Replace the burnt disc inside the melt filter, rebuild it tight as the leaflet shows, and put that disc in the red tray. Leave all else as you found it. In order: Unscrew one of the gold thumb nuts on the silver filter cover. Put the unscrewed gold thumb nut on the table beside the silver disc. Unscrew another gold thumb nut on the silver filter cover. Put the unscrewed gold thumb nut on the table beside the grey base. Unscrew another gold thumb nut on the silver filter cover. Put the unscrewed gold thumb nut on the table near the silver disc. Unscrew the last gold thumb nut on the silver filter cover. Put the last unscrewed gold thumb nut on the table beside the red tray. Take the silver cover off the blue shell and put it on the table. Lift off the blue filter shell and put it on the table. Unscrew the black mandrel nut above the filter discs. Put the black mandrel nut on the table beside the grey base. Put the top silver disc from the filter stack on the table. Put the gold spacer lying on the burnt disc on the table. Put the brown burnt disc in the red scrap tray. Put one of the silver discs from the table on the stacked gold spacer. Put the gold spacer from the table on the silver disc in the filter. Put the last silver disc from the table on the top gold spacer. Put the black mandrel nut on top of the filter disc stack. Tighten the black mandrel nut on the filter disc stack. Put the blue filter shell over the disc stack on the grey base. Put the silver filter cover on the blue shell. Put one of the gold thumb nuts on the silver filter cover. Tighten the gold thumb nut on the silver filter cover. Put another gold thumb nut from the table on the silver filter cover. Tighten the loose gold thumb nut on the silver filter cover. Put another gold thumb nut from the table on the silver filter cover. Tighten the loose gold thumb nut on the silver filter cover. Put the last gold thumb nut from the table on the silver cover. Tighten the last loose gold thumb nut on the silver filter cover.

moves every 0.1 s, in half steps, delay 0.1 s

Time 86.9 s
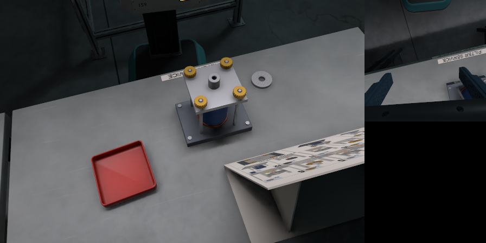C559 R456613407499600501600501509110e457527495

hold
B504500500
B513500500
B523500500
B527500500
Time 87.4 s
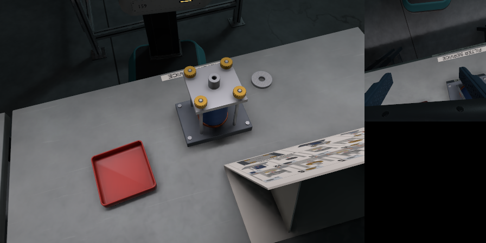C559 R456613400499600500600501509110e458527490

B523500500
B513500500
hold
hold
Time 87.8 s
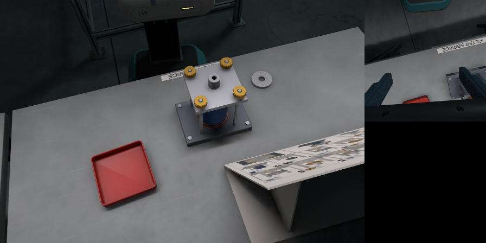C559 R457613396499600500600501509110e458527484

hold
hold
hold
R519500483500526500500
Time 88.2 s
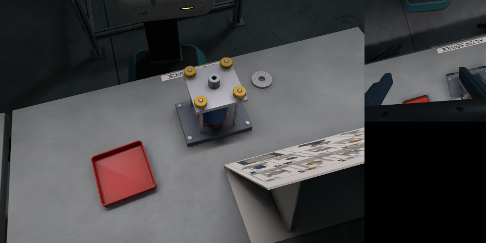C559 R457613395499600500600501509110e458527484

R540502464500556498500
R562504444500586498500
R574502435500606500500
R581504429500614500500
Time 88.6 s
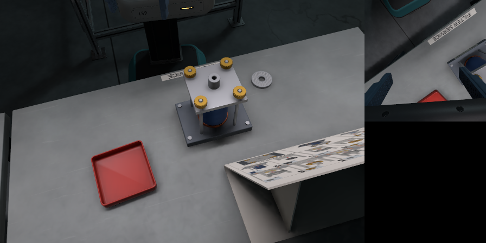C559 R468614385500600500589501454110e461529473

R583506427500616498500
R581506425500618498500
R583506425500618500500
R583508427500618500500
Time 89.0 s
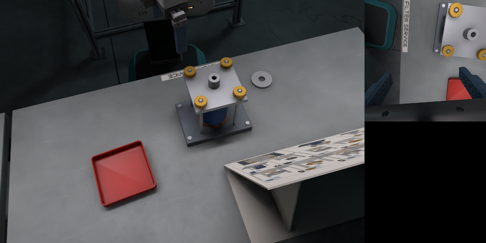C559 R485615369499600501523501403110e467535457

R581508427498618500500
R579510427498616498500
R579514431498612498500
R564518446500592498500
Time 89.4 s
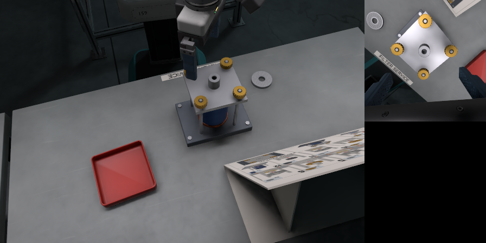C559 R504618352500600500435500424110e476545441

R542518463500568500500
R521510481500538500500
R506504492
hold
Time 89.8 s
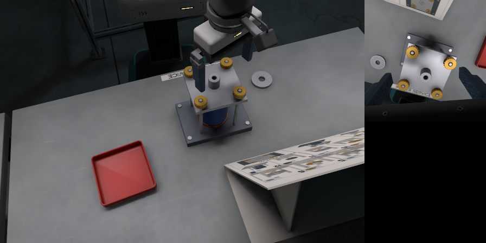C559 R508620348500600501419500441110e479550435

hold
R518516499498498500460
R538534498498498500460
R544554497500498500460
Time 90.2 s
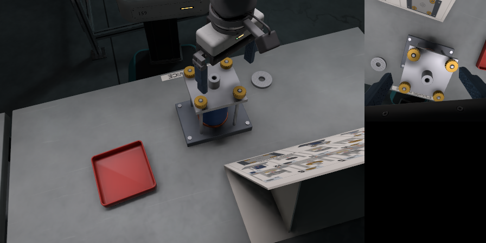C559 R512623348500600500420500440104e481551435

R536564494500498500460
R520560497500498500460
R508546501500500500460
R502526502500500498465
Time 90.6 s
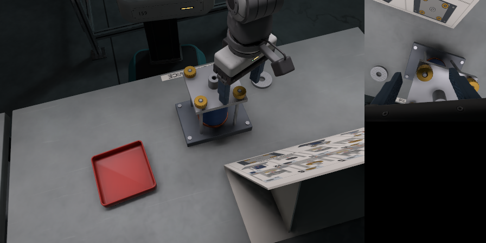C559 R517635347499600500420500439068e484555431

hold
R500500500
hold
R498500500500500500460
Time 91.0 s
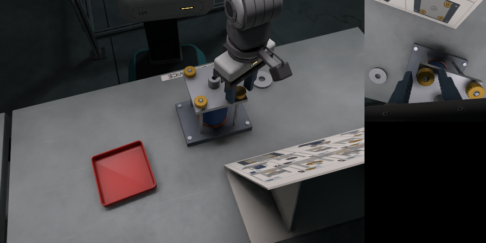C559 R517637347500600500421500439038e484555431

R498498500500500502460
R500498500500500502467
R500498500500500500500
R500498500500494500500
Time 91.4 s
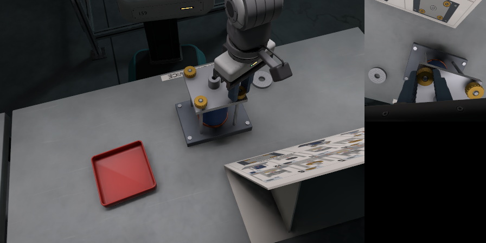C559 R517637347500600500421500439024e484556431

R500498500500466500500
R500498500500434500500
R502498500498406500500
R502498500498388500500
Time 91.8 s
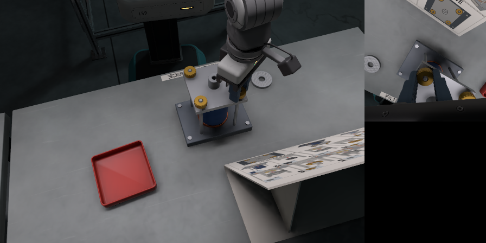C559 R516637347499600500453500412024e484556431

R502498502498380500500
R502498502498378500500
R502498502498378500500
R502498504500378500500
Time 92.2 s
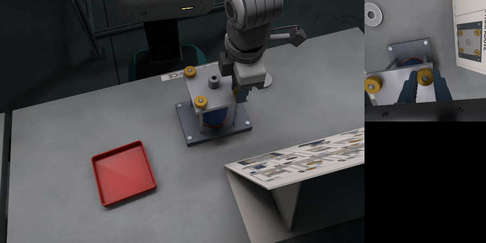C559 R516637346499600500548500412024e484556431

R502498504500378500500
R502498504500378498500
R502498506500378498500
R500498506498378500500
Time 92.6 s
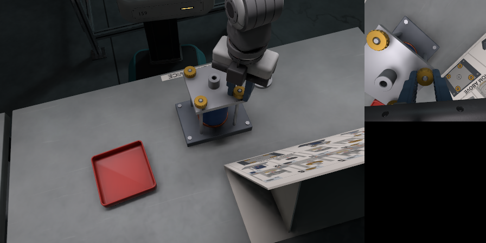C559 R517637346500600500598500483024e484556431

R500498506498378500500
R500498506500378500500
R498498506500378500500
R498498506500380500500
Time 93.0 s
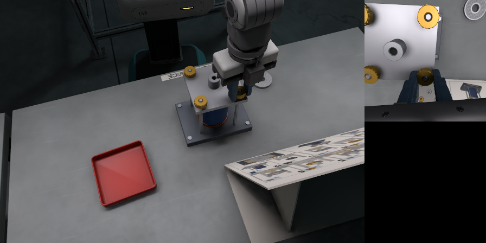C559 R517637346500600499582500557024e484555431

R498498506500380502500
R496498506500378502500
R496498504500378502500
R496498504498378502500
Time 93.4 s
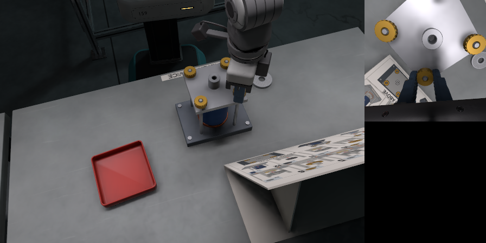C559 R517636347501600501497499600024e484556431

R496498504498378502500
R496498502498378500500
R496498502498378500500
R496498502498382500500
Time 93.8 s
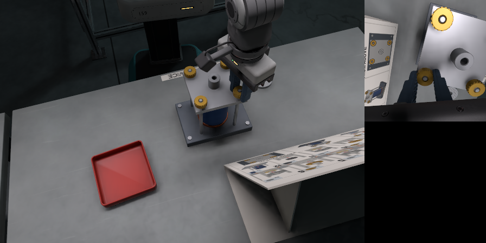C559 R517636347500600501427499569024e484556431

R496498500498394500500
R498498500496414500500
R498498500498450500500
R498498500498482500500
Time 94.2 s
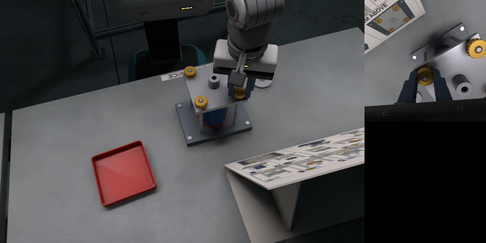C559 R517636347500600501401499515024e484556431

hold
hold
R498498500498500500514
R498498500498500500513
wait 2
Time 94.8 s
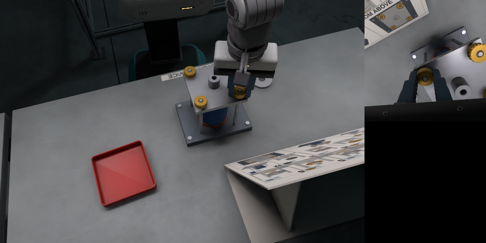C559 R517636347500600500401500513029e484555431

hold
hold
R500500500500506500500
R500500500502534500500
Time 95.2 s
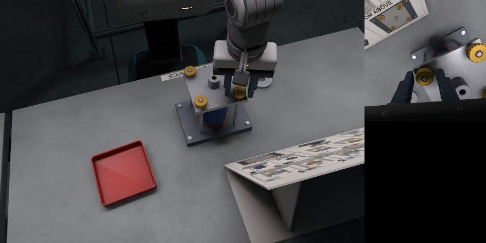C559 R517636347500600500401500514037e484555431

R500500500502566498500
R500500500500594498500
R500498502500612500500
R500498502500620500500
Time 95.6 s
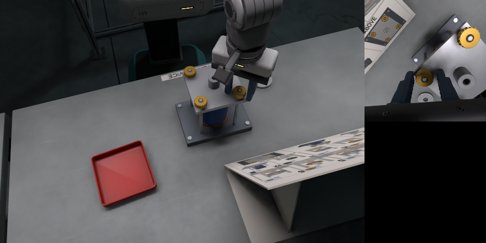C559 R517636347500600500429500570037e484555431

R500500500502622500500
R500500500502622500500
R500500500502622500500
R500500500500622500500
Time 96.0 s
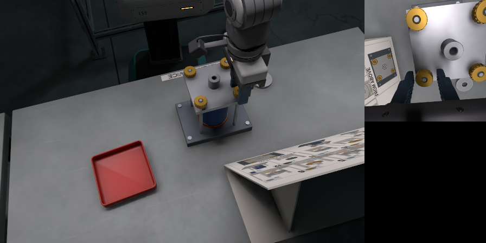C559 R517636347500600500510500599037e484555431

R500500500500622500500
R500500500502620500500
R500500502502620500500
R500498500500622500500
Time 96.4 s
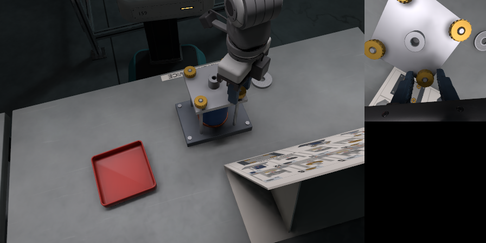C559 R517636347500600500577500564037e484555431

R500498500500622500500
R500500500500622498500
R500500500500622498500
R500498502502622500500
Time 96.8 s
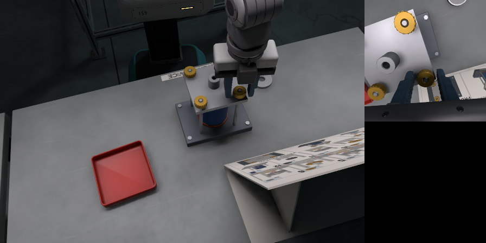C559 R517636347500600500598500480037e484555431

R500500502502620500500
R500500500500620500500
R500498500500622500500
R500498500500622498500
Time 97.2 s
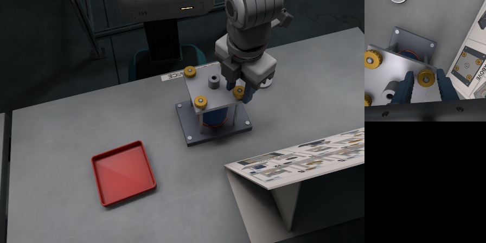C559 R517636347500600500547500412037e484555431

R500500500500622498500
R500500500500622500500
R500500502502618500500
R500500500502604500500
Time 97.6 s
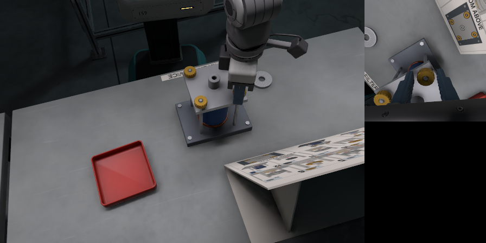C559 R517636347500600500451500413037e484555431

R500500500500586500500
R500500500500550500500
R500498500500518500500
hold
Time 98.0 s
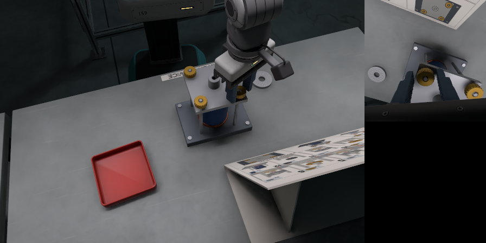C559 R517636347500600500420500439037e484556431

hold
R500500502500500500463
hold
hold
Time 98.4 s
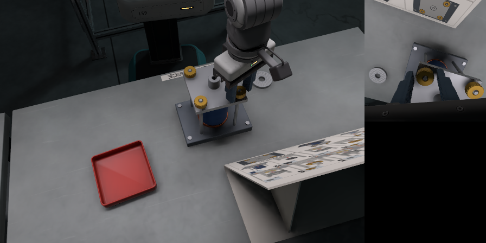C559 R517636347500600500420500440026e484555431

hold
hold
hold
R502498500500494500500
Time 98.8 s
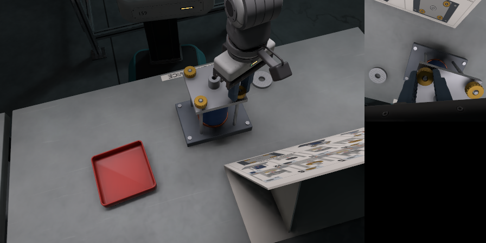C559 R517636347500600500420500440024e484555431

R502498500500466500500
R502498500498434500500
R502498500498404500500
R502498500498386500500
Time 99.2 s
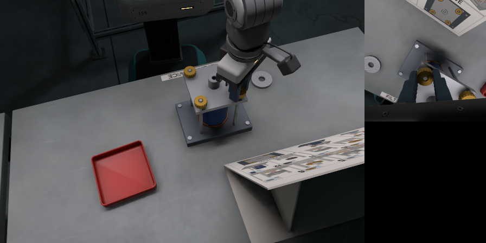C559 R516636347500600500453500412024e484555431

R502498500498380500500
R502498502498378500500
R502498502498376500500
R502498504498376500500
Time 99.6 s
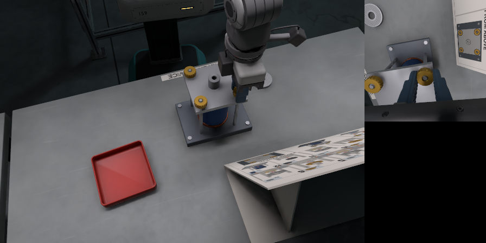C559 R516636346500600500538500407024e484556431

R502498504498378500500
R502498504498378500500
R502498506500376500500
R502498506500376500500
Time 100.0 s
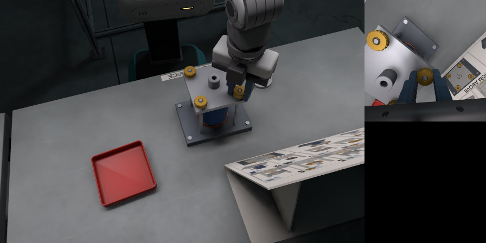C559 R517636346500600500596500471024e484556431

R500498506500376500500
R500498506500378500500
R498498506500378500500
R498498506500378500500
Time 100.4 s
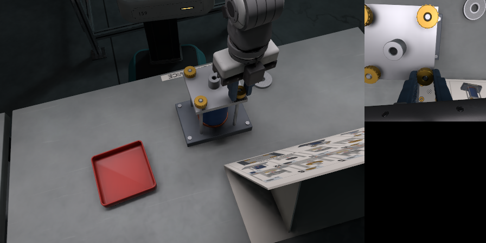C559 R517636346500600500583500556024e484556431

R498498506500376500500
R496498506498376500500
R496498506498378500500
R496498504498378500500
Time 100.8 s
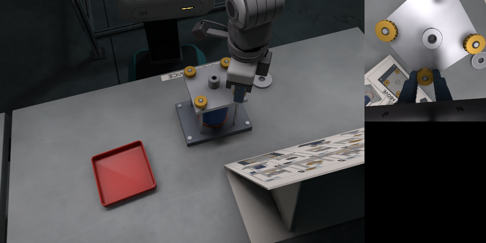C559 R517636347501600500508500600024e484555431

R496498504498376502500
R496498502498376502500
R496498502498378500500
R496498502498380500500
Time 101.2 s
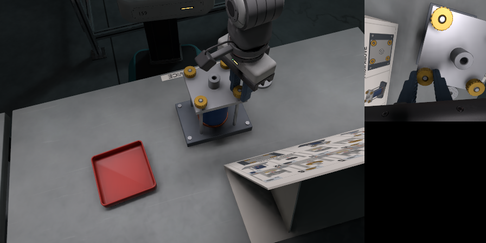C559 R517636347500600501421500561024e484556431

R496498500498394500500
R496498500498414500500
R498498500498448500500
hold
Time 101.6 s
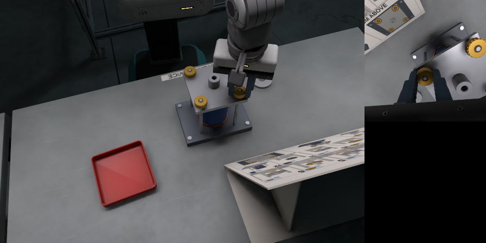C559 R517636347500600501401499514024e484556431

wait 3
R498498500498500500515
R498498500498500500513
hold
hold
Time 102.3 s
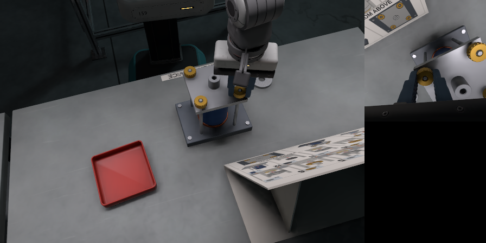C559 R517636347500600501401500514034e484556431

R500500500
hold
R500500500500504500500
R500500500500532500500
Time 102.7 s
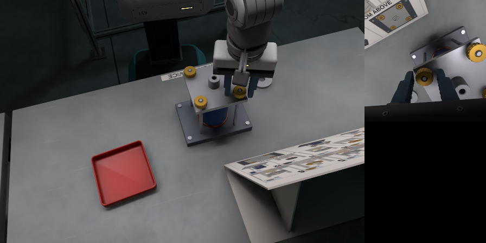C559 R517636347500600500401500515037e484555431

R500500500500566500500
R500500500500596500500
R500498500500612500500
R500498500500620500500
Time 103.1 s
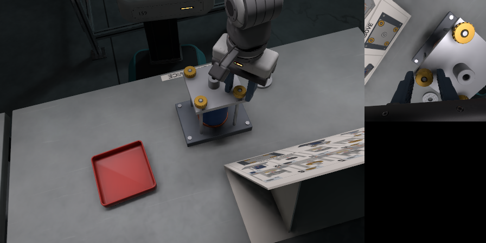C559 R517636347500600500429500570037e484555431

R500500500500622500500
R500500502500622498500
R500500502500622498500
R500498500502622500500
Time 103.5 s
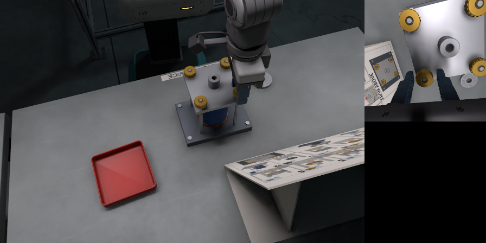C559 R517636347500600499521500598037e484555432

R500500500502620500500
R500502500502620500500
R500498502500622500500
R500498500500622500500
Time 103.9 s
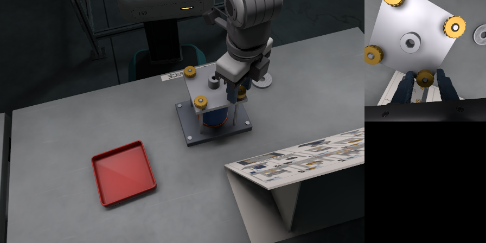C559 R517636347500600500584500555037e484555431

R502500500500622498500
R500500500502622498500
R498500500502622500500
R500500500502620500500
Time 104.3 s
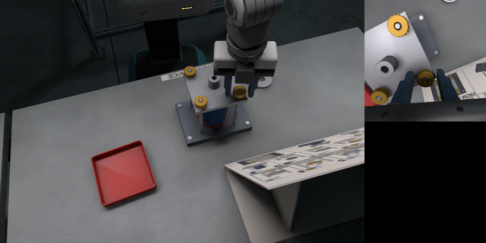C559 R517636347500600500591500459037e484555431

R502500500500620500500
R500498500500622500500
R500498502500622500500
R500498500500622498500
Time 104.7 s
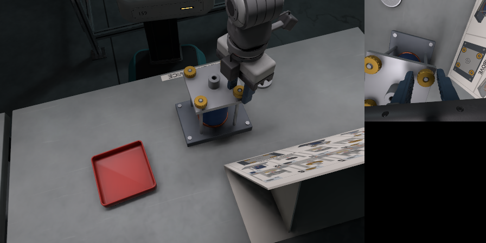C559 R517636347500600500536500407037e484555431

R500500500500622498500
R498500500500622500500
R500500500502618500500
R500498502502604500500
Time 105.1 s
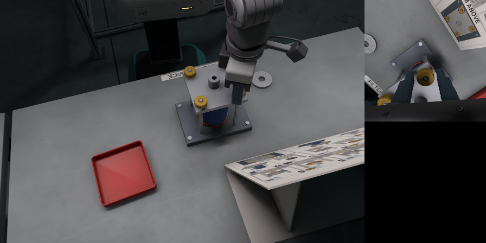C559 R517636347500600500443500418037e484555431

R500500500500586500500
R500500500500550500500
R500500500500518500500
hold
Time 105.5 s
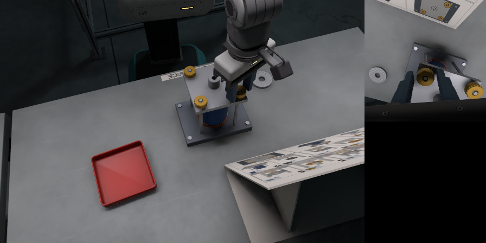C559 R517636347500600500420500440037e484555431

hold
R500498502500500500463
hold
hold
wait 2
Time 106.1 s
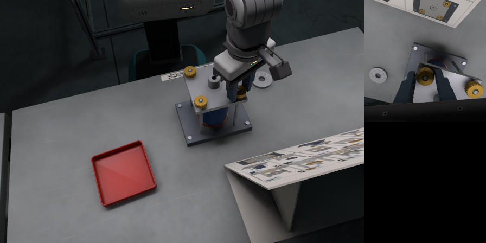C559 R517636347500600500420500440024e484555431

hold
R500500500500494500500
R500500500500466500500
R502500500500434500500
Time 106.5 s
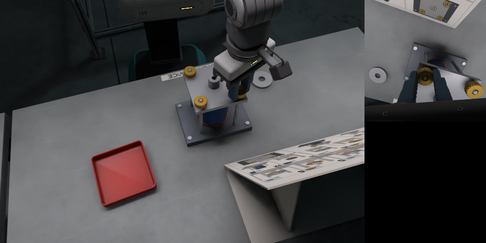C559 R517636347500600500427500432024e484555431

R502500500498404500500
R502500500498388500500
R502500502498380500500
R502500502498378500500
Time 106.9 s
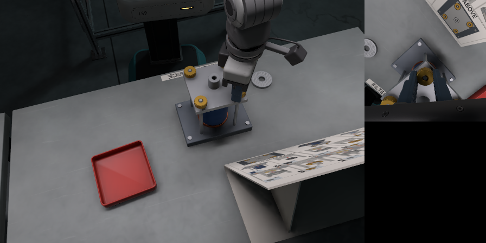C559 R516636347500600500483500401024e484555431

R502500502498378500500
R502500504498378500500
R502500504498378500500
R502500504500378500500
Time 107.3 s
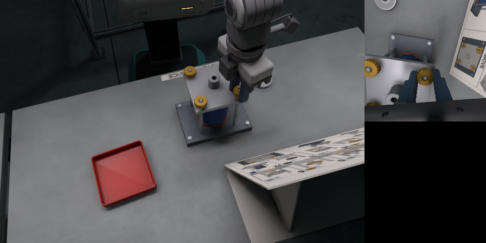C559 R516636346500600500566500425024e484555431

R502500506500378500500
R502500506500378500500
R500500506500378500500
R500500506500378500500
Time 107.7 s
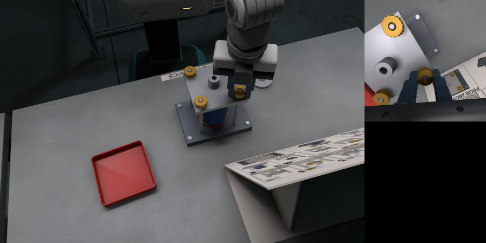C559 R517636346500600500600500504024e484556431

R498500506500378500500
R498500506498378500500
R498500506498378500500
R496500506500378500500
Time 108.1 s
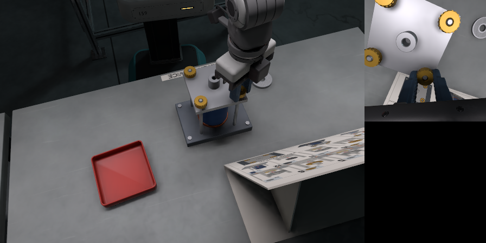C559 R517636346500600500559500580024e484555431

R496500506500378502500
R496500504498378502500
R496500504498378502500
R496500502498378502500
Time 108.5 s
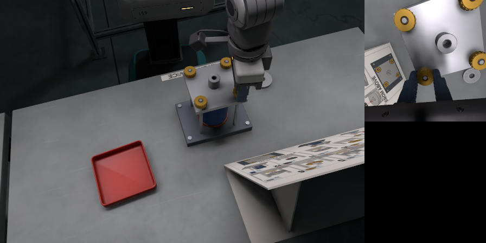C559 R517636347500600500464500593024e484556431

R496498502498378500500
R496498502498382500500
R496498500498394500500
R496498500498414500500
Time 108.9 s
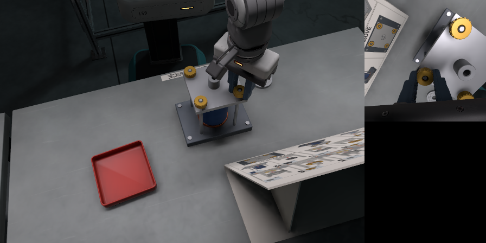C559 R517636347500600501410500543024e484556431

R498498500498450500500
R498500500498482500500
hold
hold
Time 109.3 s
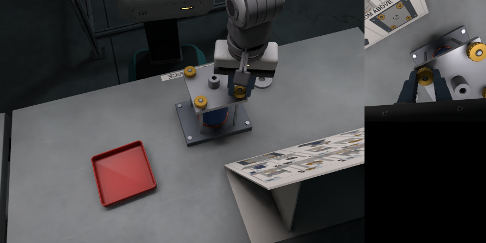C559 R517636347500600501401500514024e484556431

R498500500498500500515
R498500500498500500513
hold
hold
hold
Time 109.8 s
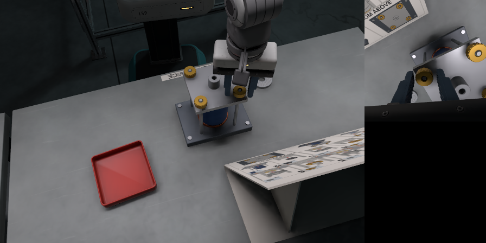C559 R517636347500600500401500514037e484555431

hold
R500498500500518500500
R500498500500550500500
R500500500500582500500
R500500500500604500500
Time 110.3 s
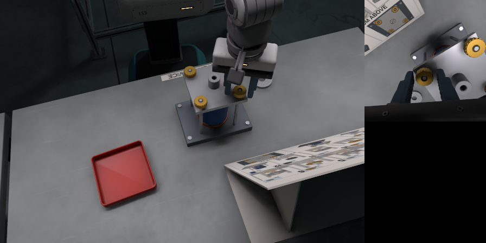C559 R517636347500600500407500537037e484555431

R500500500500616498500
R500500500502622498500
R500498500502622500500
R500500500502622500500
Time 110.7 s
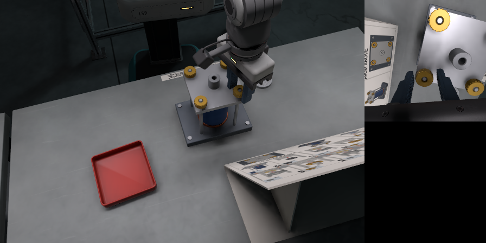C559 R517636347500600500477500597037e484555431

R502500502500622500500
R500498502500622500500
R500498500502620500500
R500500500502620500500
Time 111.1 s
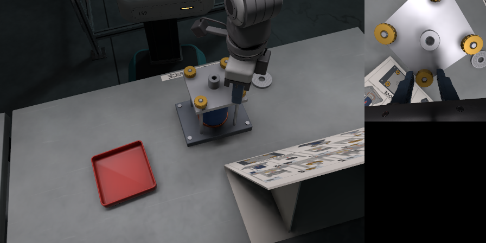C559 R517636347500600500552500585037e484555431

R500502500502622500500
R500500500500622500500
R500498500500622500500
R500498500500622500500
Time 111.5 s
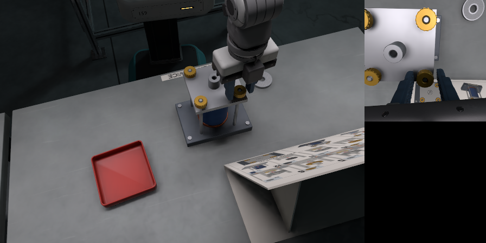C559 R517636347500600500600500502037e484555431

R500498500500622498500
R500500500500620498500
R498500502502620500500
R500500502502622500500
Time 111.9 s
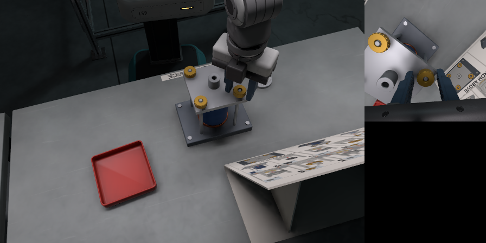C559 R517636347500600500573500432037e484555431

R500500500500622500500
R500498500500622500500
R500498500500622500500
R500500500500622500500
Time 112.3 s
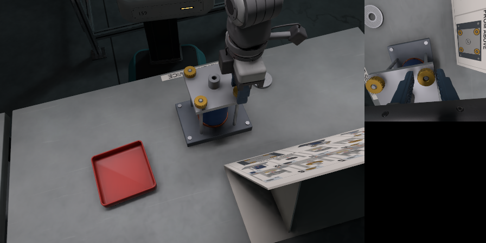C559 R517636347500600500492500400037e484555431

R500500500500612500500
R500500500500596498500
R500500500500568500500
R500500500500534500500
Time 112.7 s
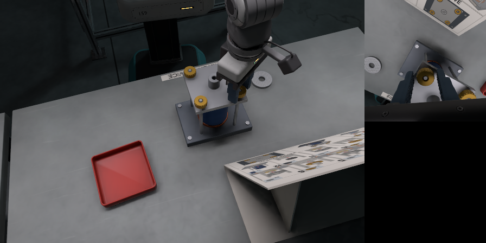C559 R517636347500600500426500433037e484555431

hold
hold
hold
R500498502500498500463
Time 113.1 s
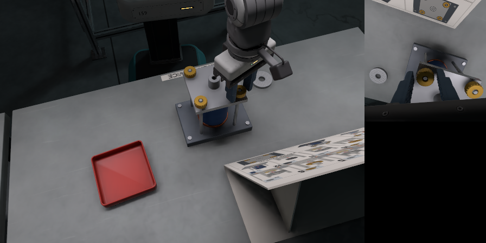C559 R517636347500600500420500440037e484555431

hold
hold
hold
hold
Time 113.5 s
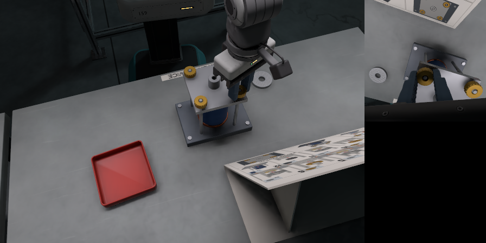C559 R517636347500600500421500439024e484555431

hold
R500500500500482500500
R500500500500450500500
R500500500500418500500
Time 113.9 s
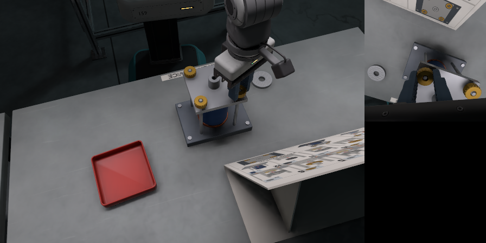C559 R517636347500600500432500427024e484555431

R502500500500396500500
R502500502500384500500
R502500502498380500500
R502500502498378500500
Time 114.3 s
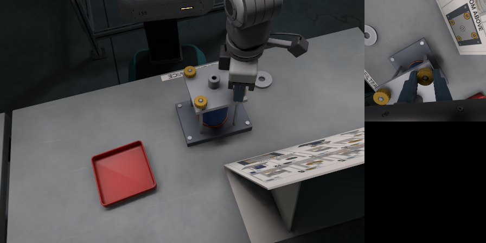C559 R516636347500600500517500401024e484555431

R502500502498378500500
R502500504498378500500
R502500504498378500500
R502500504498378500500
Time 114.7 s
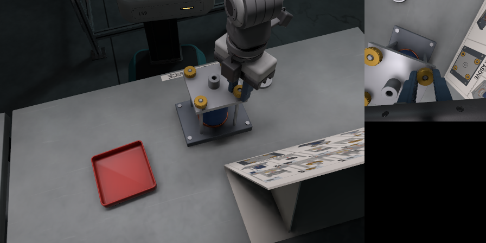C559 R517636346500600500581500442024e484555431

R502500506500378500500
R500500506500378500500
R500500506500378500500
R500500506500378500500
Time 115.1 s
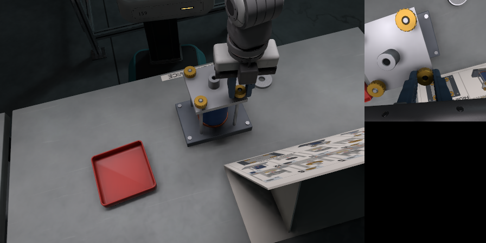C559 R517636346500600500596500527024e484556431

R498500506498378500500
R498500506498378500500
R498500506500378500500
R496500506500378502500
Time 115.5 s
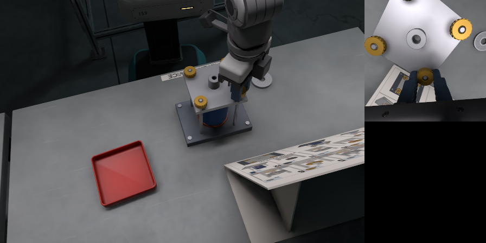C559 R517635346501600500540500592024e484555431

R496500504498378502500
R496500504498380502500
R496500504498380502500
R496500502498378502500
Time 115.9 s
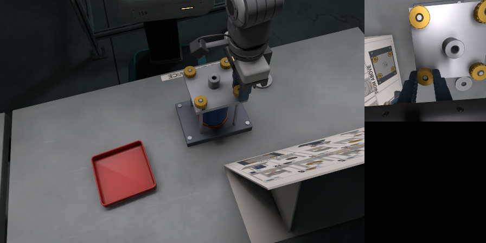C559 R517635347500600501454500589024e484555431

R496500502498378500500
R496500502498386500500
R496500500498402500500
R498500500498432500500
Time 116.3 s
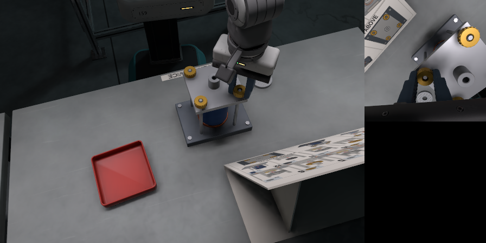C559 R517635347500600501402500521024e484556431

R498500500498468500500
hold
hold
R498500500498500500514
R498500500498500500513
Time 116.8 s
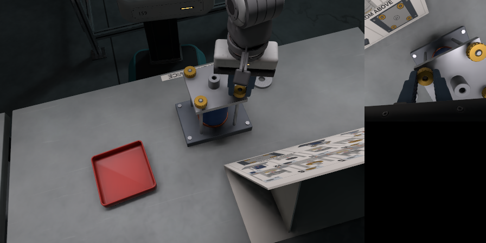C559 R517635347500600501401500513024e484555431

hold
hold
R502498500500504500500
R500498500500526500500
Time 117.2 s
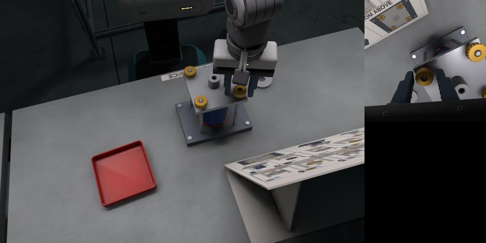C559 R517635347500600500401500514037e484555431

R500500500500554500500
R500500500500584500500
R500500500500606500500
R500500500500616500500
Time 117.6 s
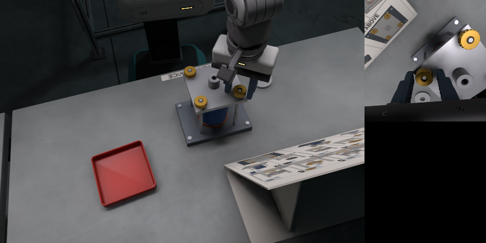C559 R517635347500600500418500557037e484555431

R500498500500618500500
R500498500500618498500
R500500500500618498500
R500500502502618500500
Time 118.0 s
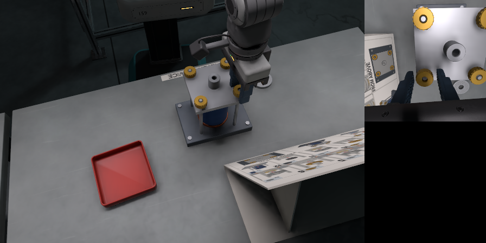C559 R517635347500600500489500599037e484555432

R500500502502618500500
R500500500502616500500
R500498500500616500500
R500500500500618500500
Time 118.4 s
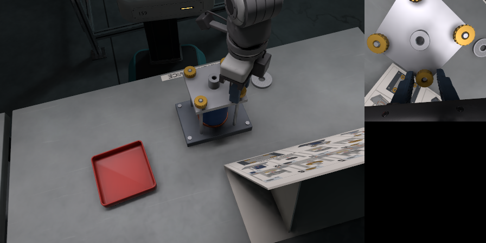C559 R517635347500600500576500565037e484555431

R500500500500618500500
R500500500502618498500
R500500500502618498500
R500498500500618500500
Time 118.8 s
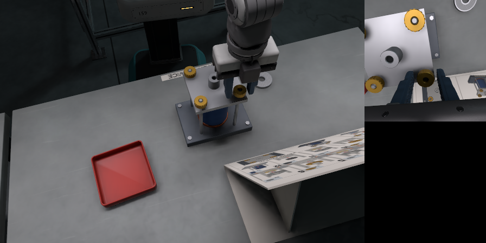C559 R517636347500600500600500495037e484555431

R500498500500614500500
R500498502500596500500
R500500500500572500500
R500500500500540500500
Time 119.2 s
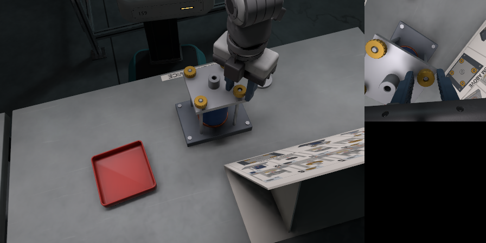C559 R517635347500600500569500428037e484555432

hold
R500500502500502500500
hold
R500498500
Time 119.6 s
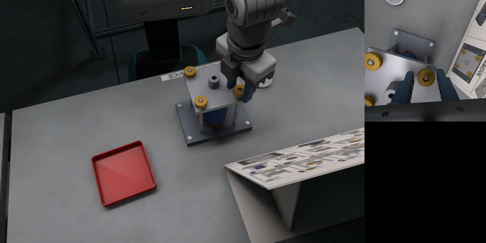C559 R517635347500600500561500420037e484555432

R500498500500500500463
R500500500
hold
hold
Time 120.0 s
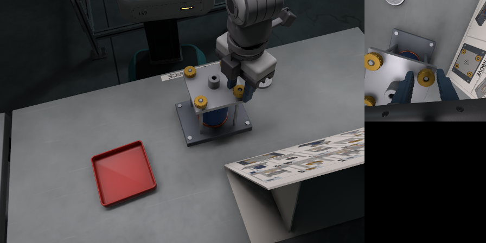C559 R517635347500600500560500420025e484555432

hold
hold
R498500502500496500500
R498500502500474500500
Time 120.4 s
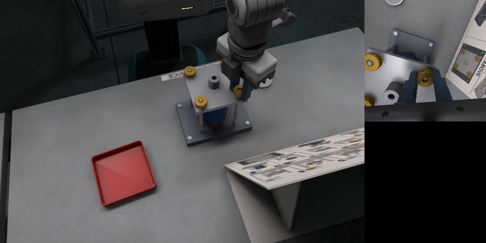C559 R517635347500600500563500422024e484555432

R498500502500446500500
R498500502500416500500
R498500502500394500500
R498500502500384500500
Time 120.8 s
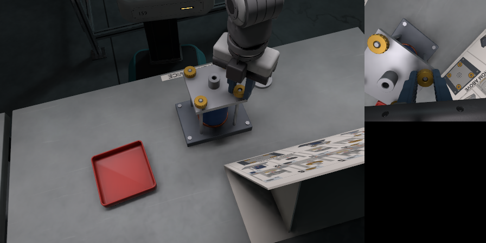C559 R517635347500600500594500466024e484555431

R498500502500382500500
R498500500498382500500
R500500500498382500500
R500498500498382500500
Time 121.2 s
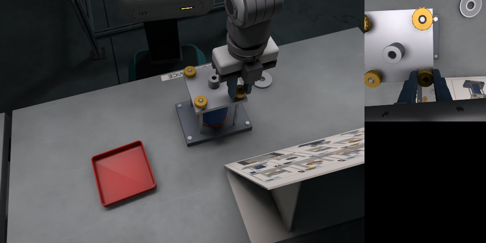C559 R517635347500600500587500549024e484555431

R500498500498382500500
R500498500498382500500
R500498502498382500500
R500498502498382500500
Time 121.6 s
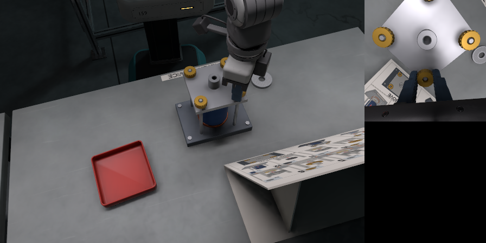C559 R517635347500600501519499598024e484556431

R500498502498382500500
R500498502498382500500
R500496502498382500500
R500494502498382498500
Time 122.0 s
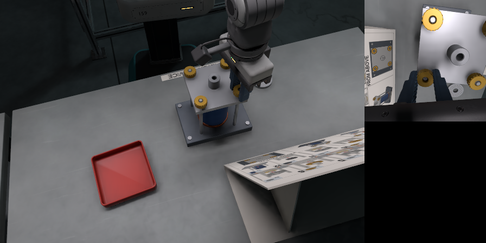C559 R517635346499600501438499579024e484556431

R500492502498384498500
R500492502498404500500
R500496502500428500500
R500498502500460500500
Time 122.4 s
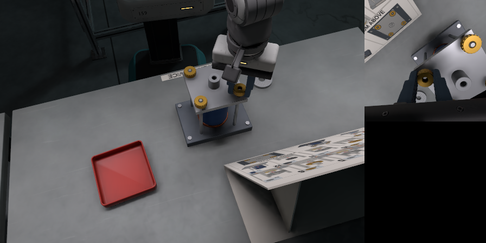C559 R517634347500600500402500520024e484555431

R500498502500486500500
hold
R500498502500500500500
R500496502
R502484504500504500500
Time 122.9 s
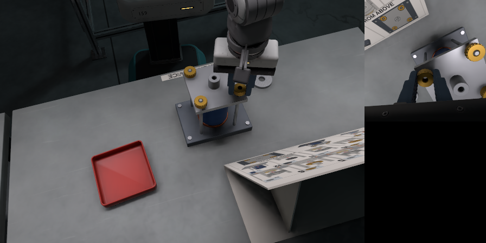C559 R517634347500600500401500513024e484555432

R507472508500514500500
R527480524500542500500
R548500539502572500500
R561522550502596500500
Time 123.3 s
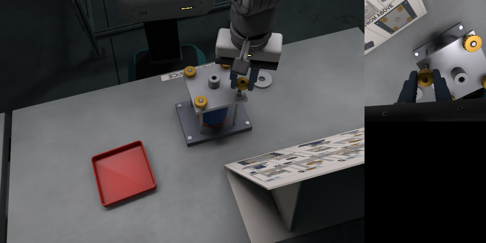C559 R522631351500600500409500542024e486553434

R569532554500610500500
R570540559500618500500
R570546559502620498500
R569550556502620498500
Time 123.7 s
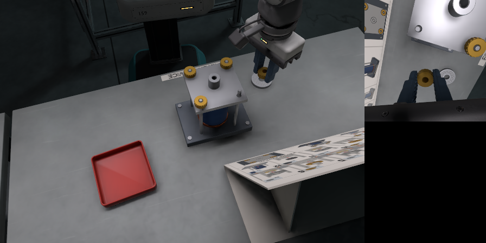C559 R535638361500600500460500591024e492552439

R567554554502620500500
R563560552502620500500
R557568548500618500500
R549574541500618500500
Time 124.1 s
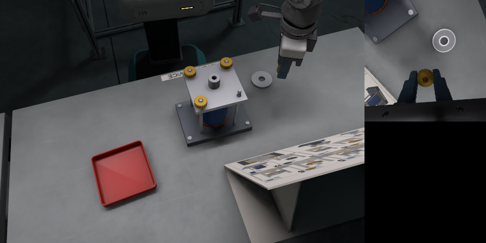C559 R549651372500600500544500590024e500555441

R542580535500616498500
R527576520500596498500
R511566511502570498500
R504548504500538500500
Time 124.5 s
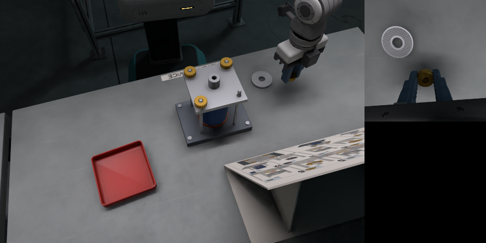C559 R557668378500600500595500531024e507560439

R502530502500514500500
R500512500
hold
hold
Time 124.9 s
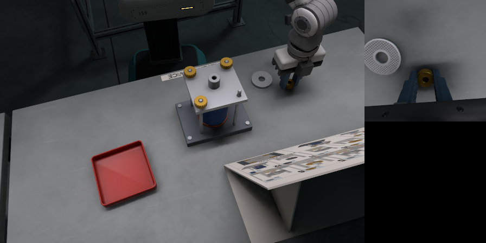C559 R557672378500600500597500525024e508562438

hold
R500502500500500500518
hold
hold
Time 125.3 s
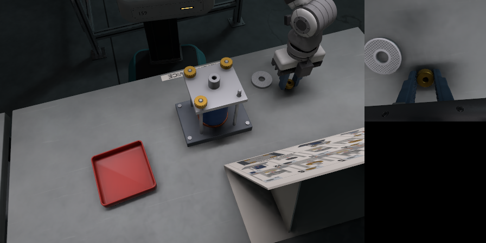C559 R557673378500600500597500525040e508562438

hold
hold
hold
R500484502500504500500
R498460502500510500500
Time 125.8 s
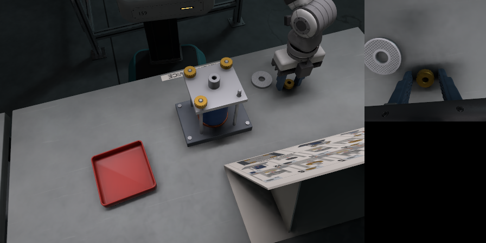C559 R557673378500600500597500524042e507562438

R490428497500536500500
R474402492500576500500
R453390487500604500500
R431394484500614500500
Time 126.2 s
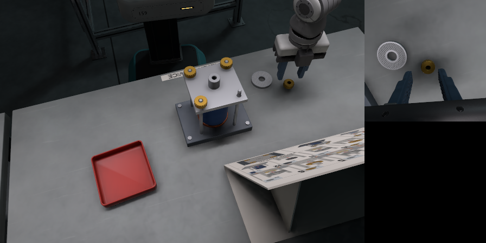C559 R553656377500600500599500486042e500553443

R411408478502616500500
R399422474502618500500
R392432471502618500500
R386442471502616500500
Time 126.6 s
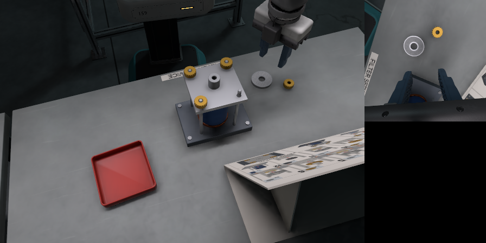C559 R531636372500600500545500411042e487544448

R382452470502616500500
R380462468500618502500
R380476468500614502500
R384490471500608502500
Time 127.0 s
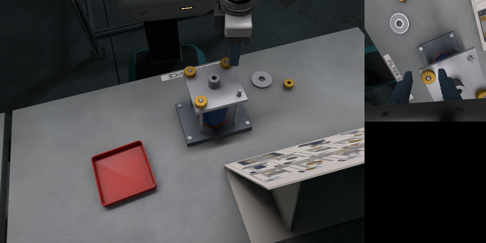C559 R509628367500600500472500404042e476540449

R403506476502592500500
R437524484500568500500
R469540490500542502500
R488544495500518502500
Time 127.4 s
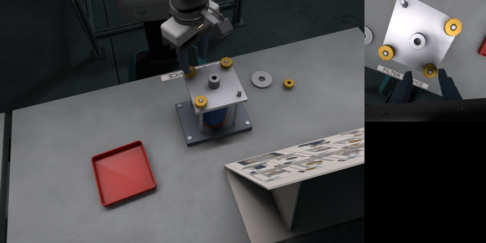C559 R491631362501600500422500437042e471540447

R498536500
hold
hold
R500500500
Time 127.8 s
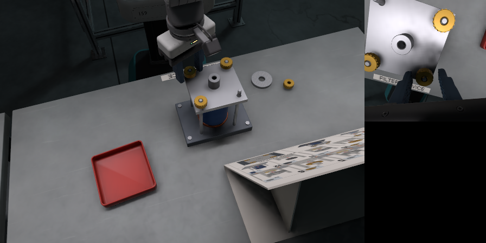C559 R490636362500600500420500440042e471541446

hold
R500500500
R500498500500500500460
R500498500500500500460
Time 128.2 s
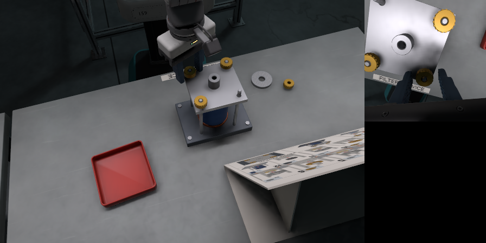C559 R490636362500600500420500440041e471541446

R500500500500500500460
hold
hold
hold
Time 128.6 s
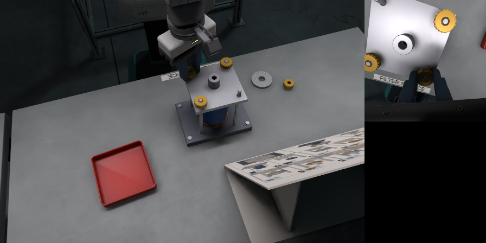C559 R491636362500600500420500440024e471541446

R498500500500494500500
R498500500500466500500
R498500500500434500500
R498500500498406500500
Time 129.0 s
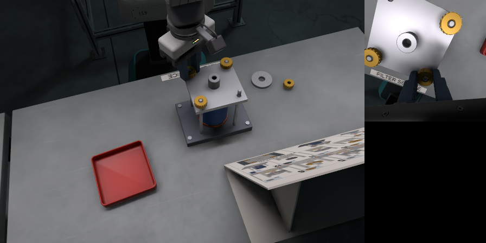C559 R491636362500600500436500423024e471541446

R498500500498388500500
R498500500498380500500
R498500500498378502500
R500500500498378502500
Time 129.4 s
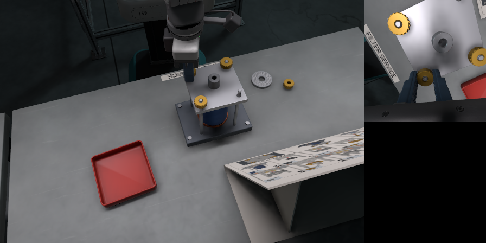C559 R491636362500600500515500401024e471541446

R500500500498378500500
R500500500498378500500
R500500500498378500500
R500500500498378500500
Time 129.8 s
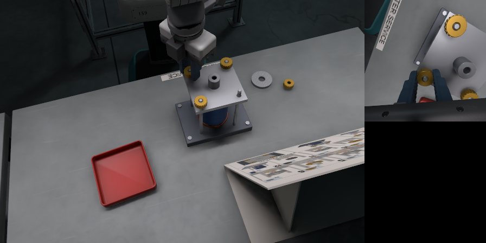C559 R491636362500600501587501450024e471541445

R500500500498378500500
R500500500498378500500
R500500500498378498500
R500500500498378498500
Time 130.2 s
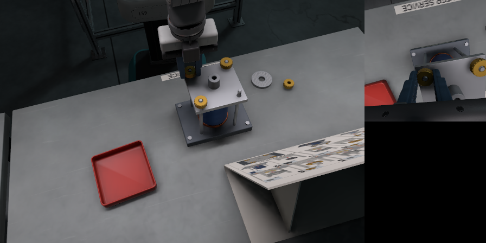C559 R491636362500600500589500546024e471541445

R500500500498378500500
R498500500498378500500
R498500500498378500500
R498500500498380500500
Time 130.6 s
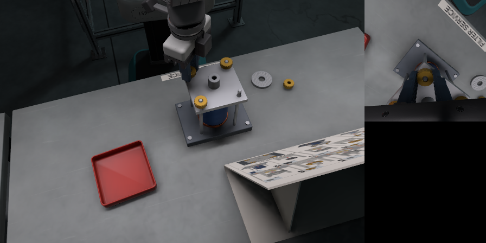C559 R491636362500600501520500598024e471541445

R498500500498380500500
R498500500498378500500
R498500500498378500500
R500500500498378500500
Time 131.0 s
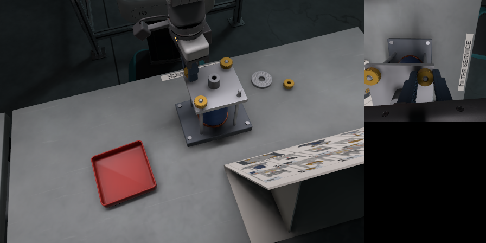C559 R491636362500600501446499584024e471541445

R500500500498380500500
R500500500498394498500
R500500500498414498500
R500500500498450498500
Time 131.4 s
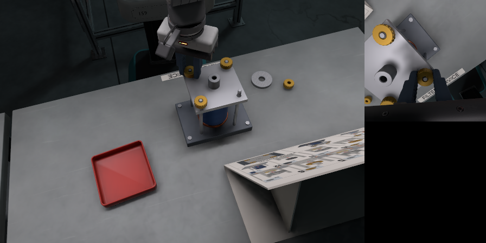C559 R491636362499600501402499518024e471541446

hold
hold
hold
R500500500500500500515
R500500500500500500513
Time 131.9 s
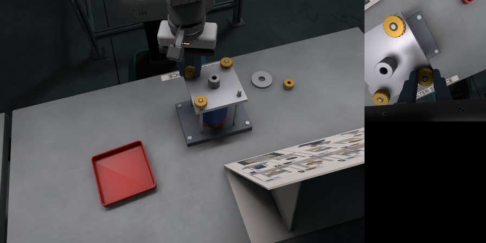C559 R491636362499600501401499515024e471541446

hold
hold
hold
hold
R500498500500518498500
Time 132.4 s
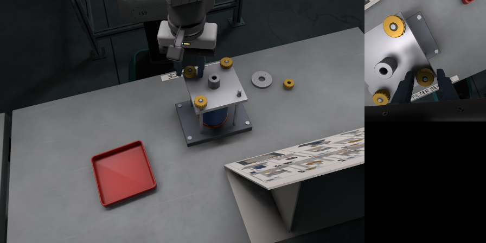C559 R491636362499600500401499515037e471541446

R500500500500550498500
R500500500500582500500
R500500500500604500500
R500500500500616500500
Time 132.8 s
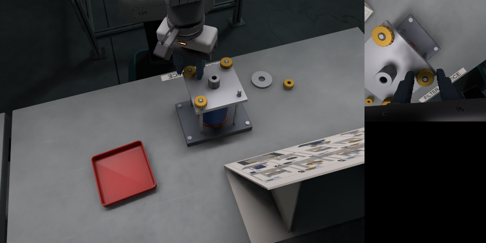C559 R491636362500600500423500563037e471541446

R498500500502620500500
R500500500502622500500
R500500500500622500500
R500498502500622500500
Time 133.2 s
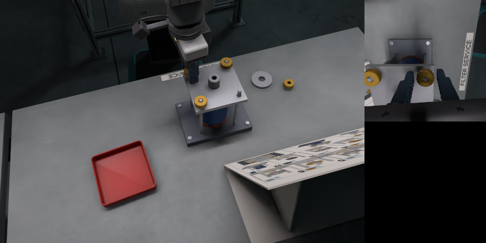C559 R491636362500600500489500599037e471541446

R500498502502622500500
R500500500502622500500
R500500500500620500500
R500500500500620500500
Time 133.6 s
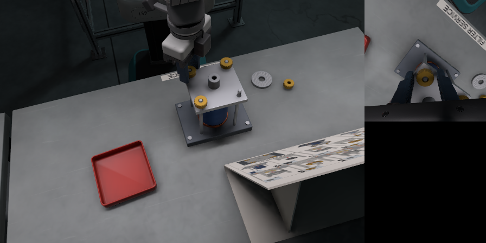C559 R491636362500600500578500563037e471541446

R500500500500622498500
R500500500500622498500
R500498500502622498500
R500498500502622500500
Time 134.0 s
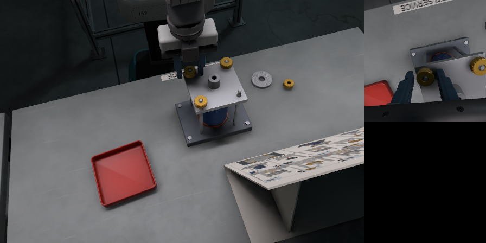C559 R491636362500600500598500479037e471541446

R500500500502622500500
R500500500500620500500
R500500502500620500500
R500500500500622500500
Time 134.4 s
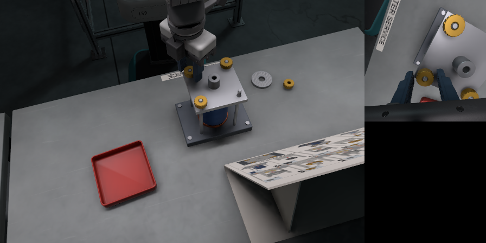C559 R491636362500600500546500411037e471541446

R500500500500622500500
R500500500500622500500
R500500500500622498500
R500498500500612498500
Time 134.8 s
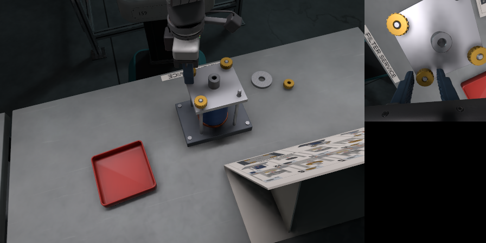C559 R491636362500600500469500405037e471541446

R500498502500598500500
R500500502500568500500
R500500500500532500500
hold
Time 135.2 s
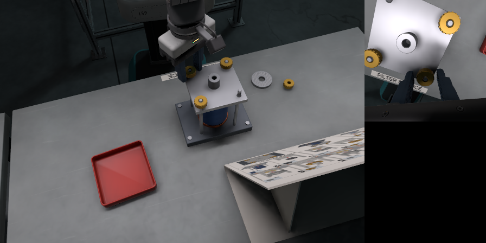C559 R491636362500600500420500440037e471541446

hold
hold
R500500500500500500463
hold
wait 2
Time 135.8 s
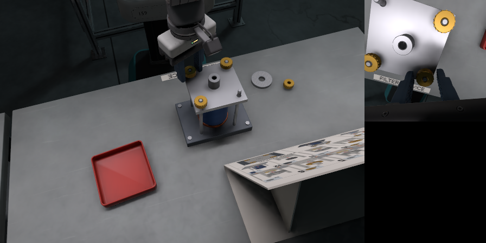C559 R491636362500600500420500441032e471541446

hold
hold
R500500500500482500500
R500500500500450500500
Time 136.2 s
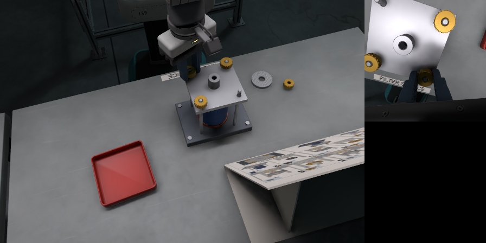C559 R491636362500600500420500440024e471541446

R500500500500418500500
R500500500500394500500
R500500500498382500500
R500500500498380500500
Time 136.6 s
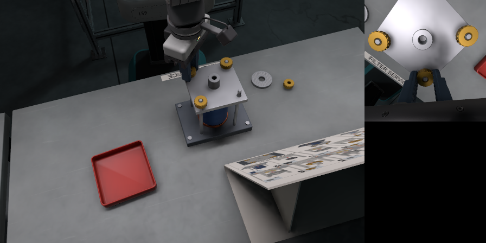C559 R491636362500600500472500404024e471541446

R500500500498380500500
R500500500498378500500
R500500500498378500500
R500500500498378500500
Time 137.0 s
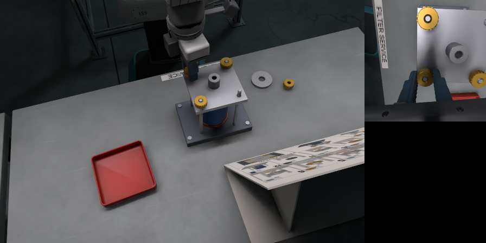C559 R491636362500600501557501418024e471541445

R500500500496378500500
R500500500496378500500
R500500500498378500500
R500500500500378500500
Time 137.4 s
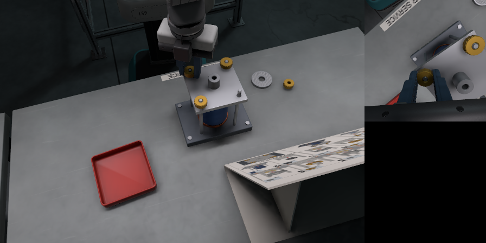C559 R491636362500600500600500492024e471541446

R500500500498378500500
R500500500498378500500
R500500500500380500500
R500500500500380500500
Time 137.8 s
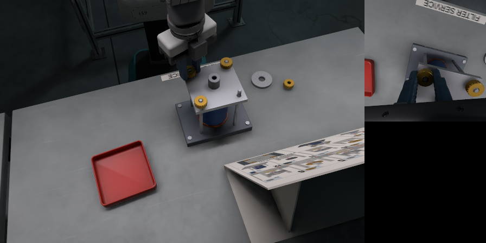C559 R491636362500600500569500573024e471541446

R500500500498378500500
R500500500498378500500
R500502500498378500500
R500502500498378500500
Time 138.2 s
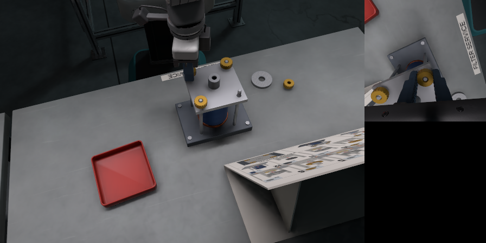C559 R491636362500600501487499599024e471541446

R500502500498378500500
R500502500498378500500
R500502500498388500500
R500502500498402500500
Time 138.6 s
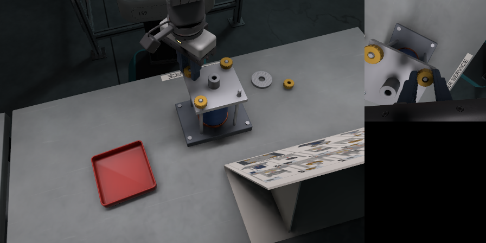C559 R491636362500600501415499553024e471541445

R500502500498430498500
R500502500498468498500
hold
hold
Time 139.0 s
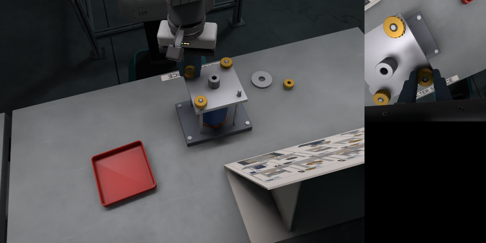C559 R491636362500600500401500515024e471541446

R500502500500500500515
R500502500500500500513
hold
hold
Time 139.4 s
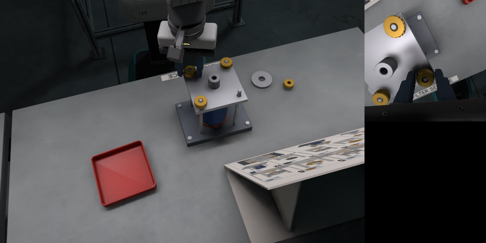C559 R491636362499600501401499514037e471542445

R500498500498506498500
R500498500498534500500
R500500502500566500500
R500500502502594500500
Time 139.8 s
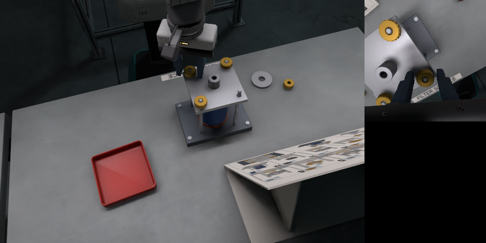C559 R491636362500600500411500546037e471541446

R500500500502612500500
R500500500500620500500
R500500500500622500500
R500498500500622500500
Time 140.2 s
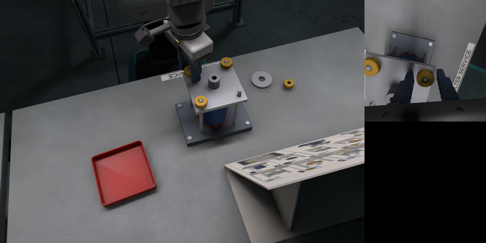C559 R491636362500600500467500594037e471541446

R500500500500622498500
R500500500500622498500
R500500502502622500500
R500500500502622500500
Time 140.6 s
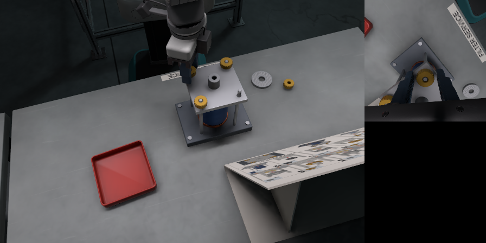C559 R491636362500600500562500578037e471541446

R500500500502620500500
R500498500500620500500
R500498500500622500500
R500500500500622498500
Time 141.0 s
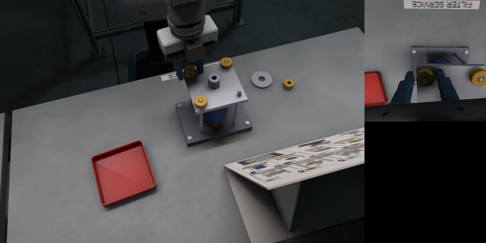C559 R491636362500600500600500501037e471541446

R500500500500622498500
R500500500502622500500
R500500502502622500500
R500500500500620500500
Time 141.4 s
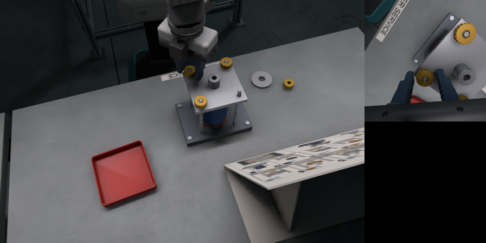C559 R491636362500600500564500423037e471541446

R500498500500620500500
R500498500500622498500
R500500500500622498500
R500500500500622500500
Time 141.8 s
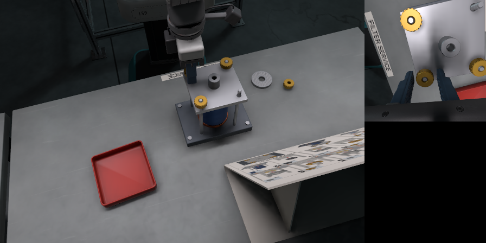C559 R491636362500600500491500400037e471541446

R500500502500618500500
R500500500500606500500
R500498500500586500500
R500500500502550500500
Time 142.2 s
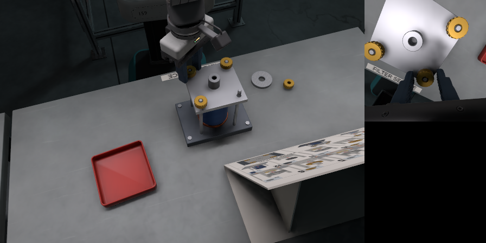C559 R491636362500600500425500434037e471541446

R500500502500518500500
hold
hold
R500500500500500500463
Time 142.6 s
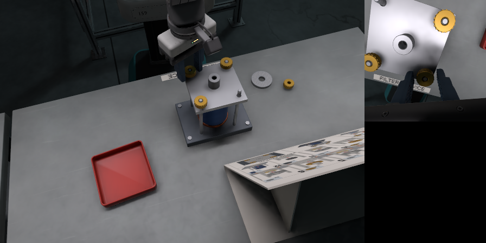C559 R491636362500600500420500441037e471541446

hold
R500500500
hold
hold
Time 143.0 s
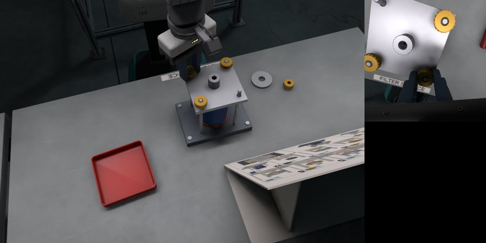C559 R491636362500600500419500441024e471541446

hold
R500500500500494500500
R500500500500466500500
R500500500500432500500
R500500500500404500500
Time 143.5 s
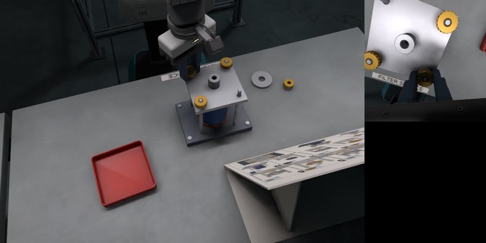C559 R491636362500600500430500428024e471541446

R500500500500388500500
R500500500500382500500
R500500500498380500500
R500500500498378500500
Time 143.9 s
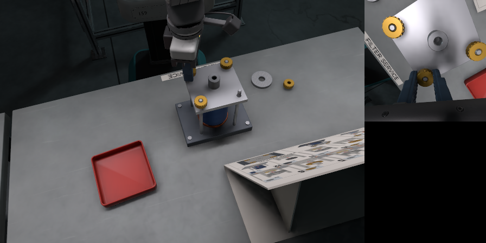C559 R491636362500600500515500401024e471541446

R500500500498378500500
R500500500498378500500
R500500500498378500500
R500500500498378500500
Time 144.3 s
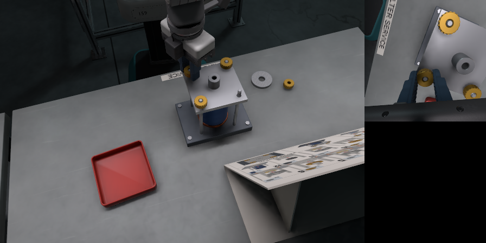C559 R491636362500600501587500450024e471541445

R500500500498378500500
R500500500498378500500
R500500500498378500500
R500500500498378500500
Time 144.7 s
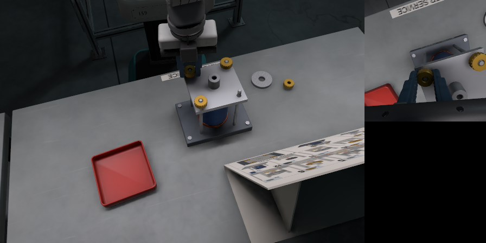C559 R491636362500600501597500525024e471541445

R500500500498378498500
R500500500498378498500
R500500500498380498500
R500500500498380500500
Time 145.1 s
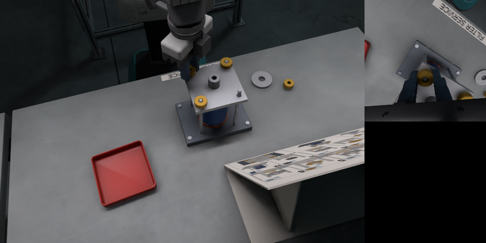C559 R491636362500600501541500591024e471541446

R500500500498378500500
R500500500498378500500
R500500500498378500500
R500500500498378500500
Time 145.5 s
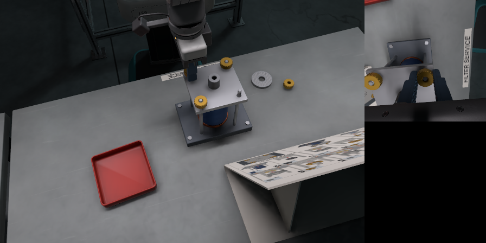C559 R491636362500600501455499589024e471541446

R500500500498380500500
R500500500498394498500
R500500500498414498500
R500500500498450498500
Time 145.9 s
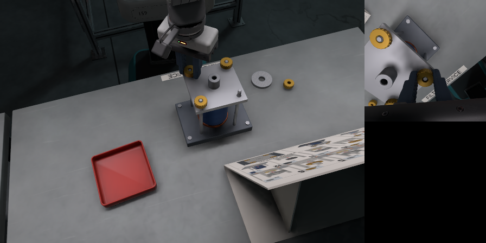C559 R491636362499600500403499523024e471541446

hold
hold
hold
R500500500500500500514
R500500500500500500513
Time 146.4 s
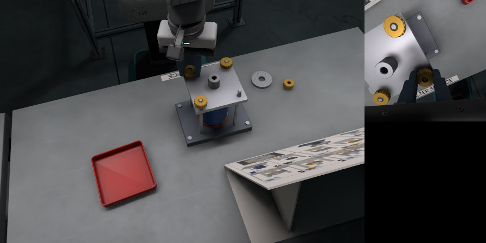C559 R491636362499600501401499515024e471541446

hold
hold
R500498500
hold
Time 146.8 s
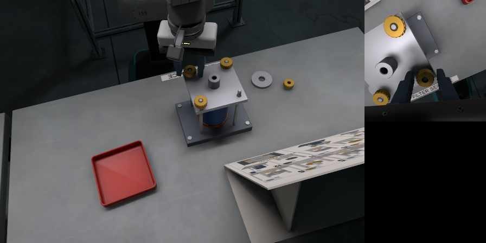C559 R491636362500600500401499515037e471541446

R500500500500518500500
R500500500500550500500
R500500500500582498500
R500498500500604498500
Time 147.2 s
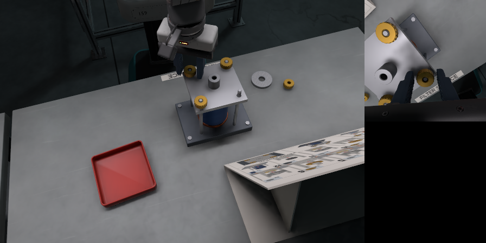C559 R491636362500600500416500555037e471541446

R500500500500616500500
R500500500502620500500
R500500502502622500500
R500500500500622500500
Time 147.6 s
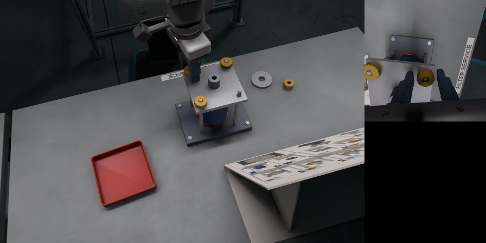C559 R491636362500600500489500599037e471541446

R500500500500622500500
R500500500502622500500
R500500500502622500500
R500500500500622500500
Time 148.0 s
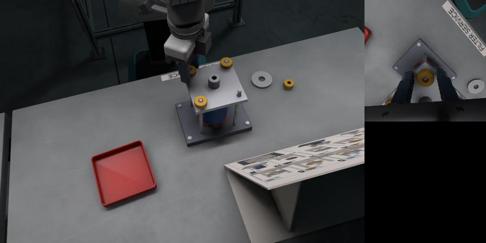C559 R491636362500600500562500578037e471541446

R500498502500620500500
R500498502500620498500
R500500500500622498500
R500500500502622500500
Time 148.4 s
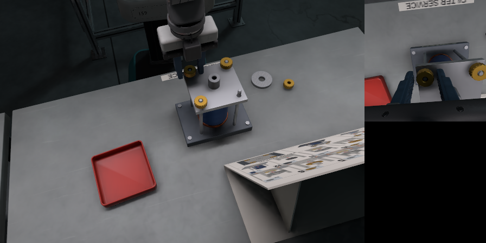C559 R491636362500600500599500490037e471541446

R500500500502622500500
R500500500500622500500
R500500500500622498500
R500498500500620498500
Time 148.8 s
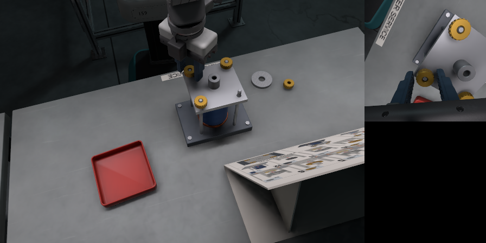C559 R491636362500600500564500423037e471541446

R500500500500620500500
R500500500500622500500
R500500502500622500500
R500498502502622498500
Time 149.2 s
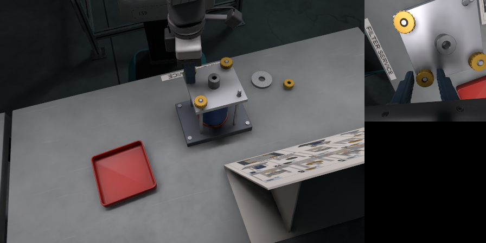C559 R491636362500600500470500405037e471541446

R500498500502612498500
R500500500500598500500
R500500500500568500500
R500500500500532500500
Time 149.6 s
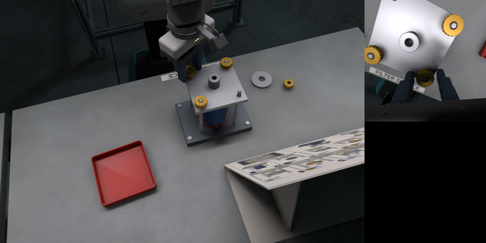C559 R491636362500600500420500439037e471541446

hold
R500500500
hold
hold
R500500500500500500463
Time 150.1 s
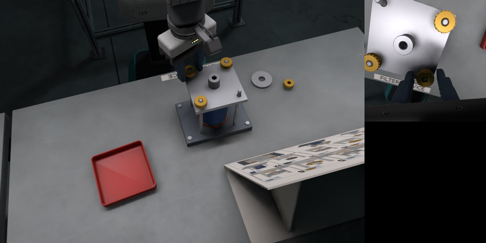C559 R491636362500600500420500440037e471541446

hold
hold
hold
hold
hold
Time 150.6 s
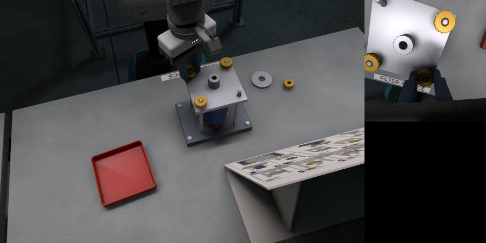C559 R491636362500600500420500440024e471541446

R500498500500494500500
R500498500500466500500
R500498500498434500500
R500498500498406500500
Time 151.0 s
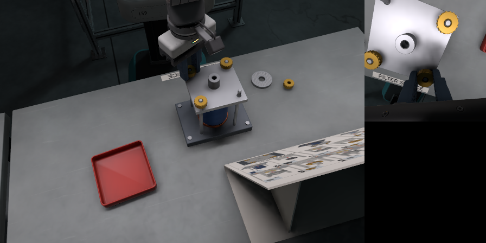C559 R491636362500600500431500428024e471541446

R500498500498388500500
R500498500498380500500
R500498500498378500500
R500498500498378500500
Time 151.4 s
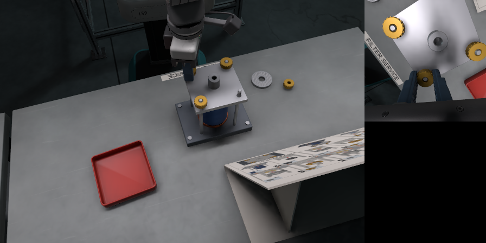C559 R491636362500600501505501400024e471541446

R500498500498378500500
R500498500498380500500
R500498500498380500500
R500498500498378500500
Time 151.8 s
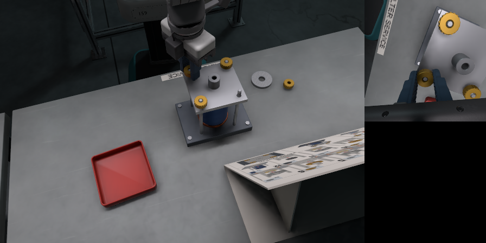C559 R491636362500600501580501440024e471541446

R500498500498378498500
R500498500498378498500
R500498500498378498500
R500498500498378498500
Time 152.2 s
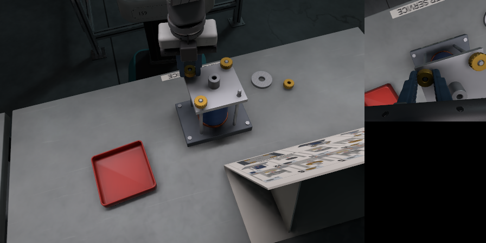C559 R491636362499600501593500536024e471541446

R500498500498378498500
R500498500498378498500
R500498500498378500500
R500498500498380500500
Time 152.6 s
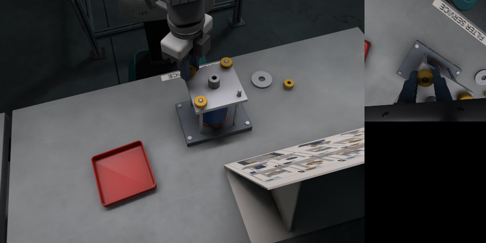C559 R491636362500600500531500595024e471541446

R500498500498380500500
R500498500498378500500
R500498500498378500500
R500498500498378500500
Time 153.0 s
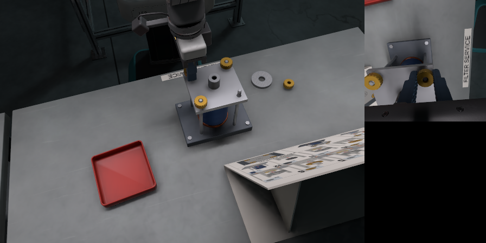C559 R491636362500600501446499584024e471541446

R500498500498380500500
R500498500498394500500
R500498500498414498500
R500498500498450498500
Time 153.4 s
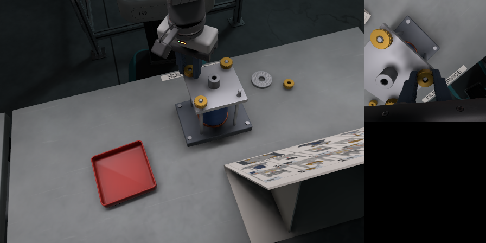C559 R491636362499600501404499529024e471541446

hold
hold
R500498500500500500500
hold
hold
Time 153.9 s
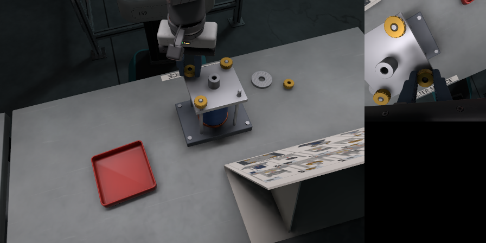C559 R491636362500600500401499515024e471541446

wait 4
R500496500
hold
hold
R500496500500500498514
R500496500500500498513
hold
hold
hold
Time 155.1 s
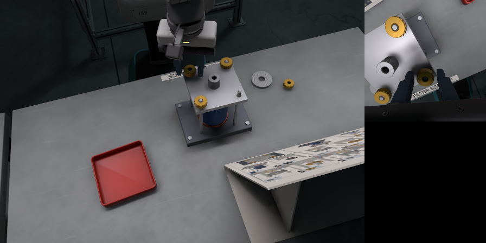C559 R491635362500600500401500515037e471541446

hold
R500500502500514500500
R500500500500538500500
R500500500500568500500
R500500500500596500500
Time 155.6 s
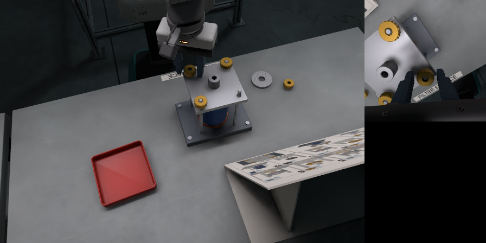C559 R491635362500600500409500541037e471541446

R500500500500612500500
R500500500502618500500
R500500500502618500500
R500500500500618500500
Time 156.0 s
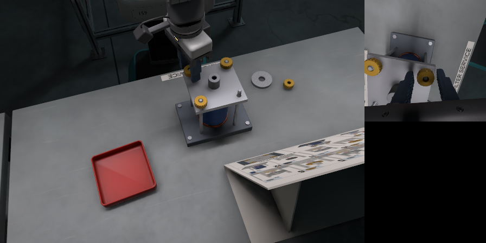C559 R491635362500600500469500595037e471541446

R500498502500618500500
R500498502502618500500
R500500500502618500500
R500502500500618500500
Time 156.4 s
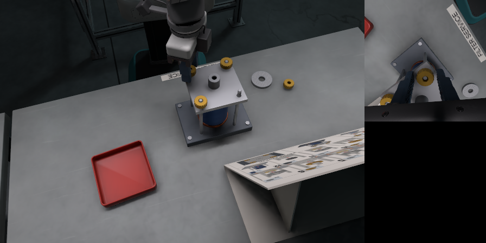C559 R491635362500600500553500585037e471541446

R500500500500618500500
R500498500500618498500
R500500500500618498500
R500500502502618500500
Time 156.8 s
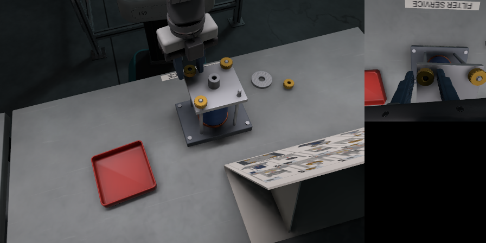C559 R491635362500600500600500504037e471541446

R500500502502616500500
R500500500500616500500
R500498500500606500500
R500498500500586498500
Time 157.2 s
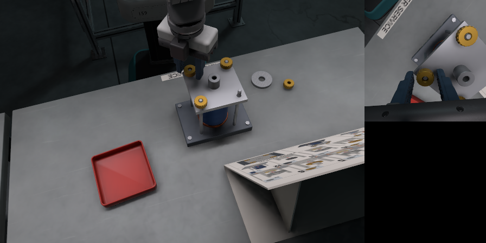C559 R491635362500600500578500438037e471541446

R500500500500556498500
R500500500500526500500
hold
R500500500
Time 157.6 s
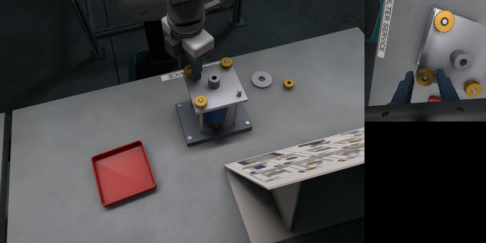C559 R491635362500600500559500419037e471541446

hold
hold
R500500500500500500463
hold
hold
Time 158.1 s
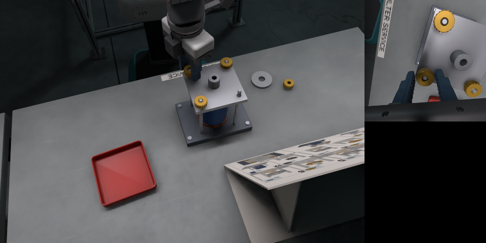C559 R491635362500600500559500420025e471541446

hold
R500498500500496500500
R500498500500474500500
R500498500500446500500
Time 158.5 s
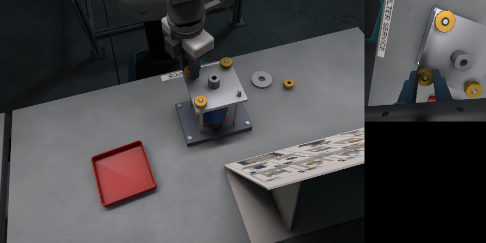C559 R491635362500600500565500424024e471541446

R500498500500416500500
R500498500498394500500
R500498500498384500500
R500498500498382500500
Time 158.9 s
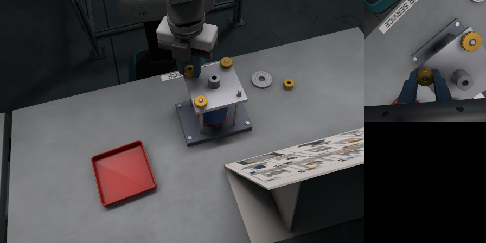C559 R491635362500600500600500496024e471541446

R500500500498382500500
R500500500498382500500
R500500500498382500500
R500500500498382500500
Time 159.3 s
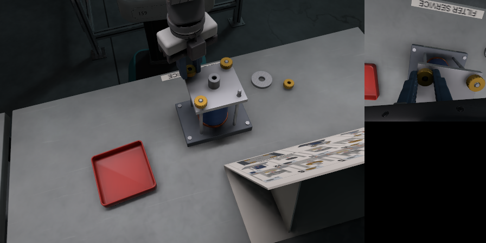C559 R491635362500600501568500574024e471541446

R500500500498382500500
R500500500498382500500
R500500500498382500500
R498500500498382500500
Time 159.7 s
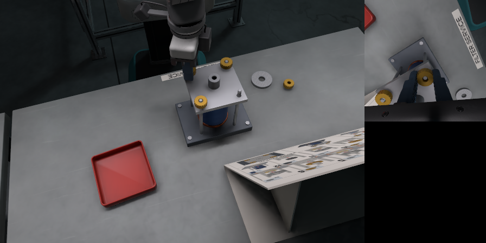C559 R491635362500600501488499599024e471541446

R498498500498382500500
R498496500498382500500
R500494500498382498500
R500494500498386498500
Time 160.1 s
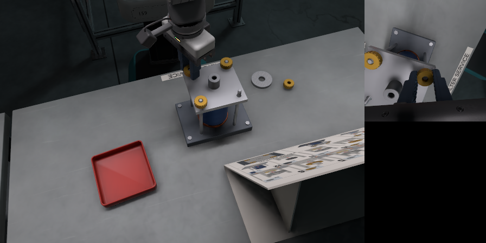C559 R491635362500600501423499564024e471541446

R498494500498404500500
R500494500498428500500
R500484500500460500500
R500476500500486500500
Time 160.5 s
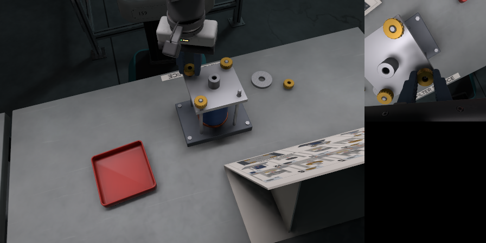C559 R491633362500600500401500515024e471541447

R500482500
R500492500
hold
hold
R490488507500536500500
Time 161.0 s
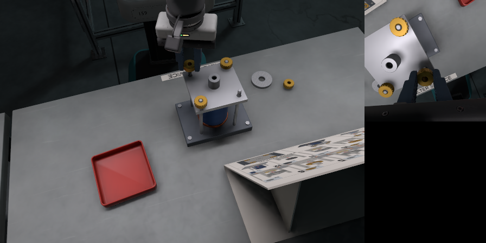C559 R491631362500600500401500515024e470540447

R477480515500572500500
R465486522500594500500
R458502523502604500500
R461520522502608500500
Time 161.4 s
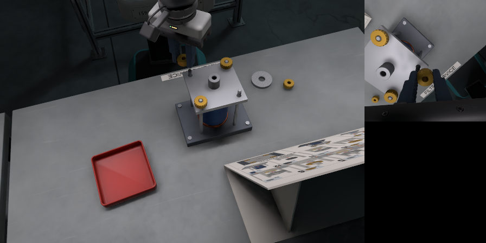C559 R485628366500600500422500563024e468538452

R465532520502608500500
R471540518500610500500
R475544514500610500500
R479548511500608500500
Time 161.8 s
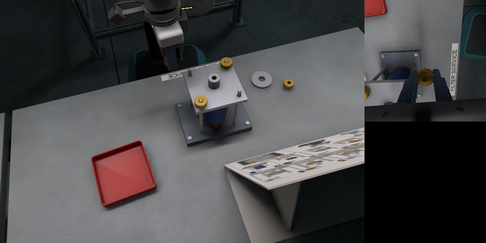C559 R478636370500600500491500600024e465537453

R484550507500608500500
R488552507502610500500
R490552507502610500500
R490552505500608500500
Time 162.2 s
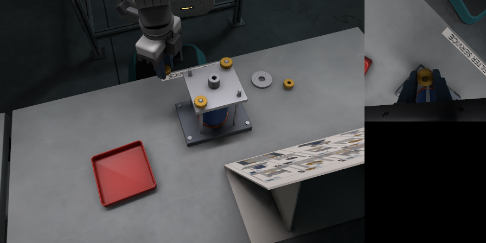C559 R475648372500600500572500569024e465539449

R492556503500600500500
R494568504500566500500
R496580504500530500500
R498574502
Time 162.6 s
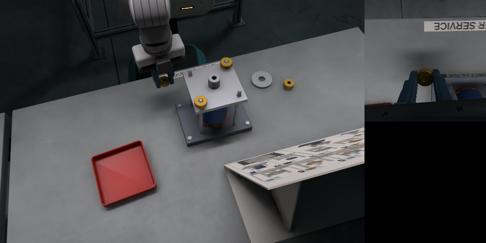C559 R474660372500600500596500527024e465543442

R498558502
R500538500
R500524500
R500512500
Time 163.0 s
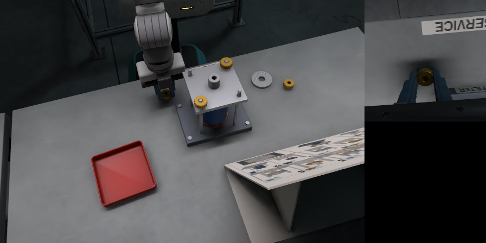C559 R473671372500600500597500525024e466547437

hold
hold
R500502500500502500518
hold
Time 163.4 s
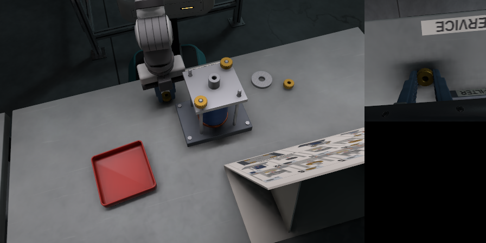C559 R473672372500600500597500525024e466547437

hold
hold
hold
R500498500
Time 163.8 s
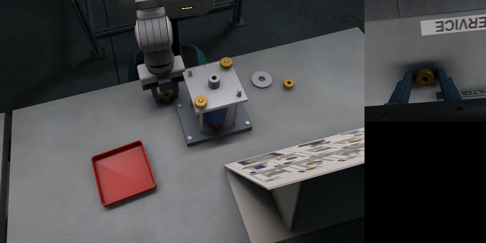C559 R473673372500600500597500524042e466547437

R500484500
R500460500
R500430500
R500400502
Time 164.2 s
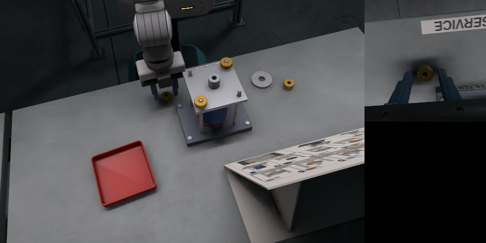C559 R473662372500600500597500524042e465544441

R500390502500516500500
R502400502500548500500
R510414499502582500500
R522422497502604498500
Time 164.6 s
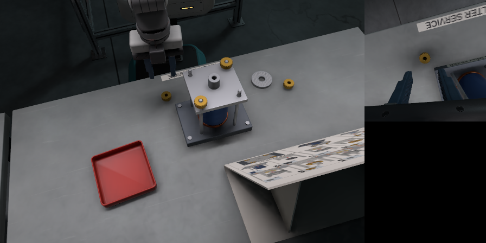C559 R474644372500600500600500492042e464537452

R536430494500614498500
R548440495500618500500
R561452494502618500500
R569462492502618498500
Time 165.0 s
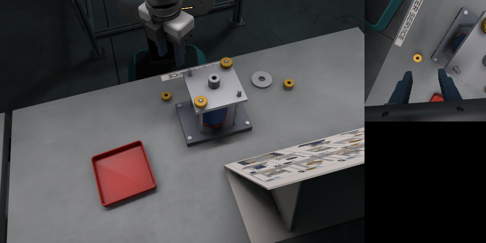C559 R484630371500600500560500420042e467536455

R575472493502618498500
R579482491500618500500
R581492491500618500500
R579504491500618498500
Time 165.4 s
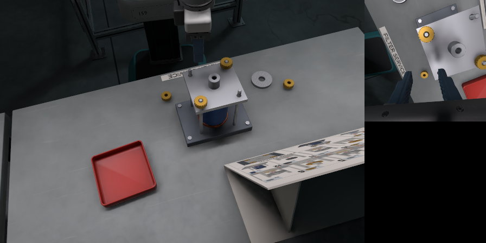C559 R500626369499600500478500402042e473538453

R569518492500610498500
R550532495500592498500
R528540498500564500500
R510542499500530500500
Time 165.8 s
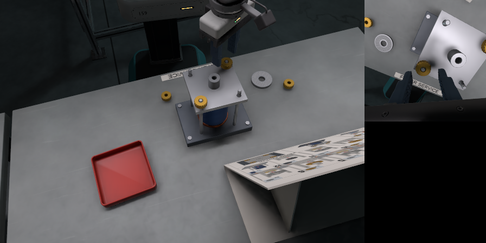C559 R511632368500600500423500437042e478541449

R502534500
R500518500
hold
hold
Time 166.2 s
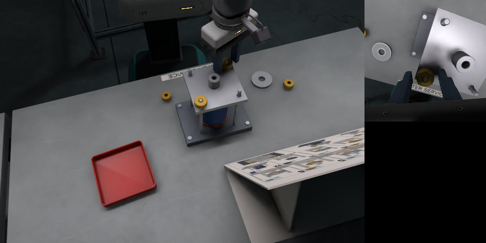C559 R512637368500600500421500439042e479542447

R500498500500500500460
R500498500500500500460
R500498500500500500460
R500500500500500500466
hold
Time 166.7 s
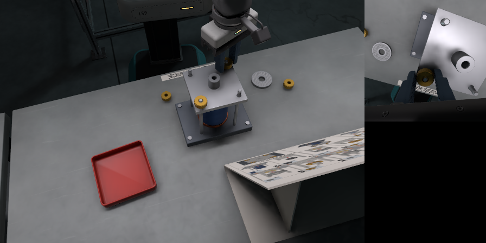C559 R512636368500600500421500439024e479542447

hold
R500500500500496500500
R500500500500468500500
R500500500500432500500
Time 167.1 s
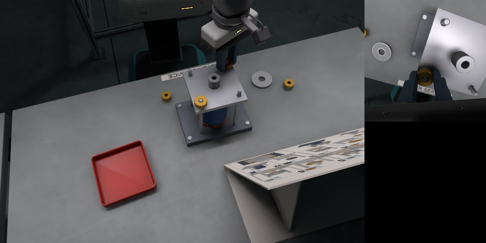C559 R512636368500600500426500432024e479542447

R500500500498404500500
R500500500498388500500
R500500500498380500500
R500500500498378500500
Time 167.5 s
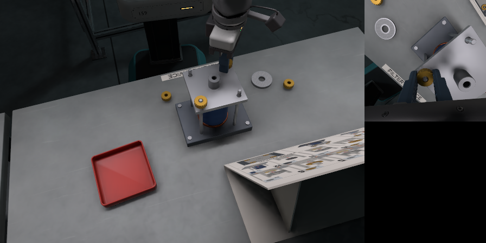C559 R512636367500600500495500400024e479542447

R500500500498378500500
R500500500498378500500
R500500500498378500500
R500500500498378500500
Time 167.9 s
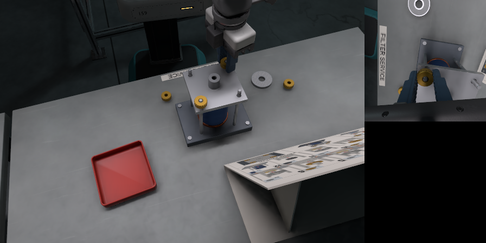C559 R512636367500600500566501425024e479542447

R500500500498378498500
R500500502498378498500
R500500502498378500500
R500500502498378500500
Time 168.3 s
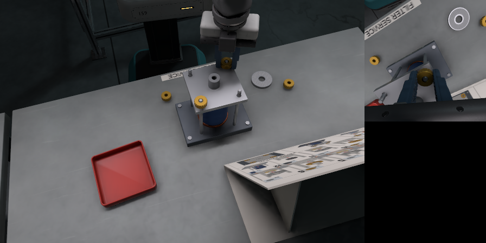C559 R512636367500600500600500505024e479542447

R500500502500378500500
R500500502500380500500
R500500502500380500500
R500500502498378500500
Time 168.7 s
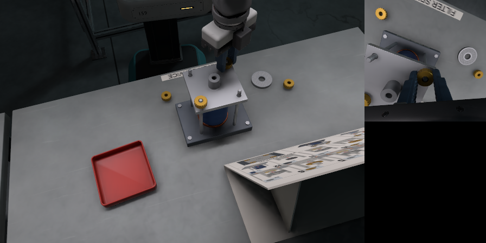C559 R512636367500600500559500580024e479542447

R500500502498378500500
R500500500498378500500
R500500500498378500500
R500500500498378500500
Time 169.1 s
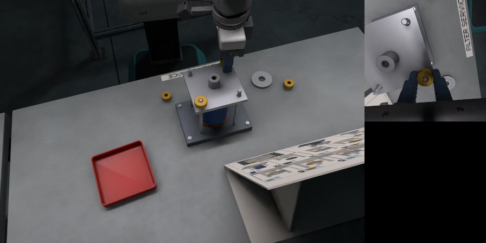C559 R512636368500600501464499593024e479542447

R500500500498378500500
R500500500498382500500
R500500500498394500500
R500500500498414498500
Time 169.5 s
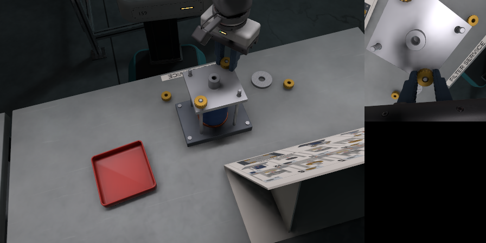C559 R512636368499600501410499543024e479542447

R500500500498450498500
R500500500498482498500
hold
hold
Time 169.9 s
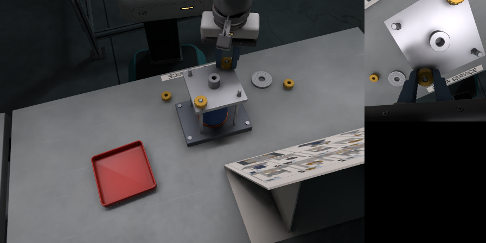C559 R512636368500600500401499513024e479542447

R500500500500500500515
R500500500500500500513
hold
hold
R500498500498506498500
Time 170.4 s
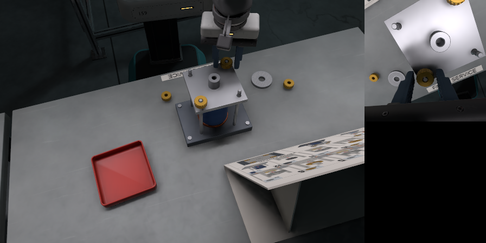C559 R512636368499600501401499513037e479542447

R500498500500534500500
R500500500500566500500
R500500500500594500500
R500500502500612500500
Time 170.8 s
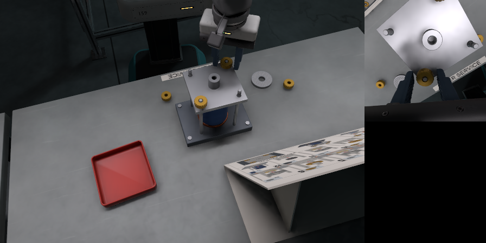C559 R512636367500600500410500545037e479542447

R500498500500620500500
R500500500500622500500
R500500500502622498500
R500498500502622498500
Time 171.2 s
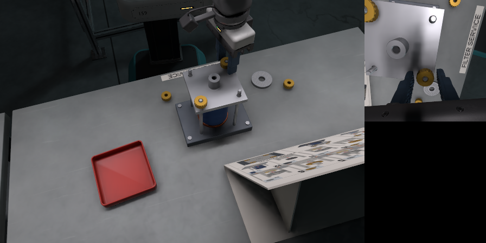C559 R512636368500600500477500597037e479542447

R500498500502622500500
R500500500500622500500
R500500500500620500500
R500500500502620500500
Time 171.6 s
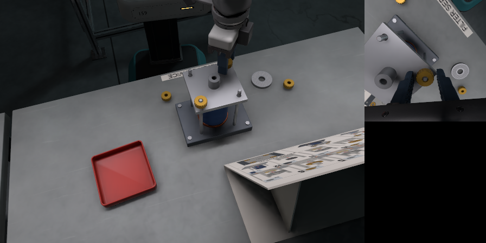C559 R512636368500600500569500572037e479542447

R500500500502622500500
R500500500500622500500
R500498502500622500500
R500500502500622498500
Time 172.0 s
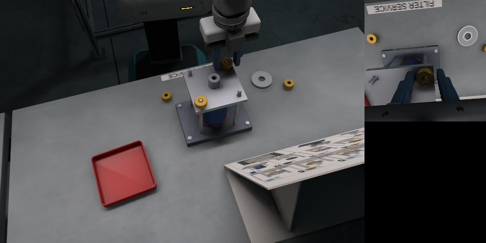C559 R512636367500600500600500503037e479542447

R500500500502622498500
R500500500502620500500
R500500500500620500500
R500500500500622500500
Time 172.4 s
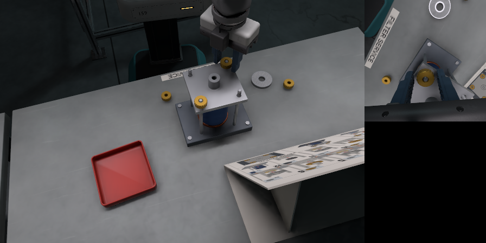C559 R512636368500600500556500417037e479542447

R498498500500622500500
R500498500502622500500
R500500500500622498500
R500500500500618500500
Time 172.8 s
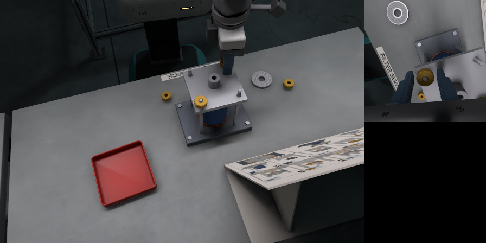C559 R512636367500600500471500404037e479542447

R500500500500606500500
R500500500500586500500
R500500502500550500500
hold
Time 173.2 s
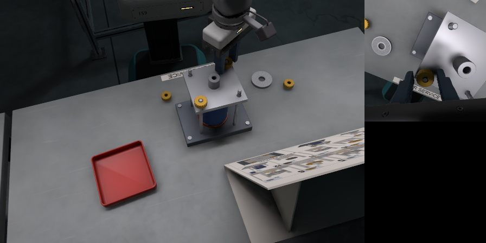C559 R511636368500600500422500437037e479542447

R500498500500502500500
hold
R500500500500500500463
hold
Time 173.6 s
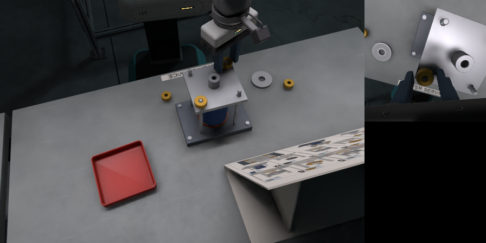C559 R512636368500600500420500440029e479542447

hold
hold
R500498500500494500500
R500498500500466500500
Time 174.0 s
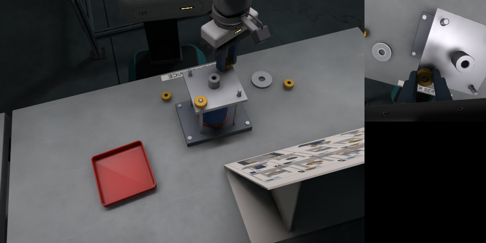C559 R512636368500600500421500438024e479542447

R500498500500434500500
R500498500500406500500
R500498500500388500500
R500498500498380500500
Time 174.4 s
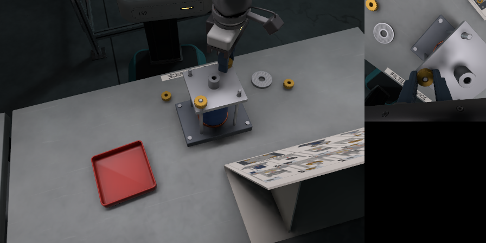C559 R512636367500600500473500404024e479542447

R500498500498378500500
R500498500498378500500
R500498500498378500500
R500498500498378500500
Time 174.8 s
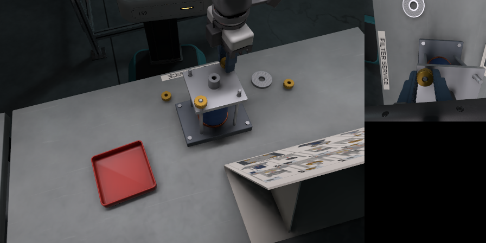C559 R512636367500600500558501418024e479542447

R500498500498378500500
R500498502498378500500
R500498502498378498500
R500498502498378498500
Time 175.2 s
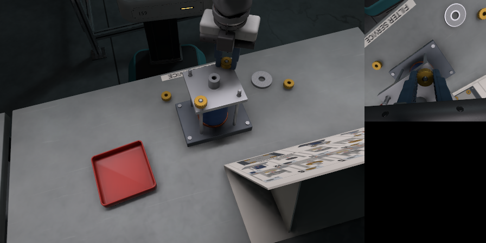C559 R512636367500600500600500494024e479542447

R500498502498380500500
R500498502498380500500
R500498502498378500500
R500498502500378500500
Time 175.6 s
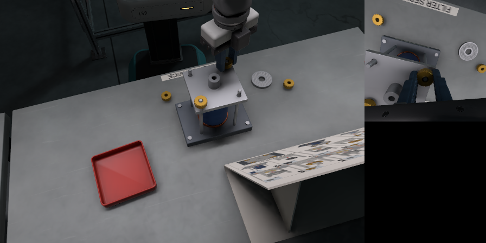C559 R512636367500600500568500573024e479542447

R500498502500378500500
R500498502498378500500
R500498500498378500500
R500498500498378500500
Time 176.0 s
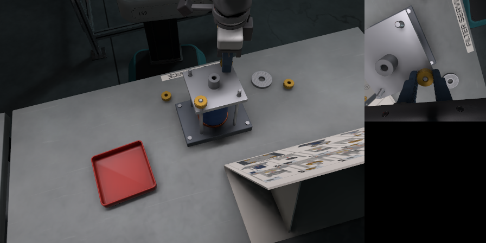C559 R512636367500600500485500599024e479542447

R500498500498378500500
R500498500498378500500
R500498500498382500500
R500498500498394498500
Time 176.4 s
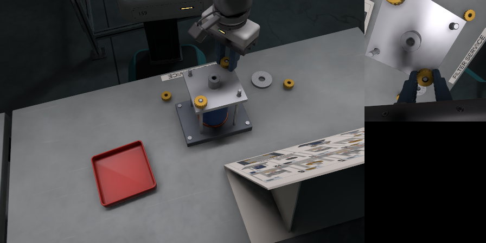C559 R512636368499600501410499543024e479542447

R500498500498414498500
R500498500498450498500
hold
hold
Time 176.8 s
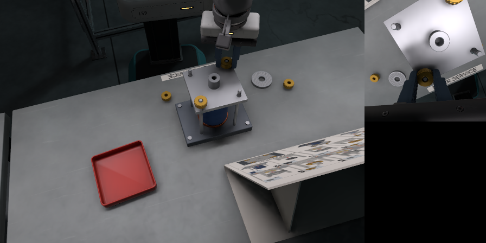C559 R512636368499600500401499513024e479542447

hold
R500498500498500498515
R500498500498500498513
hold
R500500500500500500500
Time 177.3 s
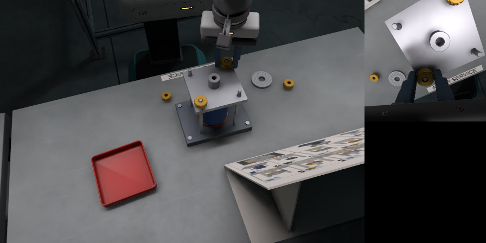C559 R512636368500600500401500513037e479542447

R500500500
R500500500
R500500502500518500500
R500500500500550500500
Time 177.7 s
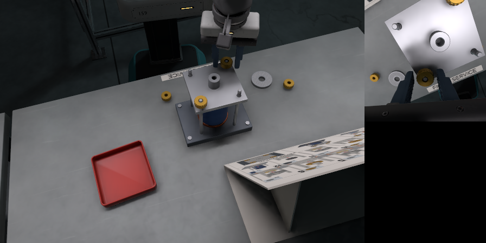C559 R512636368500600500402500518037e479542447

R500500500500582500500
R500500500500604498500
R500498500500616498500
R500498500502622500500
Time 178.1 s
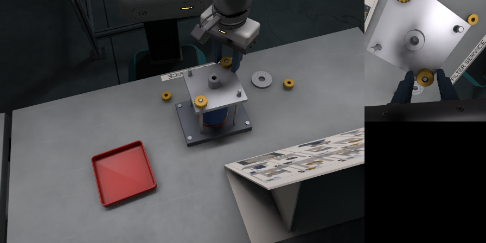C559 R512636368500600500437500578037e479542447

R500500500502622500500
R500500500500622500500
R498500502500622500500
R500498502502622500500
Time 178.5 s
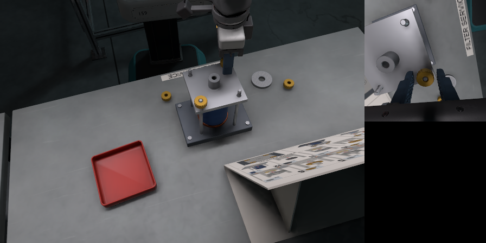C559 R512636368500600500521500598037e479542448

R500500500502620500500
R500500498500620500500
R500500500500622500500
R500498500500622498500
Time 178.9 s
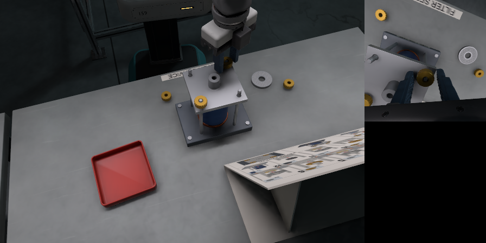C559 R512636368500600500594500535037e479542447

R500500500502622498500
R500500500502622500500
R500500500502622500500
R500498502500620500500
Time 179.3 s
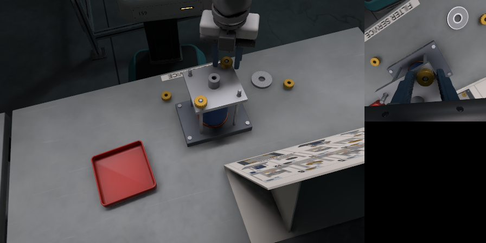C559 R512636367500600500586500449037e479542447

R500498502500620500500
R500500500500622500500
R500500500500622500500
R500500500500622498500
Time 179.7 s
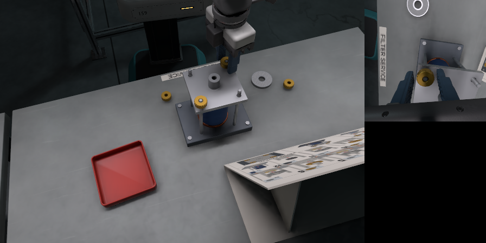C559 R512636368500600500515500401037e479542447

R500498500500622498500
R500500500502622500500
R500500500502612500500
R500500500500596500500
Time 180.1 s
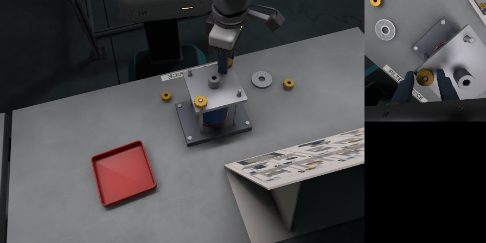C559 R512636367500600500443500418037e479542447

R500498502500568500500
R500500500500534500500
R500500500
hold
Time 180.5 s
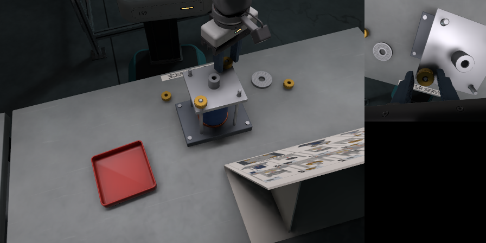C559 R512636367500600500420500440037e479542447

hold
R500500500500498500463
hold
R500500500500500500500
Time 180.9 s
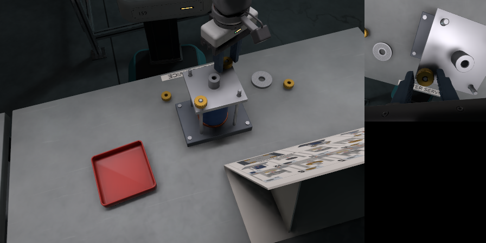C559 R512636368500600500421500439025e479542447

hold
hold
hold
R500498500500482500500
R500498500500450500500
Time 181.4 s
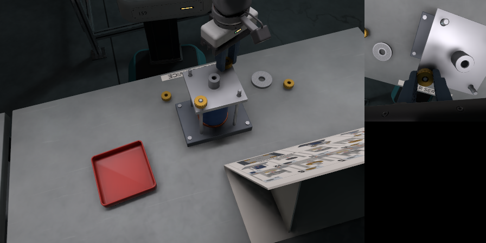C559 R512636368500600500421500438024e479542447

R500498500500418500500
R500498500498396500500
R500498500498384500500
R500498500498378500500
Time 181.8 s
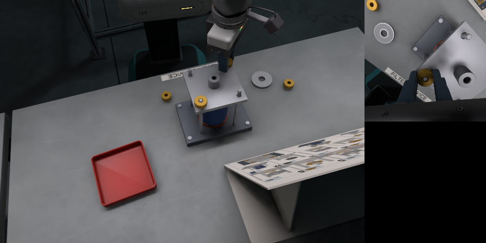C559 R512636367500600500473500404024e479542447

R500498500498378500500
R500498500498378500500
R500498500498378500500
R500498500498378500500
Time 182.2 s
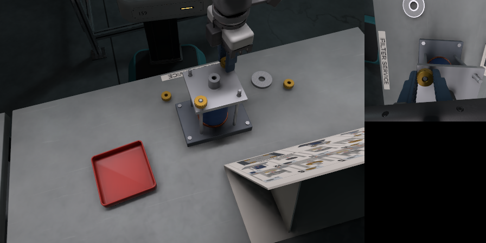C559 R512636367500600501558501419024e479542447

R500498500498378500500
R500498502498378498500
R500498502498378498500
R500498502498380498500
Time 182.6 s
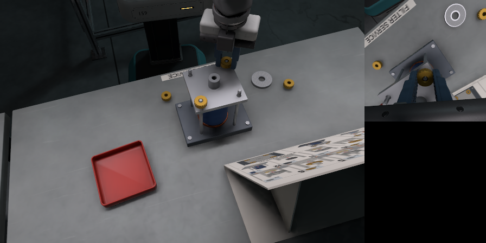C559 R512636367500600500600500505024e479542447

R500498502498380500500
R500498502498378500500
R500498502500378500500
R500498502500378500500
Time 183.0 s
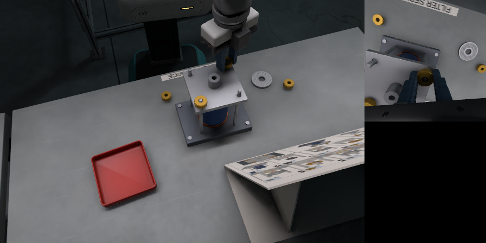C559 R512636367500600500559500581024e479542447

R500498502498378500500
R500498500498378500500
R500498500498378500500
R500498500498378500500
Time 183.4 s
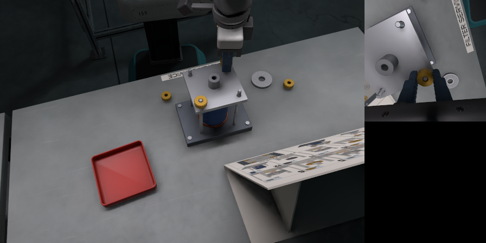C559 R512636367500600500485500599024e479542447

R500498500498378500500
R500498500498380500500
R500498500498388498500
R500498500498402498500
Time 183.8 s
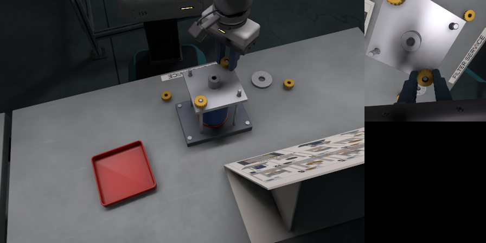C559 R512636368499600501410499543024e479542447

R500498500498430498500
R500498500498468498500
hold
hold
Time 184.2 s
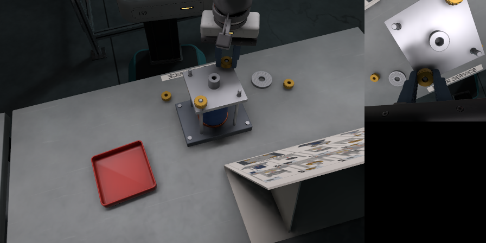C559 R512636368500600500401500513024e479542447

R500498500500500500514
R500498500500500500513
hold
hold
hold
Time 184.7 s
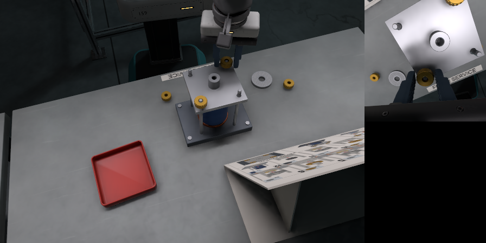C559 R512635367500600500401500513038e479542447

hold
R500500500500506500500
R500500500500534500500
R500500500500566500500
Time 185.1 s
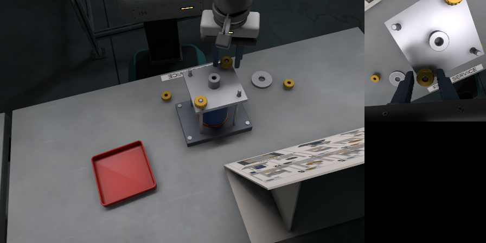C559 R512636367500600500405500530037e479542447

R500500502500594500500
R500500502500612498500
R500500500500620498500
R498500500502622500500
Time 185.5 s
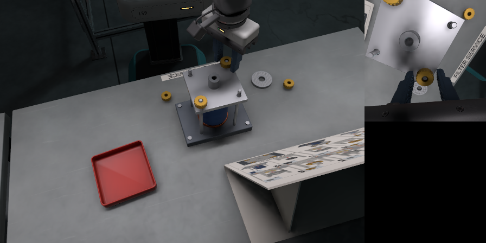C559 R512636368500600500456500590037e479542448

R500500500502622500500
R500498500500620500500
R500498500500620500500
R500500500502622500500
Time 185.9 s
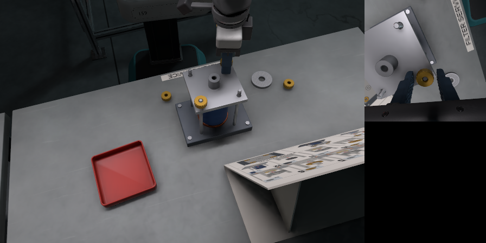C559 R511636368500600500531500595037e479542448

R500500500502622500500
R500500500500622500500
R500498500500622500500
R500500500500622498500
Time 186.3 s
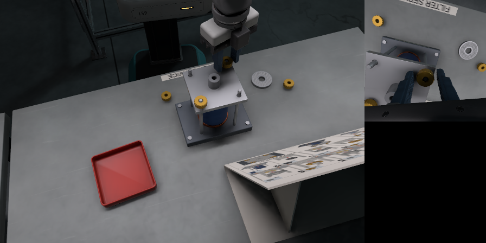C559 R512636367500600500597500524037e479542447

R500500500502620498500
R500500502502620500500
R500498500502622500500
R500500500500622500500
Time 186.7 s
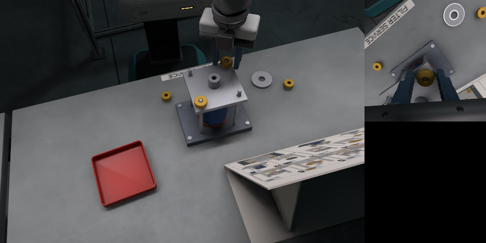C559 R512636367500600500580500440037e479542447

R500500500500622500500
R500500502500622500500
R500500500500622500500
R500498500500620500500
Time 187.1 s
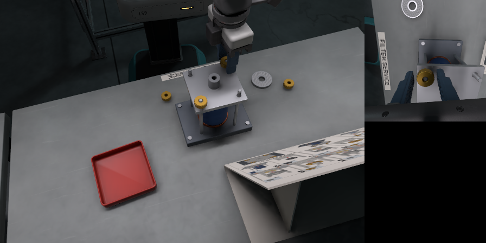C559 R511636368500600500504500400037e479542447

R500498500500620498500
R500500500500620498500
R500500500502606500500
R500500500502586500500
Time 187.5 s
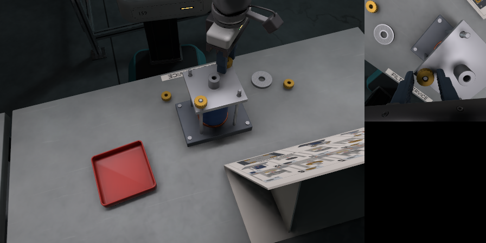C559 R512636367500600500430500428037e479542447

R500500500500550500500
hold
hold
R500500500500500500500
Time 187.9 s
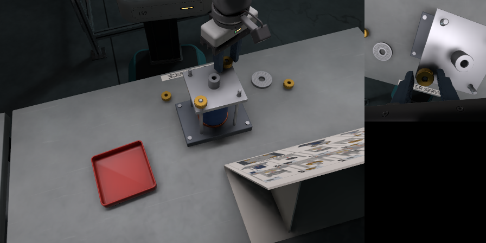C559 R512636367500600500420500439037e479542447

hold
R500498502500500500463
hold
R500500500
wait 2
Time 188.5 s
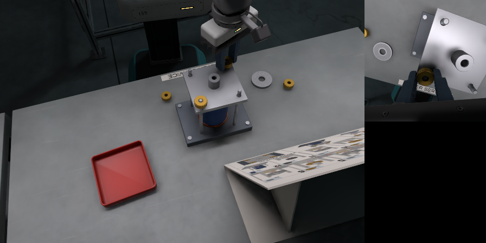C559 R511636368500600500420500439024e479542447

hold
R500500500500494500500
R500500500500466500500
R500500500500434500500
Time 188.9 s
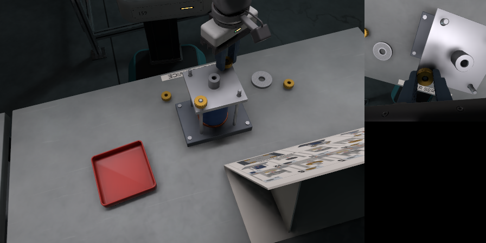C559 R511636368500600500423500436024e479542447

R500500500498406500500
R500500500498388500500
R500500500498380500500
R502500500498378500500
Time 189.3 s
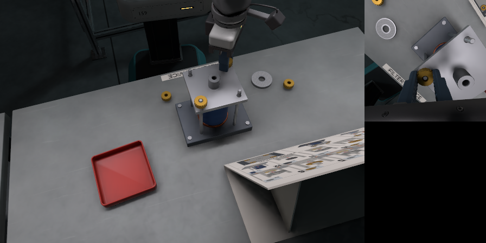C559 R511635367500600500495500400024e479542447

R502500500498378500500
R502500500498378500500
R502500502498378500500
R500500502498378500500
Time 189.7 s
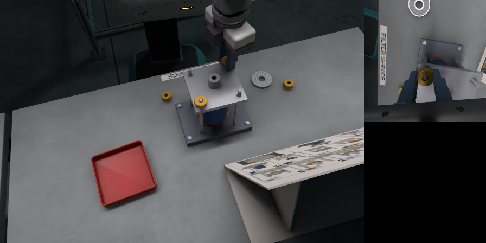C559 R511635367500600501574501433024e479542447

R500500502498378500500
R500500502498378500500
R500500502498378498500
R500500502498380500500
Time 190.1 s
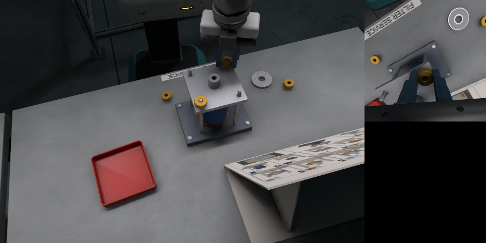C559 R512635367500600500600500505024e479542447

R500500502498380500500
R500500502500378500500
R500500502500378500500
R498500502498378500500
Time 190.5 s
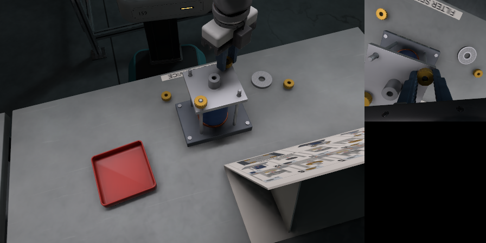C559 R512635367500600500559500581024e479542447

R498500502498378500500
R498500502498378500500
R498500500498378500500
R498500500498378500500
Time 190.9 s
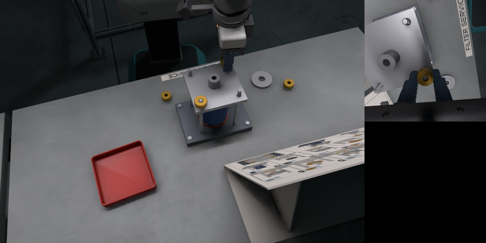C559 R512635368500600500474500597024e479542447

R498500500498378500500
R498500500498382500500
R498500500498394500500
R498500500498414500500
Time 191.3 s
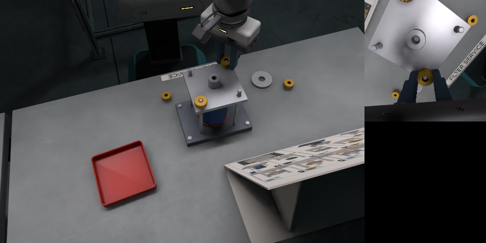C559 R512635368500600501406499535024e479542447

R500500500498450500500
hold
hold
hold
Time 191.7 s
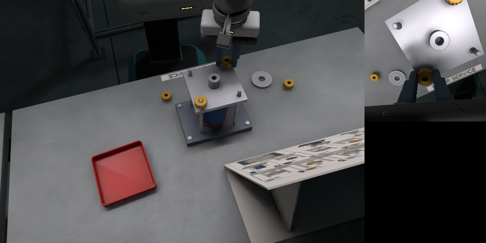C559 R512635368499600500401499514024e479542447

hold
hold
R500502500
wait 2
R500502500498500498514
R500502500498500498513
hold
R500502500500500500500
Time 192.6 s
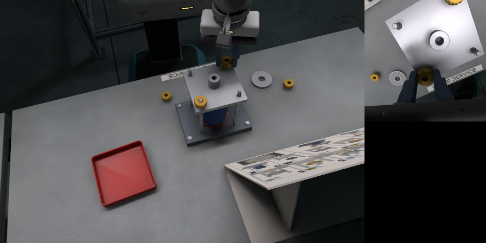C559 R512636368500600500401500514034e479542447

hold
hold
R500500500500514500500
R500500500500538500500
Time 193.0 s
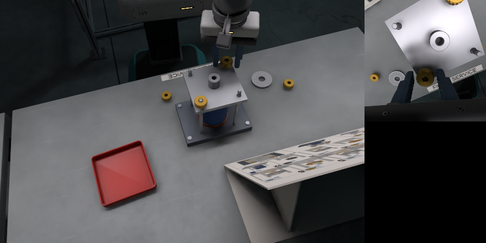C559 R512636368500600500402500521037e479542447

R500500500500568500500
R500500500500596500500
R500498500500612500500
R500498500500618500500
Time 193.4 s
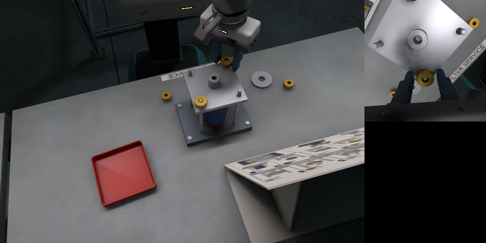C559 R512636368500600500439500580037e479542447

R500500500500618498500
R500500500500618498500
R500500500502618500500
R500498500502618500500
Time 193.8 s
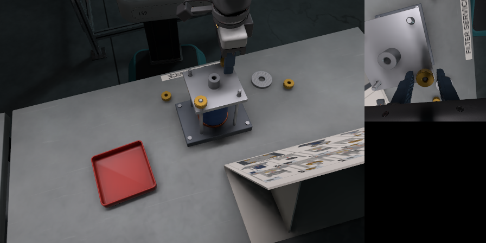C559 R512636368500600500521500598037e479542447

R500500500502618500500
R498500500500618500500
R500500500500618500500
R500500502500618500500
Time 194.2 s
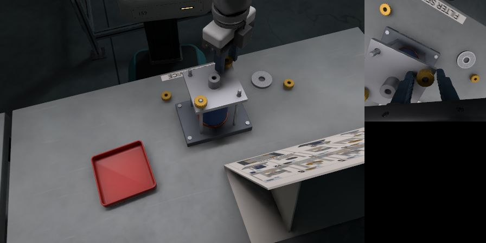C559 R512636367500600500583500556037e479542447

R500498502502618498500
R500498500502616498500
R500500498500616500500
R500500500500618500500
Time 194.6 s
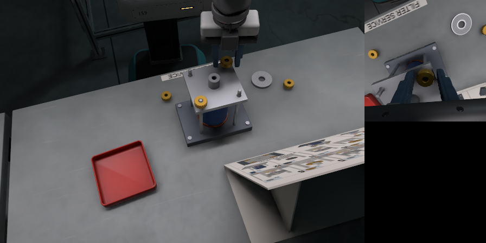C559 R512636367500600500593500464037e479542447

R500500502500608500500
R500500500500586500500
R500500500500556500500
R500500500500526500500
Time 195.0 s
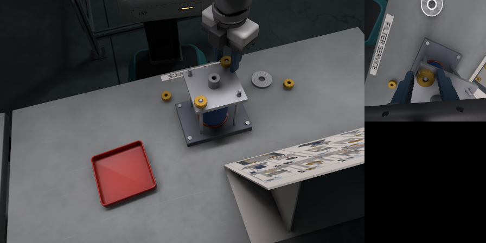C559 R512636368500600500561500421037e479542448

hold
hold
R500498500500498498463
hold
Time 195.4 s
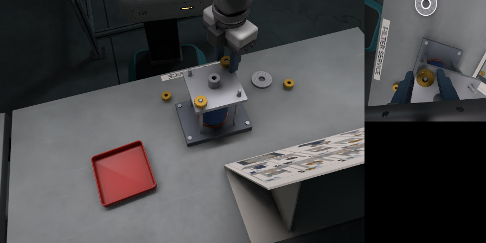C559 R512636368500600500561500421035e479542448

R500500500500500500500
hold
hold
hold
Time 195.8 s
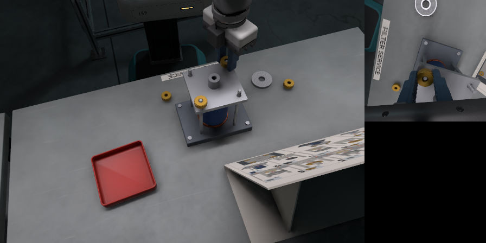C559 R512635367500600500561500420024e479542448

R500500502500496500500
R500500502500474500500
R500500502500446500500
R500500502500416500500
R500500502500394502500
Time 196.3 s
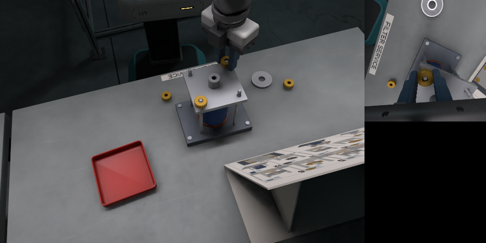C559 R512635367500600500579500439024e479542448

R500500502500382502500
R500500502498380500500
R500500502498382500500
R500500502498382500500
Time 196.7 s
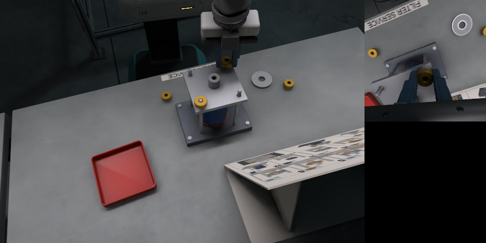C559 R512635367500600500596500529024e479542447

R500500502498380500500
R500500502498380500500
R500500502498382500500
R500500500498382502500
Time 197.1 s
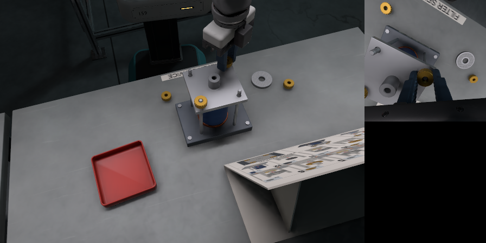C559 R512635367500600500540499592024e479542447

R500500500498382500500
R500500500498382500500
R500498500498382500500
R500496500498382500500
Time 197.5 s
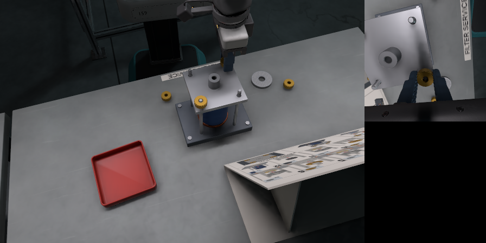C559 R512635368500600501466499594024e479542447

R500494500498382500500
R500494500498386500500
R500494502498404498500
R500494500498428498500
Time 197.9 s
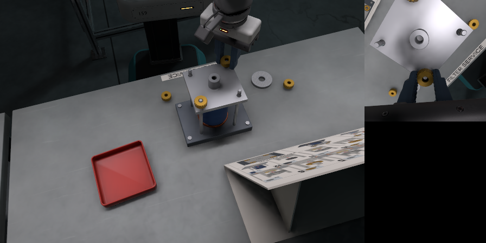C559 R512635368500600500405500531024e479542448

R498484500500460500500
R500476500500484500500
R500482500
R500492500
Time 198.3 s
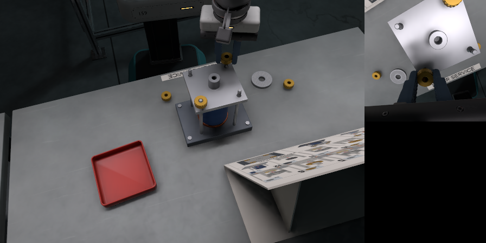C559 R512631368500600500401500513024e478541449

hold
hold
R503488512500536500500
R508480527500574500500
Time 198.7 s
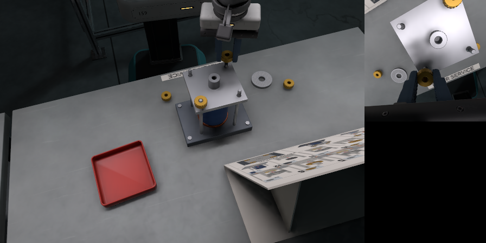C559 R512630368500600500403500522024e478540449

R513486541500596500500
R517502545502604500500
R515520543502608500500
R514532539502610500500
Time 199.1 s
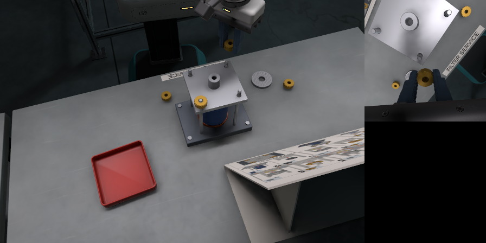C559 R515630377500600500443500582024e478537455

R512540533502610500500
R510544527502610500500
R509550523502610500500
R507552518500610500500
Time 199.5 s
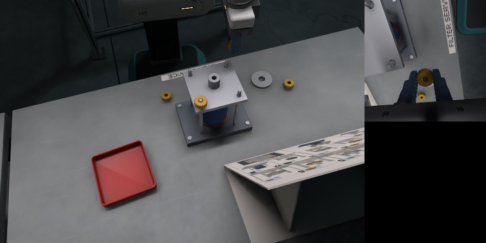C559 R517640383500600500520500598024e480538456

R505552514500610500500
R503552512500610500500
R503552510500608498500
R503556508500600498500
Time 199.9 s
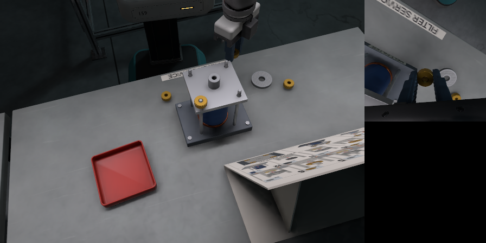C559 R518650385500600500579500562024e482540453

R502568506500566500500
R502580504500530500500
R502574502500510500500
R500560502
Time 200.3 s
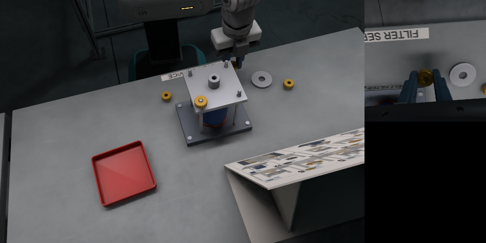C559 R519667386500600500597500525024e486545446

R498540502
R500524500
R500510500
hold
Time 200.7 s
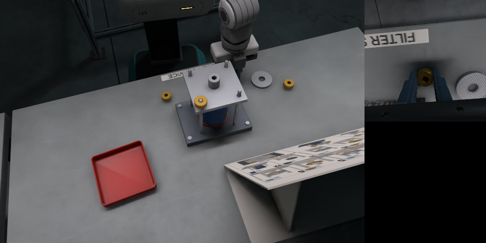C559 R519672387500600500597500525024e488547444

hold
R500504500500500500518
hold
hold
hold
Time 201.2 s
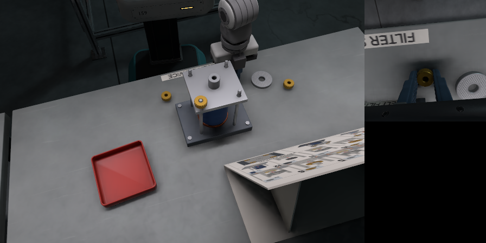C559 R519673387500600500597500525037e488547443

hold
hold
R500484500500504500500
R500460500500510500500
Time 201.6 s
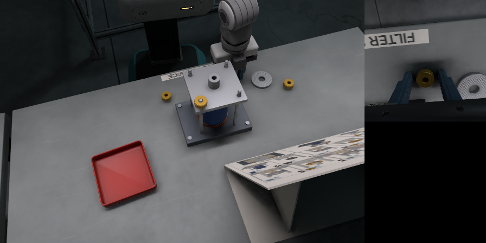C559 R519672387500600500597500524042e488547444

R500430498500536500500
R498404496502574500500
R493386488502602500500
R489380479500614500500
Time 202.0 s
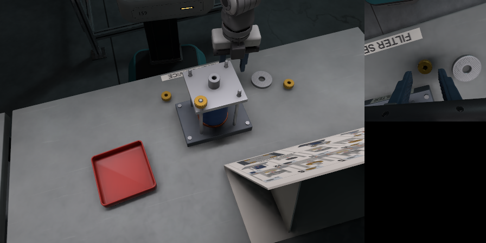C559 R518657386500600500599500487042e483540452

R484384467500616500500
R477392454502618500500
R468406436502618498500
R459426417500616500500
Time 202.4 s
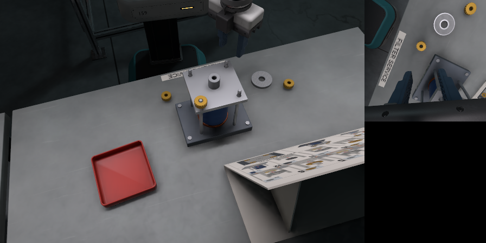C559 R514632378500600500555500416042e478538455

R452452403500616500500
R449478393502618500500
R449504391502616500500
R450526397500612500500
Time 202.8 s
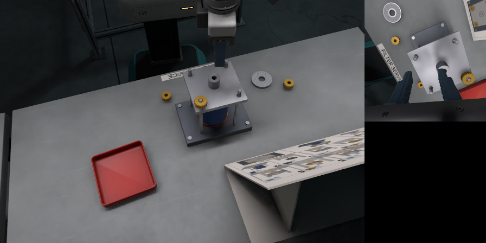C559 R504623357500600501473501404042e476545441

R459538415498594502500
R471542444498568502500
R486542471500542500500
R495542490
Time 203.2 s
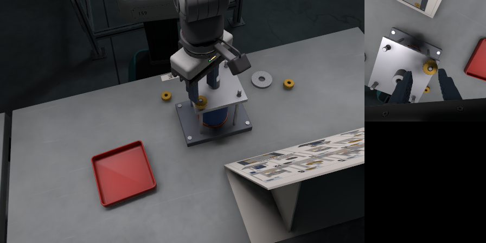C559 R496632342500600501421500439042e475554430

R498534496498504500500
R500518500
hold
hold
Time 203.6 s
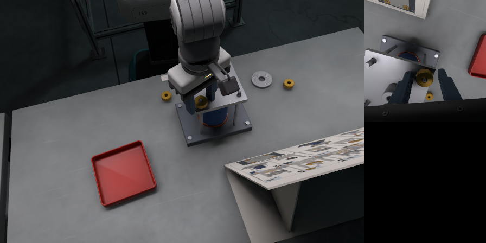C559 R496637341500600500420500441042e475555429

hold
R500500502500500500460
R500500502500500500460
R500500500500500500460
R500500500500500500461
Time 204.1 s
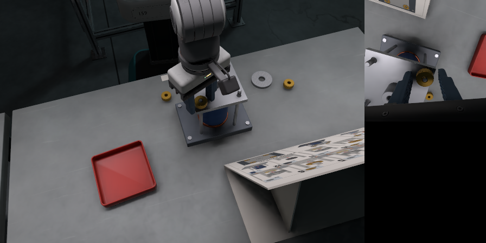C559 R496637341500600500420500441034e475555429

hold
hold
R500500500500482500500
R500500500500450500500
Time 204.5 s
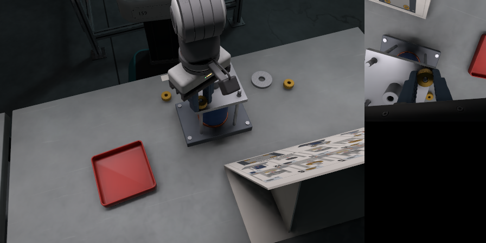C559 R496637341500600500422500437024e475555429

R500500500500418500500
R500500500498394500500
R500500500498382500500
R500500500498380500500
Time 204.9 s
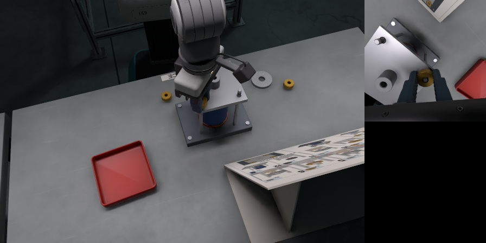C559 R496637341500600500472500404024e475555429

R500500500498378500500
R500500500498378500500
R500500500498378500500
R500500498498378500500
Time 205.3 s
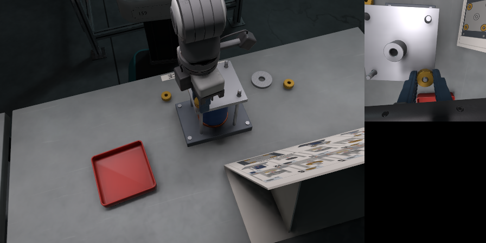C559 R496637341500600501557501418024e475555429

R500498498496378500500
R500498498496378498500
R500498498498378498500
R500498498498380500500
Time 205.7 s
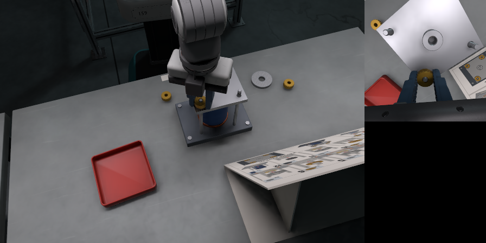C559 R496637341500600501600500493024e475555429

R500498498498380500500
R500498498498378498500
R500498498498378498500
R500498498498378498500
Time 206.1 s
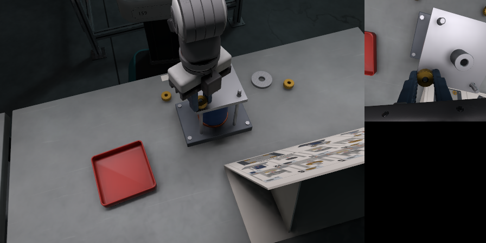C559 R496637341500600501569500573024e475555429

R500498500498378500500
R500498500498378500500
R500498500498378500500
R500498500498378500500
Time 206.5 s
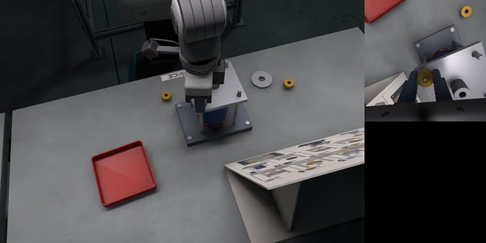C559 R496636341499600501475499597024e475555429

R500498500498378498500
R500498500498380498500
R500498500498388498500
R500498500498402500500
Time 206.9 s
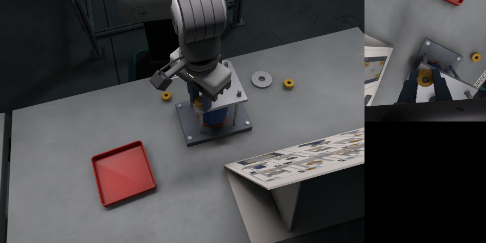C559 R496636341499600501410499544024e475555429

R500498500498430498500
R500498500498468498500
hold
hold
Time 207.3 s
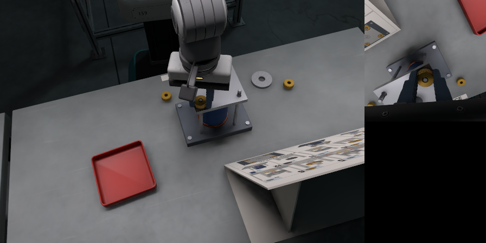C559 R496636341500600501401499515024e475555429

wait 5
R500496500498500500514
R500496500498500500513
hold
R500498500
hold
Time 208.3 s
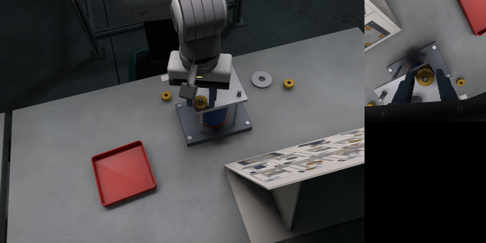C559 R496636341500600500401500515037e475555429

hold
R500500502500518498500
R500500500502548498500
R500498500502580500500
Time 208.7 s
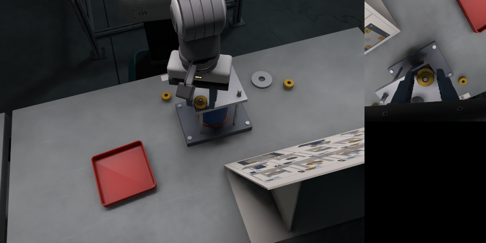C559 R496636341500600500405500530037e475555429

R500500500500606500500
R500500502500618500500
R498498502502620500500
R500500500502622500500
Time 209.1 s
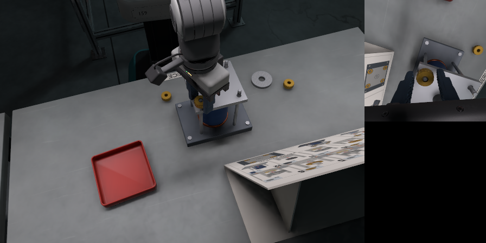C559 R496636341500600500457500590037e475555429

R500500500500622500500
R500500500500622500500
R500498500502620500500
R500500500502620500500
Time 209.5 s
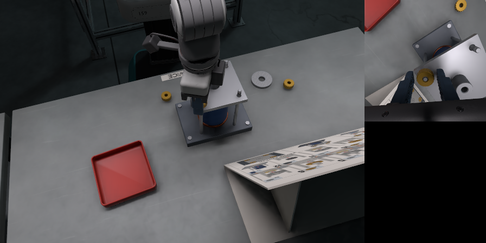C559 R496636341500600500543500590037e475555429

R500500500500622500500
R500500500500622500500
R500498500500622498500
R500500500500622498500
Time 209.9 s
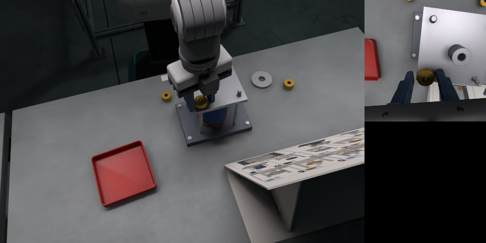C559 R496636341500600500599500512037e475555429

R500500502500622500500
R500500502502622500500
R500498500502620498500
R500498500500620498500
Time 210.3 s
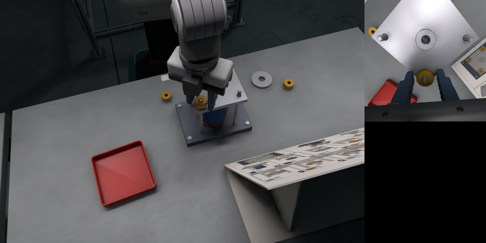C559 R496636341500600500579500439037e475555429

R500500500500622500500
R500500500502622500500
R500500500502622500500
R500500500500622500500
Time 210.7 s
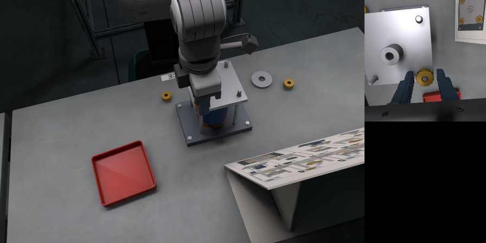C559 R496636341500600501502501400037e475555429

R500498502500622500500
R500498502500612500500
R500500500500596500500
R500500500500568500500
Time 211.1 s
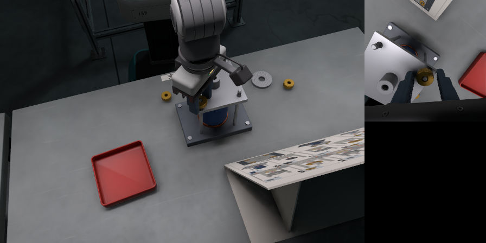C559 R496636341500600500429500429037e475555429

R500500500500534500500
hold
hold
hold
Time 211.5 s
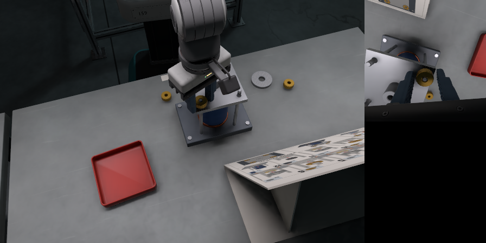C559 R496636341500600500420500441037e475555429

hold
R500500500500498500463
hold
R500498500500500500500
hold
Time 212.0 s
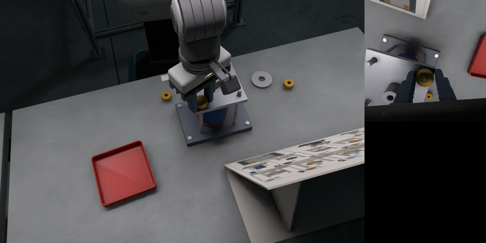C559 R496636341500600500420500440025e475555429

hold
hold
R498498500500482500500
R498498500500450500500
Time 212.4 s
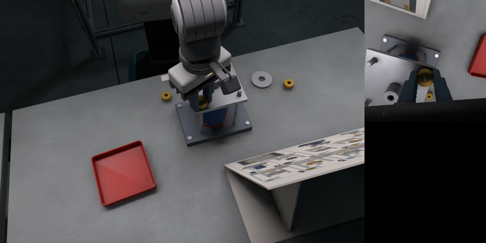C559 R496636341500600500426500433024e475555429

R498498500500418500500
R498498500498394500500
R498498500498382500500
R498498500498378500500
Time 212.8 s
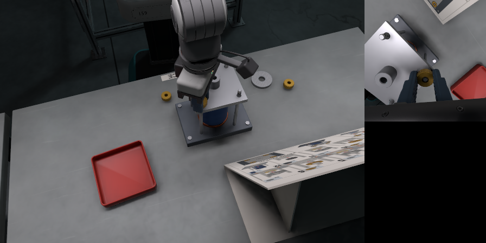C559 R496636341500600500483500402024e475555429

R498498500498378500500
R498498500498378500500
R498500500498378500500
R498500498498378500500
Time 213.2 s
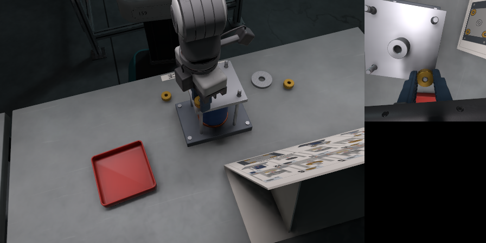C559 R496636341500600501565501424024e475555429

R498500498498378500500
R498500498498376500500
R500500498498376498500
R500500498498378498500
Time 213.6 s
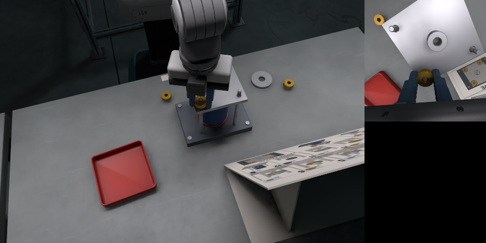C559 R496636342499600501600501503024e475555429

R500500498498378498500
R500500498498378498500
R500500498498378498500
R500500498498376498500
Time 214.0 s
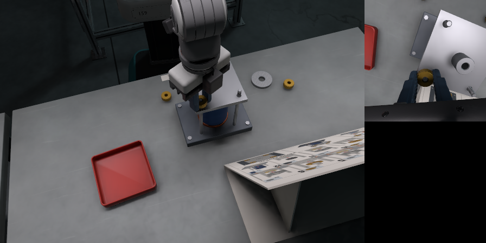C559 R496636341500600501551500586024e475555429

R500500498498378498500
R500500498498378500500
R500500500498378500500
R500500500498378500500
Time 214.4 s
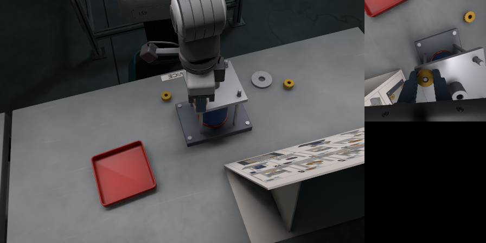C559 R496636341500600501465499594024e475555429

R500500500498378500500
R500500500498378500500
R500500500498388498500
R500500500498402498500
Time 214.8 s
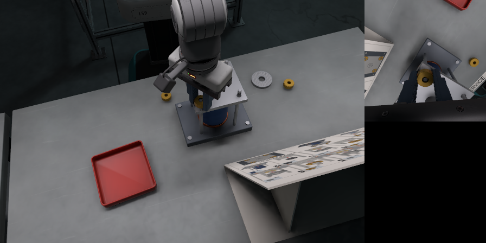C559 R496636341499600501410499544024e475555429

R500500500498432498500
R500500500498468498500
hold
hold
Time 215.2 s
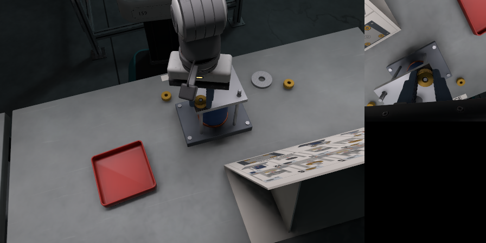C559 R496636341500600500401500515024e475555429

R500500500500500500515
R500500500500500500513
hold
hold
R500500500500506500500
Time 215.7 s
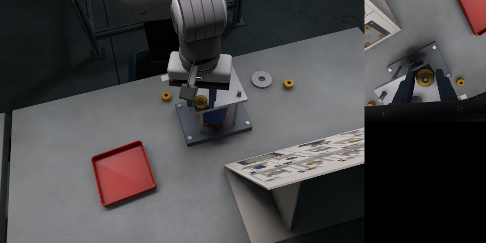C559 R496636341500600500401499515037e475555429

R500500500500532500500
R500500502500566498500
R500498502500596498500
R500498500500612500500
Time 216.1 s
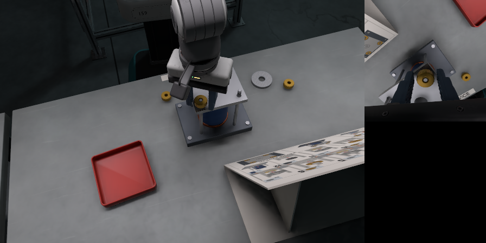C559 R496636341500600500411500546037e475555429

R500500500500620500500
R500500500502622500500
R500498500502622500500
R500500500502620500500
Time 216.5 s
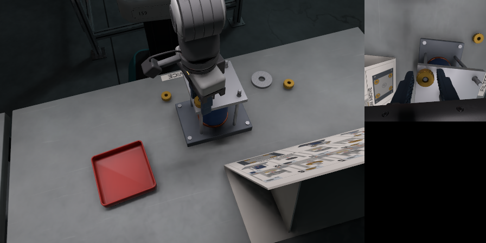C559 R496636341500600500478500598037e475555429

R500502502500620500500
R500500502500622500500
R500498500500622500500
R500498500502622498500
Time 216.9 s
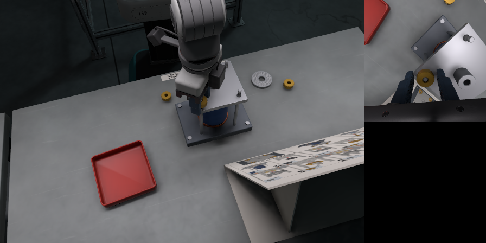C559 R496636341500600500570500571037e475554429

R500500500502622498500
R500500500502622500500
R500500500500620500500
R500500500500620500500
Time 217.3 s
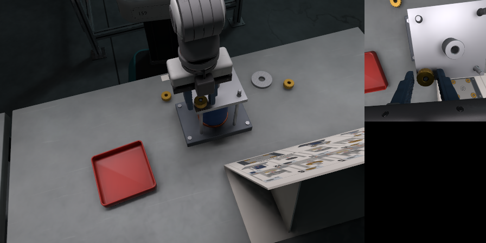C559 R496636341500600500600500490037e475555429

R500498502500622500500
R500500500502622500500
R500500500500622498500
R500500500500622498500
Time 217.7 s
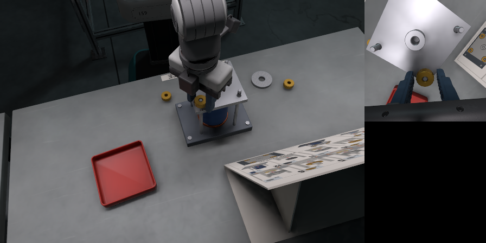C559 R496636341500600500564500423037e475555429

R500498502500622500500
R500498500502620500500
R500500500500620500500
R500500500500620500500
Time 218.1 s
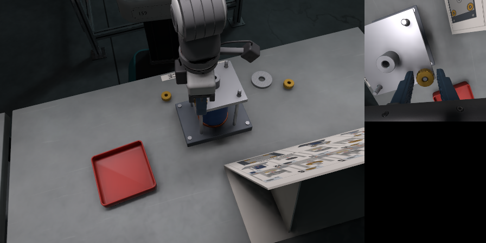C559 R496636341500600500470500405037e475555429

R500500502500606500500
R500500500500586498500
R500500500500550500500
R500498500500518500500
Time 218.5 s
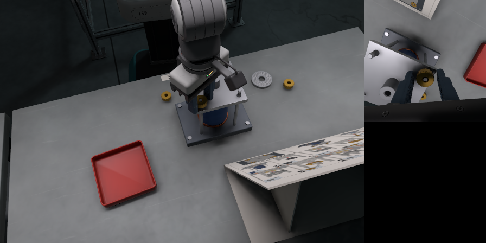C559 R496636341500600500422500438037e475555429

hold
hold
R500500500500500500463
R500500500
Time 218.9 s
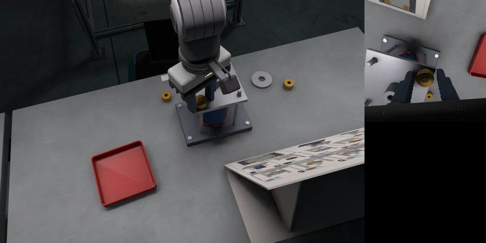C559 R496636341500600500420500441037e475555429

hold
hold
hold
hold
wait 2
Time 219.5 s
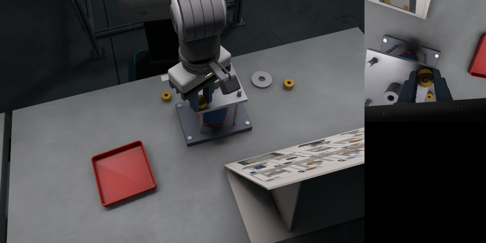C559 R496636341500600500420500441024e475555429

R498500500500494500500
R498498500500466500500
R498498500500434500500
R498498500500404500500
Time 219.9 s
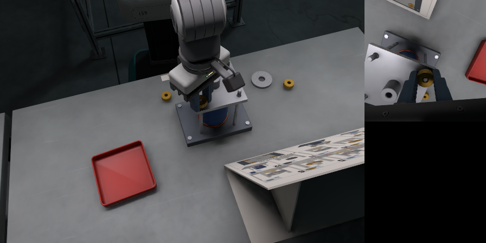C559 R496636341500600500436500423024e475555429

R498498500498386500500
R498498500498380500500
R498498500498378500500
R498498500498378500500
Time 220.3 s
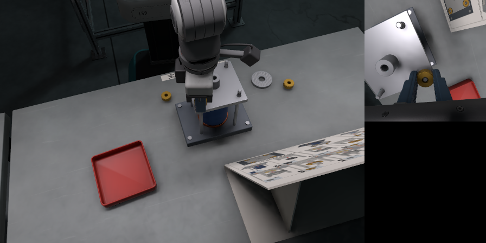C559 R496636341500600501526501404024e475555429

R498498500498378500500
R498498498498378500500
R498498498498376500500
R498498498496376500500
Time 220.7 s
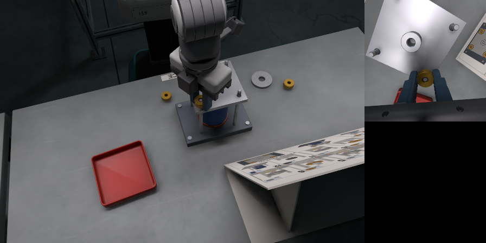C559 R496636342500600501592501460024e475555429

R498498498496378500500
R500498498498378500500
R500498498498378500500
R500498498498378498500
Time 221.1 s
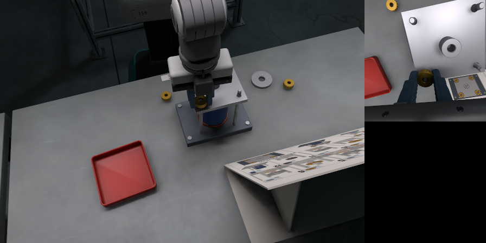C559 R496636342500600500593500536024e475555429

R500498498498378498500
R500498498498378500500
R500498498498378500500
R500498498498378498500
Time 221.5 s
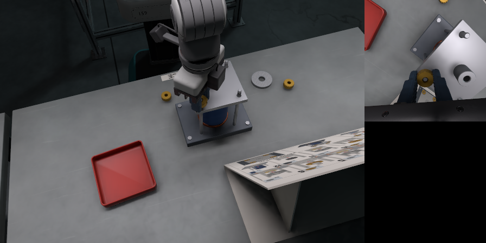C559 R496636341500600501531500595024e475555429

R500498498498378500500
R502498500498378500500
R500498500498378500500
R500498500498378500500
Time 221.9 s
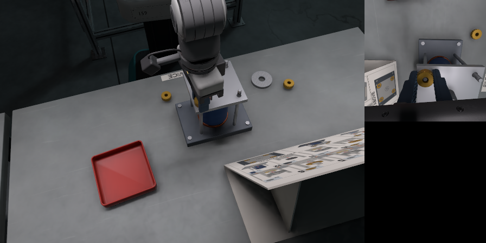C559 R496636341499600501445499584024e475555429

R500498500498382498500
R500498500498396498500
R500498500498414500500
R500498500498448500500
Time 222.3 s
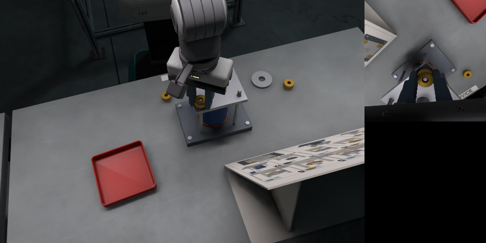C559 R496636341499600501403499523024e475555429

hold
hold
hold
R500498500498500498514
R500498500500500498513
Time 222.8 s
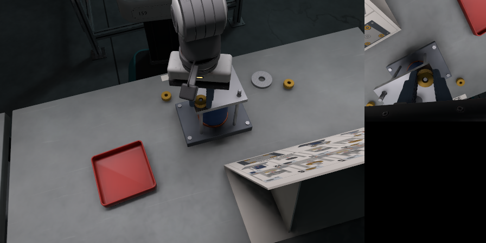C559 R496636341500600500401500514024e475555429

hold
hold
R500500502498500500500
hold
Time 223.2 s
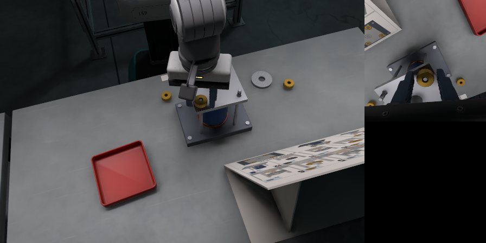C559 R496636341500600500401500514037e475555429

R500500500500518500500
R500500500500550500500
R500500500500582500500
R500498502502606500500
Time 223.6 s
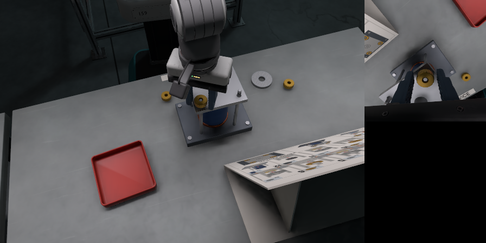C559 R496636341500600500416500554037e475554429

R500500500502618498500
R500502500500620500500
R500500500500620500500
R500498502502622500500
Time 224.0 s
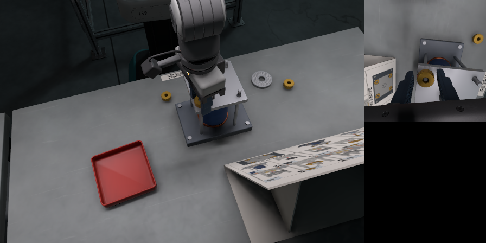C559 R496636341500600500478500597037e475555429

R500498500502622500500
R500500500500622500500
R500500500500622500500
R500500502500622498500
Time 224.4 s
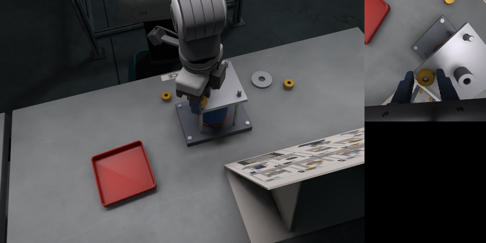C559 R496636341500600500562500578037e475555429

R500500500502622498500
R500498500502620500500
R500498500502620500500
R500500500500622500500
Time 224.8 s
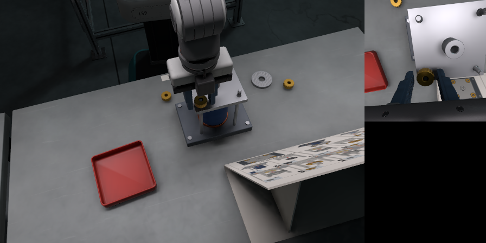C559 R496636341500600500600500502037e475555429

R500500500500622500500
R500500500500622500500
R500500502500622500500
R500498502500622498500
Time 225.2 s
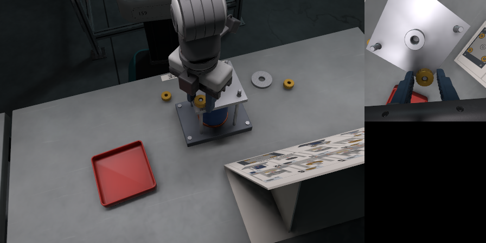C559 R496636341499600500564500423037e475555429

R500498500500620498500
R500500500502620500500
R500500500502622500500
R500500500500622500500
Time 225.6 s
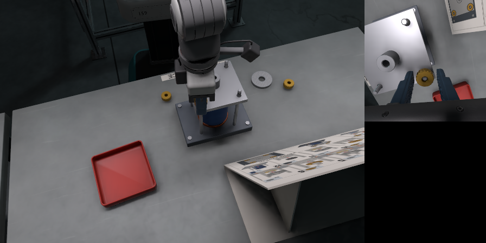C559 R496636341500600500470500405037e475555429

R500498500500612500500
R500500500500598500500
R500500500500570500500
R500500502500532500500
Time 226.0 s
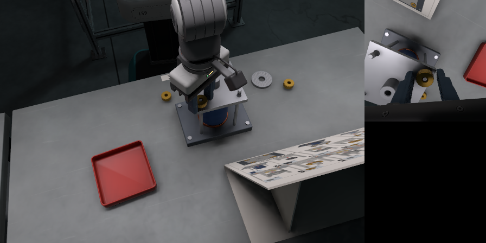C559 R496636341500600500422500438037e475555429

hold
hold
hold
R500498500500500500463
hold
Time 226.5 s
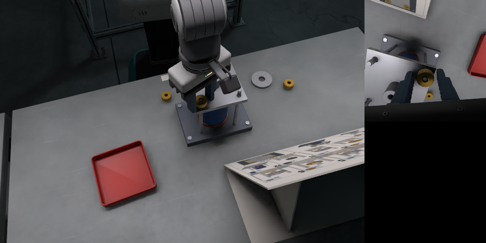C559 R496636341500600500420500440037e475555429

hold
hold
hold
hold
R500500500500482500500
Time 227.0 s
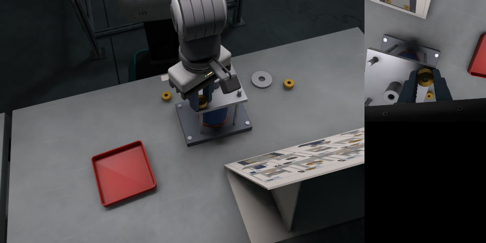C559 R496636341500600500420500440024e475555429

R500500500500450500500
R500500500498418500500
R498500500498396500500
R498500500500384500500
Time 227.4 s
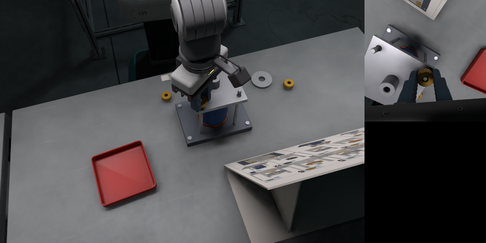C559 R496636341500600500462500408024e475555429

R498500500498378500500
R498500500498378500500
R498500500498378500500
R498500500498378500500
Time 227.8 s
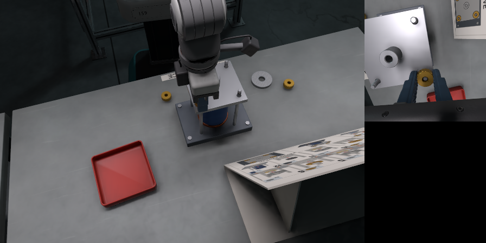C559 R496636341500600500547500412024e475555429

R498500500498378500500
R498500498498378500500
R500500498498378500500
R500500498498380500500
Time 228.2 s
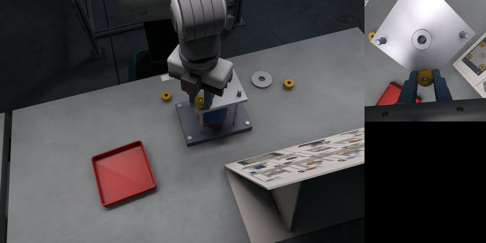C559 R496636341500600501596500471024e475555429

R500500498498380500500
R500500498498378498500
R500500498498378498500
R500500498498378498500
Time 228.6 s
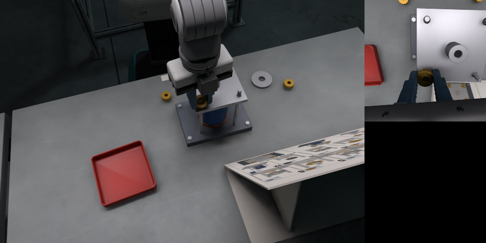C559 R496635341500600501583500556024e475555429

R500500498498378498500
R500500498498378498500
R500500500498378498500
R500500500498378500500
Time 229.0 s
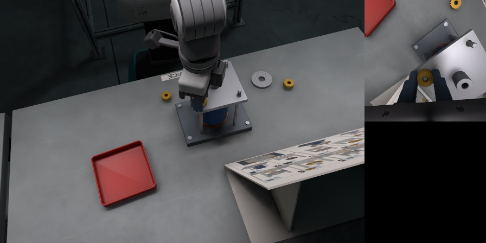C559 R496635341500600501509499600024e475555429

R500500500498378500500
R500500500498378500500
R500500500498378500500
R500500500498388498500
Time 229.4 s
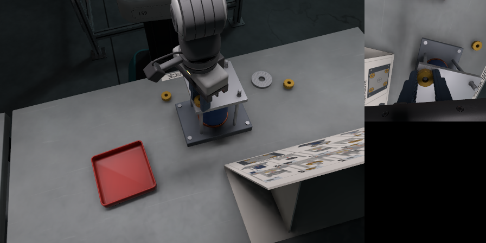C559 R496635341499600501428499569024e475555429

R500500500498402498500
R500500500498432500500
R500500500498468500500
hold
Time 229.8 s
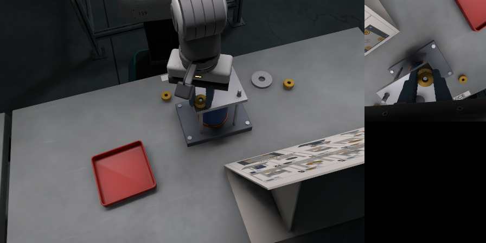C559 R496635341499600500401499516024e475555429

hold
R500500500500500498514
R500500500500500498513
hold
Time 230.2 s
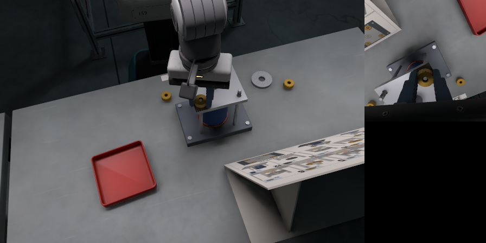C559 R496635341500600501401500515027e475555429

R500498500498500500500
R500498500498504500500
R500500500500526500500
R500500500500554500500
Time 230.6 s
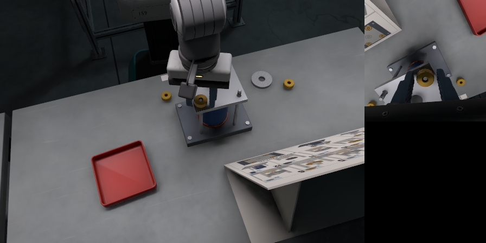C559 R496635341500600500402500522037e475555429

R500500500500584500500
R500500502500606500500
R500500502502616500500
R500500500502618498500
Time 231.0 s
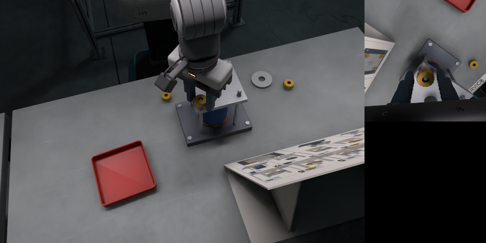C559 R496636341500600500432500574037e475555429

R500500500500618498500
R500498500500618500500
R500498500502616500500
R500500500502616500500
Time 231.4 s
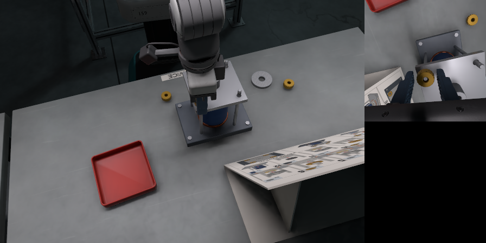C559 R496635341500600500522500597037e475554429

R498500500502618500500
R500500502500618500500
R500500500500618500500
R500500500500618500500
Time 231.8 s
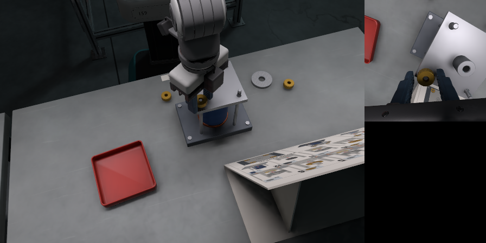C559 R496636341500600500589500546037e475554429

R500498500502618498500
R500498502502618498500
R500500500500618500500
R500500500500614500500
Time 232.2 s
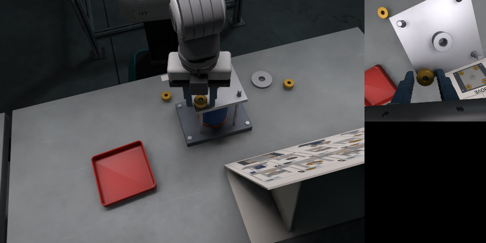C559 R496635341500600500596500473037e475555429

R500500500500596500500
R500500502500572500500
R500500502500540500500
hold
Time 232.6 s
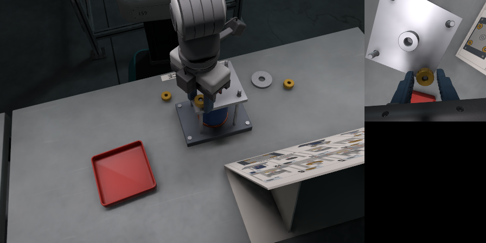C559 R496636341500600500560500420037e475554429

R500498500
R500498500500500500500
R500500500
R500500500500500500463
hold
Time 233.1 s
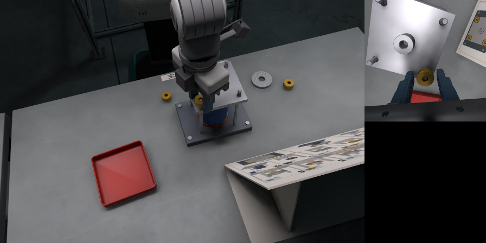C559 R496635341500600500560500420037e475554429

hold
hold
hold
hold
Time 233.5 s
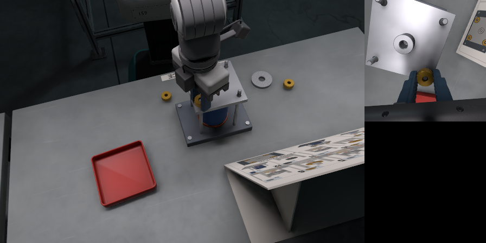C559 R496635341500600500560500420024e475554429

R500500500500496500500
R500500500500474500500
R500500500500446500500
R500500500500416500500
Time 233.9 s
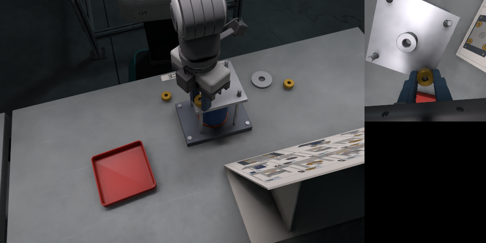C559 R496635341500600500574500433024e475554429

R500500500500394500500
R500500500500384500500
R500500500498382500500
R500500500498382500500
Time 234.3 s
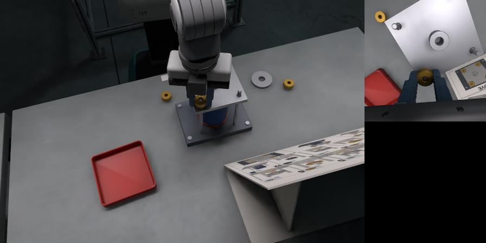C559 R496635341500600500598500518024e475555429

R500500500498382500500
R500500500498382500500
R500500500498382500500
R500500500498382500500
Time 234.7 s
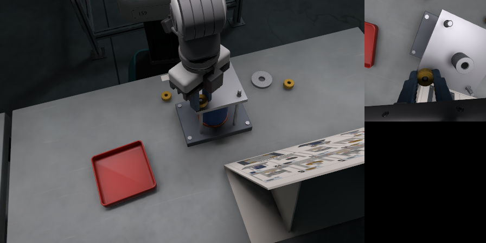C559 R496635341500600500559500581024e475555429

R498500500498382500500
R498500500498382500500
R498498500498382500500
R498498500498382500500
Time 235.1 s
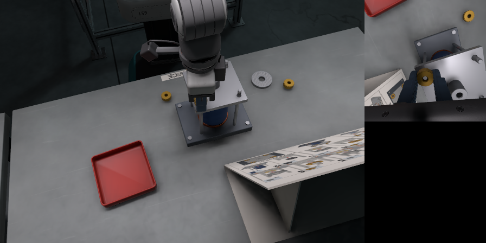C559 R496635341500600501467499594024e475555429

R498496500498382500500
R498494500498382500500
R498492498498386498500
R500492500498404498500
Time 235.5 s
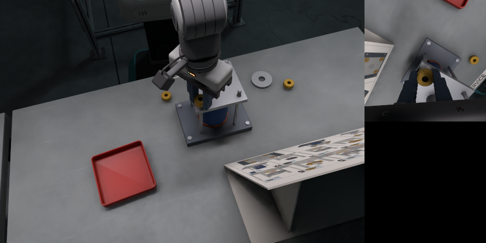C559 R496634341500600501408500539024e475555429

R500494500498428500500
R500484500498460502500
R500476500500486500500
R500480500
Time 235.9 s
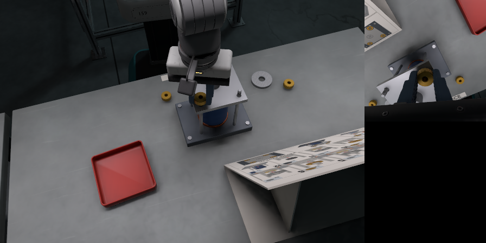C559 R496632341500600500401500514024e475554430

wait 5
R500500500
hold
hold
R482498503500522500500
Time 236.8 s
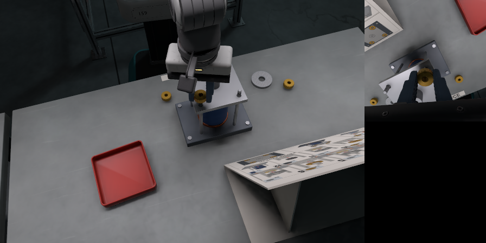C559 R496631341500600500401500515024e475554430

R459500507500546500500
R433508510500574500500
R417520511500594500500
R409530512500606500500
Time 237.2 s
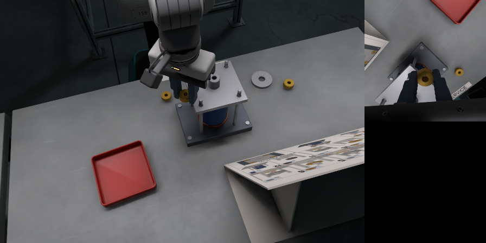C559 R484633343500600500420500560024e469551432

R407536514502608500500
R409540514502610500500
R411546510502610500500
R415548511500610502500
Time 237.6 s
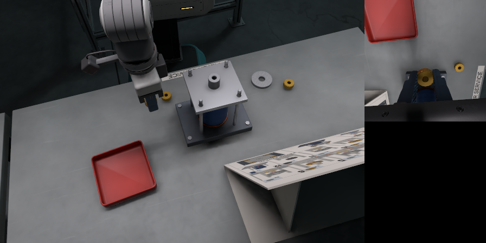C559 R462643346501600500498500600024e461550433

R417554513500610502500
R421560511500610500500
R427566509500610500500
R437574508500608500500
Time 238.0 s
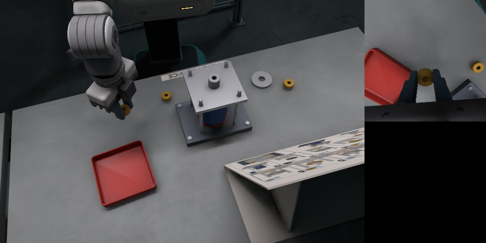C559 R448655349500600500564500577024e454552430

R449578507500604500500
R470572506500580500500
R488558503500552500500
R498538502500526500500
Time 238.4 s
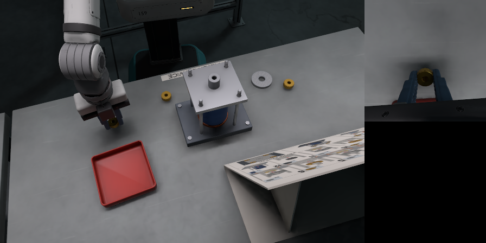C559 R441670350500600500596500529024e450557425

R498524500
R500510500
R500504500
hold
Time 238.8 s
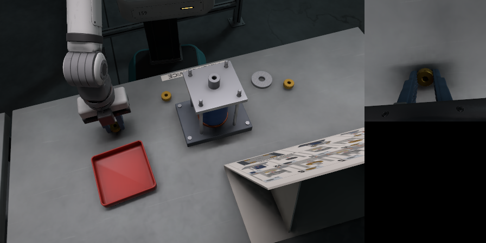C559 R440672350500600500597500525024e450558424

hold
R500504500500500500521
hold
hold
hold
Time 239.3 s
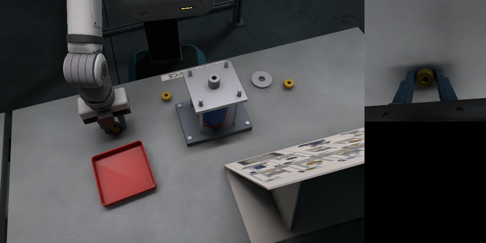C559 R440673350500600500597500525045e450559424

hold
hold
R500484500
R500460500
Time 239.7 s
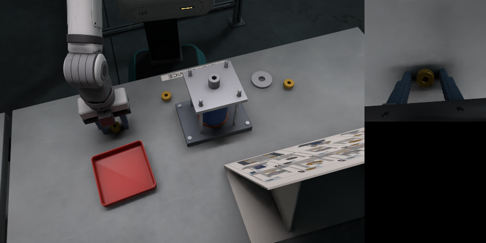C559 R440672350500600500597500525045e450558424

R508428503
R522400503
R542386505
R564388506
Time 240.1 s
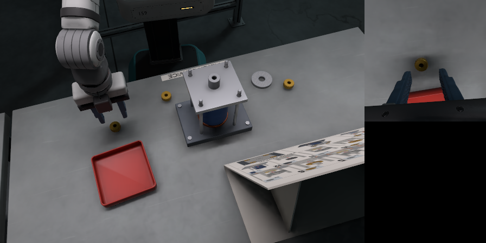C559 R445653350500600499597500525045e453550432

R584402507
R600418508
R612432509
R620446512
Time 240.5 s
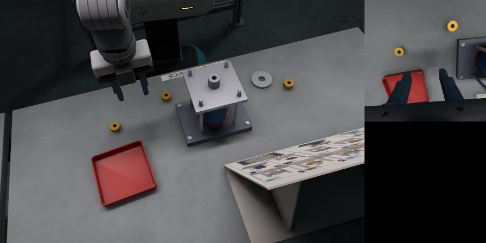C559 R465635352499600500597501525045e461545439

R623456512
R625468512
R622478510
R612492509
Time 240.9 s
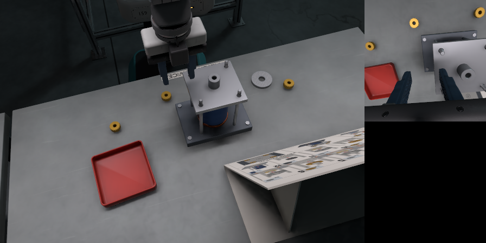C559 R494627354499600499597501525045e472544441

R586508507
R550522505
R522534501
R506542500
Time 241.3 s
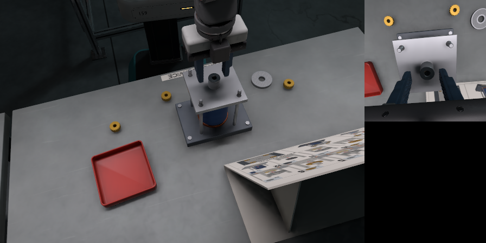C559 R504633354499600500597501524045e477546440

R502536500
R500518502
hold
hold
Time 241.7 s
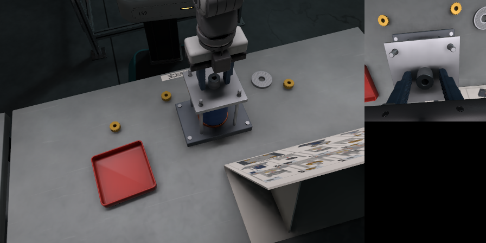C559 R504636355500600500597500525045e477547439

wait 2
R498498500500500500460
R498500500500500500460
R500500500500500500460
R500500500500500500460
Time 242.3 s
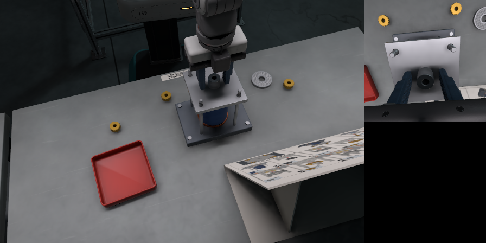C559 R504636354500600500597500525035e477547439

hold
hold
R500496500
R500482500
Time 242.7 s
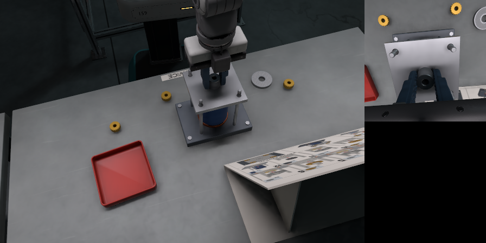C559 R504636354500600500597500525026e477547439

R500462500
R502450500
R506448502
R516458499
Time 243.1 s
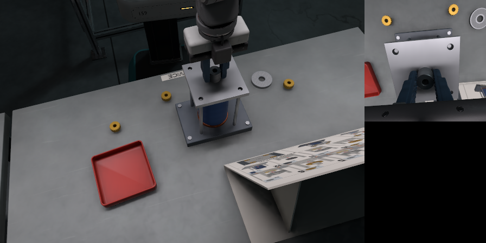C559 R505627354500600500597500525026e477546440

R524468500
R518482499
R508492501
hold
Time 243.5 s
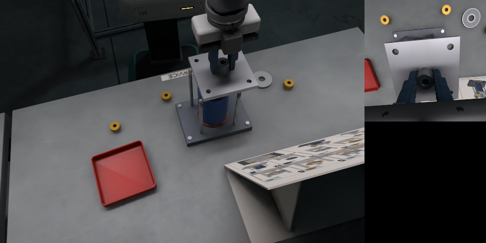C559 R508624354500600500597500524026e478546440

hold
R522488499
R546480499
R580480497500498500500
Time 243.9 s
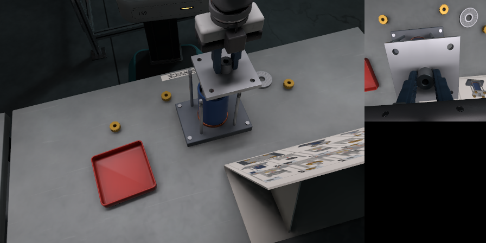C559 R512622354500600500597500525026e480547440

R600488496
R609512495
R602538496
R588568496
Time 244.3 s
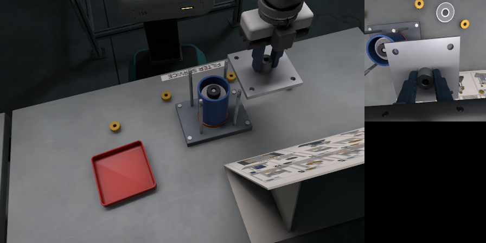C559 R534625352499600500597501525026e492555435

R572588497500500498500
R552606497
R536614498
R522616499
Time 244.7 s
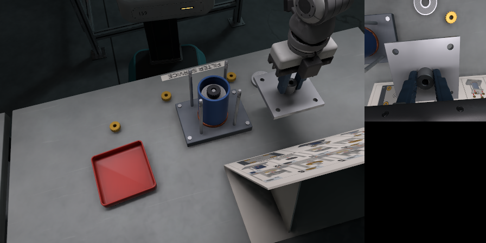C559 R547646351500600500597500525026e500566429

R512612501
R504590500
R500566502
R500540502
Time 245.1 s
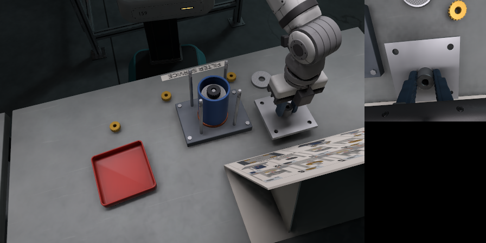C559 R548666351500600500597500525026e503573425

R498526502
hold
R498500500
R500498500
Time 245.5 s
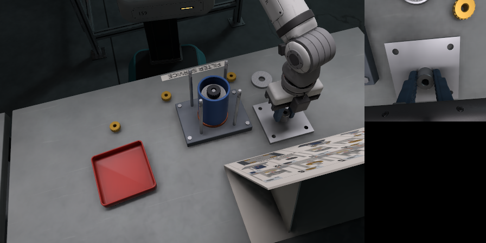C559 R548670351500600500597500525026e504574425

hold
R500500500500500500540
R500500500500500500540
R500500502500500500540
R500500502500500500540
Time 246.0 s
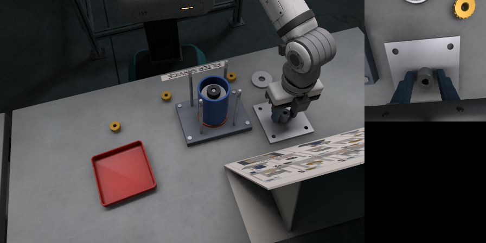C559 R548670351500600500597500525047e504574424

R500500502500500500540
R500500500500500500536
hold
hold
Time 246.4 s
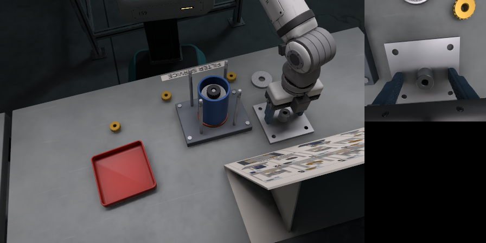C559 R548670352500600500597500525088e504574425

hold
hold
R500496500
R500476500
R500448500
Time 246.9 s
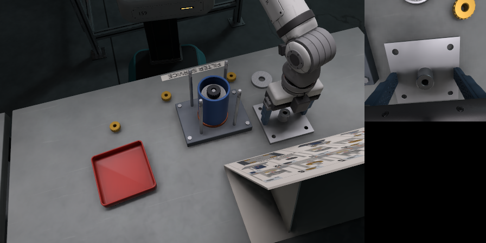C559 R548669351500600500597500525092e503573425

R496416502
R490392501
R478382503
R464382502
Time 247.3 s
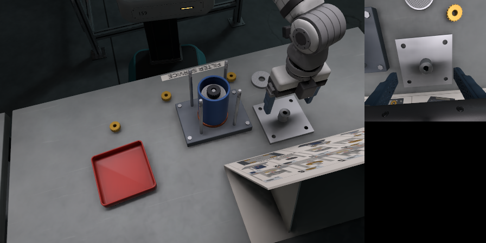C559 R547651352500600499597500525092e500565429

R444398502
R424418503
R405448506
R391474505
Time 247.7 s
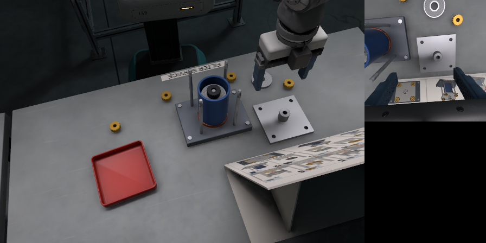C559 R531630353500600499597500525092e490555435

R383506505
R385528505
R407540506
R436544504
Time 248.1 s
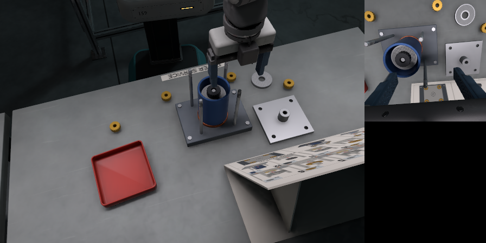C559 R508634354500600500597500525092e479548438

R466552502
R486556499
R498554500
R502544500
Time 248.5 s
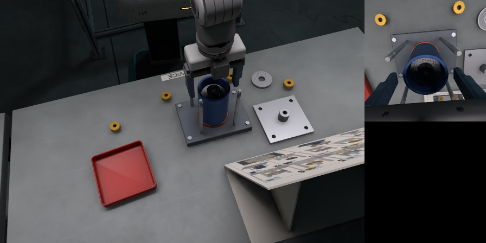C559 R504645354500600500597500525092e478550436

R502524500
R500508500
hold
hold
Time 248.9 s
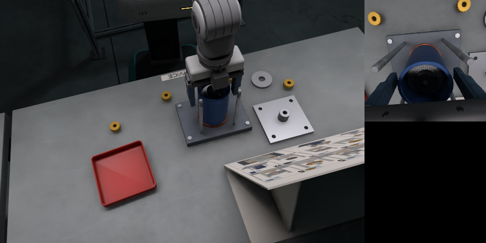C559 R504649354500600500597500525092e478550435

R500500500500500500460
R500500500500500500460
R500500502500500500460
R500498502500500500460
R500498500500500500460
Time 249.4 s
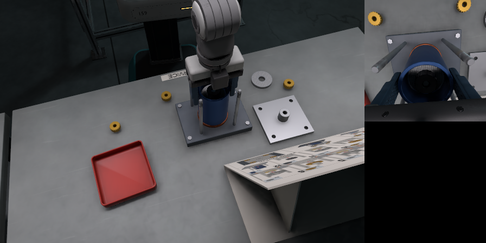C559 R504649354500600500597500525074e478550435

R500498500500500500490
R500488500500500500490
R500470500500500500490
R500444500
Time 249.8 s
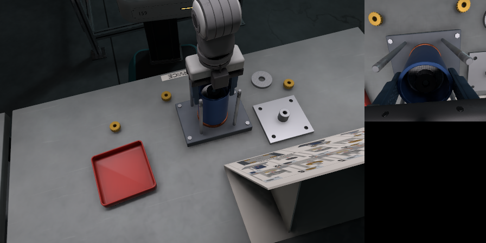C559 R504646354500600500597500525074e478550436

R500422502
R500408500
R500404502
R496400500
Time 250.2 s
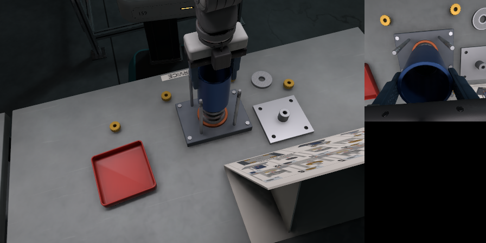C559 R504629354500600500597500525074e477546440

R492400497
R484412495
R476438492
R476464494
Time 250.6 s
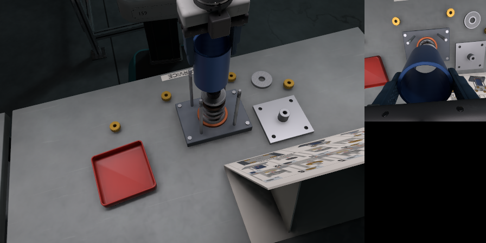C559 R501611353500600500597500525074e475544442

R486484497
hold
hold
R478494495
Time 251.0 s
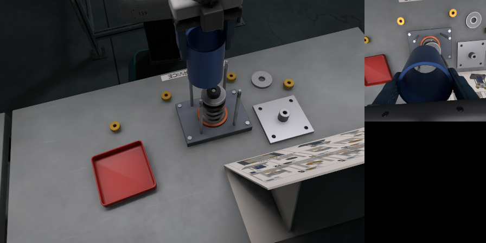C559 R499609353500600500597500525074e474544442

R455494487
R429512479
R417538475
R415564475
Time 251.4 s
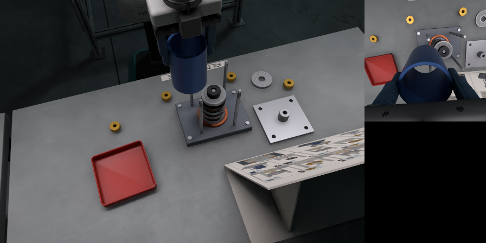C559 R486613349500600500597500525074e469545440

R423584477
R437598482
R451606485
R467610490
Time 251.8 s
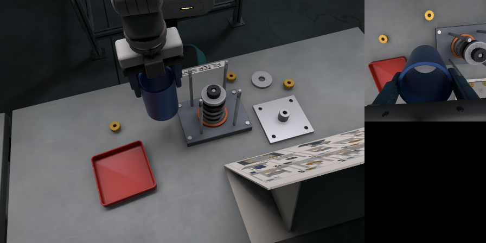C559 R471636345500600500597500525074e464549434

R478608495
R488586497
R496562500
R500540502
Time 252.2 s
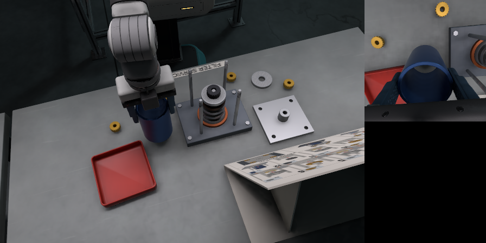C559 R469654344500600500597500525074e463554428

R500524502
R500510500
hold
hold
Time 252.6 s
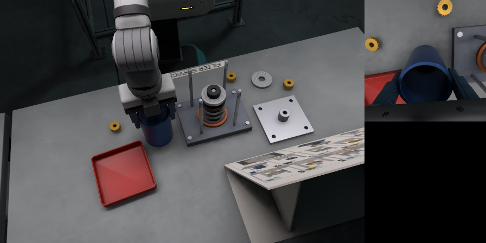C559 R469656344500600500597500525074e464555427

R500500502500500500514
R500500502500500500512
hold
hold
R500500500
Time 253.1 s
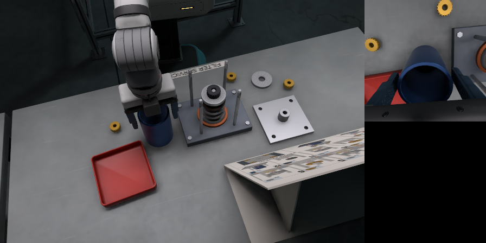C559 R469656344500600500597500525086e464555427

hold
R500488500
R500466500
R500450500
R500448502
R500460500
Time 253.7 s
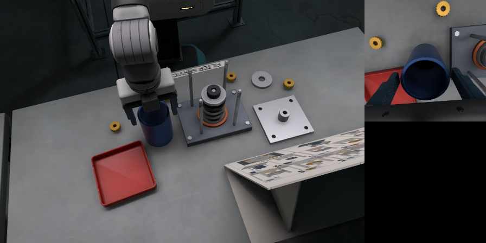C559 R469647344500600500597500525086e463552430

R500480500
hold
hold
hold
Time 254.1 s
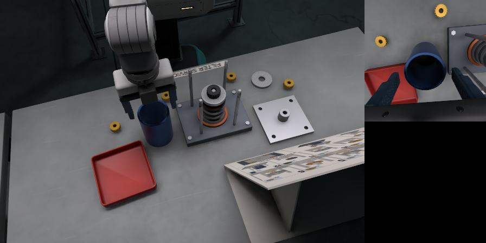C559 R469645344500600500597500525086e463552430

R506478502500536498460
R516458505500572498500
R531448510500596500500
R545450515500606500500
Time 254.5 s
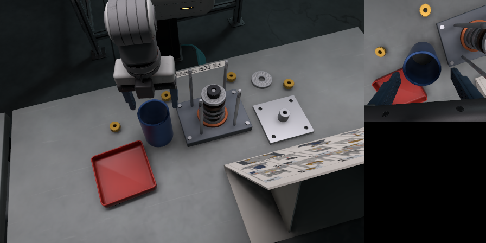C559 R474637346500600500596500472069e464549433

R555456518502612500500
R557462520502614498500
R561472520500614498500
R565478520500612500500
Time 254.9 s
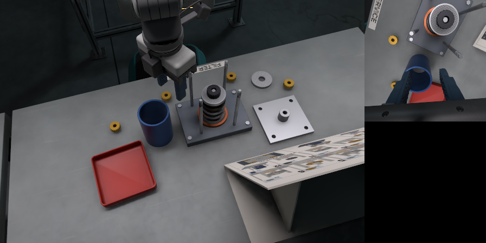C559 R484630349500600500553500415046e469546438

R567488520502612500500
R567500520502614498500
R561518520500614498500
R553534517500612500500
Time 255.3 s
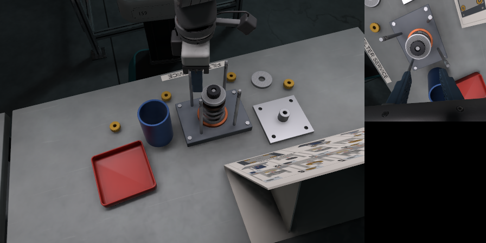C559 R499631353500600500464500407046e475546439

R537554510500608500500
R522564505500596498500
R508558504500560498500
R502544502
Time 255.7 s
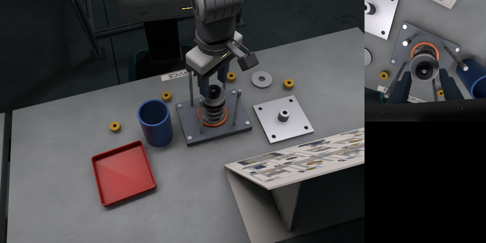C559 R504642354500600500421500439046e478548437

R500526500500504500500
hold
hold
hold
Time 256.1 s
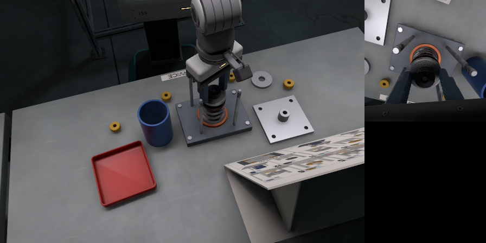C559 R504645354500600500420500440046e478549436

R500498500500500500460
R500498500500500500460
R500498500500500500460
R500500500500500500460
R500500500500500500465
R498500500
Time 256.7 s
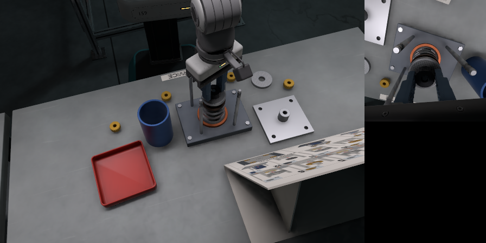C559 R504645354500600500420500440028e478549436

R498500500500494500500
R498500500500466500500
R498500500500432500500
R498500500500404500500
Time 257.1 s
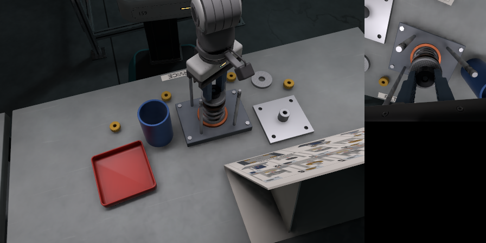C559 R504645354500600500436500423028e478549436

R498500500498386500500
R498500500498378500500
R498500500498378500500
R498500500498378500500
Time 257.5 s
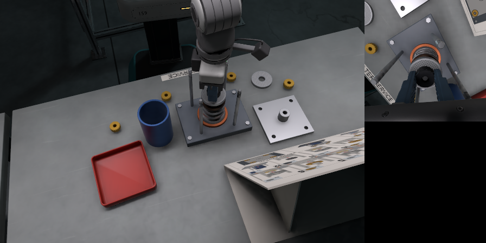C559 R504645354500600501515501401028e478550436

R498500500498376500500
R498500500498376500500
R498500500496378500500
R498500500496378500500
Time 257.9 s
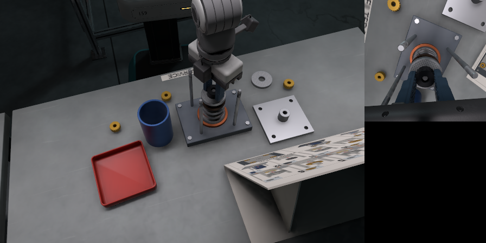C559 R504645354500600501586501450028e478550436

R498500500498376498500
R498500500498376498500
R498500500498378498500
R498500500498378498500
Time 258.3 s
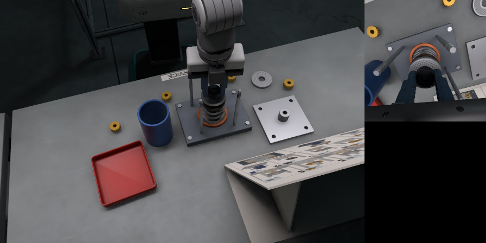C559 R504645354500600500593500535028e478550436

R498500500498376500500
R498500500498376500500
R498500500498378500500
R498500500498378500500
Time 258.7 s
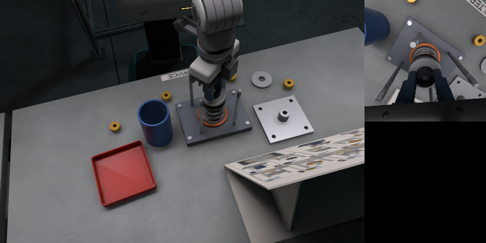C559 R504645354500600500531500595028e478549436

R498500500498376498500
R498500500498376498500
R498500500498378500500
R498500500498378500500
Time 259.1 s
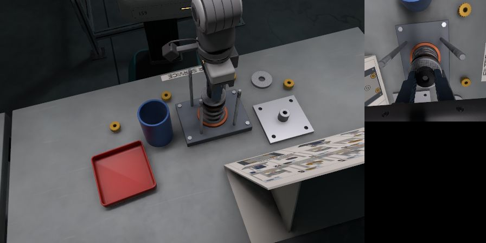C559 R504645354500600501455499589028e478549436

R498500500498380500500
R498500500498392500500
R498500500498412500500
R498500500498448500500
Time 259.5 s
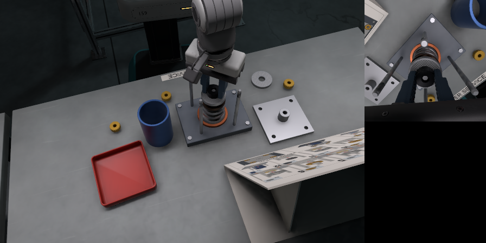C559 R504645354499600501404499529028e478550436

hold
R498500500498496498500
hold
hold
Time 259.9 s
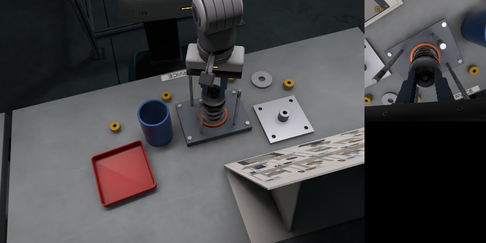C559 R504645354499600501401499514028e478550436

R498500500498500498515
R498500500498500498513
hold
hold
R502500500500506500500
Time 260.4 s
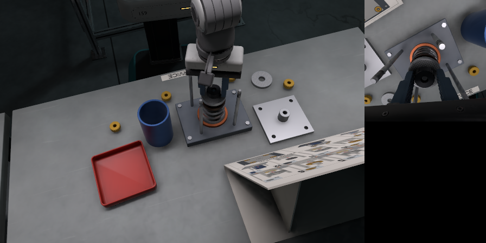C559 R503645354500600500401500514041e478549436

R500500500500534500500
R500500500500566500500
R500498500500594500500
R500498500500612500500
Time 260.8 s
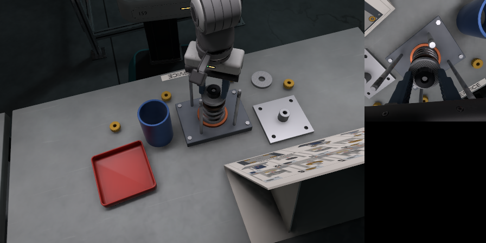C559 R504645354500600500411500546041e478549436

R500500500502620500500
R500500502502622500500
R500500500500622500500
R500500500500622500500
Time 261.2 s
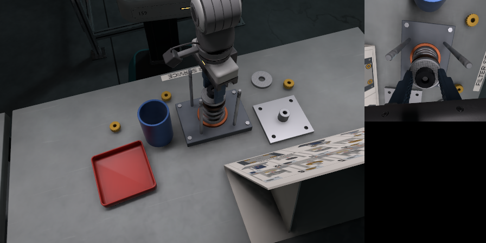C559 R504645354500600500489500599041e478549436

R500500500500620498500
R500500500500620498500
R500498502502622500500
R500498502502622500500
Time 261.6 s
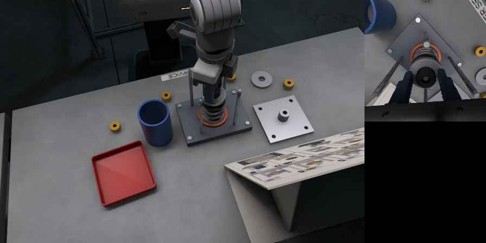C559 R504645354500600500570500571041e478549436

R500500500502622500500
R500500500500622500500
R500500500500622500500
R500500500500620500500
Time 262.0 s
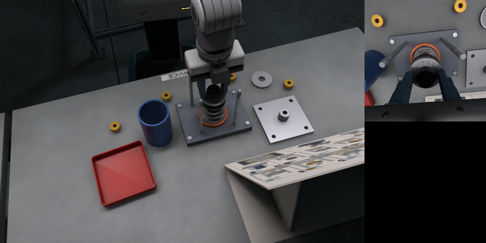C559 R504645354500600500600500501041e478549436

R500500500500620498500
R500500500500622498500
R500498500502622498500
R500498500502622500500
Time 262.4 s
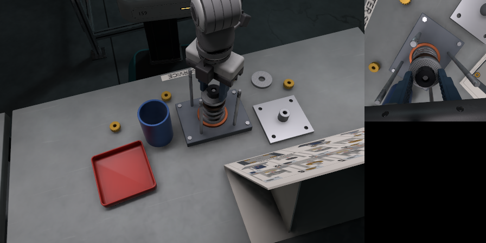C559 R504645354500600500564500423041e478549436

R500500500500622500500
R500500502500622500500
R500498502500620500500
R500500500500618500500
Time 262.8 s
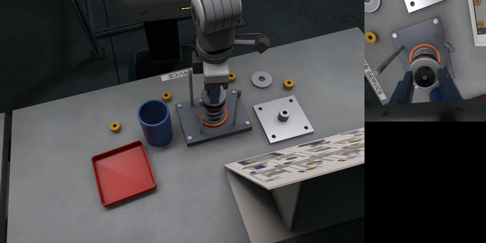C559 R504645354500600500470500405041e478549436

R500500500500606500500
R500500500500586498500
R500498500500550500500
R500498500500518500500
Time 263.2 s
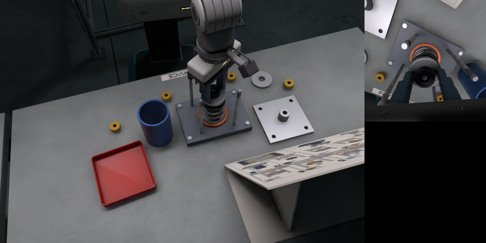C559 R504645354500600500422500438041e478549436

hold
hold
R500500500500500500460
hold
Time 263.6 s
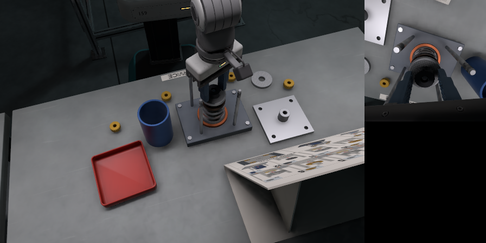C559 R504645354500600500420500440040e478549436

hold
hold
R498500500
hold
R498500500500494500500
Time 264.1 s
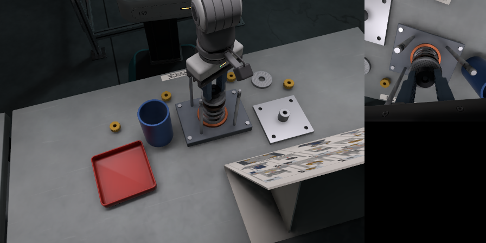C559 R504645354500600500420500440028e478549436

R498500500500466500500
R498500500500434500500
R498500500500404500500
R498500500500386500500
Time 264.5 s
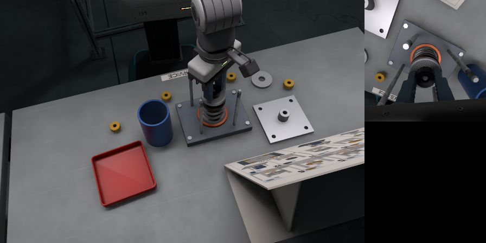C559 R504645354500600500452500412028e478549436

R498500500498378500500
R498500500498378500500
R498500500498378500500
R498500500498376500500
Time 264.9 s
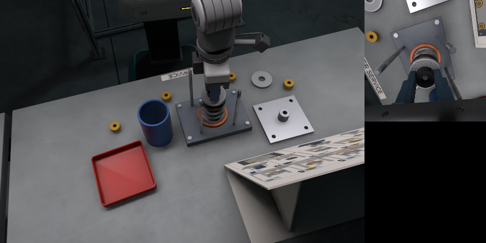C559 R504645355500600501537501407028e478550436

R498500500498376500500
R498500500498376500500
R498500500496378500500
R498500500496378498500
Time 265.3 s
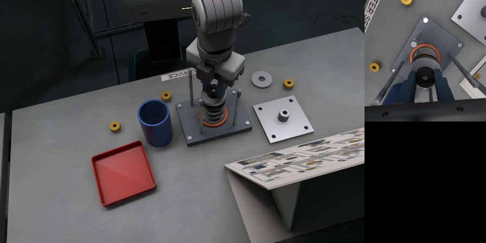C559 R504645355500600501595501470028e478549436

R498500500498376498500
R498500500498376500500
R498500500498376500500
R498500500498378498500
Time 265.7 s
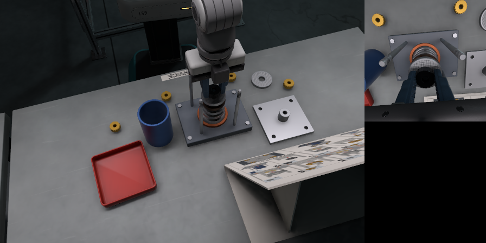C559 R504645355500600500589500546028e478549436

R498500500498378498500
R498500500498376500500
R498500500498376500500
R498500500498378500500
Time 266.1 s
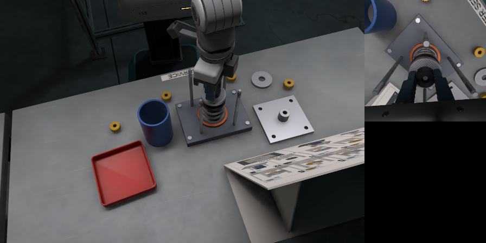C559 R504644354500600500509500600028e478549436

R498500500498378500500
R498500500498376500500
R498500500498376500500
R498500500498380500500
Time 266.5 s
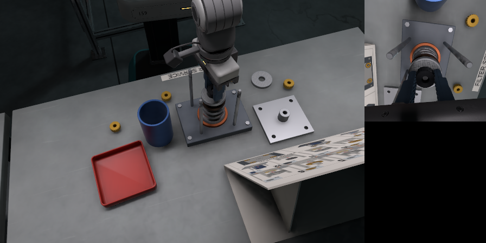C559 R504644354500600501437499577028e478550436

R498500500498394498500
R498500500498412498500
R498500500498448498500
R498500500498480498500
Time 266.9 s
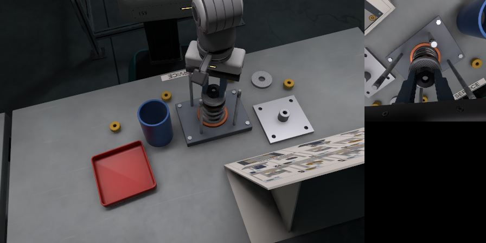C559 R504644354499600501402499518028e478550436

hold
hold
R498500500498500498514
R498500500498500498513
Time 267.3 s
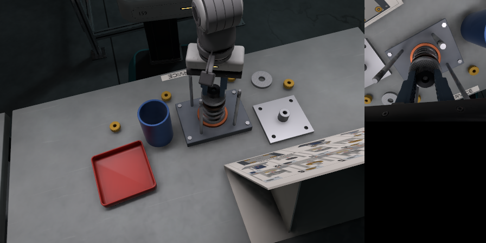C559 R504644354499600501401499514030e478549436

hold
hold
R502498500500506500500
R500498500500534500500
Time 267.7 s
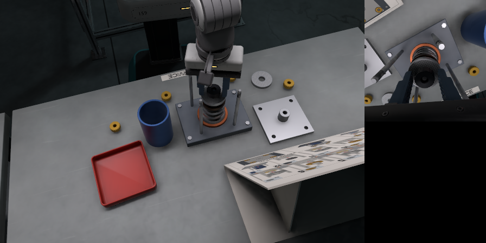C559 R504644354500600500401500515041e478549436

R500500502500566500500
R500500502500594500500
R500500500502612500500
R500500500502620500500
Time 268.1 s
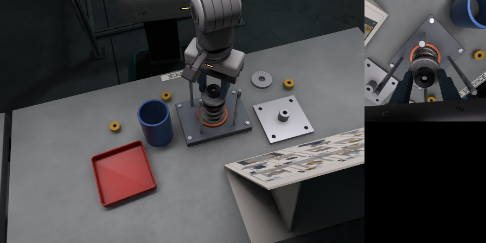C559 R504644355500600500422500563041e478549436

R500500500500622500500
R500498500500622500500
R500498500500620498500
R500500500502620498500
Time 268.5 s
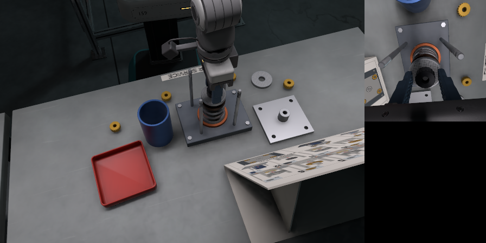C559 R504644354500600500511500599041e478549436

R500500502502622500500
R500500500502622500500
R500500500500622500500
R500500500500622500500
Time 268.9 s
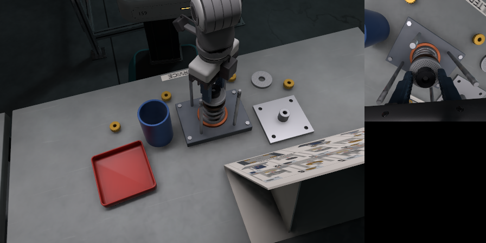C559 R504644354500600500578500563041e478549436

R500500502500622500500
R500500500502620500500
R500498500502620498500
R500500500500622498500
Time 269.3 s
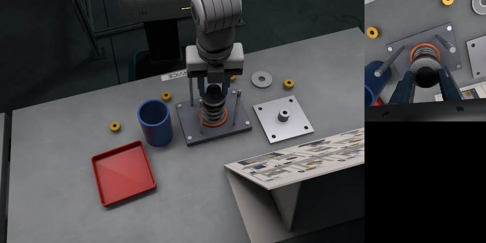C559 R504644354500600500595500469041e478549436

R500498500500622500500
R500498500502622500500
R500500500502622500500
R500500500500622500500
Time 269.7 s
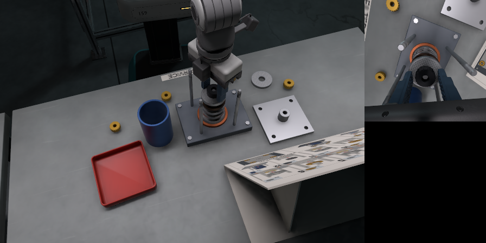C559 R504644354500600500545500411041e478549436

R500500500500620500500
R500500502500620500500
R500500500500620500500
R500498500500606500500
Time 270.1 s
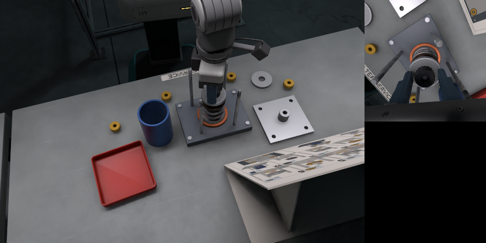C559 R504644354500600500450500413041e478549436

R500498500500586500500
R500500500500550500500
R500500500500518500500
hold
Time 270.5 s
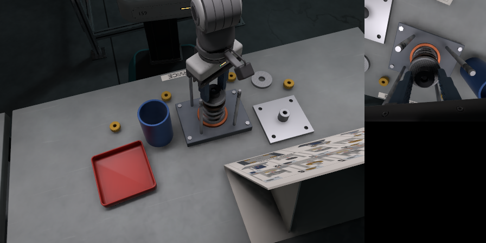C559 R504644354500600500420500440041e478549436

hold
R500500502500500500460
hold
hold
R500498500
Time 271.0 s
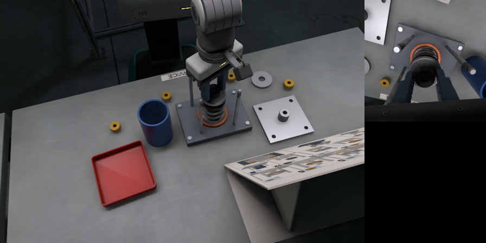C559 R504644355500600500420500441028e478549436

hold
hold
R498498500500482500500
R498498500500450500500
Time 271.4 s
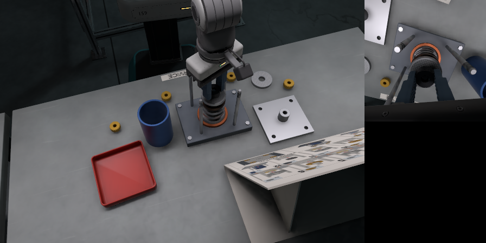C559 R504644355500600500422500437028e478549436

R500498500500418500500
R500498500498394500500
R500498500498382500500
R500498500498378500500
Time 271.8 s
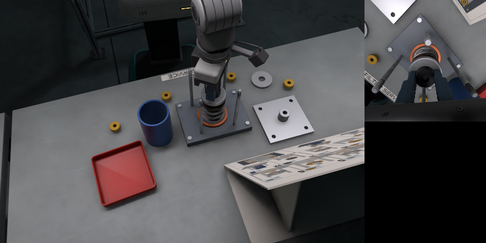C559 R504644354500600500483500402028e478549436

R500498500498378500500
R500498500498378500500
R500498500498378500500
R500498500498378500500
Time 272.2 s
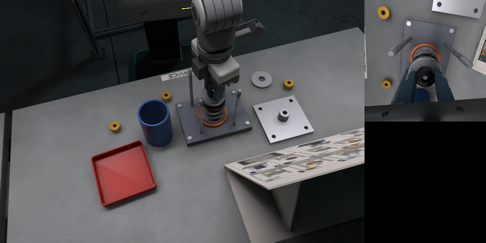C559 R504644354499600501574501433028e478549436

R500498500498378498500
R500498500498380498500
R498498500498380498500
R498498502498378498500
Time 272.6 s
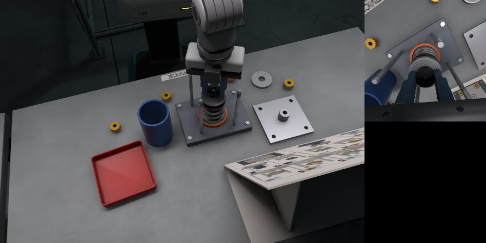C559 R504644354499600500599501515028e478549436

R498498502498378498500
R498498502498378498500
R498498502498378500500
R498498500498378500500
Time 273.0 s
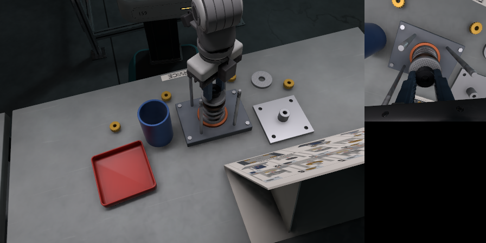C559 R504644354500600500551500586028e478549436

R498498500500378500500
R498498500498378500500
R498498500498380500500
R498498500498380500500
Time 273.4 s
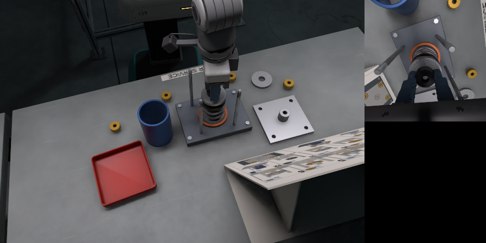C559 R504644355500600500465500594028e478549436

R498498500498378500500
R498498500498378500500
R498498500498386500500
R498498500498402500500
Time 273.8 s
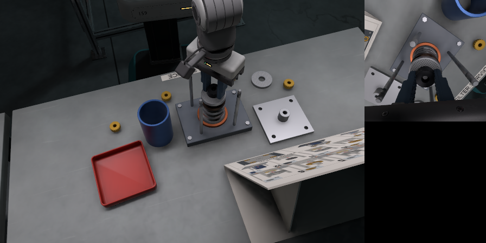C559 R504644355499600501407499536028e478549436

R498498500498432500500
R498498498498468498500
hold
hold
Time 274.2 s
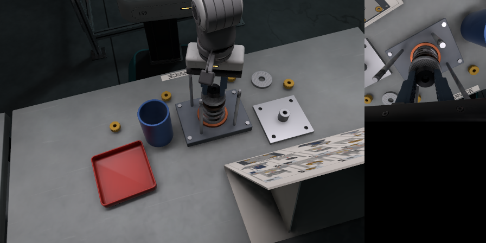C559 R504644355499600500401499514028e478549436

R498498498500500500514
R498498498500500500513
hold
hold
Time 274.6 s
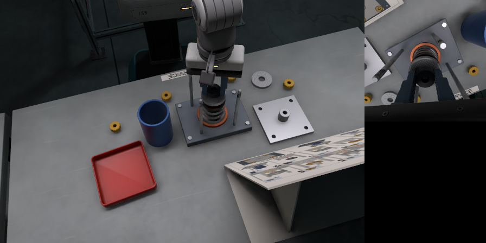C559 R504644354500600500401499514038e478549436

hold
hold
R500500502500506500500
R500500502500534500500
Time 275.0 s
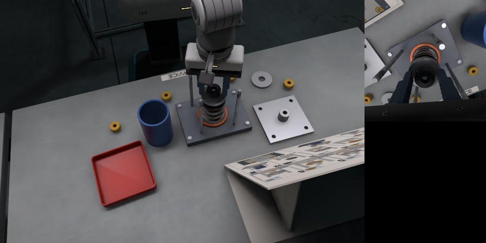C559 R504644354500600500402499518041e478549436

R500500500500568500500
R500500500500596500500
R500500500500612500500
R500498500500620500500
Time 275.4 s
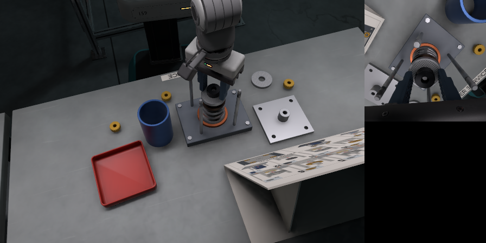C559 R504644354500600500438500579041e478549436

R500498500500622500500
R500500500500620498500
R500500502500620498500
R500500502502622500500
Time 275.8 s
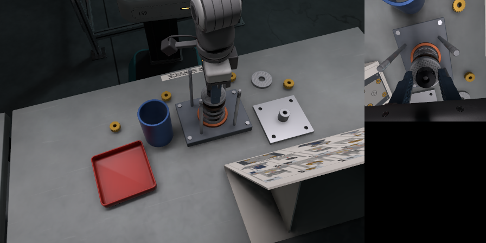C559 R504644354500600500522500598041e478549436

R500500500502622500500
R500500500502622500500
R500498500500622500500
R500498500500622500500
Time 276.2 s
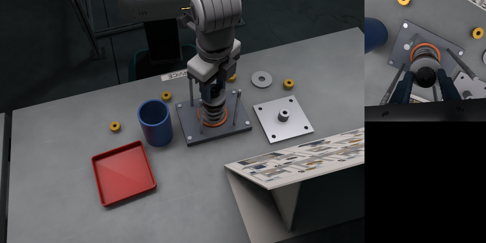C559 R504644354500600500584500554041e478549436

R500500500500620500500
R500500500502620498500
R500500502502622498500
R500500500500622500500
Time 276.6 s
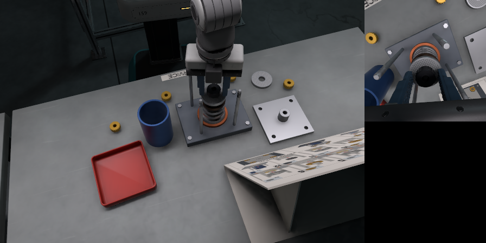C559 R504644354500600500595500469041e478549436

R500500500500622500500
R500500500500622500500
R500498500500622500500
R500498502500620500500
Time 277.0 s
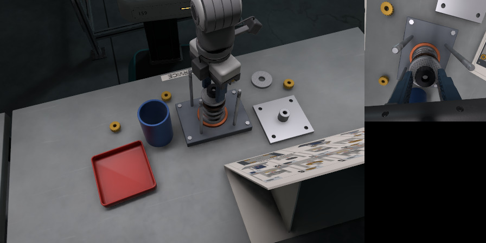C559 R504644354500600500535500406041e478549436

R500500502500620498500
R500500500500622498500
R500500500502620500500
R500500500502606500500
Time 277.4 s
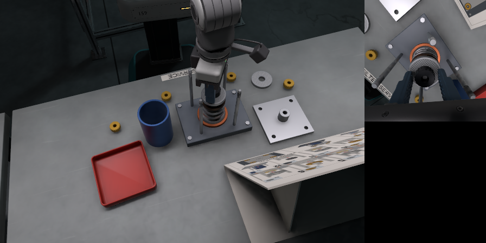C559 R504644354500600500450500413041e478549436

R500500500500586500500
R500498500500550500500
hold
R500500500500502500500
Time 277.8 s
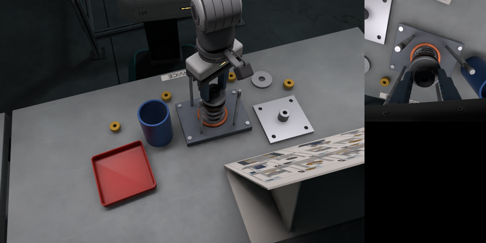C559 R504644354500600500420500440041e478549436

hold
R500500500500500500460
hold
hold
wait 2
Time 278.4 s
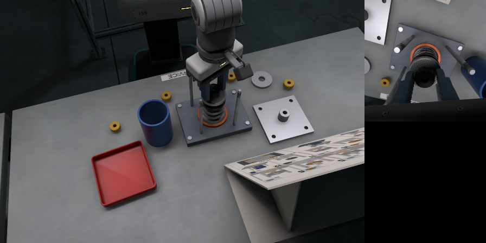C559 R504644354500600501420500440029e478549436

R498498500
R498498500498494500500
R498498500498466500500
R498498500500434500500
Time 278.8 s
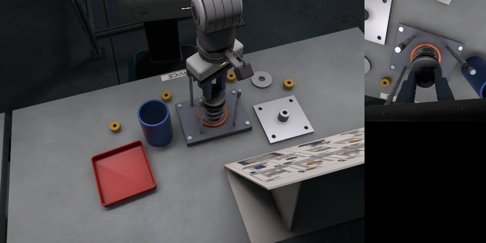C559 R504644354500600500422500437028e478549436

R498498500498404500500
R498498500498386500500
R498498500498378500500
R498498500498378500500
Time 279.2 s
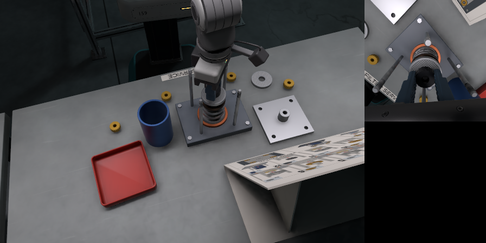C559 R504644354500600500482500402028e478549436

R498498500498378500500
R498498500498378500500
R498498500498376500500
R498498500498376500500
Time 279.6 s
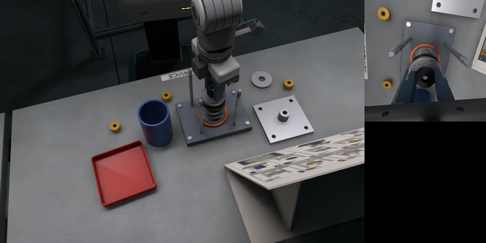C559 R504644354500600501573501432028e478549436

R498498500498376500500
R498498500498378500500
R498498500498378498500
R498498500498378498500
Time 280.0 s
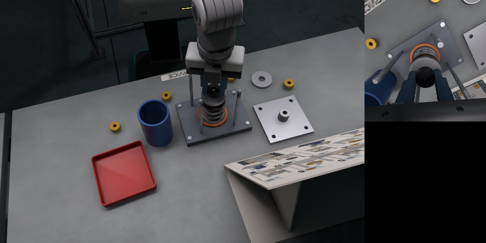C559 R504644354499600501599500515028e478549436

R498498500498378498500
R498498500498378498500
R498498500498378498500
R498498500498378498500
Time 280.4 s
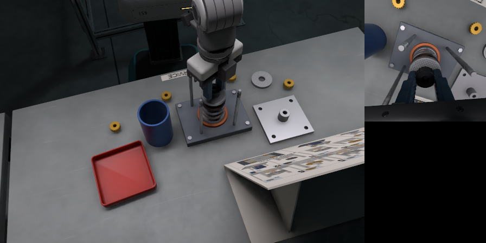C559 R504644354499600500560500580028e478549436

R498498500498378498500
R498498500498378498500
R498498500498378500500
R498498500498378500500
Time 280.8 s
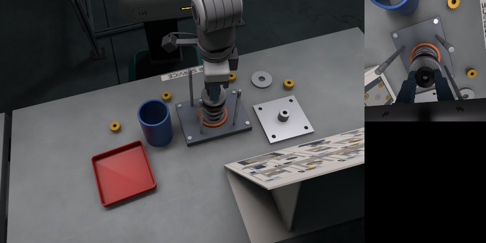C559 R504644354500600500476500597028e478549436

R498498500498378500500
R498498500498380500500
R498498500498394500500
R498498500498414500500
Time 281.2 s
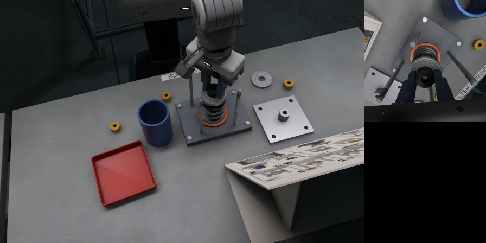C559 R504644354500600500407499536028e478549436

R498498500498450500500
hold
R498498500500496498500
hold
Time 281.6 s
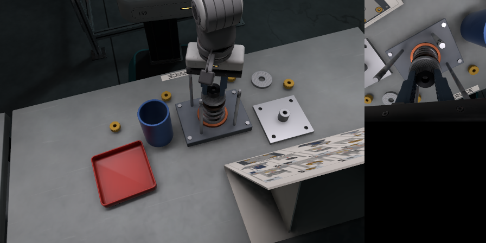C559 R504644354500600500401499515028e478549436

hold
R498498500498502500514
R498498500498502500513
hold
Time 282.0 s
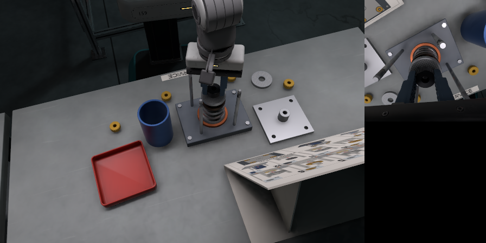C559 R504644354499600500401499514030e478549436

hold
hold
hold
R500500500500504500500
R500500500500526500500
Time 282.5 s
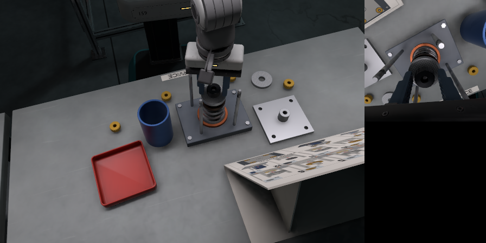C559 R504644354500600500401500515041e478549436

R500500500502554498500
R500500502502584498500
R500500500500606500500
R500498500500616500500
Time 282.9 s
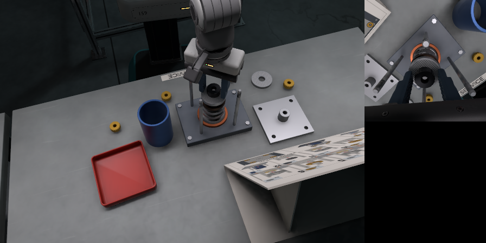C559 R503644354500600500418500558041e478549436

R500498500500618500500
R500500500502618500500
R502500502502616500500
R500500500502616500500
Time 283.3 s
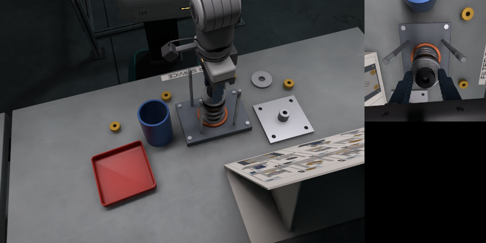C559 R504644354500600500501500600041e478549436

R500498500500618500500
R500500500500618500500
R500500502500618500500
R500500500502618500500
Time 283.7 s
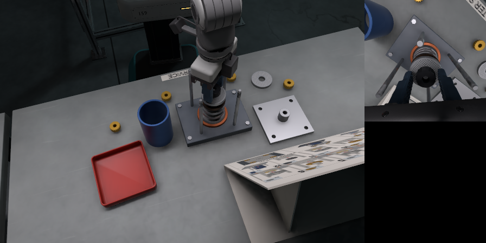C559 R504644354500600500577500564041e478549436

R500498500502618498500
R500500500500618498500
R500500500500618500500
R500500500500618500500
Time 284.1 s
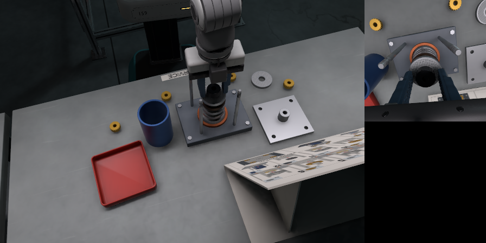C559 R504644354500600500600500494041e478549436

R500500500502614500500
R500498502500596500500
R500498500500572500500
R500500500500540500500
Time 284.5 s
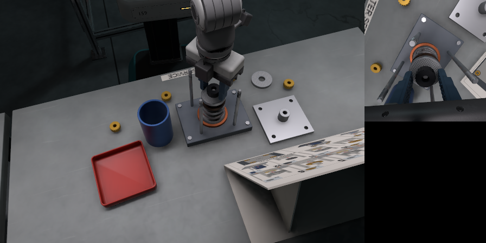C559 R504644354500600500565500424041e478549436

hold
hold
hold
R500498500500500500460
hold
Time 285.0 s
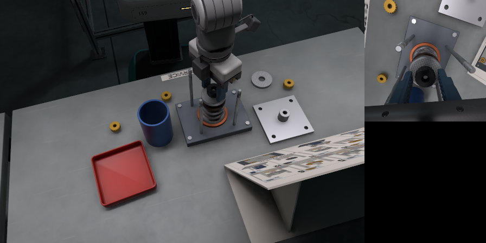C559 R504644354500600500560500420041e478549436

hold
hold
hold
hold
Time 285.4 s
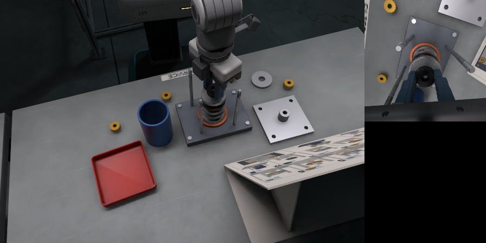C559 R504644354500600500560500420028e478549436

R500500502500486500500
R500500502500460500500
R500500502500430500500
R500500502500404500500
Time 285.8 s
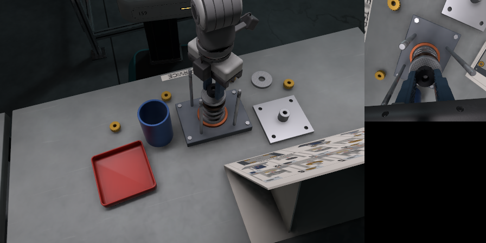C559 R504644354500600500579500439028e478549436

R500500502500388500500
R500500502500382500500
R500500502498382500500
R498500502498382500500
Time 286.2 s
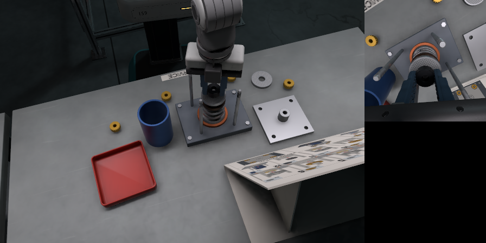C559 R504644354500600500600500507028e478549436

R498500502498380500500
R498500502500380500500
R498500502498382500500
R498500502498382500500
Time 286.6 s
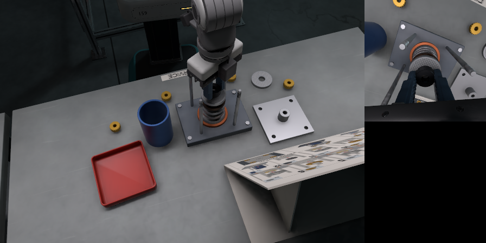C559 R504644354500600500551500586028e478549436

R496500502500380500500
R496500500498380500500
R496498500498382500500
R496496500498382500500
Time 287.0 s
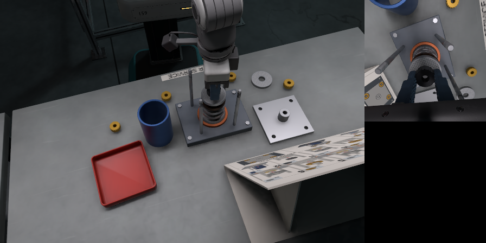C559 R504644355500600501467499595028e478549436

R496494500498380500500
R496492500498380500500
R498492500498394500500
R498496498498414500500
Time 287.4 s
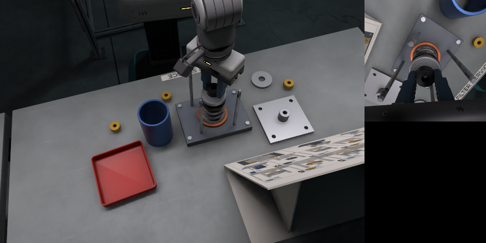C559 R504643355500600500412500547028e478549437

R498498498500444500500
R498498500500474500500
hold
hold
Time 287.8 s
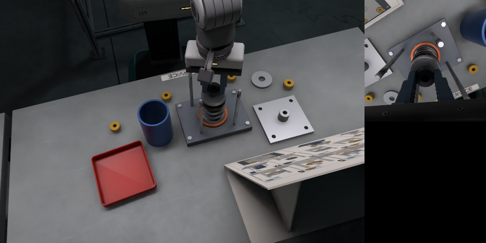C559 R504643355500600500401500514028e478549437

R498482500500508500500
R498468506500520500500
R492470528500550500500
R487484549500580500500
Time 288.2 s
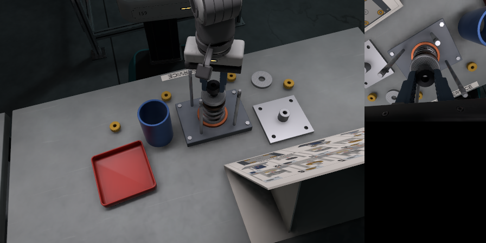C559 R503638355500600500403500525028e477546440

R484500563500602500500
R482514567502610500500
R482528565502614500500
R484536559502614500500
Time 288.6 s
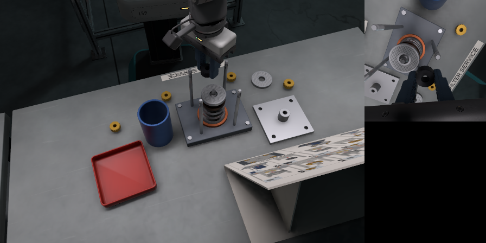C559 R500640369500600500446500584028e474540449

R487546553502614500500
R487554545502616500500
R490560535502616500500
R492564528500614500500
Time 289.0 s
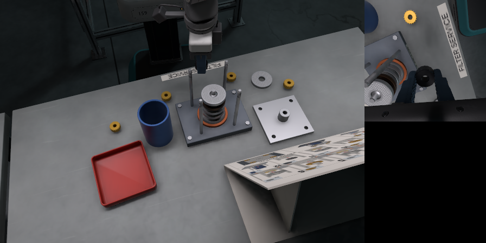C559 R497650379500600500527500596028e474538451

R495568522500614500500
R495568516500612500500
R497564508500594498500
R500558502500568498500
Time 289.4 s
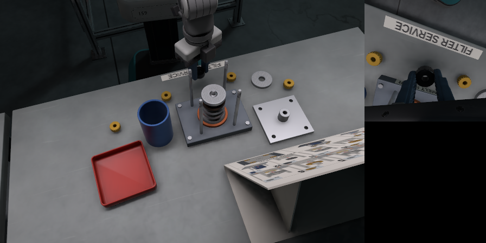C559 R496665383500600500588500547028e476542446

R498542502500538500500
R498526502
R500510500
hold
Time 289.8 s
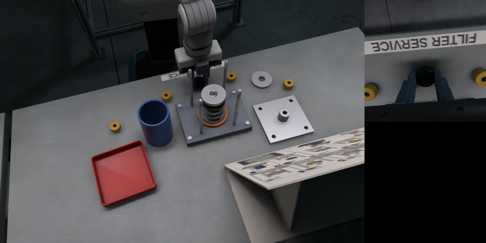C559 R496673384500600500597500525028e477544443

hold
R500502500500500500540
R500502500500500500540
R500502500500500500540
R500502500500500500540
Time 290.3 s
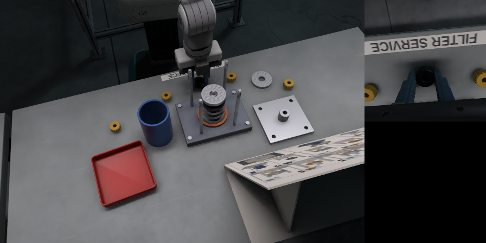C559 R496673383500600500597500525038e477544442

R500500500500500500535
hold
hold
hold
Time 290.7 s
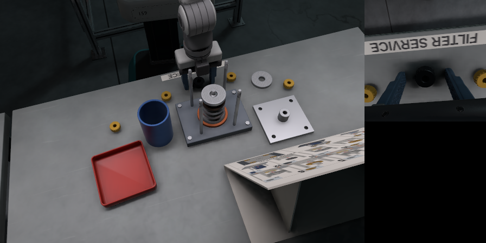C559 R496673383500600500597500525073e477545442

hold
hold
R500486500
R500462500
R500430498
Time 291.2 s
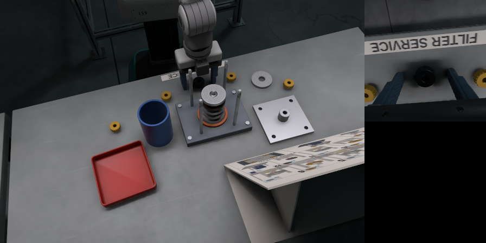C559 R496670383500600500597500525073e476543444

R502398494
R505380486
R508376474
R511382459
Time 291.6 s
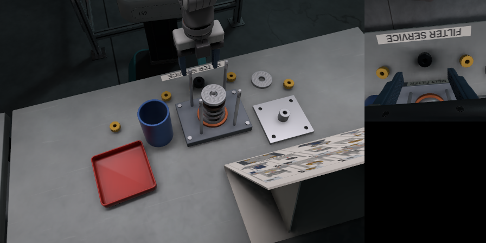C559 R497649381500600499597500525073e473537455

R516392443
R518416431
R521448423
R521486423
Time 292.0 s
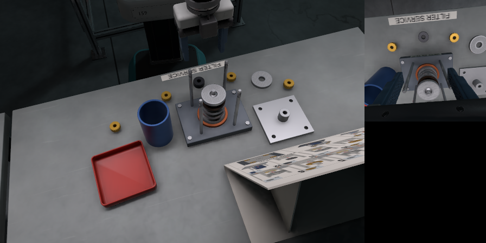C559 R500628367500600500597500524073e474539451

R520522431
R515554447500498498500
R508580464
R503584482500500500500
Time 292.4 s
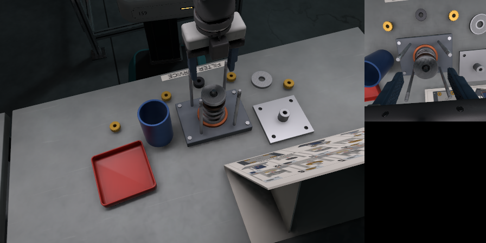C559 R503635356500600500597500525073e477547439

R502568494
R502540500
R500516502
hold
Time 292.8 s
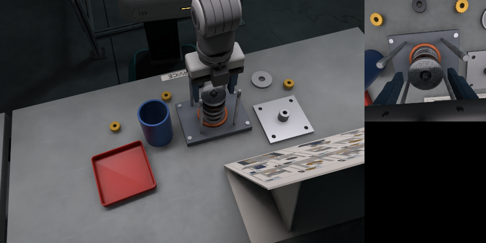C559 R504647354500600500597500525073e478550435

hold
hold
R500498500500500500460
R500498500500500500460
R500500500500500500460
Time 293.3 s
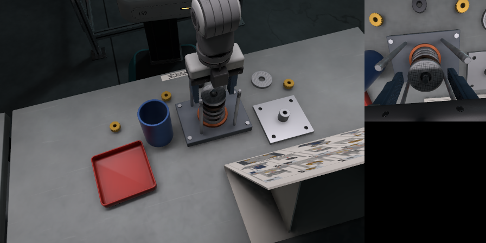C559 R504647354500600500597500525063e478550435

R500500500500500500460
R500500500500500500460
R500500500500500500490
R500490500500500500490
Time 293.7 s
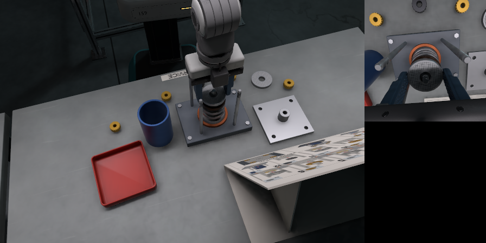C559 R504647354500600500597500525057e478550435

R500472500500500500490
R502448502
R504428502
R514428505
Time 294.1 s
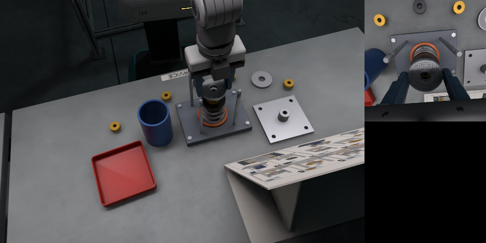C559 R504638354500600500597500525057e478548438

R524446508
R522468505
R512486503
hold
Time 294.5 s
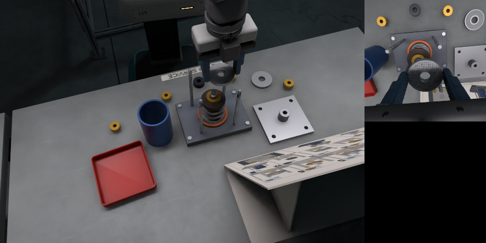C559 R508630355500600500597500525057e479546440

hold
hold
R522496505
R547494511
R577506519
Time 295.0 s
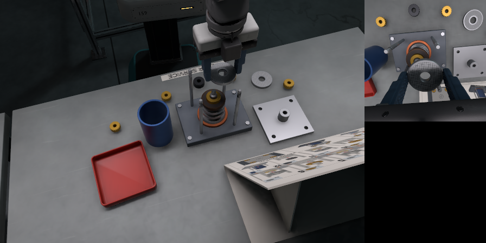C559 R513629357500600500597500525057e481547440

R595522524
R605538527
R605550527
R603556527
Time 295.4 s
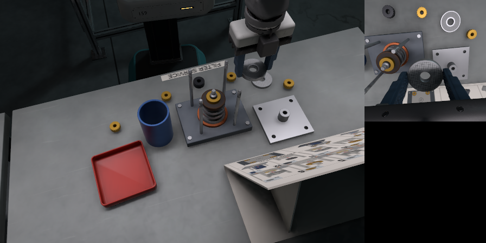C559 R534637361499600500597501525057e491551439

R601562526
R599566526
R597570524
R593572524
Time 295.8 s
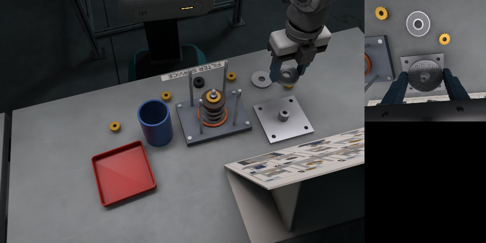C559 R555651366499600500597501525057e503560437

R589572524
R579568521
R565564516
R541552511
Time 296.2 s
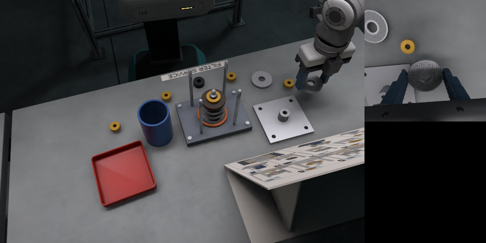C559 R572665371499600500597501525057e515571435

R520538505
R506526502
R500522502
R500512500
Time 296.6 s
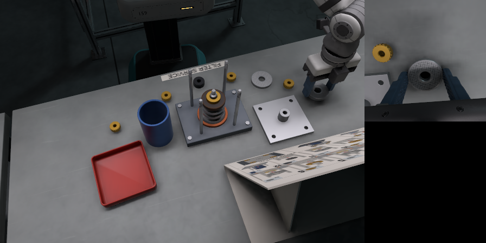C559 R574672371500600500597500525057e517575434

hold
hold
R500506500500500500514
R500506500500500500513
hold
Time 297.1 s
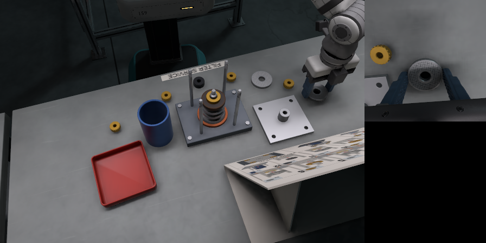C559 R574672371500600500597500525058e517576434

hold
R498498500
hold
R500486500
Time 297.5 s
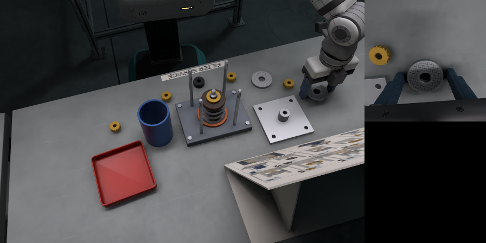C559 R574673371500600500597500525070e517576434

R498462500
R490432497
R476408494
R455400489
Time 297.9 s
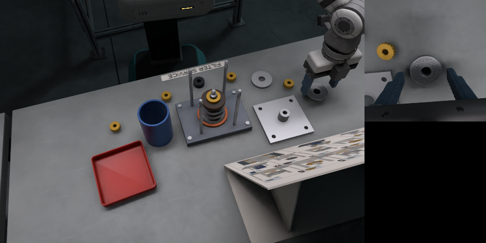C559 R573663371500600500597500525070e514569436

R429406483
R409420476
R397436473
R389452473
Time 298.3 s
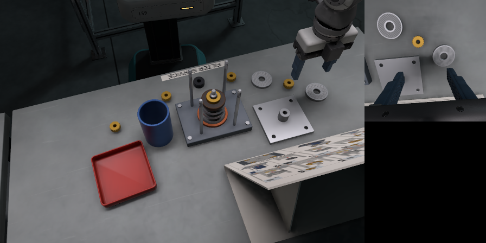C559 R557645367500600500597500525070e502558439

R386464471
R382474470
R380484468
R380492470
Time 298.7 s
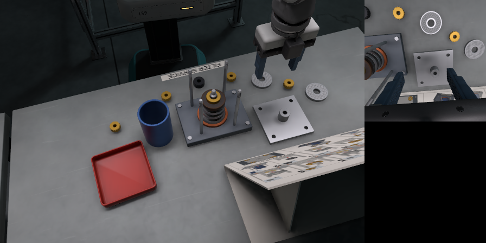C559 R529637360500600500597500525070e489550439

R382500470
R393508473
R415514479
R445526486
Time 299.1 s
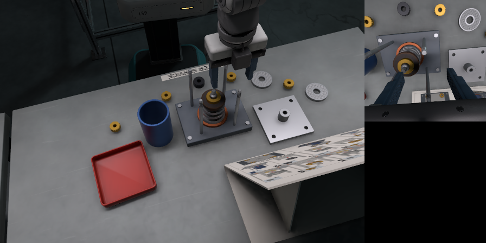C559 R509638356500600500597500525070e479548438

R474540492
R492548497
R500546500
R500532500
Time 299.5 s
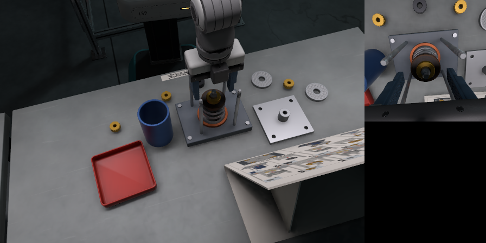C559 R504648354500600500597500525070e478550435

R500516500
hold
hold
hold
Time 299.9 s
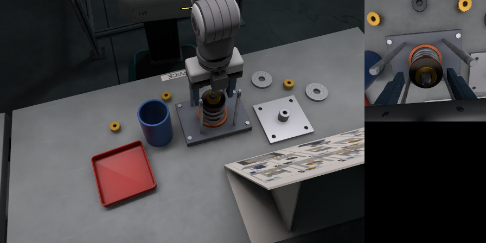C559 R504650354500600500597500525070e479551434

hold
R500500502500500500460
R500500502500500500460
R500500500500500500460
R500498500500500500460
R500500500500500500460
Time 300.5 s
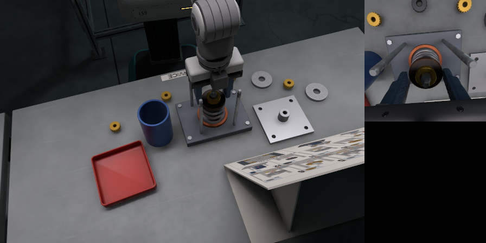C559 R504650354500600500597500525044e479551434

R500500500500500500460
R500500500500500500465
hold
R500492500
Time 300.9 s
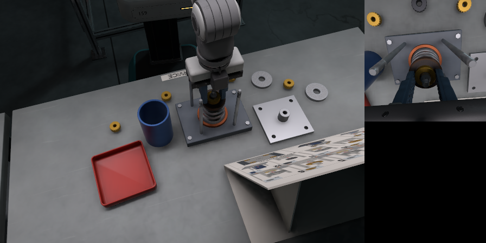C559 R504650354500600500597500525033e479551434

R500478500
R500458500
R500444500
R494438502
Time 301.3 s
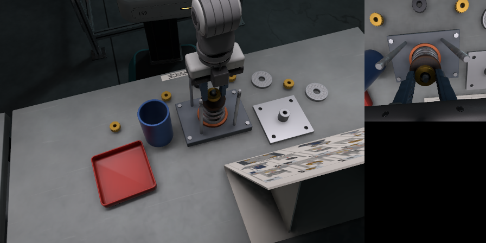C559 R504644354500600500597500525033e478549437

R486436503
R478446505
R474460504
R478478503
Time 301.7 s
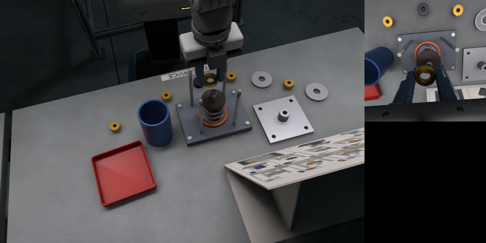C559 R500632355500600500597500525033e475545441

hold
hold
hold
hold
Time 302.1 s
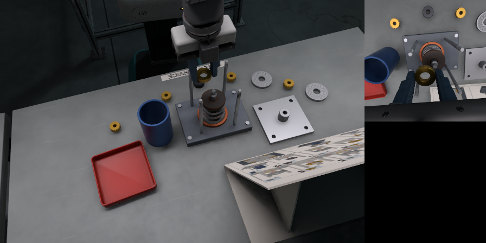C559 R498630355500600500597500525033e474545441

R480492505
R455488509
R423492513
R403506516
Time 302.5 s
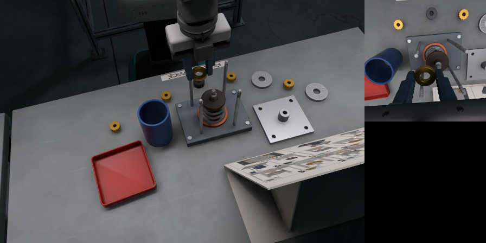C559 R492629356500600500597500525033e470542444

R393526515
R395544517
R403562516
R411574514
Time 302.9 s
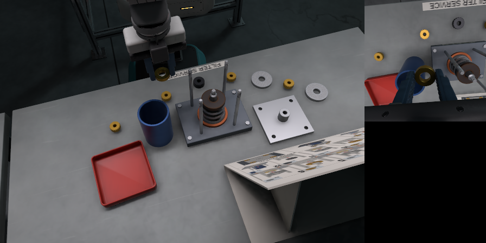C559 R468637361500600500597500525033e462541445

R423588511
R437596510
R455602507
R472600504
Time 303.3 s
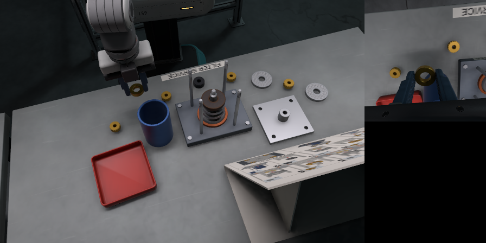C559 R455655363500600501597500525033e457545439

R486582503
R494560502
R500538500
R500524500
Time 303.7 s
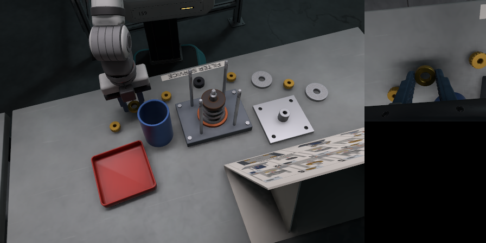C559 R452672363500600500597500525033e456550432

R500512500
hold
hold
R500504502500500500540
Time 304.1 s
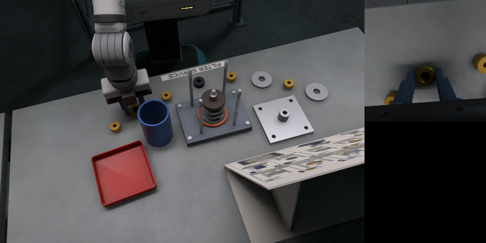C559 R452673363500600500597500525033e456551431

hold
hold
R500502500
hold
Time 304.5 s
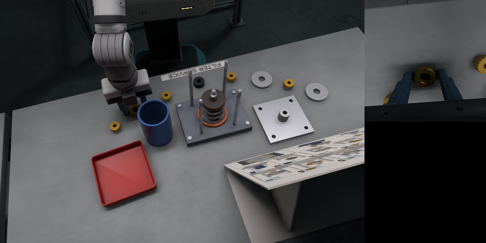C559 R452673363500600500597500525053e456551431

hold
hold
hold
R500488500
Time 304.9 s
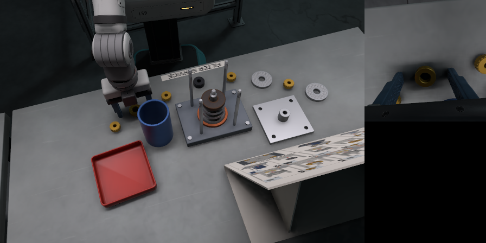C559 R452673363500600500597500525073e456551431

R500466500
R504434500
R508408501
R514390499
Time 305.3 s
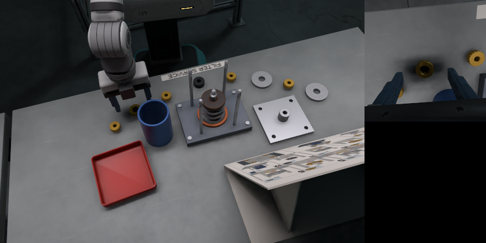C559 R453658363500600500597500525073e456546437

R524384498
R538388494500500500500
R555396491
R575414489
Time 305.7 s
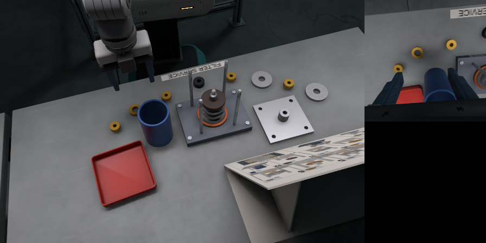C559 R463635361500600500597500525073e460540447

R591436486
R605464483
R613490481
R615516481
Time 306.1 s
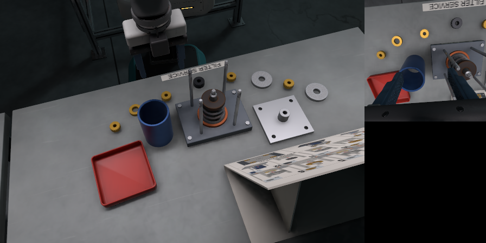C559 R482628358499600500597501525073e468541445

R611536483
R593550486
R567554490
R538558494
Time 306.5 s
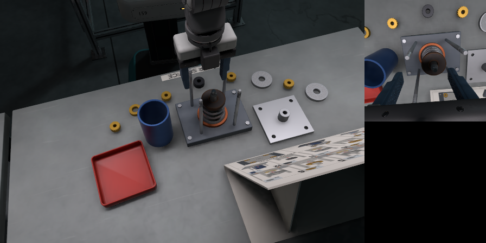C559 R502637355499600500597501525073e477547439

R516564497
R504564500
R498552500
R498534500
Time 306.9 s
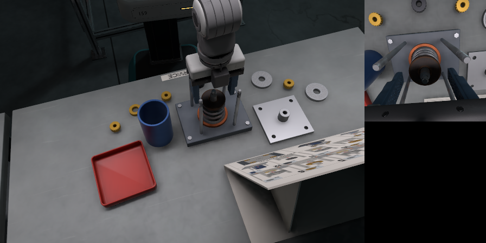C559 R504650354500600500597500525073e479551434

R500514500
R500502500
hold
hold
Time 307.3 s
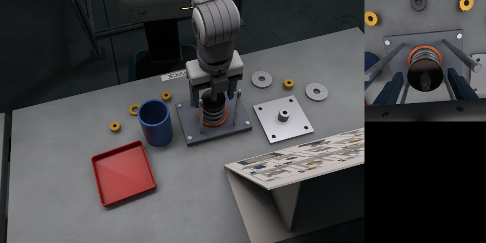C559 R504652354500600500597500525073e479551434

R500500500500500500460
R500500502500500500460
R500500502500500500460
R500498500500500500460
R500498500500500500490
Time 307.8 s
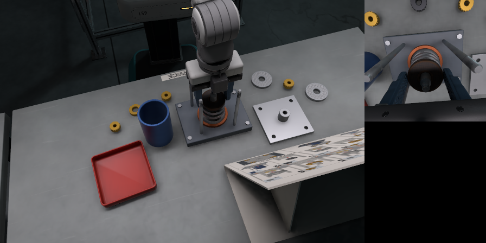C559 R504652354500600500597500525057e479551434

R500498500500500500490
R500490500500500500490
R500476500
R500456500
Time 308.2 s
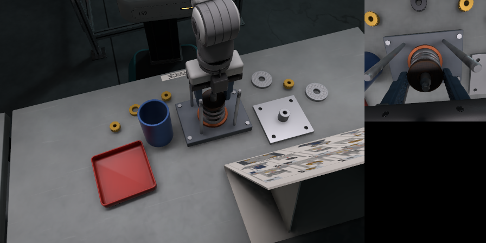C559 R504651354500600500597500525057e479551434

R500438500
R496430498
R490428495500498500500
R485438491500496500500
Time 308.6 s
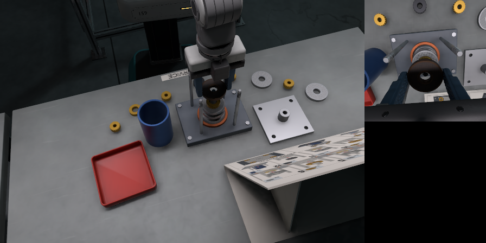C559 R503638354500600500597500525057e477547438

R479454487500496500500
R481474487
hold
hold
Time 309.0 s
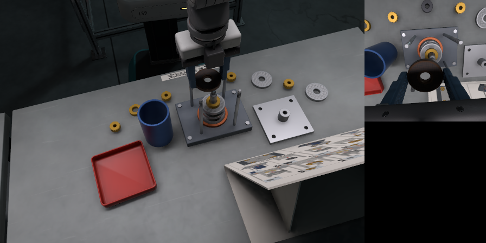C559 R499630352500600500596500527057e475547438

hold
R483490487500498500500
R460484471500496500500
R431490454500494500500
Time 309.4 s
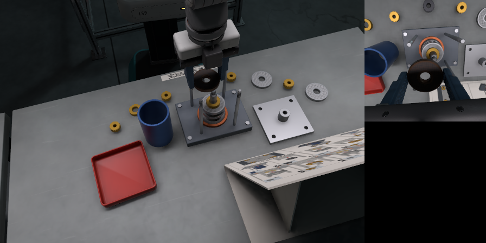C559 R497629350500600500596500528057e474548437

R414502440500492500500
R404516434500492500500
R402530432500492500500
R402540434500492500500
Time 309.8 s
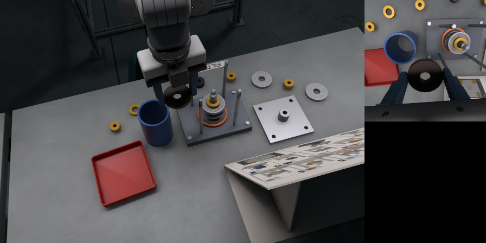C559 R476631336500600501594499534057e466556426

R406550434498492502500
R412560436498492502500
R417568443498492500500
R427580449498492500500
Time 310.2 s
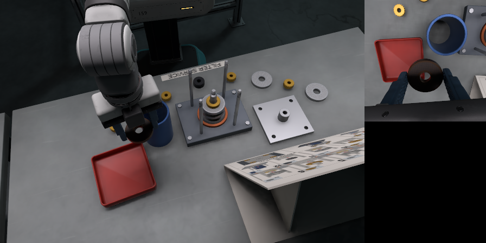C559 R457643323500600500592499540057e458570414

R439584458498492500500
R462574474500494502500
R481556487500496502500
R494528496
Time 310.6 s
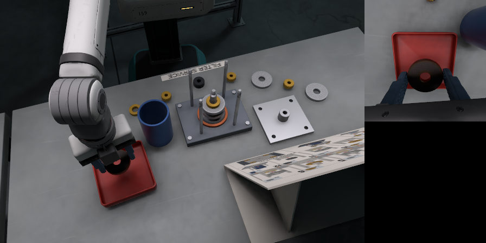C559 R448659316500600501590500544057e454582407

R498508500
hold
hold
R504518504500510500500
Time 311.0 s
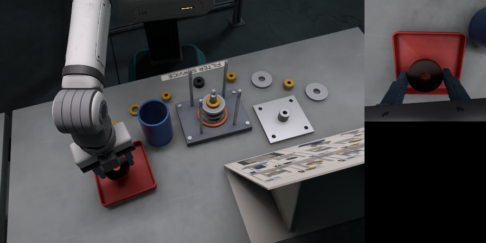C559 R448660316500600500590500544057e453582407

R507536508500520500500
R505544508500516500500
R502540504
R500534502
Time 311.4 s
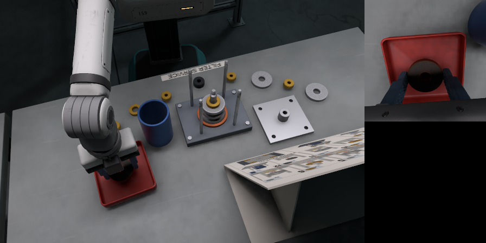C559 R448670318500600500594500535057e454583407

R500524500
hold
hold
R500498500
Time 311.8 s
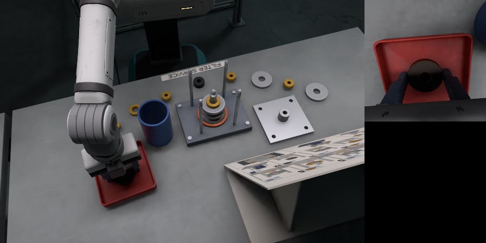C559 R449672317500600500594500535057e454585406

hold
R500500500500500500516
hold
hold
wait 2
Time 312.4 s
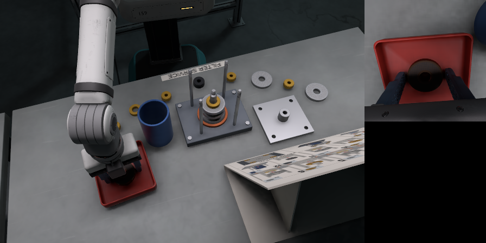C559 R449672317500600500594500535073e454585406

hold
R500496502
R500474502
R502446502
R511420509
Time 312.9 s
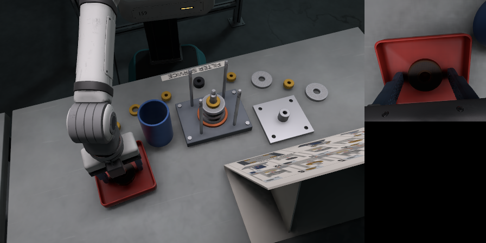C559 R449668318500600500594500535073e454582407

R527406522500502500500
R548402537
R565406550500502500500
R578416561500504500500
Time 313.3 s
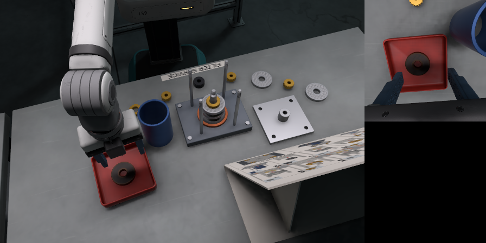C559 R456649323500600500594500534073e458568416

R586424566
R590432570502502498500
R592440572502502498500
R594448574
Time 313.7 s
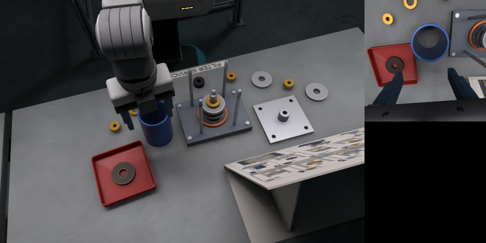C559 R474634337500600499595500532073e466553429

R597454574502502500500
R599462576502504500500
R601472577
R603482579500502498500
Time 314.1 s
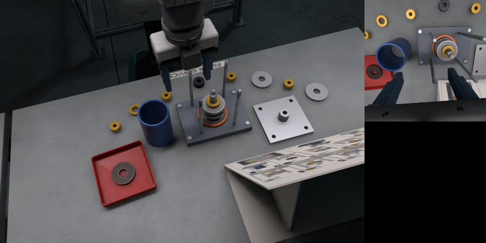C559 R495625352500600500595501530073e474544442

R603492579500502498500
R603506579502502500500
R601522579502502500500
R596546572
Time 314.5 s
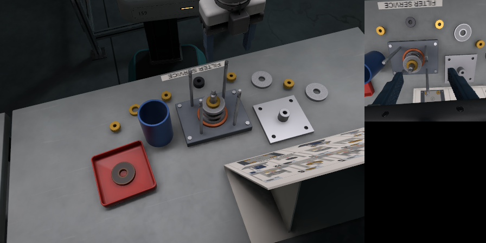C559 R517624369499600500596501529073e481540451

R586564568500504498500
R573586557
R559602544
R540614531502502500500
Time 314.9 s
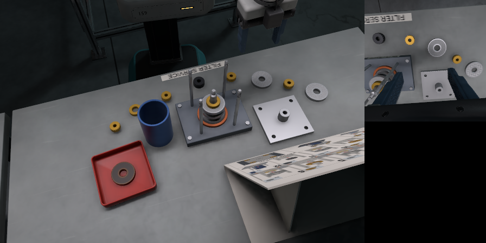C559 R534639382500600499596500527073e489542452

R525614520
R511594509500502498500
R506566504
R500534502
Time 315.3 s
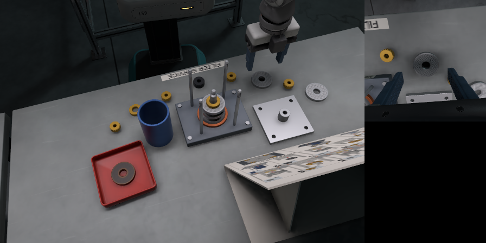C559 R539662385500600500597500525073e496548446

hold
hold
R500498500
R500504500
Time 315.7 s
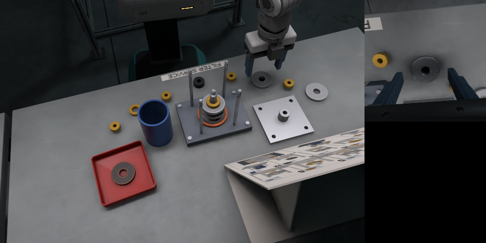C559 R539664385500600500597500525073e496549446

R500520494
R501538490
R503544492
R502538496
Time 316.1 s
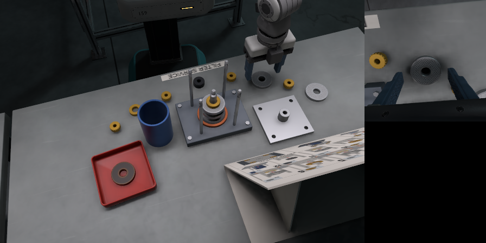C559 R540671384500600500597500525073e498552442

R500520500
hold
hold
R500500500500502500460
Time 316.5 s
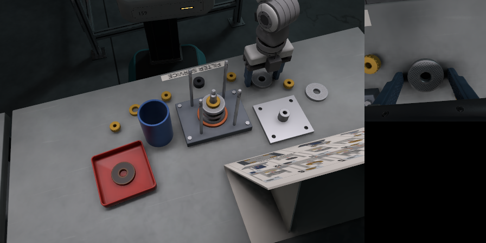C559 R540673384500600500597500525073e499553441

R500500500500502500460
R500500500500500500460
hold
R500500500500500500460
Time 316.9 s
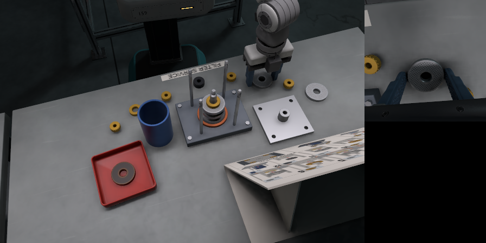C559 R540673384500600500597500525057e499554441

R500500500500500500490
R500500500500500500490
R500500500500500500490
R500488500
R500466500
R498436498
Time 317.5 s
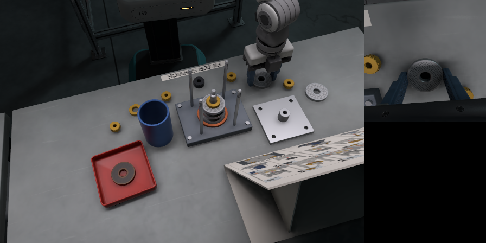C559 R540670384500600500597500525057e498552442

R494408498
R487390491
R479384483
R468388472
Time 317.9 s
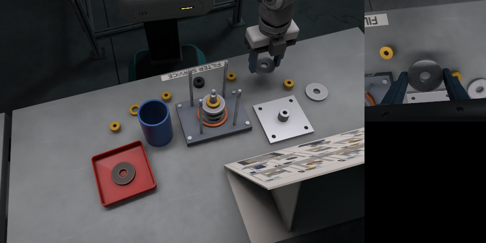C559 R538652382500600500597500525057e491545449

R454396461
R441410450
R428428439
R418454431
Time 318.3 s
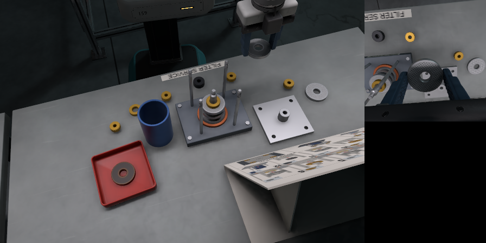C559 R525629372500600500597500525057e484542450

R412482426
R418510429
R430536439
R449550457
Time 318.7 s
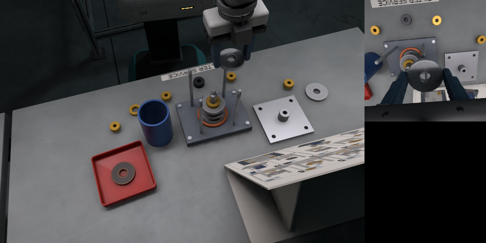C559 R508630358500600501597499525057e478545442

R471552476
R489538491
R496518498
hold
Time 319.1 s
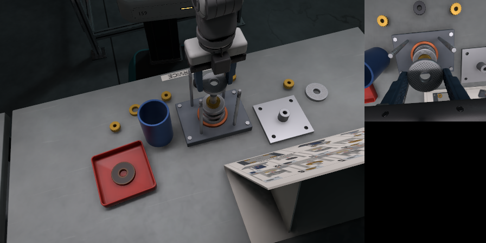C559 R504638354500600500597500525057e477548438

hold
hold
R502514500
R502528500
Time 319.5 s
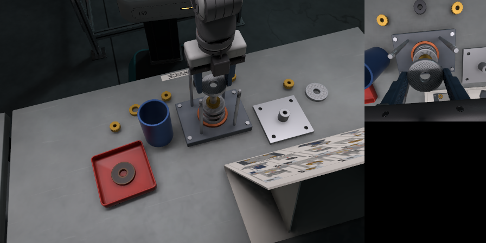C559 R504640354500600500597500525057e478548437

R502534500
R500532500
R500534502
R500536502
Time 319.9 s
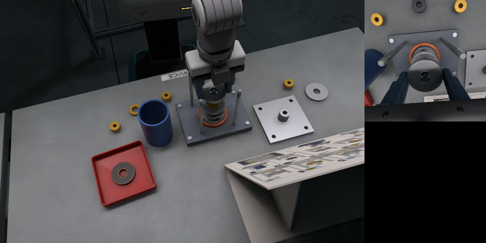C559 R504647354500600500597500525057e478550435

R500532502
R500526500
R500514500
hold
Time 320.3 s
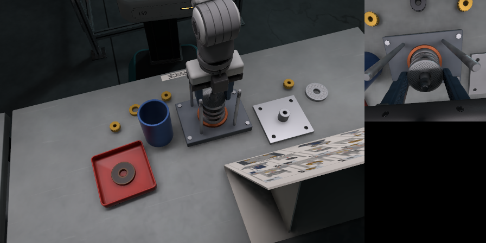C559 R504652354500600500597500525057e479552433

hold
R500500500500500500515
R500500500500500500513
hold
hold
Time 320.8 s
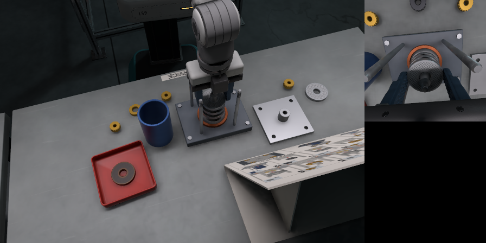C559 R504652354500600500597500525066e479552433

hold
hold
R500488500
R500466500
R500444502
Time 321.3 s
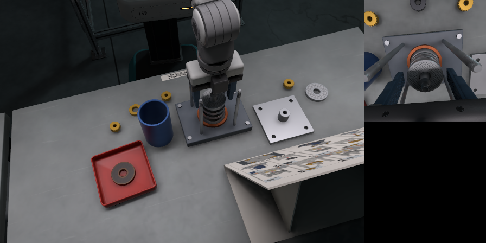C559 R504651354500600500597500525070e479551434

R498432502
R486432503
R464436506
R433446510
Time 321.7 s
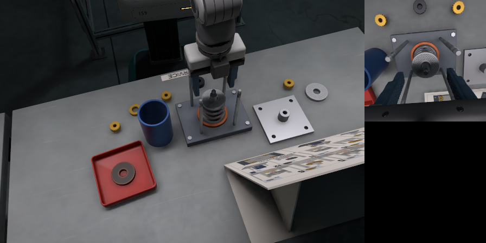C559 R502637355500600500597500525070e476546439

R407458514
R391474517
R384494521
R385516519
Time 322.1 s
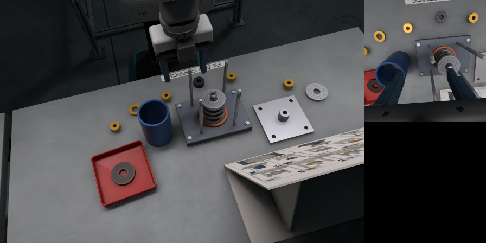C559 R482630358501600500597499525070e466541446

R391540517
R403562514
R419582513
R439596508
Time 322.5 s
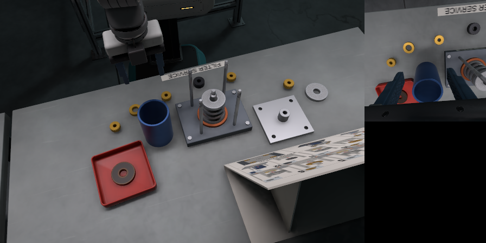C559 R460640362501600500597499525070e458541445

R462604506
R478594505
R490572503
R496542502
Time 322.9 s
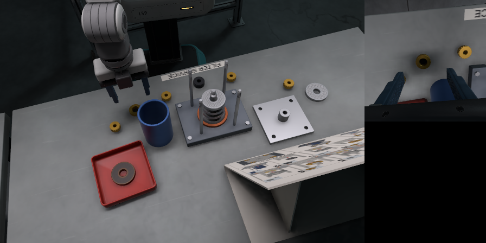C559 R452661363501600501597499525070e456546437

R500518500
hold
hold
hold
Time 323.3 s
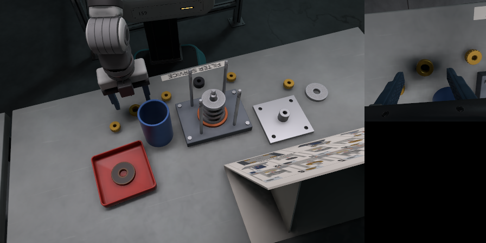C559 R452664363500600500597500525070e456547436

hold
R500518500500500500480
R500538500
R500544500
R500536500
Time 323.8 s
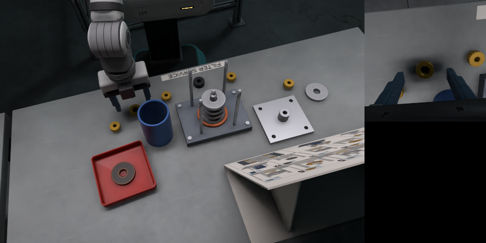C559 R452669363500600501597500525061e456550433

R500520500
hold
hold
hold
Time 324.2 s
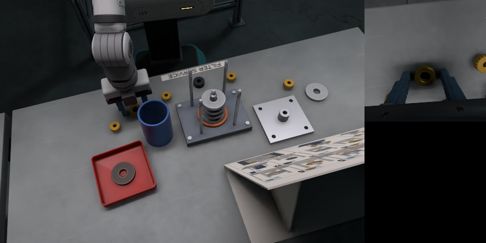C559 R453673363500600500597500525050e456551431

R500500502498500500460
R500500502498500500460
R500500502500500500460
R500500500502500500460
R500500500500500500466
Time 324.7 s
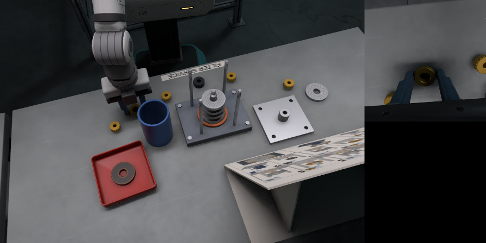C559 R453673363500600500597500525034e456551432

hold
R500488500
R500466500
R504436500
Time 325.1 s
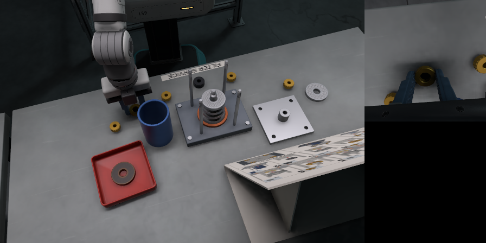C559 R453670363500600500597500525033e456549433

R510408499
R524392496
R538386494
R557394492
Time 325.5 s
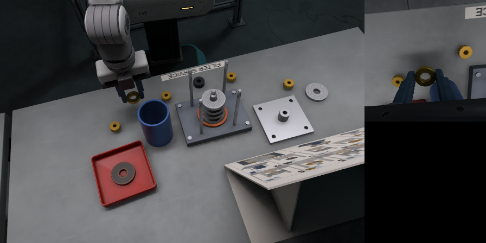C559 R457648362500600499597500525033e458542443

R575404489
R589422486
R601438484
R611458483
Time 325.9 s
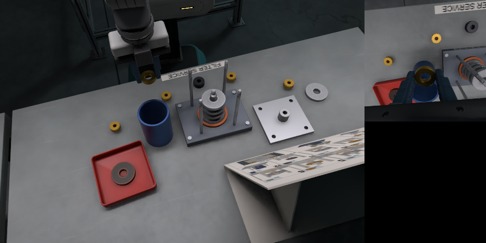C559 R472633360500600500597500525033e465540446

R617480481
R611504483
R597528484
R571542488
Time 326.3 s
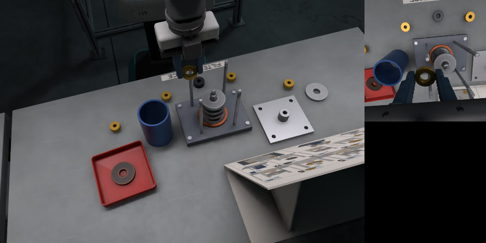C559 R496630356499600500597501525033e474545441

R540548495
R516536497
hold
hold
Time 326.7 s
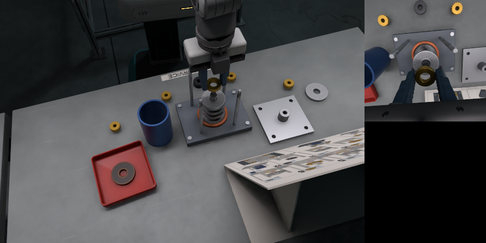C559 R504638354500600500597500525033e477548438

R500498502
hold
R500508500
R500524500
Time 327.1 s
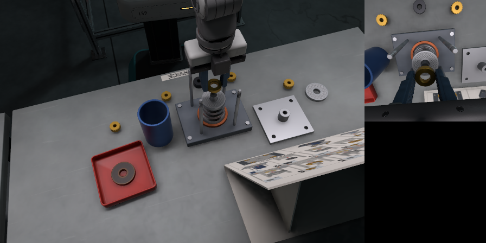C559 R504638354500600499597500525033e477548438

R500538500
R500542500
R500538500
R500532500
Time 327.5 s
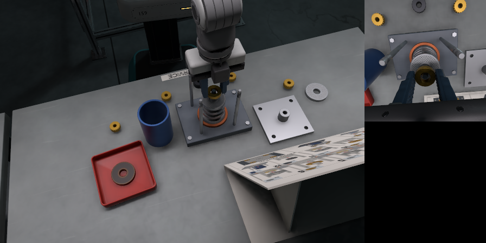C559 R504646354500600500597500525033e478550436

R500528500
R500512498500500500500
hold
hold
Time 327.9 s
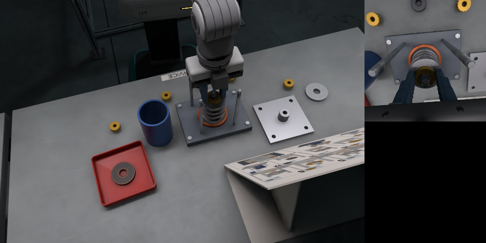C559 R504650354500600499597500525033e479551435

hold
R500504500500500500540
hold
hold
hold
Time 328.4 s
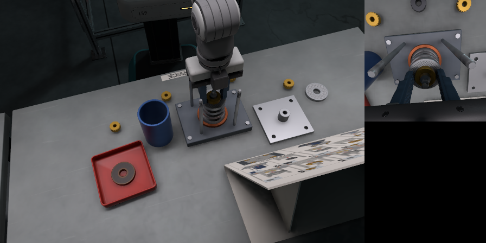C559 R504650354500600500597500525047e479551435

hold
hold
hold
hold
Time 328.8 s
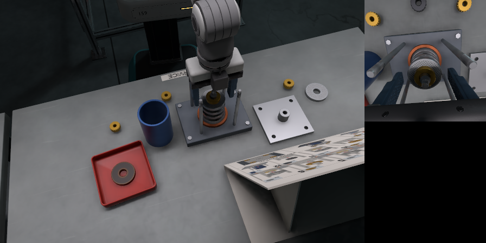C559 R504650354500600500597500525073e479551435

R500486500
R500464500
R502444500
R506438502
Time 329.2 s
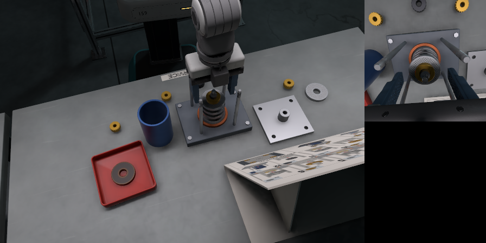C559 R504644354500600499597500525073e478549436

R522448507
R545466513
R573490519
R597512526
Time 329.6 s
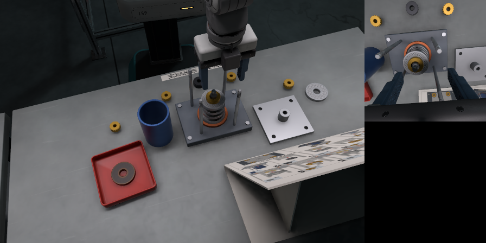C559 R513636357500600499597500525073e481548439

R610528531502500500500
R614536531
R614542529
R610548531
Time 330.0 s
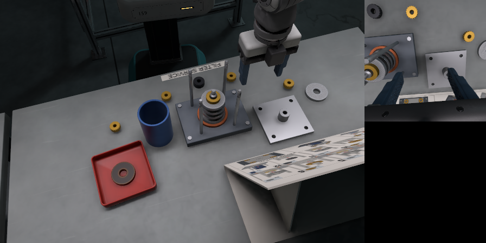C559 R540645363499600500597500525073e493553438

R610550531
R608552529
R606554529
R600556528
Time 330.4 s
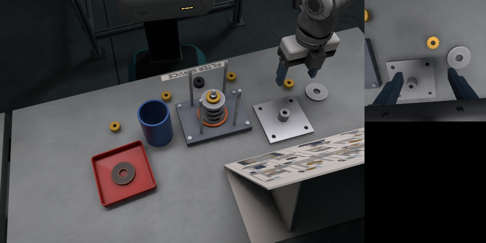C559 R560654368499600500597501525073e506562437

R585550523
R563540518
R537524510
R514510505
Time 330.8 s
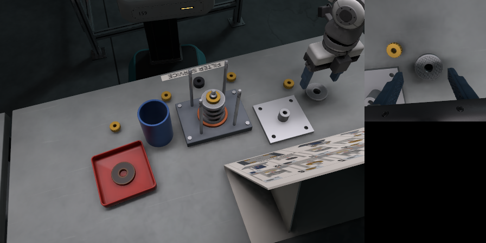C559 R574663372499600500597501525073e515571436

hold
hold
R500500500
R500510498
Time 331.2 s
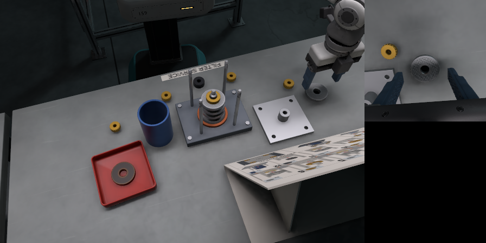C559 R574663372500600500597500525073e515571436

R498528496
R498540496
R498540498
R500528500
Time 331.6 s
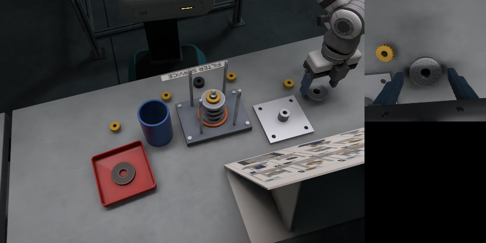C559 R574671372500600500597500525073e517574434

hold
R500502500
hold
hold
R500500500500500500460
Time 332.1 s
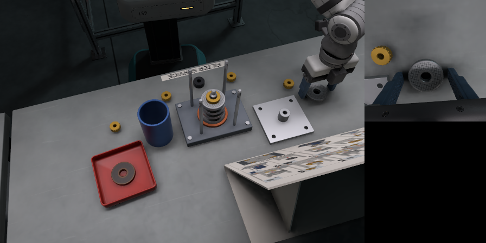C559 R574672372500600500597500525073e517575434

R500500500500500500460
R500500500500500500460
R500500500500500500460
R500500500500500500460
R500500500500500500490
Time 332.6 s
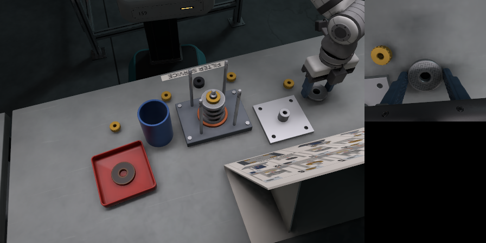C559 R574672371500600500597500525057e517575434

R500486500500500500490
R498466500500500500490
R490436497
R474410494
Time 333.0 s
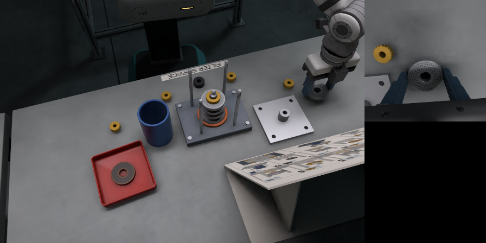C559 R573666371500600500597500525057e515572435

R455398489
R435400484
R417412479
R407422476
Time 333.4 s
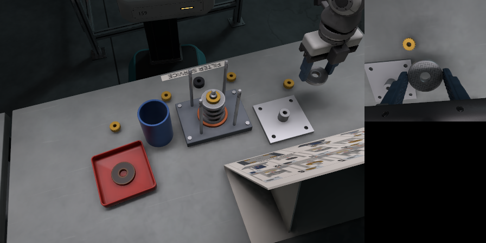C559 R560645368500600500597500525057e505560438

R399432476
R393442473
R390452471
R386462469
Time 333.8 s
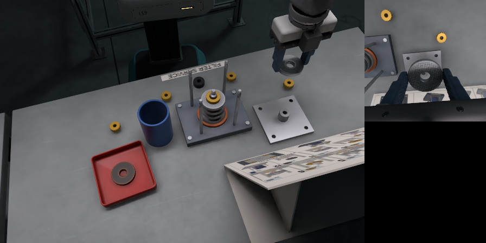C559 R541634364500600500597500525057e492551440

R384474471
R382486470
R390504471
R405522474
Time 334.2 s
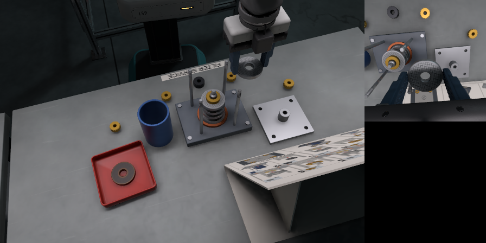C559 R514630357500600500597499525057e481547440

R433536482
R462544492
R484536497
R494518500
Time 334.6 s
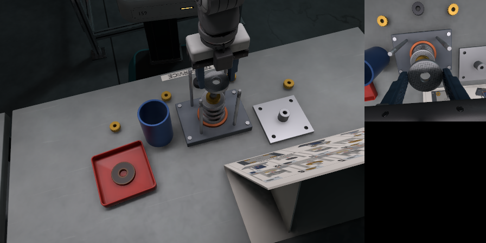C559 R504638354500600501597500525057e477548438

hold
hold
hold
R502512500
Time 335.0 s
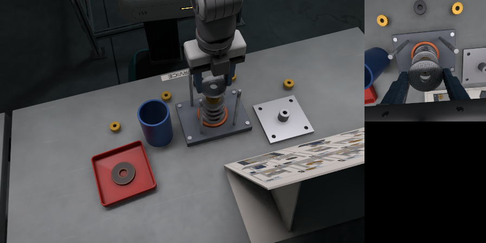C559 R504638354500600500597500525057e477548438

R502524498
R502532498
R500530500
R500526502
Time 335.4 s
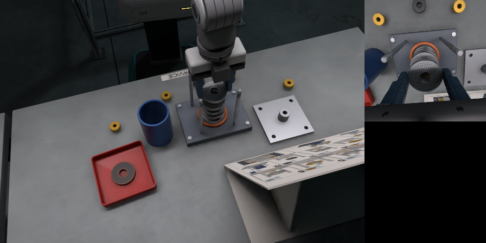C559 R504644354500600501597500525057e478550436

R500522500
R500516500
hold
R500512500500500500500
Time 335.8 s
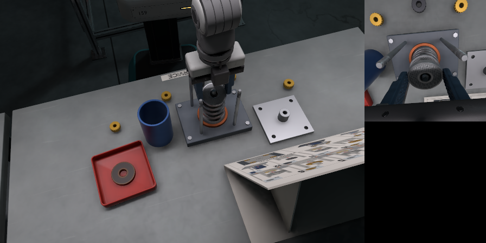C559 R504646354500600500597500525057e478550435

hold
R500512500500500500514
R500512500500500500513
hold
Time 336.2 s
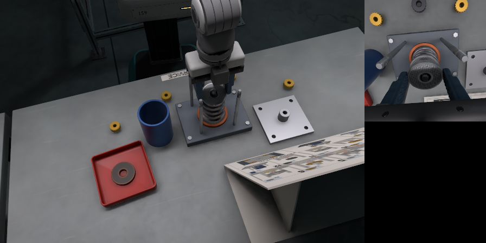C559 R504647354500600499597500525063e478550436

R500512498502500500500
R500500500
hold
R500496500
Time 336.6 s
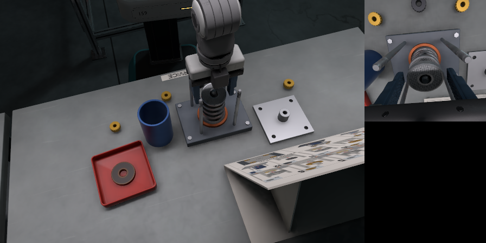C559 R504648354500600500597500525070e478550435

R500484500
R500470500
R500464502
R500468500
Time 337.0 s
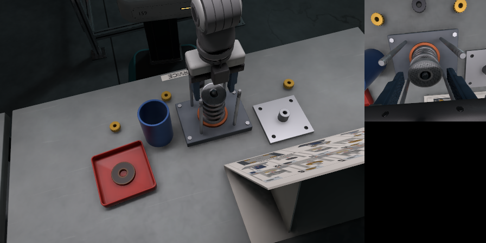C559 R504643354500600500597500525070e478549437

R500480500
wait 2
R500500500
R500500500500500500460
R498500506500500500460
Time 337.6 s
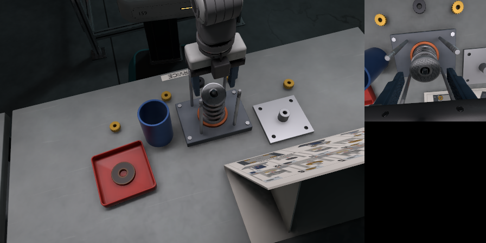C559 R504640354500600500597500525070e478548437

R497500514500500500460
R495500518
R495500516500500500460
R495500514
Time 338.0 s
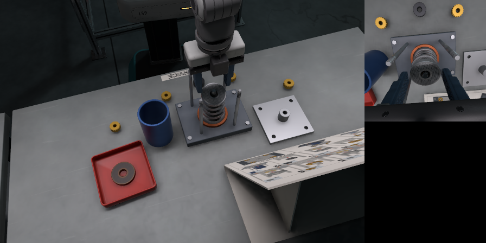C559 R503640357500600500597500525047e477547439

R497500512
R497504508
R500508502
R500510500
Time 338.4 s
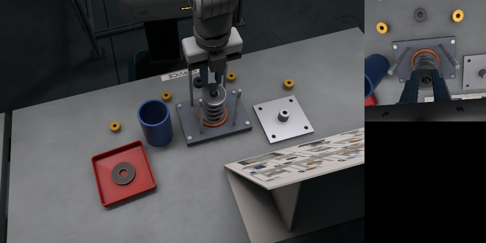C559 R503641359500600500597500525020e477546440

R500510500
R500510500
R500512502
R500510502
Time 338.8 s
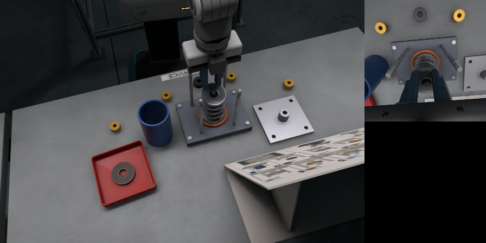C559 R503644359500600500597500525020e477546440

R500508502
R498508502
R498508504
hold
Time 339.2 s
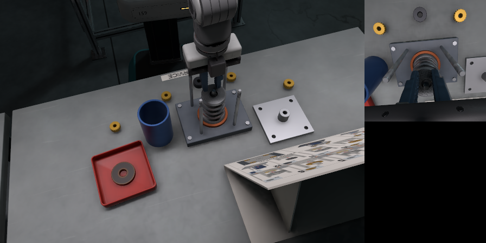C559 R502645359500600500597500525020e477547439

hold
hold
R500478500500500500526
R500452502
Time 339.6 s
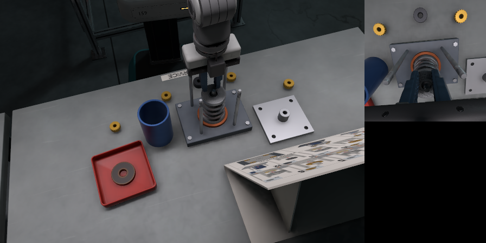C559 R502645360500600500597500525020e477546440

R500422504
R497406510
R495414516
R492438524
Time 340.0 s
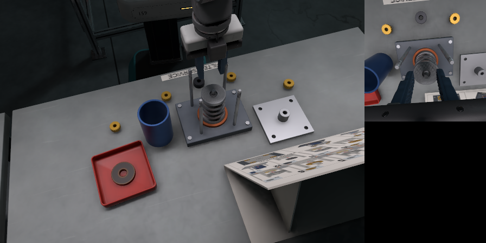C559 R502629361500600500597500525045e475541446

R492474532
R489508539
R487548547
R485578551
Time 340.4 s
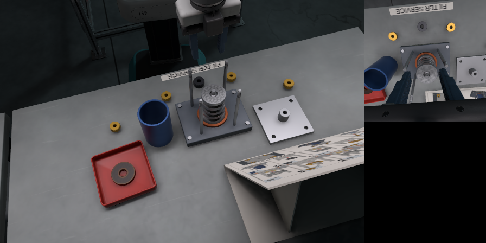C559 R500626368500600500597500525046e473538453

R485598551
R487604547
R487606543
R490600537
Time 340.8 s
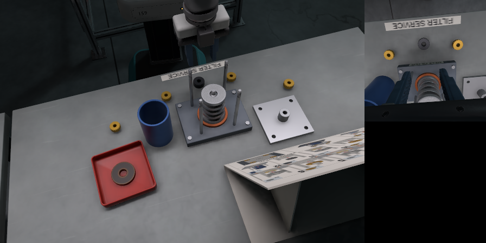C559 R497646379500600500597500525046e473538453

R492580528
R495554518
R497528510
hold
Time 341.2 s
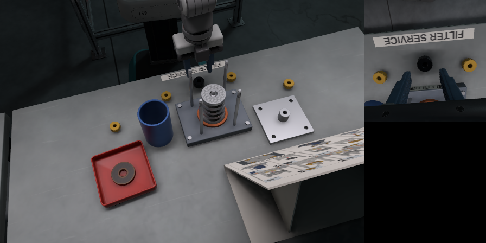C559 R496662384500600500597500525046e475540449

hold
hold
hold
R498522498
R498544498
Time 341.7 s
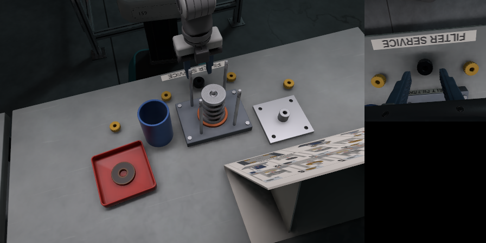C559 R496662384500600500597500525046e475541448

R498552498
R500542500
R500524502
hold
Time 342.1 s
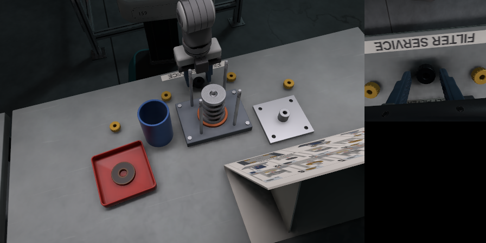C559 R496672384500600500597500525046e476544443

hold
hold
R500500500500500500460
R500500500500500500460
R500500500500500500460
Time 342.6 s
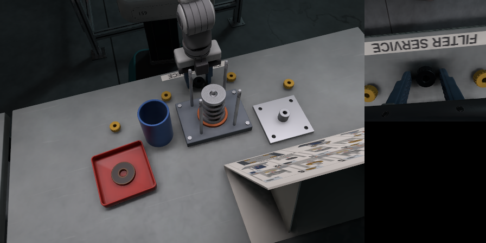C559 R496672384500600500597500525038e476544443

R500500500500500500460
R500500500500500500466
hold
R500486500500490500500
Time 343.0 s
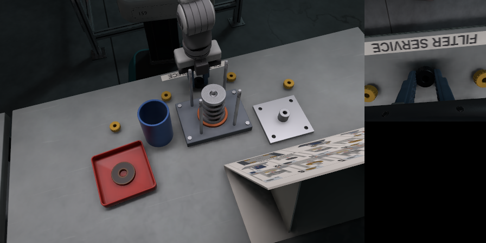C559 R496672384500600500597500526028e476544443

R500464500500474500500
R500438498500446500500
R500422496500414500500
R503416492500392500500
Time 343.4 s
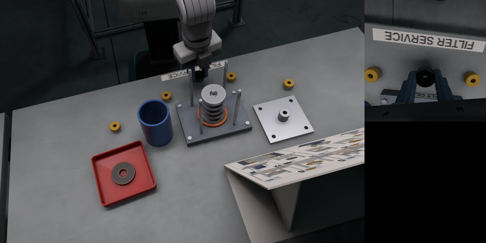C559 R496661383500600500580500560028e474540449

R505416488498382500500
R505418482498382500500
R508420474500382502500
R510424465500382502500
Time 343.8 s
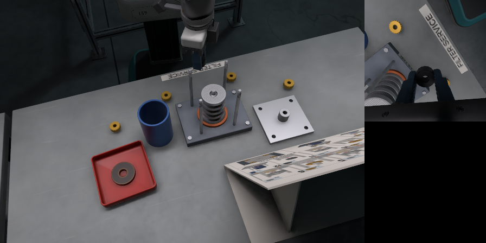C559 R497642378500600500496500600028e472537455

R513430455500382500500
R516442445498382500500
R518458433498382500500
R523480427500382500500
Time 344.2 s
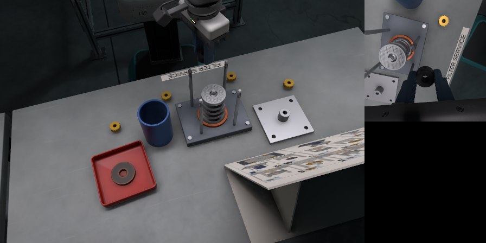C559 R500631368500600500429500570028e474539450

R521506425500384500500
R518528439498394500500
R511540461498410500500
R505534482498438498500
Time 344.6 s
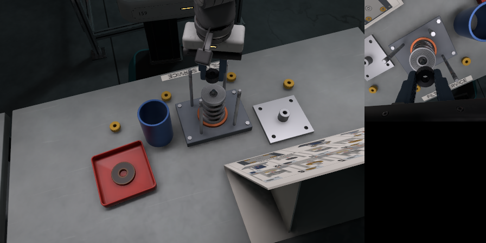C559 R503636355499600501400499501028e477547439

R502518494498472498500
hold
hold
hold
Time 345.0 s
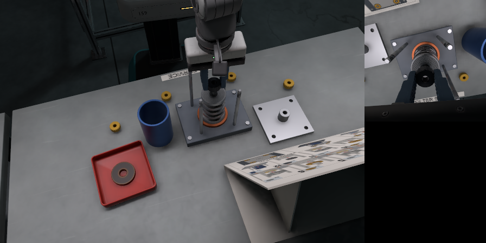C559 R504638354500600500401500489028e477548438

R498512500
R498524500
R500530500
R500526502500504500500
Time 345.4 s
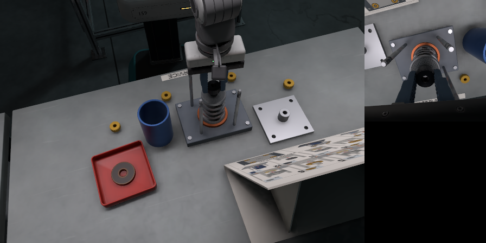C559 R504643354500600500401500489028e478549437

R500514500500532500500
R498504500502566500500
R498504500502596500500
R498504500502614500500
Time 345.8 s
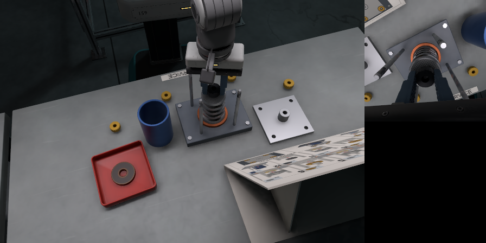C559 R504643354500600500405500530028e478549436

R498504500502622500500
R498504500502622498500
R498504500502622498500
R498504500502624498500
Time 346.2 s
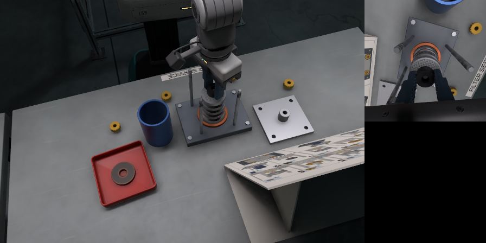C559 R504643354500600500463500593028e478549436

R498504500502624498500
R498504500502624498500
R498504500502622498500
R498504500502622498500
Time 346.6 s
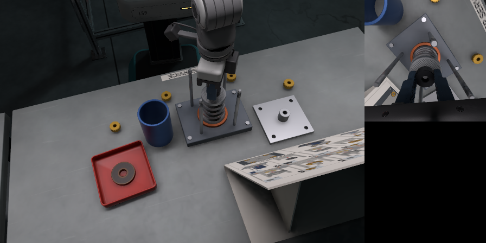C559 R504644354500600500558501582028e478549436

R498504500502624498500
R498504500502624498500
R498504500502624498500
R498504500500624498500
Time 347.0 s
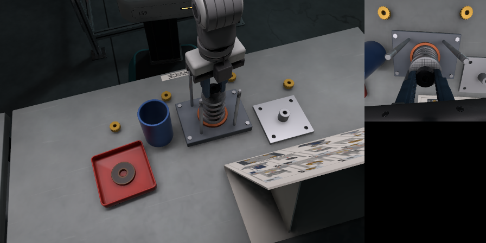C559 R504644354499600500599501517028e478549436

R498504500500622498500
R498504500500622498500
R498504500500624498500
R498504500500624498500
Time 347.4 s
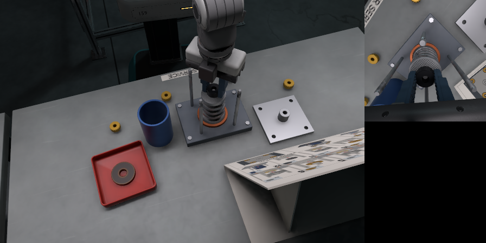C559 R504644354499600500567501426028e478549436

R498504500500624498500
R498504500500624498500
R498504500500622498500
R498504500498620498500
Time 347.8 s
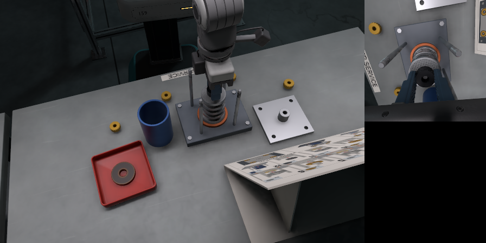C559 R504644354499600500486500401028e478549436

R498504500498608498500
R498504500500588498500
R498504500500552498500
hold
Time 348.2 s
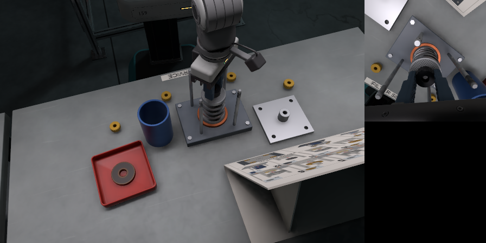C559 R504644354500600500439500421028e478549436

hold
hold
R498504500500502500515
R498504500500502500513
hold
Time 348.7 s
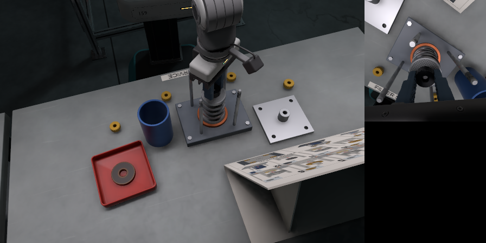C559 R504644354499600500438500422038e478549436

hold
hold
hold
R500500500500482500500
R500500500498450500500
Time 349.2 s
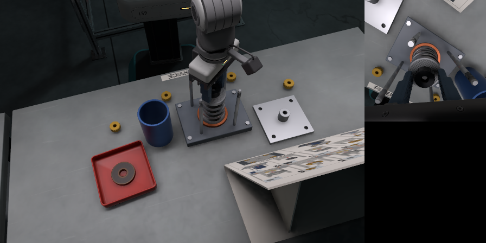C559 R504644354500600500442500419041e478549436

R500500500498418500500
R500498500500394500500
R500498500500382500500
R500500500500380500500
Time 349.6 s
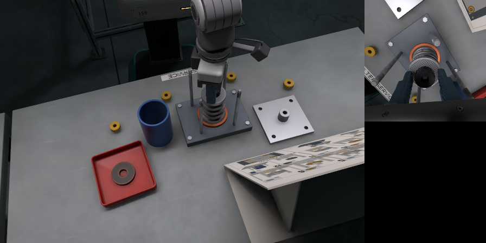C559 R504644354500600500509500400041e478549436

R500500502500380500500
R500500502500378500500
R500498500500378500500
R500498500498378500500
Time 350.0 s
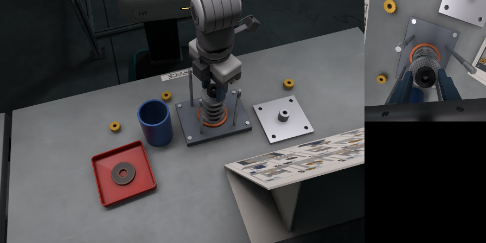C559 R504644354500600500583500444041e478549436

R500500500498378500500
R500498500500378500500
R500498500500378502500
R500500500498380502500
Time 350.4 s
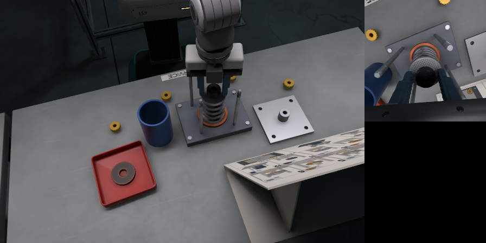C559 R504644354500600500598500519041e478549436

R500500502498380500500
R500498500500378500500
R500498500500378500500
R500500500498378500500
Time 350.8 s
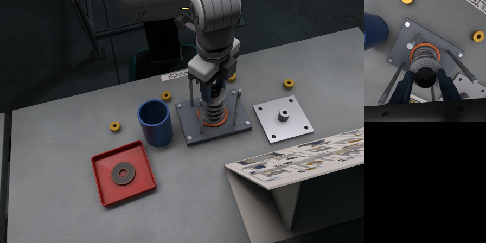C559 R504644354500600500537500593041e478549436

R500500500498378500500
R500498500498378502500
R500500500500378502500
R500498502500380500500
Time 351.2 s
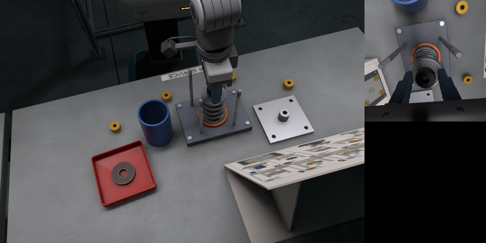C559 R504644354500600500451500587041e478549436

R500498500500380500500
R500498500498378500500
R500500500498386500500
R500500500500402500500
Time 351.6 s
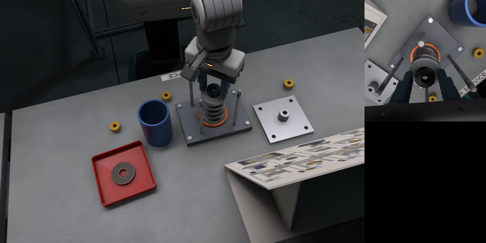C559 R504644354500600500402500519041e478549436

R500500500500432500500
R500500500500468500500
hold
hold
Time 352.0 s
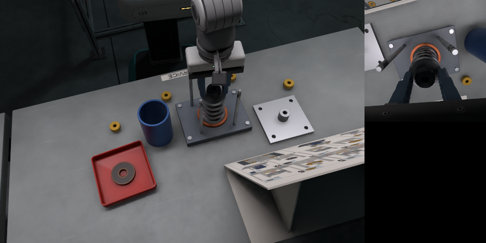C559 R504644354500600500401500488041e478549436

hold
R500500500500500500460
hold
hold
hold
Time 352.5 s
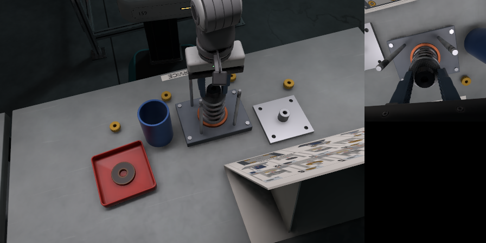C559 R504644354500600500401500488030e478549436

hold
hold
R498498500500518500500
R498498500500550500500
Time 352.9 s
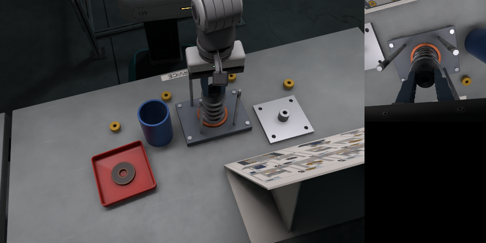C559 R504644354500600500400500498028e478549436

R498498500500582500500
R498498500500606500500
R498500500500618500500
R500500500500622500500
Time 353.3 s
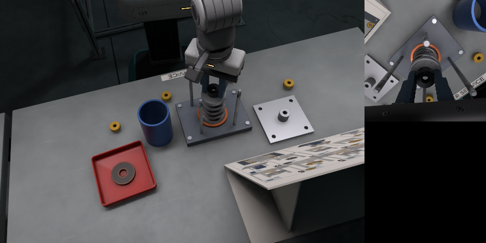C559 R504644354500600500420500560028e478549436

R500500500500622500500
R500500500500622498500
R500500500500622498500
R500500500502620498500
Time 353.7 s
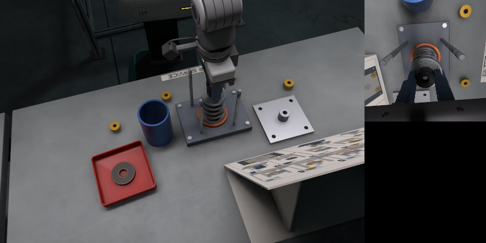C559 R504644354500600500496500600028e478549436

R500500500502620498500
R500500500500622498500
R500500500500622498500
R500500500500622498500
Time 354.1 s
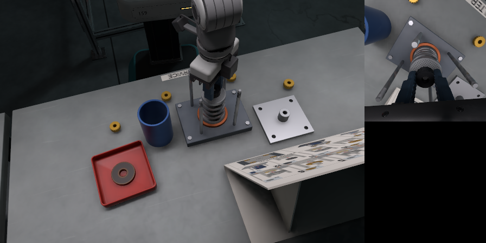C559 R504644355499600500582501558028e478549436

R500500500500622498500
R500500498500622498500
R498500498500622498500
R498500498500622498500
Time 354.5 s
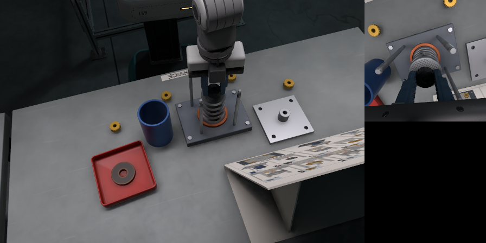C559 R504644355499600500599501483028e478549436

R498500498500622498500
R498500498500622498500
R498500498500622498500
R498500500500622498500
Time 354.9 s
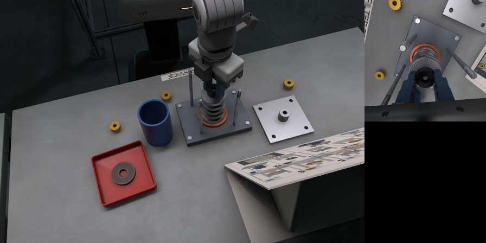C559 R504644355499600500549501413028e478549436

R498500500500622498500
R498500500500622498500
R498500500498612498500
R498500500498598498500
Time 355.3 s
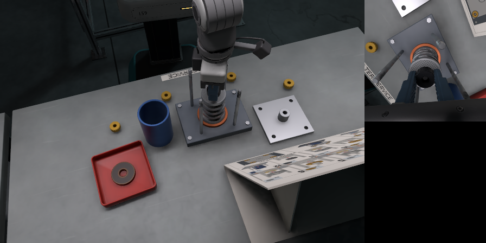C559 R504644354500600500457500410028e478549436

R498500500500568500500
R498500500500532500500
hold
hold
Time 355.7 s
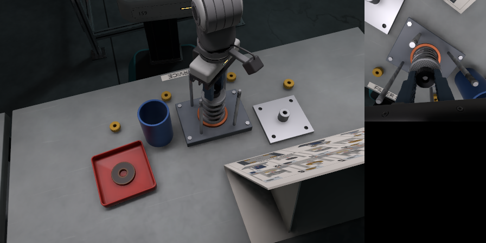C559 R504644354500600500438500422028e478549436

R498500500500500500514
R498500500500500500513
hold
hold
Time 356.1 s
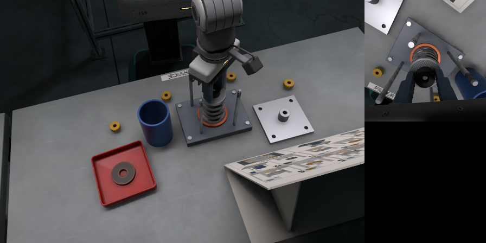C559 R504644354500600500438500422041e478549436

R500500502500494500500
R500500502500466500500
R500500500498434500500
R500500500498404500500
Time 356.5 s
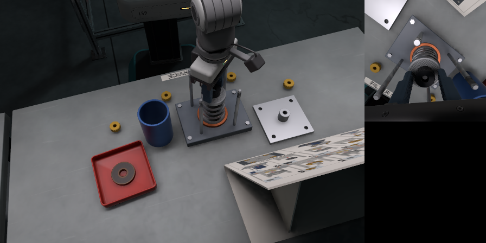C559 R504644354500600500458500409041e478549436

R500498500500388500500
R500498500500380500500
R500500500500378500500
R500500502500378500500
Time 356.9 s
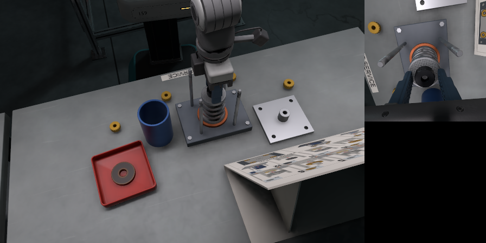C559 R504644354500600500551500414041e478549436

R500500500500378500500
R500500500498380500500
R500500500498380500500
R500498502500378502500
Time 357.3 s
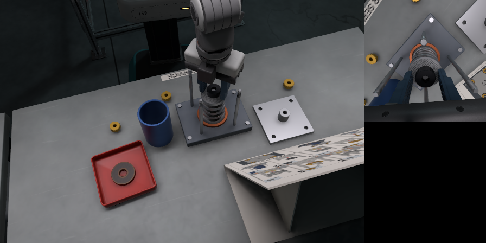C559 R504644354500600500597499474041e478549436

R500500500500378502500
R500500500500378500500
R500500500498378500500
R500498500498378500500
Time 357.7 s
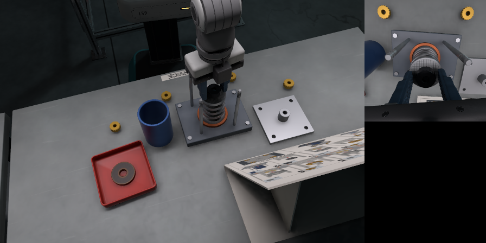C559 R504644354500600500581500559041e478549436

R500498500500378500500
R500500500500380500500
R500500500498380500500
R500500502498378500500
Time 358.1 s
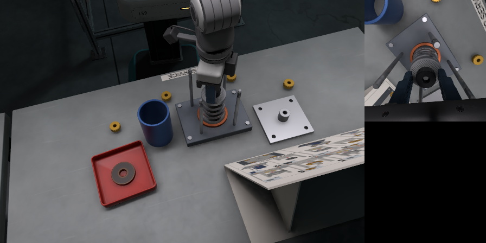C559 R504644354501600500494500600041e478549436

R500500502498378502500
R500500500498378502500
R500498500500378500500
R500498500500378500500
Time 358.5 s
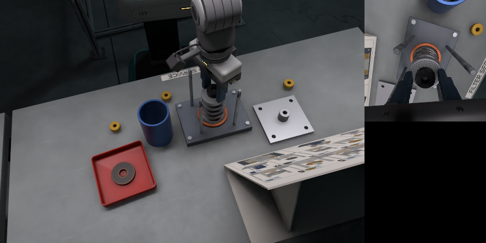C559 R504644354500600500418500558041e478549436

R500500500500382500500
R500500500498396500500
R500500500498414500500
R500500500500450500500
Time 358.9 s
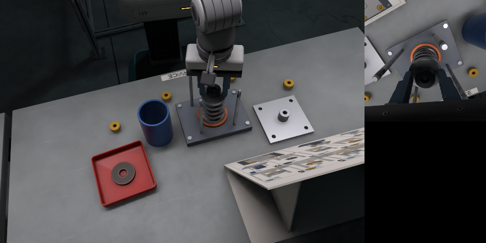C559 R504644354500600500400500491041e478549436

R500500500500482500500
hold
hold
R500498502500500500460
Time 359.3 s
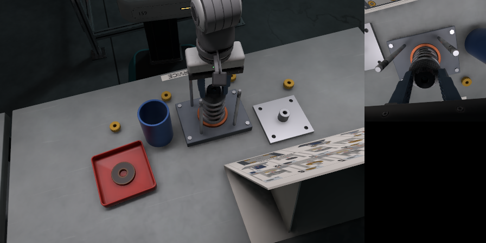C559 R504644354500600500401500488041e478549436

hold
hold
R500500500
hold
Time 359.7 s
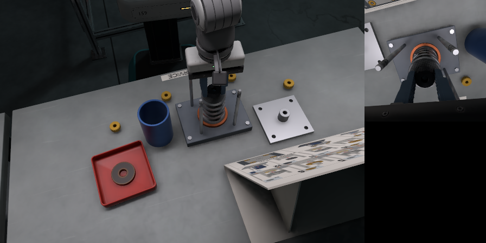C559 R504644355500600500401500488028e478549436

hold
R498500500500506500500
R498500500500534500500
R498500500500566500500
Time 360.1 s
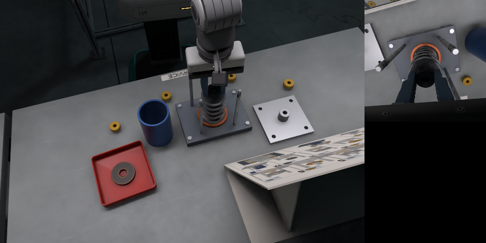C559 R504644355500600500400500498028e478549436

R498500500502596500500
R498500500502614500500
R498500500502622500500
R498500500502622500500
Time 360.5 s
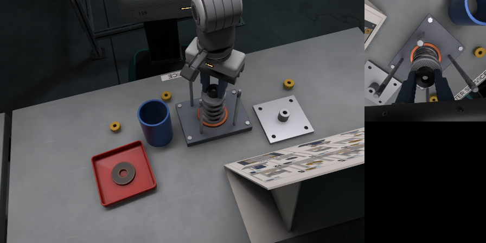C559 R504644354500600500427500568028e478549436

R498500500502622498500
R498500500502624498500
R498500500502624498500
R498500500500622498500
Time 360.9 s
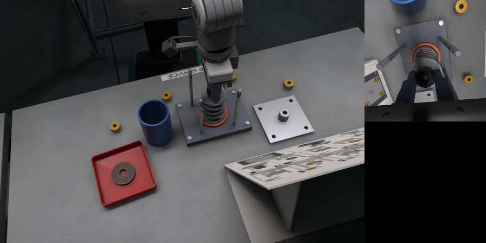C559 R504644354500600500518500598028e478549436

R498500500500622498500
R498500500502624498500
R498500500502624498500
R498500500500624498500
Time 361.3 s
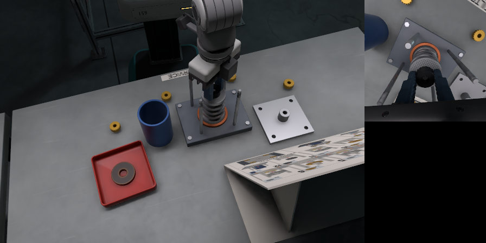C559 R504644354499600500588501548028e478549436

R498500500500622498500
R498500500500622498500
R498500500500624498500
R498500500500624498500
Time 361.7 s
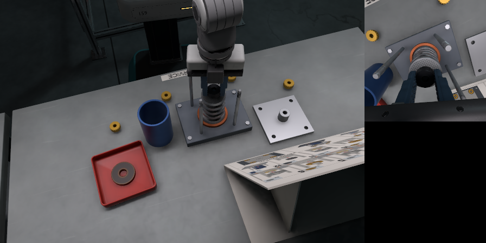C559 R504644354499600500596501473028e478549436

R498500500500622498500
R498500500500622498500
R498500500500624498500
R498500500500624498500
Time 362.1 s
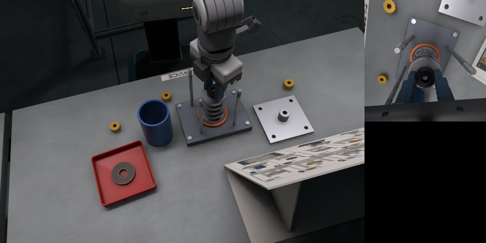C559 R504645354499600500540501408028e478549436

R498500500500624498500
R498500500498620498500
R498500500498606498500
R498500500498588498500
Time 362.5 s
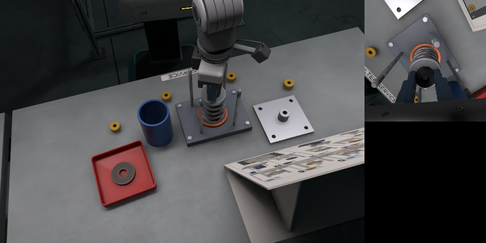C559 R504645354499600500458500409028e478549436

R498500500498552498500
R498500500498520498500
hold
hold
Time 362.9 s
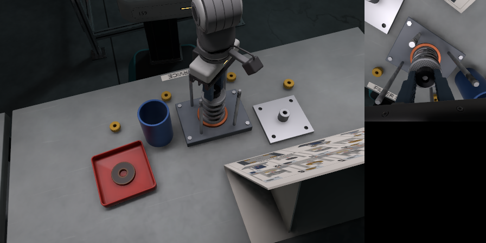C559 R504645354500600500438500421028e478549436

R498500500500500500515
R498500500500500500513
hold
hold
hold
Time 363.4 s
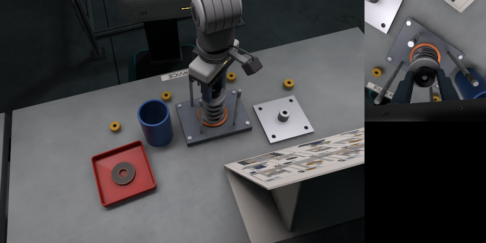C559 R503645354500600500438500421041e478549436

hold
R502500500500494500500
R502500500500468500500
R500500500500434500500
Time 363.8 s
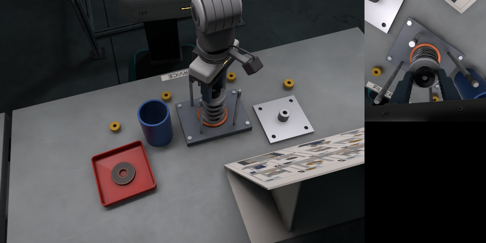C559 R504645354500600500446500416041e478549436

R500498500498406500500
R500498500498388500500
R500500502500380500500
R500500500500378500500
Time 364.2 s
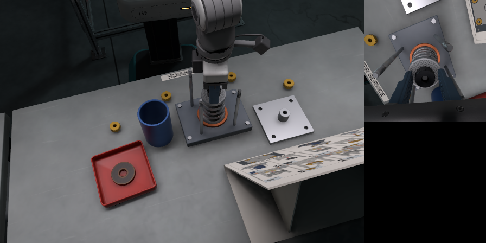C559 R504645354500600500531500405041e478549436

R500500500500378500500
R500498500500378500500
R500500500500378500500
R498500500498378500500
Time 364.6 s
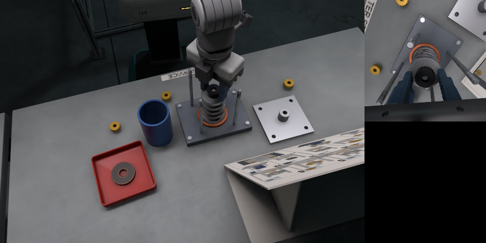C559 R504645354500600500589500454041e478549436

R498500500498380500500
R500498502500380502500
R500500500500378502500
R502500500500378500500
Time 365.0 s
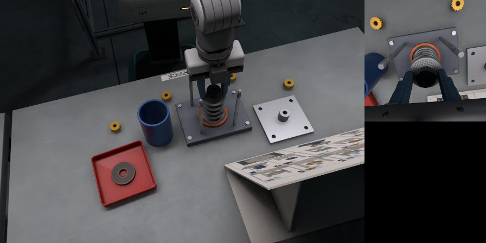C559 R504645354500600500592500540041e478549436

R500500500498378500500
R500500500498378500500
R500498502500378500500
R500498502500380500500
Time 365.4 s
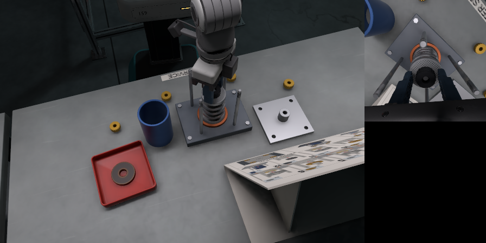C559 R504645354500600500526500596041e478549436

R500500500498380500500
R500500500498378500500
R500500500498378502500
R500500500498378502500
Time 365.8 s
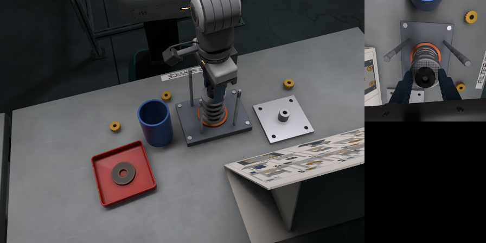C559 R504645354500600500442500581041e478549436

R500498500500378500500
R500498500500382500500
R498500500500396500500
R500500502498414500500
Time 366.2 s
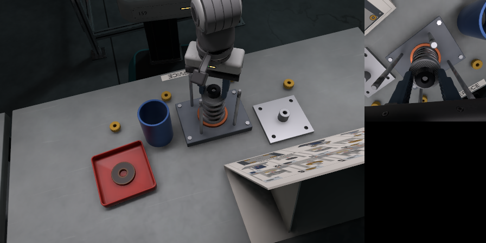C559 R504645354500600500401500511041e478549436

R500500500500450500500
R500500500500482500500
R500500500
hold
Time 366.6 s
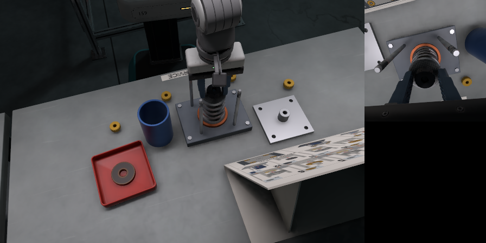C559 R504645354500600500401500488041e478549436

hold
hold
R500500500500500500460
hold
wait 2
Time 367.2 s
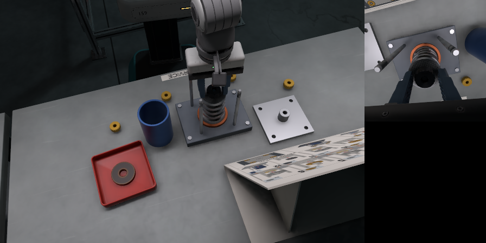C559 R504645354500600500401500488037e478549436

hold
hold
R498498500500518500500
R498500500500550500500
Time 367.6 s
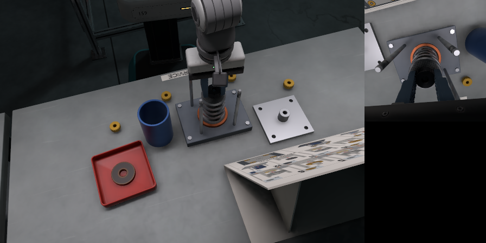C559 R504645354500600500400500493028e478549436

R498500500500582500500
R498500500500606500500
R498500500502618500500
R498500500502622500500
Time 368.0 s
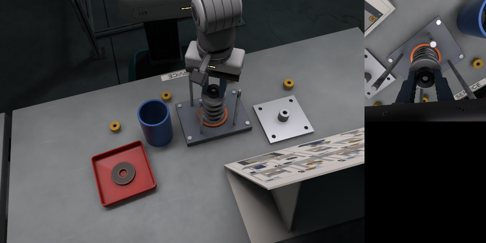C559 R504645354500600500414500551028e478549436

R498500500502622498500
R500500500502622498500
R500500500502622498500
R500500500502622498500
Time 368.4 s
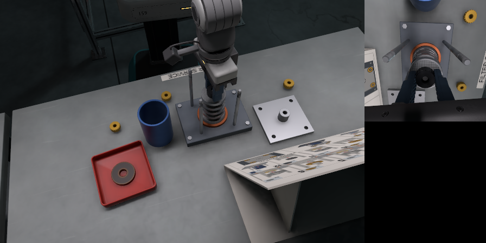C559 R504645354500600500496500600028e478549436

R500500500502622498500
R500500500500622498500
R500500500500622498500
R500500500500622498500
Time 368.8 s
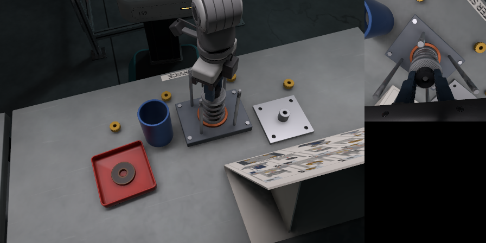C559 R504645355499600500575501566028e478549436

R500500500500622498500
R498500500500620498500
R498500500500620498500
R498500500500622498500
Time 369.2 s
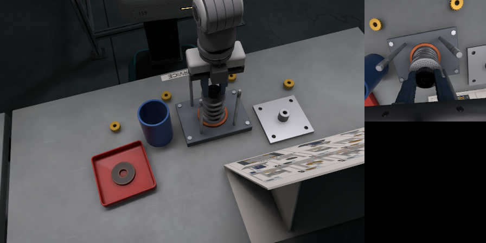C559 R504645355499600500600501495028e478549436

R498500500500622498500
R498500500500622498500
R498500500500622498500
R498500500498622498500
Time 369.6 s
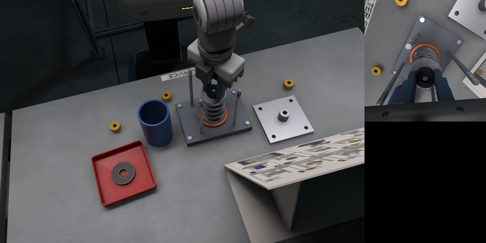C559 R504645355499600500549501413028e478550436

R498500500498622498500
R498500500498622498500
R498500500498614498500
R498500500498598498500
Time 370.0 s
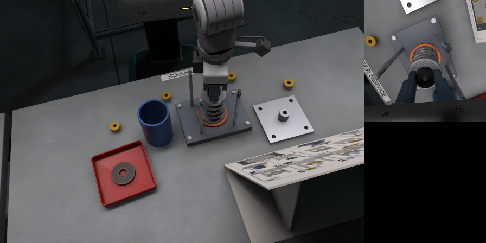C559 R504645354499600501474500403028e478550436

R498500500498568498500
R498498500500532500500
hold
hold
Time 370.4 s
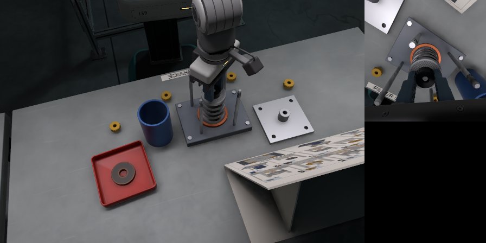C559 R504645354500600500438500422028e478550436

R498498500500500500514
R498498500500500500513
hold
hold
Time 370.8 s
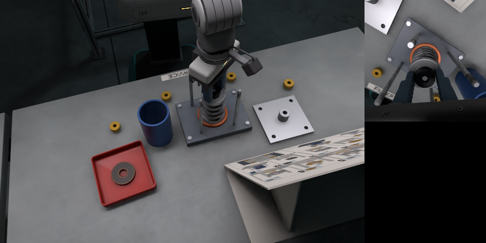C559 R504645354500600500438500422041e478550436

R500500500500494500500
R500500500498472500500
R500500500498446500500
R500500502500416500500
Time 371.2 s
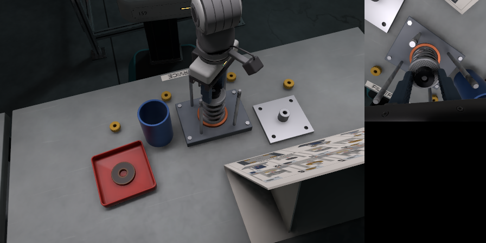C559 R504645354500600500455499411041e478549436

R500500502500396500500
R500500500500386500500
R500498500500382500500
R500500500500382500500
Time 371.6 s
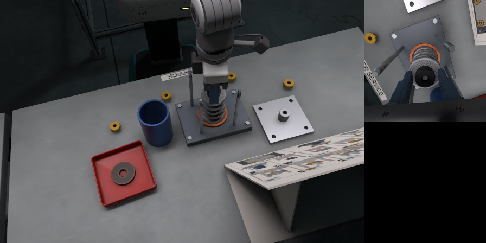C559 R504645354500600500522500403041e478549436

R500500500500382500500
R500500500498382500500
R500498500498382500500
R500498502500382500500
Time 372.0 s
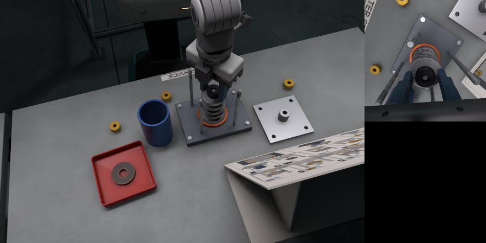C559 R504645354500600500593500464041e478549436

R500498500500382502500
R500500500498382502500
R500500500498382500500
R500498502500382500500
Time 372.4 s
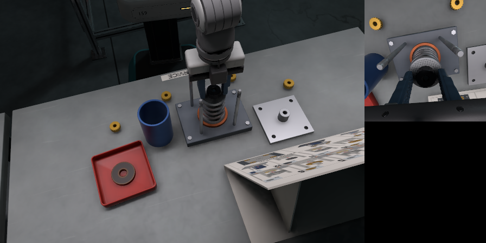C559 R504645354500600500593500538041e478549436

R500500500500382500500
R500500500500382500500
R500500500498386500500
R500498500498404500500
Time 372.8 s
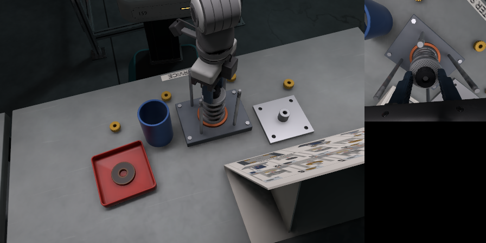C559 R504645354500600500532499595041e478549436

R500498502500428502500
R500500500500460502500
R500500500
hold
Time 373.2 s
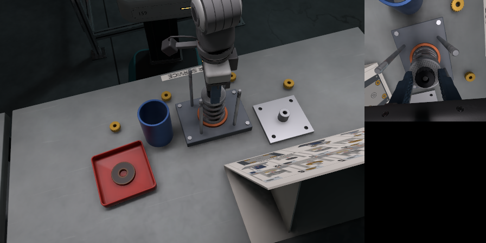C559 R504645354500600500488500599041e478549436

hold
R500500500500500500460
hold
hold
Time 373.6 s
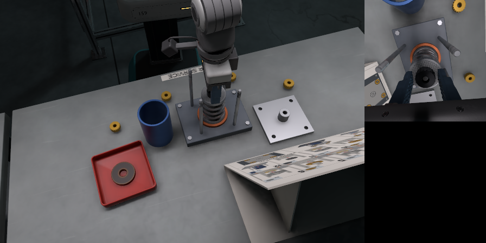C559 R504645354500600500488500599031e478549436

hold
hold
hold
R500500500500504500500
R500500500500526500500
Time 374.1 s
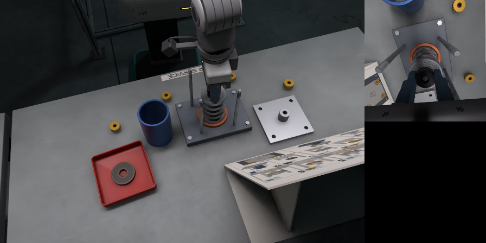C559 R504645354500600500491500600028e478549436

R500500500500554500500
R500500500500584500500
R500500500500606498500
R500500500500616498500
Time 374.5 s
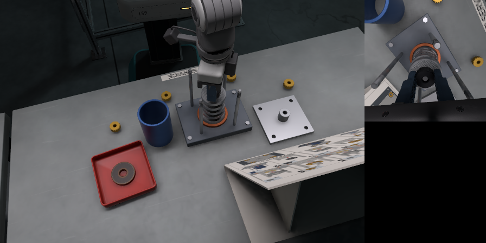C559 R504645355500600500544500590028e478549436

R500500500500618498500
R500500498500618498500
R500500498500618498500
R500500498500618498500
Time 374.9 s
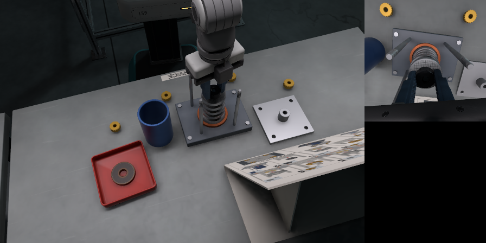C559 R504645355499600500597501525028e478549436

R498500498500618498500
R498500498500618498500
R498500498500618498500
R498500498500618498500
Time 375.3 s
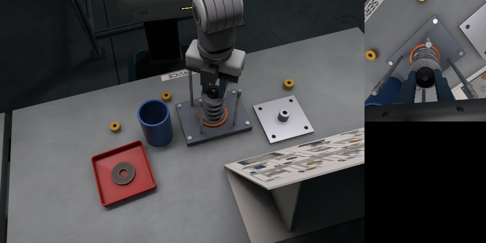C559 R504645355499600500575501434028e478549436

R498500498500618498500
R498500498500618498500
R498500500500618498500
R498500500500618498500
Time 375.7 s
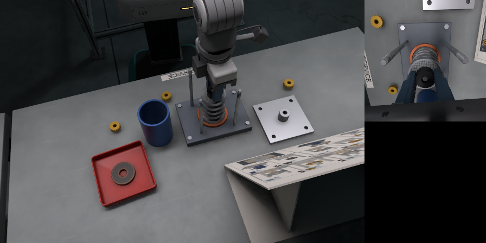C559 R504645354499600500500500400028e478550436

R498500500500616498500
R498500500500598498500
R498500500500574498500
R498500500500542498500
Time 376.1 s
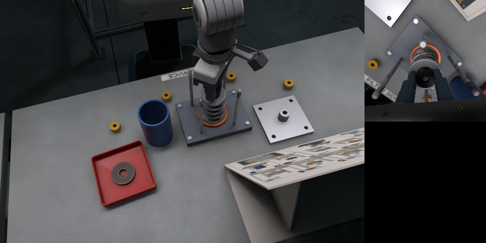C559 R504645354499600500444500417028e478550436

hold
hold
hold
R498500500500502500516
hold
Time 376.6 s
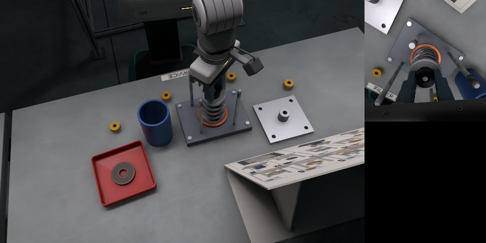C559 R504645354499600500438500421028e478550436

hold
hold
hold
hold
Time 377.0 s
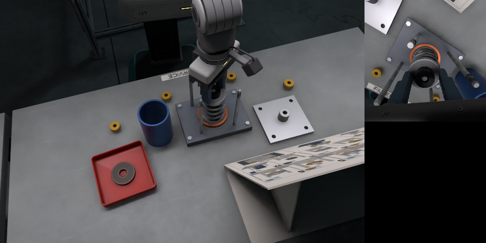C559 R504645354499600500438500422044e478550436

R500490502
R500476502
R500458500
R500444500
R500444500
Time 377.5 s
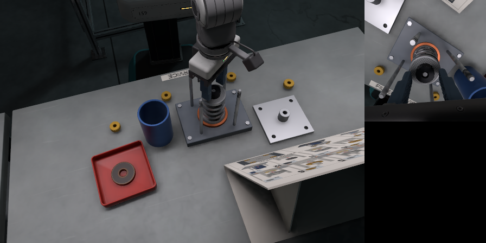C559 R504637354500600500438500422044e477548438

R500454500
R500472500
R500488500
hold
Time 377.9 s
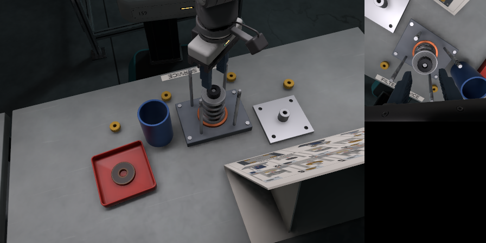C559 R504631354499600500438500422044e477546440

hold
R480496495500468500540
R461490489498434500540
R447488485498410498540
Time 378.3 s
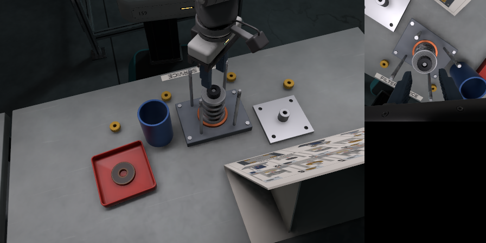C559 R501630354499600500451500413045e475546440

R441490482500400500540
R439492480500396502534
R437496480500396502500
R437500482500394500500
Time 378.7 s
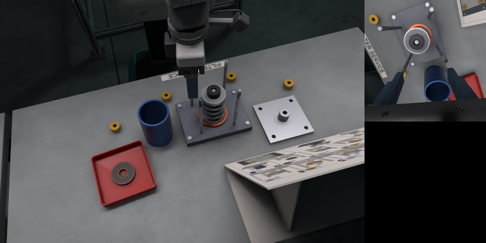C559 R487628349500600500530500405085e470546438

R439506482500394500500
R441516482498394500500
R445524482498396500500
R451536485500396502500
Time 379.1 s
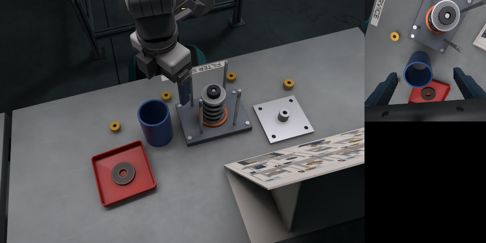C559 R474631346501600500588499453092e465548435

R463546488500396502500
R476550494500406502500
R488544497498424500500
R496526500498456500500
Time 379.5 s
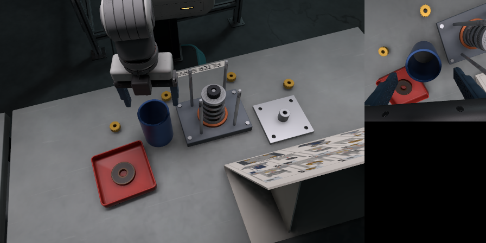C559 R469641344500600500598500518092e463551432

R500510500500484500500
hold
R500498500
hold
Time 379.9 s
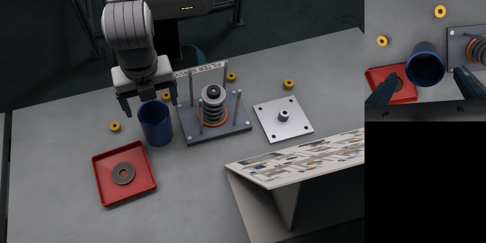C559 R469642344500600500597500525092e463551431

hold
hold
R500498500
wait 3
R500516500
R500534500
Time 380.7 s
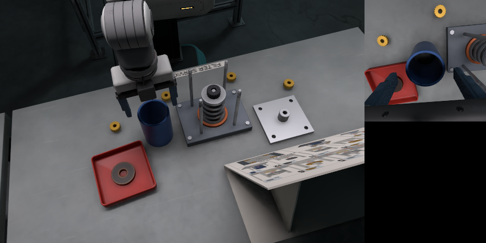C559 R469643344500600500597500525092e463551431

R500548500
R500554502
R500548502
R500534500
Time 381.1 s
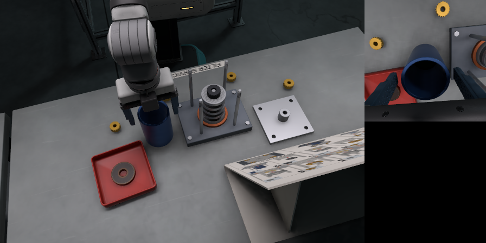C559 R469654344500600500597500525092e463554428

R500516500
hold
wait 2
R500500502500500500460
R500500502500500500460
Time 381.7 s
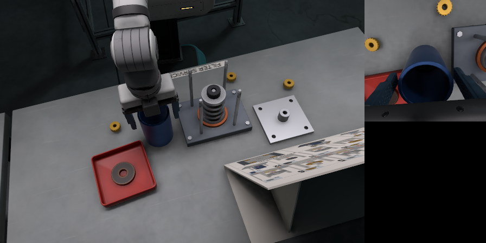C559 R469656344500600500597500525092e463555427

R500500500500500500460
R500500500500500500460
R498500500500500500460
R498500500500500500490
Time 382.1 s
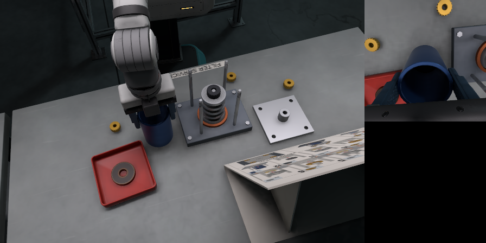C559 R469656344500600500597500525074e463555427

R500486500500500500490
R500464500500500500490
R504432502
R508400504
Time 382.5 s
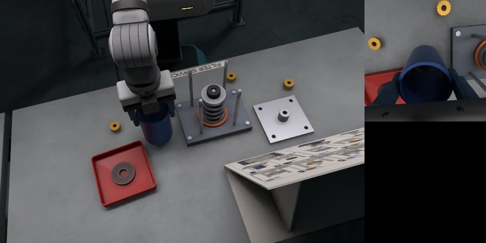C559 R469649344500600500597500525074e463553429

R518382505
R527378510
R541384513
R555394518
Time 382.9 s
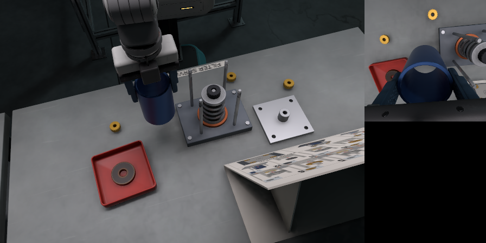C559 R474624346500600500597500525074e465547437

R559414520
R551442517
R533466510
R514486503
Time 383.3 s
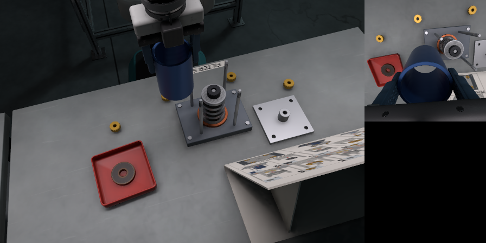C559 R485611349500600500597500525074e469544440

R504496502
hold
hold
R500498500
hold
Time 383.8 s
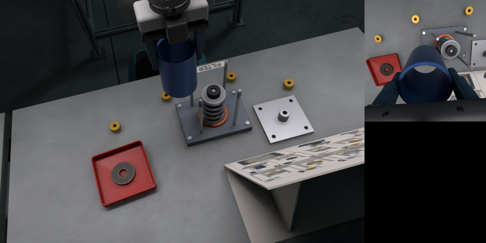C559 R485611349500600500597500525074e469544440

R500500500
hold
hold
hold
R518488507
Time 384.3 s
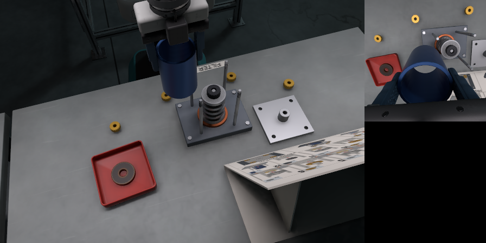C559 R486611349500600500597500525074e469544440

R539482513
R561488520
R569502522
R561524520
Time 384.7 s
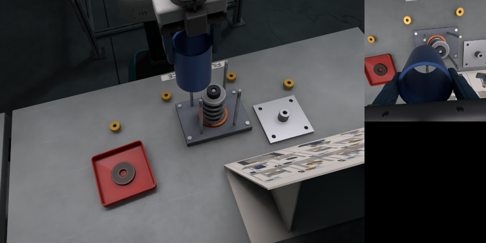C559 R497610352500600500597500525074e473544442

R547542515
R527550510
R514544505
R506526502
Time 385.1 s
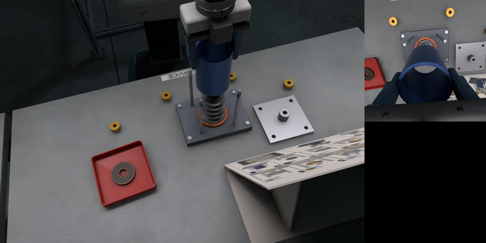C559 R504620354500600500597500525074e476545442

hold
hold
R498496502
R498500502
R498518502
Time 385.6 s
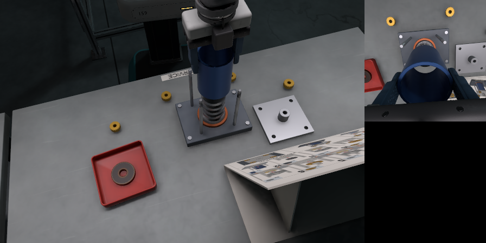C559 R504622354500600500597500525074e476545442

R500536500
R500546500
R500548500
R500554502
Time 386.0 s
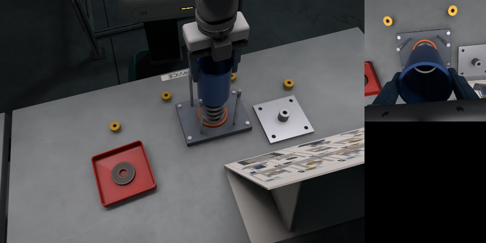C559 R504630354500600500597500525074e477546440

R500564502
R500566500
R500558500
R500546502
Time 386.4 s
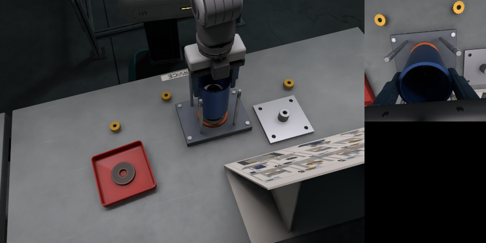C559 R504644354500600500597500525074e478549436

R500532500
R500516500
hold
hold
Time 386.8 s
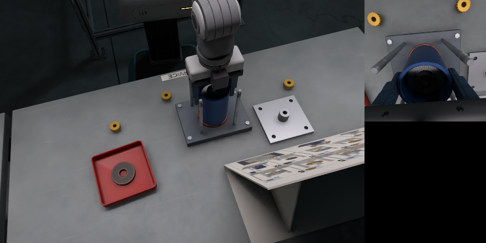C559 R504649354500600500597500525074e478550435

R500502502500500500514
R498502502500500500512
hold
R500500500
hold
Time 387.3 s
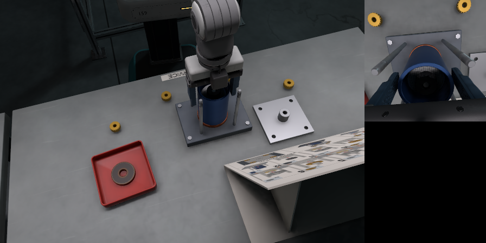C559 R504649355500600500597500525086e478550435

hold
R500488500
R500464500
R502446502
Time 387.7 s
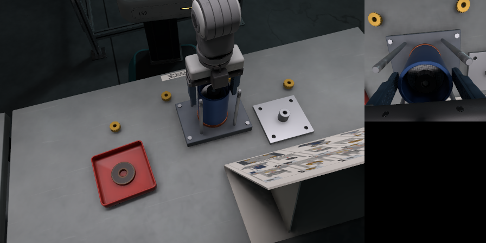C559 R504646354500600500597500525086e478550436

R506440502
R526440498
R556442496
R586452495
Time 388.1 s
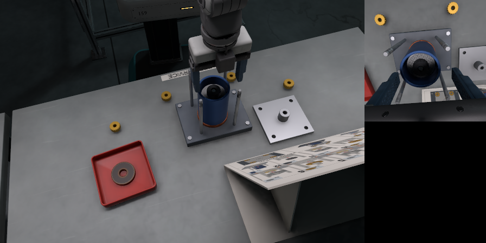C559 R512632354500600500597500525086e480548438

R609466495
R615488495
R613516495
R601544494
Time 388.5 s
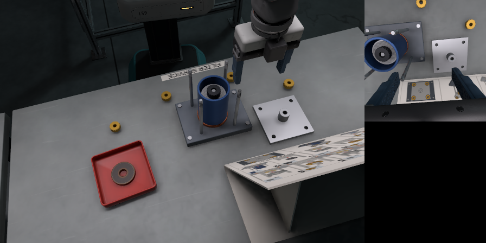C559 R533630353499600500597501525086e491556434

R584572495
R562592496
R540604497
R522596497
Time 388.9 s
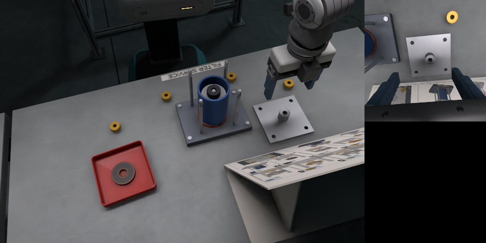C559 R547651351499600500597501525086e500566429

R510576501
R502546502
R500520502
hold
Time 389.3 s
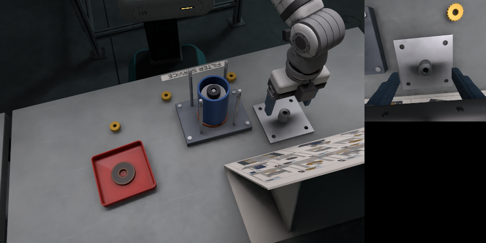C559 R548660352500600500597500525086e502570427

hold
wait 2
R498522498500500500460
R498542498500498500460
R498552500500498500461
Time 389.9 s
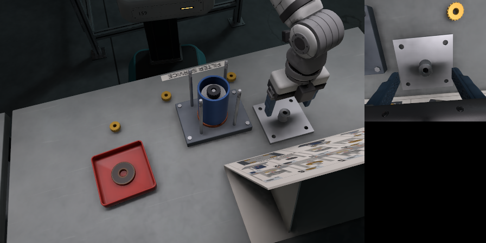C559 R548664351500600500597500525075e503572426

R500542500
R500524500
R500508500
hold
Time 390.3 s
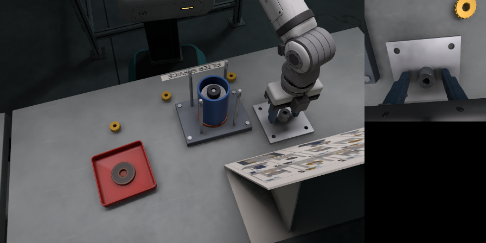C559 R548670351500600500597500526045e503574424

hold
R500500500500500500460
R500500500500500500460
R500498500500500500460
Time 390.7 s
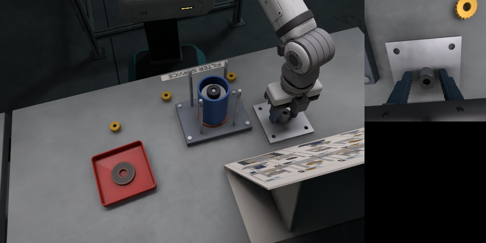C559 R548670351500600500597500526041e503574424

R500498500500500500460
hold
hold
R500496500
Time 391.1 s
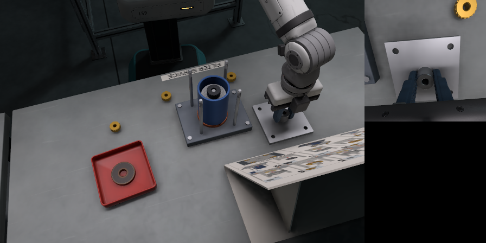C559 R548670351500600500597500526026e503574424

R500476500
R498446502
R496408502
R490380501
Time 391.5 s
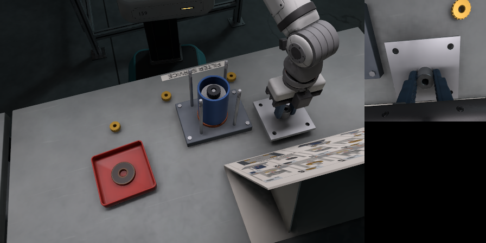C559 R548660351500600500597500526026e502570427

R480370501
R468372502
R452380503
R442392504
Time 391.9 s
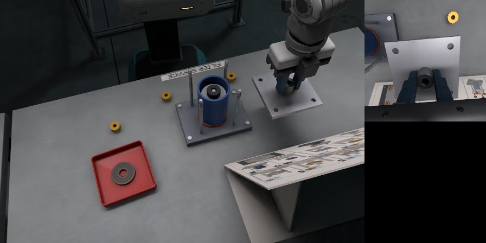C559 R540631352500600500597500526026e496560432

R442422504
R452452503
R472478502
R490490501
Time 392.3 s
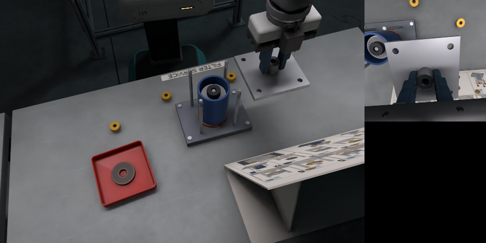C559 R531622352500600500597500526026e490554435

hold
hold
R482490501
R460482503
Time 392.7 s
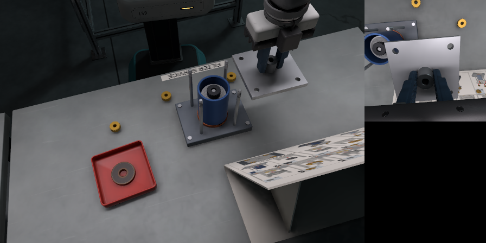C559 R529622352500600500597500526026e489553436

R432480504
R414488505500502500500
R407504506
R411518506
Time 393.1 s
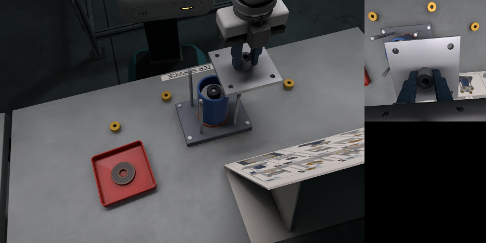C559 R514621353500600500597500525026e481547440

R434526506
R460526503
R482514501
R494502502
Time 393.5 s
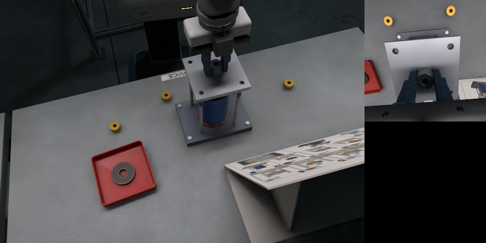C559 R504626354500600500597500525026e476545441

hold
hold
hold
hold
R502506500
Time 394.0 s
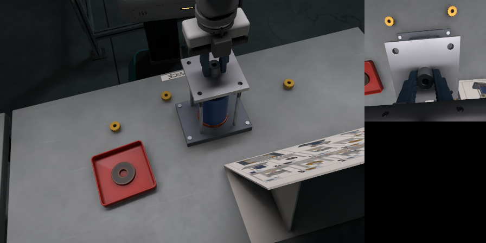C559 R504626354500600500597500525026e476545441

R502516500
R502522500
R500520500
R500520502
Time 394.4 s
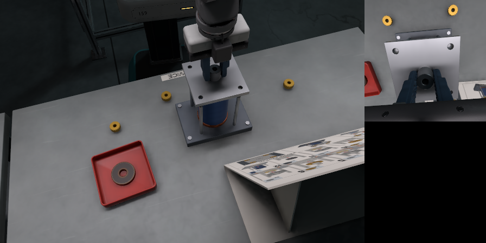C559 R504631354500600500597500525026e477546440

R500522502
R500524500
R500524500
R500514502
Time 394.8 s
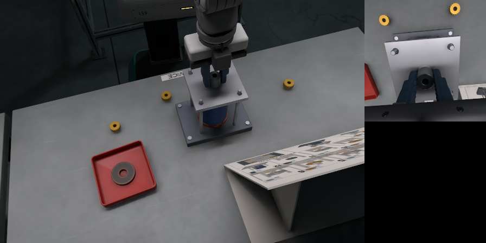C559 R504636354500600500597500525026e477547438

hold
hold
hold
R500502500500500500516
hold
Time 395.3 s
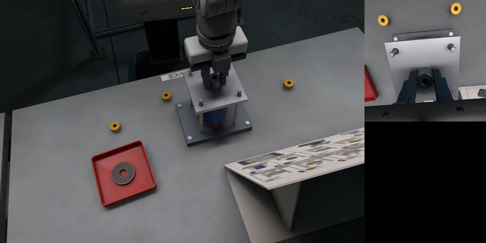C559 R504636354500600500597500525026e477547438

hold
hold
hold
hold
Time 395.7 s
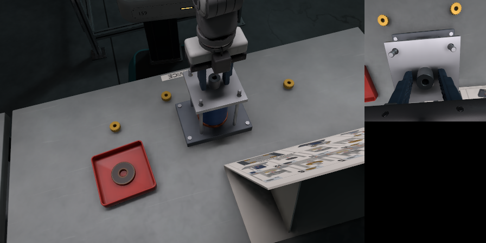C559 R504637354500600500597500525042e477548438

R500488500
R500466500
R506454504
R515460509
R539476518
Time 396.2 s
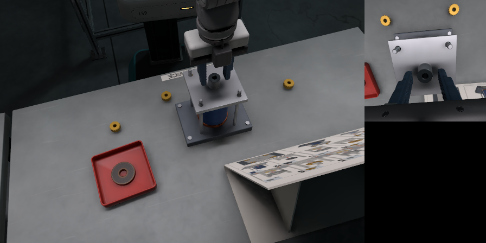C559 R505629355500600500597500525042e477546440

R570492532
R595508546
R607522551
R607536551
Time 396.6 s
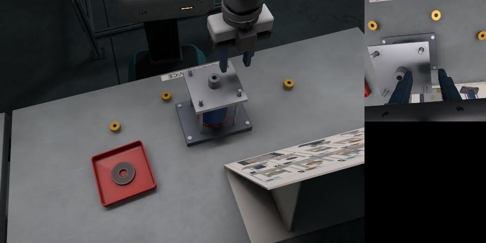C559 R524630363499600500597501525042e485546444

R607546549
R603556549
R597566546
R584578539
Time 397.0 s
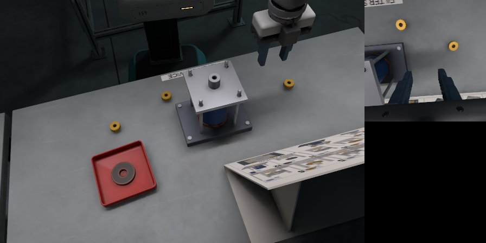C559 R543640372499600500597501525042e496550444

R570590532
R549588523
R525570514
R510544505
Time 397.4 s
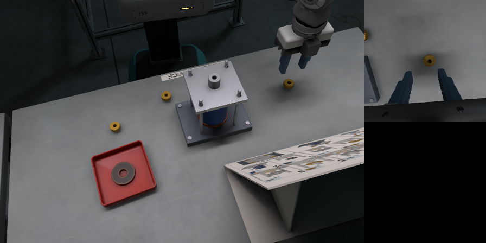C559 R557659378499600500597501525042e505557442

R502520500
R500504500
hold
hold
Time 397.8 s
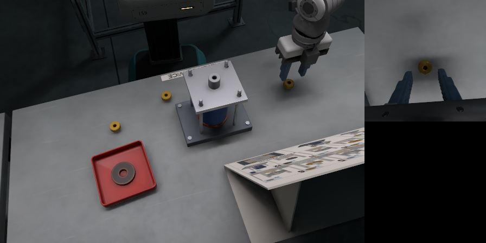C559 R557662378500600500597500525042e505558441

hold
R498522500
R498544500
R500554498
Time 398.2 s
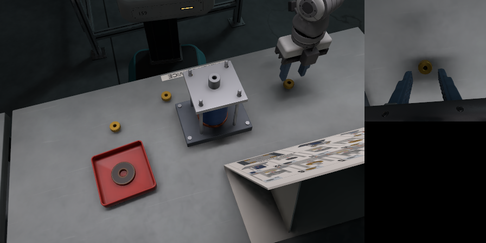C559 R557666378500600500597500525042e506559440

R500544500
R500524500
R500508500
hold
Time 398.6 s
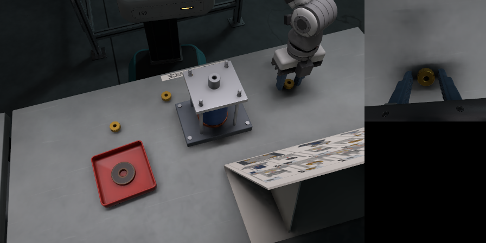C559 R557672378500600500597500525042e508562438

hold
R500500502500500500460
R500500502500500500460
R500498500500500500461
hold
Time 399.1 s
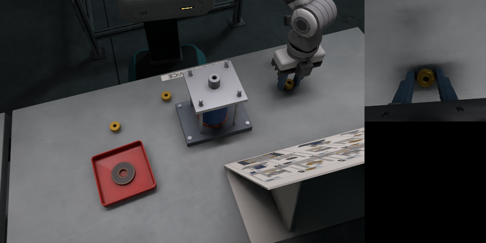C559 R557673378500600500597500525026e508562438

hold
hold
R500488500500494500500
R498468500500482500500
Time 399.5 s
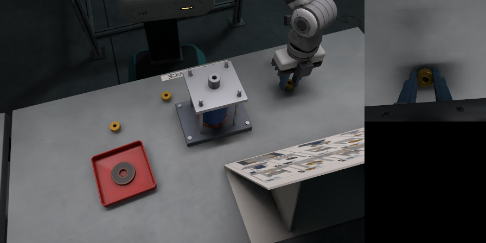C559 R557672378500600500597500525024e507562438

R494446498500456500500
R487428491500424500500
R479422483500402500500
R469424476500394500500
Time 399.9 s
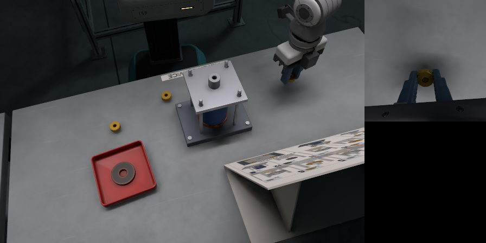C559 R555660377500600500579500562024e503556441

R462432470500392500500
R456436463498392500500
R452442461498392500500
R449446459498392500500
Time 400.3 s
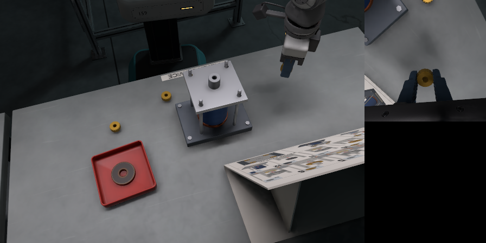C559 R546646370500600500512500599024e496552441

R445450456500392502500
R443454454500392502500
R443460452498392500500
R441464452498392500500
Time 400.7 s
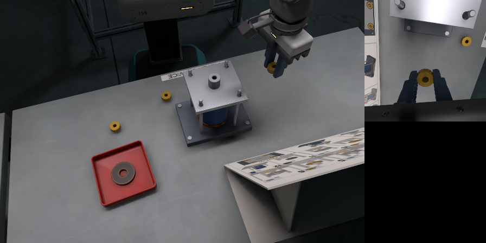C559 R535636361500600501438499578024e490552438

R439466450498392500500
R439472450500392500500
R445482456500404500500
R456494465498424500500
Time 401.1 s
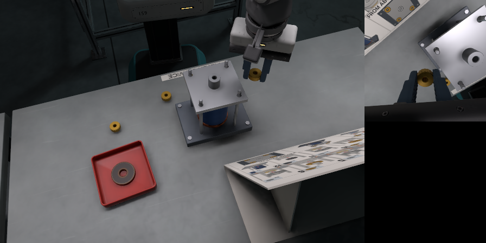C559 R522629350500600501401500512024e485554434

R473500478498452500500
R489500491498478500500
hold
R500500502
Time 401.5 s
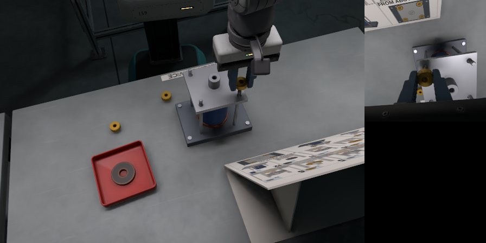C559 R517629347500600500402500482024e484554432

R500500500
R500504500
R500514500
R500520500
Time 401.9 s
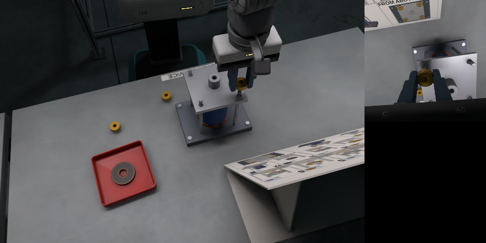C559 R517630347500600500402500482024e484554432

R500522500
R500520500
R500520502
R500514500500518500500
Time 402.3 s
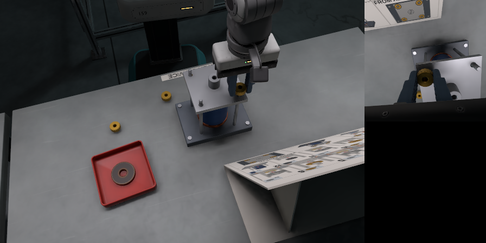C559 R517635347500600500402500482024e484555431

R500506500500550500500
R500504502502582500500
R500504502502606500500
R500504502502618500500
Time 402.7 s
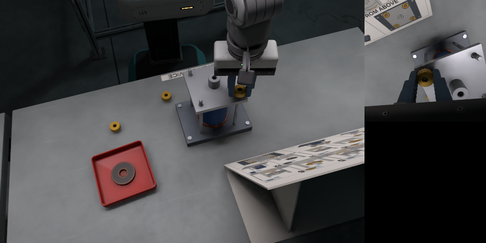C559 R517635347500600499406500534024e484555431

R500504502502622500500
R500504502502624498500
R500504502502624498500
R500504502502624498500
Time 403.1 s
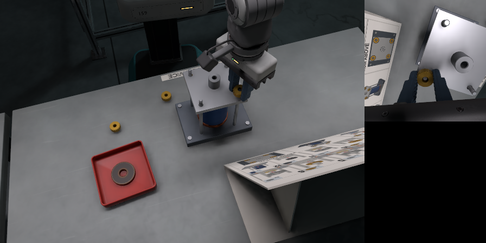C559 R517635347500600499457501590024e484555431

R500504500502622498500
R500504500502622498500
R500504500502624498500
R500504500502624498500
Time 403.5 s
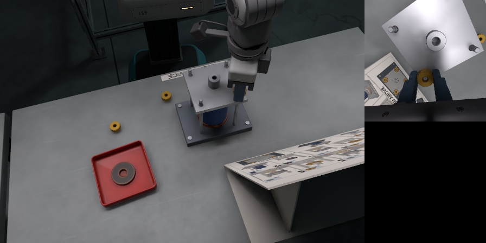C559 R517635347499600499553501585024e484555431

R500504500502622498500
R500504500502622498500
R500504500500624498500
R500504500500624498500
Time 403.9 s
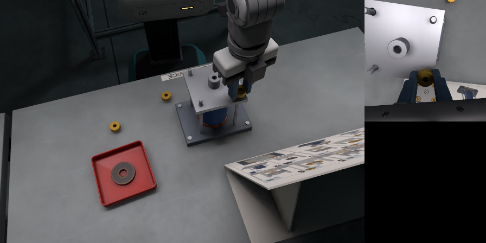C559 R517636347499600500599501512024e485555431

R500504500500624498500
R500504500500624498500
R500504500500622498500
R500504500500622498500
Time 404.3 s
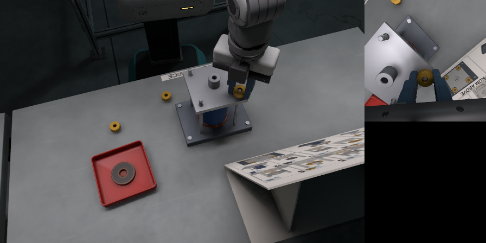C559 R517636347499600500579501439024e485556431

R500504500500624498500
R498504500500624498500
R498502500500624498500
R498502500500614498500
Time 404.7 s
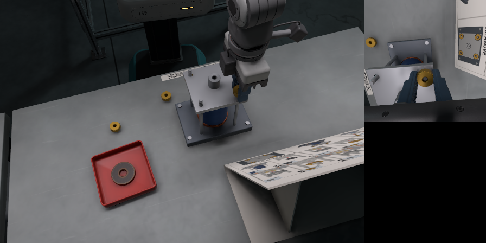C559 R517636347499600500502500400024e485556431

R498502500500598498500
R498502500500570498500
R498502500500536500500
hold
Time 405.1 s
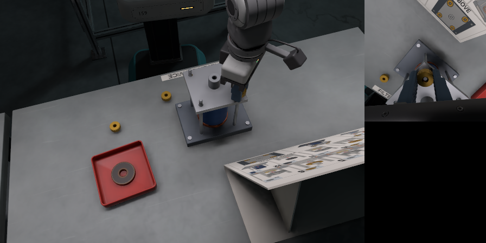C559 R517636347500600500445500417024e484556431

hold
R498502500500500500514
R498502500500500500513
hold
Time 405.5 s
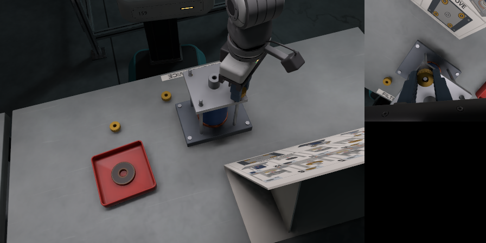C559 R517636347500600500443500418026e484556431

hold
R502500502500494500500
R502500502500466500500
R500500500498434500500
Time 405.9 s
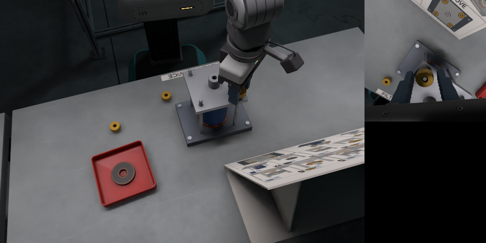C559 R517636347500600500447500415038e484556431

R500498500498406500500
R500498500500388500500
R500498500500380500500
R500500500500378500500
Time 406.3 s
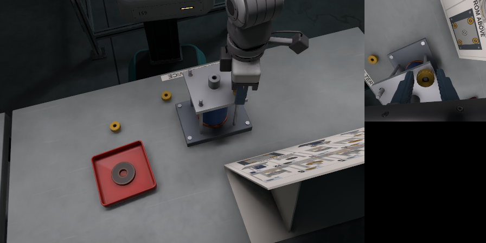C559 R517636347500600500515500401037e484556431

R500498500500378500500
R500498500500378500500
R500500500498380500500
R498500502498380500500
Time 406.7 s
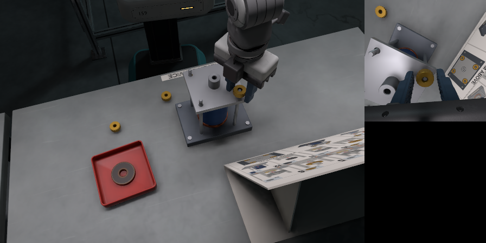C559 R517636346500600500586500450037e484555431

R500498502500378500500
R500498500500378500500
R500500500500378500500
R500498500498378500500
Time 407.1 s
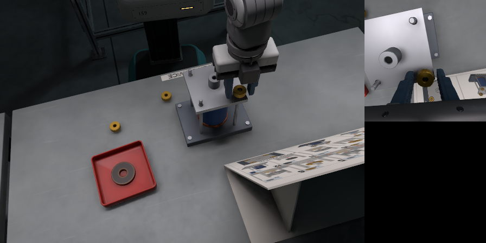C559 R517636347500600500594499535037e484555431

R500498500498378500500
R500500500498378502500
R500500500498380502500
R500500500500380500500
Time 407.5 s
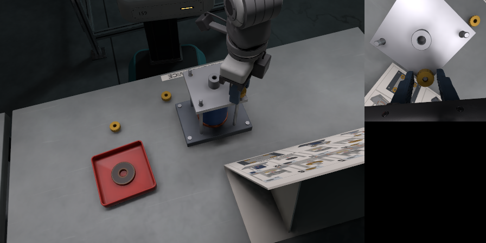C559 R517636347500600500531500595037e484555431

R500498500500378500500
R500498500498378500500
R500498502498378500500
R500500502500378500500
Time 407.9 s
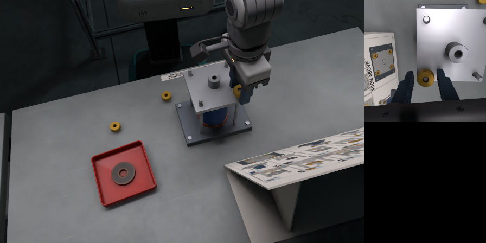C559 R517635347500600500437500578037e484555431

R500500500500378500500
R500500500498382500500
R498498502498396500500
R500498500498414500500
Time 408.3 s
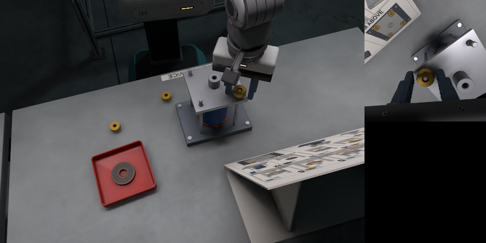C559 R517636347500600500401500513037e484555431

R500500498500450500500
R500500500500482500500
hold
hold
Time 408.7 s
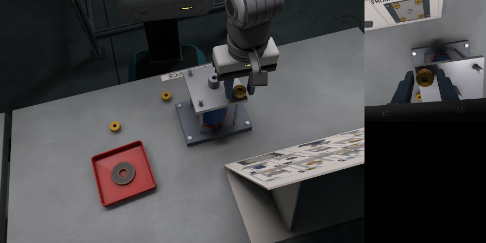C559 R517635347500600500402500482037e484555431

R500500500500500500463
hold
hold
hold
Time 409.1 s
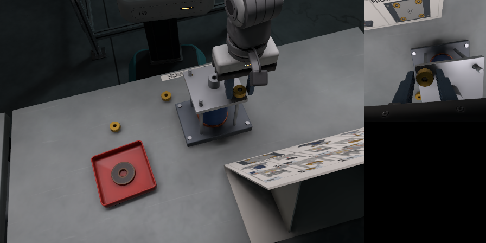C559 R517636347500600500402500482025e484555431

hold
hold
R500498500500506500500
R500498500500534500500
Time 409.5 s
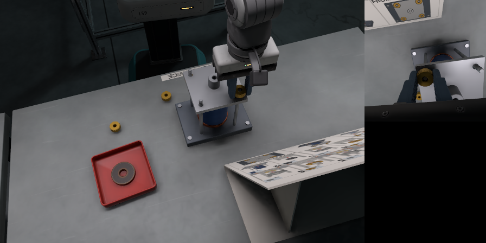C559 R517636347500600500402500482024e484555431

R500498500500566500500
R500498500500594500500
R500498500500612500500
R500500500502620500500
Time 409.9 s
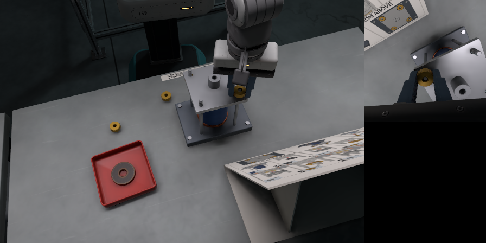C559 R517636347500600500411500545024e484555431

R500500500502622500500
R500500500502622500500
R500500500502622498500
R500500500502622498500
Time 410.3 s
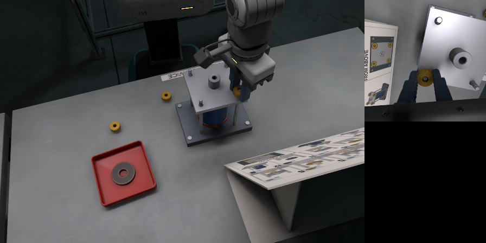C559 R517636347500600500479500598024e484555431

R500500500502622498500
R500500500502622500500
R500500500502622498500
R500500500502622498500
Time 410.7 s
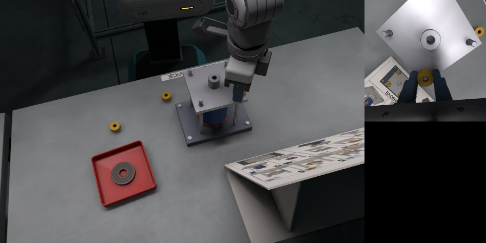C559 R517636347500600500554500584024e484555431

R500500500502622498500
R500500500502622498500
R500500500502620498500
R500500500502620498500
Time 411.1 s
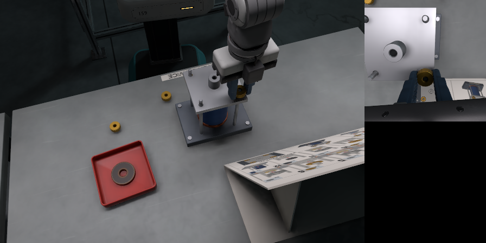C559 R517636347499600500599501511024e484556431

R500500500500622498500
R500500500500622498500
R500500500500622498500
R500500500500622498500
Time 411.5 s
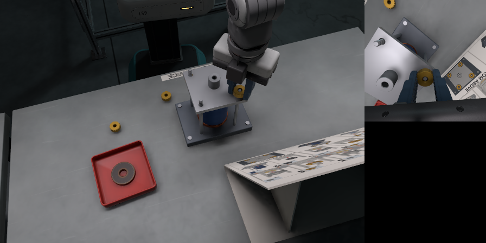C559 R517636347499600500572501430024e484556431

R500502500500622498500
R500502500500622498500
R500502500500620498500
R500502500500606498500
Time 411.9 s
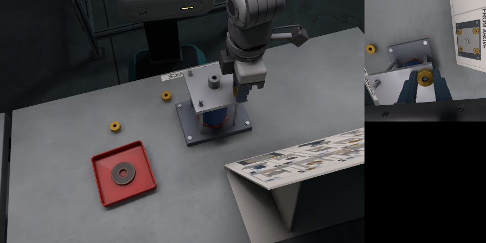C559 R517636347499600500491500400024e484556431

R500502500500586498500
R500502500500550498500
hold
hold
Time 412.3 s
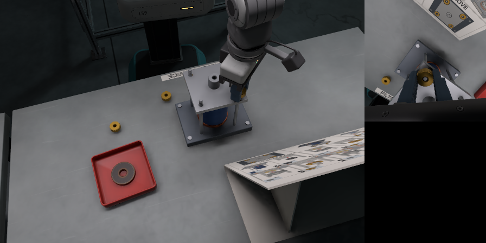C559 R517636347500600500443500418024e484556431

hold
R500502500500500500514
R500502500500500500513
hold
hold
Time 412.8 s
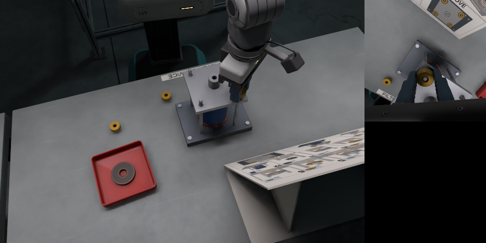C559 R517636347499600500443500418037e485556431

hold
hold
R500498500500482500500
R500498500500450500500
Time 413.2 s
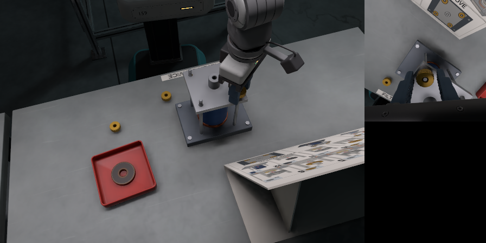C559 R517636347499600500447500415037e484556431

R500498500500418500500
R500500502498394500500
R500500502498382500500
R500500500500378500500
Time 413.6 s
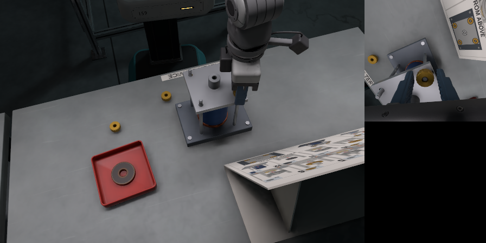C559 R517636347500600499515499401037e484555431

R500500500500378500500
R500500500500380500500
R500498502500380500500
R500498500500378500500
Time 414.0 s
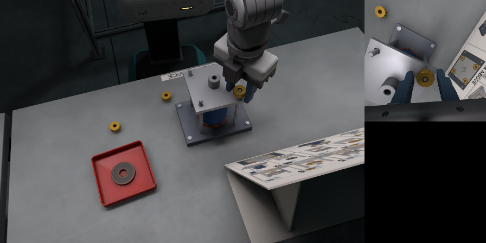C559 R517636347500600500591500459037e484555431

R500500500498378500500
R498500500498378500500
R500498500500378502500
R500500500500378502500
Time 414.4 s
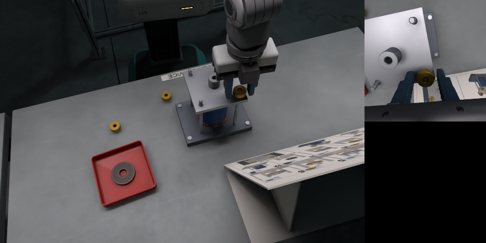C559 R517636346500600500589500546037e484556431

R500500500498378500500
R500500502498380500500
R500498500500380500500
R500500500500378500500
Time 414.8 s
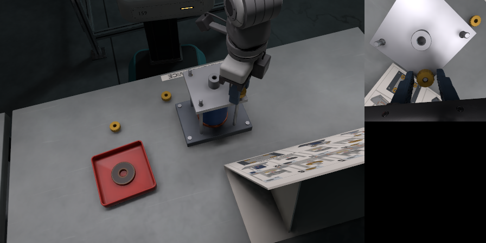C559 R517636347500600500521500598037e484556431

R500500500498378500500
R500498502498378500500
R500498500498378502500
R500500500500378502500
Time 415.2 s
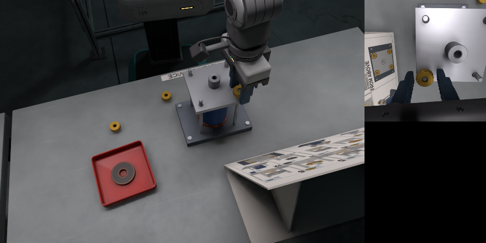C559 R517636347500600500446500584037e484555431

R500500500500380500500
R500500500500380500500
R498500500498388500500
R500500500498402500500
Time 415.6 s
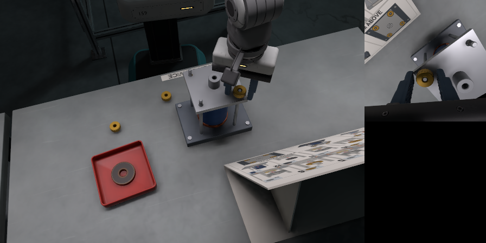C559 R517636347500600500401500513037e484556431

R500498500500430500500
R500498500500466500500
hold
R500500502
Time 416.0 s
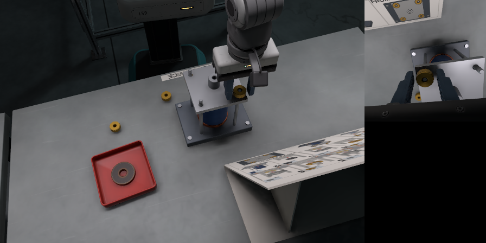C559 R517636347500600500402500481037e484556431

hold
R500500500500502500463
hold
hold
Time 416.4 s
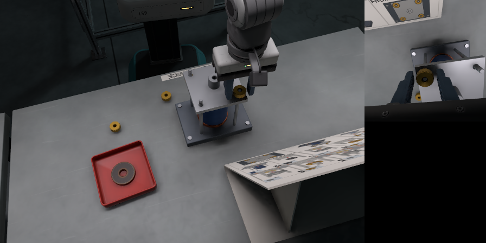C559 R517636347500600500402500482026e484556431

hold
hold
hold
R500500500500518500500
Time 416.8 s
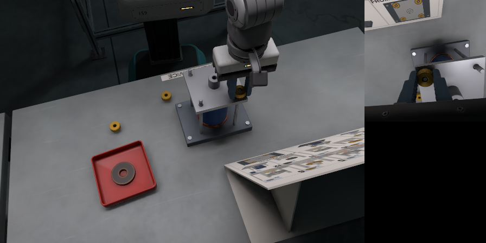C559 R517636347500600500401500484024e484556431

R500500500500550500500
R500500500500582500500
R500500500500604500500
R500500500502616498500
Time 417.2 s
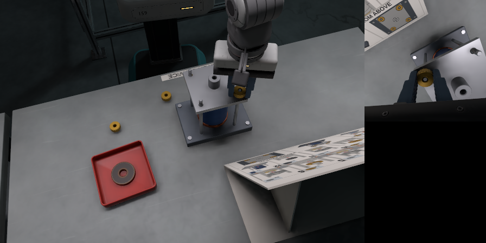C559 R517636347500600500406500535024e484556431

R500500500502620498500
R500500500500622500500
R500500500500622500500
R500500500502622498500
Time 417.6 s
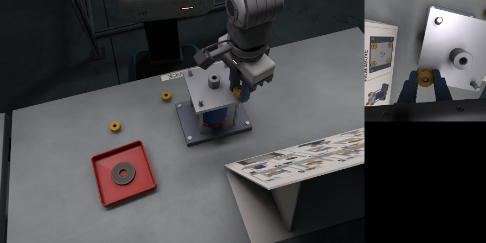C559 R517636347500600500468500595024e484556431

R500500500502622498500
R500500500502622498500
R500500500502622500500
R500500500502622500500
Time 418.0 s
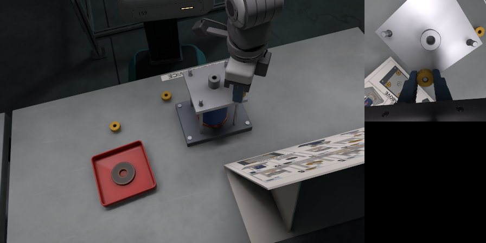C559 R517636347500600500554500584024e484556431

R500500500502622498500
R500500500502620498500
R500500500502620498500
R500500500502622498500
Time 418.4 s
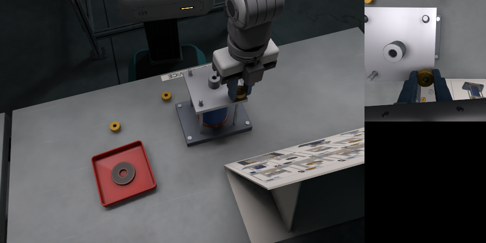C559 R517636347499600500599501512024e484556431

R500500500500622498500
R500500500500622498500
R500500500500622498500
R500500500500622498500
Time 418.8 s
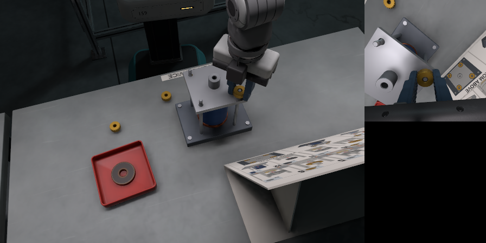C559 R517636347499600500572501430024e485556431

R500500500500622498500
R500500500500622498500
R500500500500622498500
R500500500500612498500
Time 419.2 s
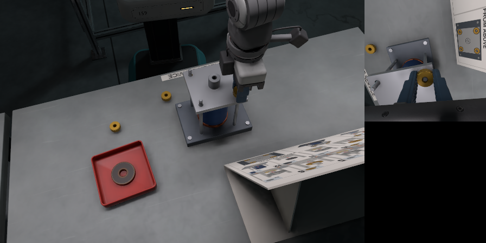C559 R517636347499600500491500400024e485556431

R500500500500598498500
R500500500500568498500
R500500500500532498500
hold
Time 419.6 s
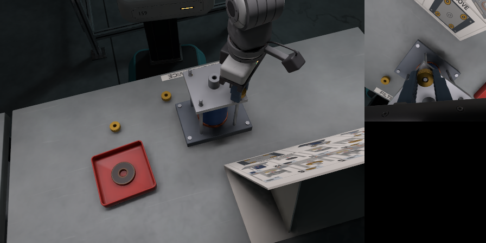C559 R517636347499600500444500417024e485556431

hold
R500500500500500498514
R500500500500500498513
hold
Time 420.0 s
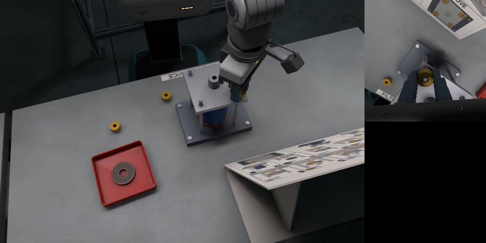C559 R517636347500600500443500418037e484556431

hold
R500498502500494500500
R500498500500466500500
R500500500498434500500
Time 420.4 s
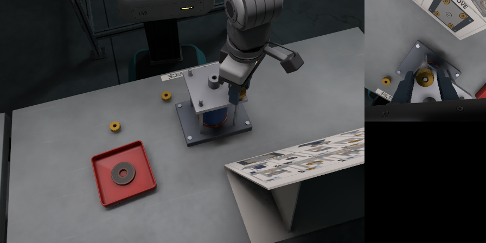C559 R517636347500600500452500412037e484556431

R500500500498406500500
R500498502500388500500
R500498500500380500500
R500500500498378500500
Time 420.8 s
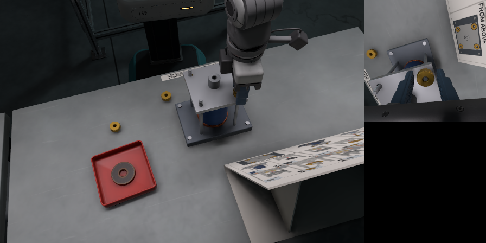C559 R517636347500600500526500403037e484556431

R500500500498378500500
R500500502500378502500
R500500500500380502500
R500500500500380500500
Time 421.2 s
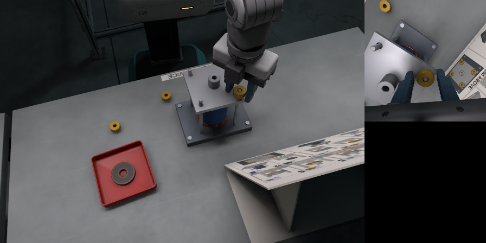C559 R517636347500600500591500459037e484556431

R500498500500378500500
R500500500498378500500
R500500500498378500500
R500498502500378500500
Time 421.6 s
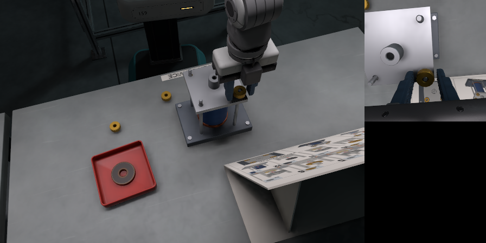C559 R517636347500600500589500546037e484555431

R500498502500378500500
R500500500500380500500
R498500500498380500500
R500500500498378500500
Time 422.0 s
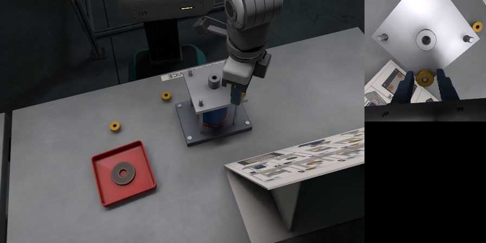C559 R517636347500600500510500600037e484556431

R500500500498378500500
R500500500498378502500
R500500500498378502500
R500498500500378500500
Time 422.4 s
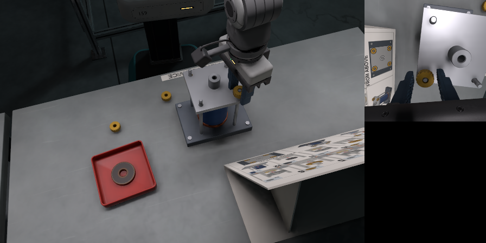C559 R517636347500600500437500577037e484556431

R500498500500380500500
R500500500498382500500
R500500502498394500500
R500498502500414500500
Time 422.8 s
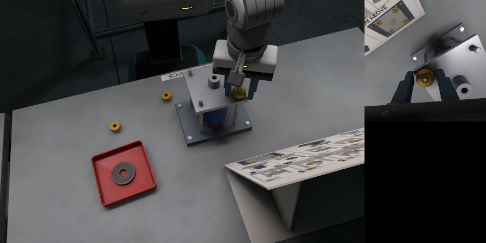C559 R517636347500600500400500504037e484556431

R500500500500450500500
R500500500500482500500
hold
hold
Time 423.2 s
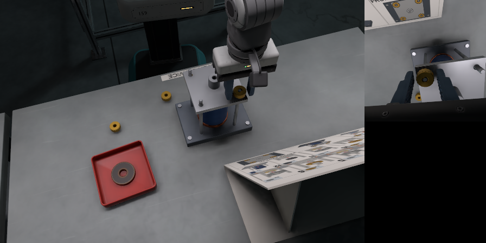C559 R517636347500600500402500482037e484556431

R500500500500500500463
hold
hold
hold
hold
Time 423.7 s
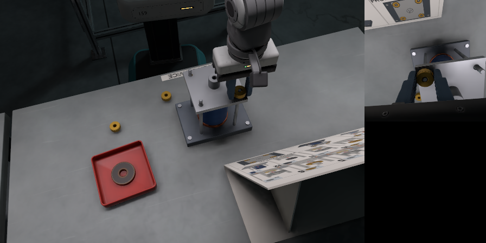C559 R517636347500600500402500482024e484556431

hold
R500498500500506500500
R500498500500534500500
R500498500500566500500
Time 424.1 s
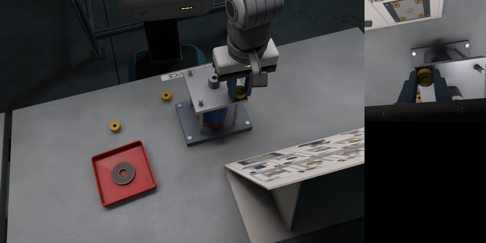C559 R517636347500600500401500486024e484556431

R500500500500596500500
R500500500500612500500
R500500500500620500500
R498500500500622498500
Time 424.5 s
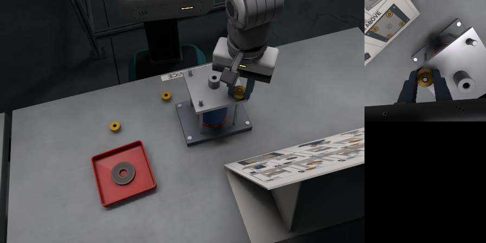C559 R517637347500600500423500564024e484556431

R498500500502622498500
R498500500502622498500
R498500500502622500500
R498500500502622500500
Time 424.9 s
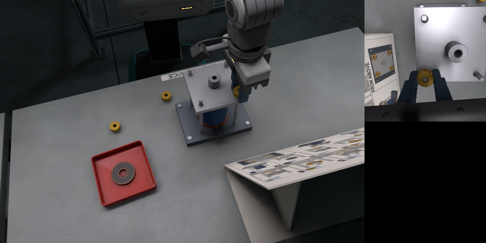C559 R517637347500600500490500599024e484556431

R498500500502622500500
R498500500502620498500
R498500502502620498500
R498500502502622498500
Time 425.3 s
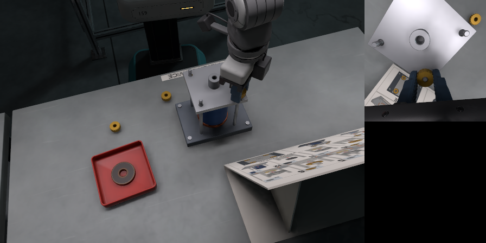C559 R517637346500600499578501563024e484556431

R498500502502622498500
R500500502502622498500
R500500502502622498500
R500500502502622498500
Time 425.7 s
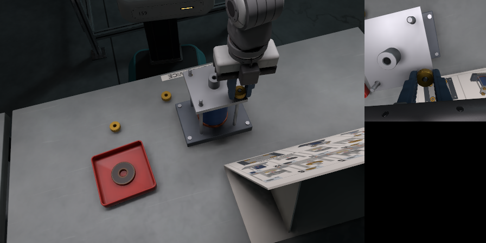C559 R517637346499600499599501490024e485556431

R500500502502622498500
R500500502500622498500
R500500502500622498500
R500500502500622498500
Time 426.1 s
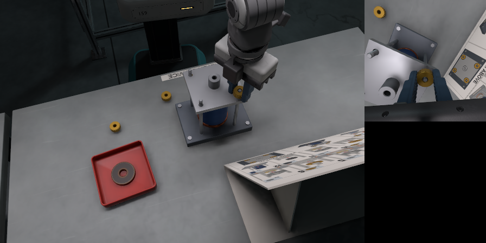C559 R517637347499600500554500416024e485556431

R500500500500622498500
R500500500500618498500
R500500500500604498500
R500500500500586498500
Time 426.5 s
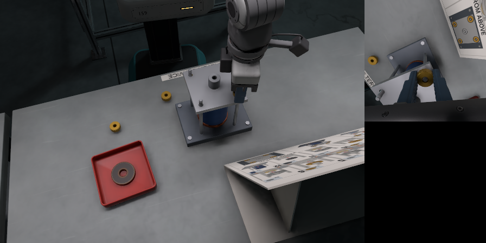C559 R517637347499600500471500404024e485556431

R500500500500552498500
hold
hold
hold
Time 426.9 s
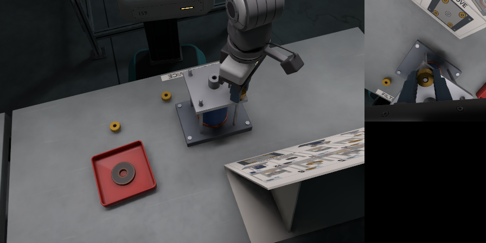C559 R517637347499600500443500418024e485556431

R500500500500500498515
R500500500500500498513
hold
hold
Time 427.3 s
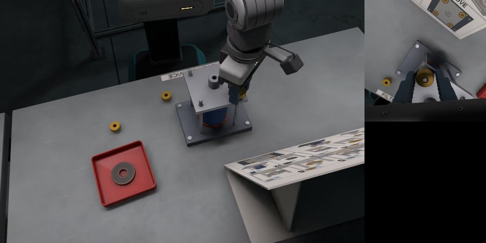C559 R517637347500600500443500418037e484556431

R500498500498486500500
R500498500498460500500
R500498502500430500500
R500500502500404500500
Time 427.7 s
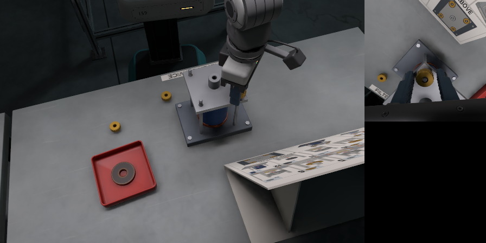C559 R517637347500600500468500405037e484556431

R500500500500388500500
R500498500500382500500
R500500500500382500500
R500500500498382500500
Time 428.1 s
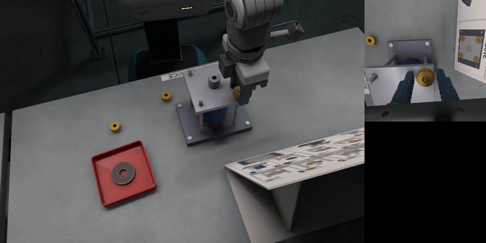C559 R517637347500600500558500418037e484556431

R500500500498382500500
R500498500498382500500
R500498500500382500500
R500498502500382502500
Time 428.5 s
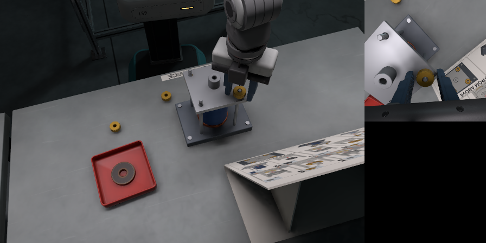C559 R517637346501600500598499480037e484556431

R500500502498382502500
R500500500498384500500
R500500500500384500500
R500500500500382500500
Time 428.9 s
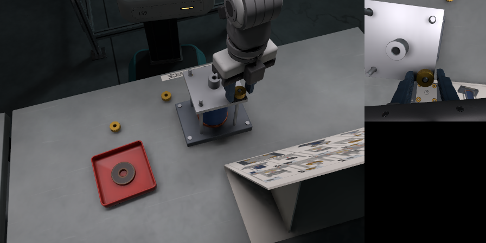C559 R517637347500600500579500561037e484556431

R500498500500382500500
R500498500498382500500
R500500500498394500500
R500500502498414502500
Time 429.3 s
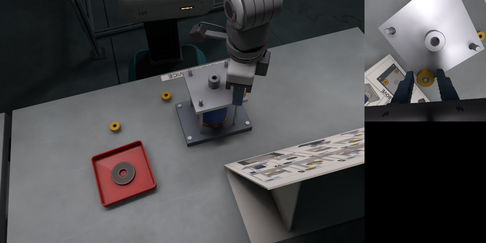C559 R517637347501600500508500600037e484556431

R500498500500444502500
R500498500500474500500
hold
hold
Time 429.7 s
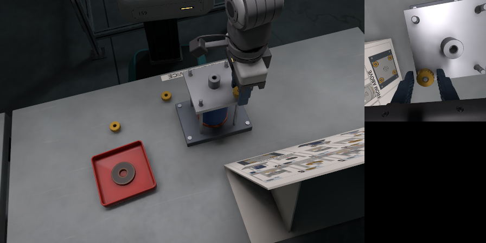C559 R517637347500600500482500598037e484556431

hold
R500500500500500500463
hold
hold
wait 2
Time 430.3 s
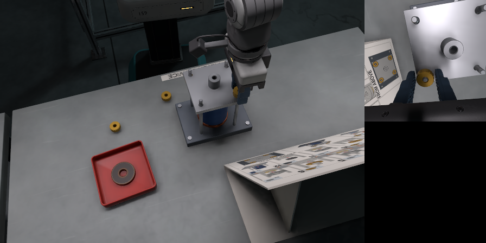C559 R517636347500600500482500598025e484556431

hold
R500500500500514500500
R500500500500540500500
R500500500500570500500
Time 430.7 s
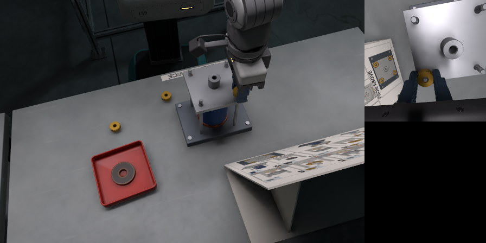C559 R517637347500600500489500599024e484556431

R500500500500596500500
R500500500502612500500
R500500500502618500500
R500500500502618500500
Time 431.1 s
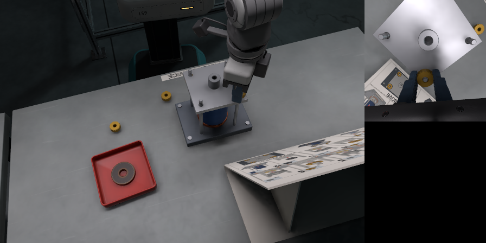C559 R517637347500600500566500575024e484556431

R500500500502618498500
R500500500502618498500
R500500500502618498500
R500500500502618498500
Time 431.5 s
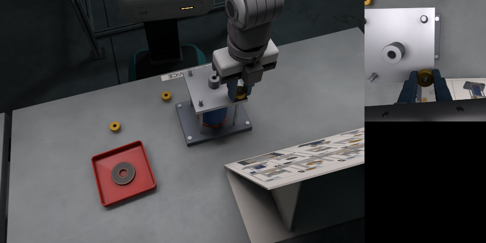C559 R517637347499600500599501510024e484556431

R500500500500618498500
R500500500500618498500
R500500500500618498500
R500500500500618498500
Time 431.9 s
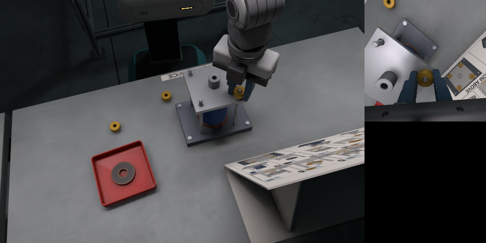C559 R517637347499600500572501431024e485556431

R498500500500618498500
R498500500500618498500
R498500500500618498500
R498500500500606498500
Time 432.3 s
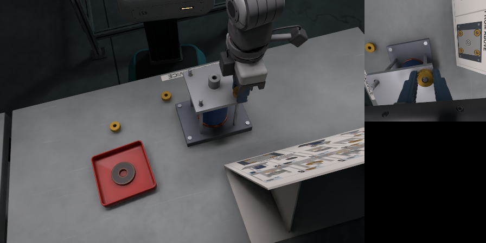C559 R517637347499600500494500400024e485556431

R498500500500586498500
R498500500500556498500
R498500500500526500500
hold
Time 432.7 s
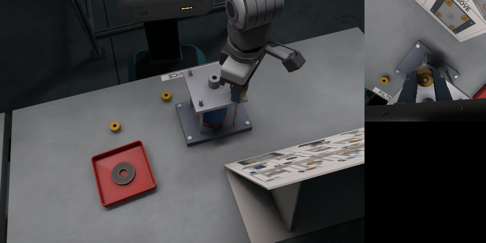C559 R517637347500600500444500417024e484556431

hold
R498500502500500500518
hold
hold
hold
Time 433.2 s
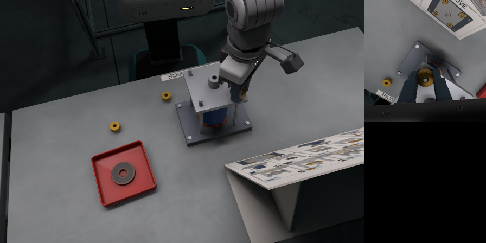C559 R517637347500600500443500418029e484556431

hold
hold
R500496500
R500480500500498500500
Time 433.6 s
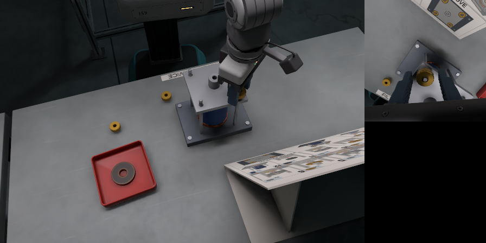C559 R517637347500600500443500418042e484556431

R498462502500492500500
R481452511500464500500
R460452524500432500500
R438454536500406500500
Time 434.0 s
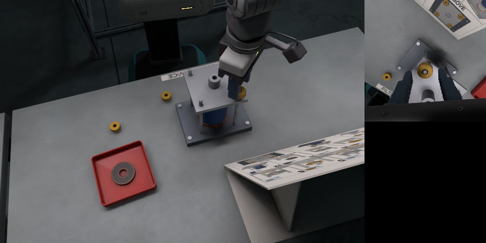C559 R514629348500600500459500409042e482551435

R423458545500390500500
R415468549500384500500
R413482551500382500500
R413504551500382502500
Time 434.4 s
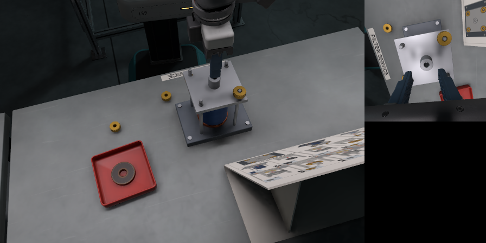C559 R496621359500600500546500411042e472541447

R415526549498380502500
R425550543500380502500
R436568536500382502500
R450586527500388502500
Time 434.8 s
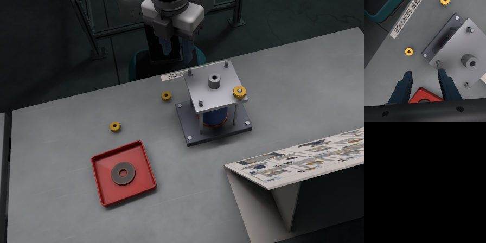C559 R480631369500600500598500478042e466536454

R463596520500400500500
R475608514500438500500
R483610509500478502500
R492594505
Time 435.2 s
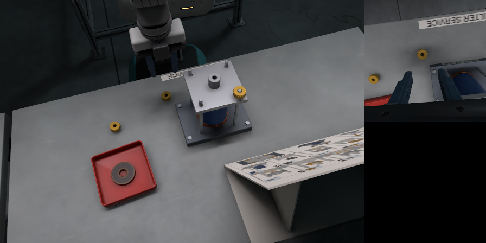C559 R474653372500600500597500525042e465540447

R496566502
R498534502
R500510502
hold
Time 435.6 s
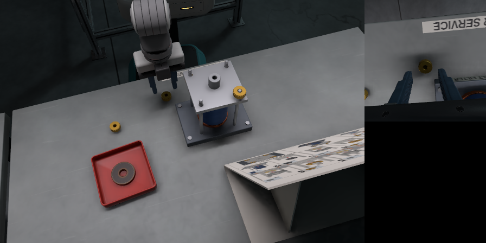C559 R473662373500600500597500525042e465543443

hold
R500522500
R500544500
R500554500
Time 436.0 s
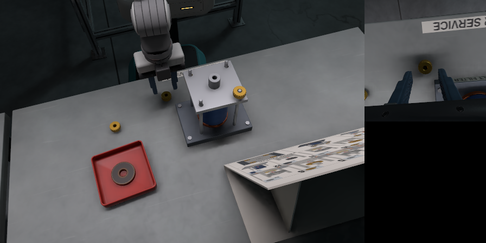C559 R473667373500600500597500525042e465544440

R500544498
R500524500
hold
hold
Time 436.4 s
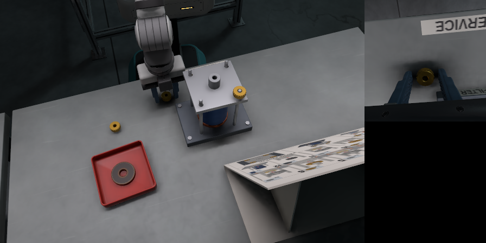C559 R473673372500600500597500525042e466547437

hold
R500500500500500500460
R500500500500500500460
R500500500500500500460
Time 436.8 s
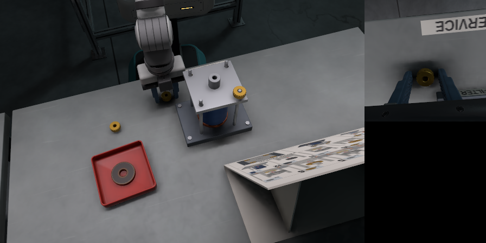C559 R473673372500600500597500525031e466547437

R500500500500500500465
hold
hold
R500496500
R500474500
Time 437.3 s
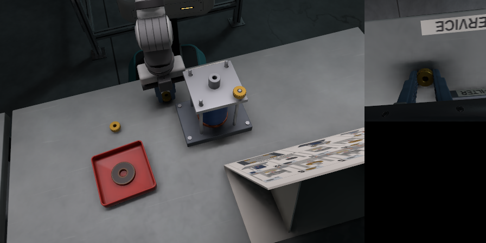C559 R473673372500600500597500525024e466547437

R500448500
R502424500500496500500
R504412498500484500500
R506420496500448500500
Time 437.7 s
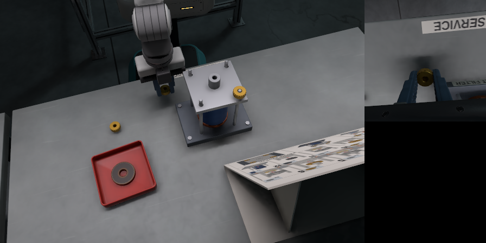C559 R474658372500600500596500529024e465541444

R506434496500410500500
R508442495500390500500
R510444495500384500500
R512446495500382500500
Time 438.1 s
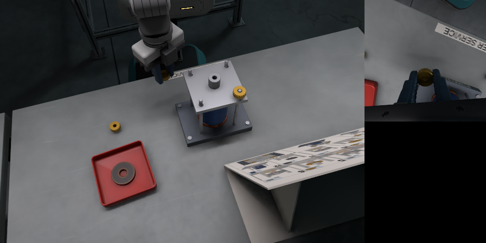C559 R475647371500600500560500580024e465538450

R514448493498382500500
R517448489498384500500
R521448487498384502500
R527454486500382502500
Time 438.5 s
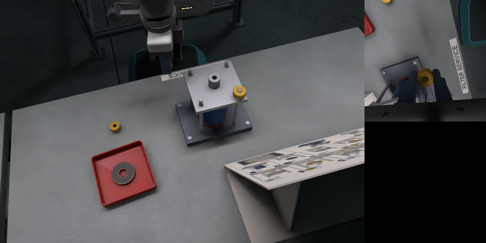C559 R478635369500600500479500598024e466537453

R533458484500382500500
R537468478500382500500
R542480477500384500500
R537500478500394500500
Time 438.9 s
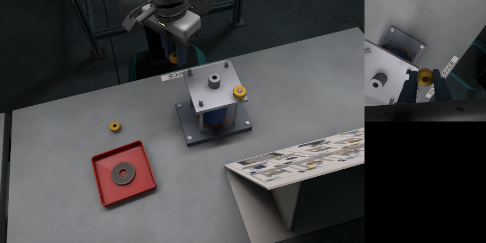C559 R487627365500600500407499538024e469538450

R529514484498410500500
R517512491498446500500
R506504498500480498500
hold
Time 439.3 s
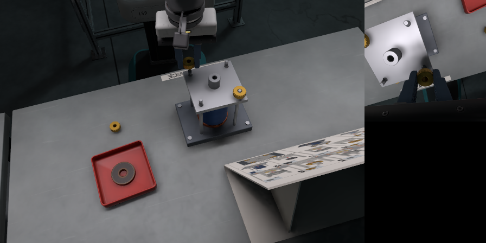C559 R491629362500600500400500496024e470540448

R498498500500500500500
hold
hold
R500510502
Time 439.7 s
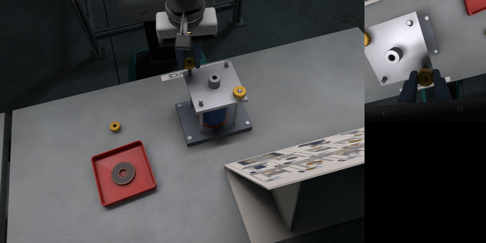C559 R491629362500600500400500495024e470540448

R500520502
R500522502
R500520500
R500520500
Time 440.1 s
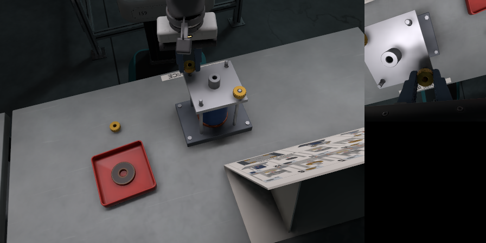C559 R491633362500600500400500496024e471541447

R500518500500506500500
R500510500500534500500
R500504500500566500500
R500504500500594500500
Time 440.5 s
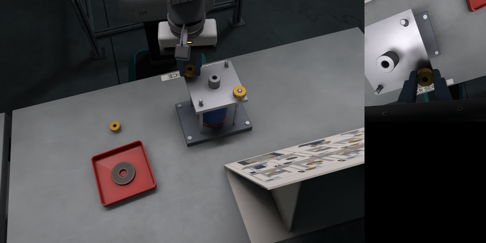C559 R491635362500600500402500519024e471541446

R498504500500612500500
R498504500500622500500
R498504500500624500500
R498504500500624498500
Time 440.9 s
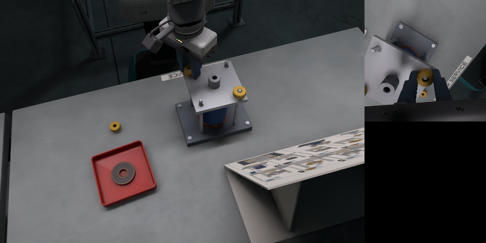C559 R491636362500600500449500586024e471541446

R498504500500622498500
R498504500500622500500
R498504500502622500500
R498504502502624498500
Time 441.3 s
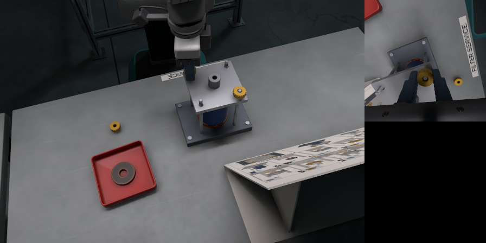C559 R491636362500600500535500594024e471541446

R498502502500624498500
R498502502502624498500
R498502502502622498500
R498502502502622498500
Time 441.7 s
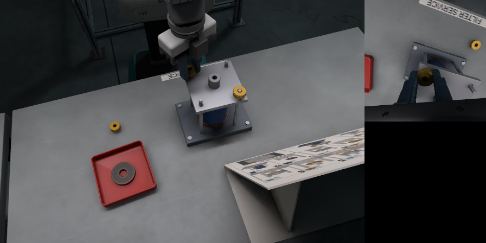C559 R491636362500600499591500542024e471541446

R498502502502624498500
R500502502502624498500
R500502502502622498500
R500502502500622498500
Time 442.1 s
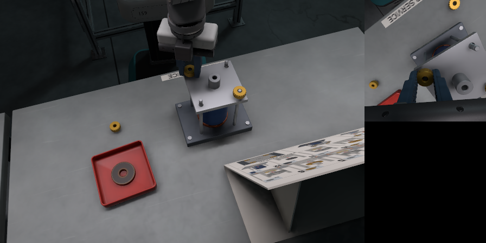C559 R491636362499600500584501446024e471541446

R500502502500622498500
R500502502500622498500
R500502502500622498500
R500502502500622498500
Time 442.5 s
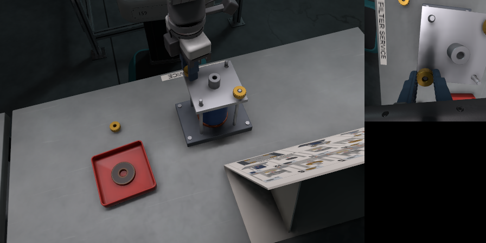C559 R491636362499600500522500402024e471541446

R500502500500620498500
R500502500500606498500
R500502500500586498500
R500502500498550498500
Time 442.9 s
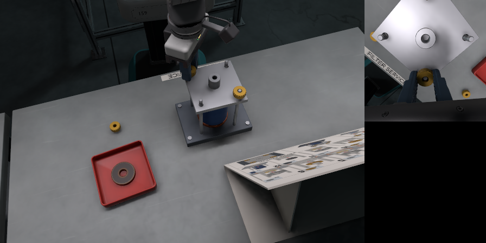C559 R491636362499600500444500417024e471541446

R500502500498518498500
R500502500500504498500
hold
hold
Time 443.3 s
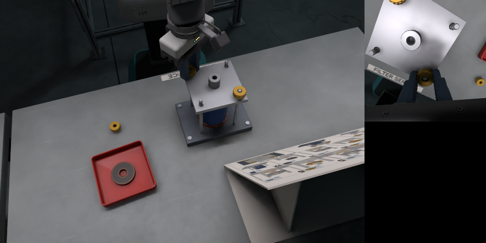C559 R491636362500600500432500426024e471541446

R500502500500498500515
R500502500500498500513
hold
hold
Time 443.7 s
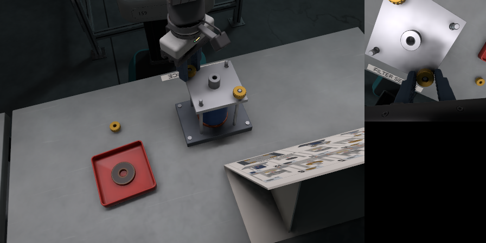C559 R491636362499600500433500426038e471541446

R500498500500494498500
R500498500500468500500
R500500500500434500500
R500500500498404500500
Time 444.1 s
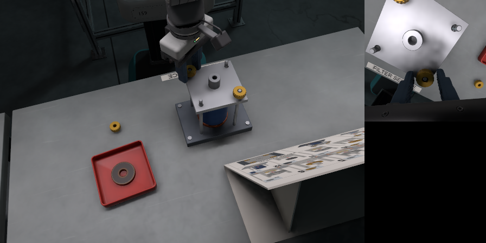C559 R491636362500600500452500412037e471541446

R500500500498388500500
R500498502500380500500
R500498502500378500500
R500500500500378500500
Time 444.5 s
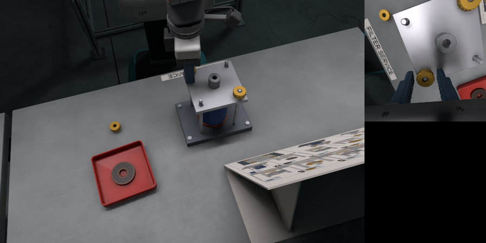C559 R491636362500600500524500403037e471541446

R500500500498380500500
R500500500498380502500
R500498500500378502500
R500498500500378500500
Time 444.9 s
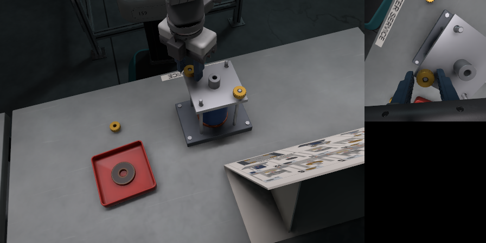C559 R491636362500600499590500457037e471541446

R500500500500378500500
R498500500498378500500
R500498500498378500500
R500498500500380502500
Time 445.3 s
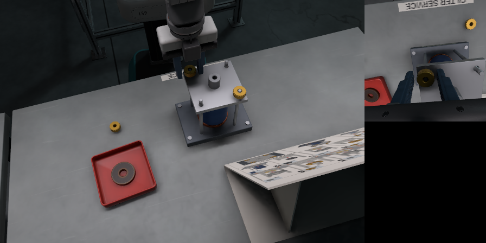C559 R491636362501600500590500544037e471541446

R500498502500380502500
R500500502500378500500
R500500500498378500500
R500500500498378500500
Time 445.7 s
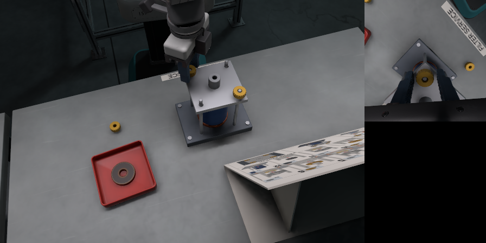C559 R491636362500600500512500599037e471541446

R500500500500378500500
R500498500500378500500
R500498500498380500500
R500498500498380500500
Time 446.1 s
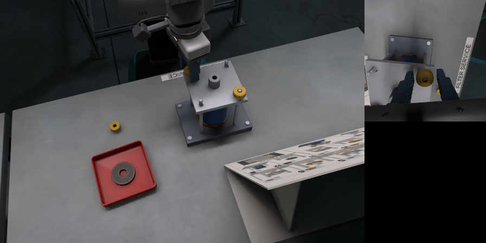C559 R491635362500600500430500572037e471541446

R500500500498380500500
R500500500498394500500
R500500500500414500500
R500498502500450502500
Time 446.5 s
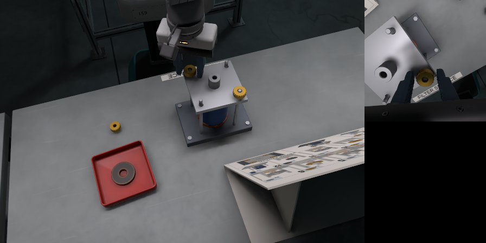C559 R491635362500600500400500503037e471541446

R500500500
R500500500500498500500
hold
hold
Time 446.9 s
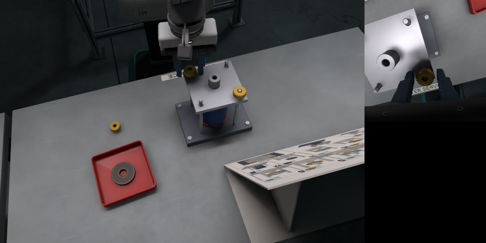C559 R491636362500600500400500495037e471541446

R500498500500500500463
hold
hold
hold
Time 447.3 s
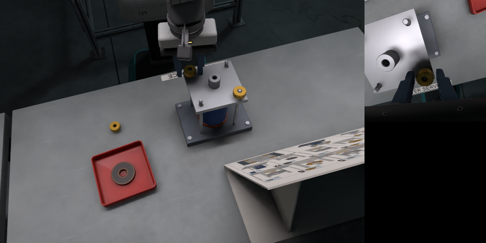C559 R491635362500600500400500495026e471541446

hold
hold
R500500500500506500500
R500500500500534500500
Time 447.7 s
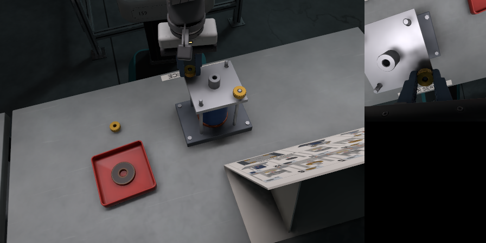C559 R491635362500600500400500496024e471541446

R500500500500566500500
R500500500500594500500
R500500500500612500500
R500500502500620500500
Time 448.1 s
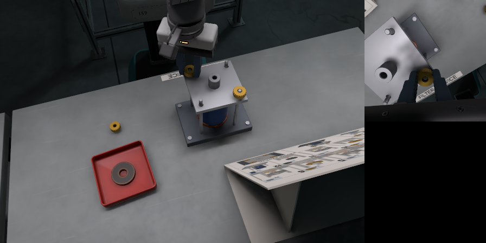C559 R491635362500600500412500547024e471541446

R500500502500622500500
R500500500500622498500
R500500500500622498500
R500500500500622498500
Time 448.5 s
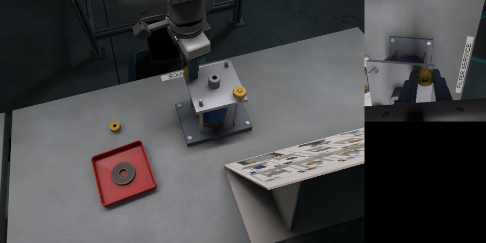C559 R491635362500600500481500598024e471541446

R500500500500622498500
R500502500500622498500
R500502500500622498500
R500502500500622498500
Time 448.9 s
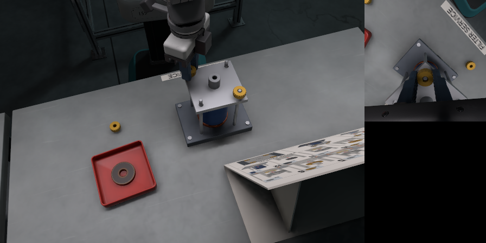C559 R491636362500600500573501569024e471541446

R500502500502622498500
R500502500500620498500
R500502500500620498500
R500502500500622498500
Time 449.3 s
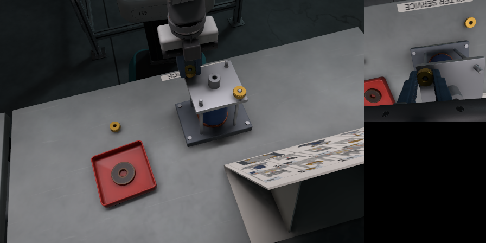C559 R491636362499600500600501499024e471541446

R500502500500622498500
R500502500500622498500
R500502500500622498500
R500502500500622498500
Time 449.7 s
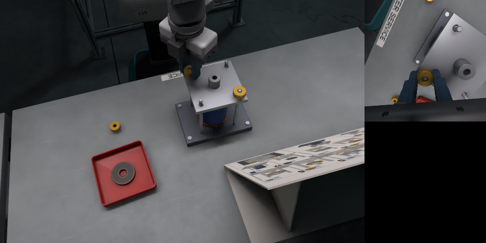C559 R491636362499600500552501415024e471541446

R500502500500622498500
R500502500500622498500
R500502500500618498500
R500502500500606498500
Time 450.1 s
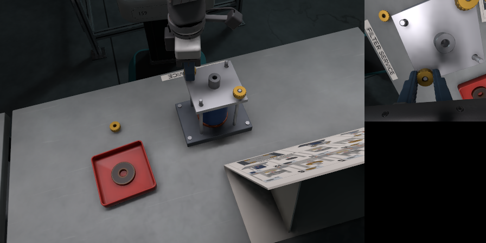C559 R491636362499600500478500403024e471541446

R500502500500586498500
R500502500500550498500
hold
R500502500498504500500
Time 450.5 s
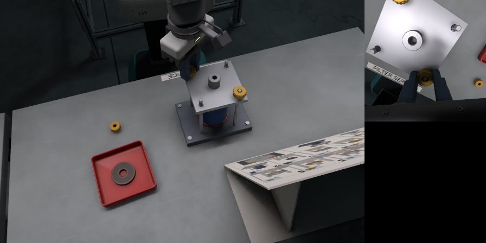C559 R491636362499600500433500426024e471541446

hold
hold
R500502500500498498514
R500502500500498498513
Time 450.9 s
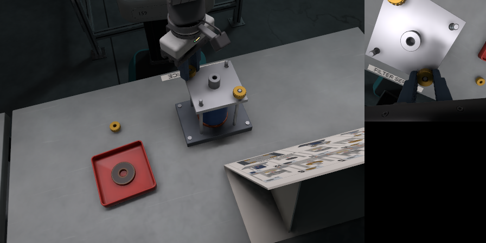C559 R491636362499600500432500427024e471541446

hold
hold
hold
hold
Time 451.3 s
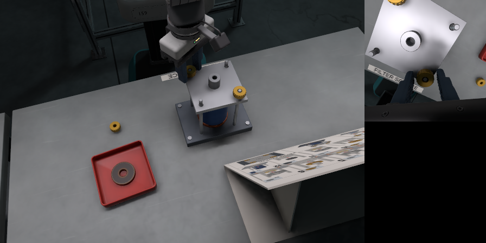C559 R491636362500600500432500426037e471541446

R498500502500494500500
R500500502500466500500
R500500500498434500500
R500498500498406500500
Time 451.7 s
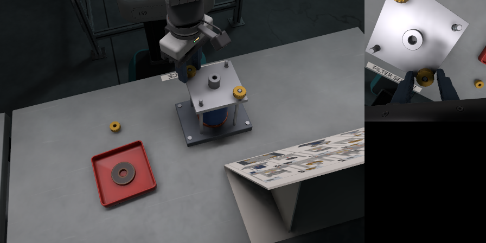C559 R491636362500600500452500412037e471541446

R500498500500388502500
R500500500500380502500
R500502500500378500500
R500500500500378500500
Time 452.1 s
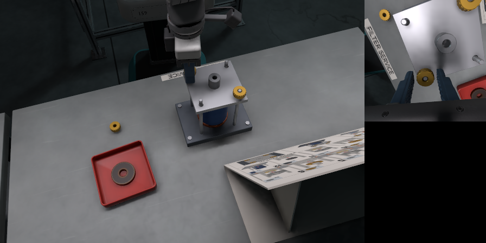C559 R491636362500600500534500406037e471541446

R500498500500378500500
R500500500500378500500
R500500500498380500500
R500500502498380500500
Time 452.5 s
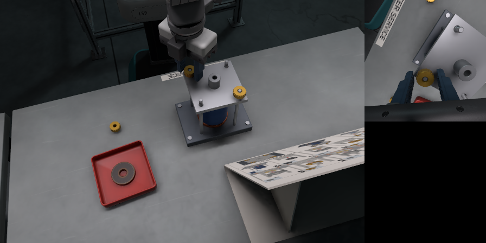C559 R491636362500600500591500458037e471541446

R500498502500378500500
R500500500500378502500
R500500500500378500500
R500500500500378500500
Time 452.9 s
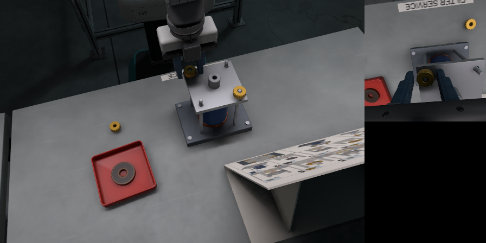C559 R491636362500600500585500553037e471541446

R498500500498378500500
R500500500498378500500
R500498502498380500500
R500498500498380502500
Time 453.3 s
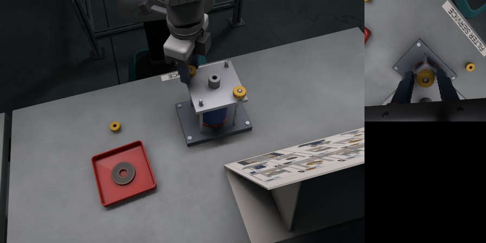C559 R491636362501600500512500599037e471541446

R500500500500378502500
R500500500500378500500
R500500500500378500500
R500498500498378500500
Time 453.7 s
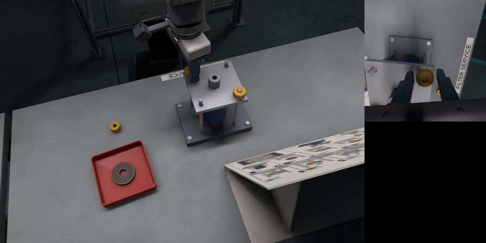C559 R491636362500600501430500572037e471541446

R500500500498382500500
R500500500498396500500
R500500500500414500500
R500500502500450500500
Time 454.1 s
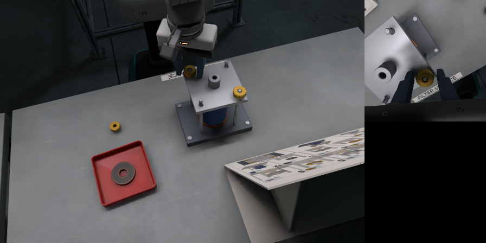C559 R491636362500600500401500510037e471541446

R500500500500482500500
hold
hold
R500500500500500500463
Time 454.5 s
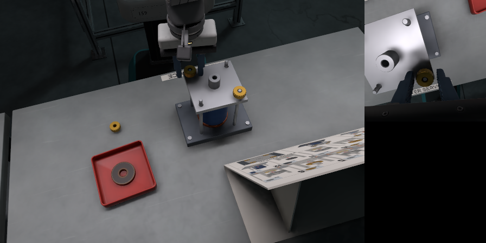C559 R491636362500600500400500495037e471541446

hold
hold
hold
R500500502500506500500
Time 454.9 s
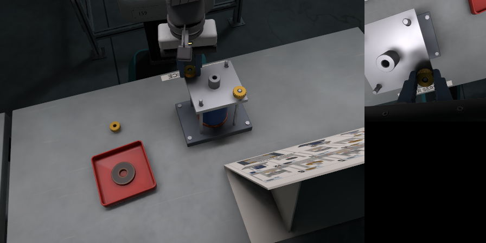C559 R491636362500600500400500495024e471541446

R500500502500534500500
R500500502500566500500
R500500502500596500500
R500500502502612500500
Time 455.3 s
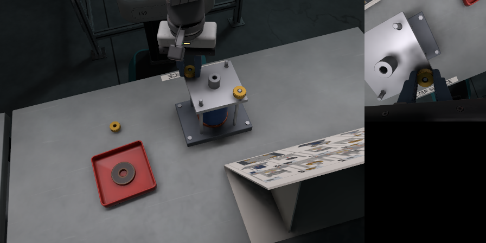C559 R491636362500600500404500528024e471541446

R500500502502620500500
R500500502502622500500
R500500502502622498500
R500500502500622498500
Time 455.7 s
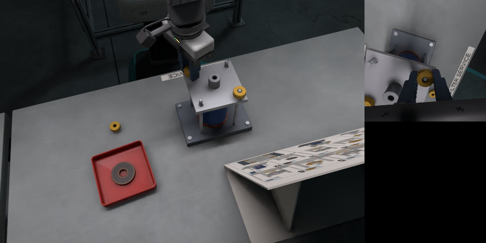C559 R491636362500600500470500595024e471541446

R500500502502622498500
R500500500502620498500
R500500500502620498500
R500500500502622498500
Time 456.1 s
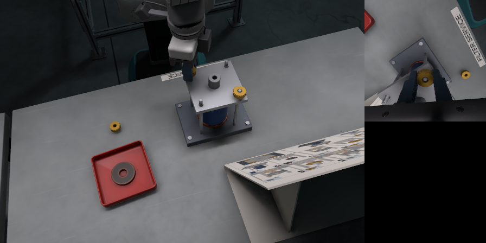C559 R491636362500600500555500584024e471541446

R500500500502622498500
R500500500502622498500
R500500500502622498500
R500500500502622498500
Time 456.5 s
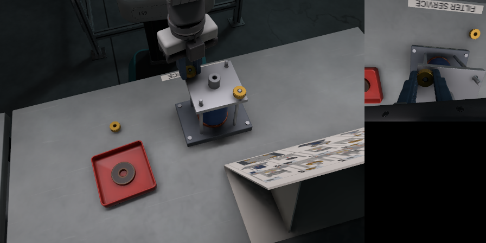C559 R491636362499600500598501520024e471541446

R500500500500622498500
R500500500500622498500
R500500500500622498500
R500500500500622498500
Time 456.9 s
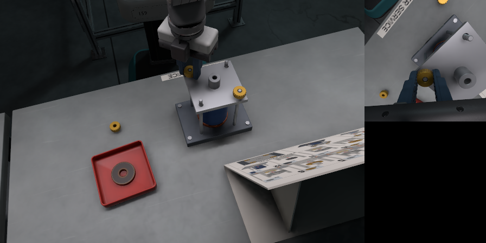C559 R491636362499600500577501437024e471541446

R500500500500622498500
R500500500500622498500
R500500500500622498500
R500500500500618498500
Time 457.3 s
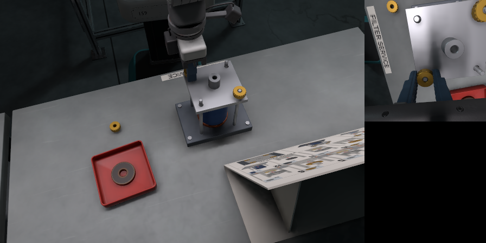C559 R491636362499600500488500401024e471541446

R500500500500604498500
R500500500500586498500
R500500500500552498500
hold
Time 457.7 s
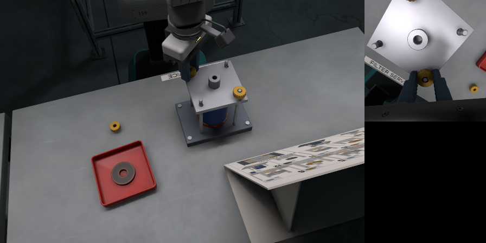C559 R491636362500600500433500425024e471541445

hold
hold
R500500500500500500514
R500500500500500500513
hold
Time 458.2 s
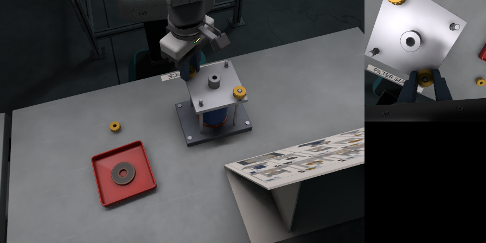C559 R491636362499600500432500426029e471541445

hold
hold
hold
R500500502500482500500
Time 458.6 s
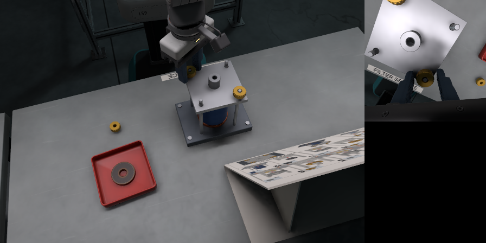C559 R491636362500600500432500426037e471541445

R500500502498450500500
R500498500498418500500
R500498500500394500500
R500500500500382500500
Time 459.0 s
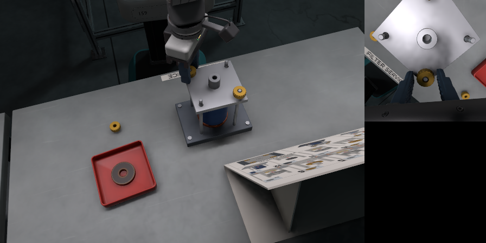C559 R491636362500600500480500402037e471541446

R498500500500380500500
R498500500500380500500
R500500500500378500500
R500500500500378500500
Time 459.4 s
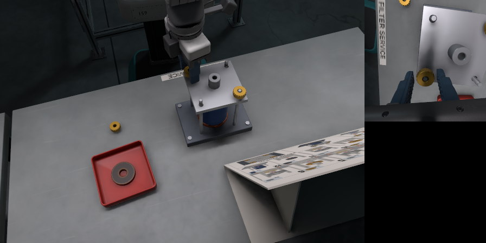C559 R491636362500600500572500430037e471541446

R500498502498378500500
R500500502498378500500
R500500500500378502500
R500500500500378502500
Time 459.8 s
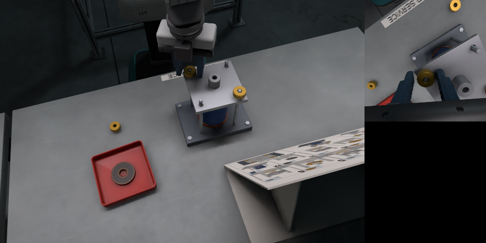C559 R491636362500600500600500501037e471541446

R500500500500380500500
R500498500498380500500
R500500500498378500500
R500500500500378500500
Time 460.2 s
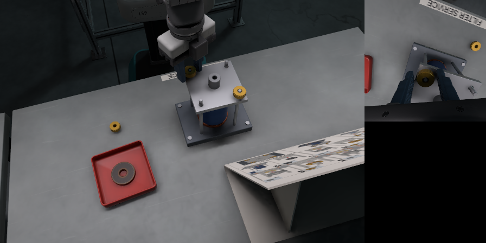C559 R491636362500600500563500578037e471541446

R500500500500378502500
R500500500498378500500
R500498502498378500500
R498498502498380500500
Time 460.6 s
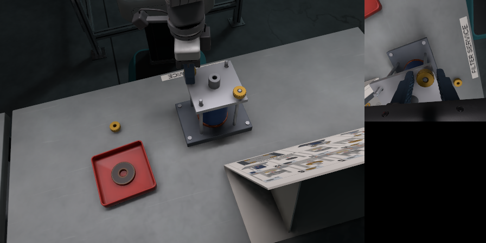C559 R491636362500600500479500598037e471541446

R500500500500380502500
R500500500500378502500
R500500500500378500500
R500500500498388500500
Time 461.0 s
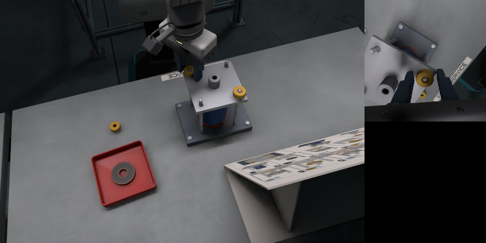C559 R491636362500600500407500536037e471541446

R500500500498402500500
R500498500500430500500
R500498500500468500500
R500500500500492500500
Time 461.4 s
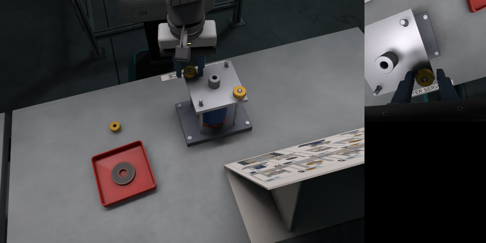C559 R491636362500600500400500496037e471541446

hold
hold
R500500500500502500463
hold
R500500500500500500500
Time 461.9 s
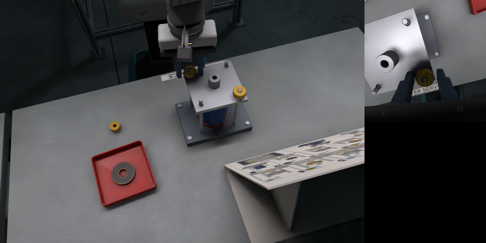C559 R491636362500600500400500496037e471541446

hold
hold
hold
R500500500500518500500
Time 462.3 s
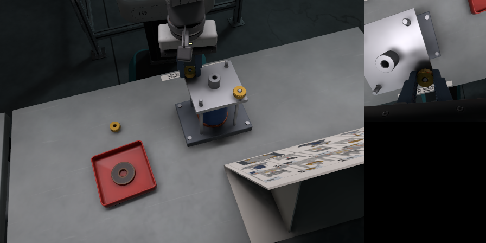C559 R491636362500600500400500496024e471541446

R500500500500550500500
R500500500500582500500
R500500500500604500500
R500500500500616498500
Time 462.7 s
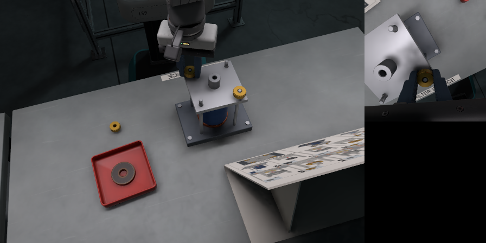C559 R491636362500600500407500538024e471541446

R500500500500622498500
R500500500502622498500
R500500500500622498500
R500500500500622498500
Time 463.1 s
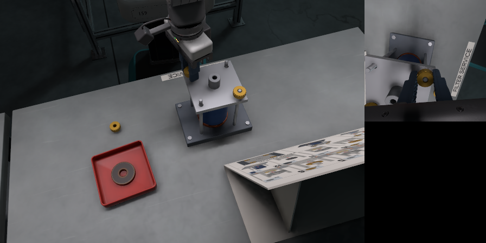C559 R491636362500600500470500595024e471541446

R500500500500622498500
R500500500500622498500
R500500500500622498500
R500500502500622498500
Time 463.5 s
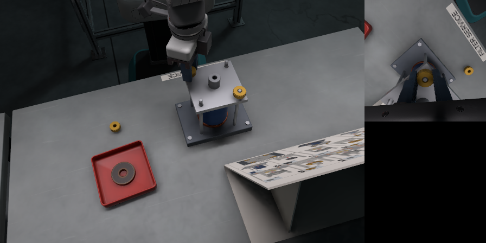C559 R491637362499600500565500576024e471541446

R500500502500620498500
R500500502500620498500
R500500502500622498500
R500500502500622498500
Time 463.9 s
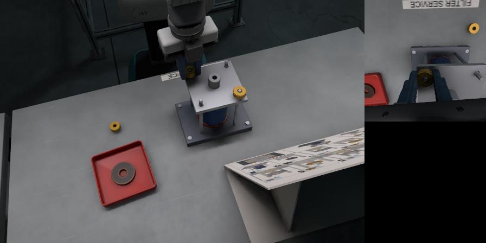C559 R491637362499600500600501510024e471541446

R500500502500622498500
R500500502500622498500
R500500500500622498500
R500500500500622498500
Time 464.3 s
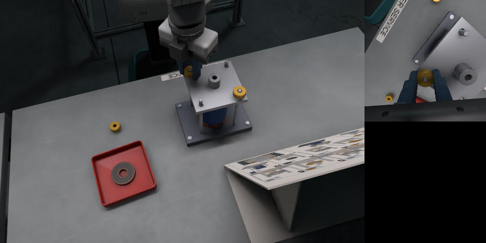C559 R491637362499600500570501428024e471541446

R500500500500622498500
R500500500500622498500
R500500500498622498500
R500500500498612498500
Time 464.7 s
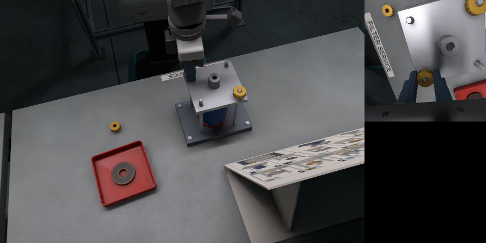C559 R491637362499600500488500401024e471542445

R500500500498598498500
R500500500500568498500
R500500500500532498500
hold
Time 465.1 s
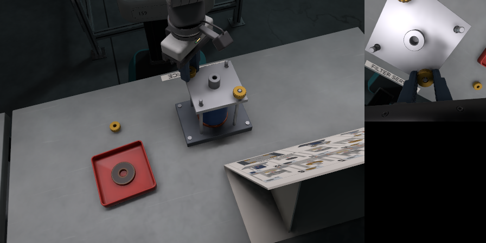C559 R491637362499600500434500425024e471541445

hold
R500500500500500500515
R500500500500500500513
hold
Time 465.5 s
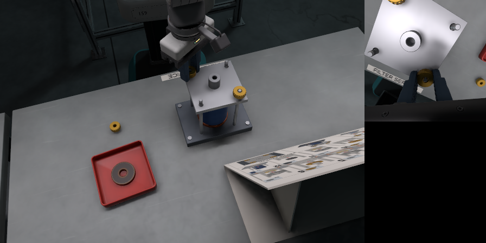C559 R491637362499600500433500426028e471541445

hold
R500498502500496498500
R500498502500474500500
R498500500498446500500
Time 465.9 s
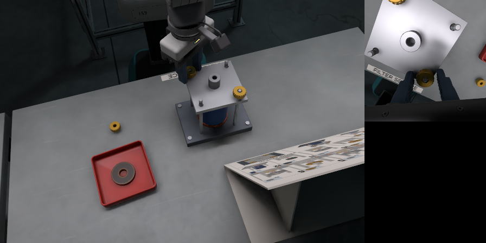C559 R491637362500600500435500424037e471541446

R500500500498416500500
R500500500500394500500
R500498500500384500500
R500500500500382500500
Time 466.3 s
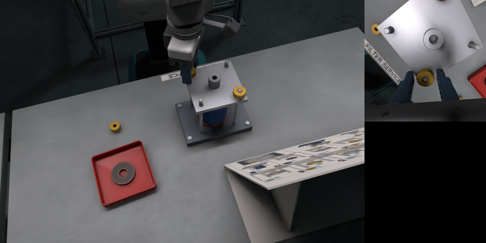C559 R491637362500600500505500400037e471541446

R500500500500382500500
R500500500498382502500
R500500500498382500500
R500498502500382500500
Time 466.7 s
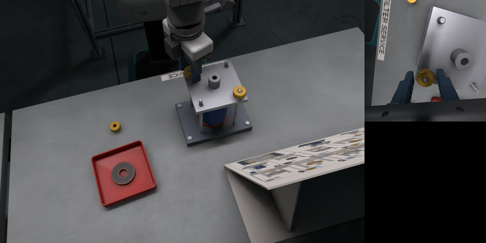C559 R491637362500600500579500439037e471541446

R500498500500384500500
R500500500500384502500
R500500500498382502500
R500500500498382500500
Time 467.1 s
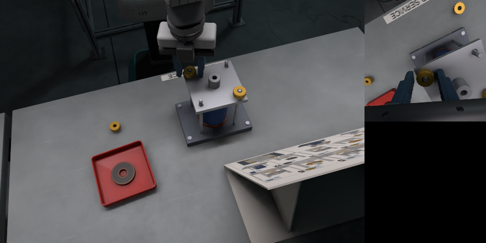C559 R491637362500600500598500520037e471541446

R500498502500382500500
R500498502500382500500
R500500500500382500500
R498500500498386502500
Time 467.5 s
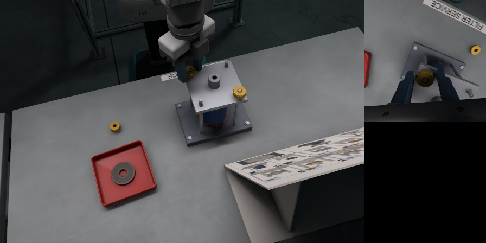C559 R491636362501600500557500582037e471541446

R498500500498404502500
R500498500500428500500
R502500500500460500500
R500500500500486500500
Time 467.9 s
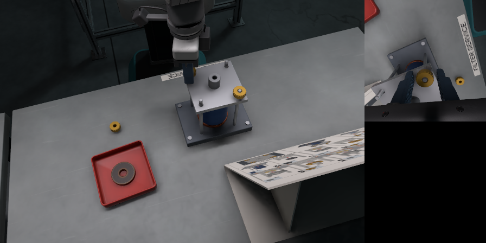C559 R491637362500600500496500600037e471541446

hold
hold
R500500500500500500463
hold
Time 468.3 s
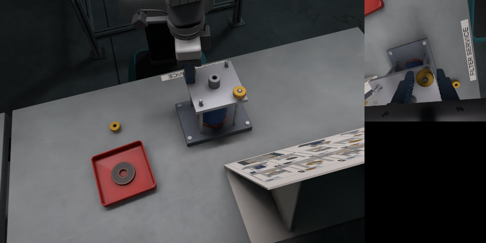C559 R491636362500600500495500600035e471541446

hold
hold
R500500500500504500500
R500500500500526500500
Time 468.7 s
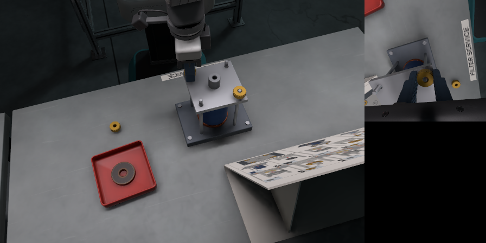C559 R491636362500600500495500600024e471541446

R500500500500554500500
R500500500500584500500
R500500500502606500500
R500500500502616498500
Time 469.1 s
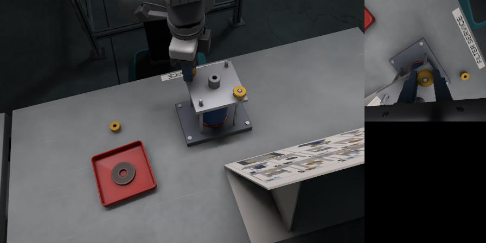C559 R491636362500600500541500591024e471541446

R500500500502618498500
R500500500502618498500
R500502500502618498500
R500502500502618498500
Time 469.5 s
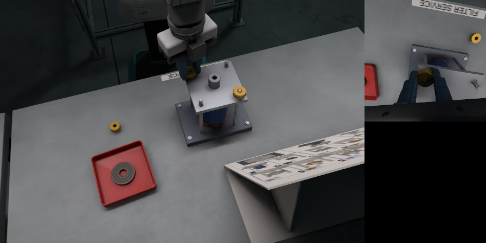C559 R491636362499600500596501529024e471541446

R500502500500618498500
R500502500500618498500
R500502500500620498500
R498502500500620498500
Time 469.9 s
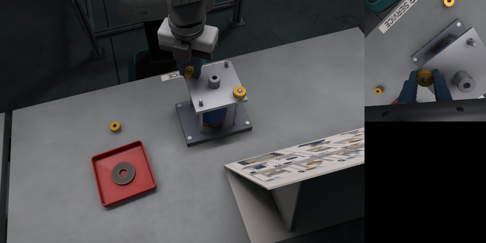C559 R491637362499600500584501446024e471541446

R498502500500618498500
R498502500500618498500
R498502500500620498500
R498502500500620498500
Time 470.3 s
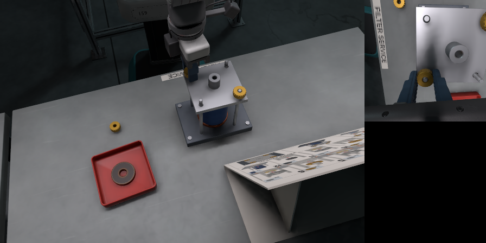C559 R491637362500600500504500400024e471541446

R498502500500618500500
R498502502500600500500
R498502502500576500500
R500502500500546500500
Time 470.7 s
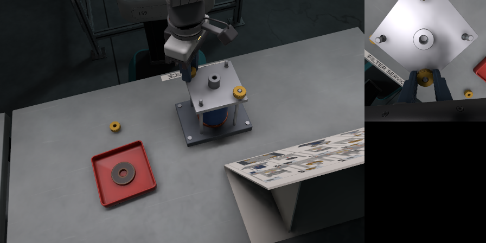C559 R491637362500600500443500418026e471541446

hold
hold
R500502500
R500502500500502500516
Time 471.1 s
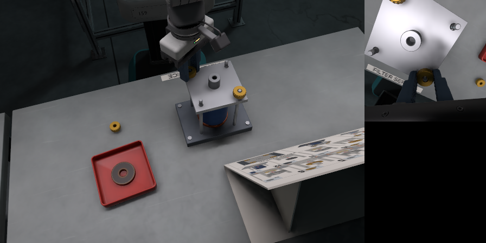C559 R491637362500600500433500426026e471541446

hold
hold
hold
R500496500
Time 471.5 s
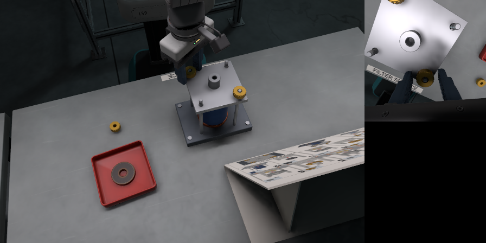C559 R491637362500600500432500426042e471541446

R500480500
R502462502500494500500
R511450511500474500500
R525444522500448500500
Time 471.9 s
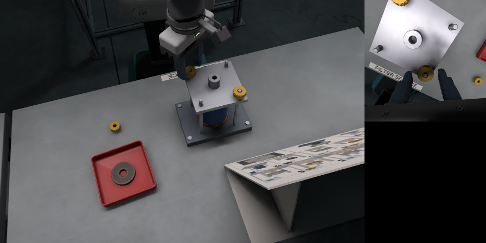C559 R491630363500600500438500421042e471540448

R544436537500422500500
R557432552500404500500
R564448560500404500500
R564474560500410500500
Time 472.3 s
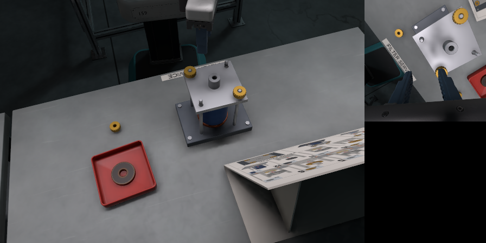C559 R504617374499600499505500400042e473535458

R559508554500418500500
R553536547500420500500
R544568539502410500500
R536594530502400500500
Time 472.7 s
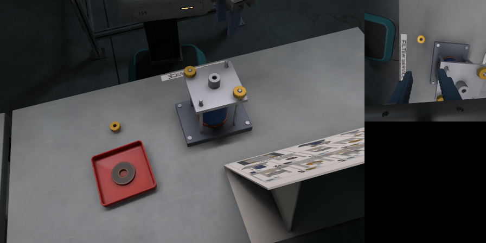C559 R515627384499600500564500423042e476534462

R525612522500394498500
R517616515500392498500
R509612509500394500500
R506604504498402500500
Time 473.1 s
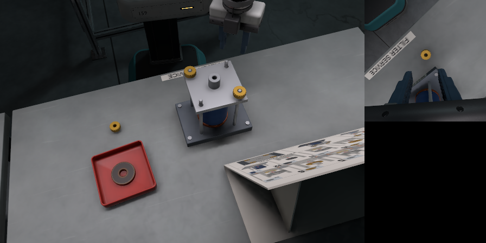C559 R518651386500600500600500490042e482539455

R502584504498422500500
R500558502500444500500
R502530500500470500500
R500510500
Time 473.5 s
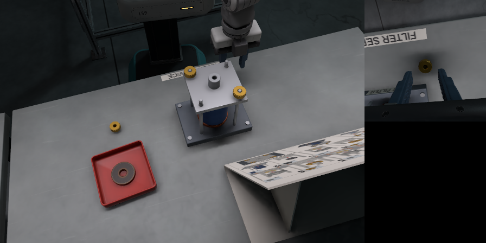C559 R519662387500600500597500524042e485543449

hold
R500498500500500500500
R500500500
R500504500
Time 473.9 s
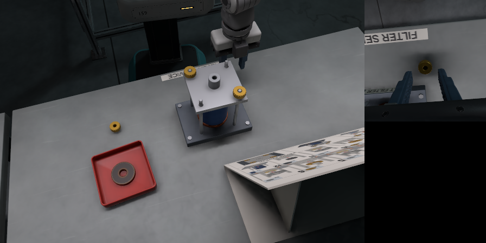C559 R519662387500600500597500525042e485543449

R498522500
R498542498
R500550500
R500544500
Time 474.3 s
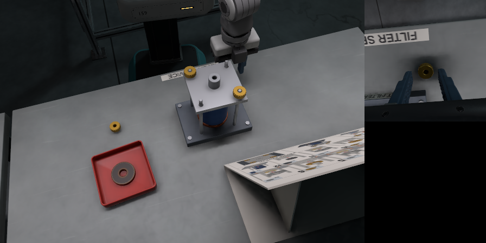C559 R518669387500600500597500525042e487546445

R500524500
R500508500
hold
hold
hold
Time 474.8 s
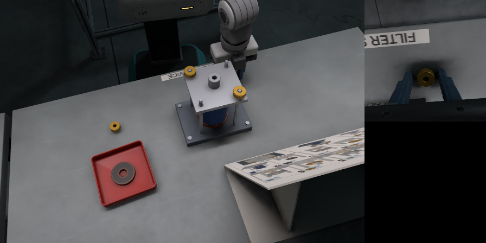C559 R519673387500600500597500525042e488547444

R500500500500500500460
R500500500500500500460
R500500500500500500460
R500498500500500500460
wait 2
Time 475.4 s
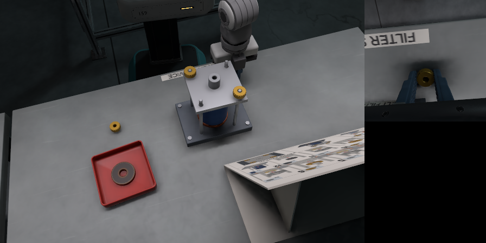C559 R519673387500600500597500525024e488547444

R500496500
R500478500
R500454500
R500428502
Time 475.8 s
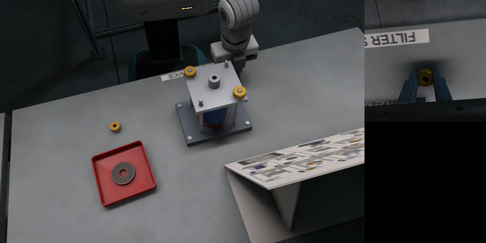C559 R519670386500600500597500525024e487545446

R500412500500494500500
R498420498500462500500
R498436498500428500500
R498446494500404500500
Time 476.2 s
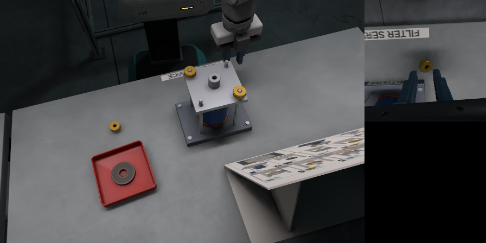C559 R518653386500600500591500542023e482539453

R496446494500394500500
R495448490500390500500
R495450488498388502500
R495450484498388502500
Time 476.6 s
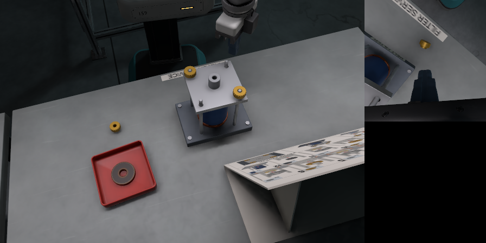C559 R518641384500600500526500597000e480537457

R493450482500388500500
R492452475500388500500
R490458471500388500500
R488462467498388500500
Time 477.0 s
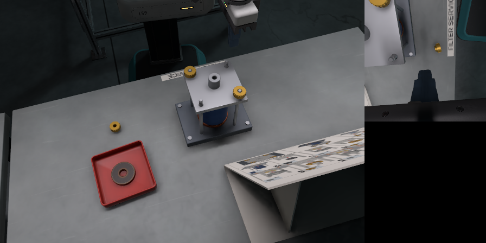C559 R516631379500600500447500585000e478537457

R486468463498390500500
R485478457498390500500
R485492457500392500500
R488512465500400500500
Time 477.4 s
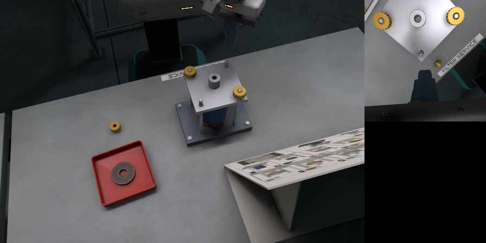C559 R513626372500600500405500530000e478539452

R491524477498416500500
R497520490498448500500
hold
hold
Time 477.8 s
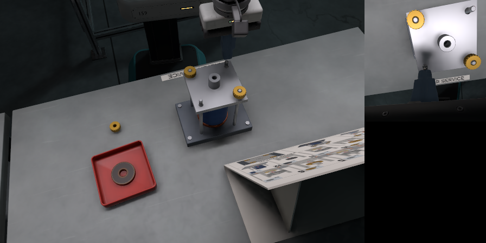C559 R512629368500600500402500480000e478541449

hold
R499498522500534500540
R495496544500570500540
R492500562500594500540
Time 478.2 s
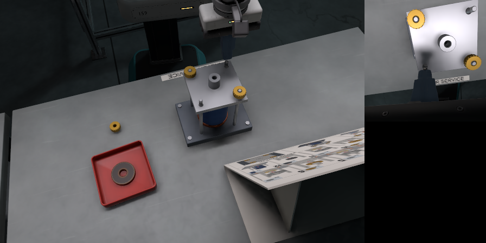C559 R511629370500600500400500496000e477539453

R492512568500606500540
R494528564500612498537
R496538556498612494500
R497548546497612490500
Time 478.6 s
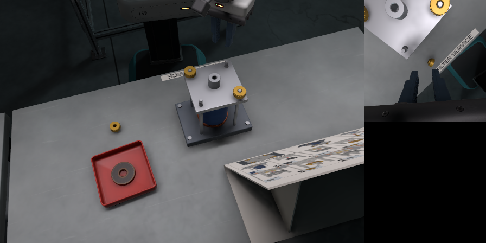C559 R510633384501600499426502567031e475534462

R498556538495612486500
R498564528495612484500
R501566520497612480500
R501568512499610478500
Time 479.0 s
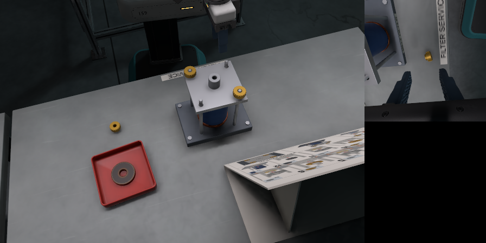C559 R510647392509599490509509599045e474533465

R499568508502608476500
R500562504502596476500
R502550500501578478500
R502528500501546486500
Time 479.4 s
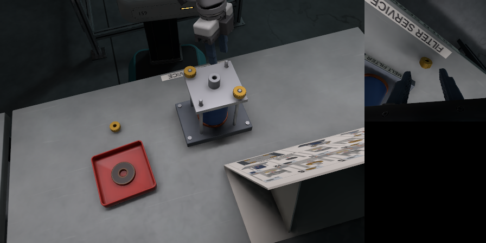C559 R510660393515597482572502570045e475535460

R500508500500518494500
hold
hold
R504514498500516500500
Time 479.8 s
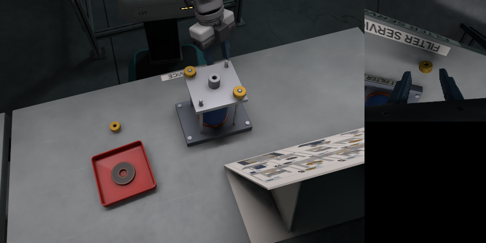C559 R510662393516597480577500563045e475535460

R506528496500532500500
R508534495500526500500
R504530494
R502528494
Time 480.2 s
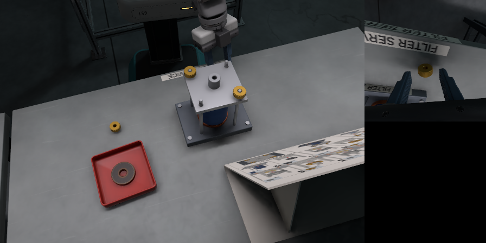C559 R511667392513597478586500550045e479537456

R502524494
R502516496
hold
hold
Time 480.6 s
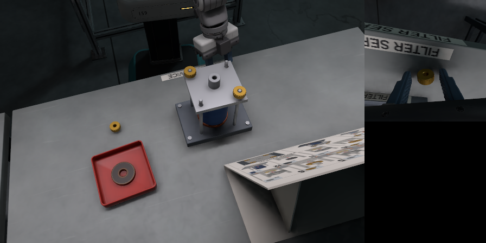C559 R512671391513597478586500550045e480539453

hold
R500500500500500500460
R500500500500500500460
R500500500500500500460
R500500500500500500460
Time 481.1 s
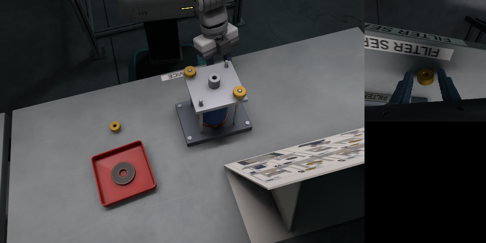C559 R512671391513597478586500550031e480539453

hold
hold
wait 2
R500494500
R500486500
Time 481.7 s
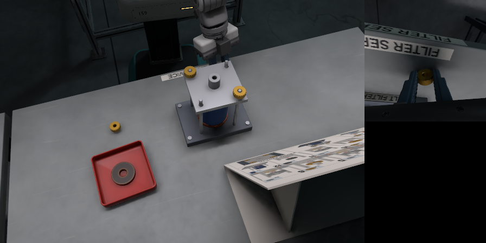C559 R512671391513597478586500550024e480539453

R504484500503492508500
R508490501509478523500
R510496499512470533500
R510496497514466537500
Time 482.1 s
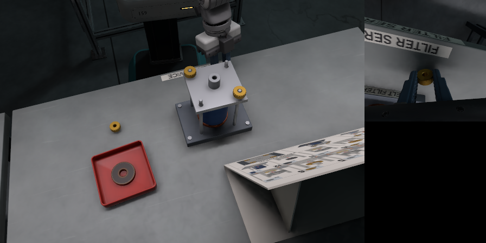C559 R513669390502599484578508561024e483540453

R510496497514466537500
R510498497514466537500
R510498499514466537500
R510498499516466537500
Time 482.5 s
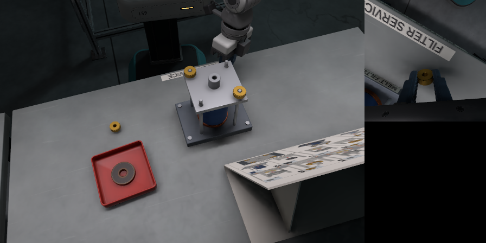C559 R515668390481598492560518578024e491545449

R510498499516466537500
R510500499514466537500
R510500499514466535500
R512500499514466535500
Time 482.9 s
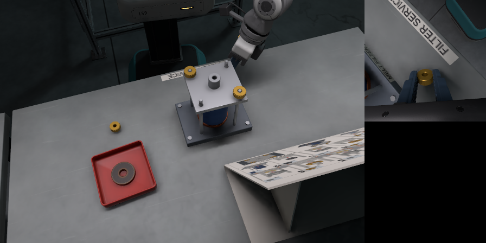C559 R517668389455589494529521593024e501552445

R512500497514466537500
R510500497514466537500
R510500497514466537500
R510500497514466537500
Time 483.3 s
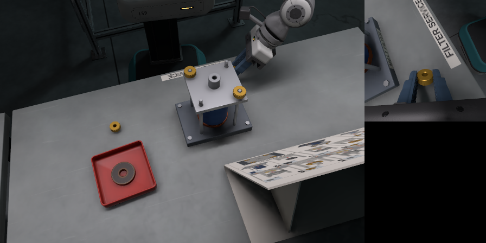C559 R520668388435575489500514599024e511560443

R512500497514466537500
R512500497514466537500
R508506499510474529500
R504516500505486514500
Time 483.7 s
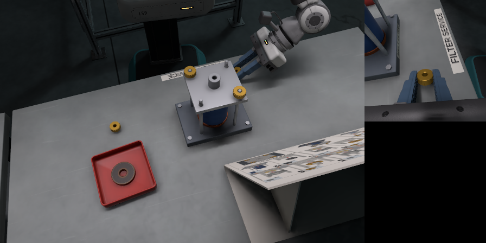C559 R522668388422560480477502597024e520568443

R500516500
hold
hold
R500502500500502498520
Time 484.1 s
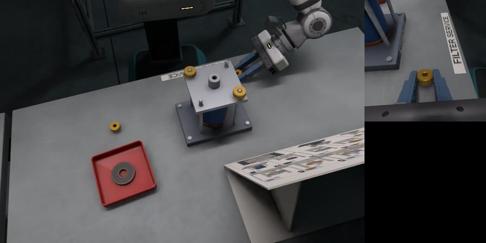C559 R522670388421557478473500596024e521569443

hold
R500502500500500500500
hold
hold
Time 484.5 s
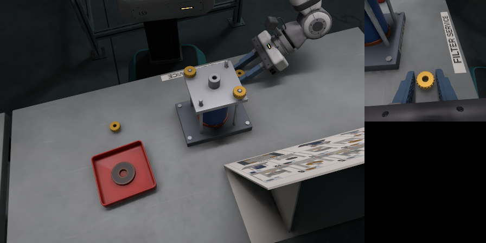C559 R522671388421557479474500596043e521570443

hold
R500498500
R508488503
R518478505
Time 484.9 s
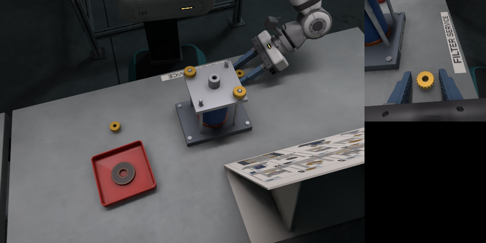C559 R523670388421557479474500596044e521569443

R524474508
R522476507500500496500
R512484503505500478500
R500490500511500461500
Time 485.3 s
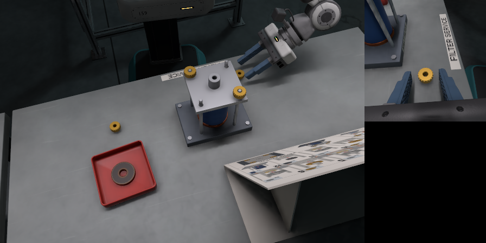C559 R527665389427566480474500596044e519566446

R492494497513500451500
R492494497515500451500
R494494498515500451500
R496492498515500449500
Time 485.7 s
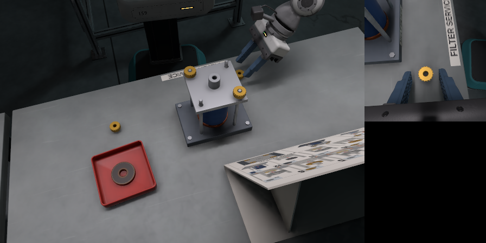C559 R526664388451586487474500596044e506553448

R496490500515500449500
R496490498515500449500
R496490498513500449500
R496488498513500453500
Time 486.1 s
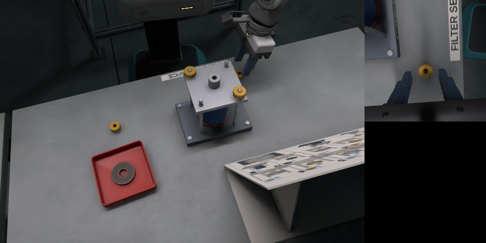C559 R525662388491600498473500596044e492545449

R498490500508500470500
R500496498
hold
hold
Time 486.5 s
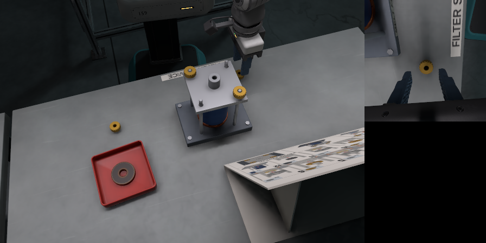C559 R525661388500600500473500596044e488543449

R500524502500500500503
R502548502
R502556502
R500546500
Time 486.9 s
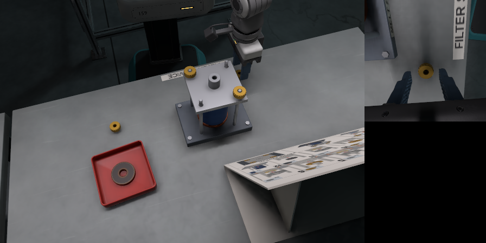C559 R525669388500600500473500596047e490546446

R500526502500500500495
hold
hold
hold
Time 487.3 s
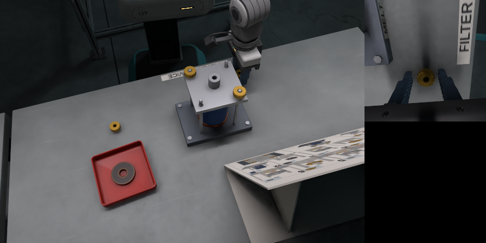C559 R525673388500600500473500596042e491548444

hold
hold
R500500500500500500460
R500500500500500500460
R500500500500500500467
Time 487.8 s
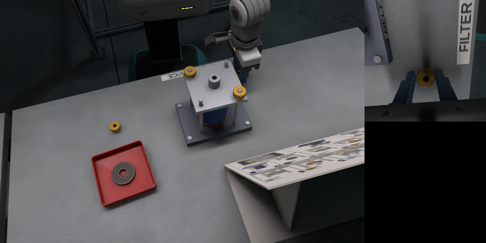C559 R525673388500600500473500596025e491548444

hold
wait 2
R500488500500496500500
R500466500500488500500
R500436500500468500500
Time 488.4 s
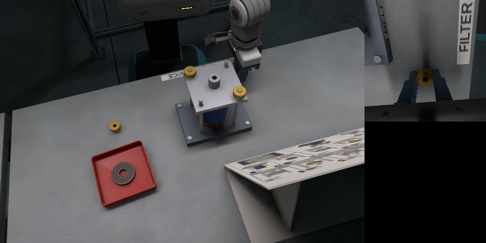C559 R525671388500600500471500596024e490546446

R498410500500440500500
R495392492500418500500
R487386481500408500500
R478390465500406500500
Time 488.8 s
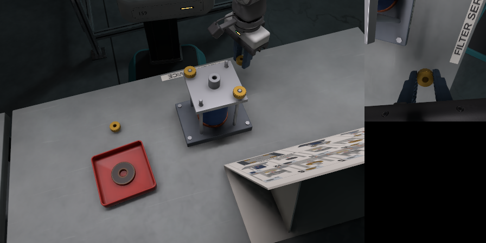C559 R524652387500600500431500572024e484540454

R469400448500404500500
R462416435500408500500
R456436429498414500500
R460462437498430500500
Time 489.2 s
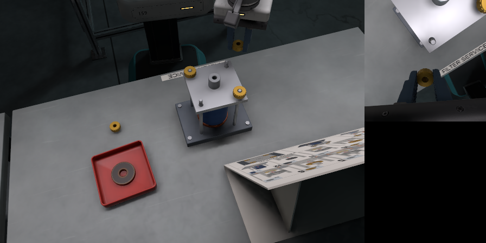C559 R517632376500600500401500513024e479539453

R471488454500450500500
R486504475500470500500
R495504490
hold
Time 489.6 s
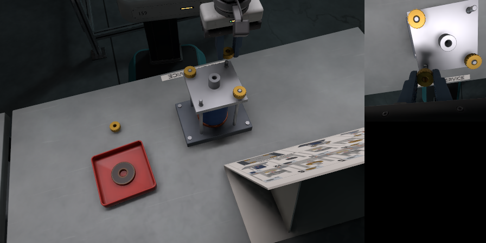C559 R512629367500600501402500481024e478541449

hold
hold
R500508500
R500518502
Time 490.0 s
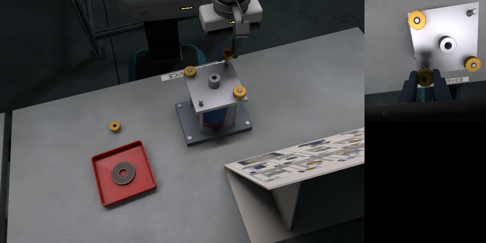C559 R512630367500600500402500481024e478541449

R500524500
R500522500
R500518500
R500516500500504500500
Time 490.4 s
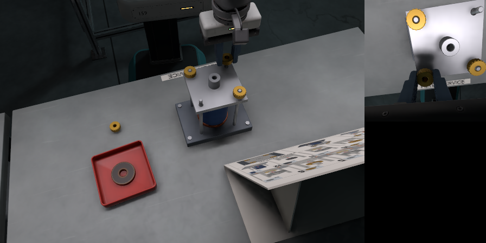C559 R512635368500600500402500481024e479542448

R500510500500532500500
R500504500500566500500
R500504500500596500500
R500504500500614500500
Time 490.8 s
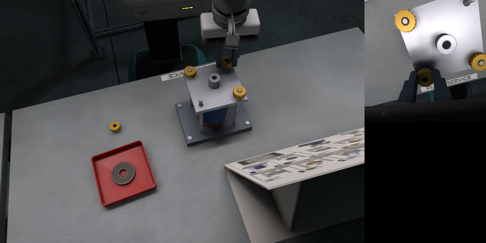C559 R512636368500600500401500513024e479542447

R498504500500620500500
R498504500502622500500
R498504500502624500500
R498504500502624500500
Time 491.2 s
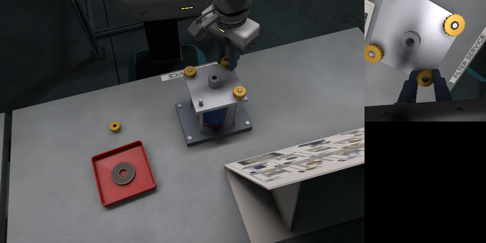C559 R512636368500600500446500584024e479542447

R498504500502622500500
R498502500502622498500
R498502500502624498500
R498502502502624498500
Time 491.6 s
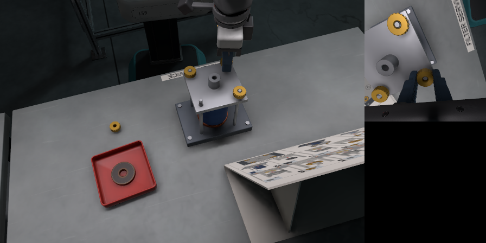C559 R512636367500600500542500591024e479542447

R498502502502622500500
R498502502502622498500
R498502502502624498500
R498502502502624498500
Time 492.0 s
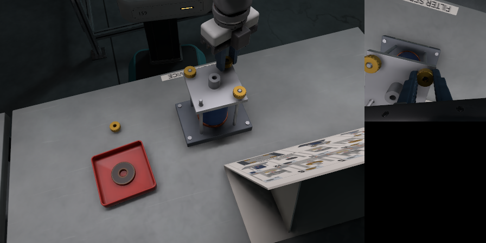C559 R512636367500600499593501536024e479542448

R500502502502622498500
R500502502502622498500
R500502502502622498500
R500502502502624498500
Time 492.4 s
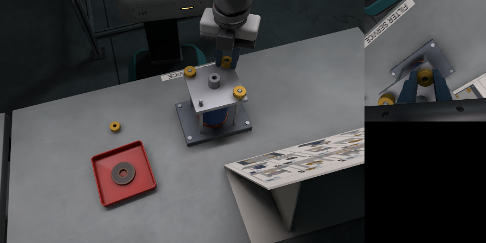C559 R511636367499600499587501450024e479542447

R500502502502624496500
R500502502500622498500
R500502502500622498500
R500502502500620498500
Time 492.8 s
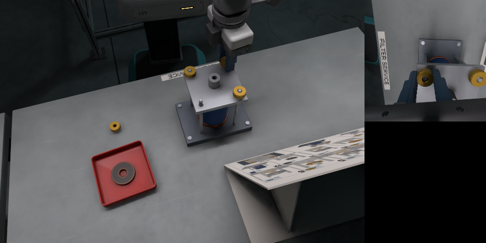C559 R511636367500600500505500400024e479542447

R500502500500608498500
R500502500500588498500
R500502500500552498500
R500502500500520500500
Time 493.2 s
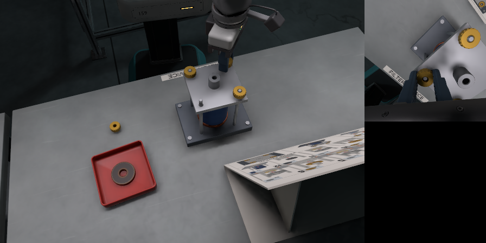C559 R511636368500600500448500415024e479542447

hold
hold
R500502500500500500514
R500502500500500500513
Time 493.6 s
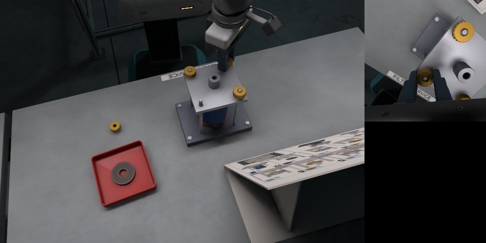C559 R511636368500600500445500417027e479542447

hold
hold
R500498500500494500500
R500498500500466500500
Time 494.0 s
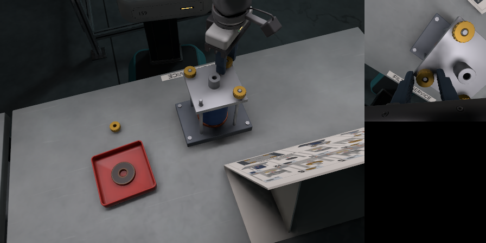C559 R511636367500600500448500414037e479542447

R500500500500434500500
R500500500500406500500
R500498500500388500500
R500498500500380500500
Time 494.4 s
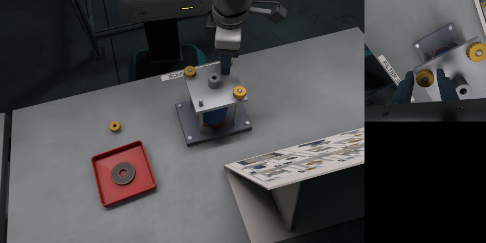C559 R511636367500600500506500400037e479542447

R500498502500378500500
R500500502500378500500
R500500500500378500500
R500500500498380500500
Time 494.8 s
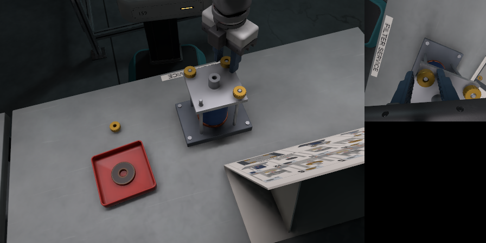C559 R511636367500600500587500452037e479542447

R500498500498380500500
R500498500500378500500
R500498500500378500500
R500500500500378500500
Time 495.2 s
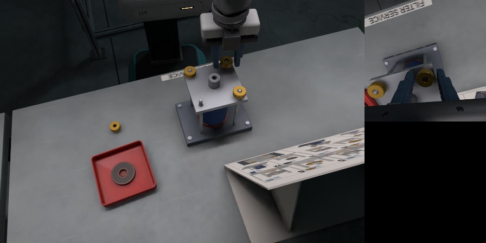C559 R512636367500600500593500537037e479542447

R500500500498378500500
R500500500498378500500
R500500500498380502500
R500498500500380502500
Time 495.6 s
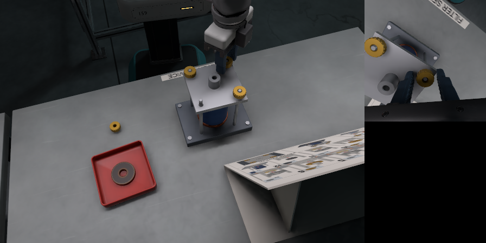C559 R512636367500600500530500595037e479542447

R500498500500378500500
R500500500500378500500
R498500502498378500500
R500498502498378500500
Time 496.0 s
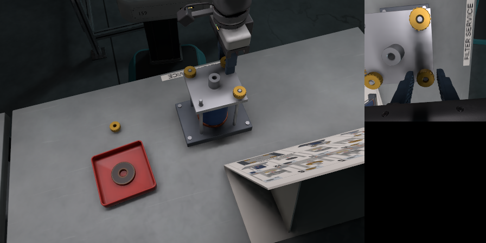C559 R511636368500600500444500583037e479542447

R500498500498378500500
R500498500498378500500
R500500500500382500500
R500500500500396500500
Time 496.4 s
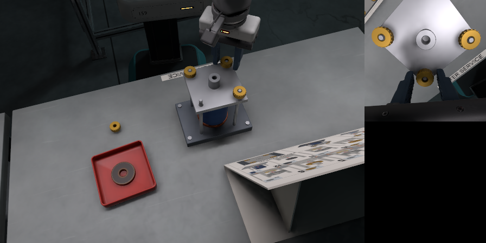C559 R512636368500600500401500511037e479542447

R500500500500414500500
R500500500498450500500
R500498500498482500500
hold
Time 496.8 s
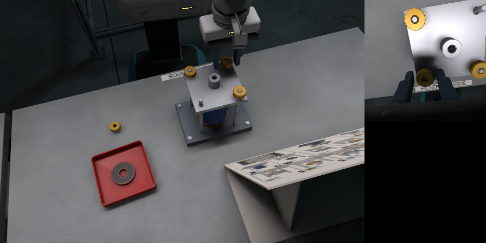C559 R512635367500600500402500480037e479542447

hold
R500500500500500500463
hold
hold
hold
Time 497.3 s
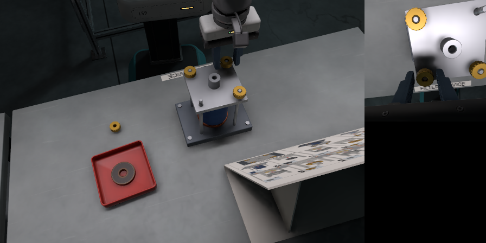C559 R512636367500600500402500480026e479542448

hold
hold
R500500502500506500500
R500500502500534500500
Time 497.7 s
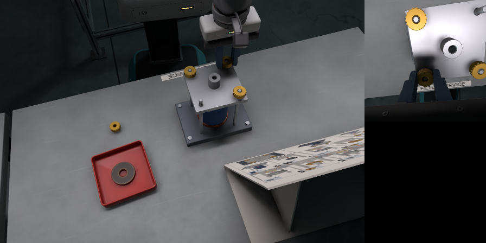C559 R512636367500600500402500480024e479542448

R500500502502566500500
R500500502502596500500
R500500502502614500500
R500500502502620500500
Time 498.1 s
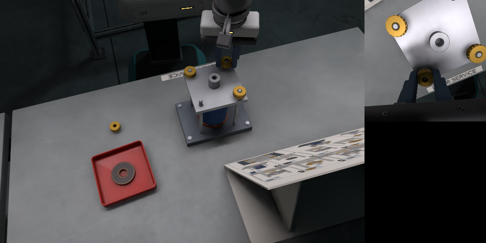C559 R512636367500600500406500533024e479542448

R500500502502620498500
R500500502502622498500
R500500502502622498500
R500500500502622498500
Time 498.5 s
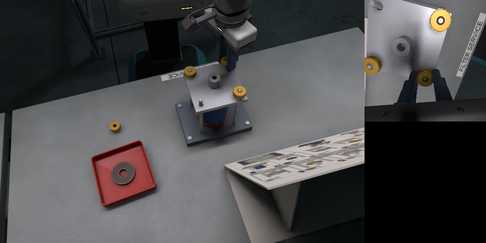C559 R512636367500600500466500594024e479542448

R500500500502622498500
R500500500502622498500
R500500500502622498500
R500502500502622498500
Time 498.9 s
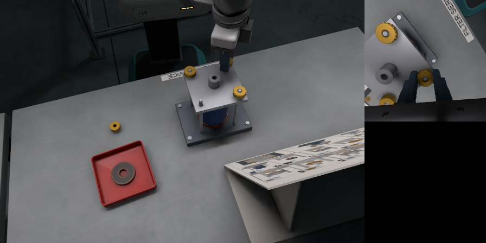C559 R512636367500600500561500579024e479542447

R500502500502622498500
R500502500502620498500
R500502500502620498500
R500502500502622498500
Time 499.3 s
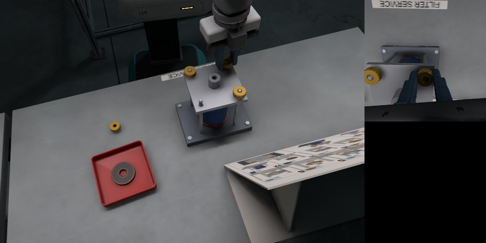C559 R512636367499600500600501503024e479542447

R500502500500622498500
R500502500500622498500
R500502500500622498500
R500502500500622498500
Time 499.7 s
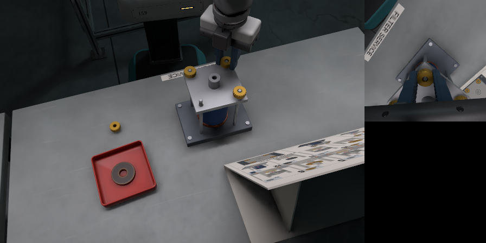C559 R512636367499600500565500424024e479542447

R500502500500622498500
R500502500500622498500
R500502500500618498500
R500502500500606498500
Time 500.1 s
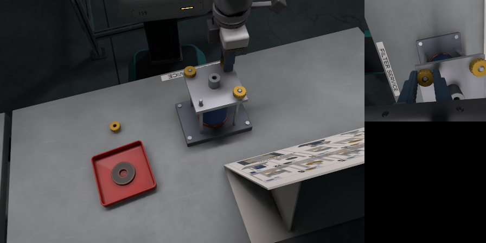C559 R512636367499600500483500402024e479542447

R500502500500586498500
R500502500500550498500
R500502500500518498500
hold
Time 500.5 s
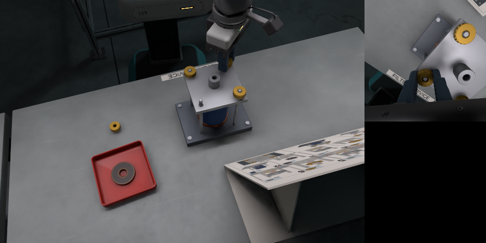C559 R512636367500600500445500417024e479542447

hold
R500502500500500500515
R500502500500500500513
hold
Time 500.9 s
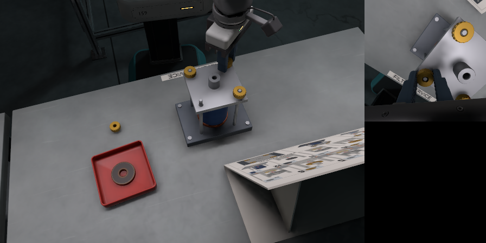C559 R512636367499600500444500417037e479542447

hold
R500500502500482498500
R500500502500450498500
R498498500498418500500
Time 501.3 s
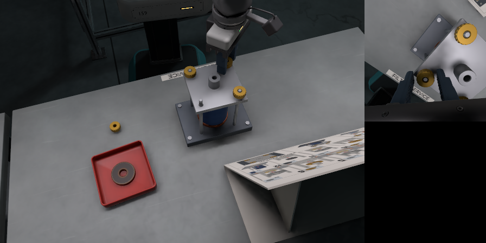C559 R512636368500600500459500409037e479542447

R500498500498394500500
R500500500500382500500
R500500500500378500500
R500500500498378500500
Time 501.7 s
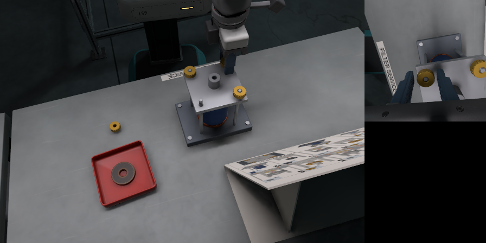C559 R512636368500600500539500408037e479542447

R500498500498378500500
R500498500500378502500
R500500500500380502500
R500500500500380500500
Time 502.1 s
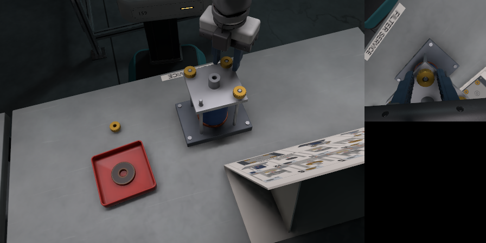C559 R512636367500600500596500472037e479542447

R500500500500378500500
R500500500498378500500
R500500500498378500500
R500498502500378500500
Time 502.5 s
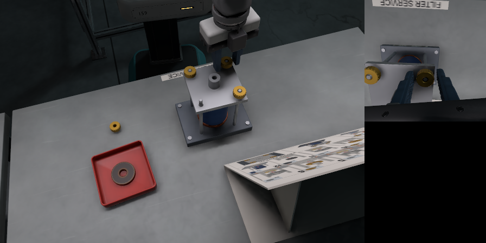C559 R512636368500600500582500557037e479542447

R500500500500378500500
R500500500500380500500
R498500500498380500500
R498500500498378500500
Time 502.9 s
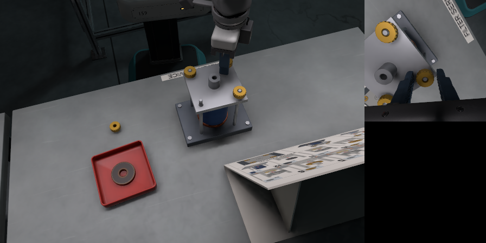C559 R511636368500600500497500600037e479542447

R500500500498378500500
R500498500498378502500
R500498500498378502500
R500500502500378500500
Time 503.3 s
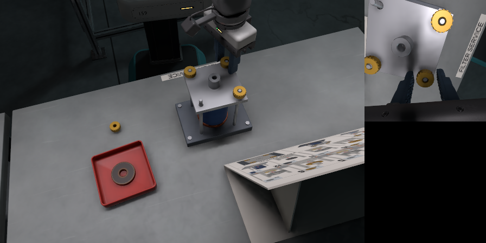C559 R511636367500600500420500560037e479542447

R500500500500380500500
R500500500500388500500
R500500500498402500500
R500500500500432500500
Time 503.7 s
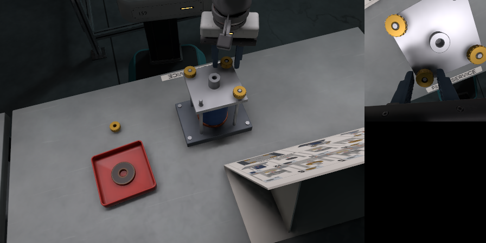C559 R511636367500600500401500488037e479542447

R500498500500468500500
hold
R500500502
hold
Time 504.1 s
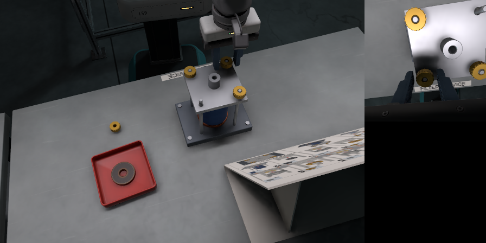C559 R511636368500600500402500480037e479542447

R500500500500500500463
hold
hold
hold
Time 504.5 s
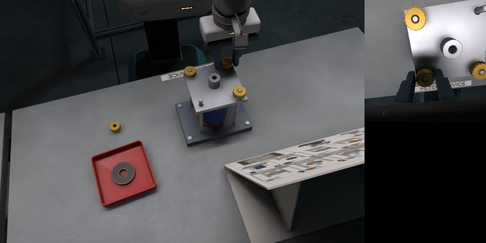C559 R512636368500600500402500480025e479542447

hold
hold
R500500500500518500500
R500500500500550500500
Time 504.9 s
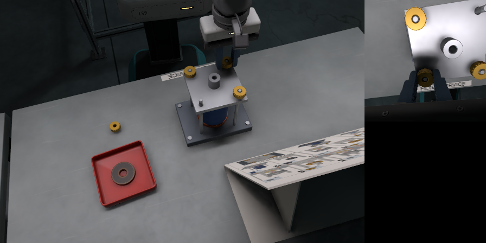C559 R512636368500600500401500490024e479542447

R500500500500582500500
R500500500500604500500
R500500500500616500500
R500500500500622500500
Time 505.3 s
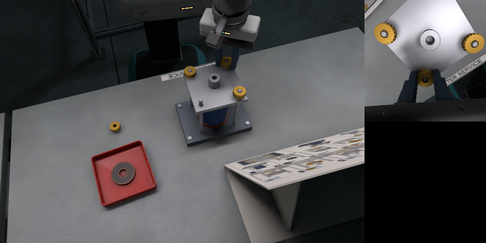C559 R512636367500600500421500562024e479542447

R500500500502622498500
R500500500502622498500
R500500500500622500500
R500500500500622500500
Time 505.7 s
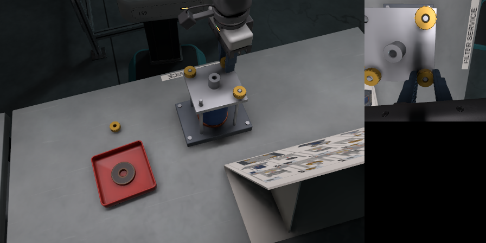C559 R512636367500600500499500600024e479542447

R500500500502622498500
R500500500502622498500
R500500500502620498500
R500500502502620498500
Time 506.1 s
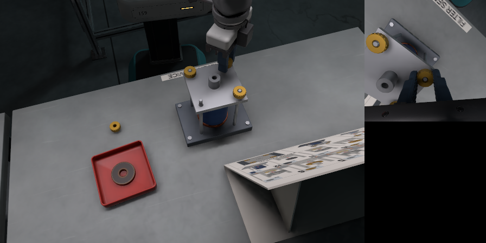C559 R512636367500600500569500572024e479542447

R500500502502622498500
R500500502502622498500
R500500502502622498500
R500500502502622498500
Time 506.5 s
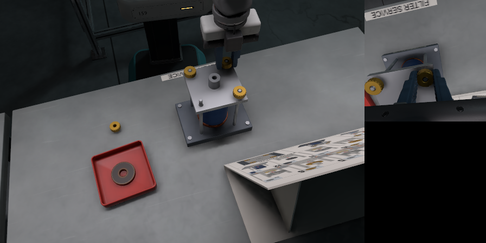C559 R512636367499600500598501480024e479542447

R500500502502622498500
R500500502500622498500
R500500502500622498500
R500500500500622498500
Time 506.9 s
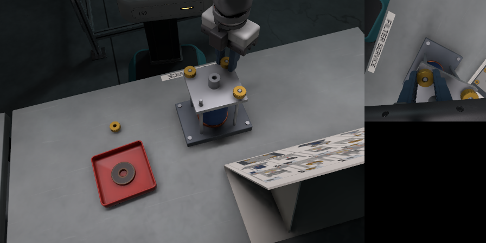C559 R512636367499600500556500417024e479542447

R500500500500622498500
R500500500500622498500
R500500500500612498500
R500500500500598498500
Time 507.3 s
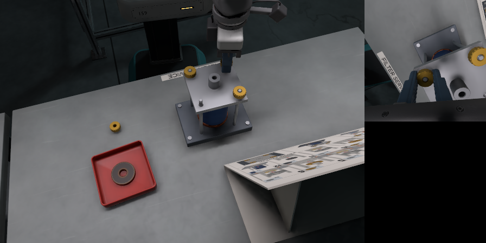C559 R512636367499600500465500406024e479542447

R500500500500568498500
R500500500500532498500
hold
hold
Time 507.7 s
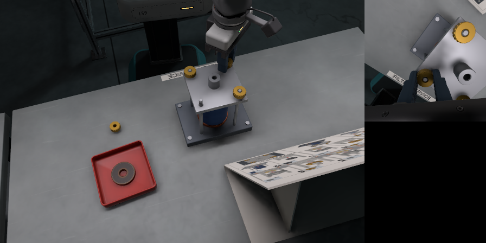C559 R512636367499600500445500417024e479542447

R500500500500500498515
R500500500500500498513
hold
hold
hold
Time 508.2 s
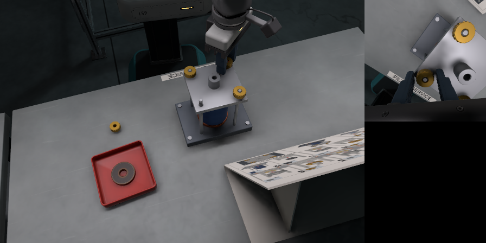C559 R512637367500600500445500417037e479542447

hold
R500500500500494500500
R500500500500466500500
R500498500498434500500
R500498500498406500500
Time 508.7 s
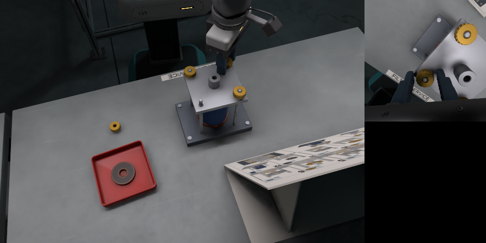C559 R512637367500600500459500409037e479542447

R500500502498388500500
R500500500500380502500
R500500500500378502500
R500500500500378500500
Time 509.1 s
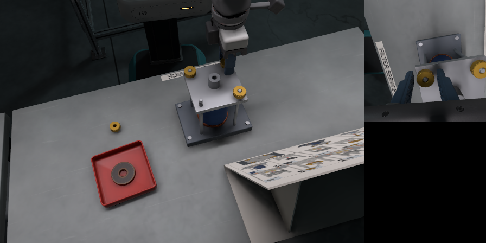C559 R512636367500600500538500408037e479542447

R500500502500378500500
R500498500500380500500
R500498500500380500500
R500500500498378500500
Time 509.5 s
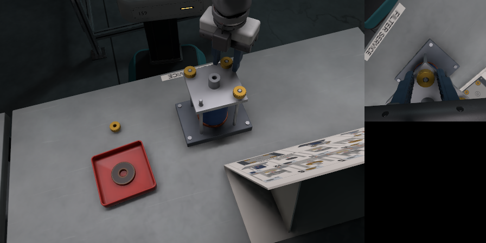C559 R512636367500600500598500482037e479542447

R500500500498378500500
R500500500500378500500
R500500500500378500500
R498500500498378500500
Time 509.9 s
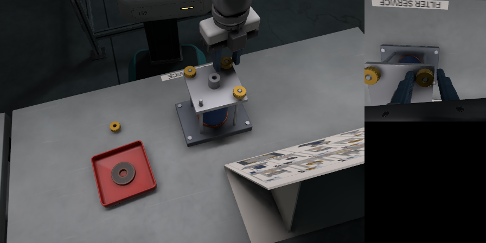C559 R512637367500600500575499566037e479542447

R498498502498380500500
R500498502498380502500
R500500500500378502500
R500500500500378500500
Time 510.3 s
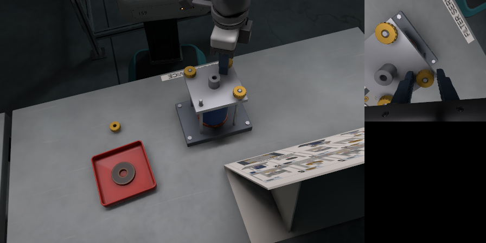C559 R511636368500600500508500600037e479542447

R500500500500378500500
R500500500498378500500
R500500500498378500500
R500500500498380500500
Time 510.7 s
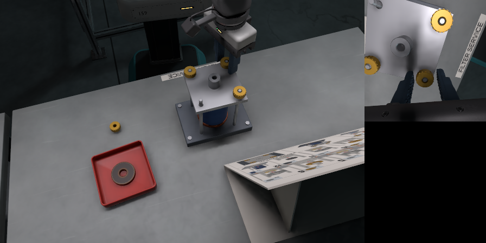C559 R512637368500600500420500560037e479542447

R500498500500382500500
R500498500500394500500
R500500500500414500500
R500500502498450500500
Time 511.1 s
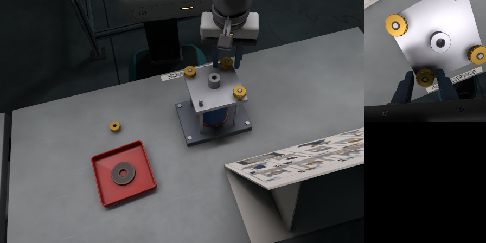C559 R511636367500600500401500488037e479542447

hold
R500500500500498500500
hold
R500500500500500500463
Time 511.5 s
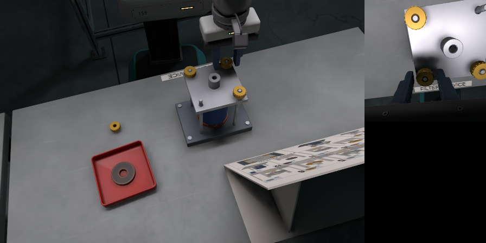C559 R512637367500600500402500480037e479542447

hold
hold
hold
hold
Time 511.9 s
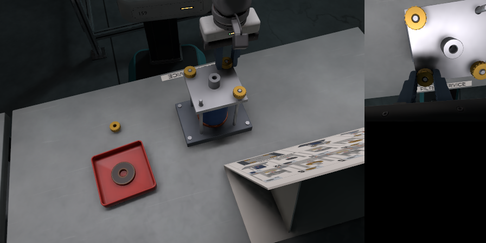C559 R512636368500600500402500480024e479542447

hold
R500500500500506500500
R500500500500534500500
R500500500500566500500
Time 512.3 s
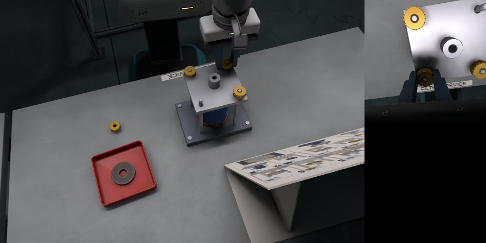C559 R512636368500600500401500490024e479542447

R500500500502594500500
R500500500502612500500
R498500500502620500500
R498500500502622498500
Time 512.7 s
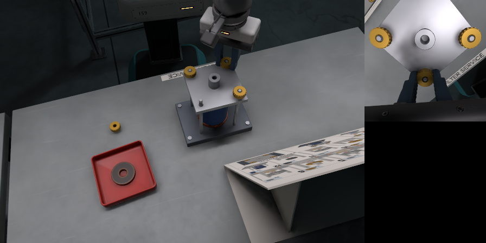C559 R512637368500600500421500562024e479542447

R498500500502622498500
R498500500502622500500
R498500500500622500500
R498500500502622500500
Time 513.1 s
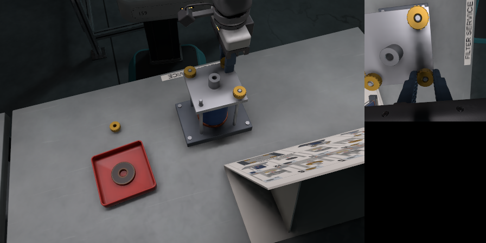C559 R512637367500600500510500600024e479542447

R498500500502622500500
R498500502502622498500
R498500502502622498500
R498500502502622498500
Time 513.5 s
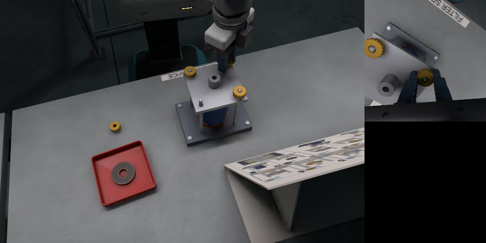C559 R512637367500600499584501555024e479542447

R498500502502622498500
R498500502502620498500
R500500502502620498500
R500500502502622498500
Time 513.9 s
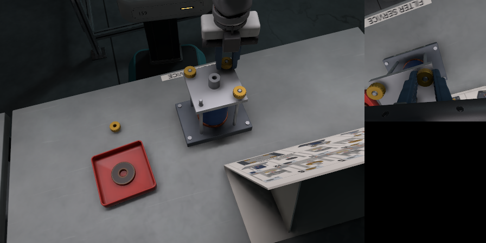C559 R512637367499600499595501470024e479542447

R500500502502622498500
R500500502502622498500
R500500502500622498500
R500500502500622498500
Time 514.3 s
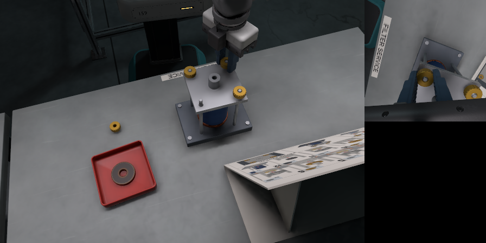C559 R511637367499600500536500407024e479542447

R502500502500622498500
R502500502500618498500
R502500500500606498500
R502500500500586498500
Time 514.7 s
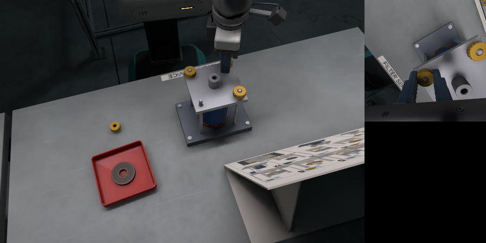C559 R511637368499600500457500410024e479542447

R502500500500550498500
R500500500500518498500
hold
hold
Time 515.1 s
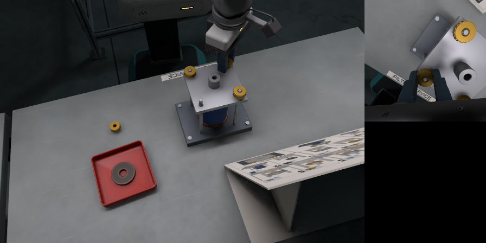C559 R511637368499600500445500417024e479542447

R500500500500500498514
R500500500500500498513
hold
hold
hold
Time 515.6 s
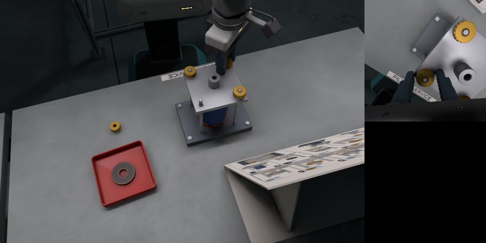C559 R511637368500600500445500417037e479542447

hold
R500500500500486500500
R500500500498460500500
R500498500498430500500
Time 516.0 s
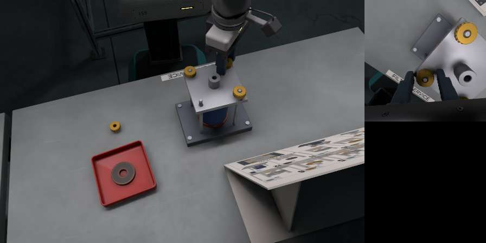C559 R511637367500600500462500408037e479542447

R500498500500404500500
R500498500500388500500
R500500500500384500500
R500500502498382500500
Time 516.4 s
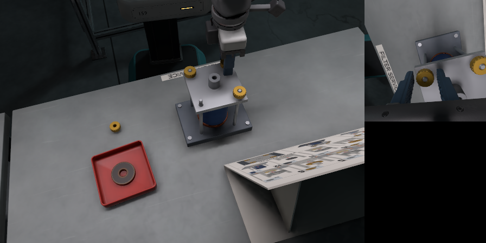C559 R511637368500600500540500409037e479542447

R500500500498382500500
R500500500500382500500
R500498500500382502500
R500498500498382500500
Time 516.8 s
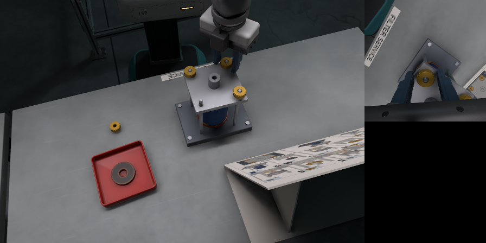C559 R512637367500600500596500472037e479542447

R500498500498382500500
R500500500500382500500
R500500500500382502500
R500500500498384500500
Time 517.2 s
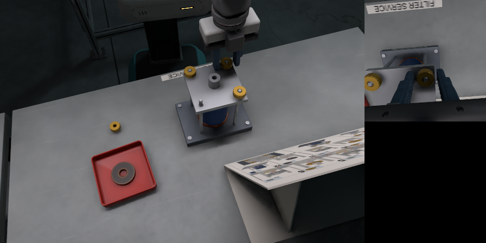C559 R512637367500600500584500554037e479542447

R500500502498382500500
R500500502500382500500
R500498500500382502500
R500498500498394500500
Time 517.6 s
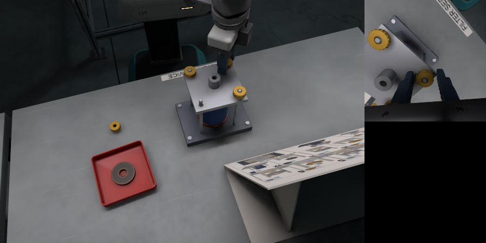C559 R512637368500600500524500597037e479542447

R500500500498414500500
R500500500500444500500
R500500500500474500500
hold
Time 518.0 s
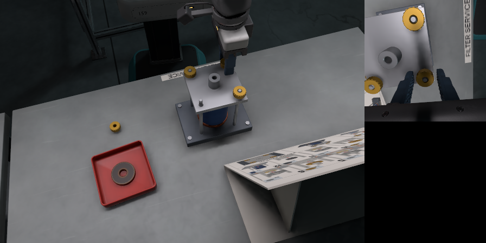C559 R512637367500600500480500598037e479542447

hold
hold
R500500500500502500463
hold
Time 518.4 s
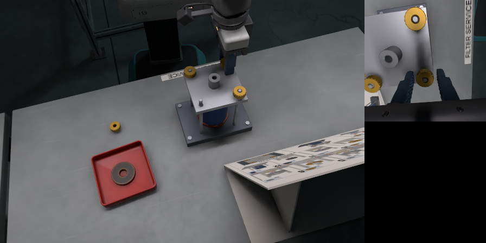C559 R512637368500600500480500598031e479542447

hold
hold
hold
hold
R500500500500514500500
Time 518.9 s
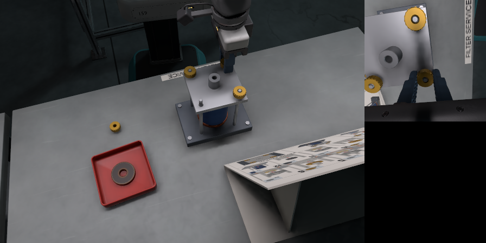C559 R512637367500600500481500598024e479542447

R500500500500538500500
R500500500502568500500
R500500500502596500500
R500500500502612500500
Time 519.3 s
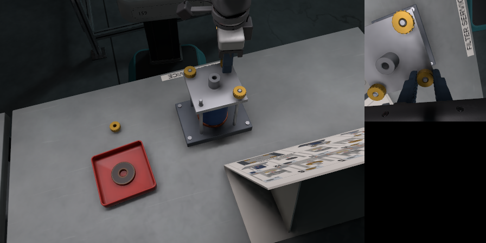C559 R512637367500600500526500596024e479542447

R500500500502618500500
R500500500502618500500
R500500500502618498500
R500500500502618498500
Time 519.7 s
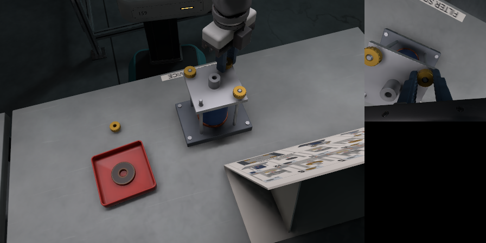C559 R512637367500600499585501552024e479542447

R500500500502618498500
R500500500502618498500
R500500500502618498500
R500500500500618498500
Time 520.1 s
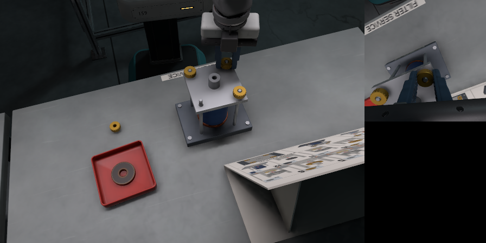C559 R512637368499600500591501459024e479542447

R500500500500618498500
R500500500500618498500
R500500500500618498500
R500500500500618498500
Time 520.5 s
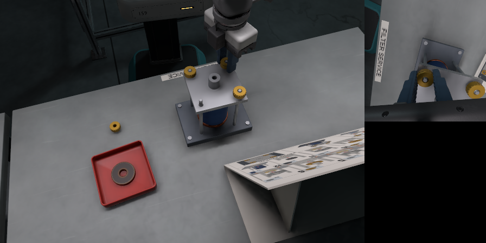C559 R512637367499600500539500408024e479542447

R500500500500618498500
R500500500500606498500
R500500500500586498500
R500500500500558498500
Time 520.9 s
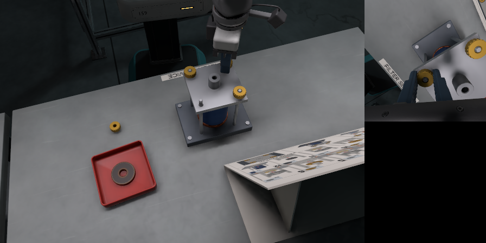C559 R512637367500600500456500410024e479542447

R500500500500530500500
hold
hold
R498500500500504500518
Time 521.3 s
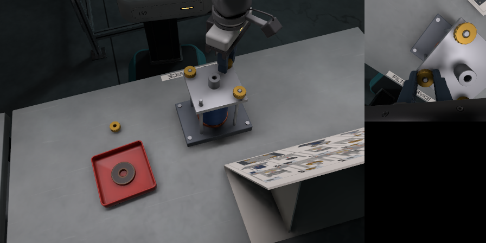C559 R512637367500600500446500416024e479542447

hold
hold
hold
R500496502
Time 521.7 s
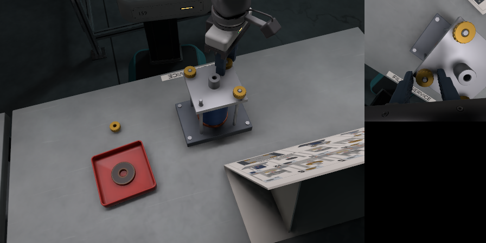C559 R511637367500600500445500417042e479542447

R500478502
R498462500500494500500
R482458495500478500500
R461466489500460500500
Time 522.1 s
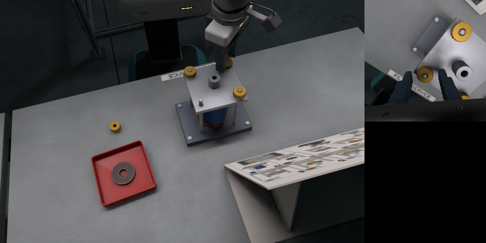C559 R511632367500600500448500415042e478541449

R429480481500438500500
R403492474500420500500
R386506471498410500500
R382518468498404500500
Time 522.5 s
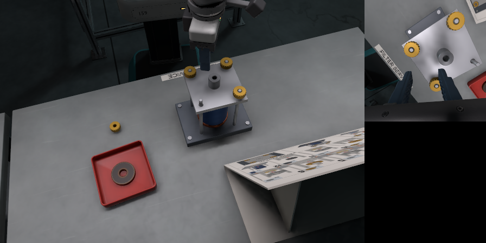C559 R491629362501600500502500400042e470540448

R384526471498402502500
R386534469500404502500
R388542471500404502500
R390548471498402502500
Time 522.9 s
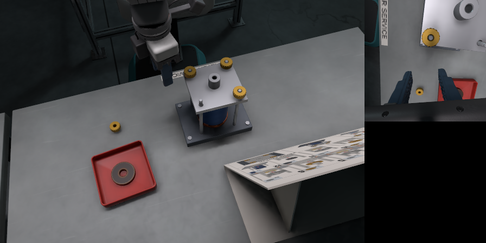C559 R470634357501600500560500420042e462542443

R395556473498402502500
R401566474498404502500
R415578477500406502500
R431584482500412502500
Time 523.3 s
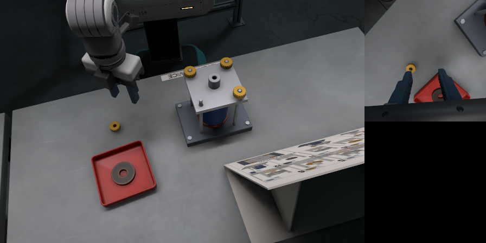C559 R446650351501600500599499486042e453549434

R459574489498430502500
R480556495498450502500
R494530500500474502500
R500510500500492500500
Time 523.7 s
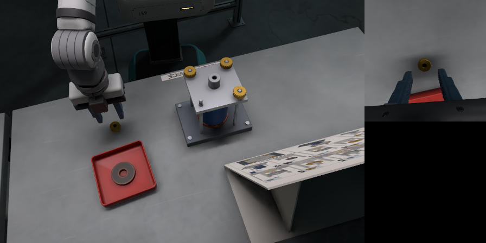C559 R440661350500600500597500524042e450554428

hold
hold
hold
hold
R498522500
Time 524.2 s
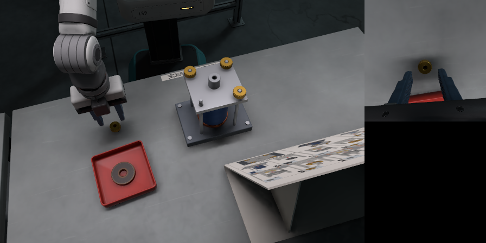C559 R440662350500600500597500525042e450554428

R498546500
R500554500
R500542500
R500524502
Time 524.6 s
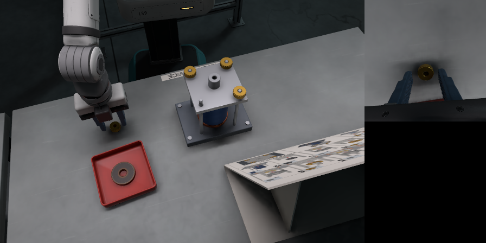C559 R440671350500600500597500525042e450558424

hold
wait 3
R500500500500500500460
R500500500500500500460
R500500500500500500460
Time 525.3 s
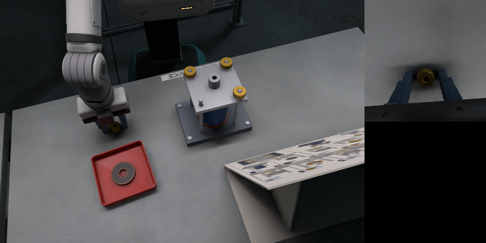C559 R440673350500600500597500525042e450558424

hold
R500500500500500500468
hold
R500496500500498500500
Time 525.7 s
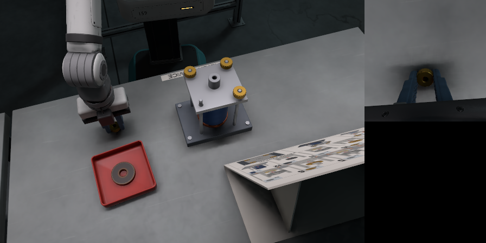C559 R440673350500600500597500525024e450558424

R502474500500486500500
R506450500500466500500
R522426499500432500500
R538418494500402502500
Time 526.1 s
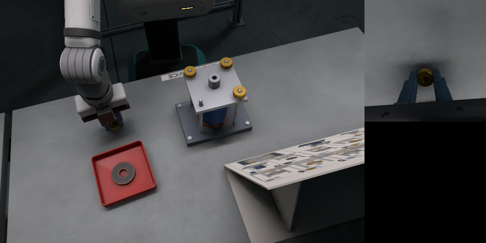C559 R441666350500600500591500542024e451555427

R557418492498386502500
R569424492500382500500
R577432491500382500500
R581438489500382500500
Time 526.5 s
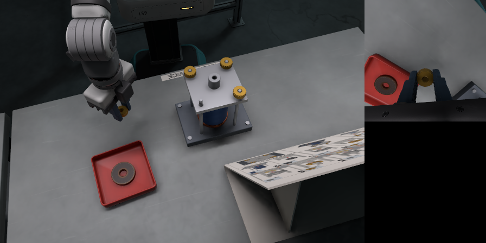C559 R453649348500600500531500595024e458550432

R585444489500382500500
R587446489500384500500
R589452488500384500500
R591456488500382498500
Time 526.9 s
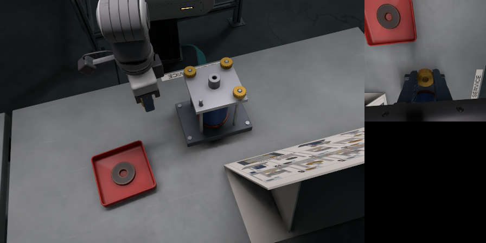C559 R474636345499600500439499579024e465550433

R593460488500382498500
R591466488498388500500
R575480491498406500500
R555494493500430500500
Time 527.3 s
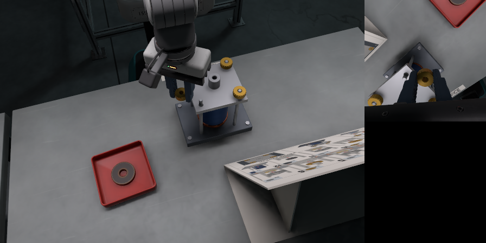C559 R491629342499600500402499519024e473552431

R528500496500462498500
hold
hold
hold
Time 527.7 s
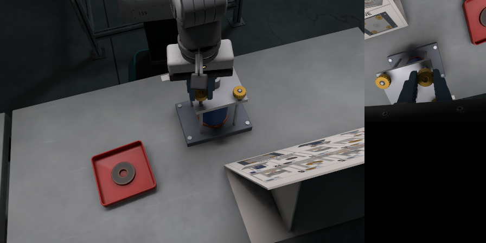C559 R496629341500600500400500495024e475553430

R500510500
R498518502
R498522502
R500520500
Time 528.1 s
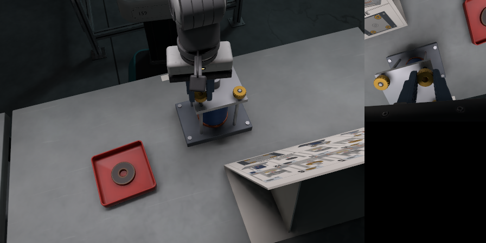C559 R496632341500600500400500495024e475554430

R500520500
R500520500500506500500
R500510500500534500500
R498504500500566500500
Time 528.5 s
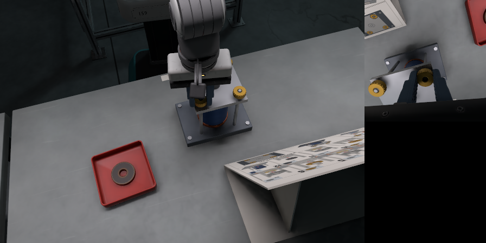C559 R496635341500600500400500505024e475554429

R498504500500594500500
R498504500502612500500
R498504500502622500500
R498504500502624500500
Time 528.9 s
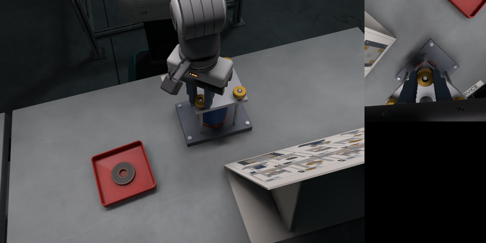C559 R496635341500600500431500573024e475554429

R498504500502624500500
R498504500502622498500
R498504500502622498500
R498504500502624498500
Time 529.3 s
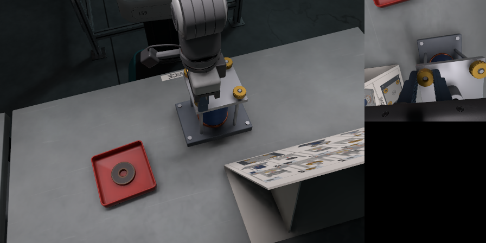C559 R496636341500600500513500599024e475554429

R498504500502624498500
R498504502502624498500
R498504502502624498500
R498504502502622498500
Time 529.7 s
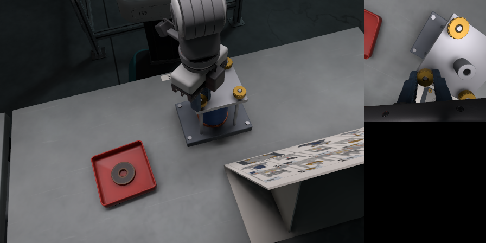C559 R496636341500600499586501552024e475554430

R498504502502622498500
R498504502502624498500
R498502502502624498500
R498502502502622498500
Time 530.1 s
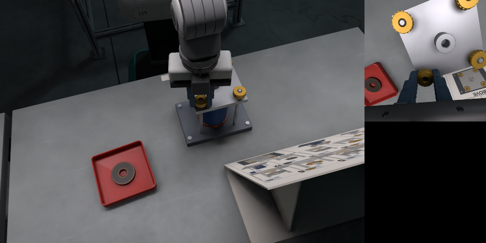C559 R496636341499600499594501466024e475554429

R498502502502622498500
R498502502500624498500
R498502502500624498500
R498502500500624498500
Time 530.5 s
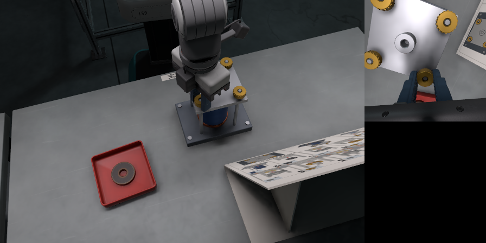C559 R496636341499600500543500410024e475554429

R498502500500624498500
R498502500500620498500
R498502500500606498500
R498502500500588498500
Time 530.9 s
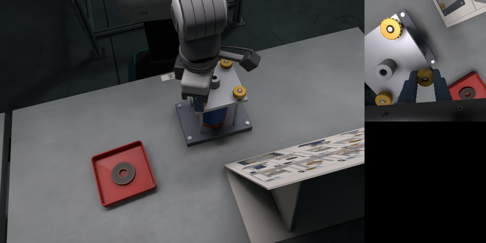C559 R496636341499600500452500413024e475555429

R498502500500552498500
R498502500500520498500
hold
hold
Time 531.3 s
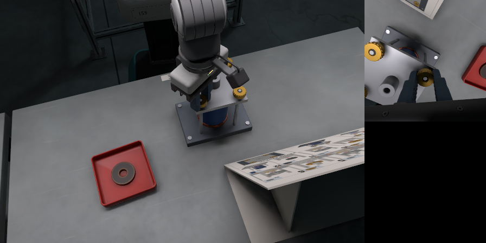C559 R496636341500600500433500426024e475555429

R498502500500500500514
R498502500500500500513
hold
hold
hold
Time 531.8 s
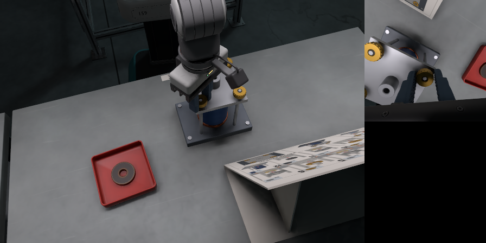C559 R496636341500600500433500426037e475555429

hold
R500500500500494500500
R500500500500466500500
R500500500500434500500
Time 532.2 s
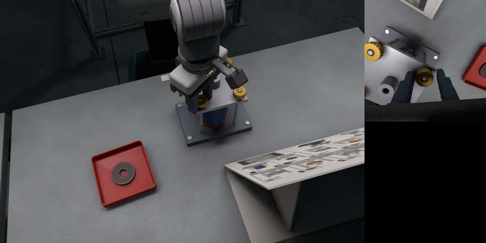C559 R496636341500600500441500420037e475555429

R500498502500406500500
R500498502500388500500
R500498500498380500500
R500500500498380500500
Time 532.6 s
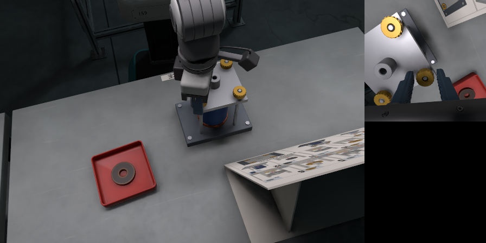C559 R496636342500600500502500400037e475554429

R500500500500380500500
R500498500500378500500
R500498500500378500500
R500498502500378500500
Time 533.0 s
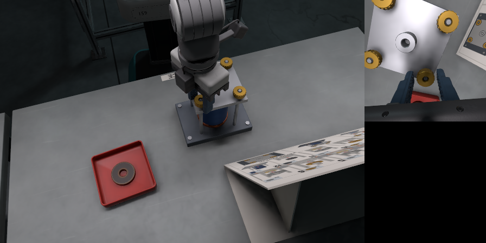C559 R496636341500600500585500448037e475554429

R500500500498378500500
R500500500498378500500
R500498500498378502500
R500498500500378502500
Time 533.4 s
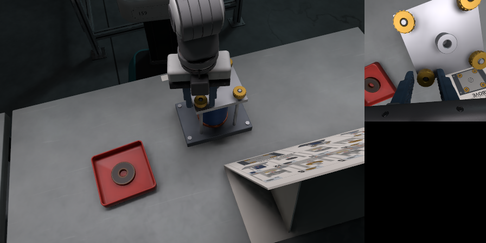C559 R496636341500600500594500534037e475554429

R500500500500380502500
R500500500500380500500
R500500502498378500500
R500498502498378500500
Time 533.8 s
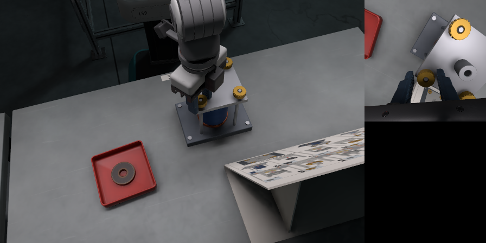C559 R496636341500600500544500590037e475554429

R500498500500378500500
R500498500500378500500
R500500500498378500500
R500500500498380500500
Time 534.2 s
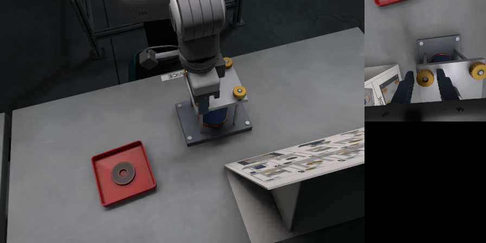C559 R496636341500600500457500590037e475554429

R500500500498380502500
R500500500498380502500
R500498502500394500500
R500498502500414500500
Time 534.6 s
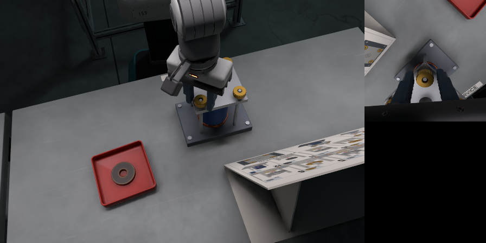C559 R496635342500600500402500518037e475554429

R500500500500450500500
R500500500500482500500
hold
hold
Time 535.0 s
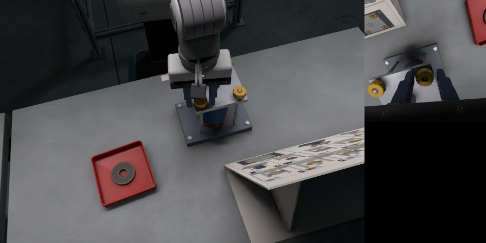C559 R496636341500600500400500495037e475554429

R500500500500500500463
hold
hold
hold
hold
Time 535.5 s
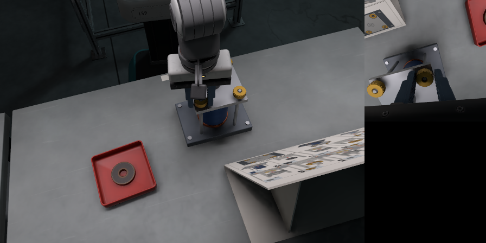C559 R496636341500600500400500495024e475555429

hold
R498498500500506500500
R498498500500534500500
R498498500500568500500
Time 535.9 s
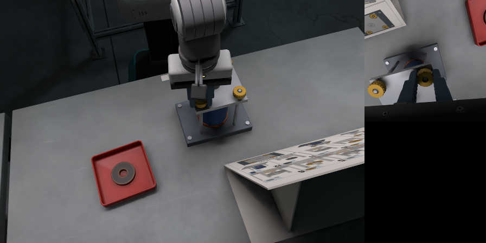C559 R496636341500600500400500499024e475555429

R498498500500596500500
R498498500500612500500
R498500500500620500500
R498500500500622500500
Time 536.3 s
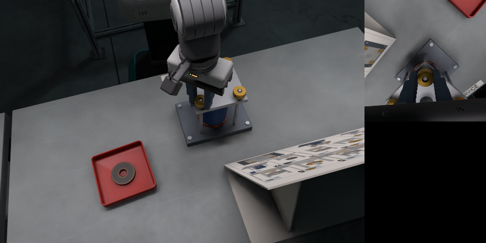C559 R496636341500600500431500573024e475554429

R498500500502622498500
R498500500502624498500
R498500500500624498500
R498500500500622500500
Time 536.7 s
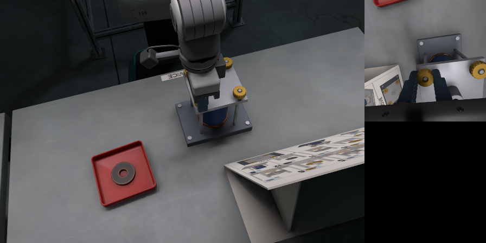C559 R496636341500600500503500600024e475554429

R498500500502622500500
R498500500502622498500
R498500500502622498500
R498500500502624498500
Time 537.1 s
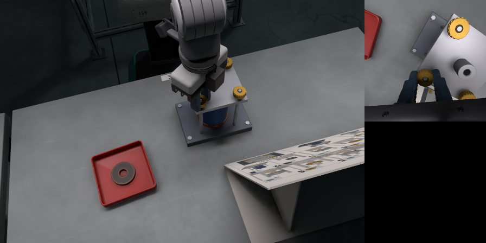C559 R496636341500600500579500561024e475554429

R498500500502624498500
R498500500502622498500
R498500500502622498500
R498500500500622498500
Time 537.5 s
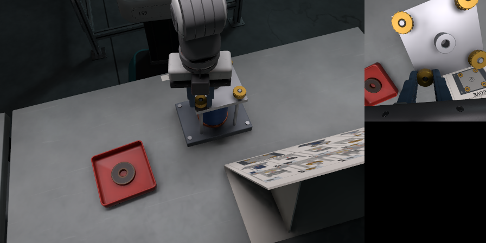C559 R496636341500600500597500477024e475555429

R498500500500624498500
R498500500500624498500
R498500500500622498500
R498500500500622498500
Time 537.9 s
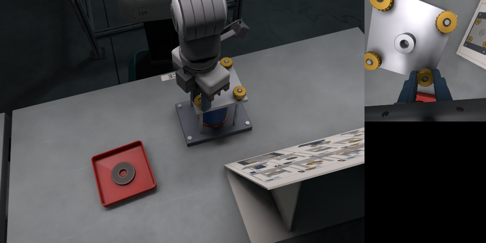C559 R496636341499600500533500406024e475555429

R498500500500622498500
R498502500500620498500
R498502500500608498500
R498502500500588498500
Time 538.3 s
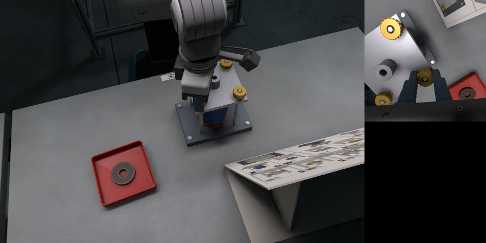C559 R496636341500600500459500409024e475554429

R498502500500552500500
hold
hold
hold
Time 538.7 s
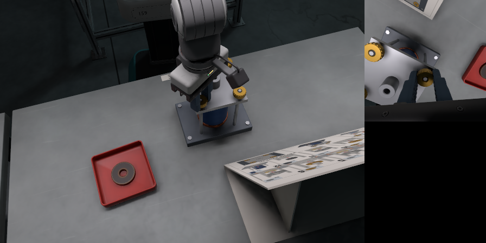C559 R496636341500600500433500426024e475554429

R498500500500500500514
R498500500500500500513
hold
hold
hold
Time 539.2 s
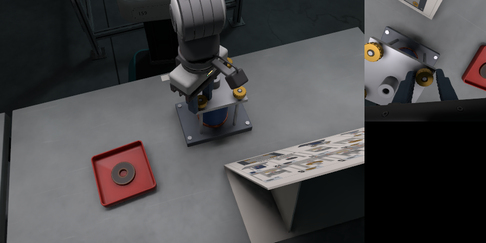C559 R496636341500600500433500426037e475554429

hold
R500500502500482500500
R500500502500450500500
R500500500500418500500
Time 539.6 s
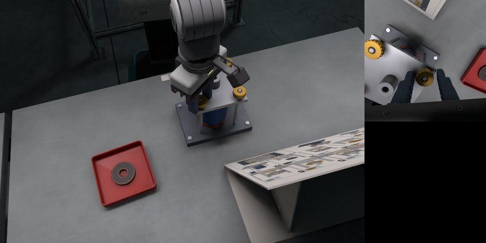C559 R496636342500600500452500412037e475554429

R500500500500396500500
R500500500500384500500
R500498500500378500500
R500498500500378500500
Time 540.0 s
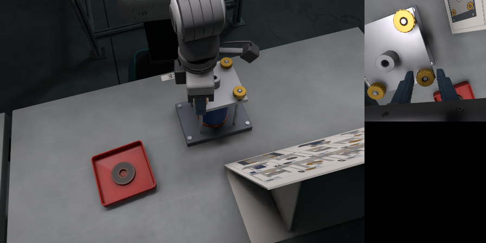C559 R496636341500600500535500406037e475555429

R500500500498378500500
R500500500498378500500
R500500502500378500500
R500500500500380502500
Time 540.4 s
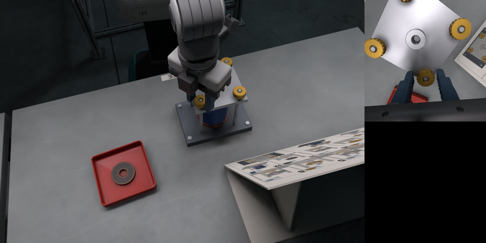C559 R496636341500600500591500458037e475554429

R500500500498380500500
R500498500498378500500
R498498502500378500500
R500500500500378502500
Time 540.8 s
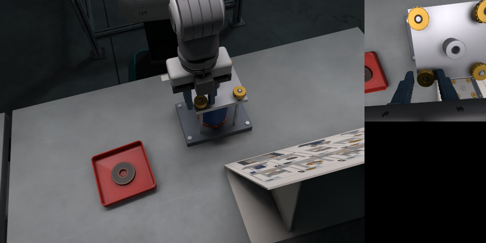C559 R496636341500600500585500553037e475554429

R500500500498378502500
R500500500498378500500
R500500502500380500500
R500500500500380500500
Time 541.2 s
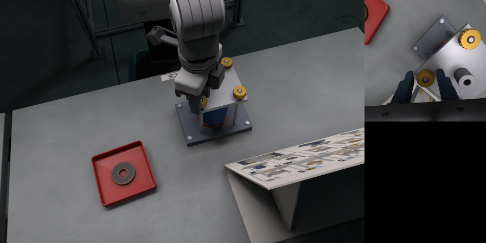C559 R496636341500600500512500599037e475555429

R500500500498378500500
R500498500498378500500
R500498500498378502500
R500500500498378502500
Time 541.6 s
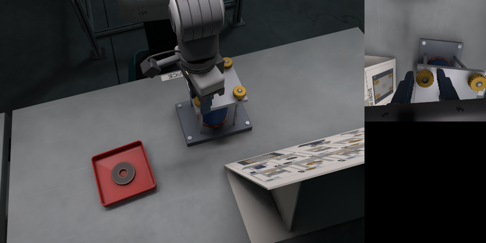C559 R496636341500600500439500579037e475555429

R500500502500378500500
R500498502500388500500
R500500500500404500500
R500500500498432500500
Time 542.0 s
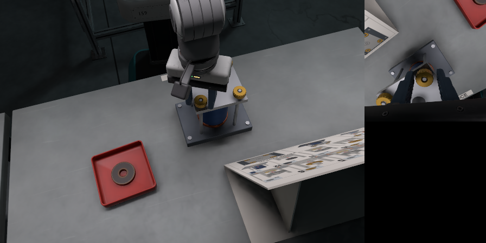C559 R496636341500600500400500510037e475555429

R500500500500466500500
hold
R500500500500500500500
hold
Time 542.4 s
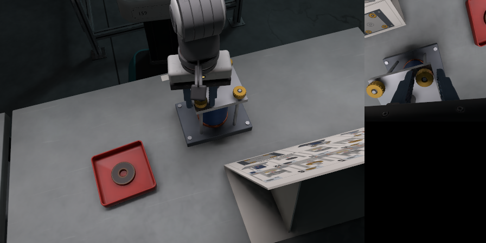C559 R496636341500600500400500495037e475555429

hold
hold
R500500500500500500463
hold
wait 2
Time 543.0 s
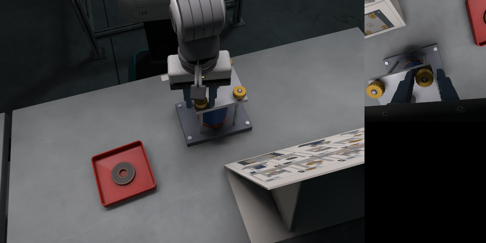C559 R496636341500600500400500495030e475555429

hold
hold
R498498500500506500500
R498498500500534500500
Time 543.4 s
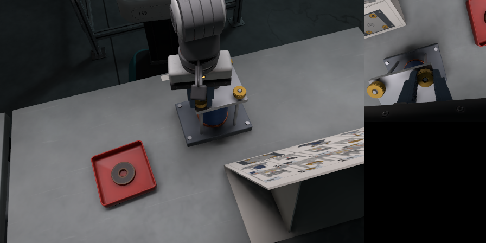C559 R496636341500600500400500496024e475555429

R498500500500566500500
R498500500500596500500
R498500500500614500500
R498500500502620500500
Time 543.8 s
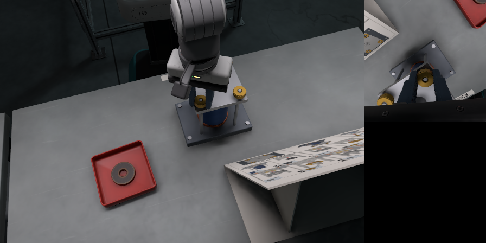C559 R496636341500600500418500557024e475554429

R498500500502622500500
R498500500502622500500
R498500500500622498500
R498500500500622498500
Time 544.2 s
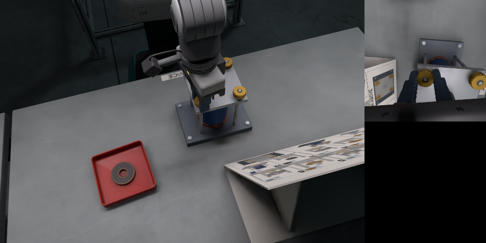C559 R496636341500600500491500600024e475554429

R498500500502622498500
R498500500502622498500
R498500500502624498500
R498500500502624498500
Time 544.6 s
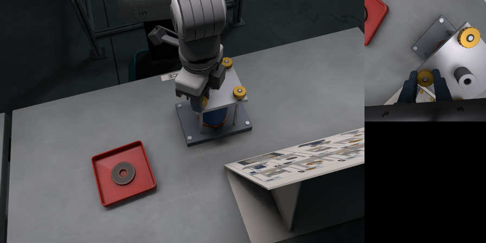C559 R496636341500600500564500577024e475554429

R498500500502622498500
R498500500502622498500
R498500500502622498500
R498500500502622498500
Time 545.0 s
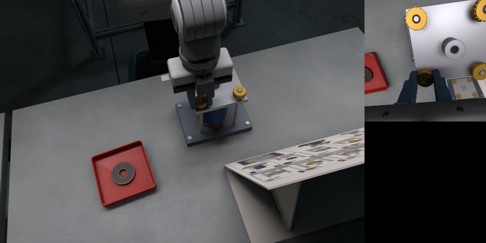C559 R496636341500600500600500499024e475555429

R498500500502622498500
R498500500500622498500
R498500500500624498500
R498500500500624498500
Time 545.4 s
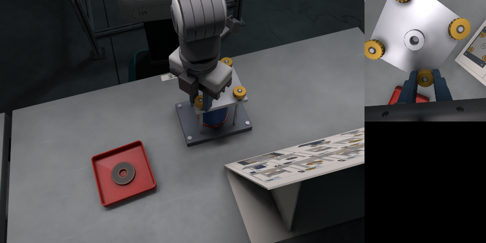C559 R496636341500600500553500415024e475555429

R498500500500622498500
R498500500500622498500
R498500500500620498500
R498500500500606498500
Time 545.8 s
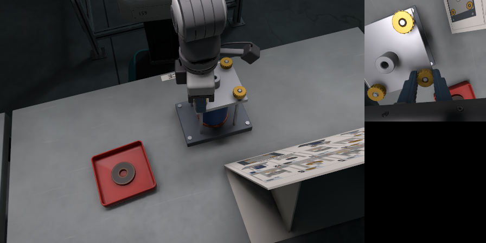C559 R496636341500600500468500405024e475555429

R498500500500586498500
R498500500500552500500
hold
hold
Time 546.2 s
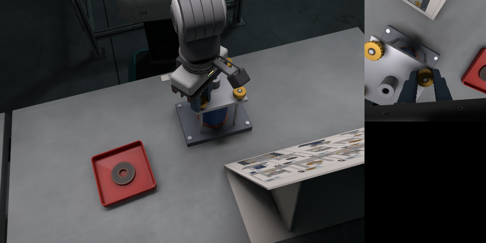C559 R496636341500600500433500426024e475555429

hold
R498500500500500500514
R498500500500500500513
hold
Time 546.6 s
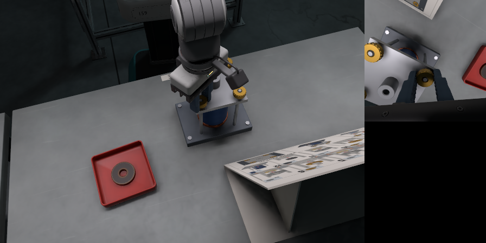C559 R496637341500600500433500426038e475555429

hold
R500498502500482500500
R500498500500450500500
R500498500500418500500
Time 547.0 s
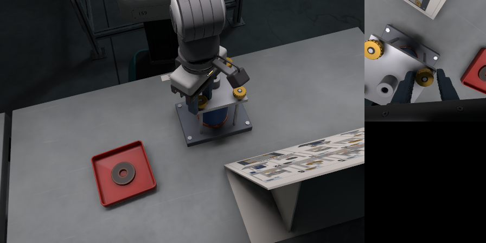C559 R496636341500600500452500412037e475554429

R500500500500396500500
R500500502500384500500
R500500502500378500500
R500500500500378500500
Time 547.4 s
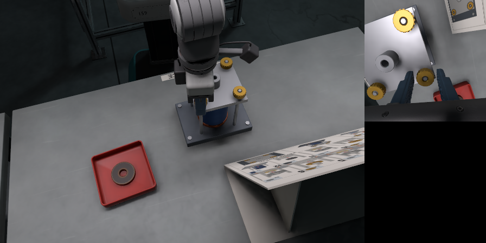C559 R496636342500600500524500403037e475554429

R500500500498378500500
R500500500498378500500
R500498500500378500500
R500498500500380502500
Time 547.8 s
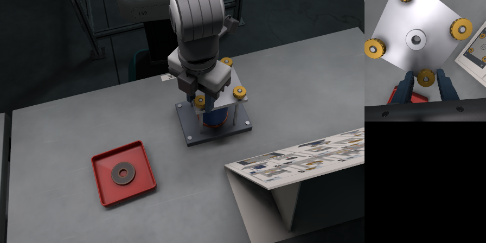C559 R496636341500600500595500468037e475555429

R500500500498380502500
R500500502498378500500
R500500500500378500500
R500500500500378500500
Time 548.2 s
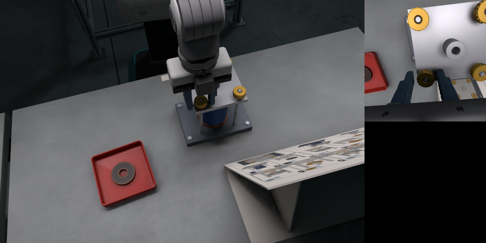C559 R496636341500600500590500544037e475554429

R500500500500378500500
R500498502498378502500
R500500500498378502500
R500500500500380500500
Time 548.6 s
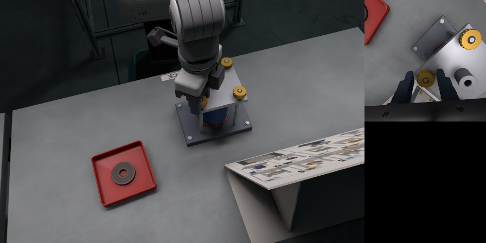C559 R496636341500600500522500597037e475554429

R500500500500380500500
R500498500498378500500
R500498502498378500500
R500500500500378500500
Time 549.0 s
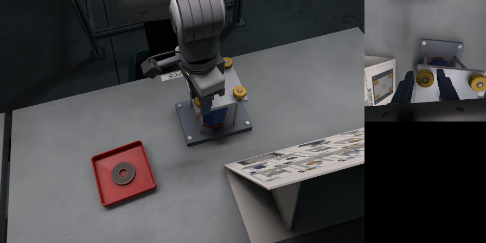C559 R496636342500600500439500579037e475554429

R500500500500378502500
R500500500498388500500
R500498502498402500500
R498498500500432500500
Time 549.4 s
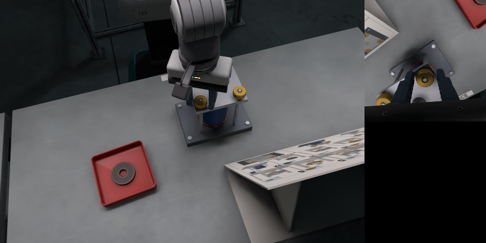C559 R496636342500600500400500510037e475554429

R500500500500468500500
hold
hold
hold
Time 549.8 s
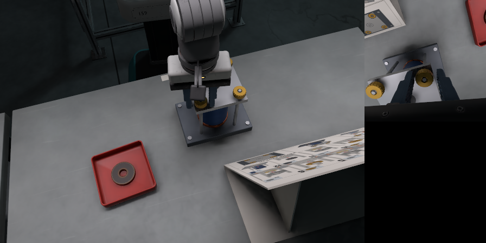C559 R496636341500600500400500495037e475555429

R500500500500500500463
hold
hold
hold
hold
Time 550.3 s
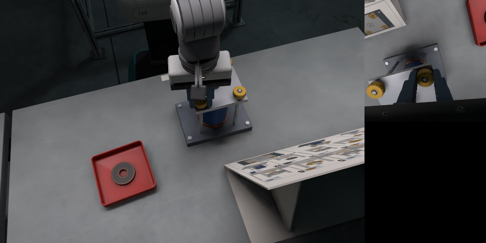C559 R496636341500600500400500495024e475555429

hold
R498498500500518500500
R498500500500550500500
R498500500500582500500
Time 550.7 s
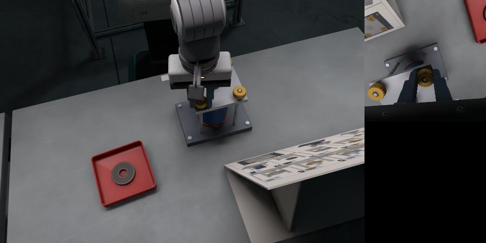C559 R496636341500600500402500519024e475555429

R498500500502606500500
R498500500502618500500
R498500500502622500500
R498500500502624500500
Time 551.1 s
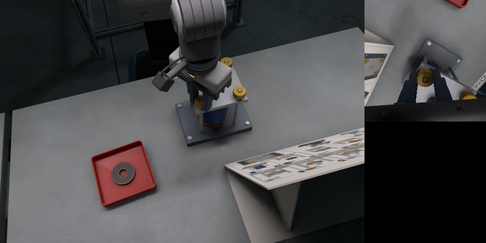C559 R496637341500600500440500580024e475555429

R498500500502624500500
R498500500502624498500
R498500500502624498500
R498500500502622500500
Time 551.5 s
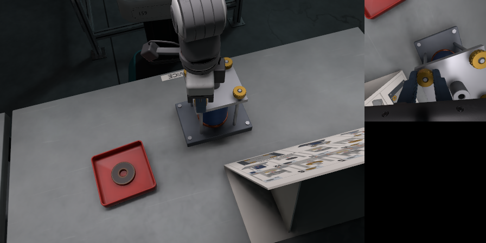C559 R496637341500600500525500597024e475555429

R498500500502622500500
R498500502502624500500
R498500502502624498500
R498500502502622498500
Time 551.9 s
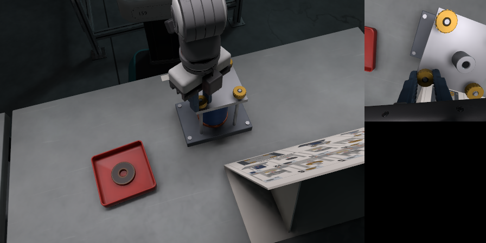C559 R496637341500600500595501532024e475554429

R498500502502622498500
R498500502502624498500
R498500502502624498500
R498500502500622498500
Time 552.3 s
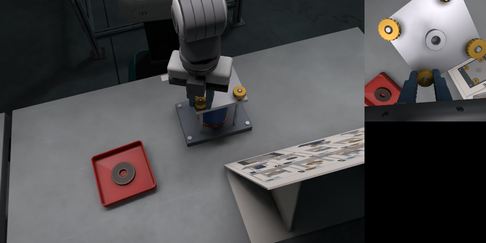C559 R496637341499600500590501456024e475555429

R498500502500622498500
R498500502500624498500
R498500500500624498500
R498500500500622498500
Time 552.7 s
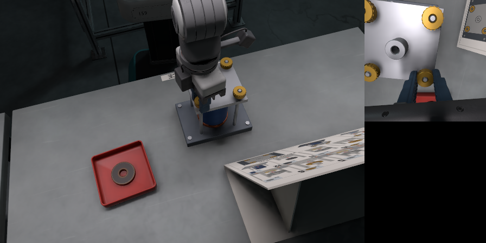C559 R496637341499600500522500402024e475555429

R498500500500622498500
R498500500500614498500
R498500500500600498500
R498500500500570498500
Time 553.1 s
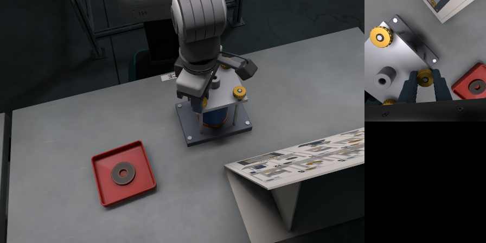C559 R496637341500600500439500421024e475555429

R498500500500534498500
hold
hold
R498500500500500500514
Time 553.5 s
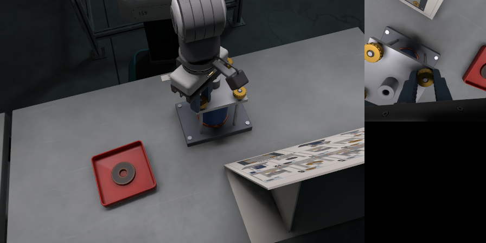C559 R496637341500600500433500426024e475555429

R498500500500500500513
hold
hold
R502498500500496500500
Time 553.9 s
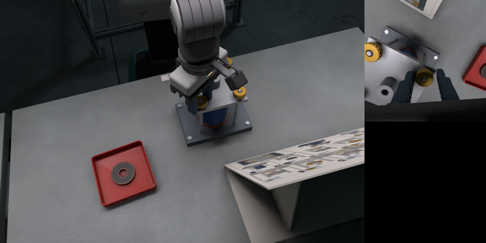C559 R496637341500600500433500426037e475555429

R500498500500474500500
R500500500500446500500
R500500502500416500500
R500500502500394500500
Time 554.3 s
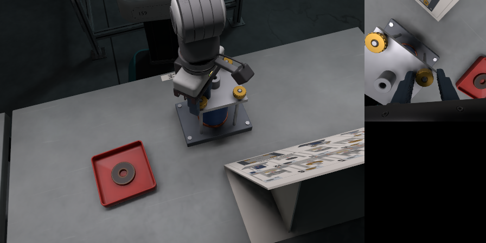C559 R496637341500600500464500407037e475555429

R500498500498384500500
R500498500498382500500
R500498500500382500500
R500500500500384500500
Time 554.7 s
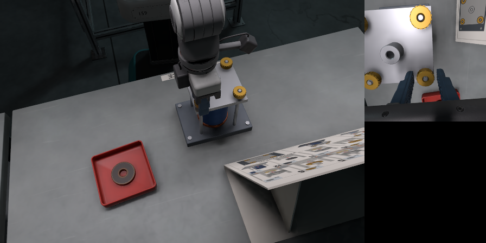C559 R496637341500600500547500412037e475554429

R500500500500384500500
R500500502500382500500
R500500500498382500500
R500500500498382500500
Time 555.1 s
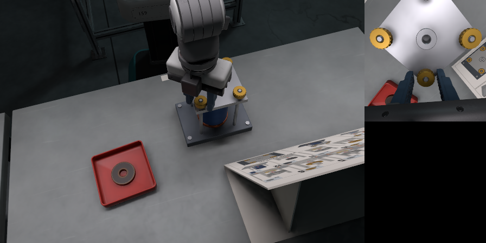C559 R496637341501600500599499488037e475555429

R500498500498382502500
R500498500500382502500
R500500500500382502500
R500500500500382500500
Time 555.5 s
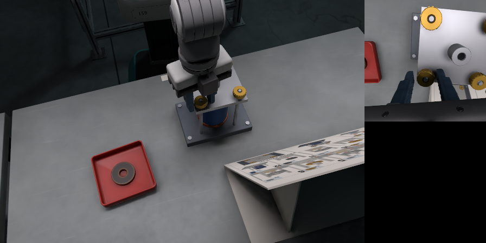C559 R496637341500600500580500559037e475555429

R500498502500382500500
R500498502498386500500
R500500500498404500500
R500500500500428500500
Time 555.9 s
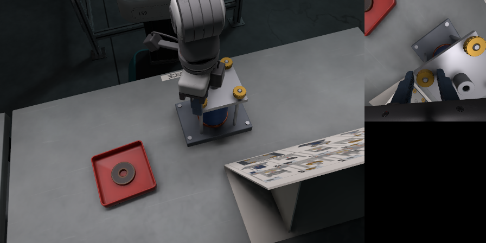C559 R496636341500600500513500599037e475554429

R500500500500460500500
R500500500500486500500
hold
hold
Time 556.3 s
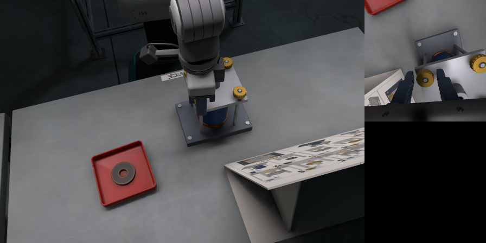C559 R496637341500600500495500600037e475555429

R500500500500500500463
hold
hold
hold
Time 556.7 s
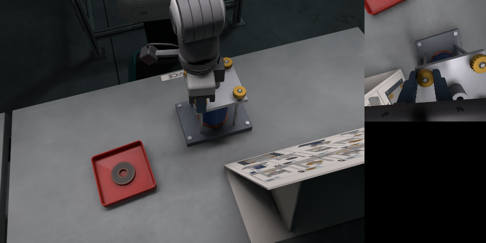C559 R496637341500600500495500600024e475555429

R498498500500504500500
R498500500500526500500
R498500500500554500500
R500500500500584500500
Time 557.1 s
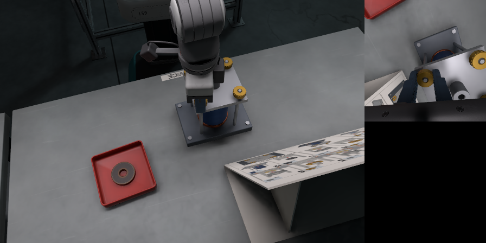C559 R496637341500600500514500599024e475555429

R498500500500606500500
R498500500502616500500
R498500500502618500500
R498500500502618500500
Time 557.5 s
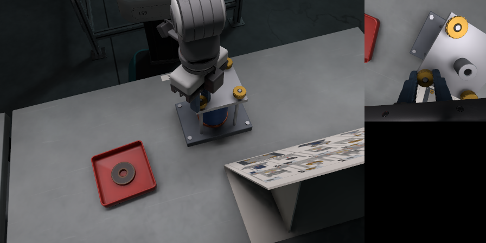C559 R496637341500600500587500549024e475554429

R498500500502618498500
R498500500502618498500
R498500500502618498500
R498500500500618498500
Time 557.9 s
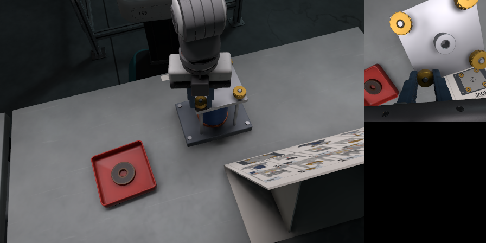C559 R496637342500600500597500476024e475555429

R498500500500618498500
R498500500500618498500
R498500500500618498500
R498500500500618498500
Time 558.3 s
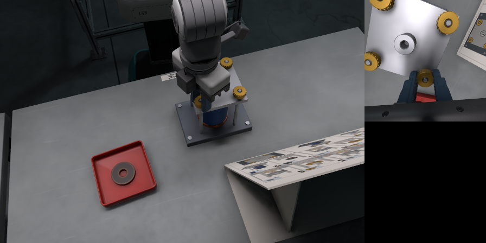C559 R496637341499600500545500411024e475555429

R498500500500618498500
R498500500500618498500
R498500500500616498500
R498500500500598498500
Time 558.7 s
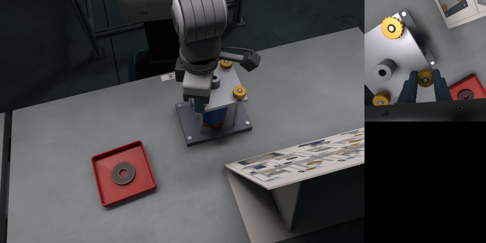C559 R496637341500600500454500411024e475555429

R498500502500574498500
R498500502500544500500
hold
hold
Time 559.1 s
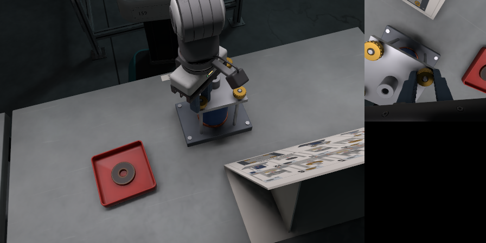C559 R496637342500600500434500425025e475554429

R500500500500504500500
R500500500500504500515
hold
hold
hold
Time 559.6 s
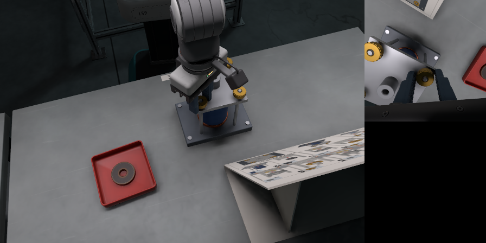C559 R496637342500600500433500426040e475554429

R500496500
R500482500
R500466500
R500458500
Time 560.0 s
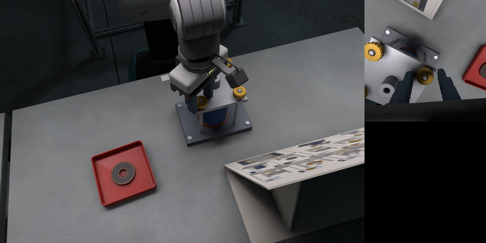C559 R496633341500600500433500426040e475554430

R500462500
R500476500
hold
hold
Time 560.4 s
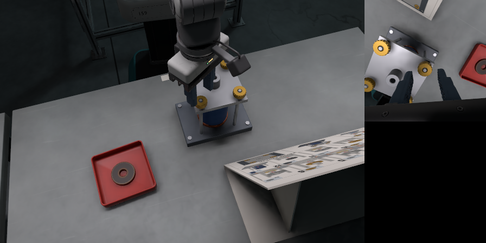C559 R496628341500600500433500426040e475553431

hold
R499482508500464500540
R501464516500428500540
R502458530500408500540
R501464542500400500540
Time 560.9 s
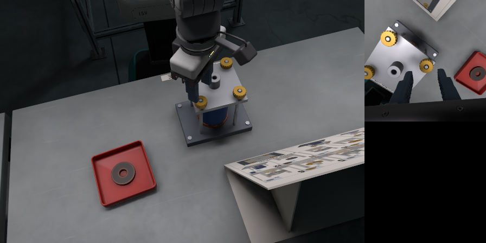C559 R496623345500600500469500405051e474550434

R503470548500394500540
R503474552500394500540
R503480554500394500540
R502484556500394500532
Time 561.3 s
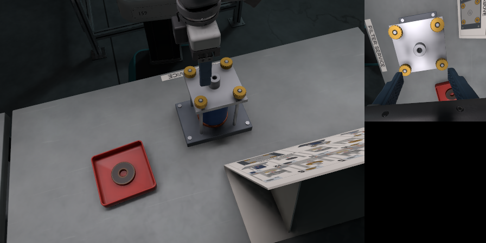C559 R497618354500600500536500407082e473543444

R502486556500394500500
R502488556500394502500
R502488556500394500500
R502490556500396500500
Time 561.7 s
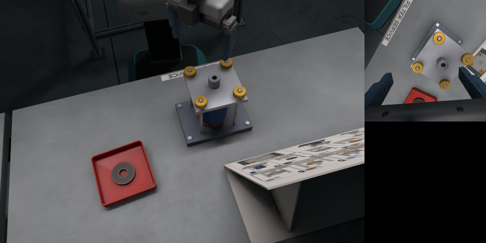C559 R497615366500600500591500459110e471537455

R503492552500404500500
R503494544500418500500
R502498526500452500500
R499500510500482500500
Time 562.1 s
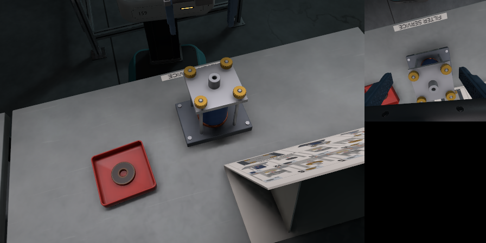C559 R498613376500600500598500522110e470533462

R500500500
hold
hold
hold
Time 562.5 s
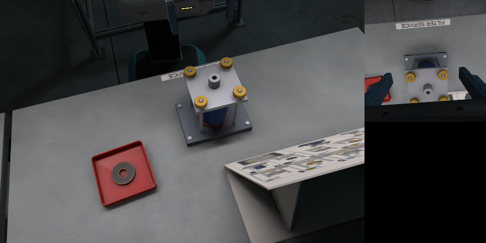C559 R498614376500600500597500525110e470533462

hold
hold
hold
hold
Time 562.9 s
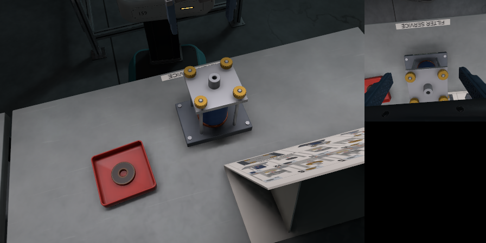C559 R498614376500600500597500525110e470533462

hold
hold
hold
hold
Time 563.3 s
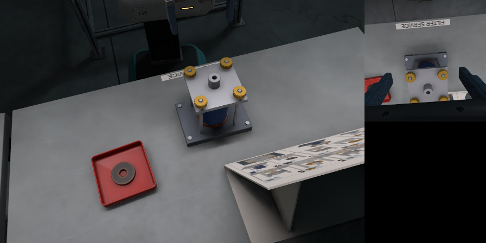C559 R498614376500600500597500525110e470533462

done
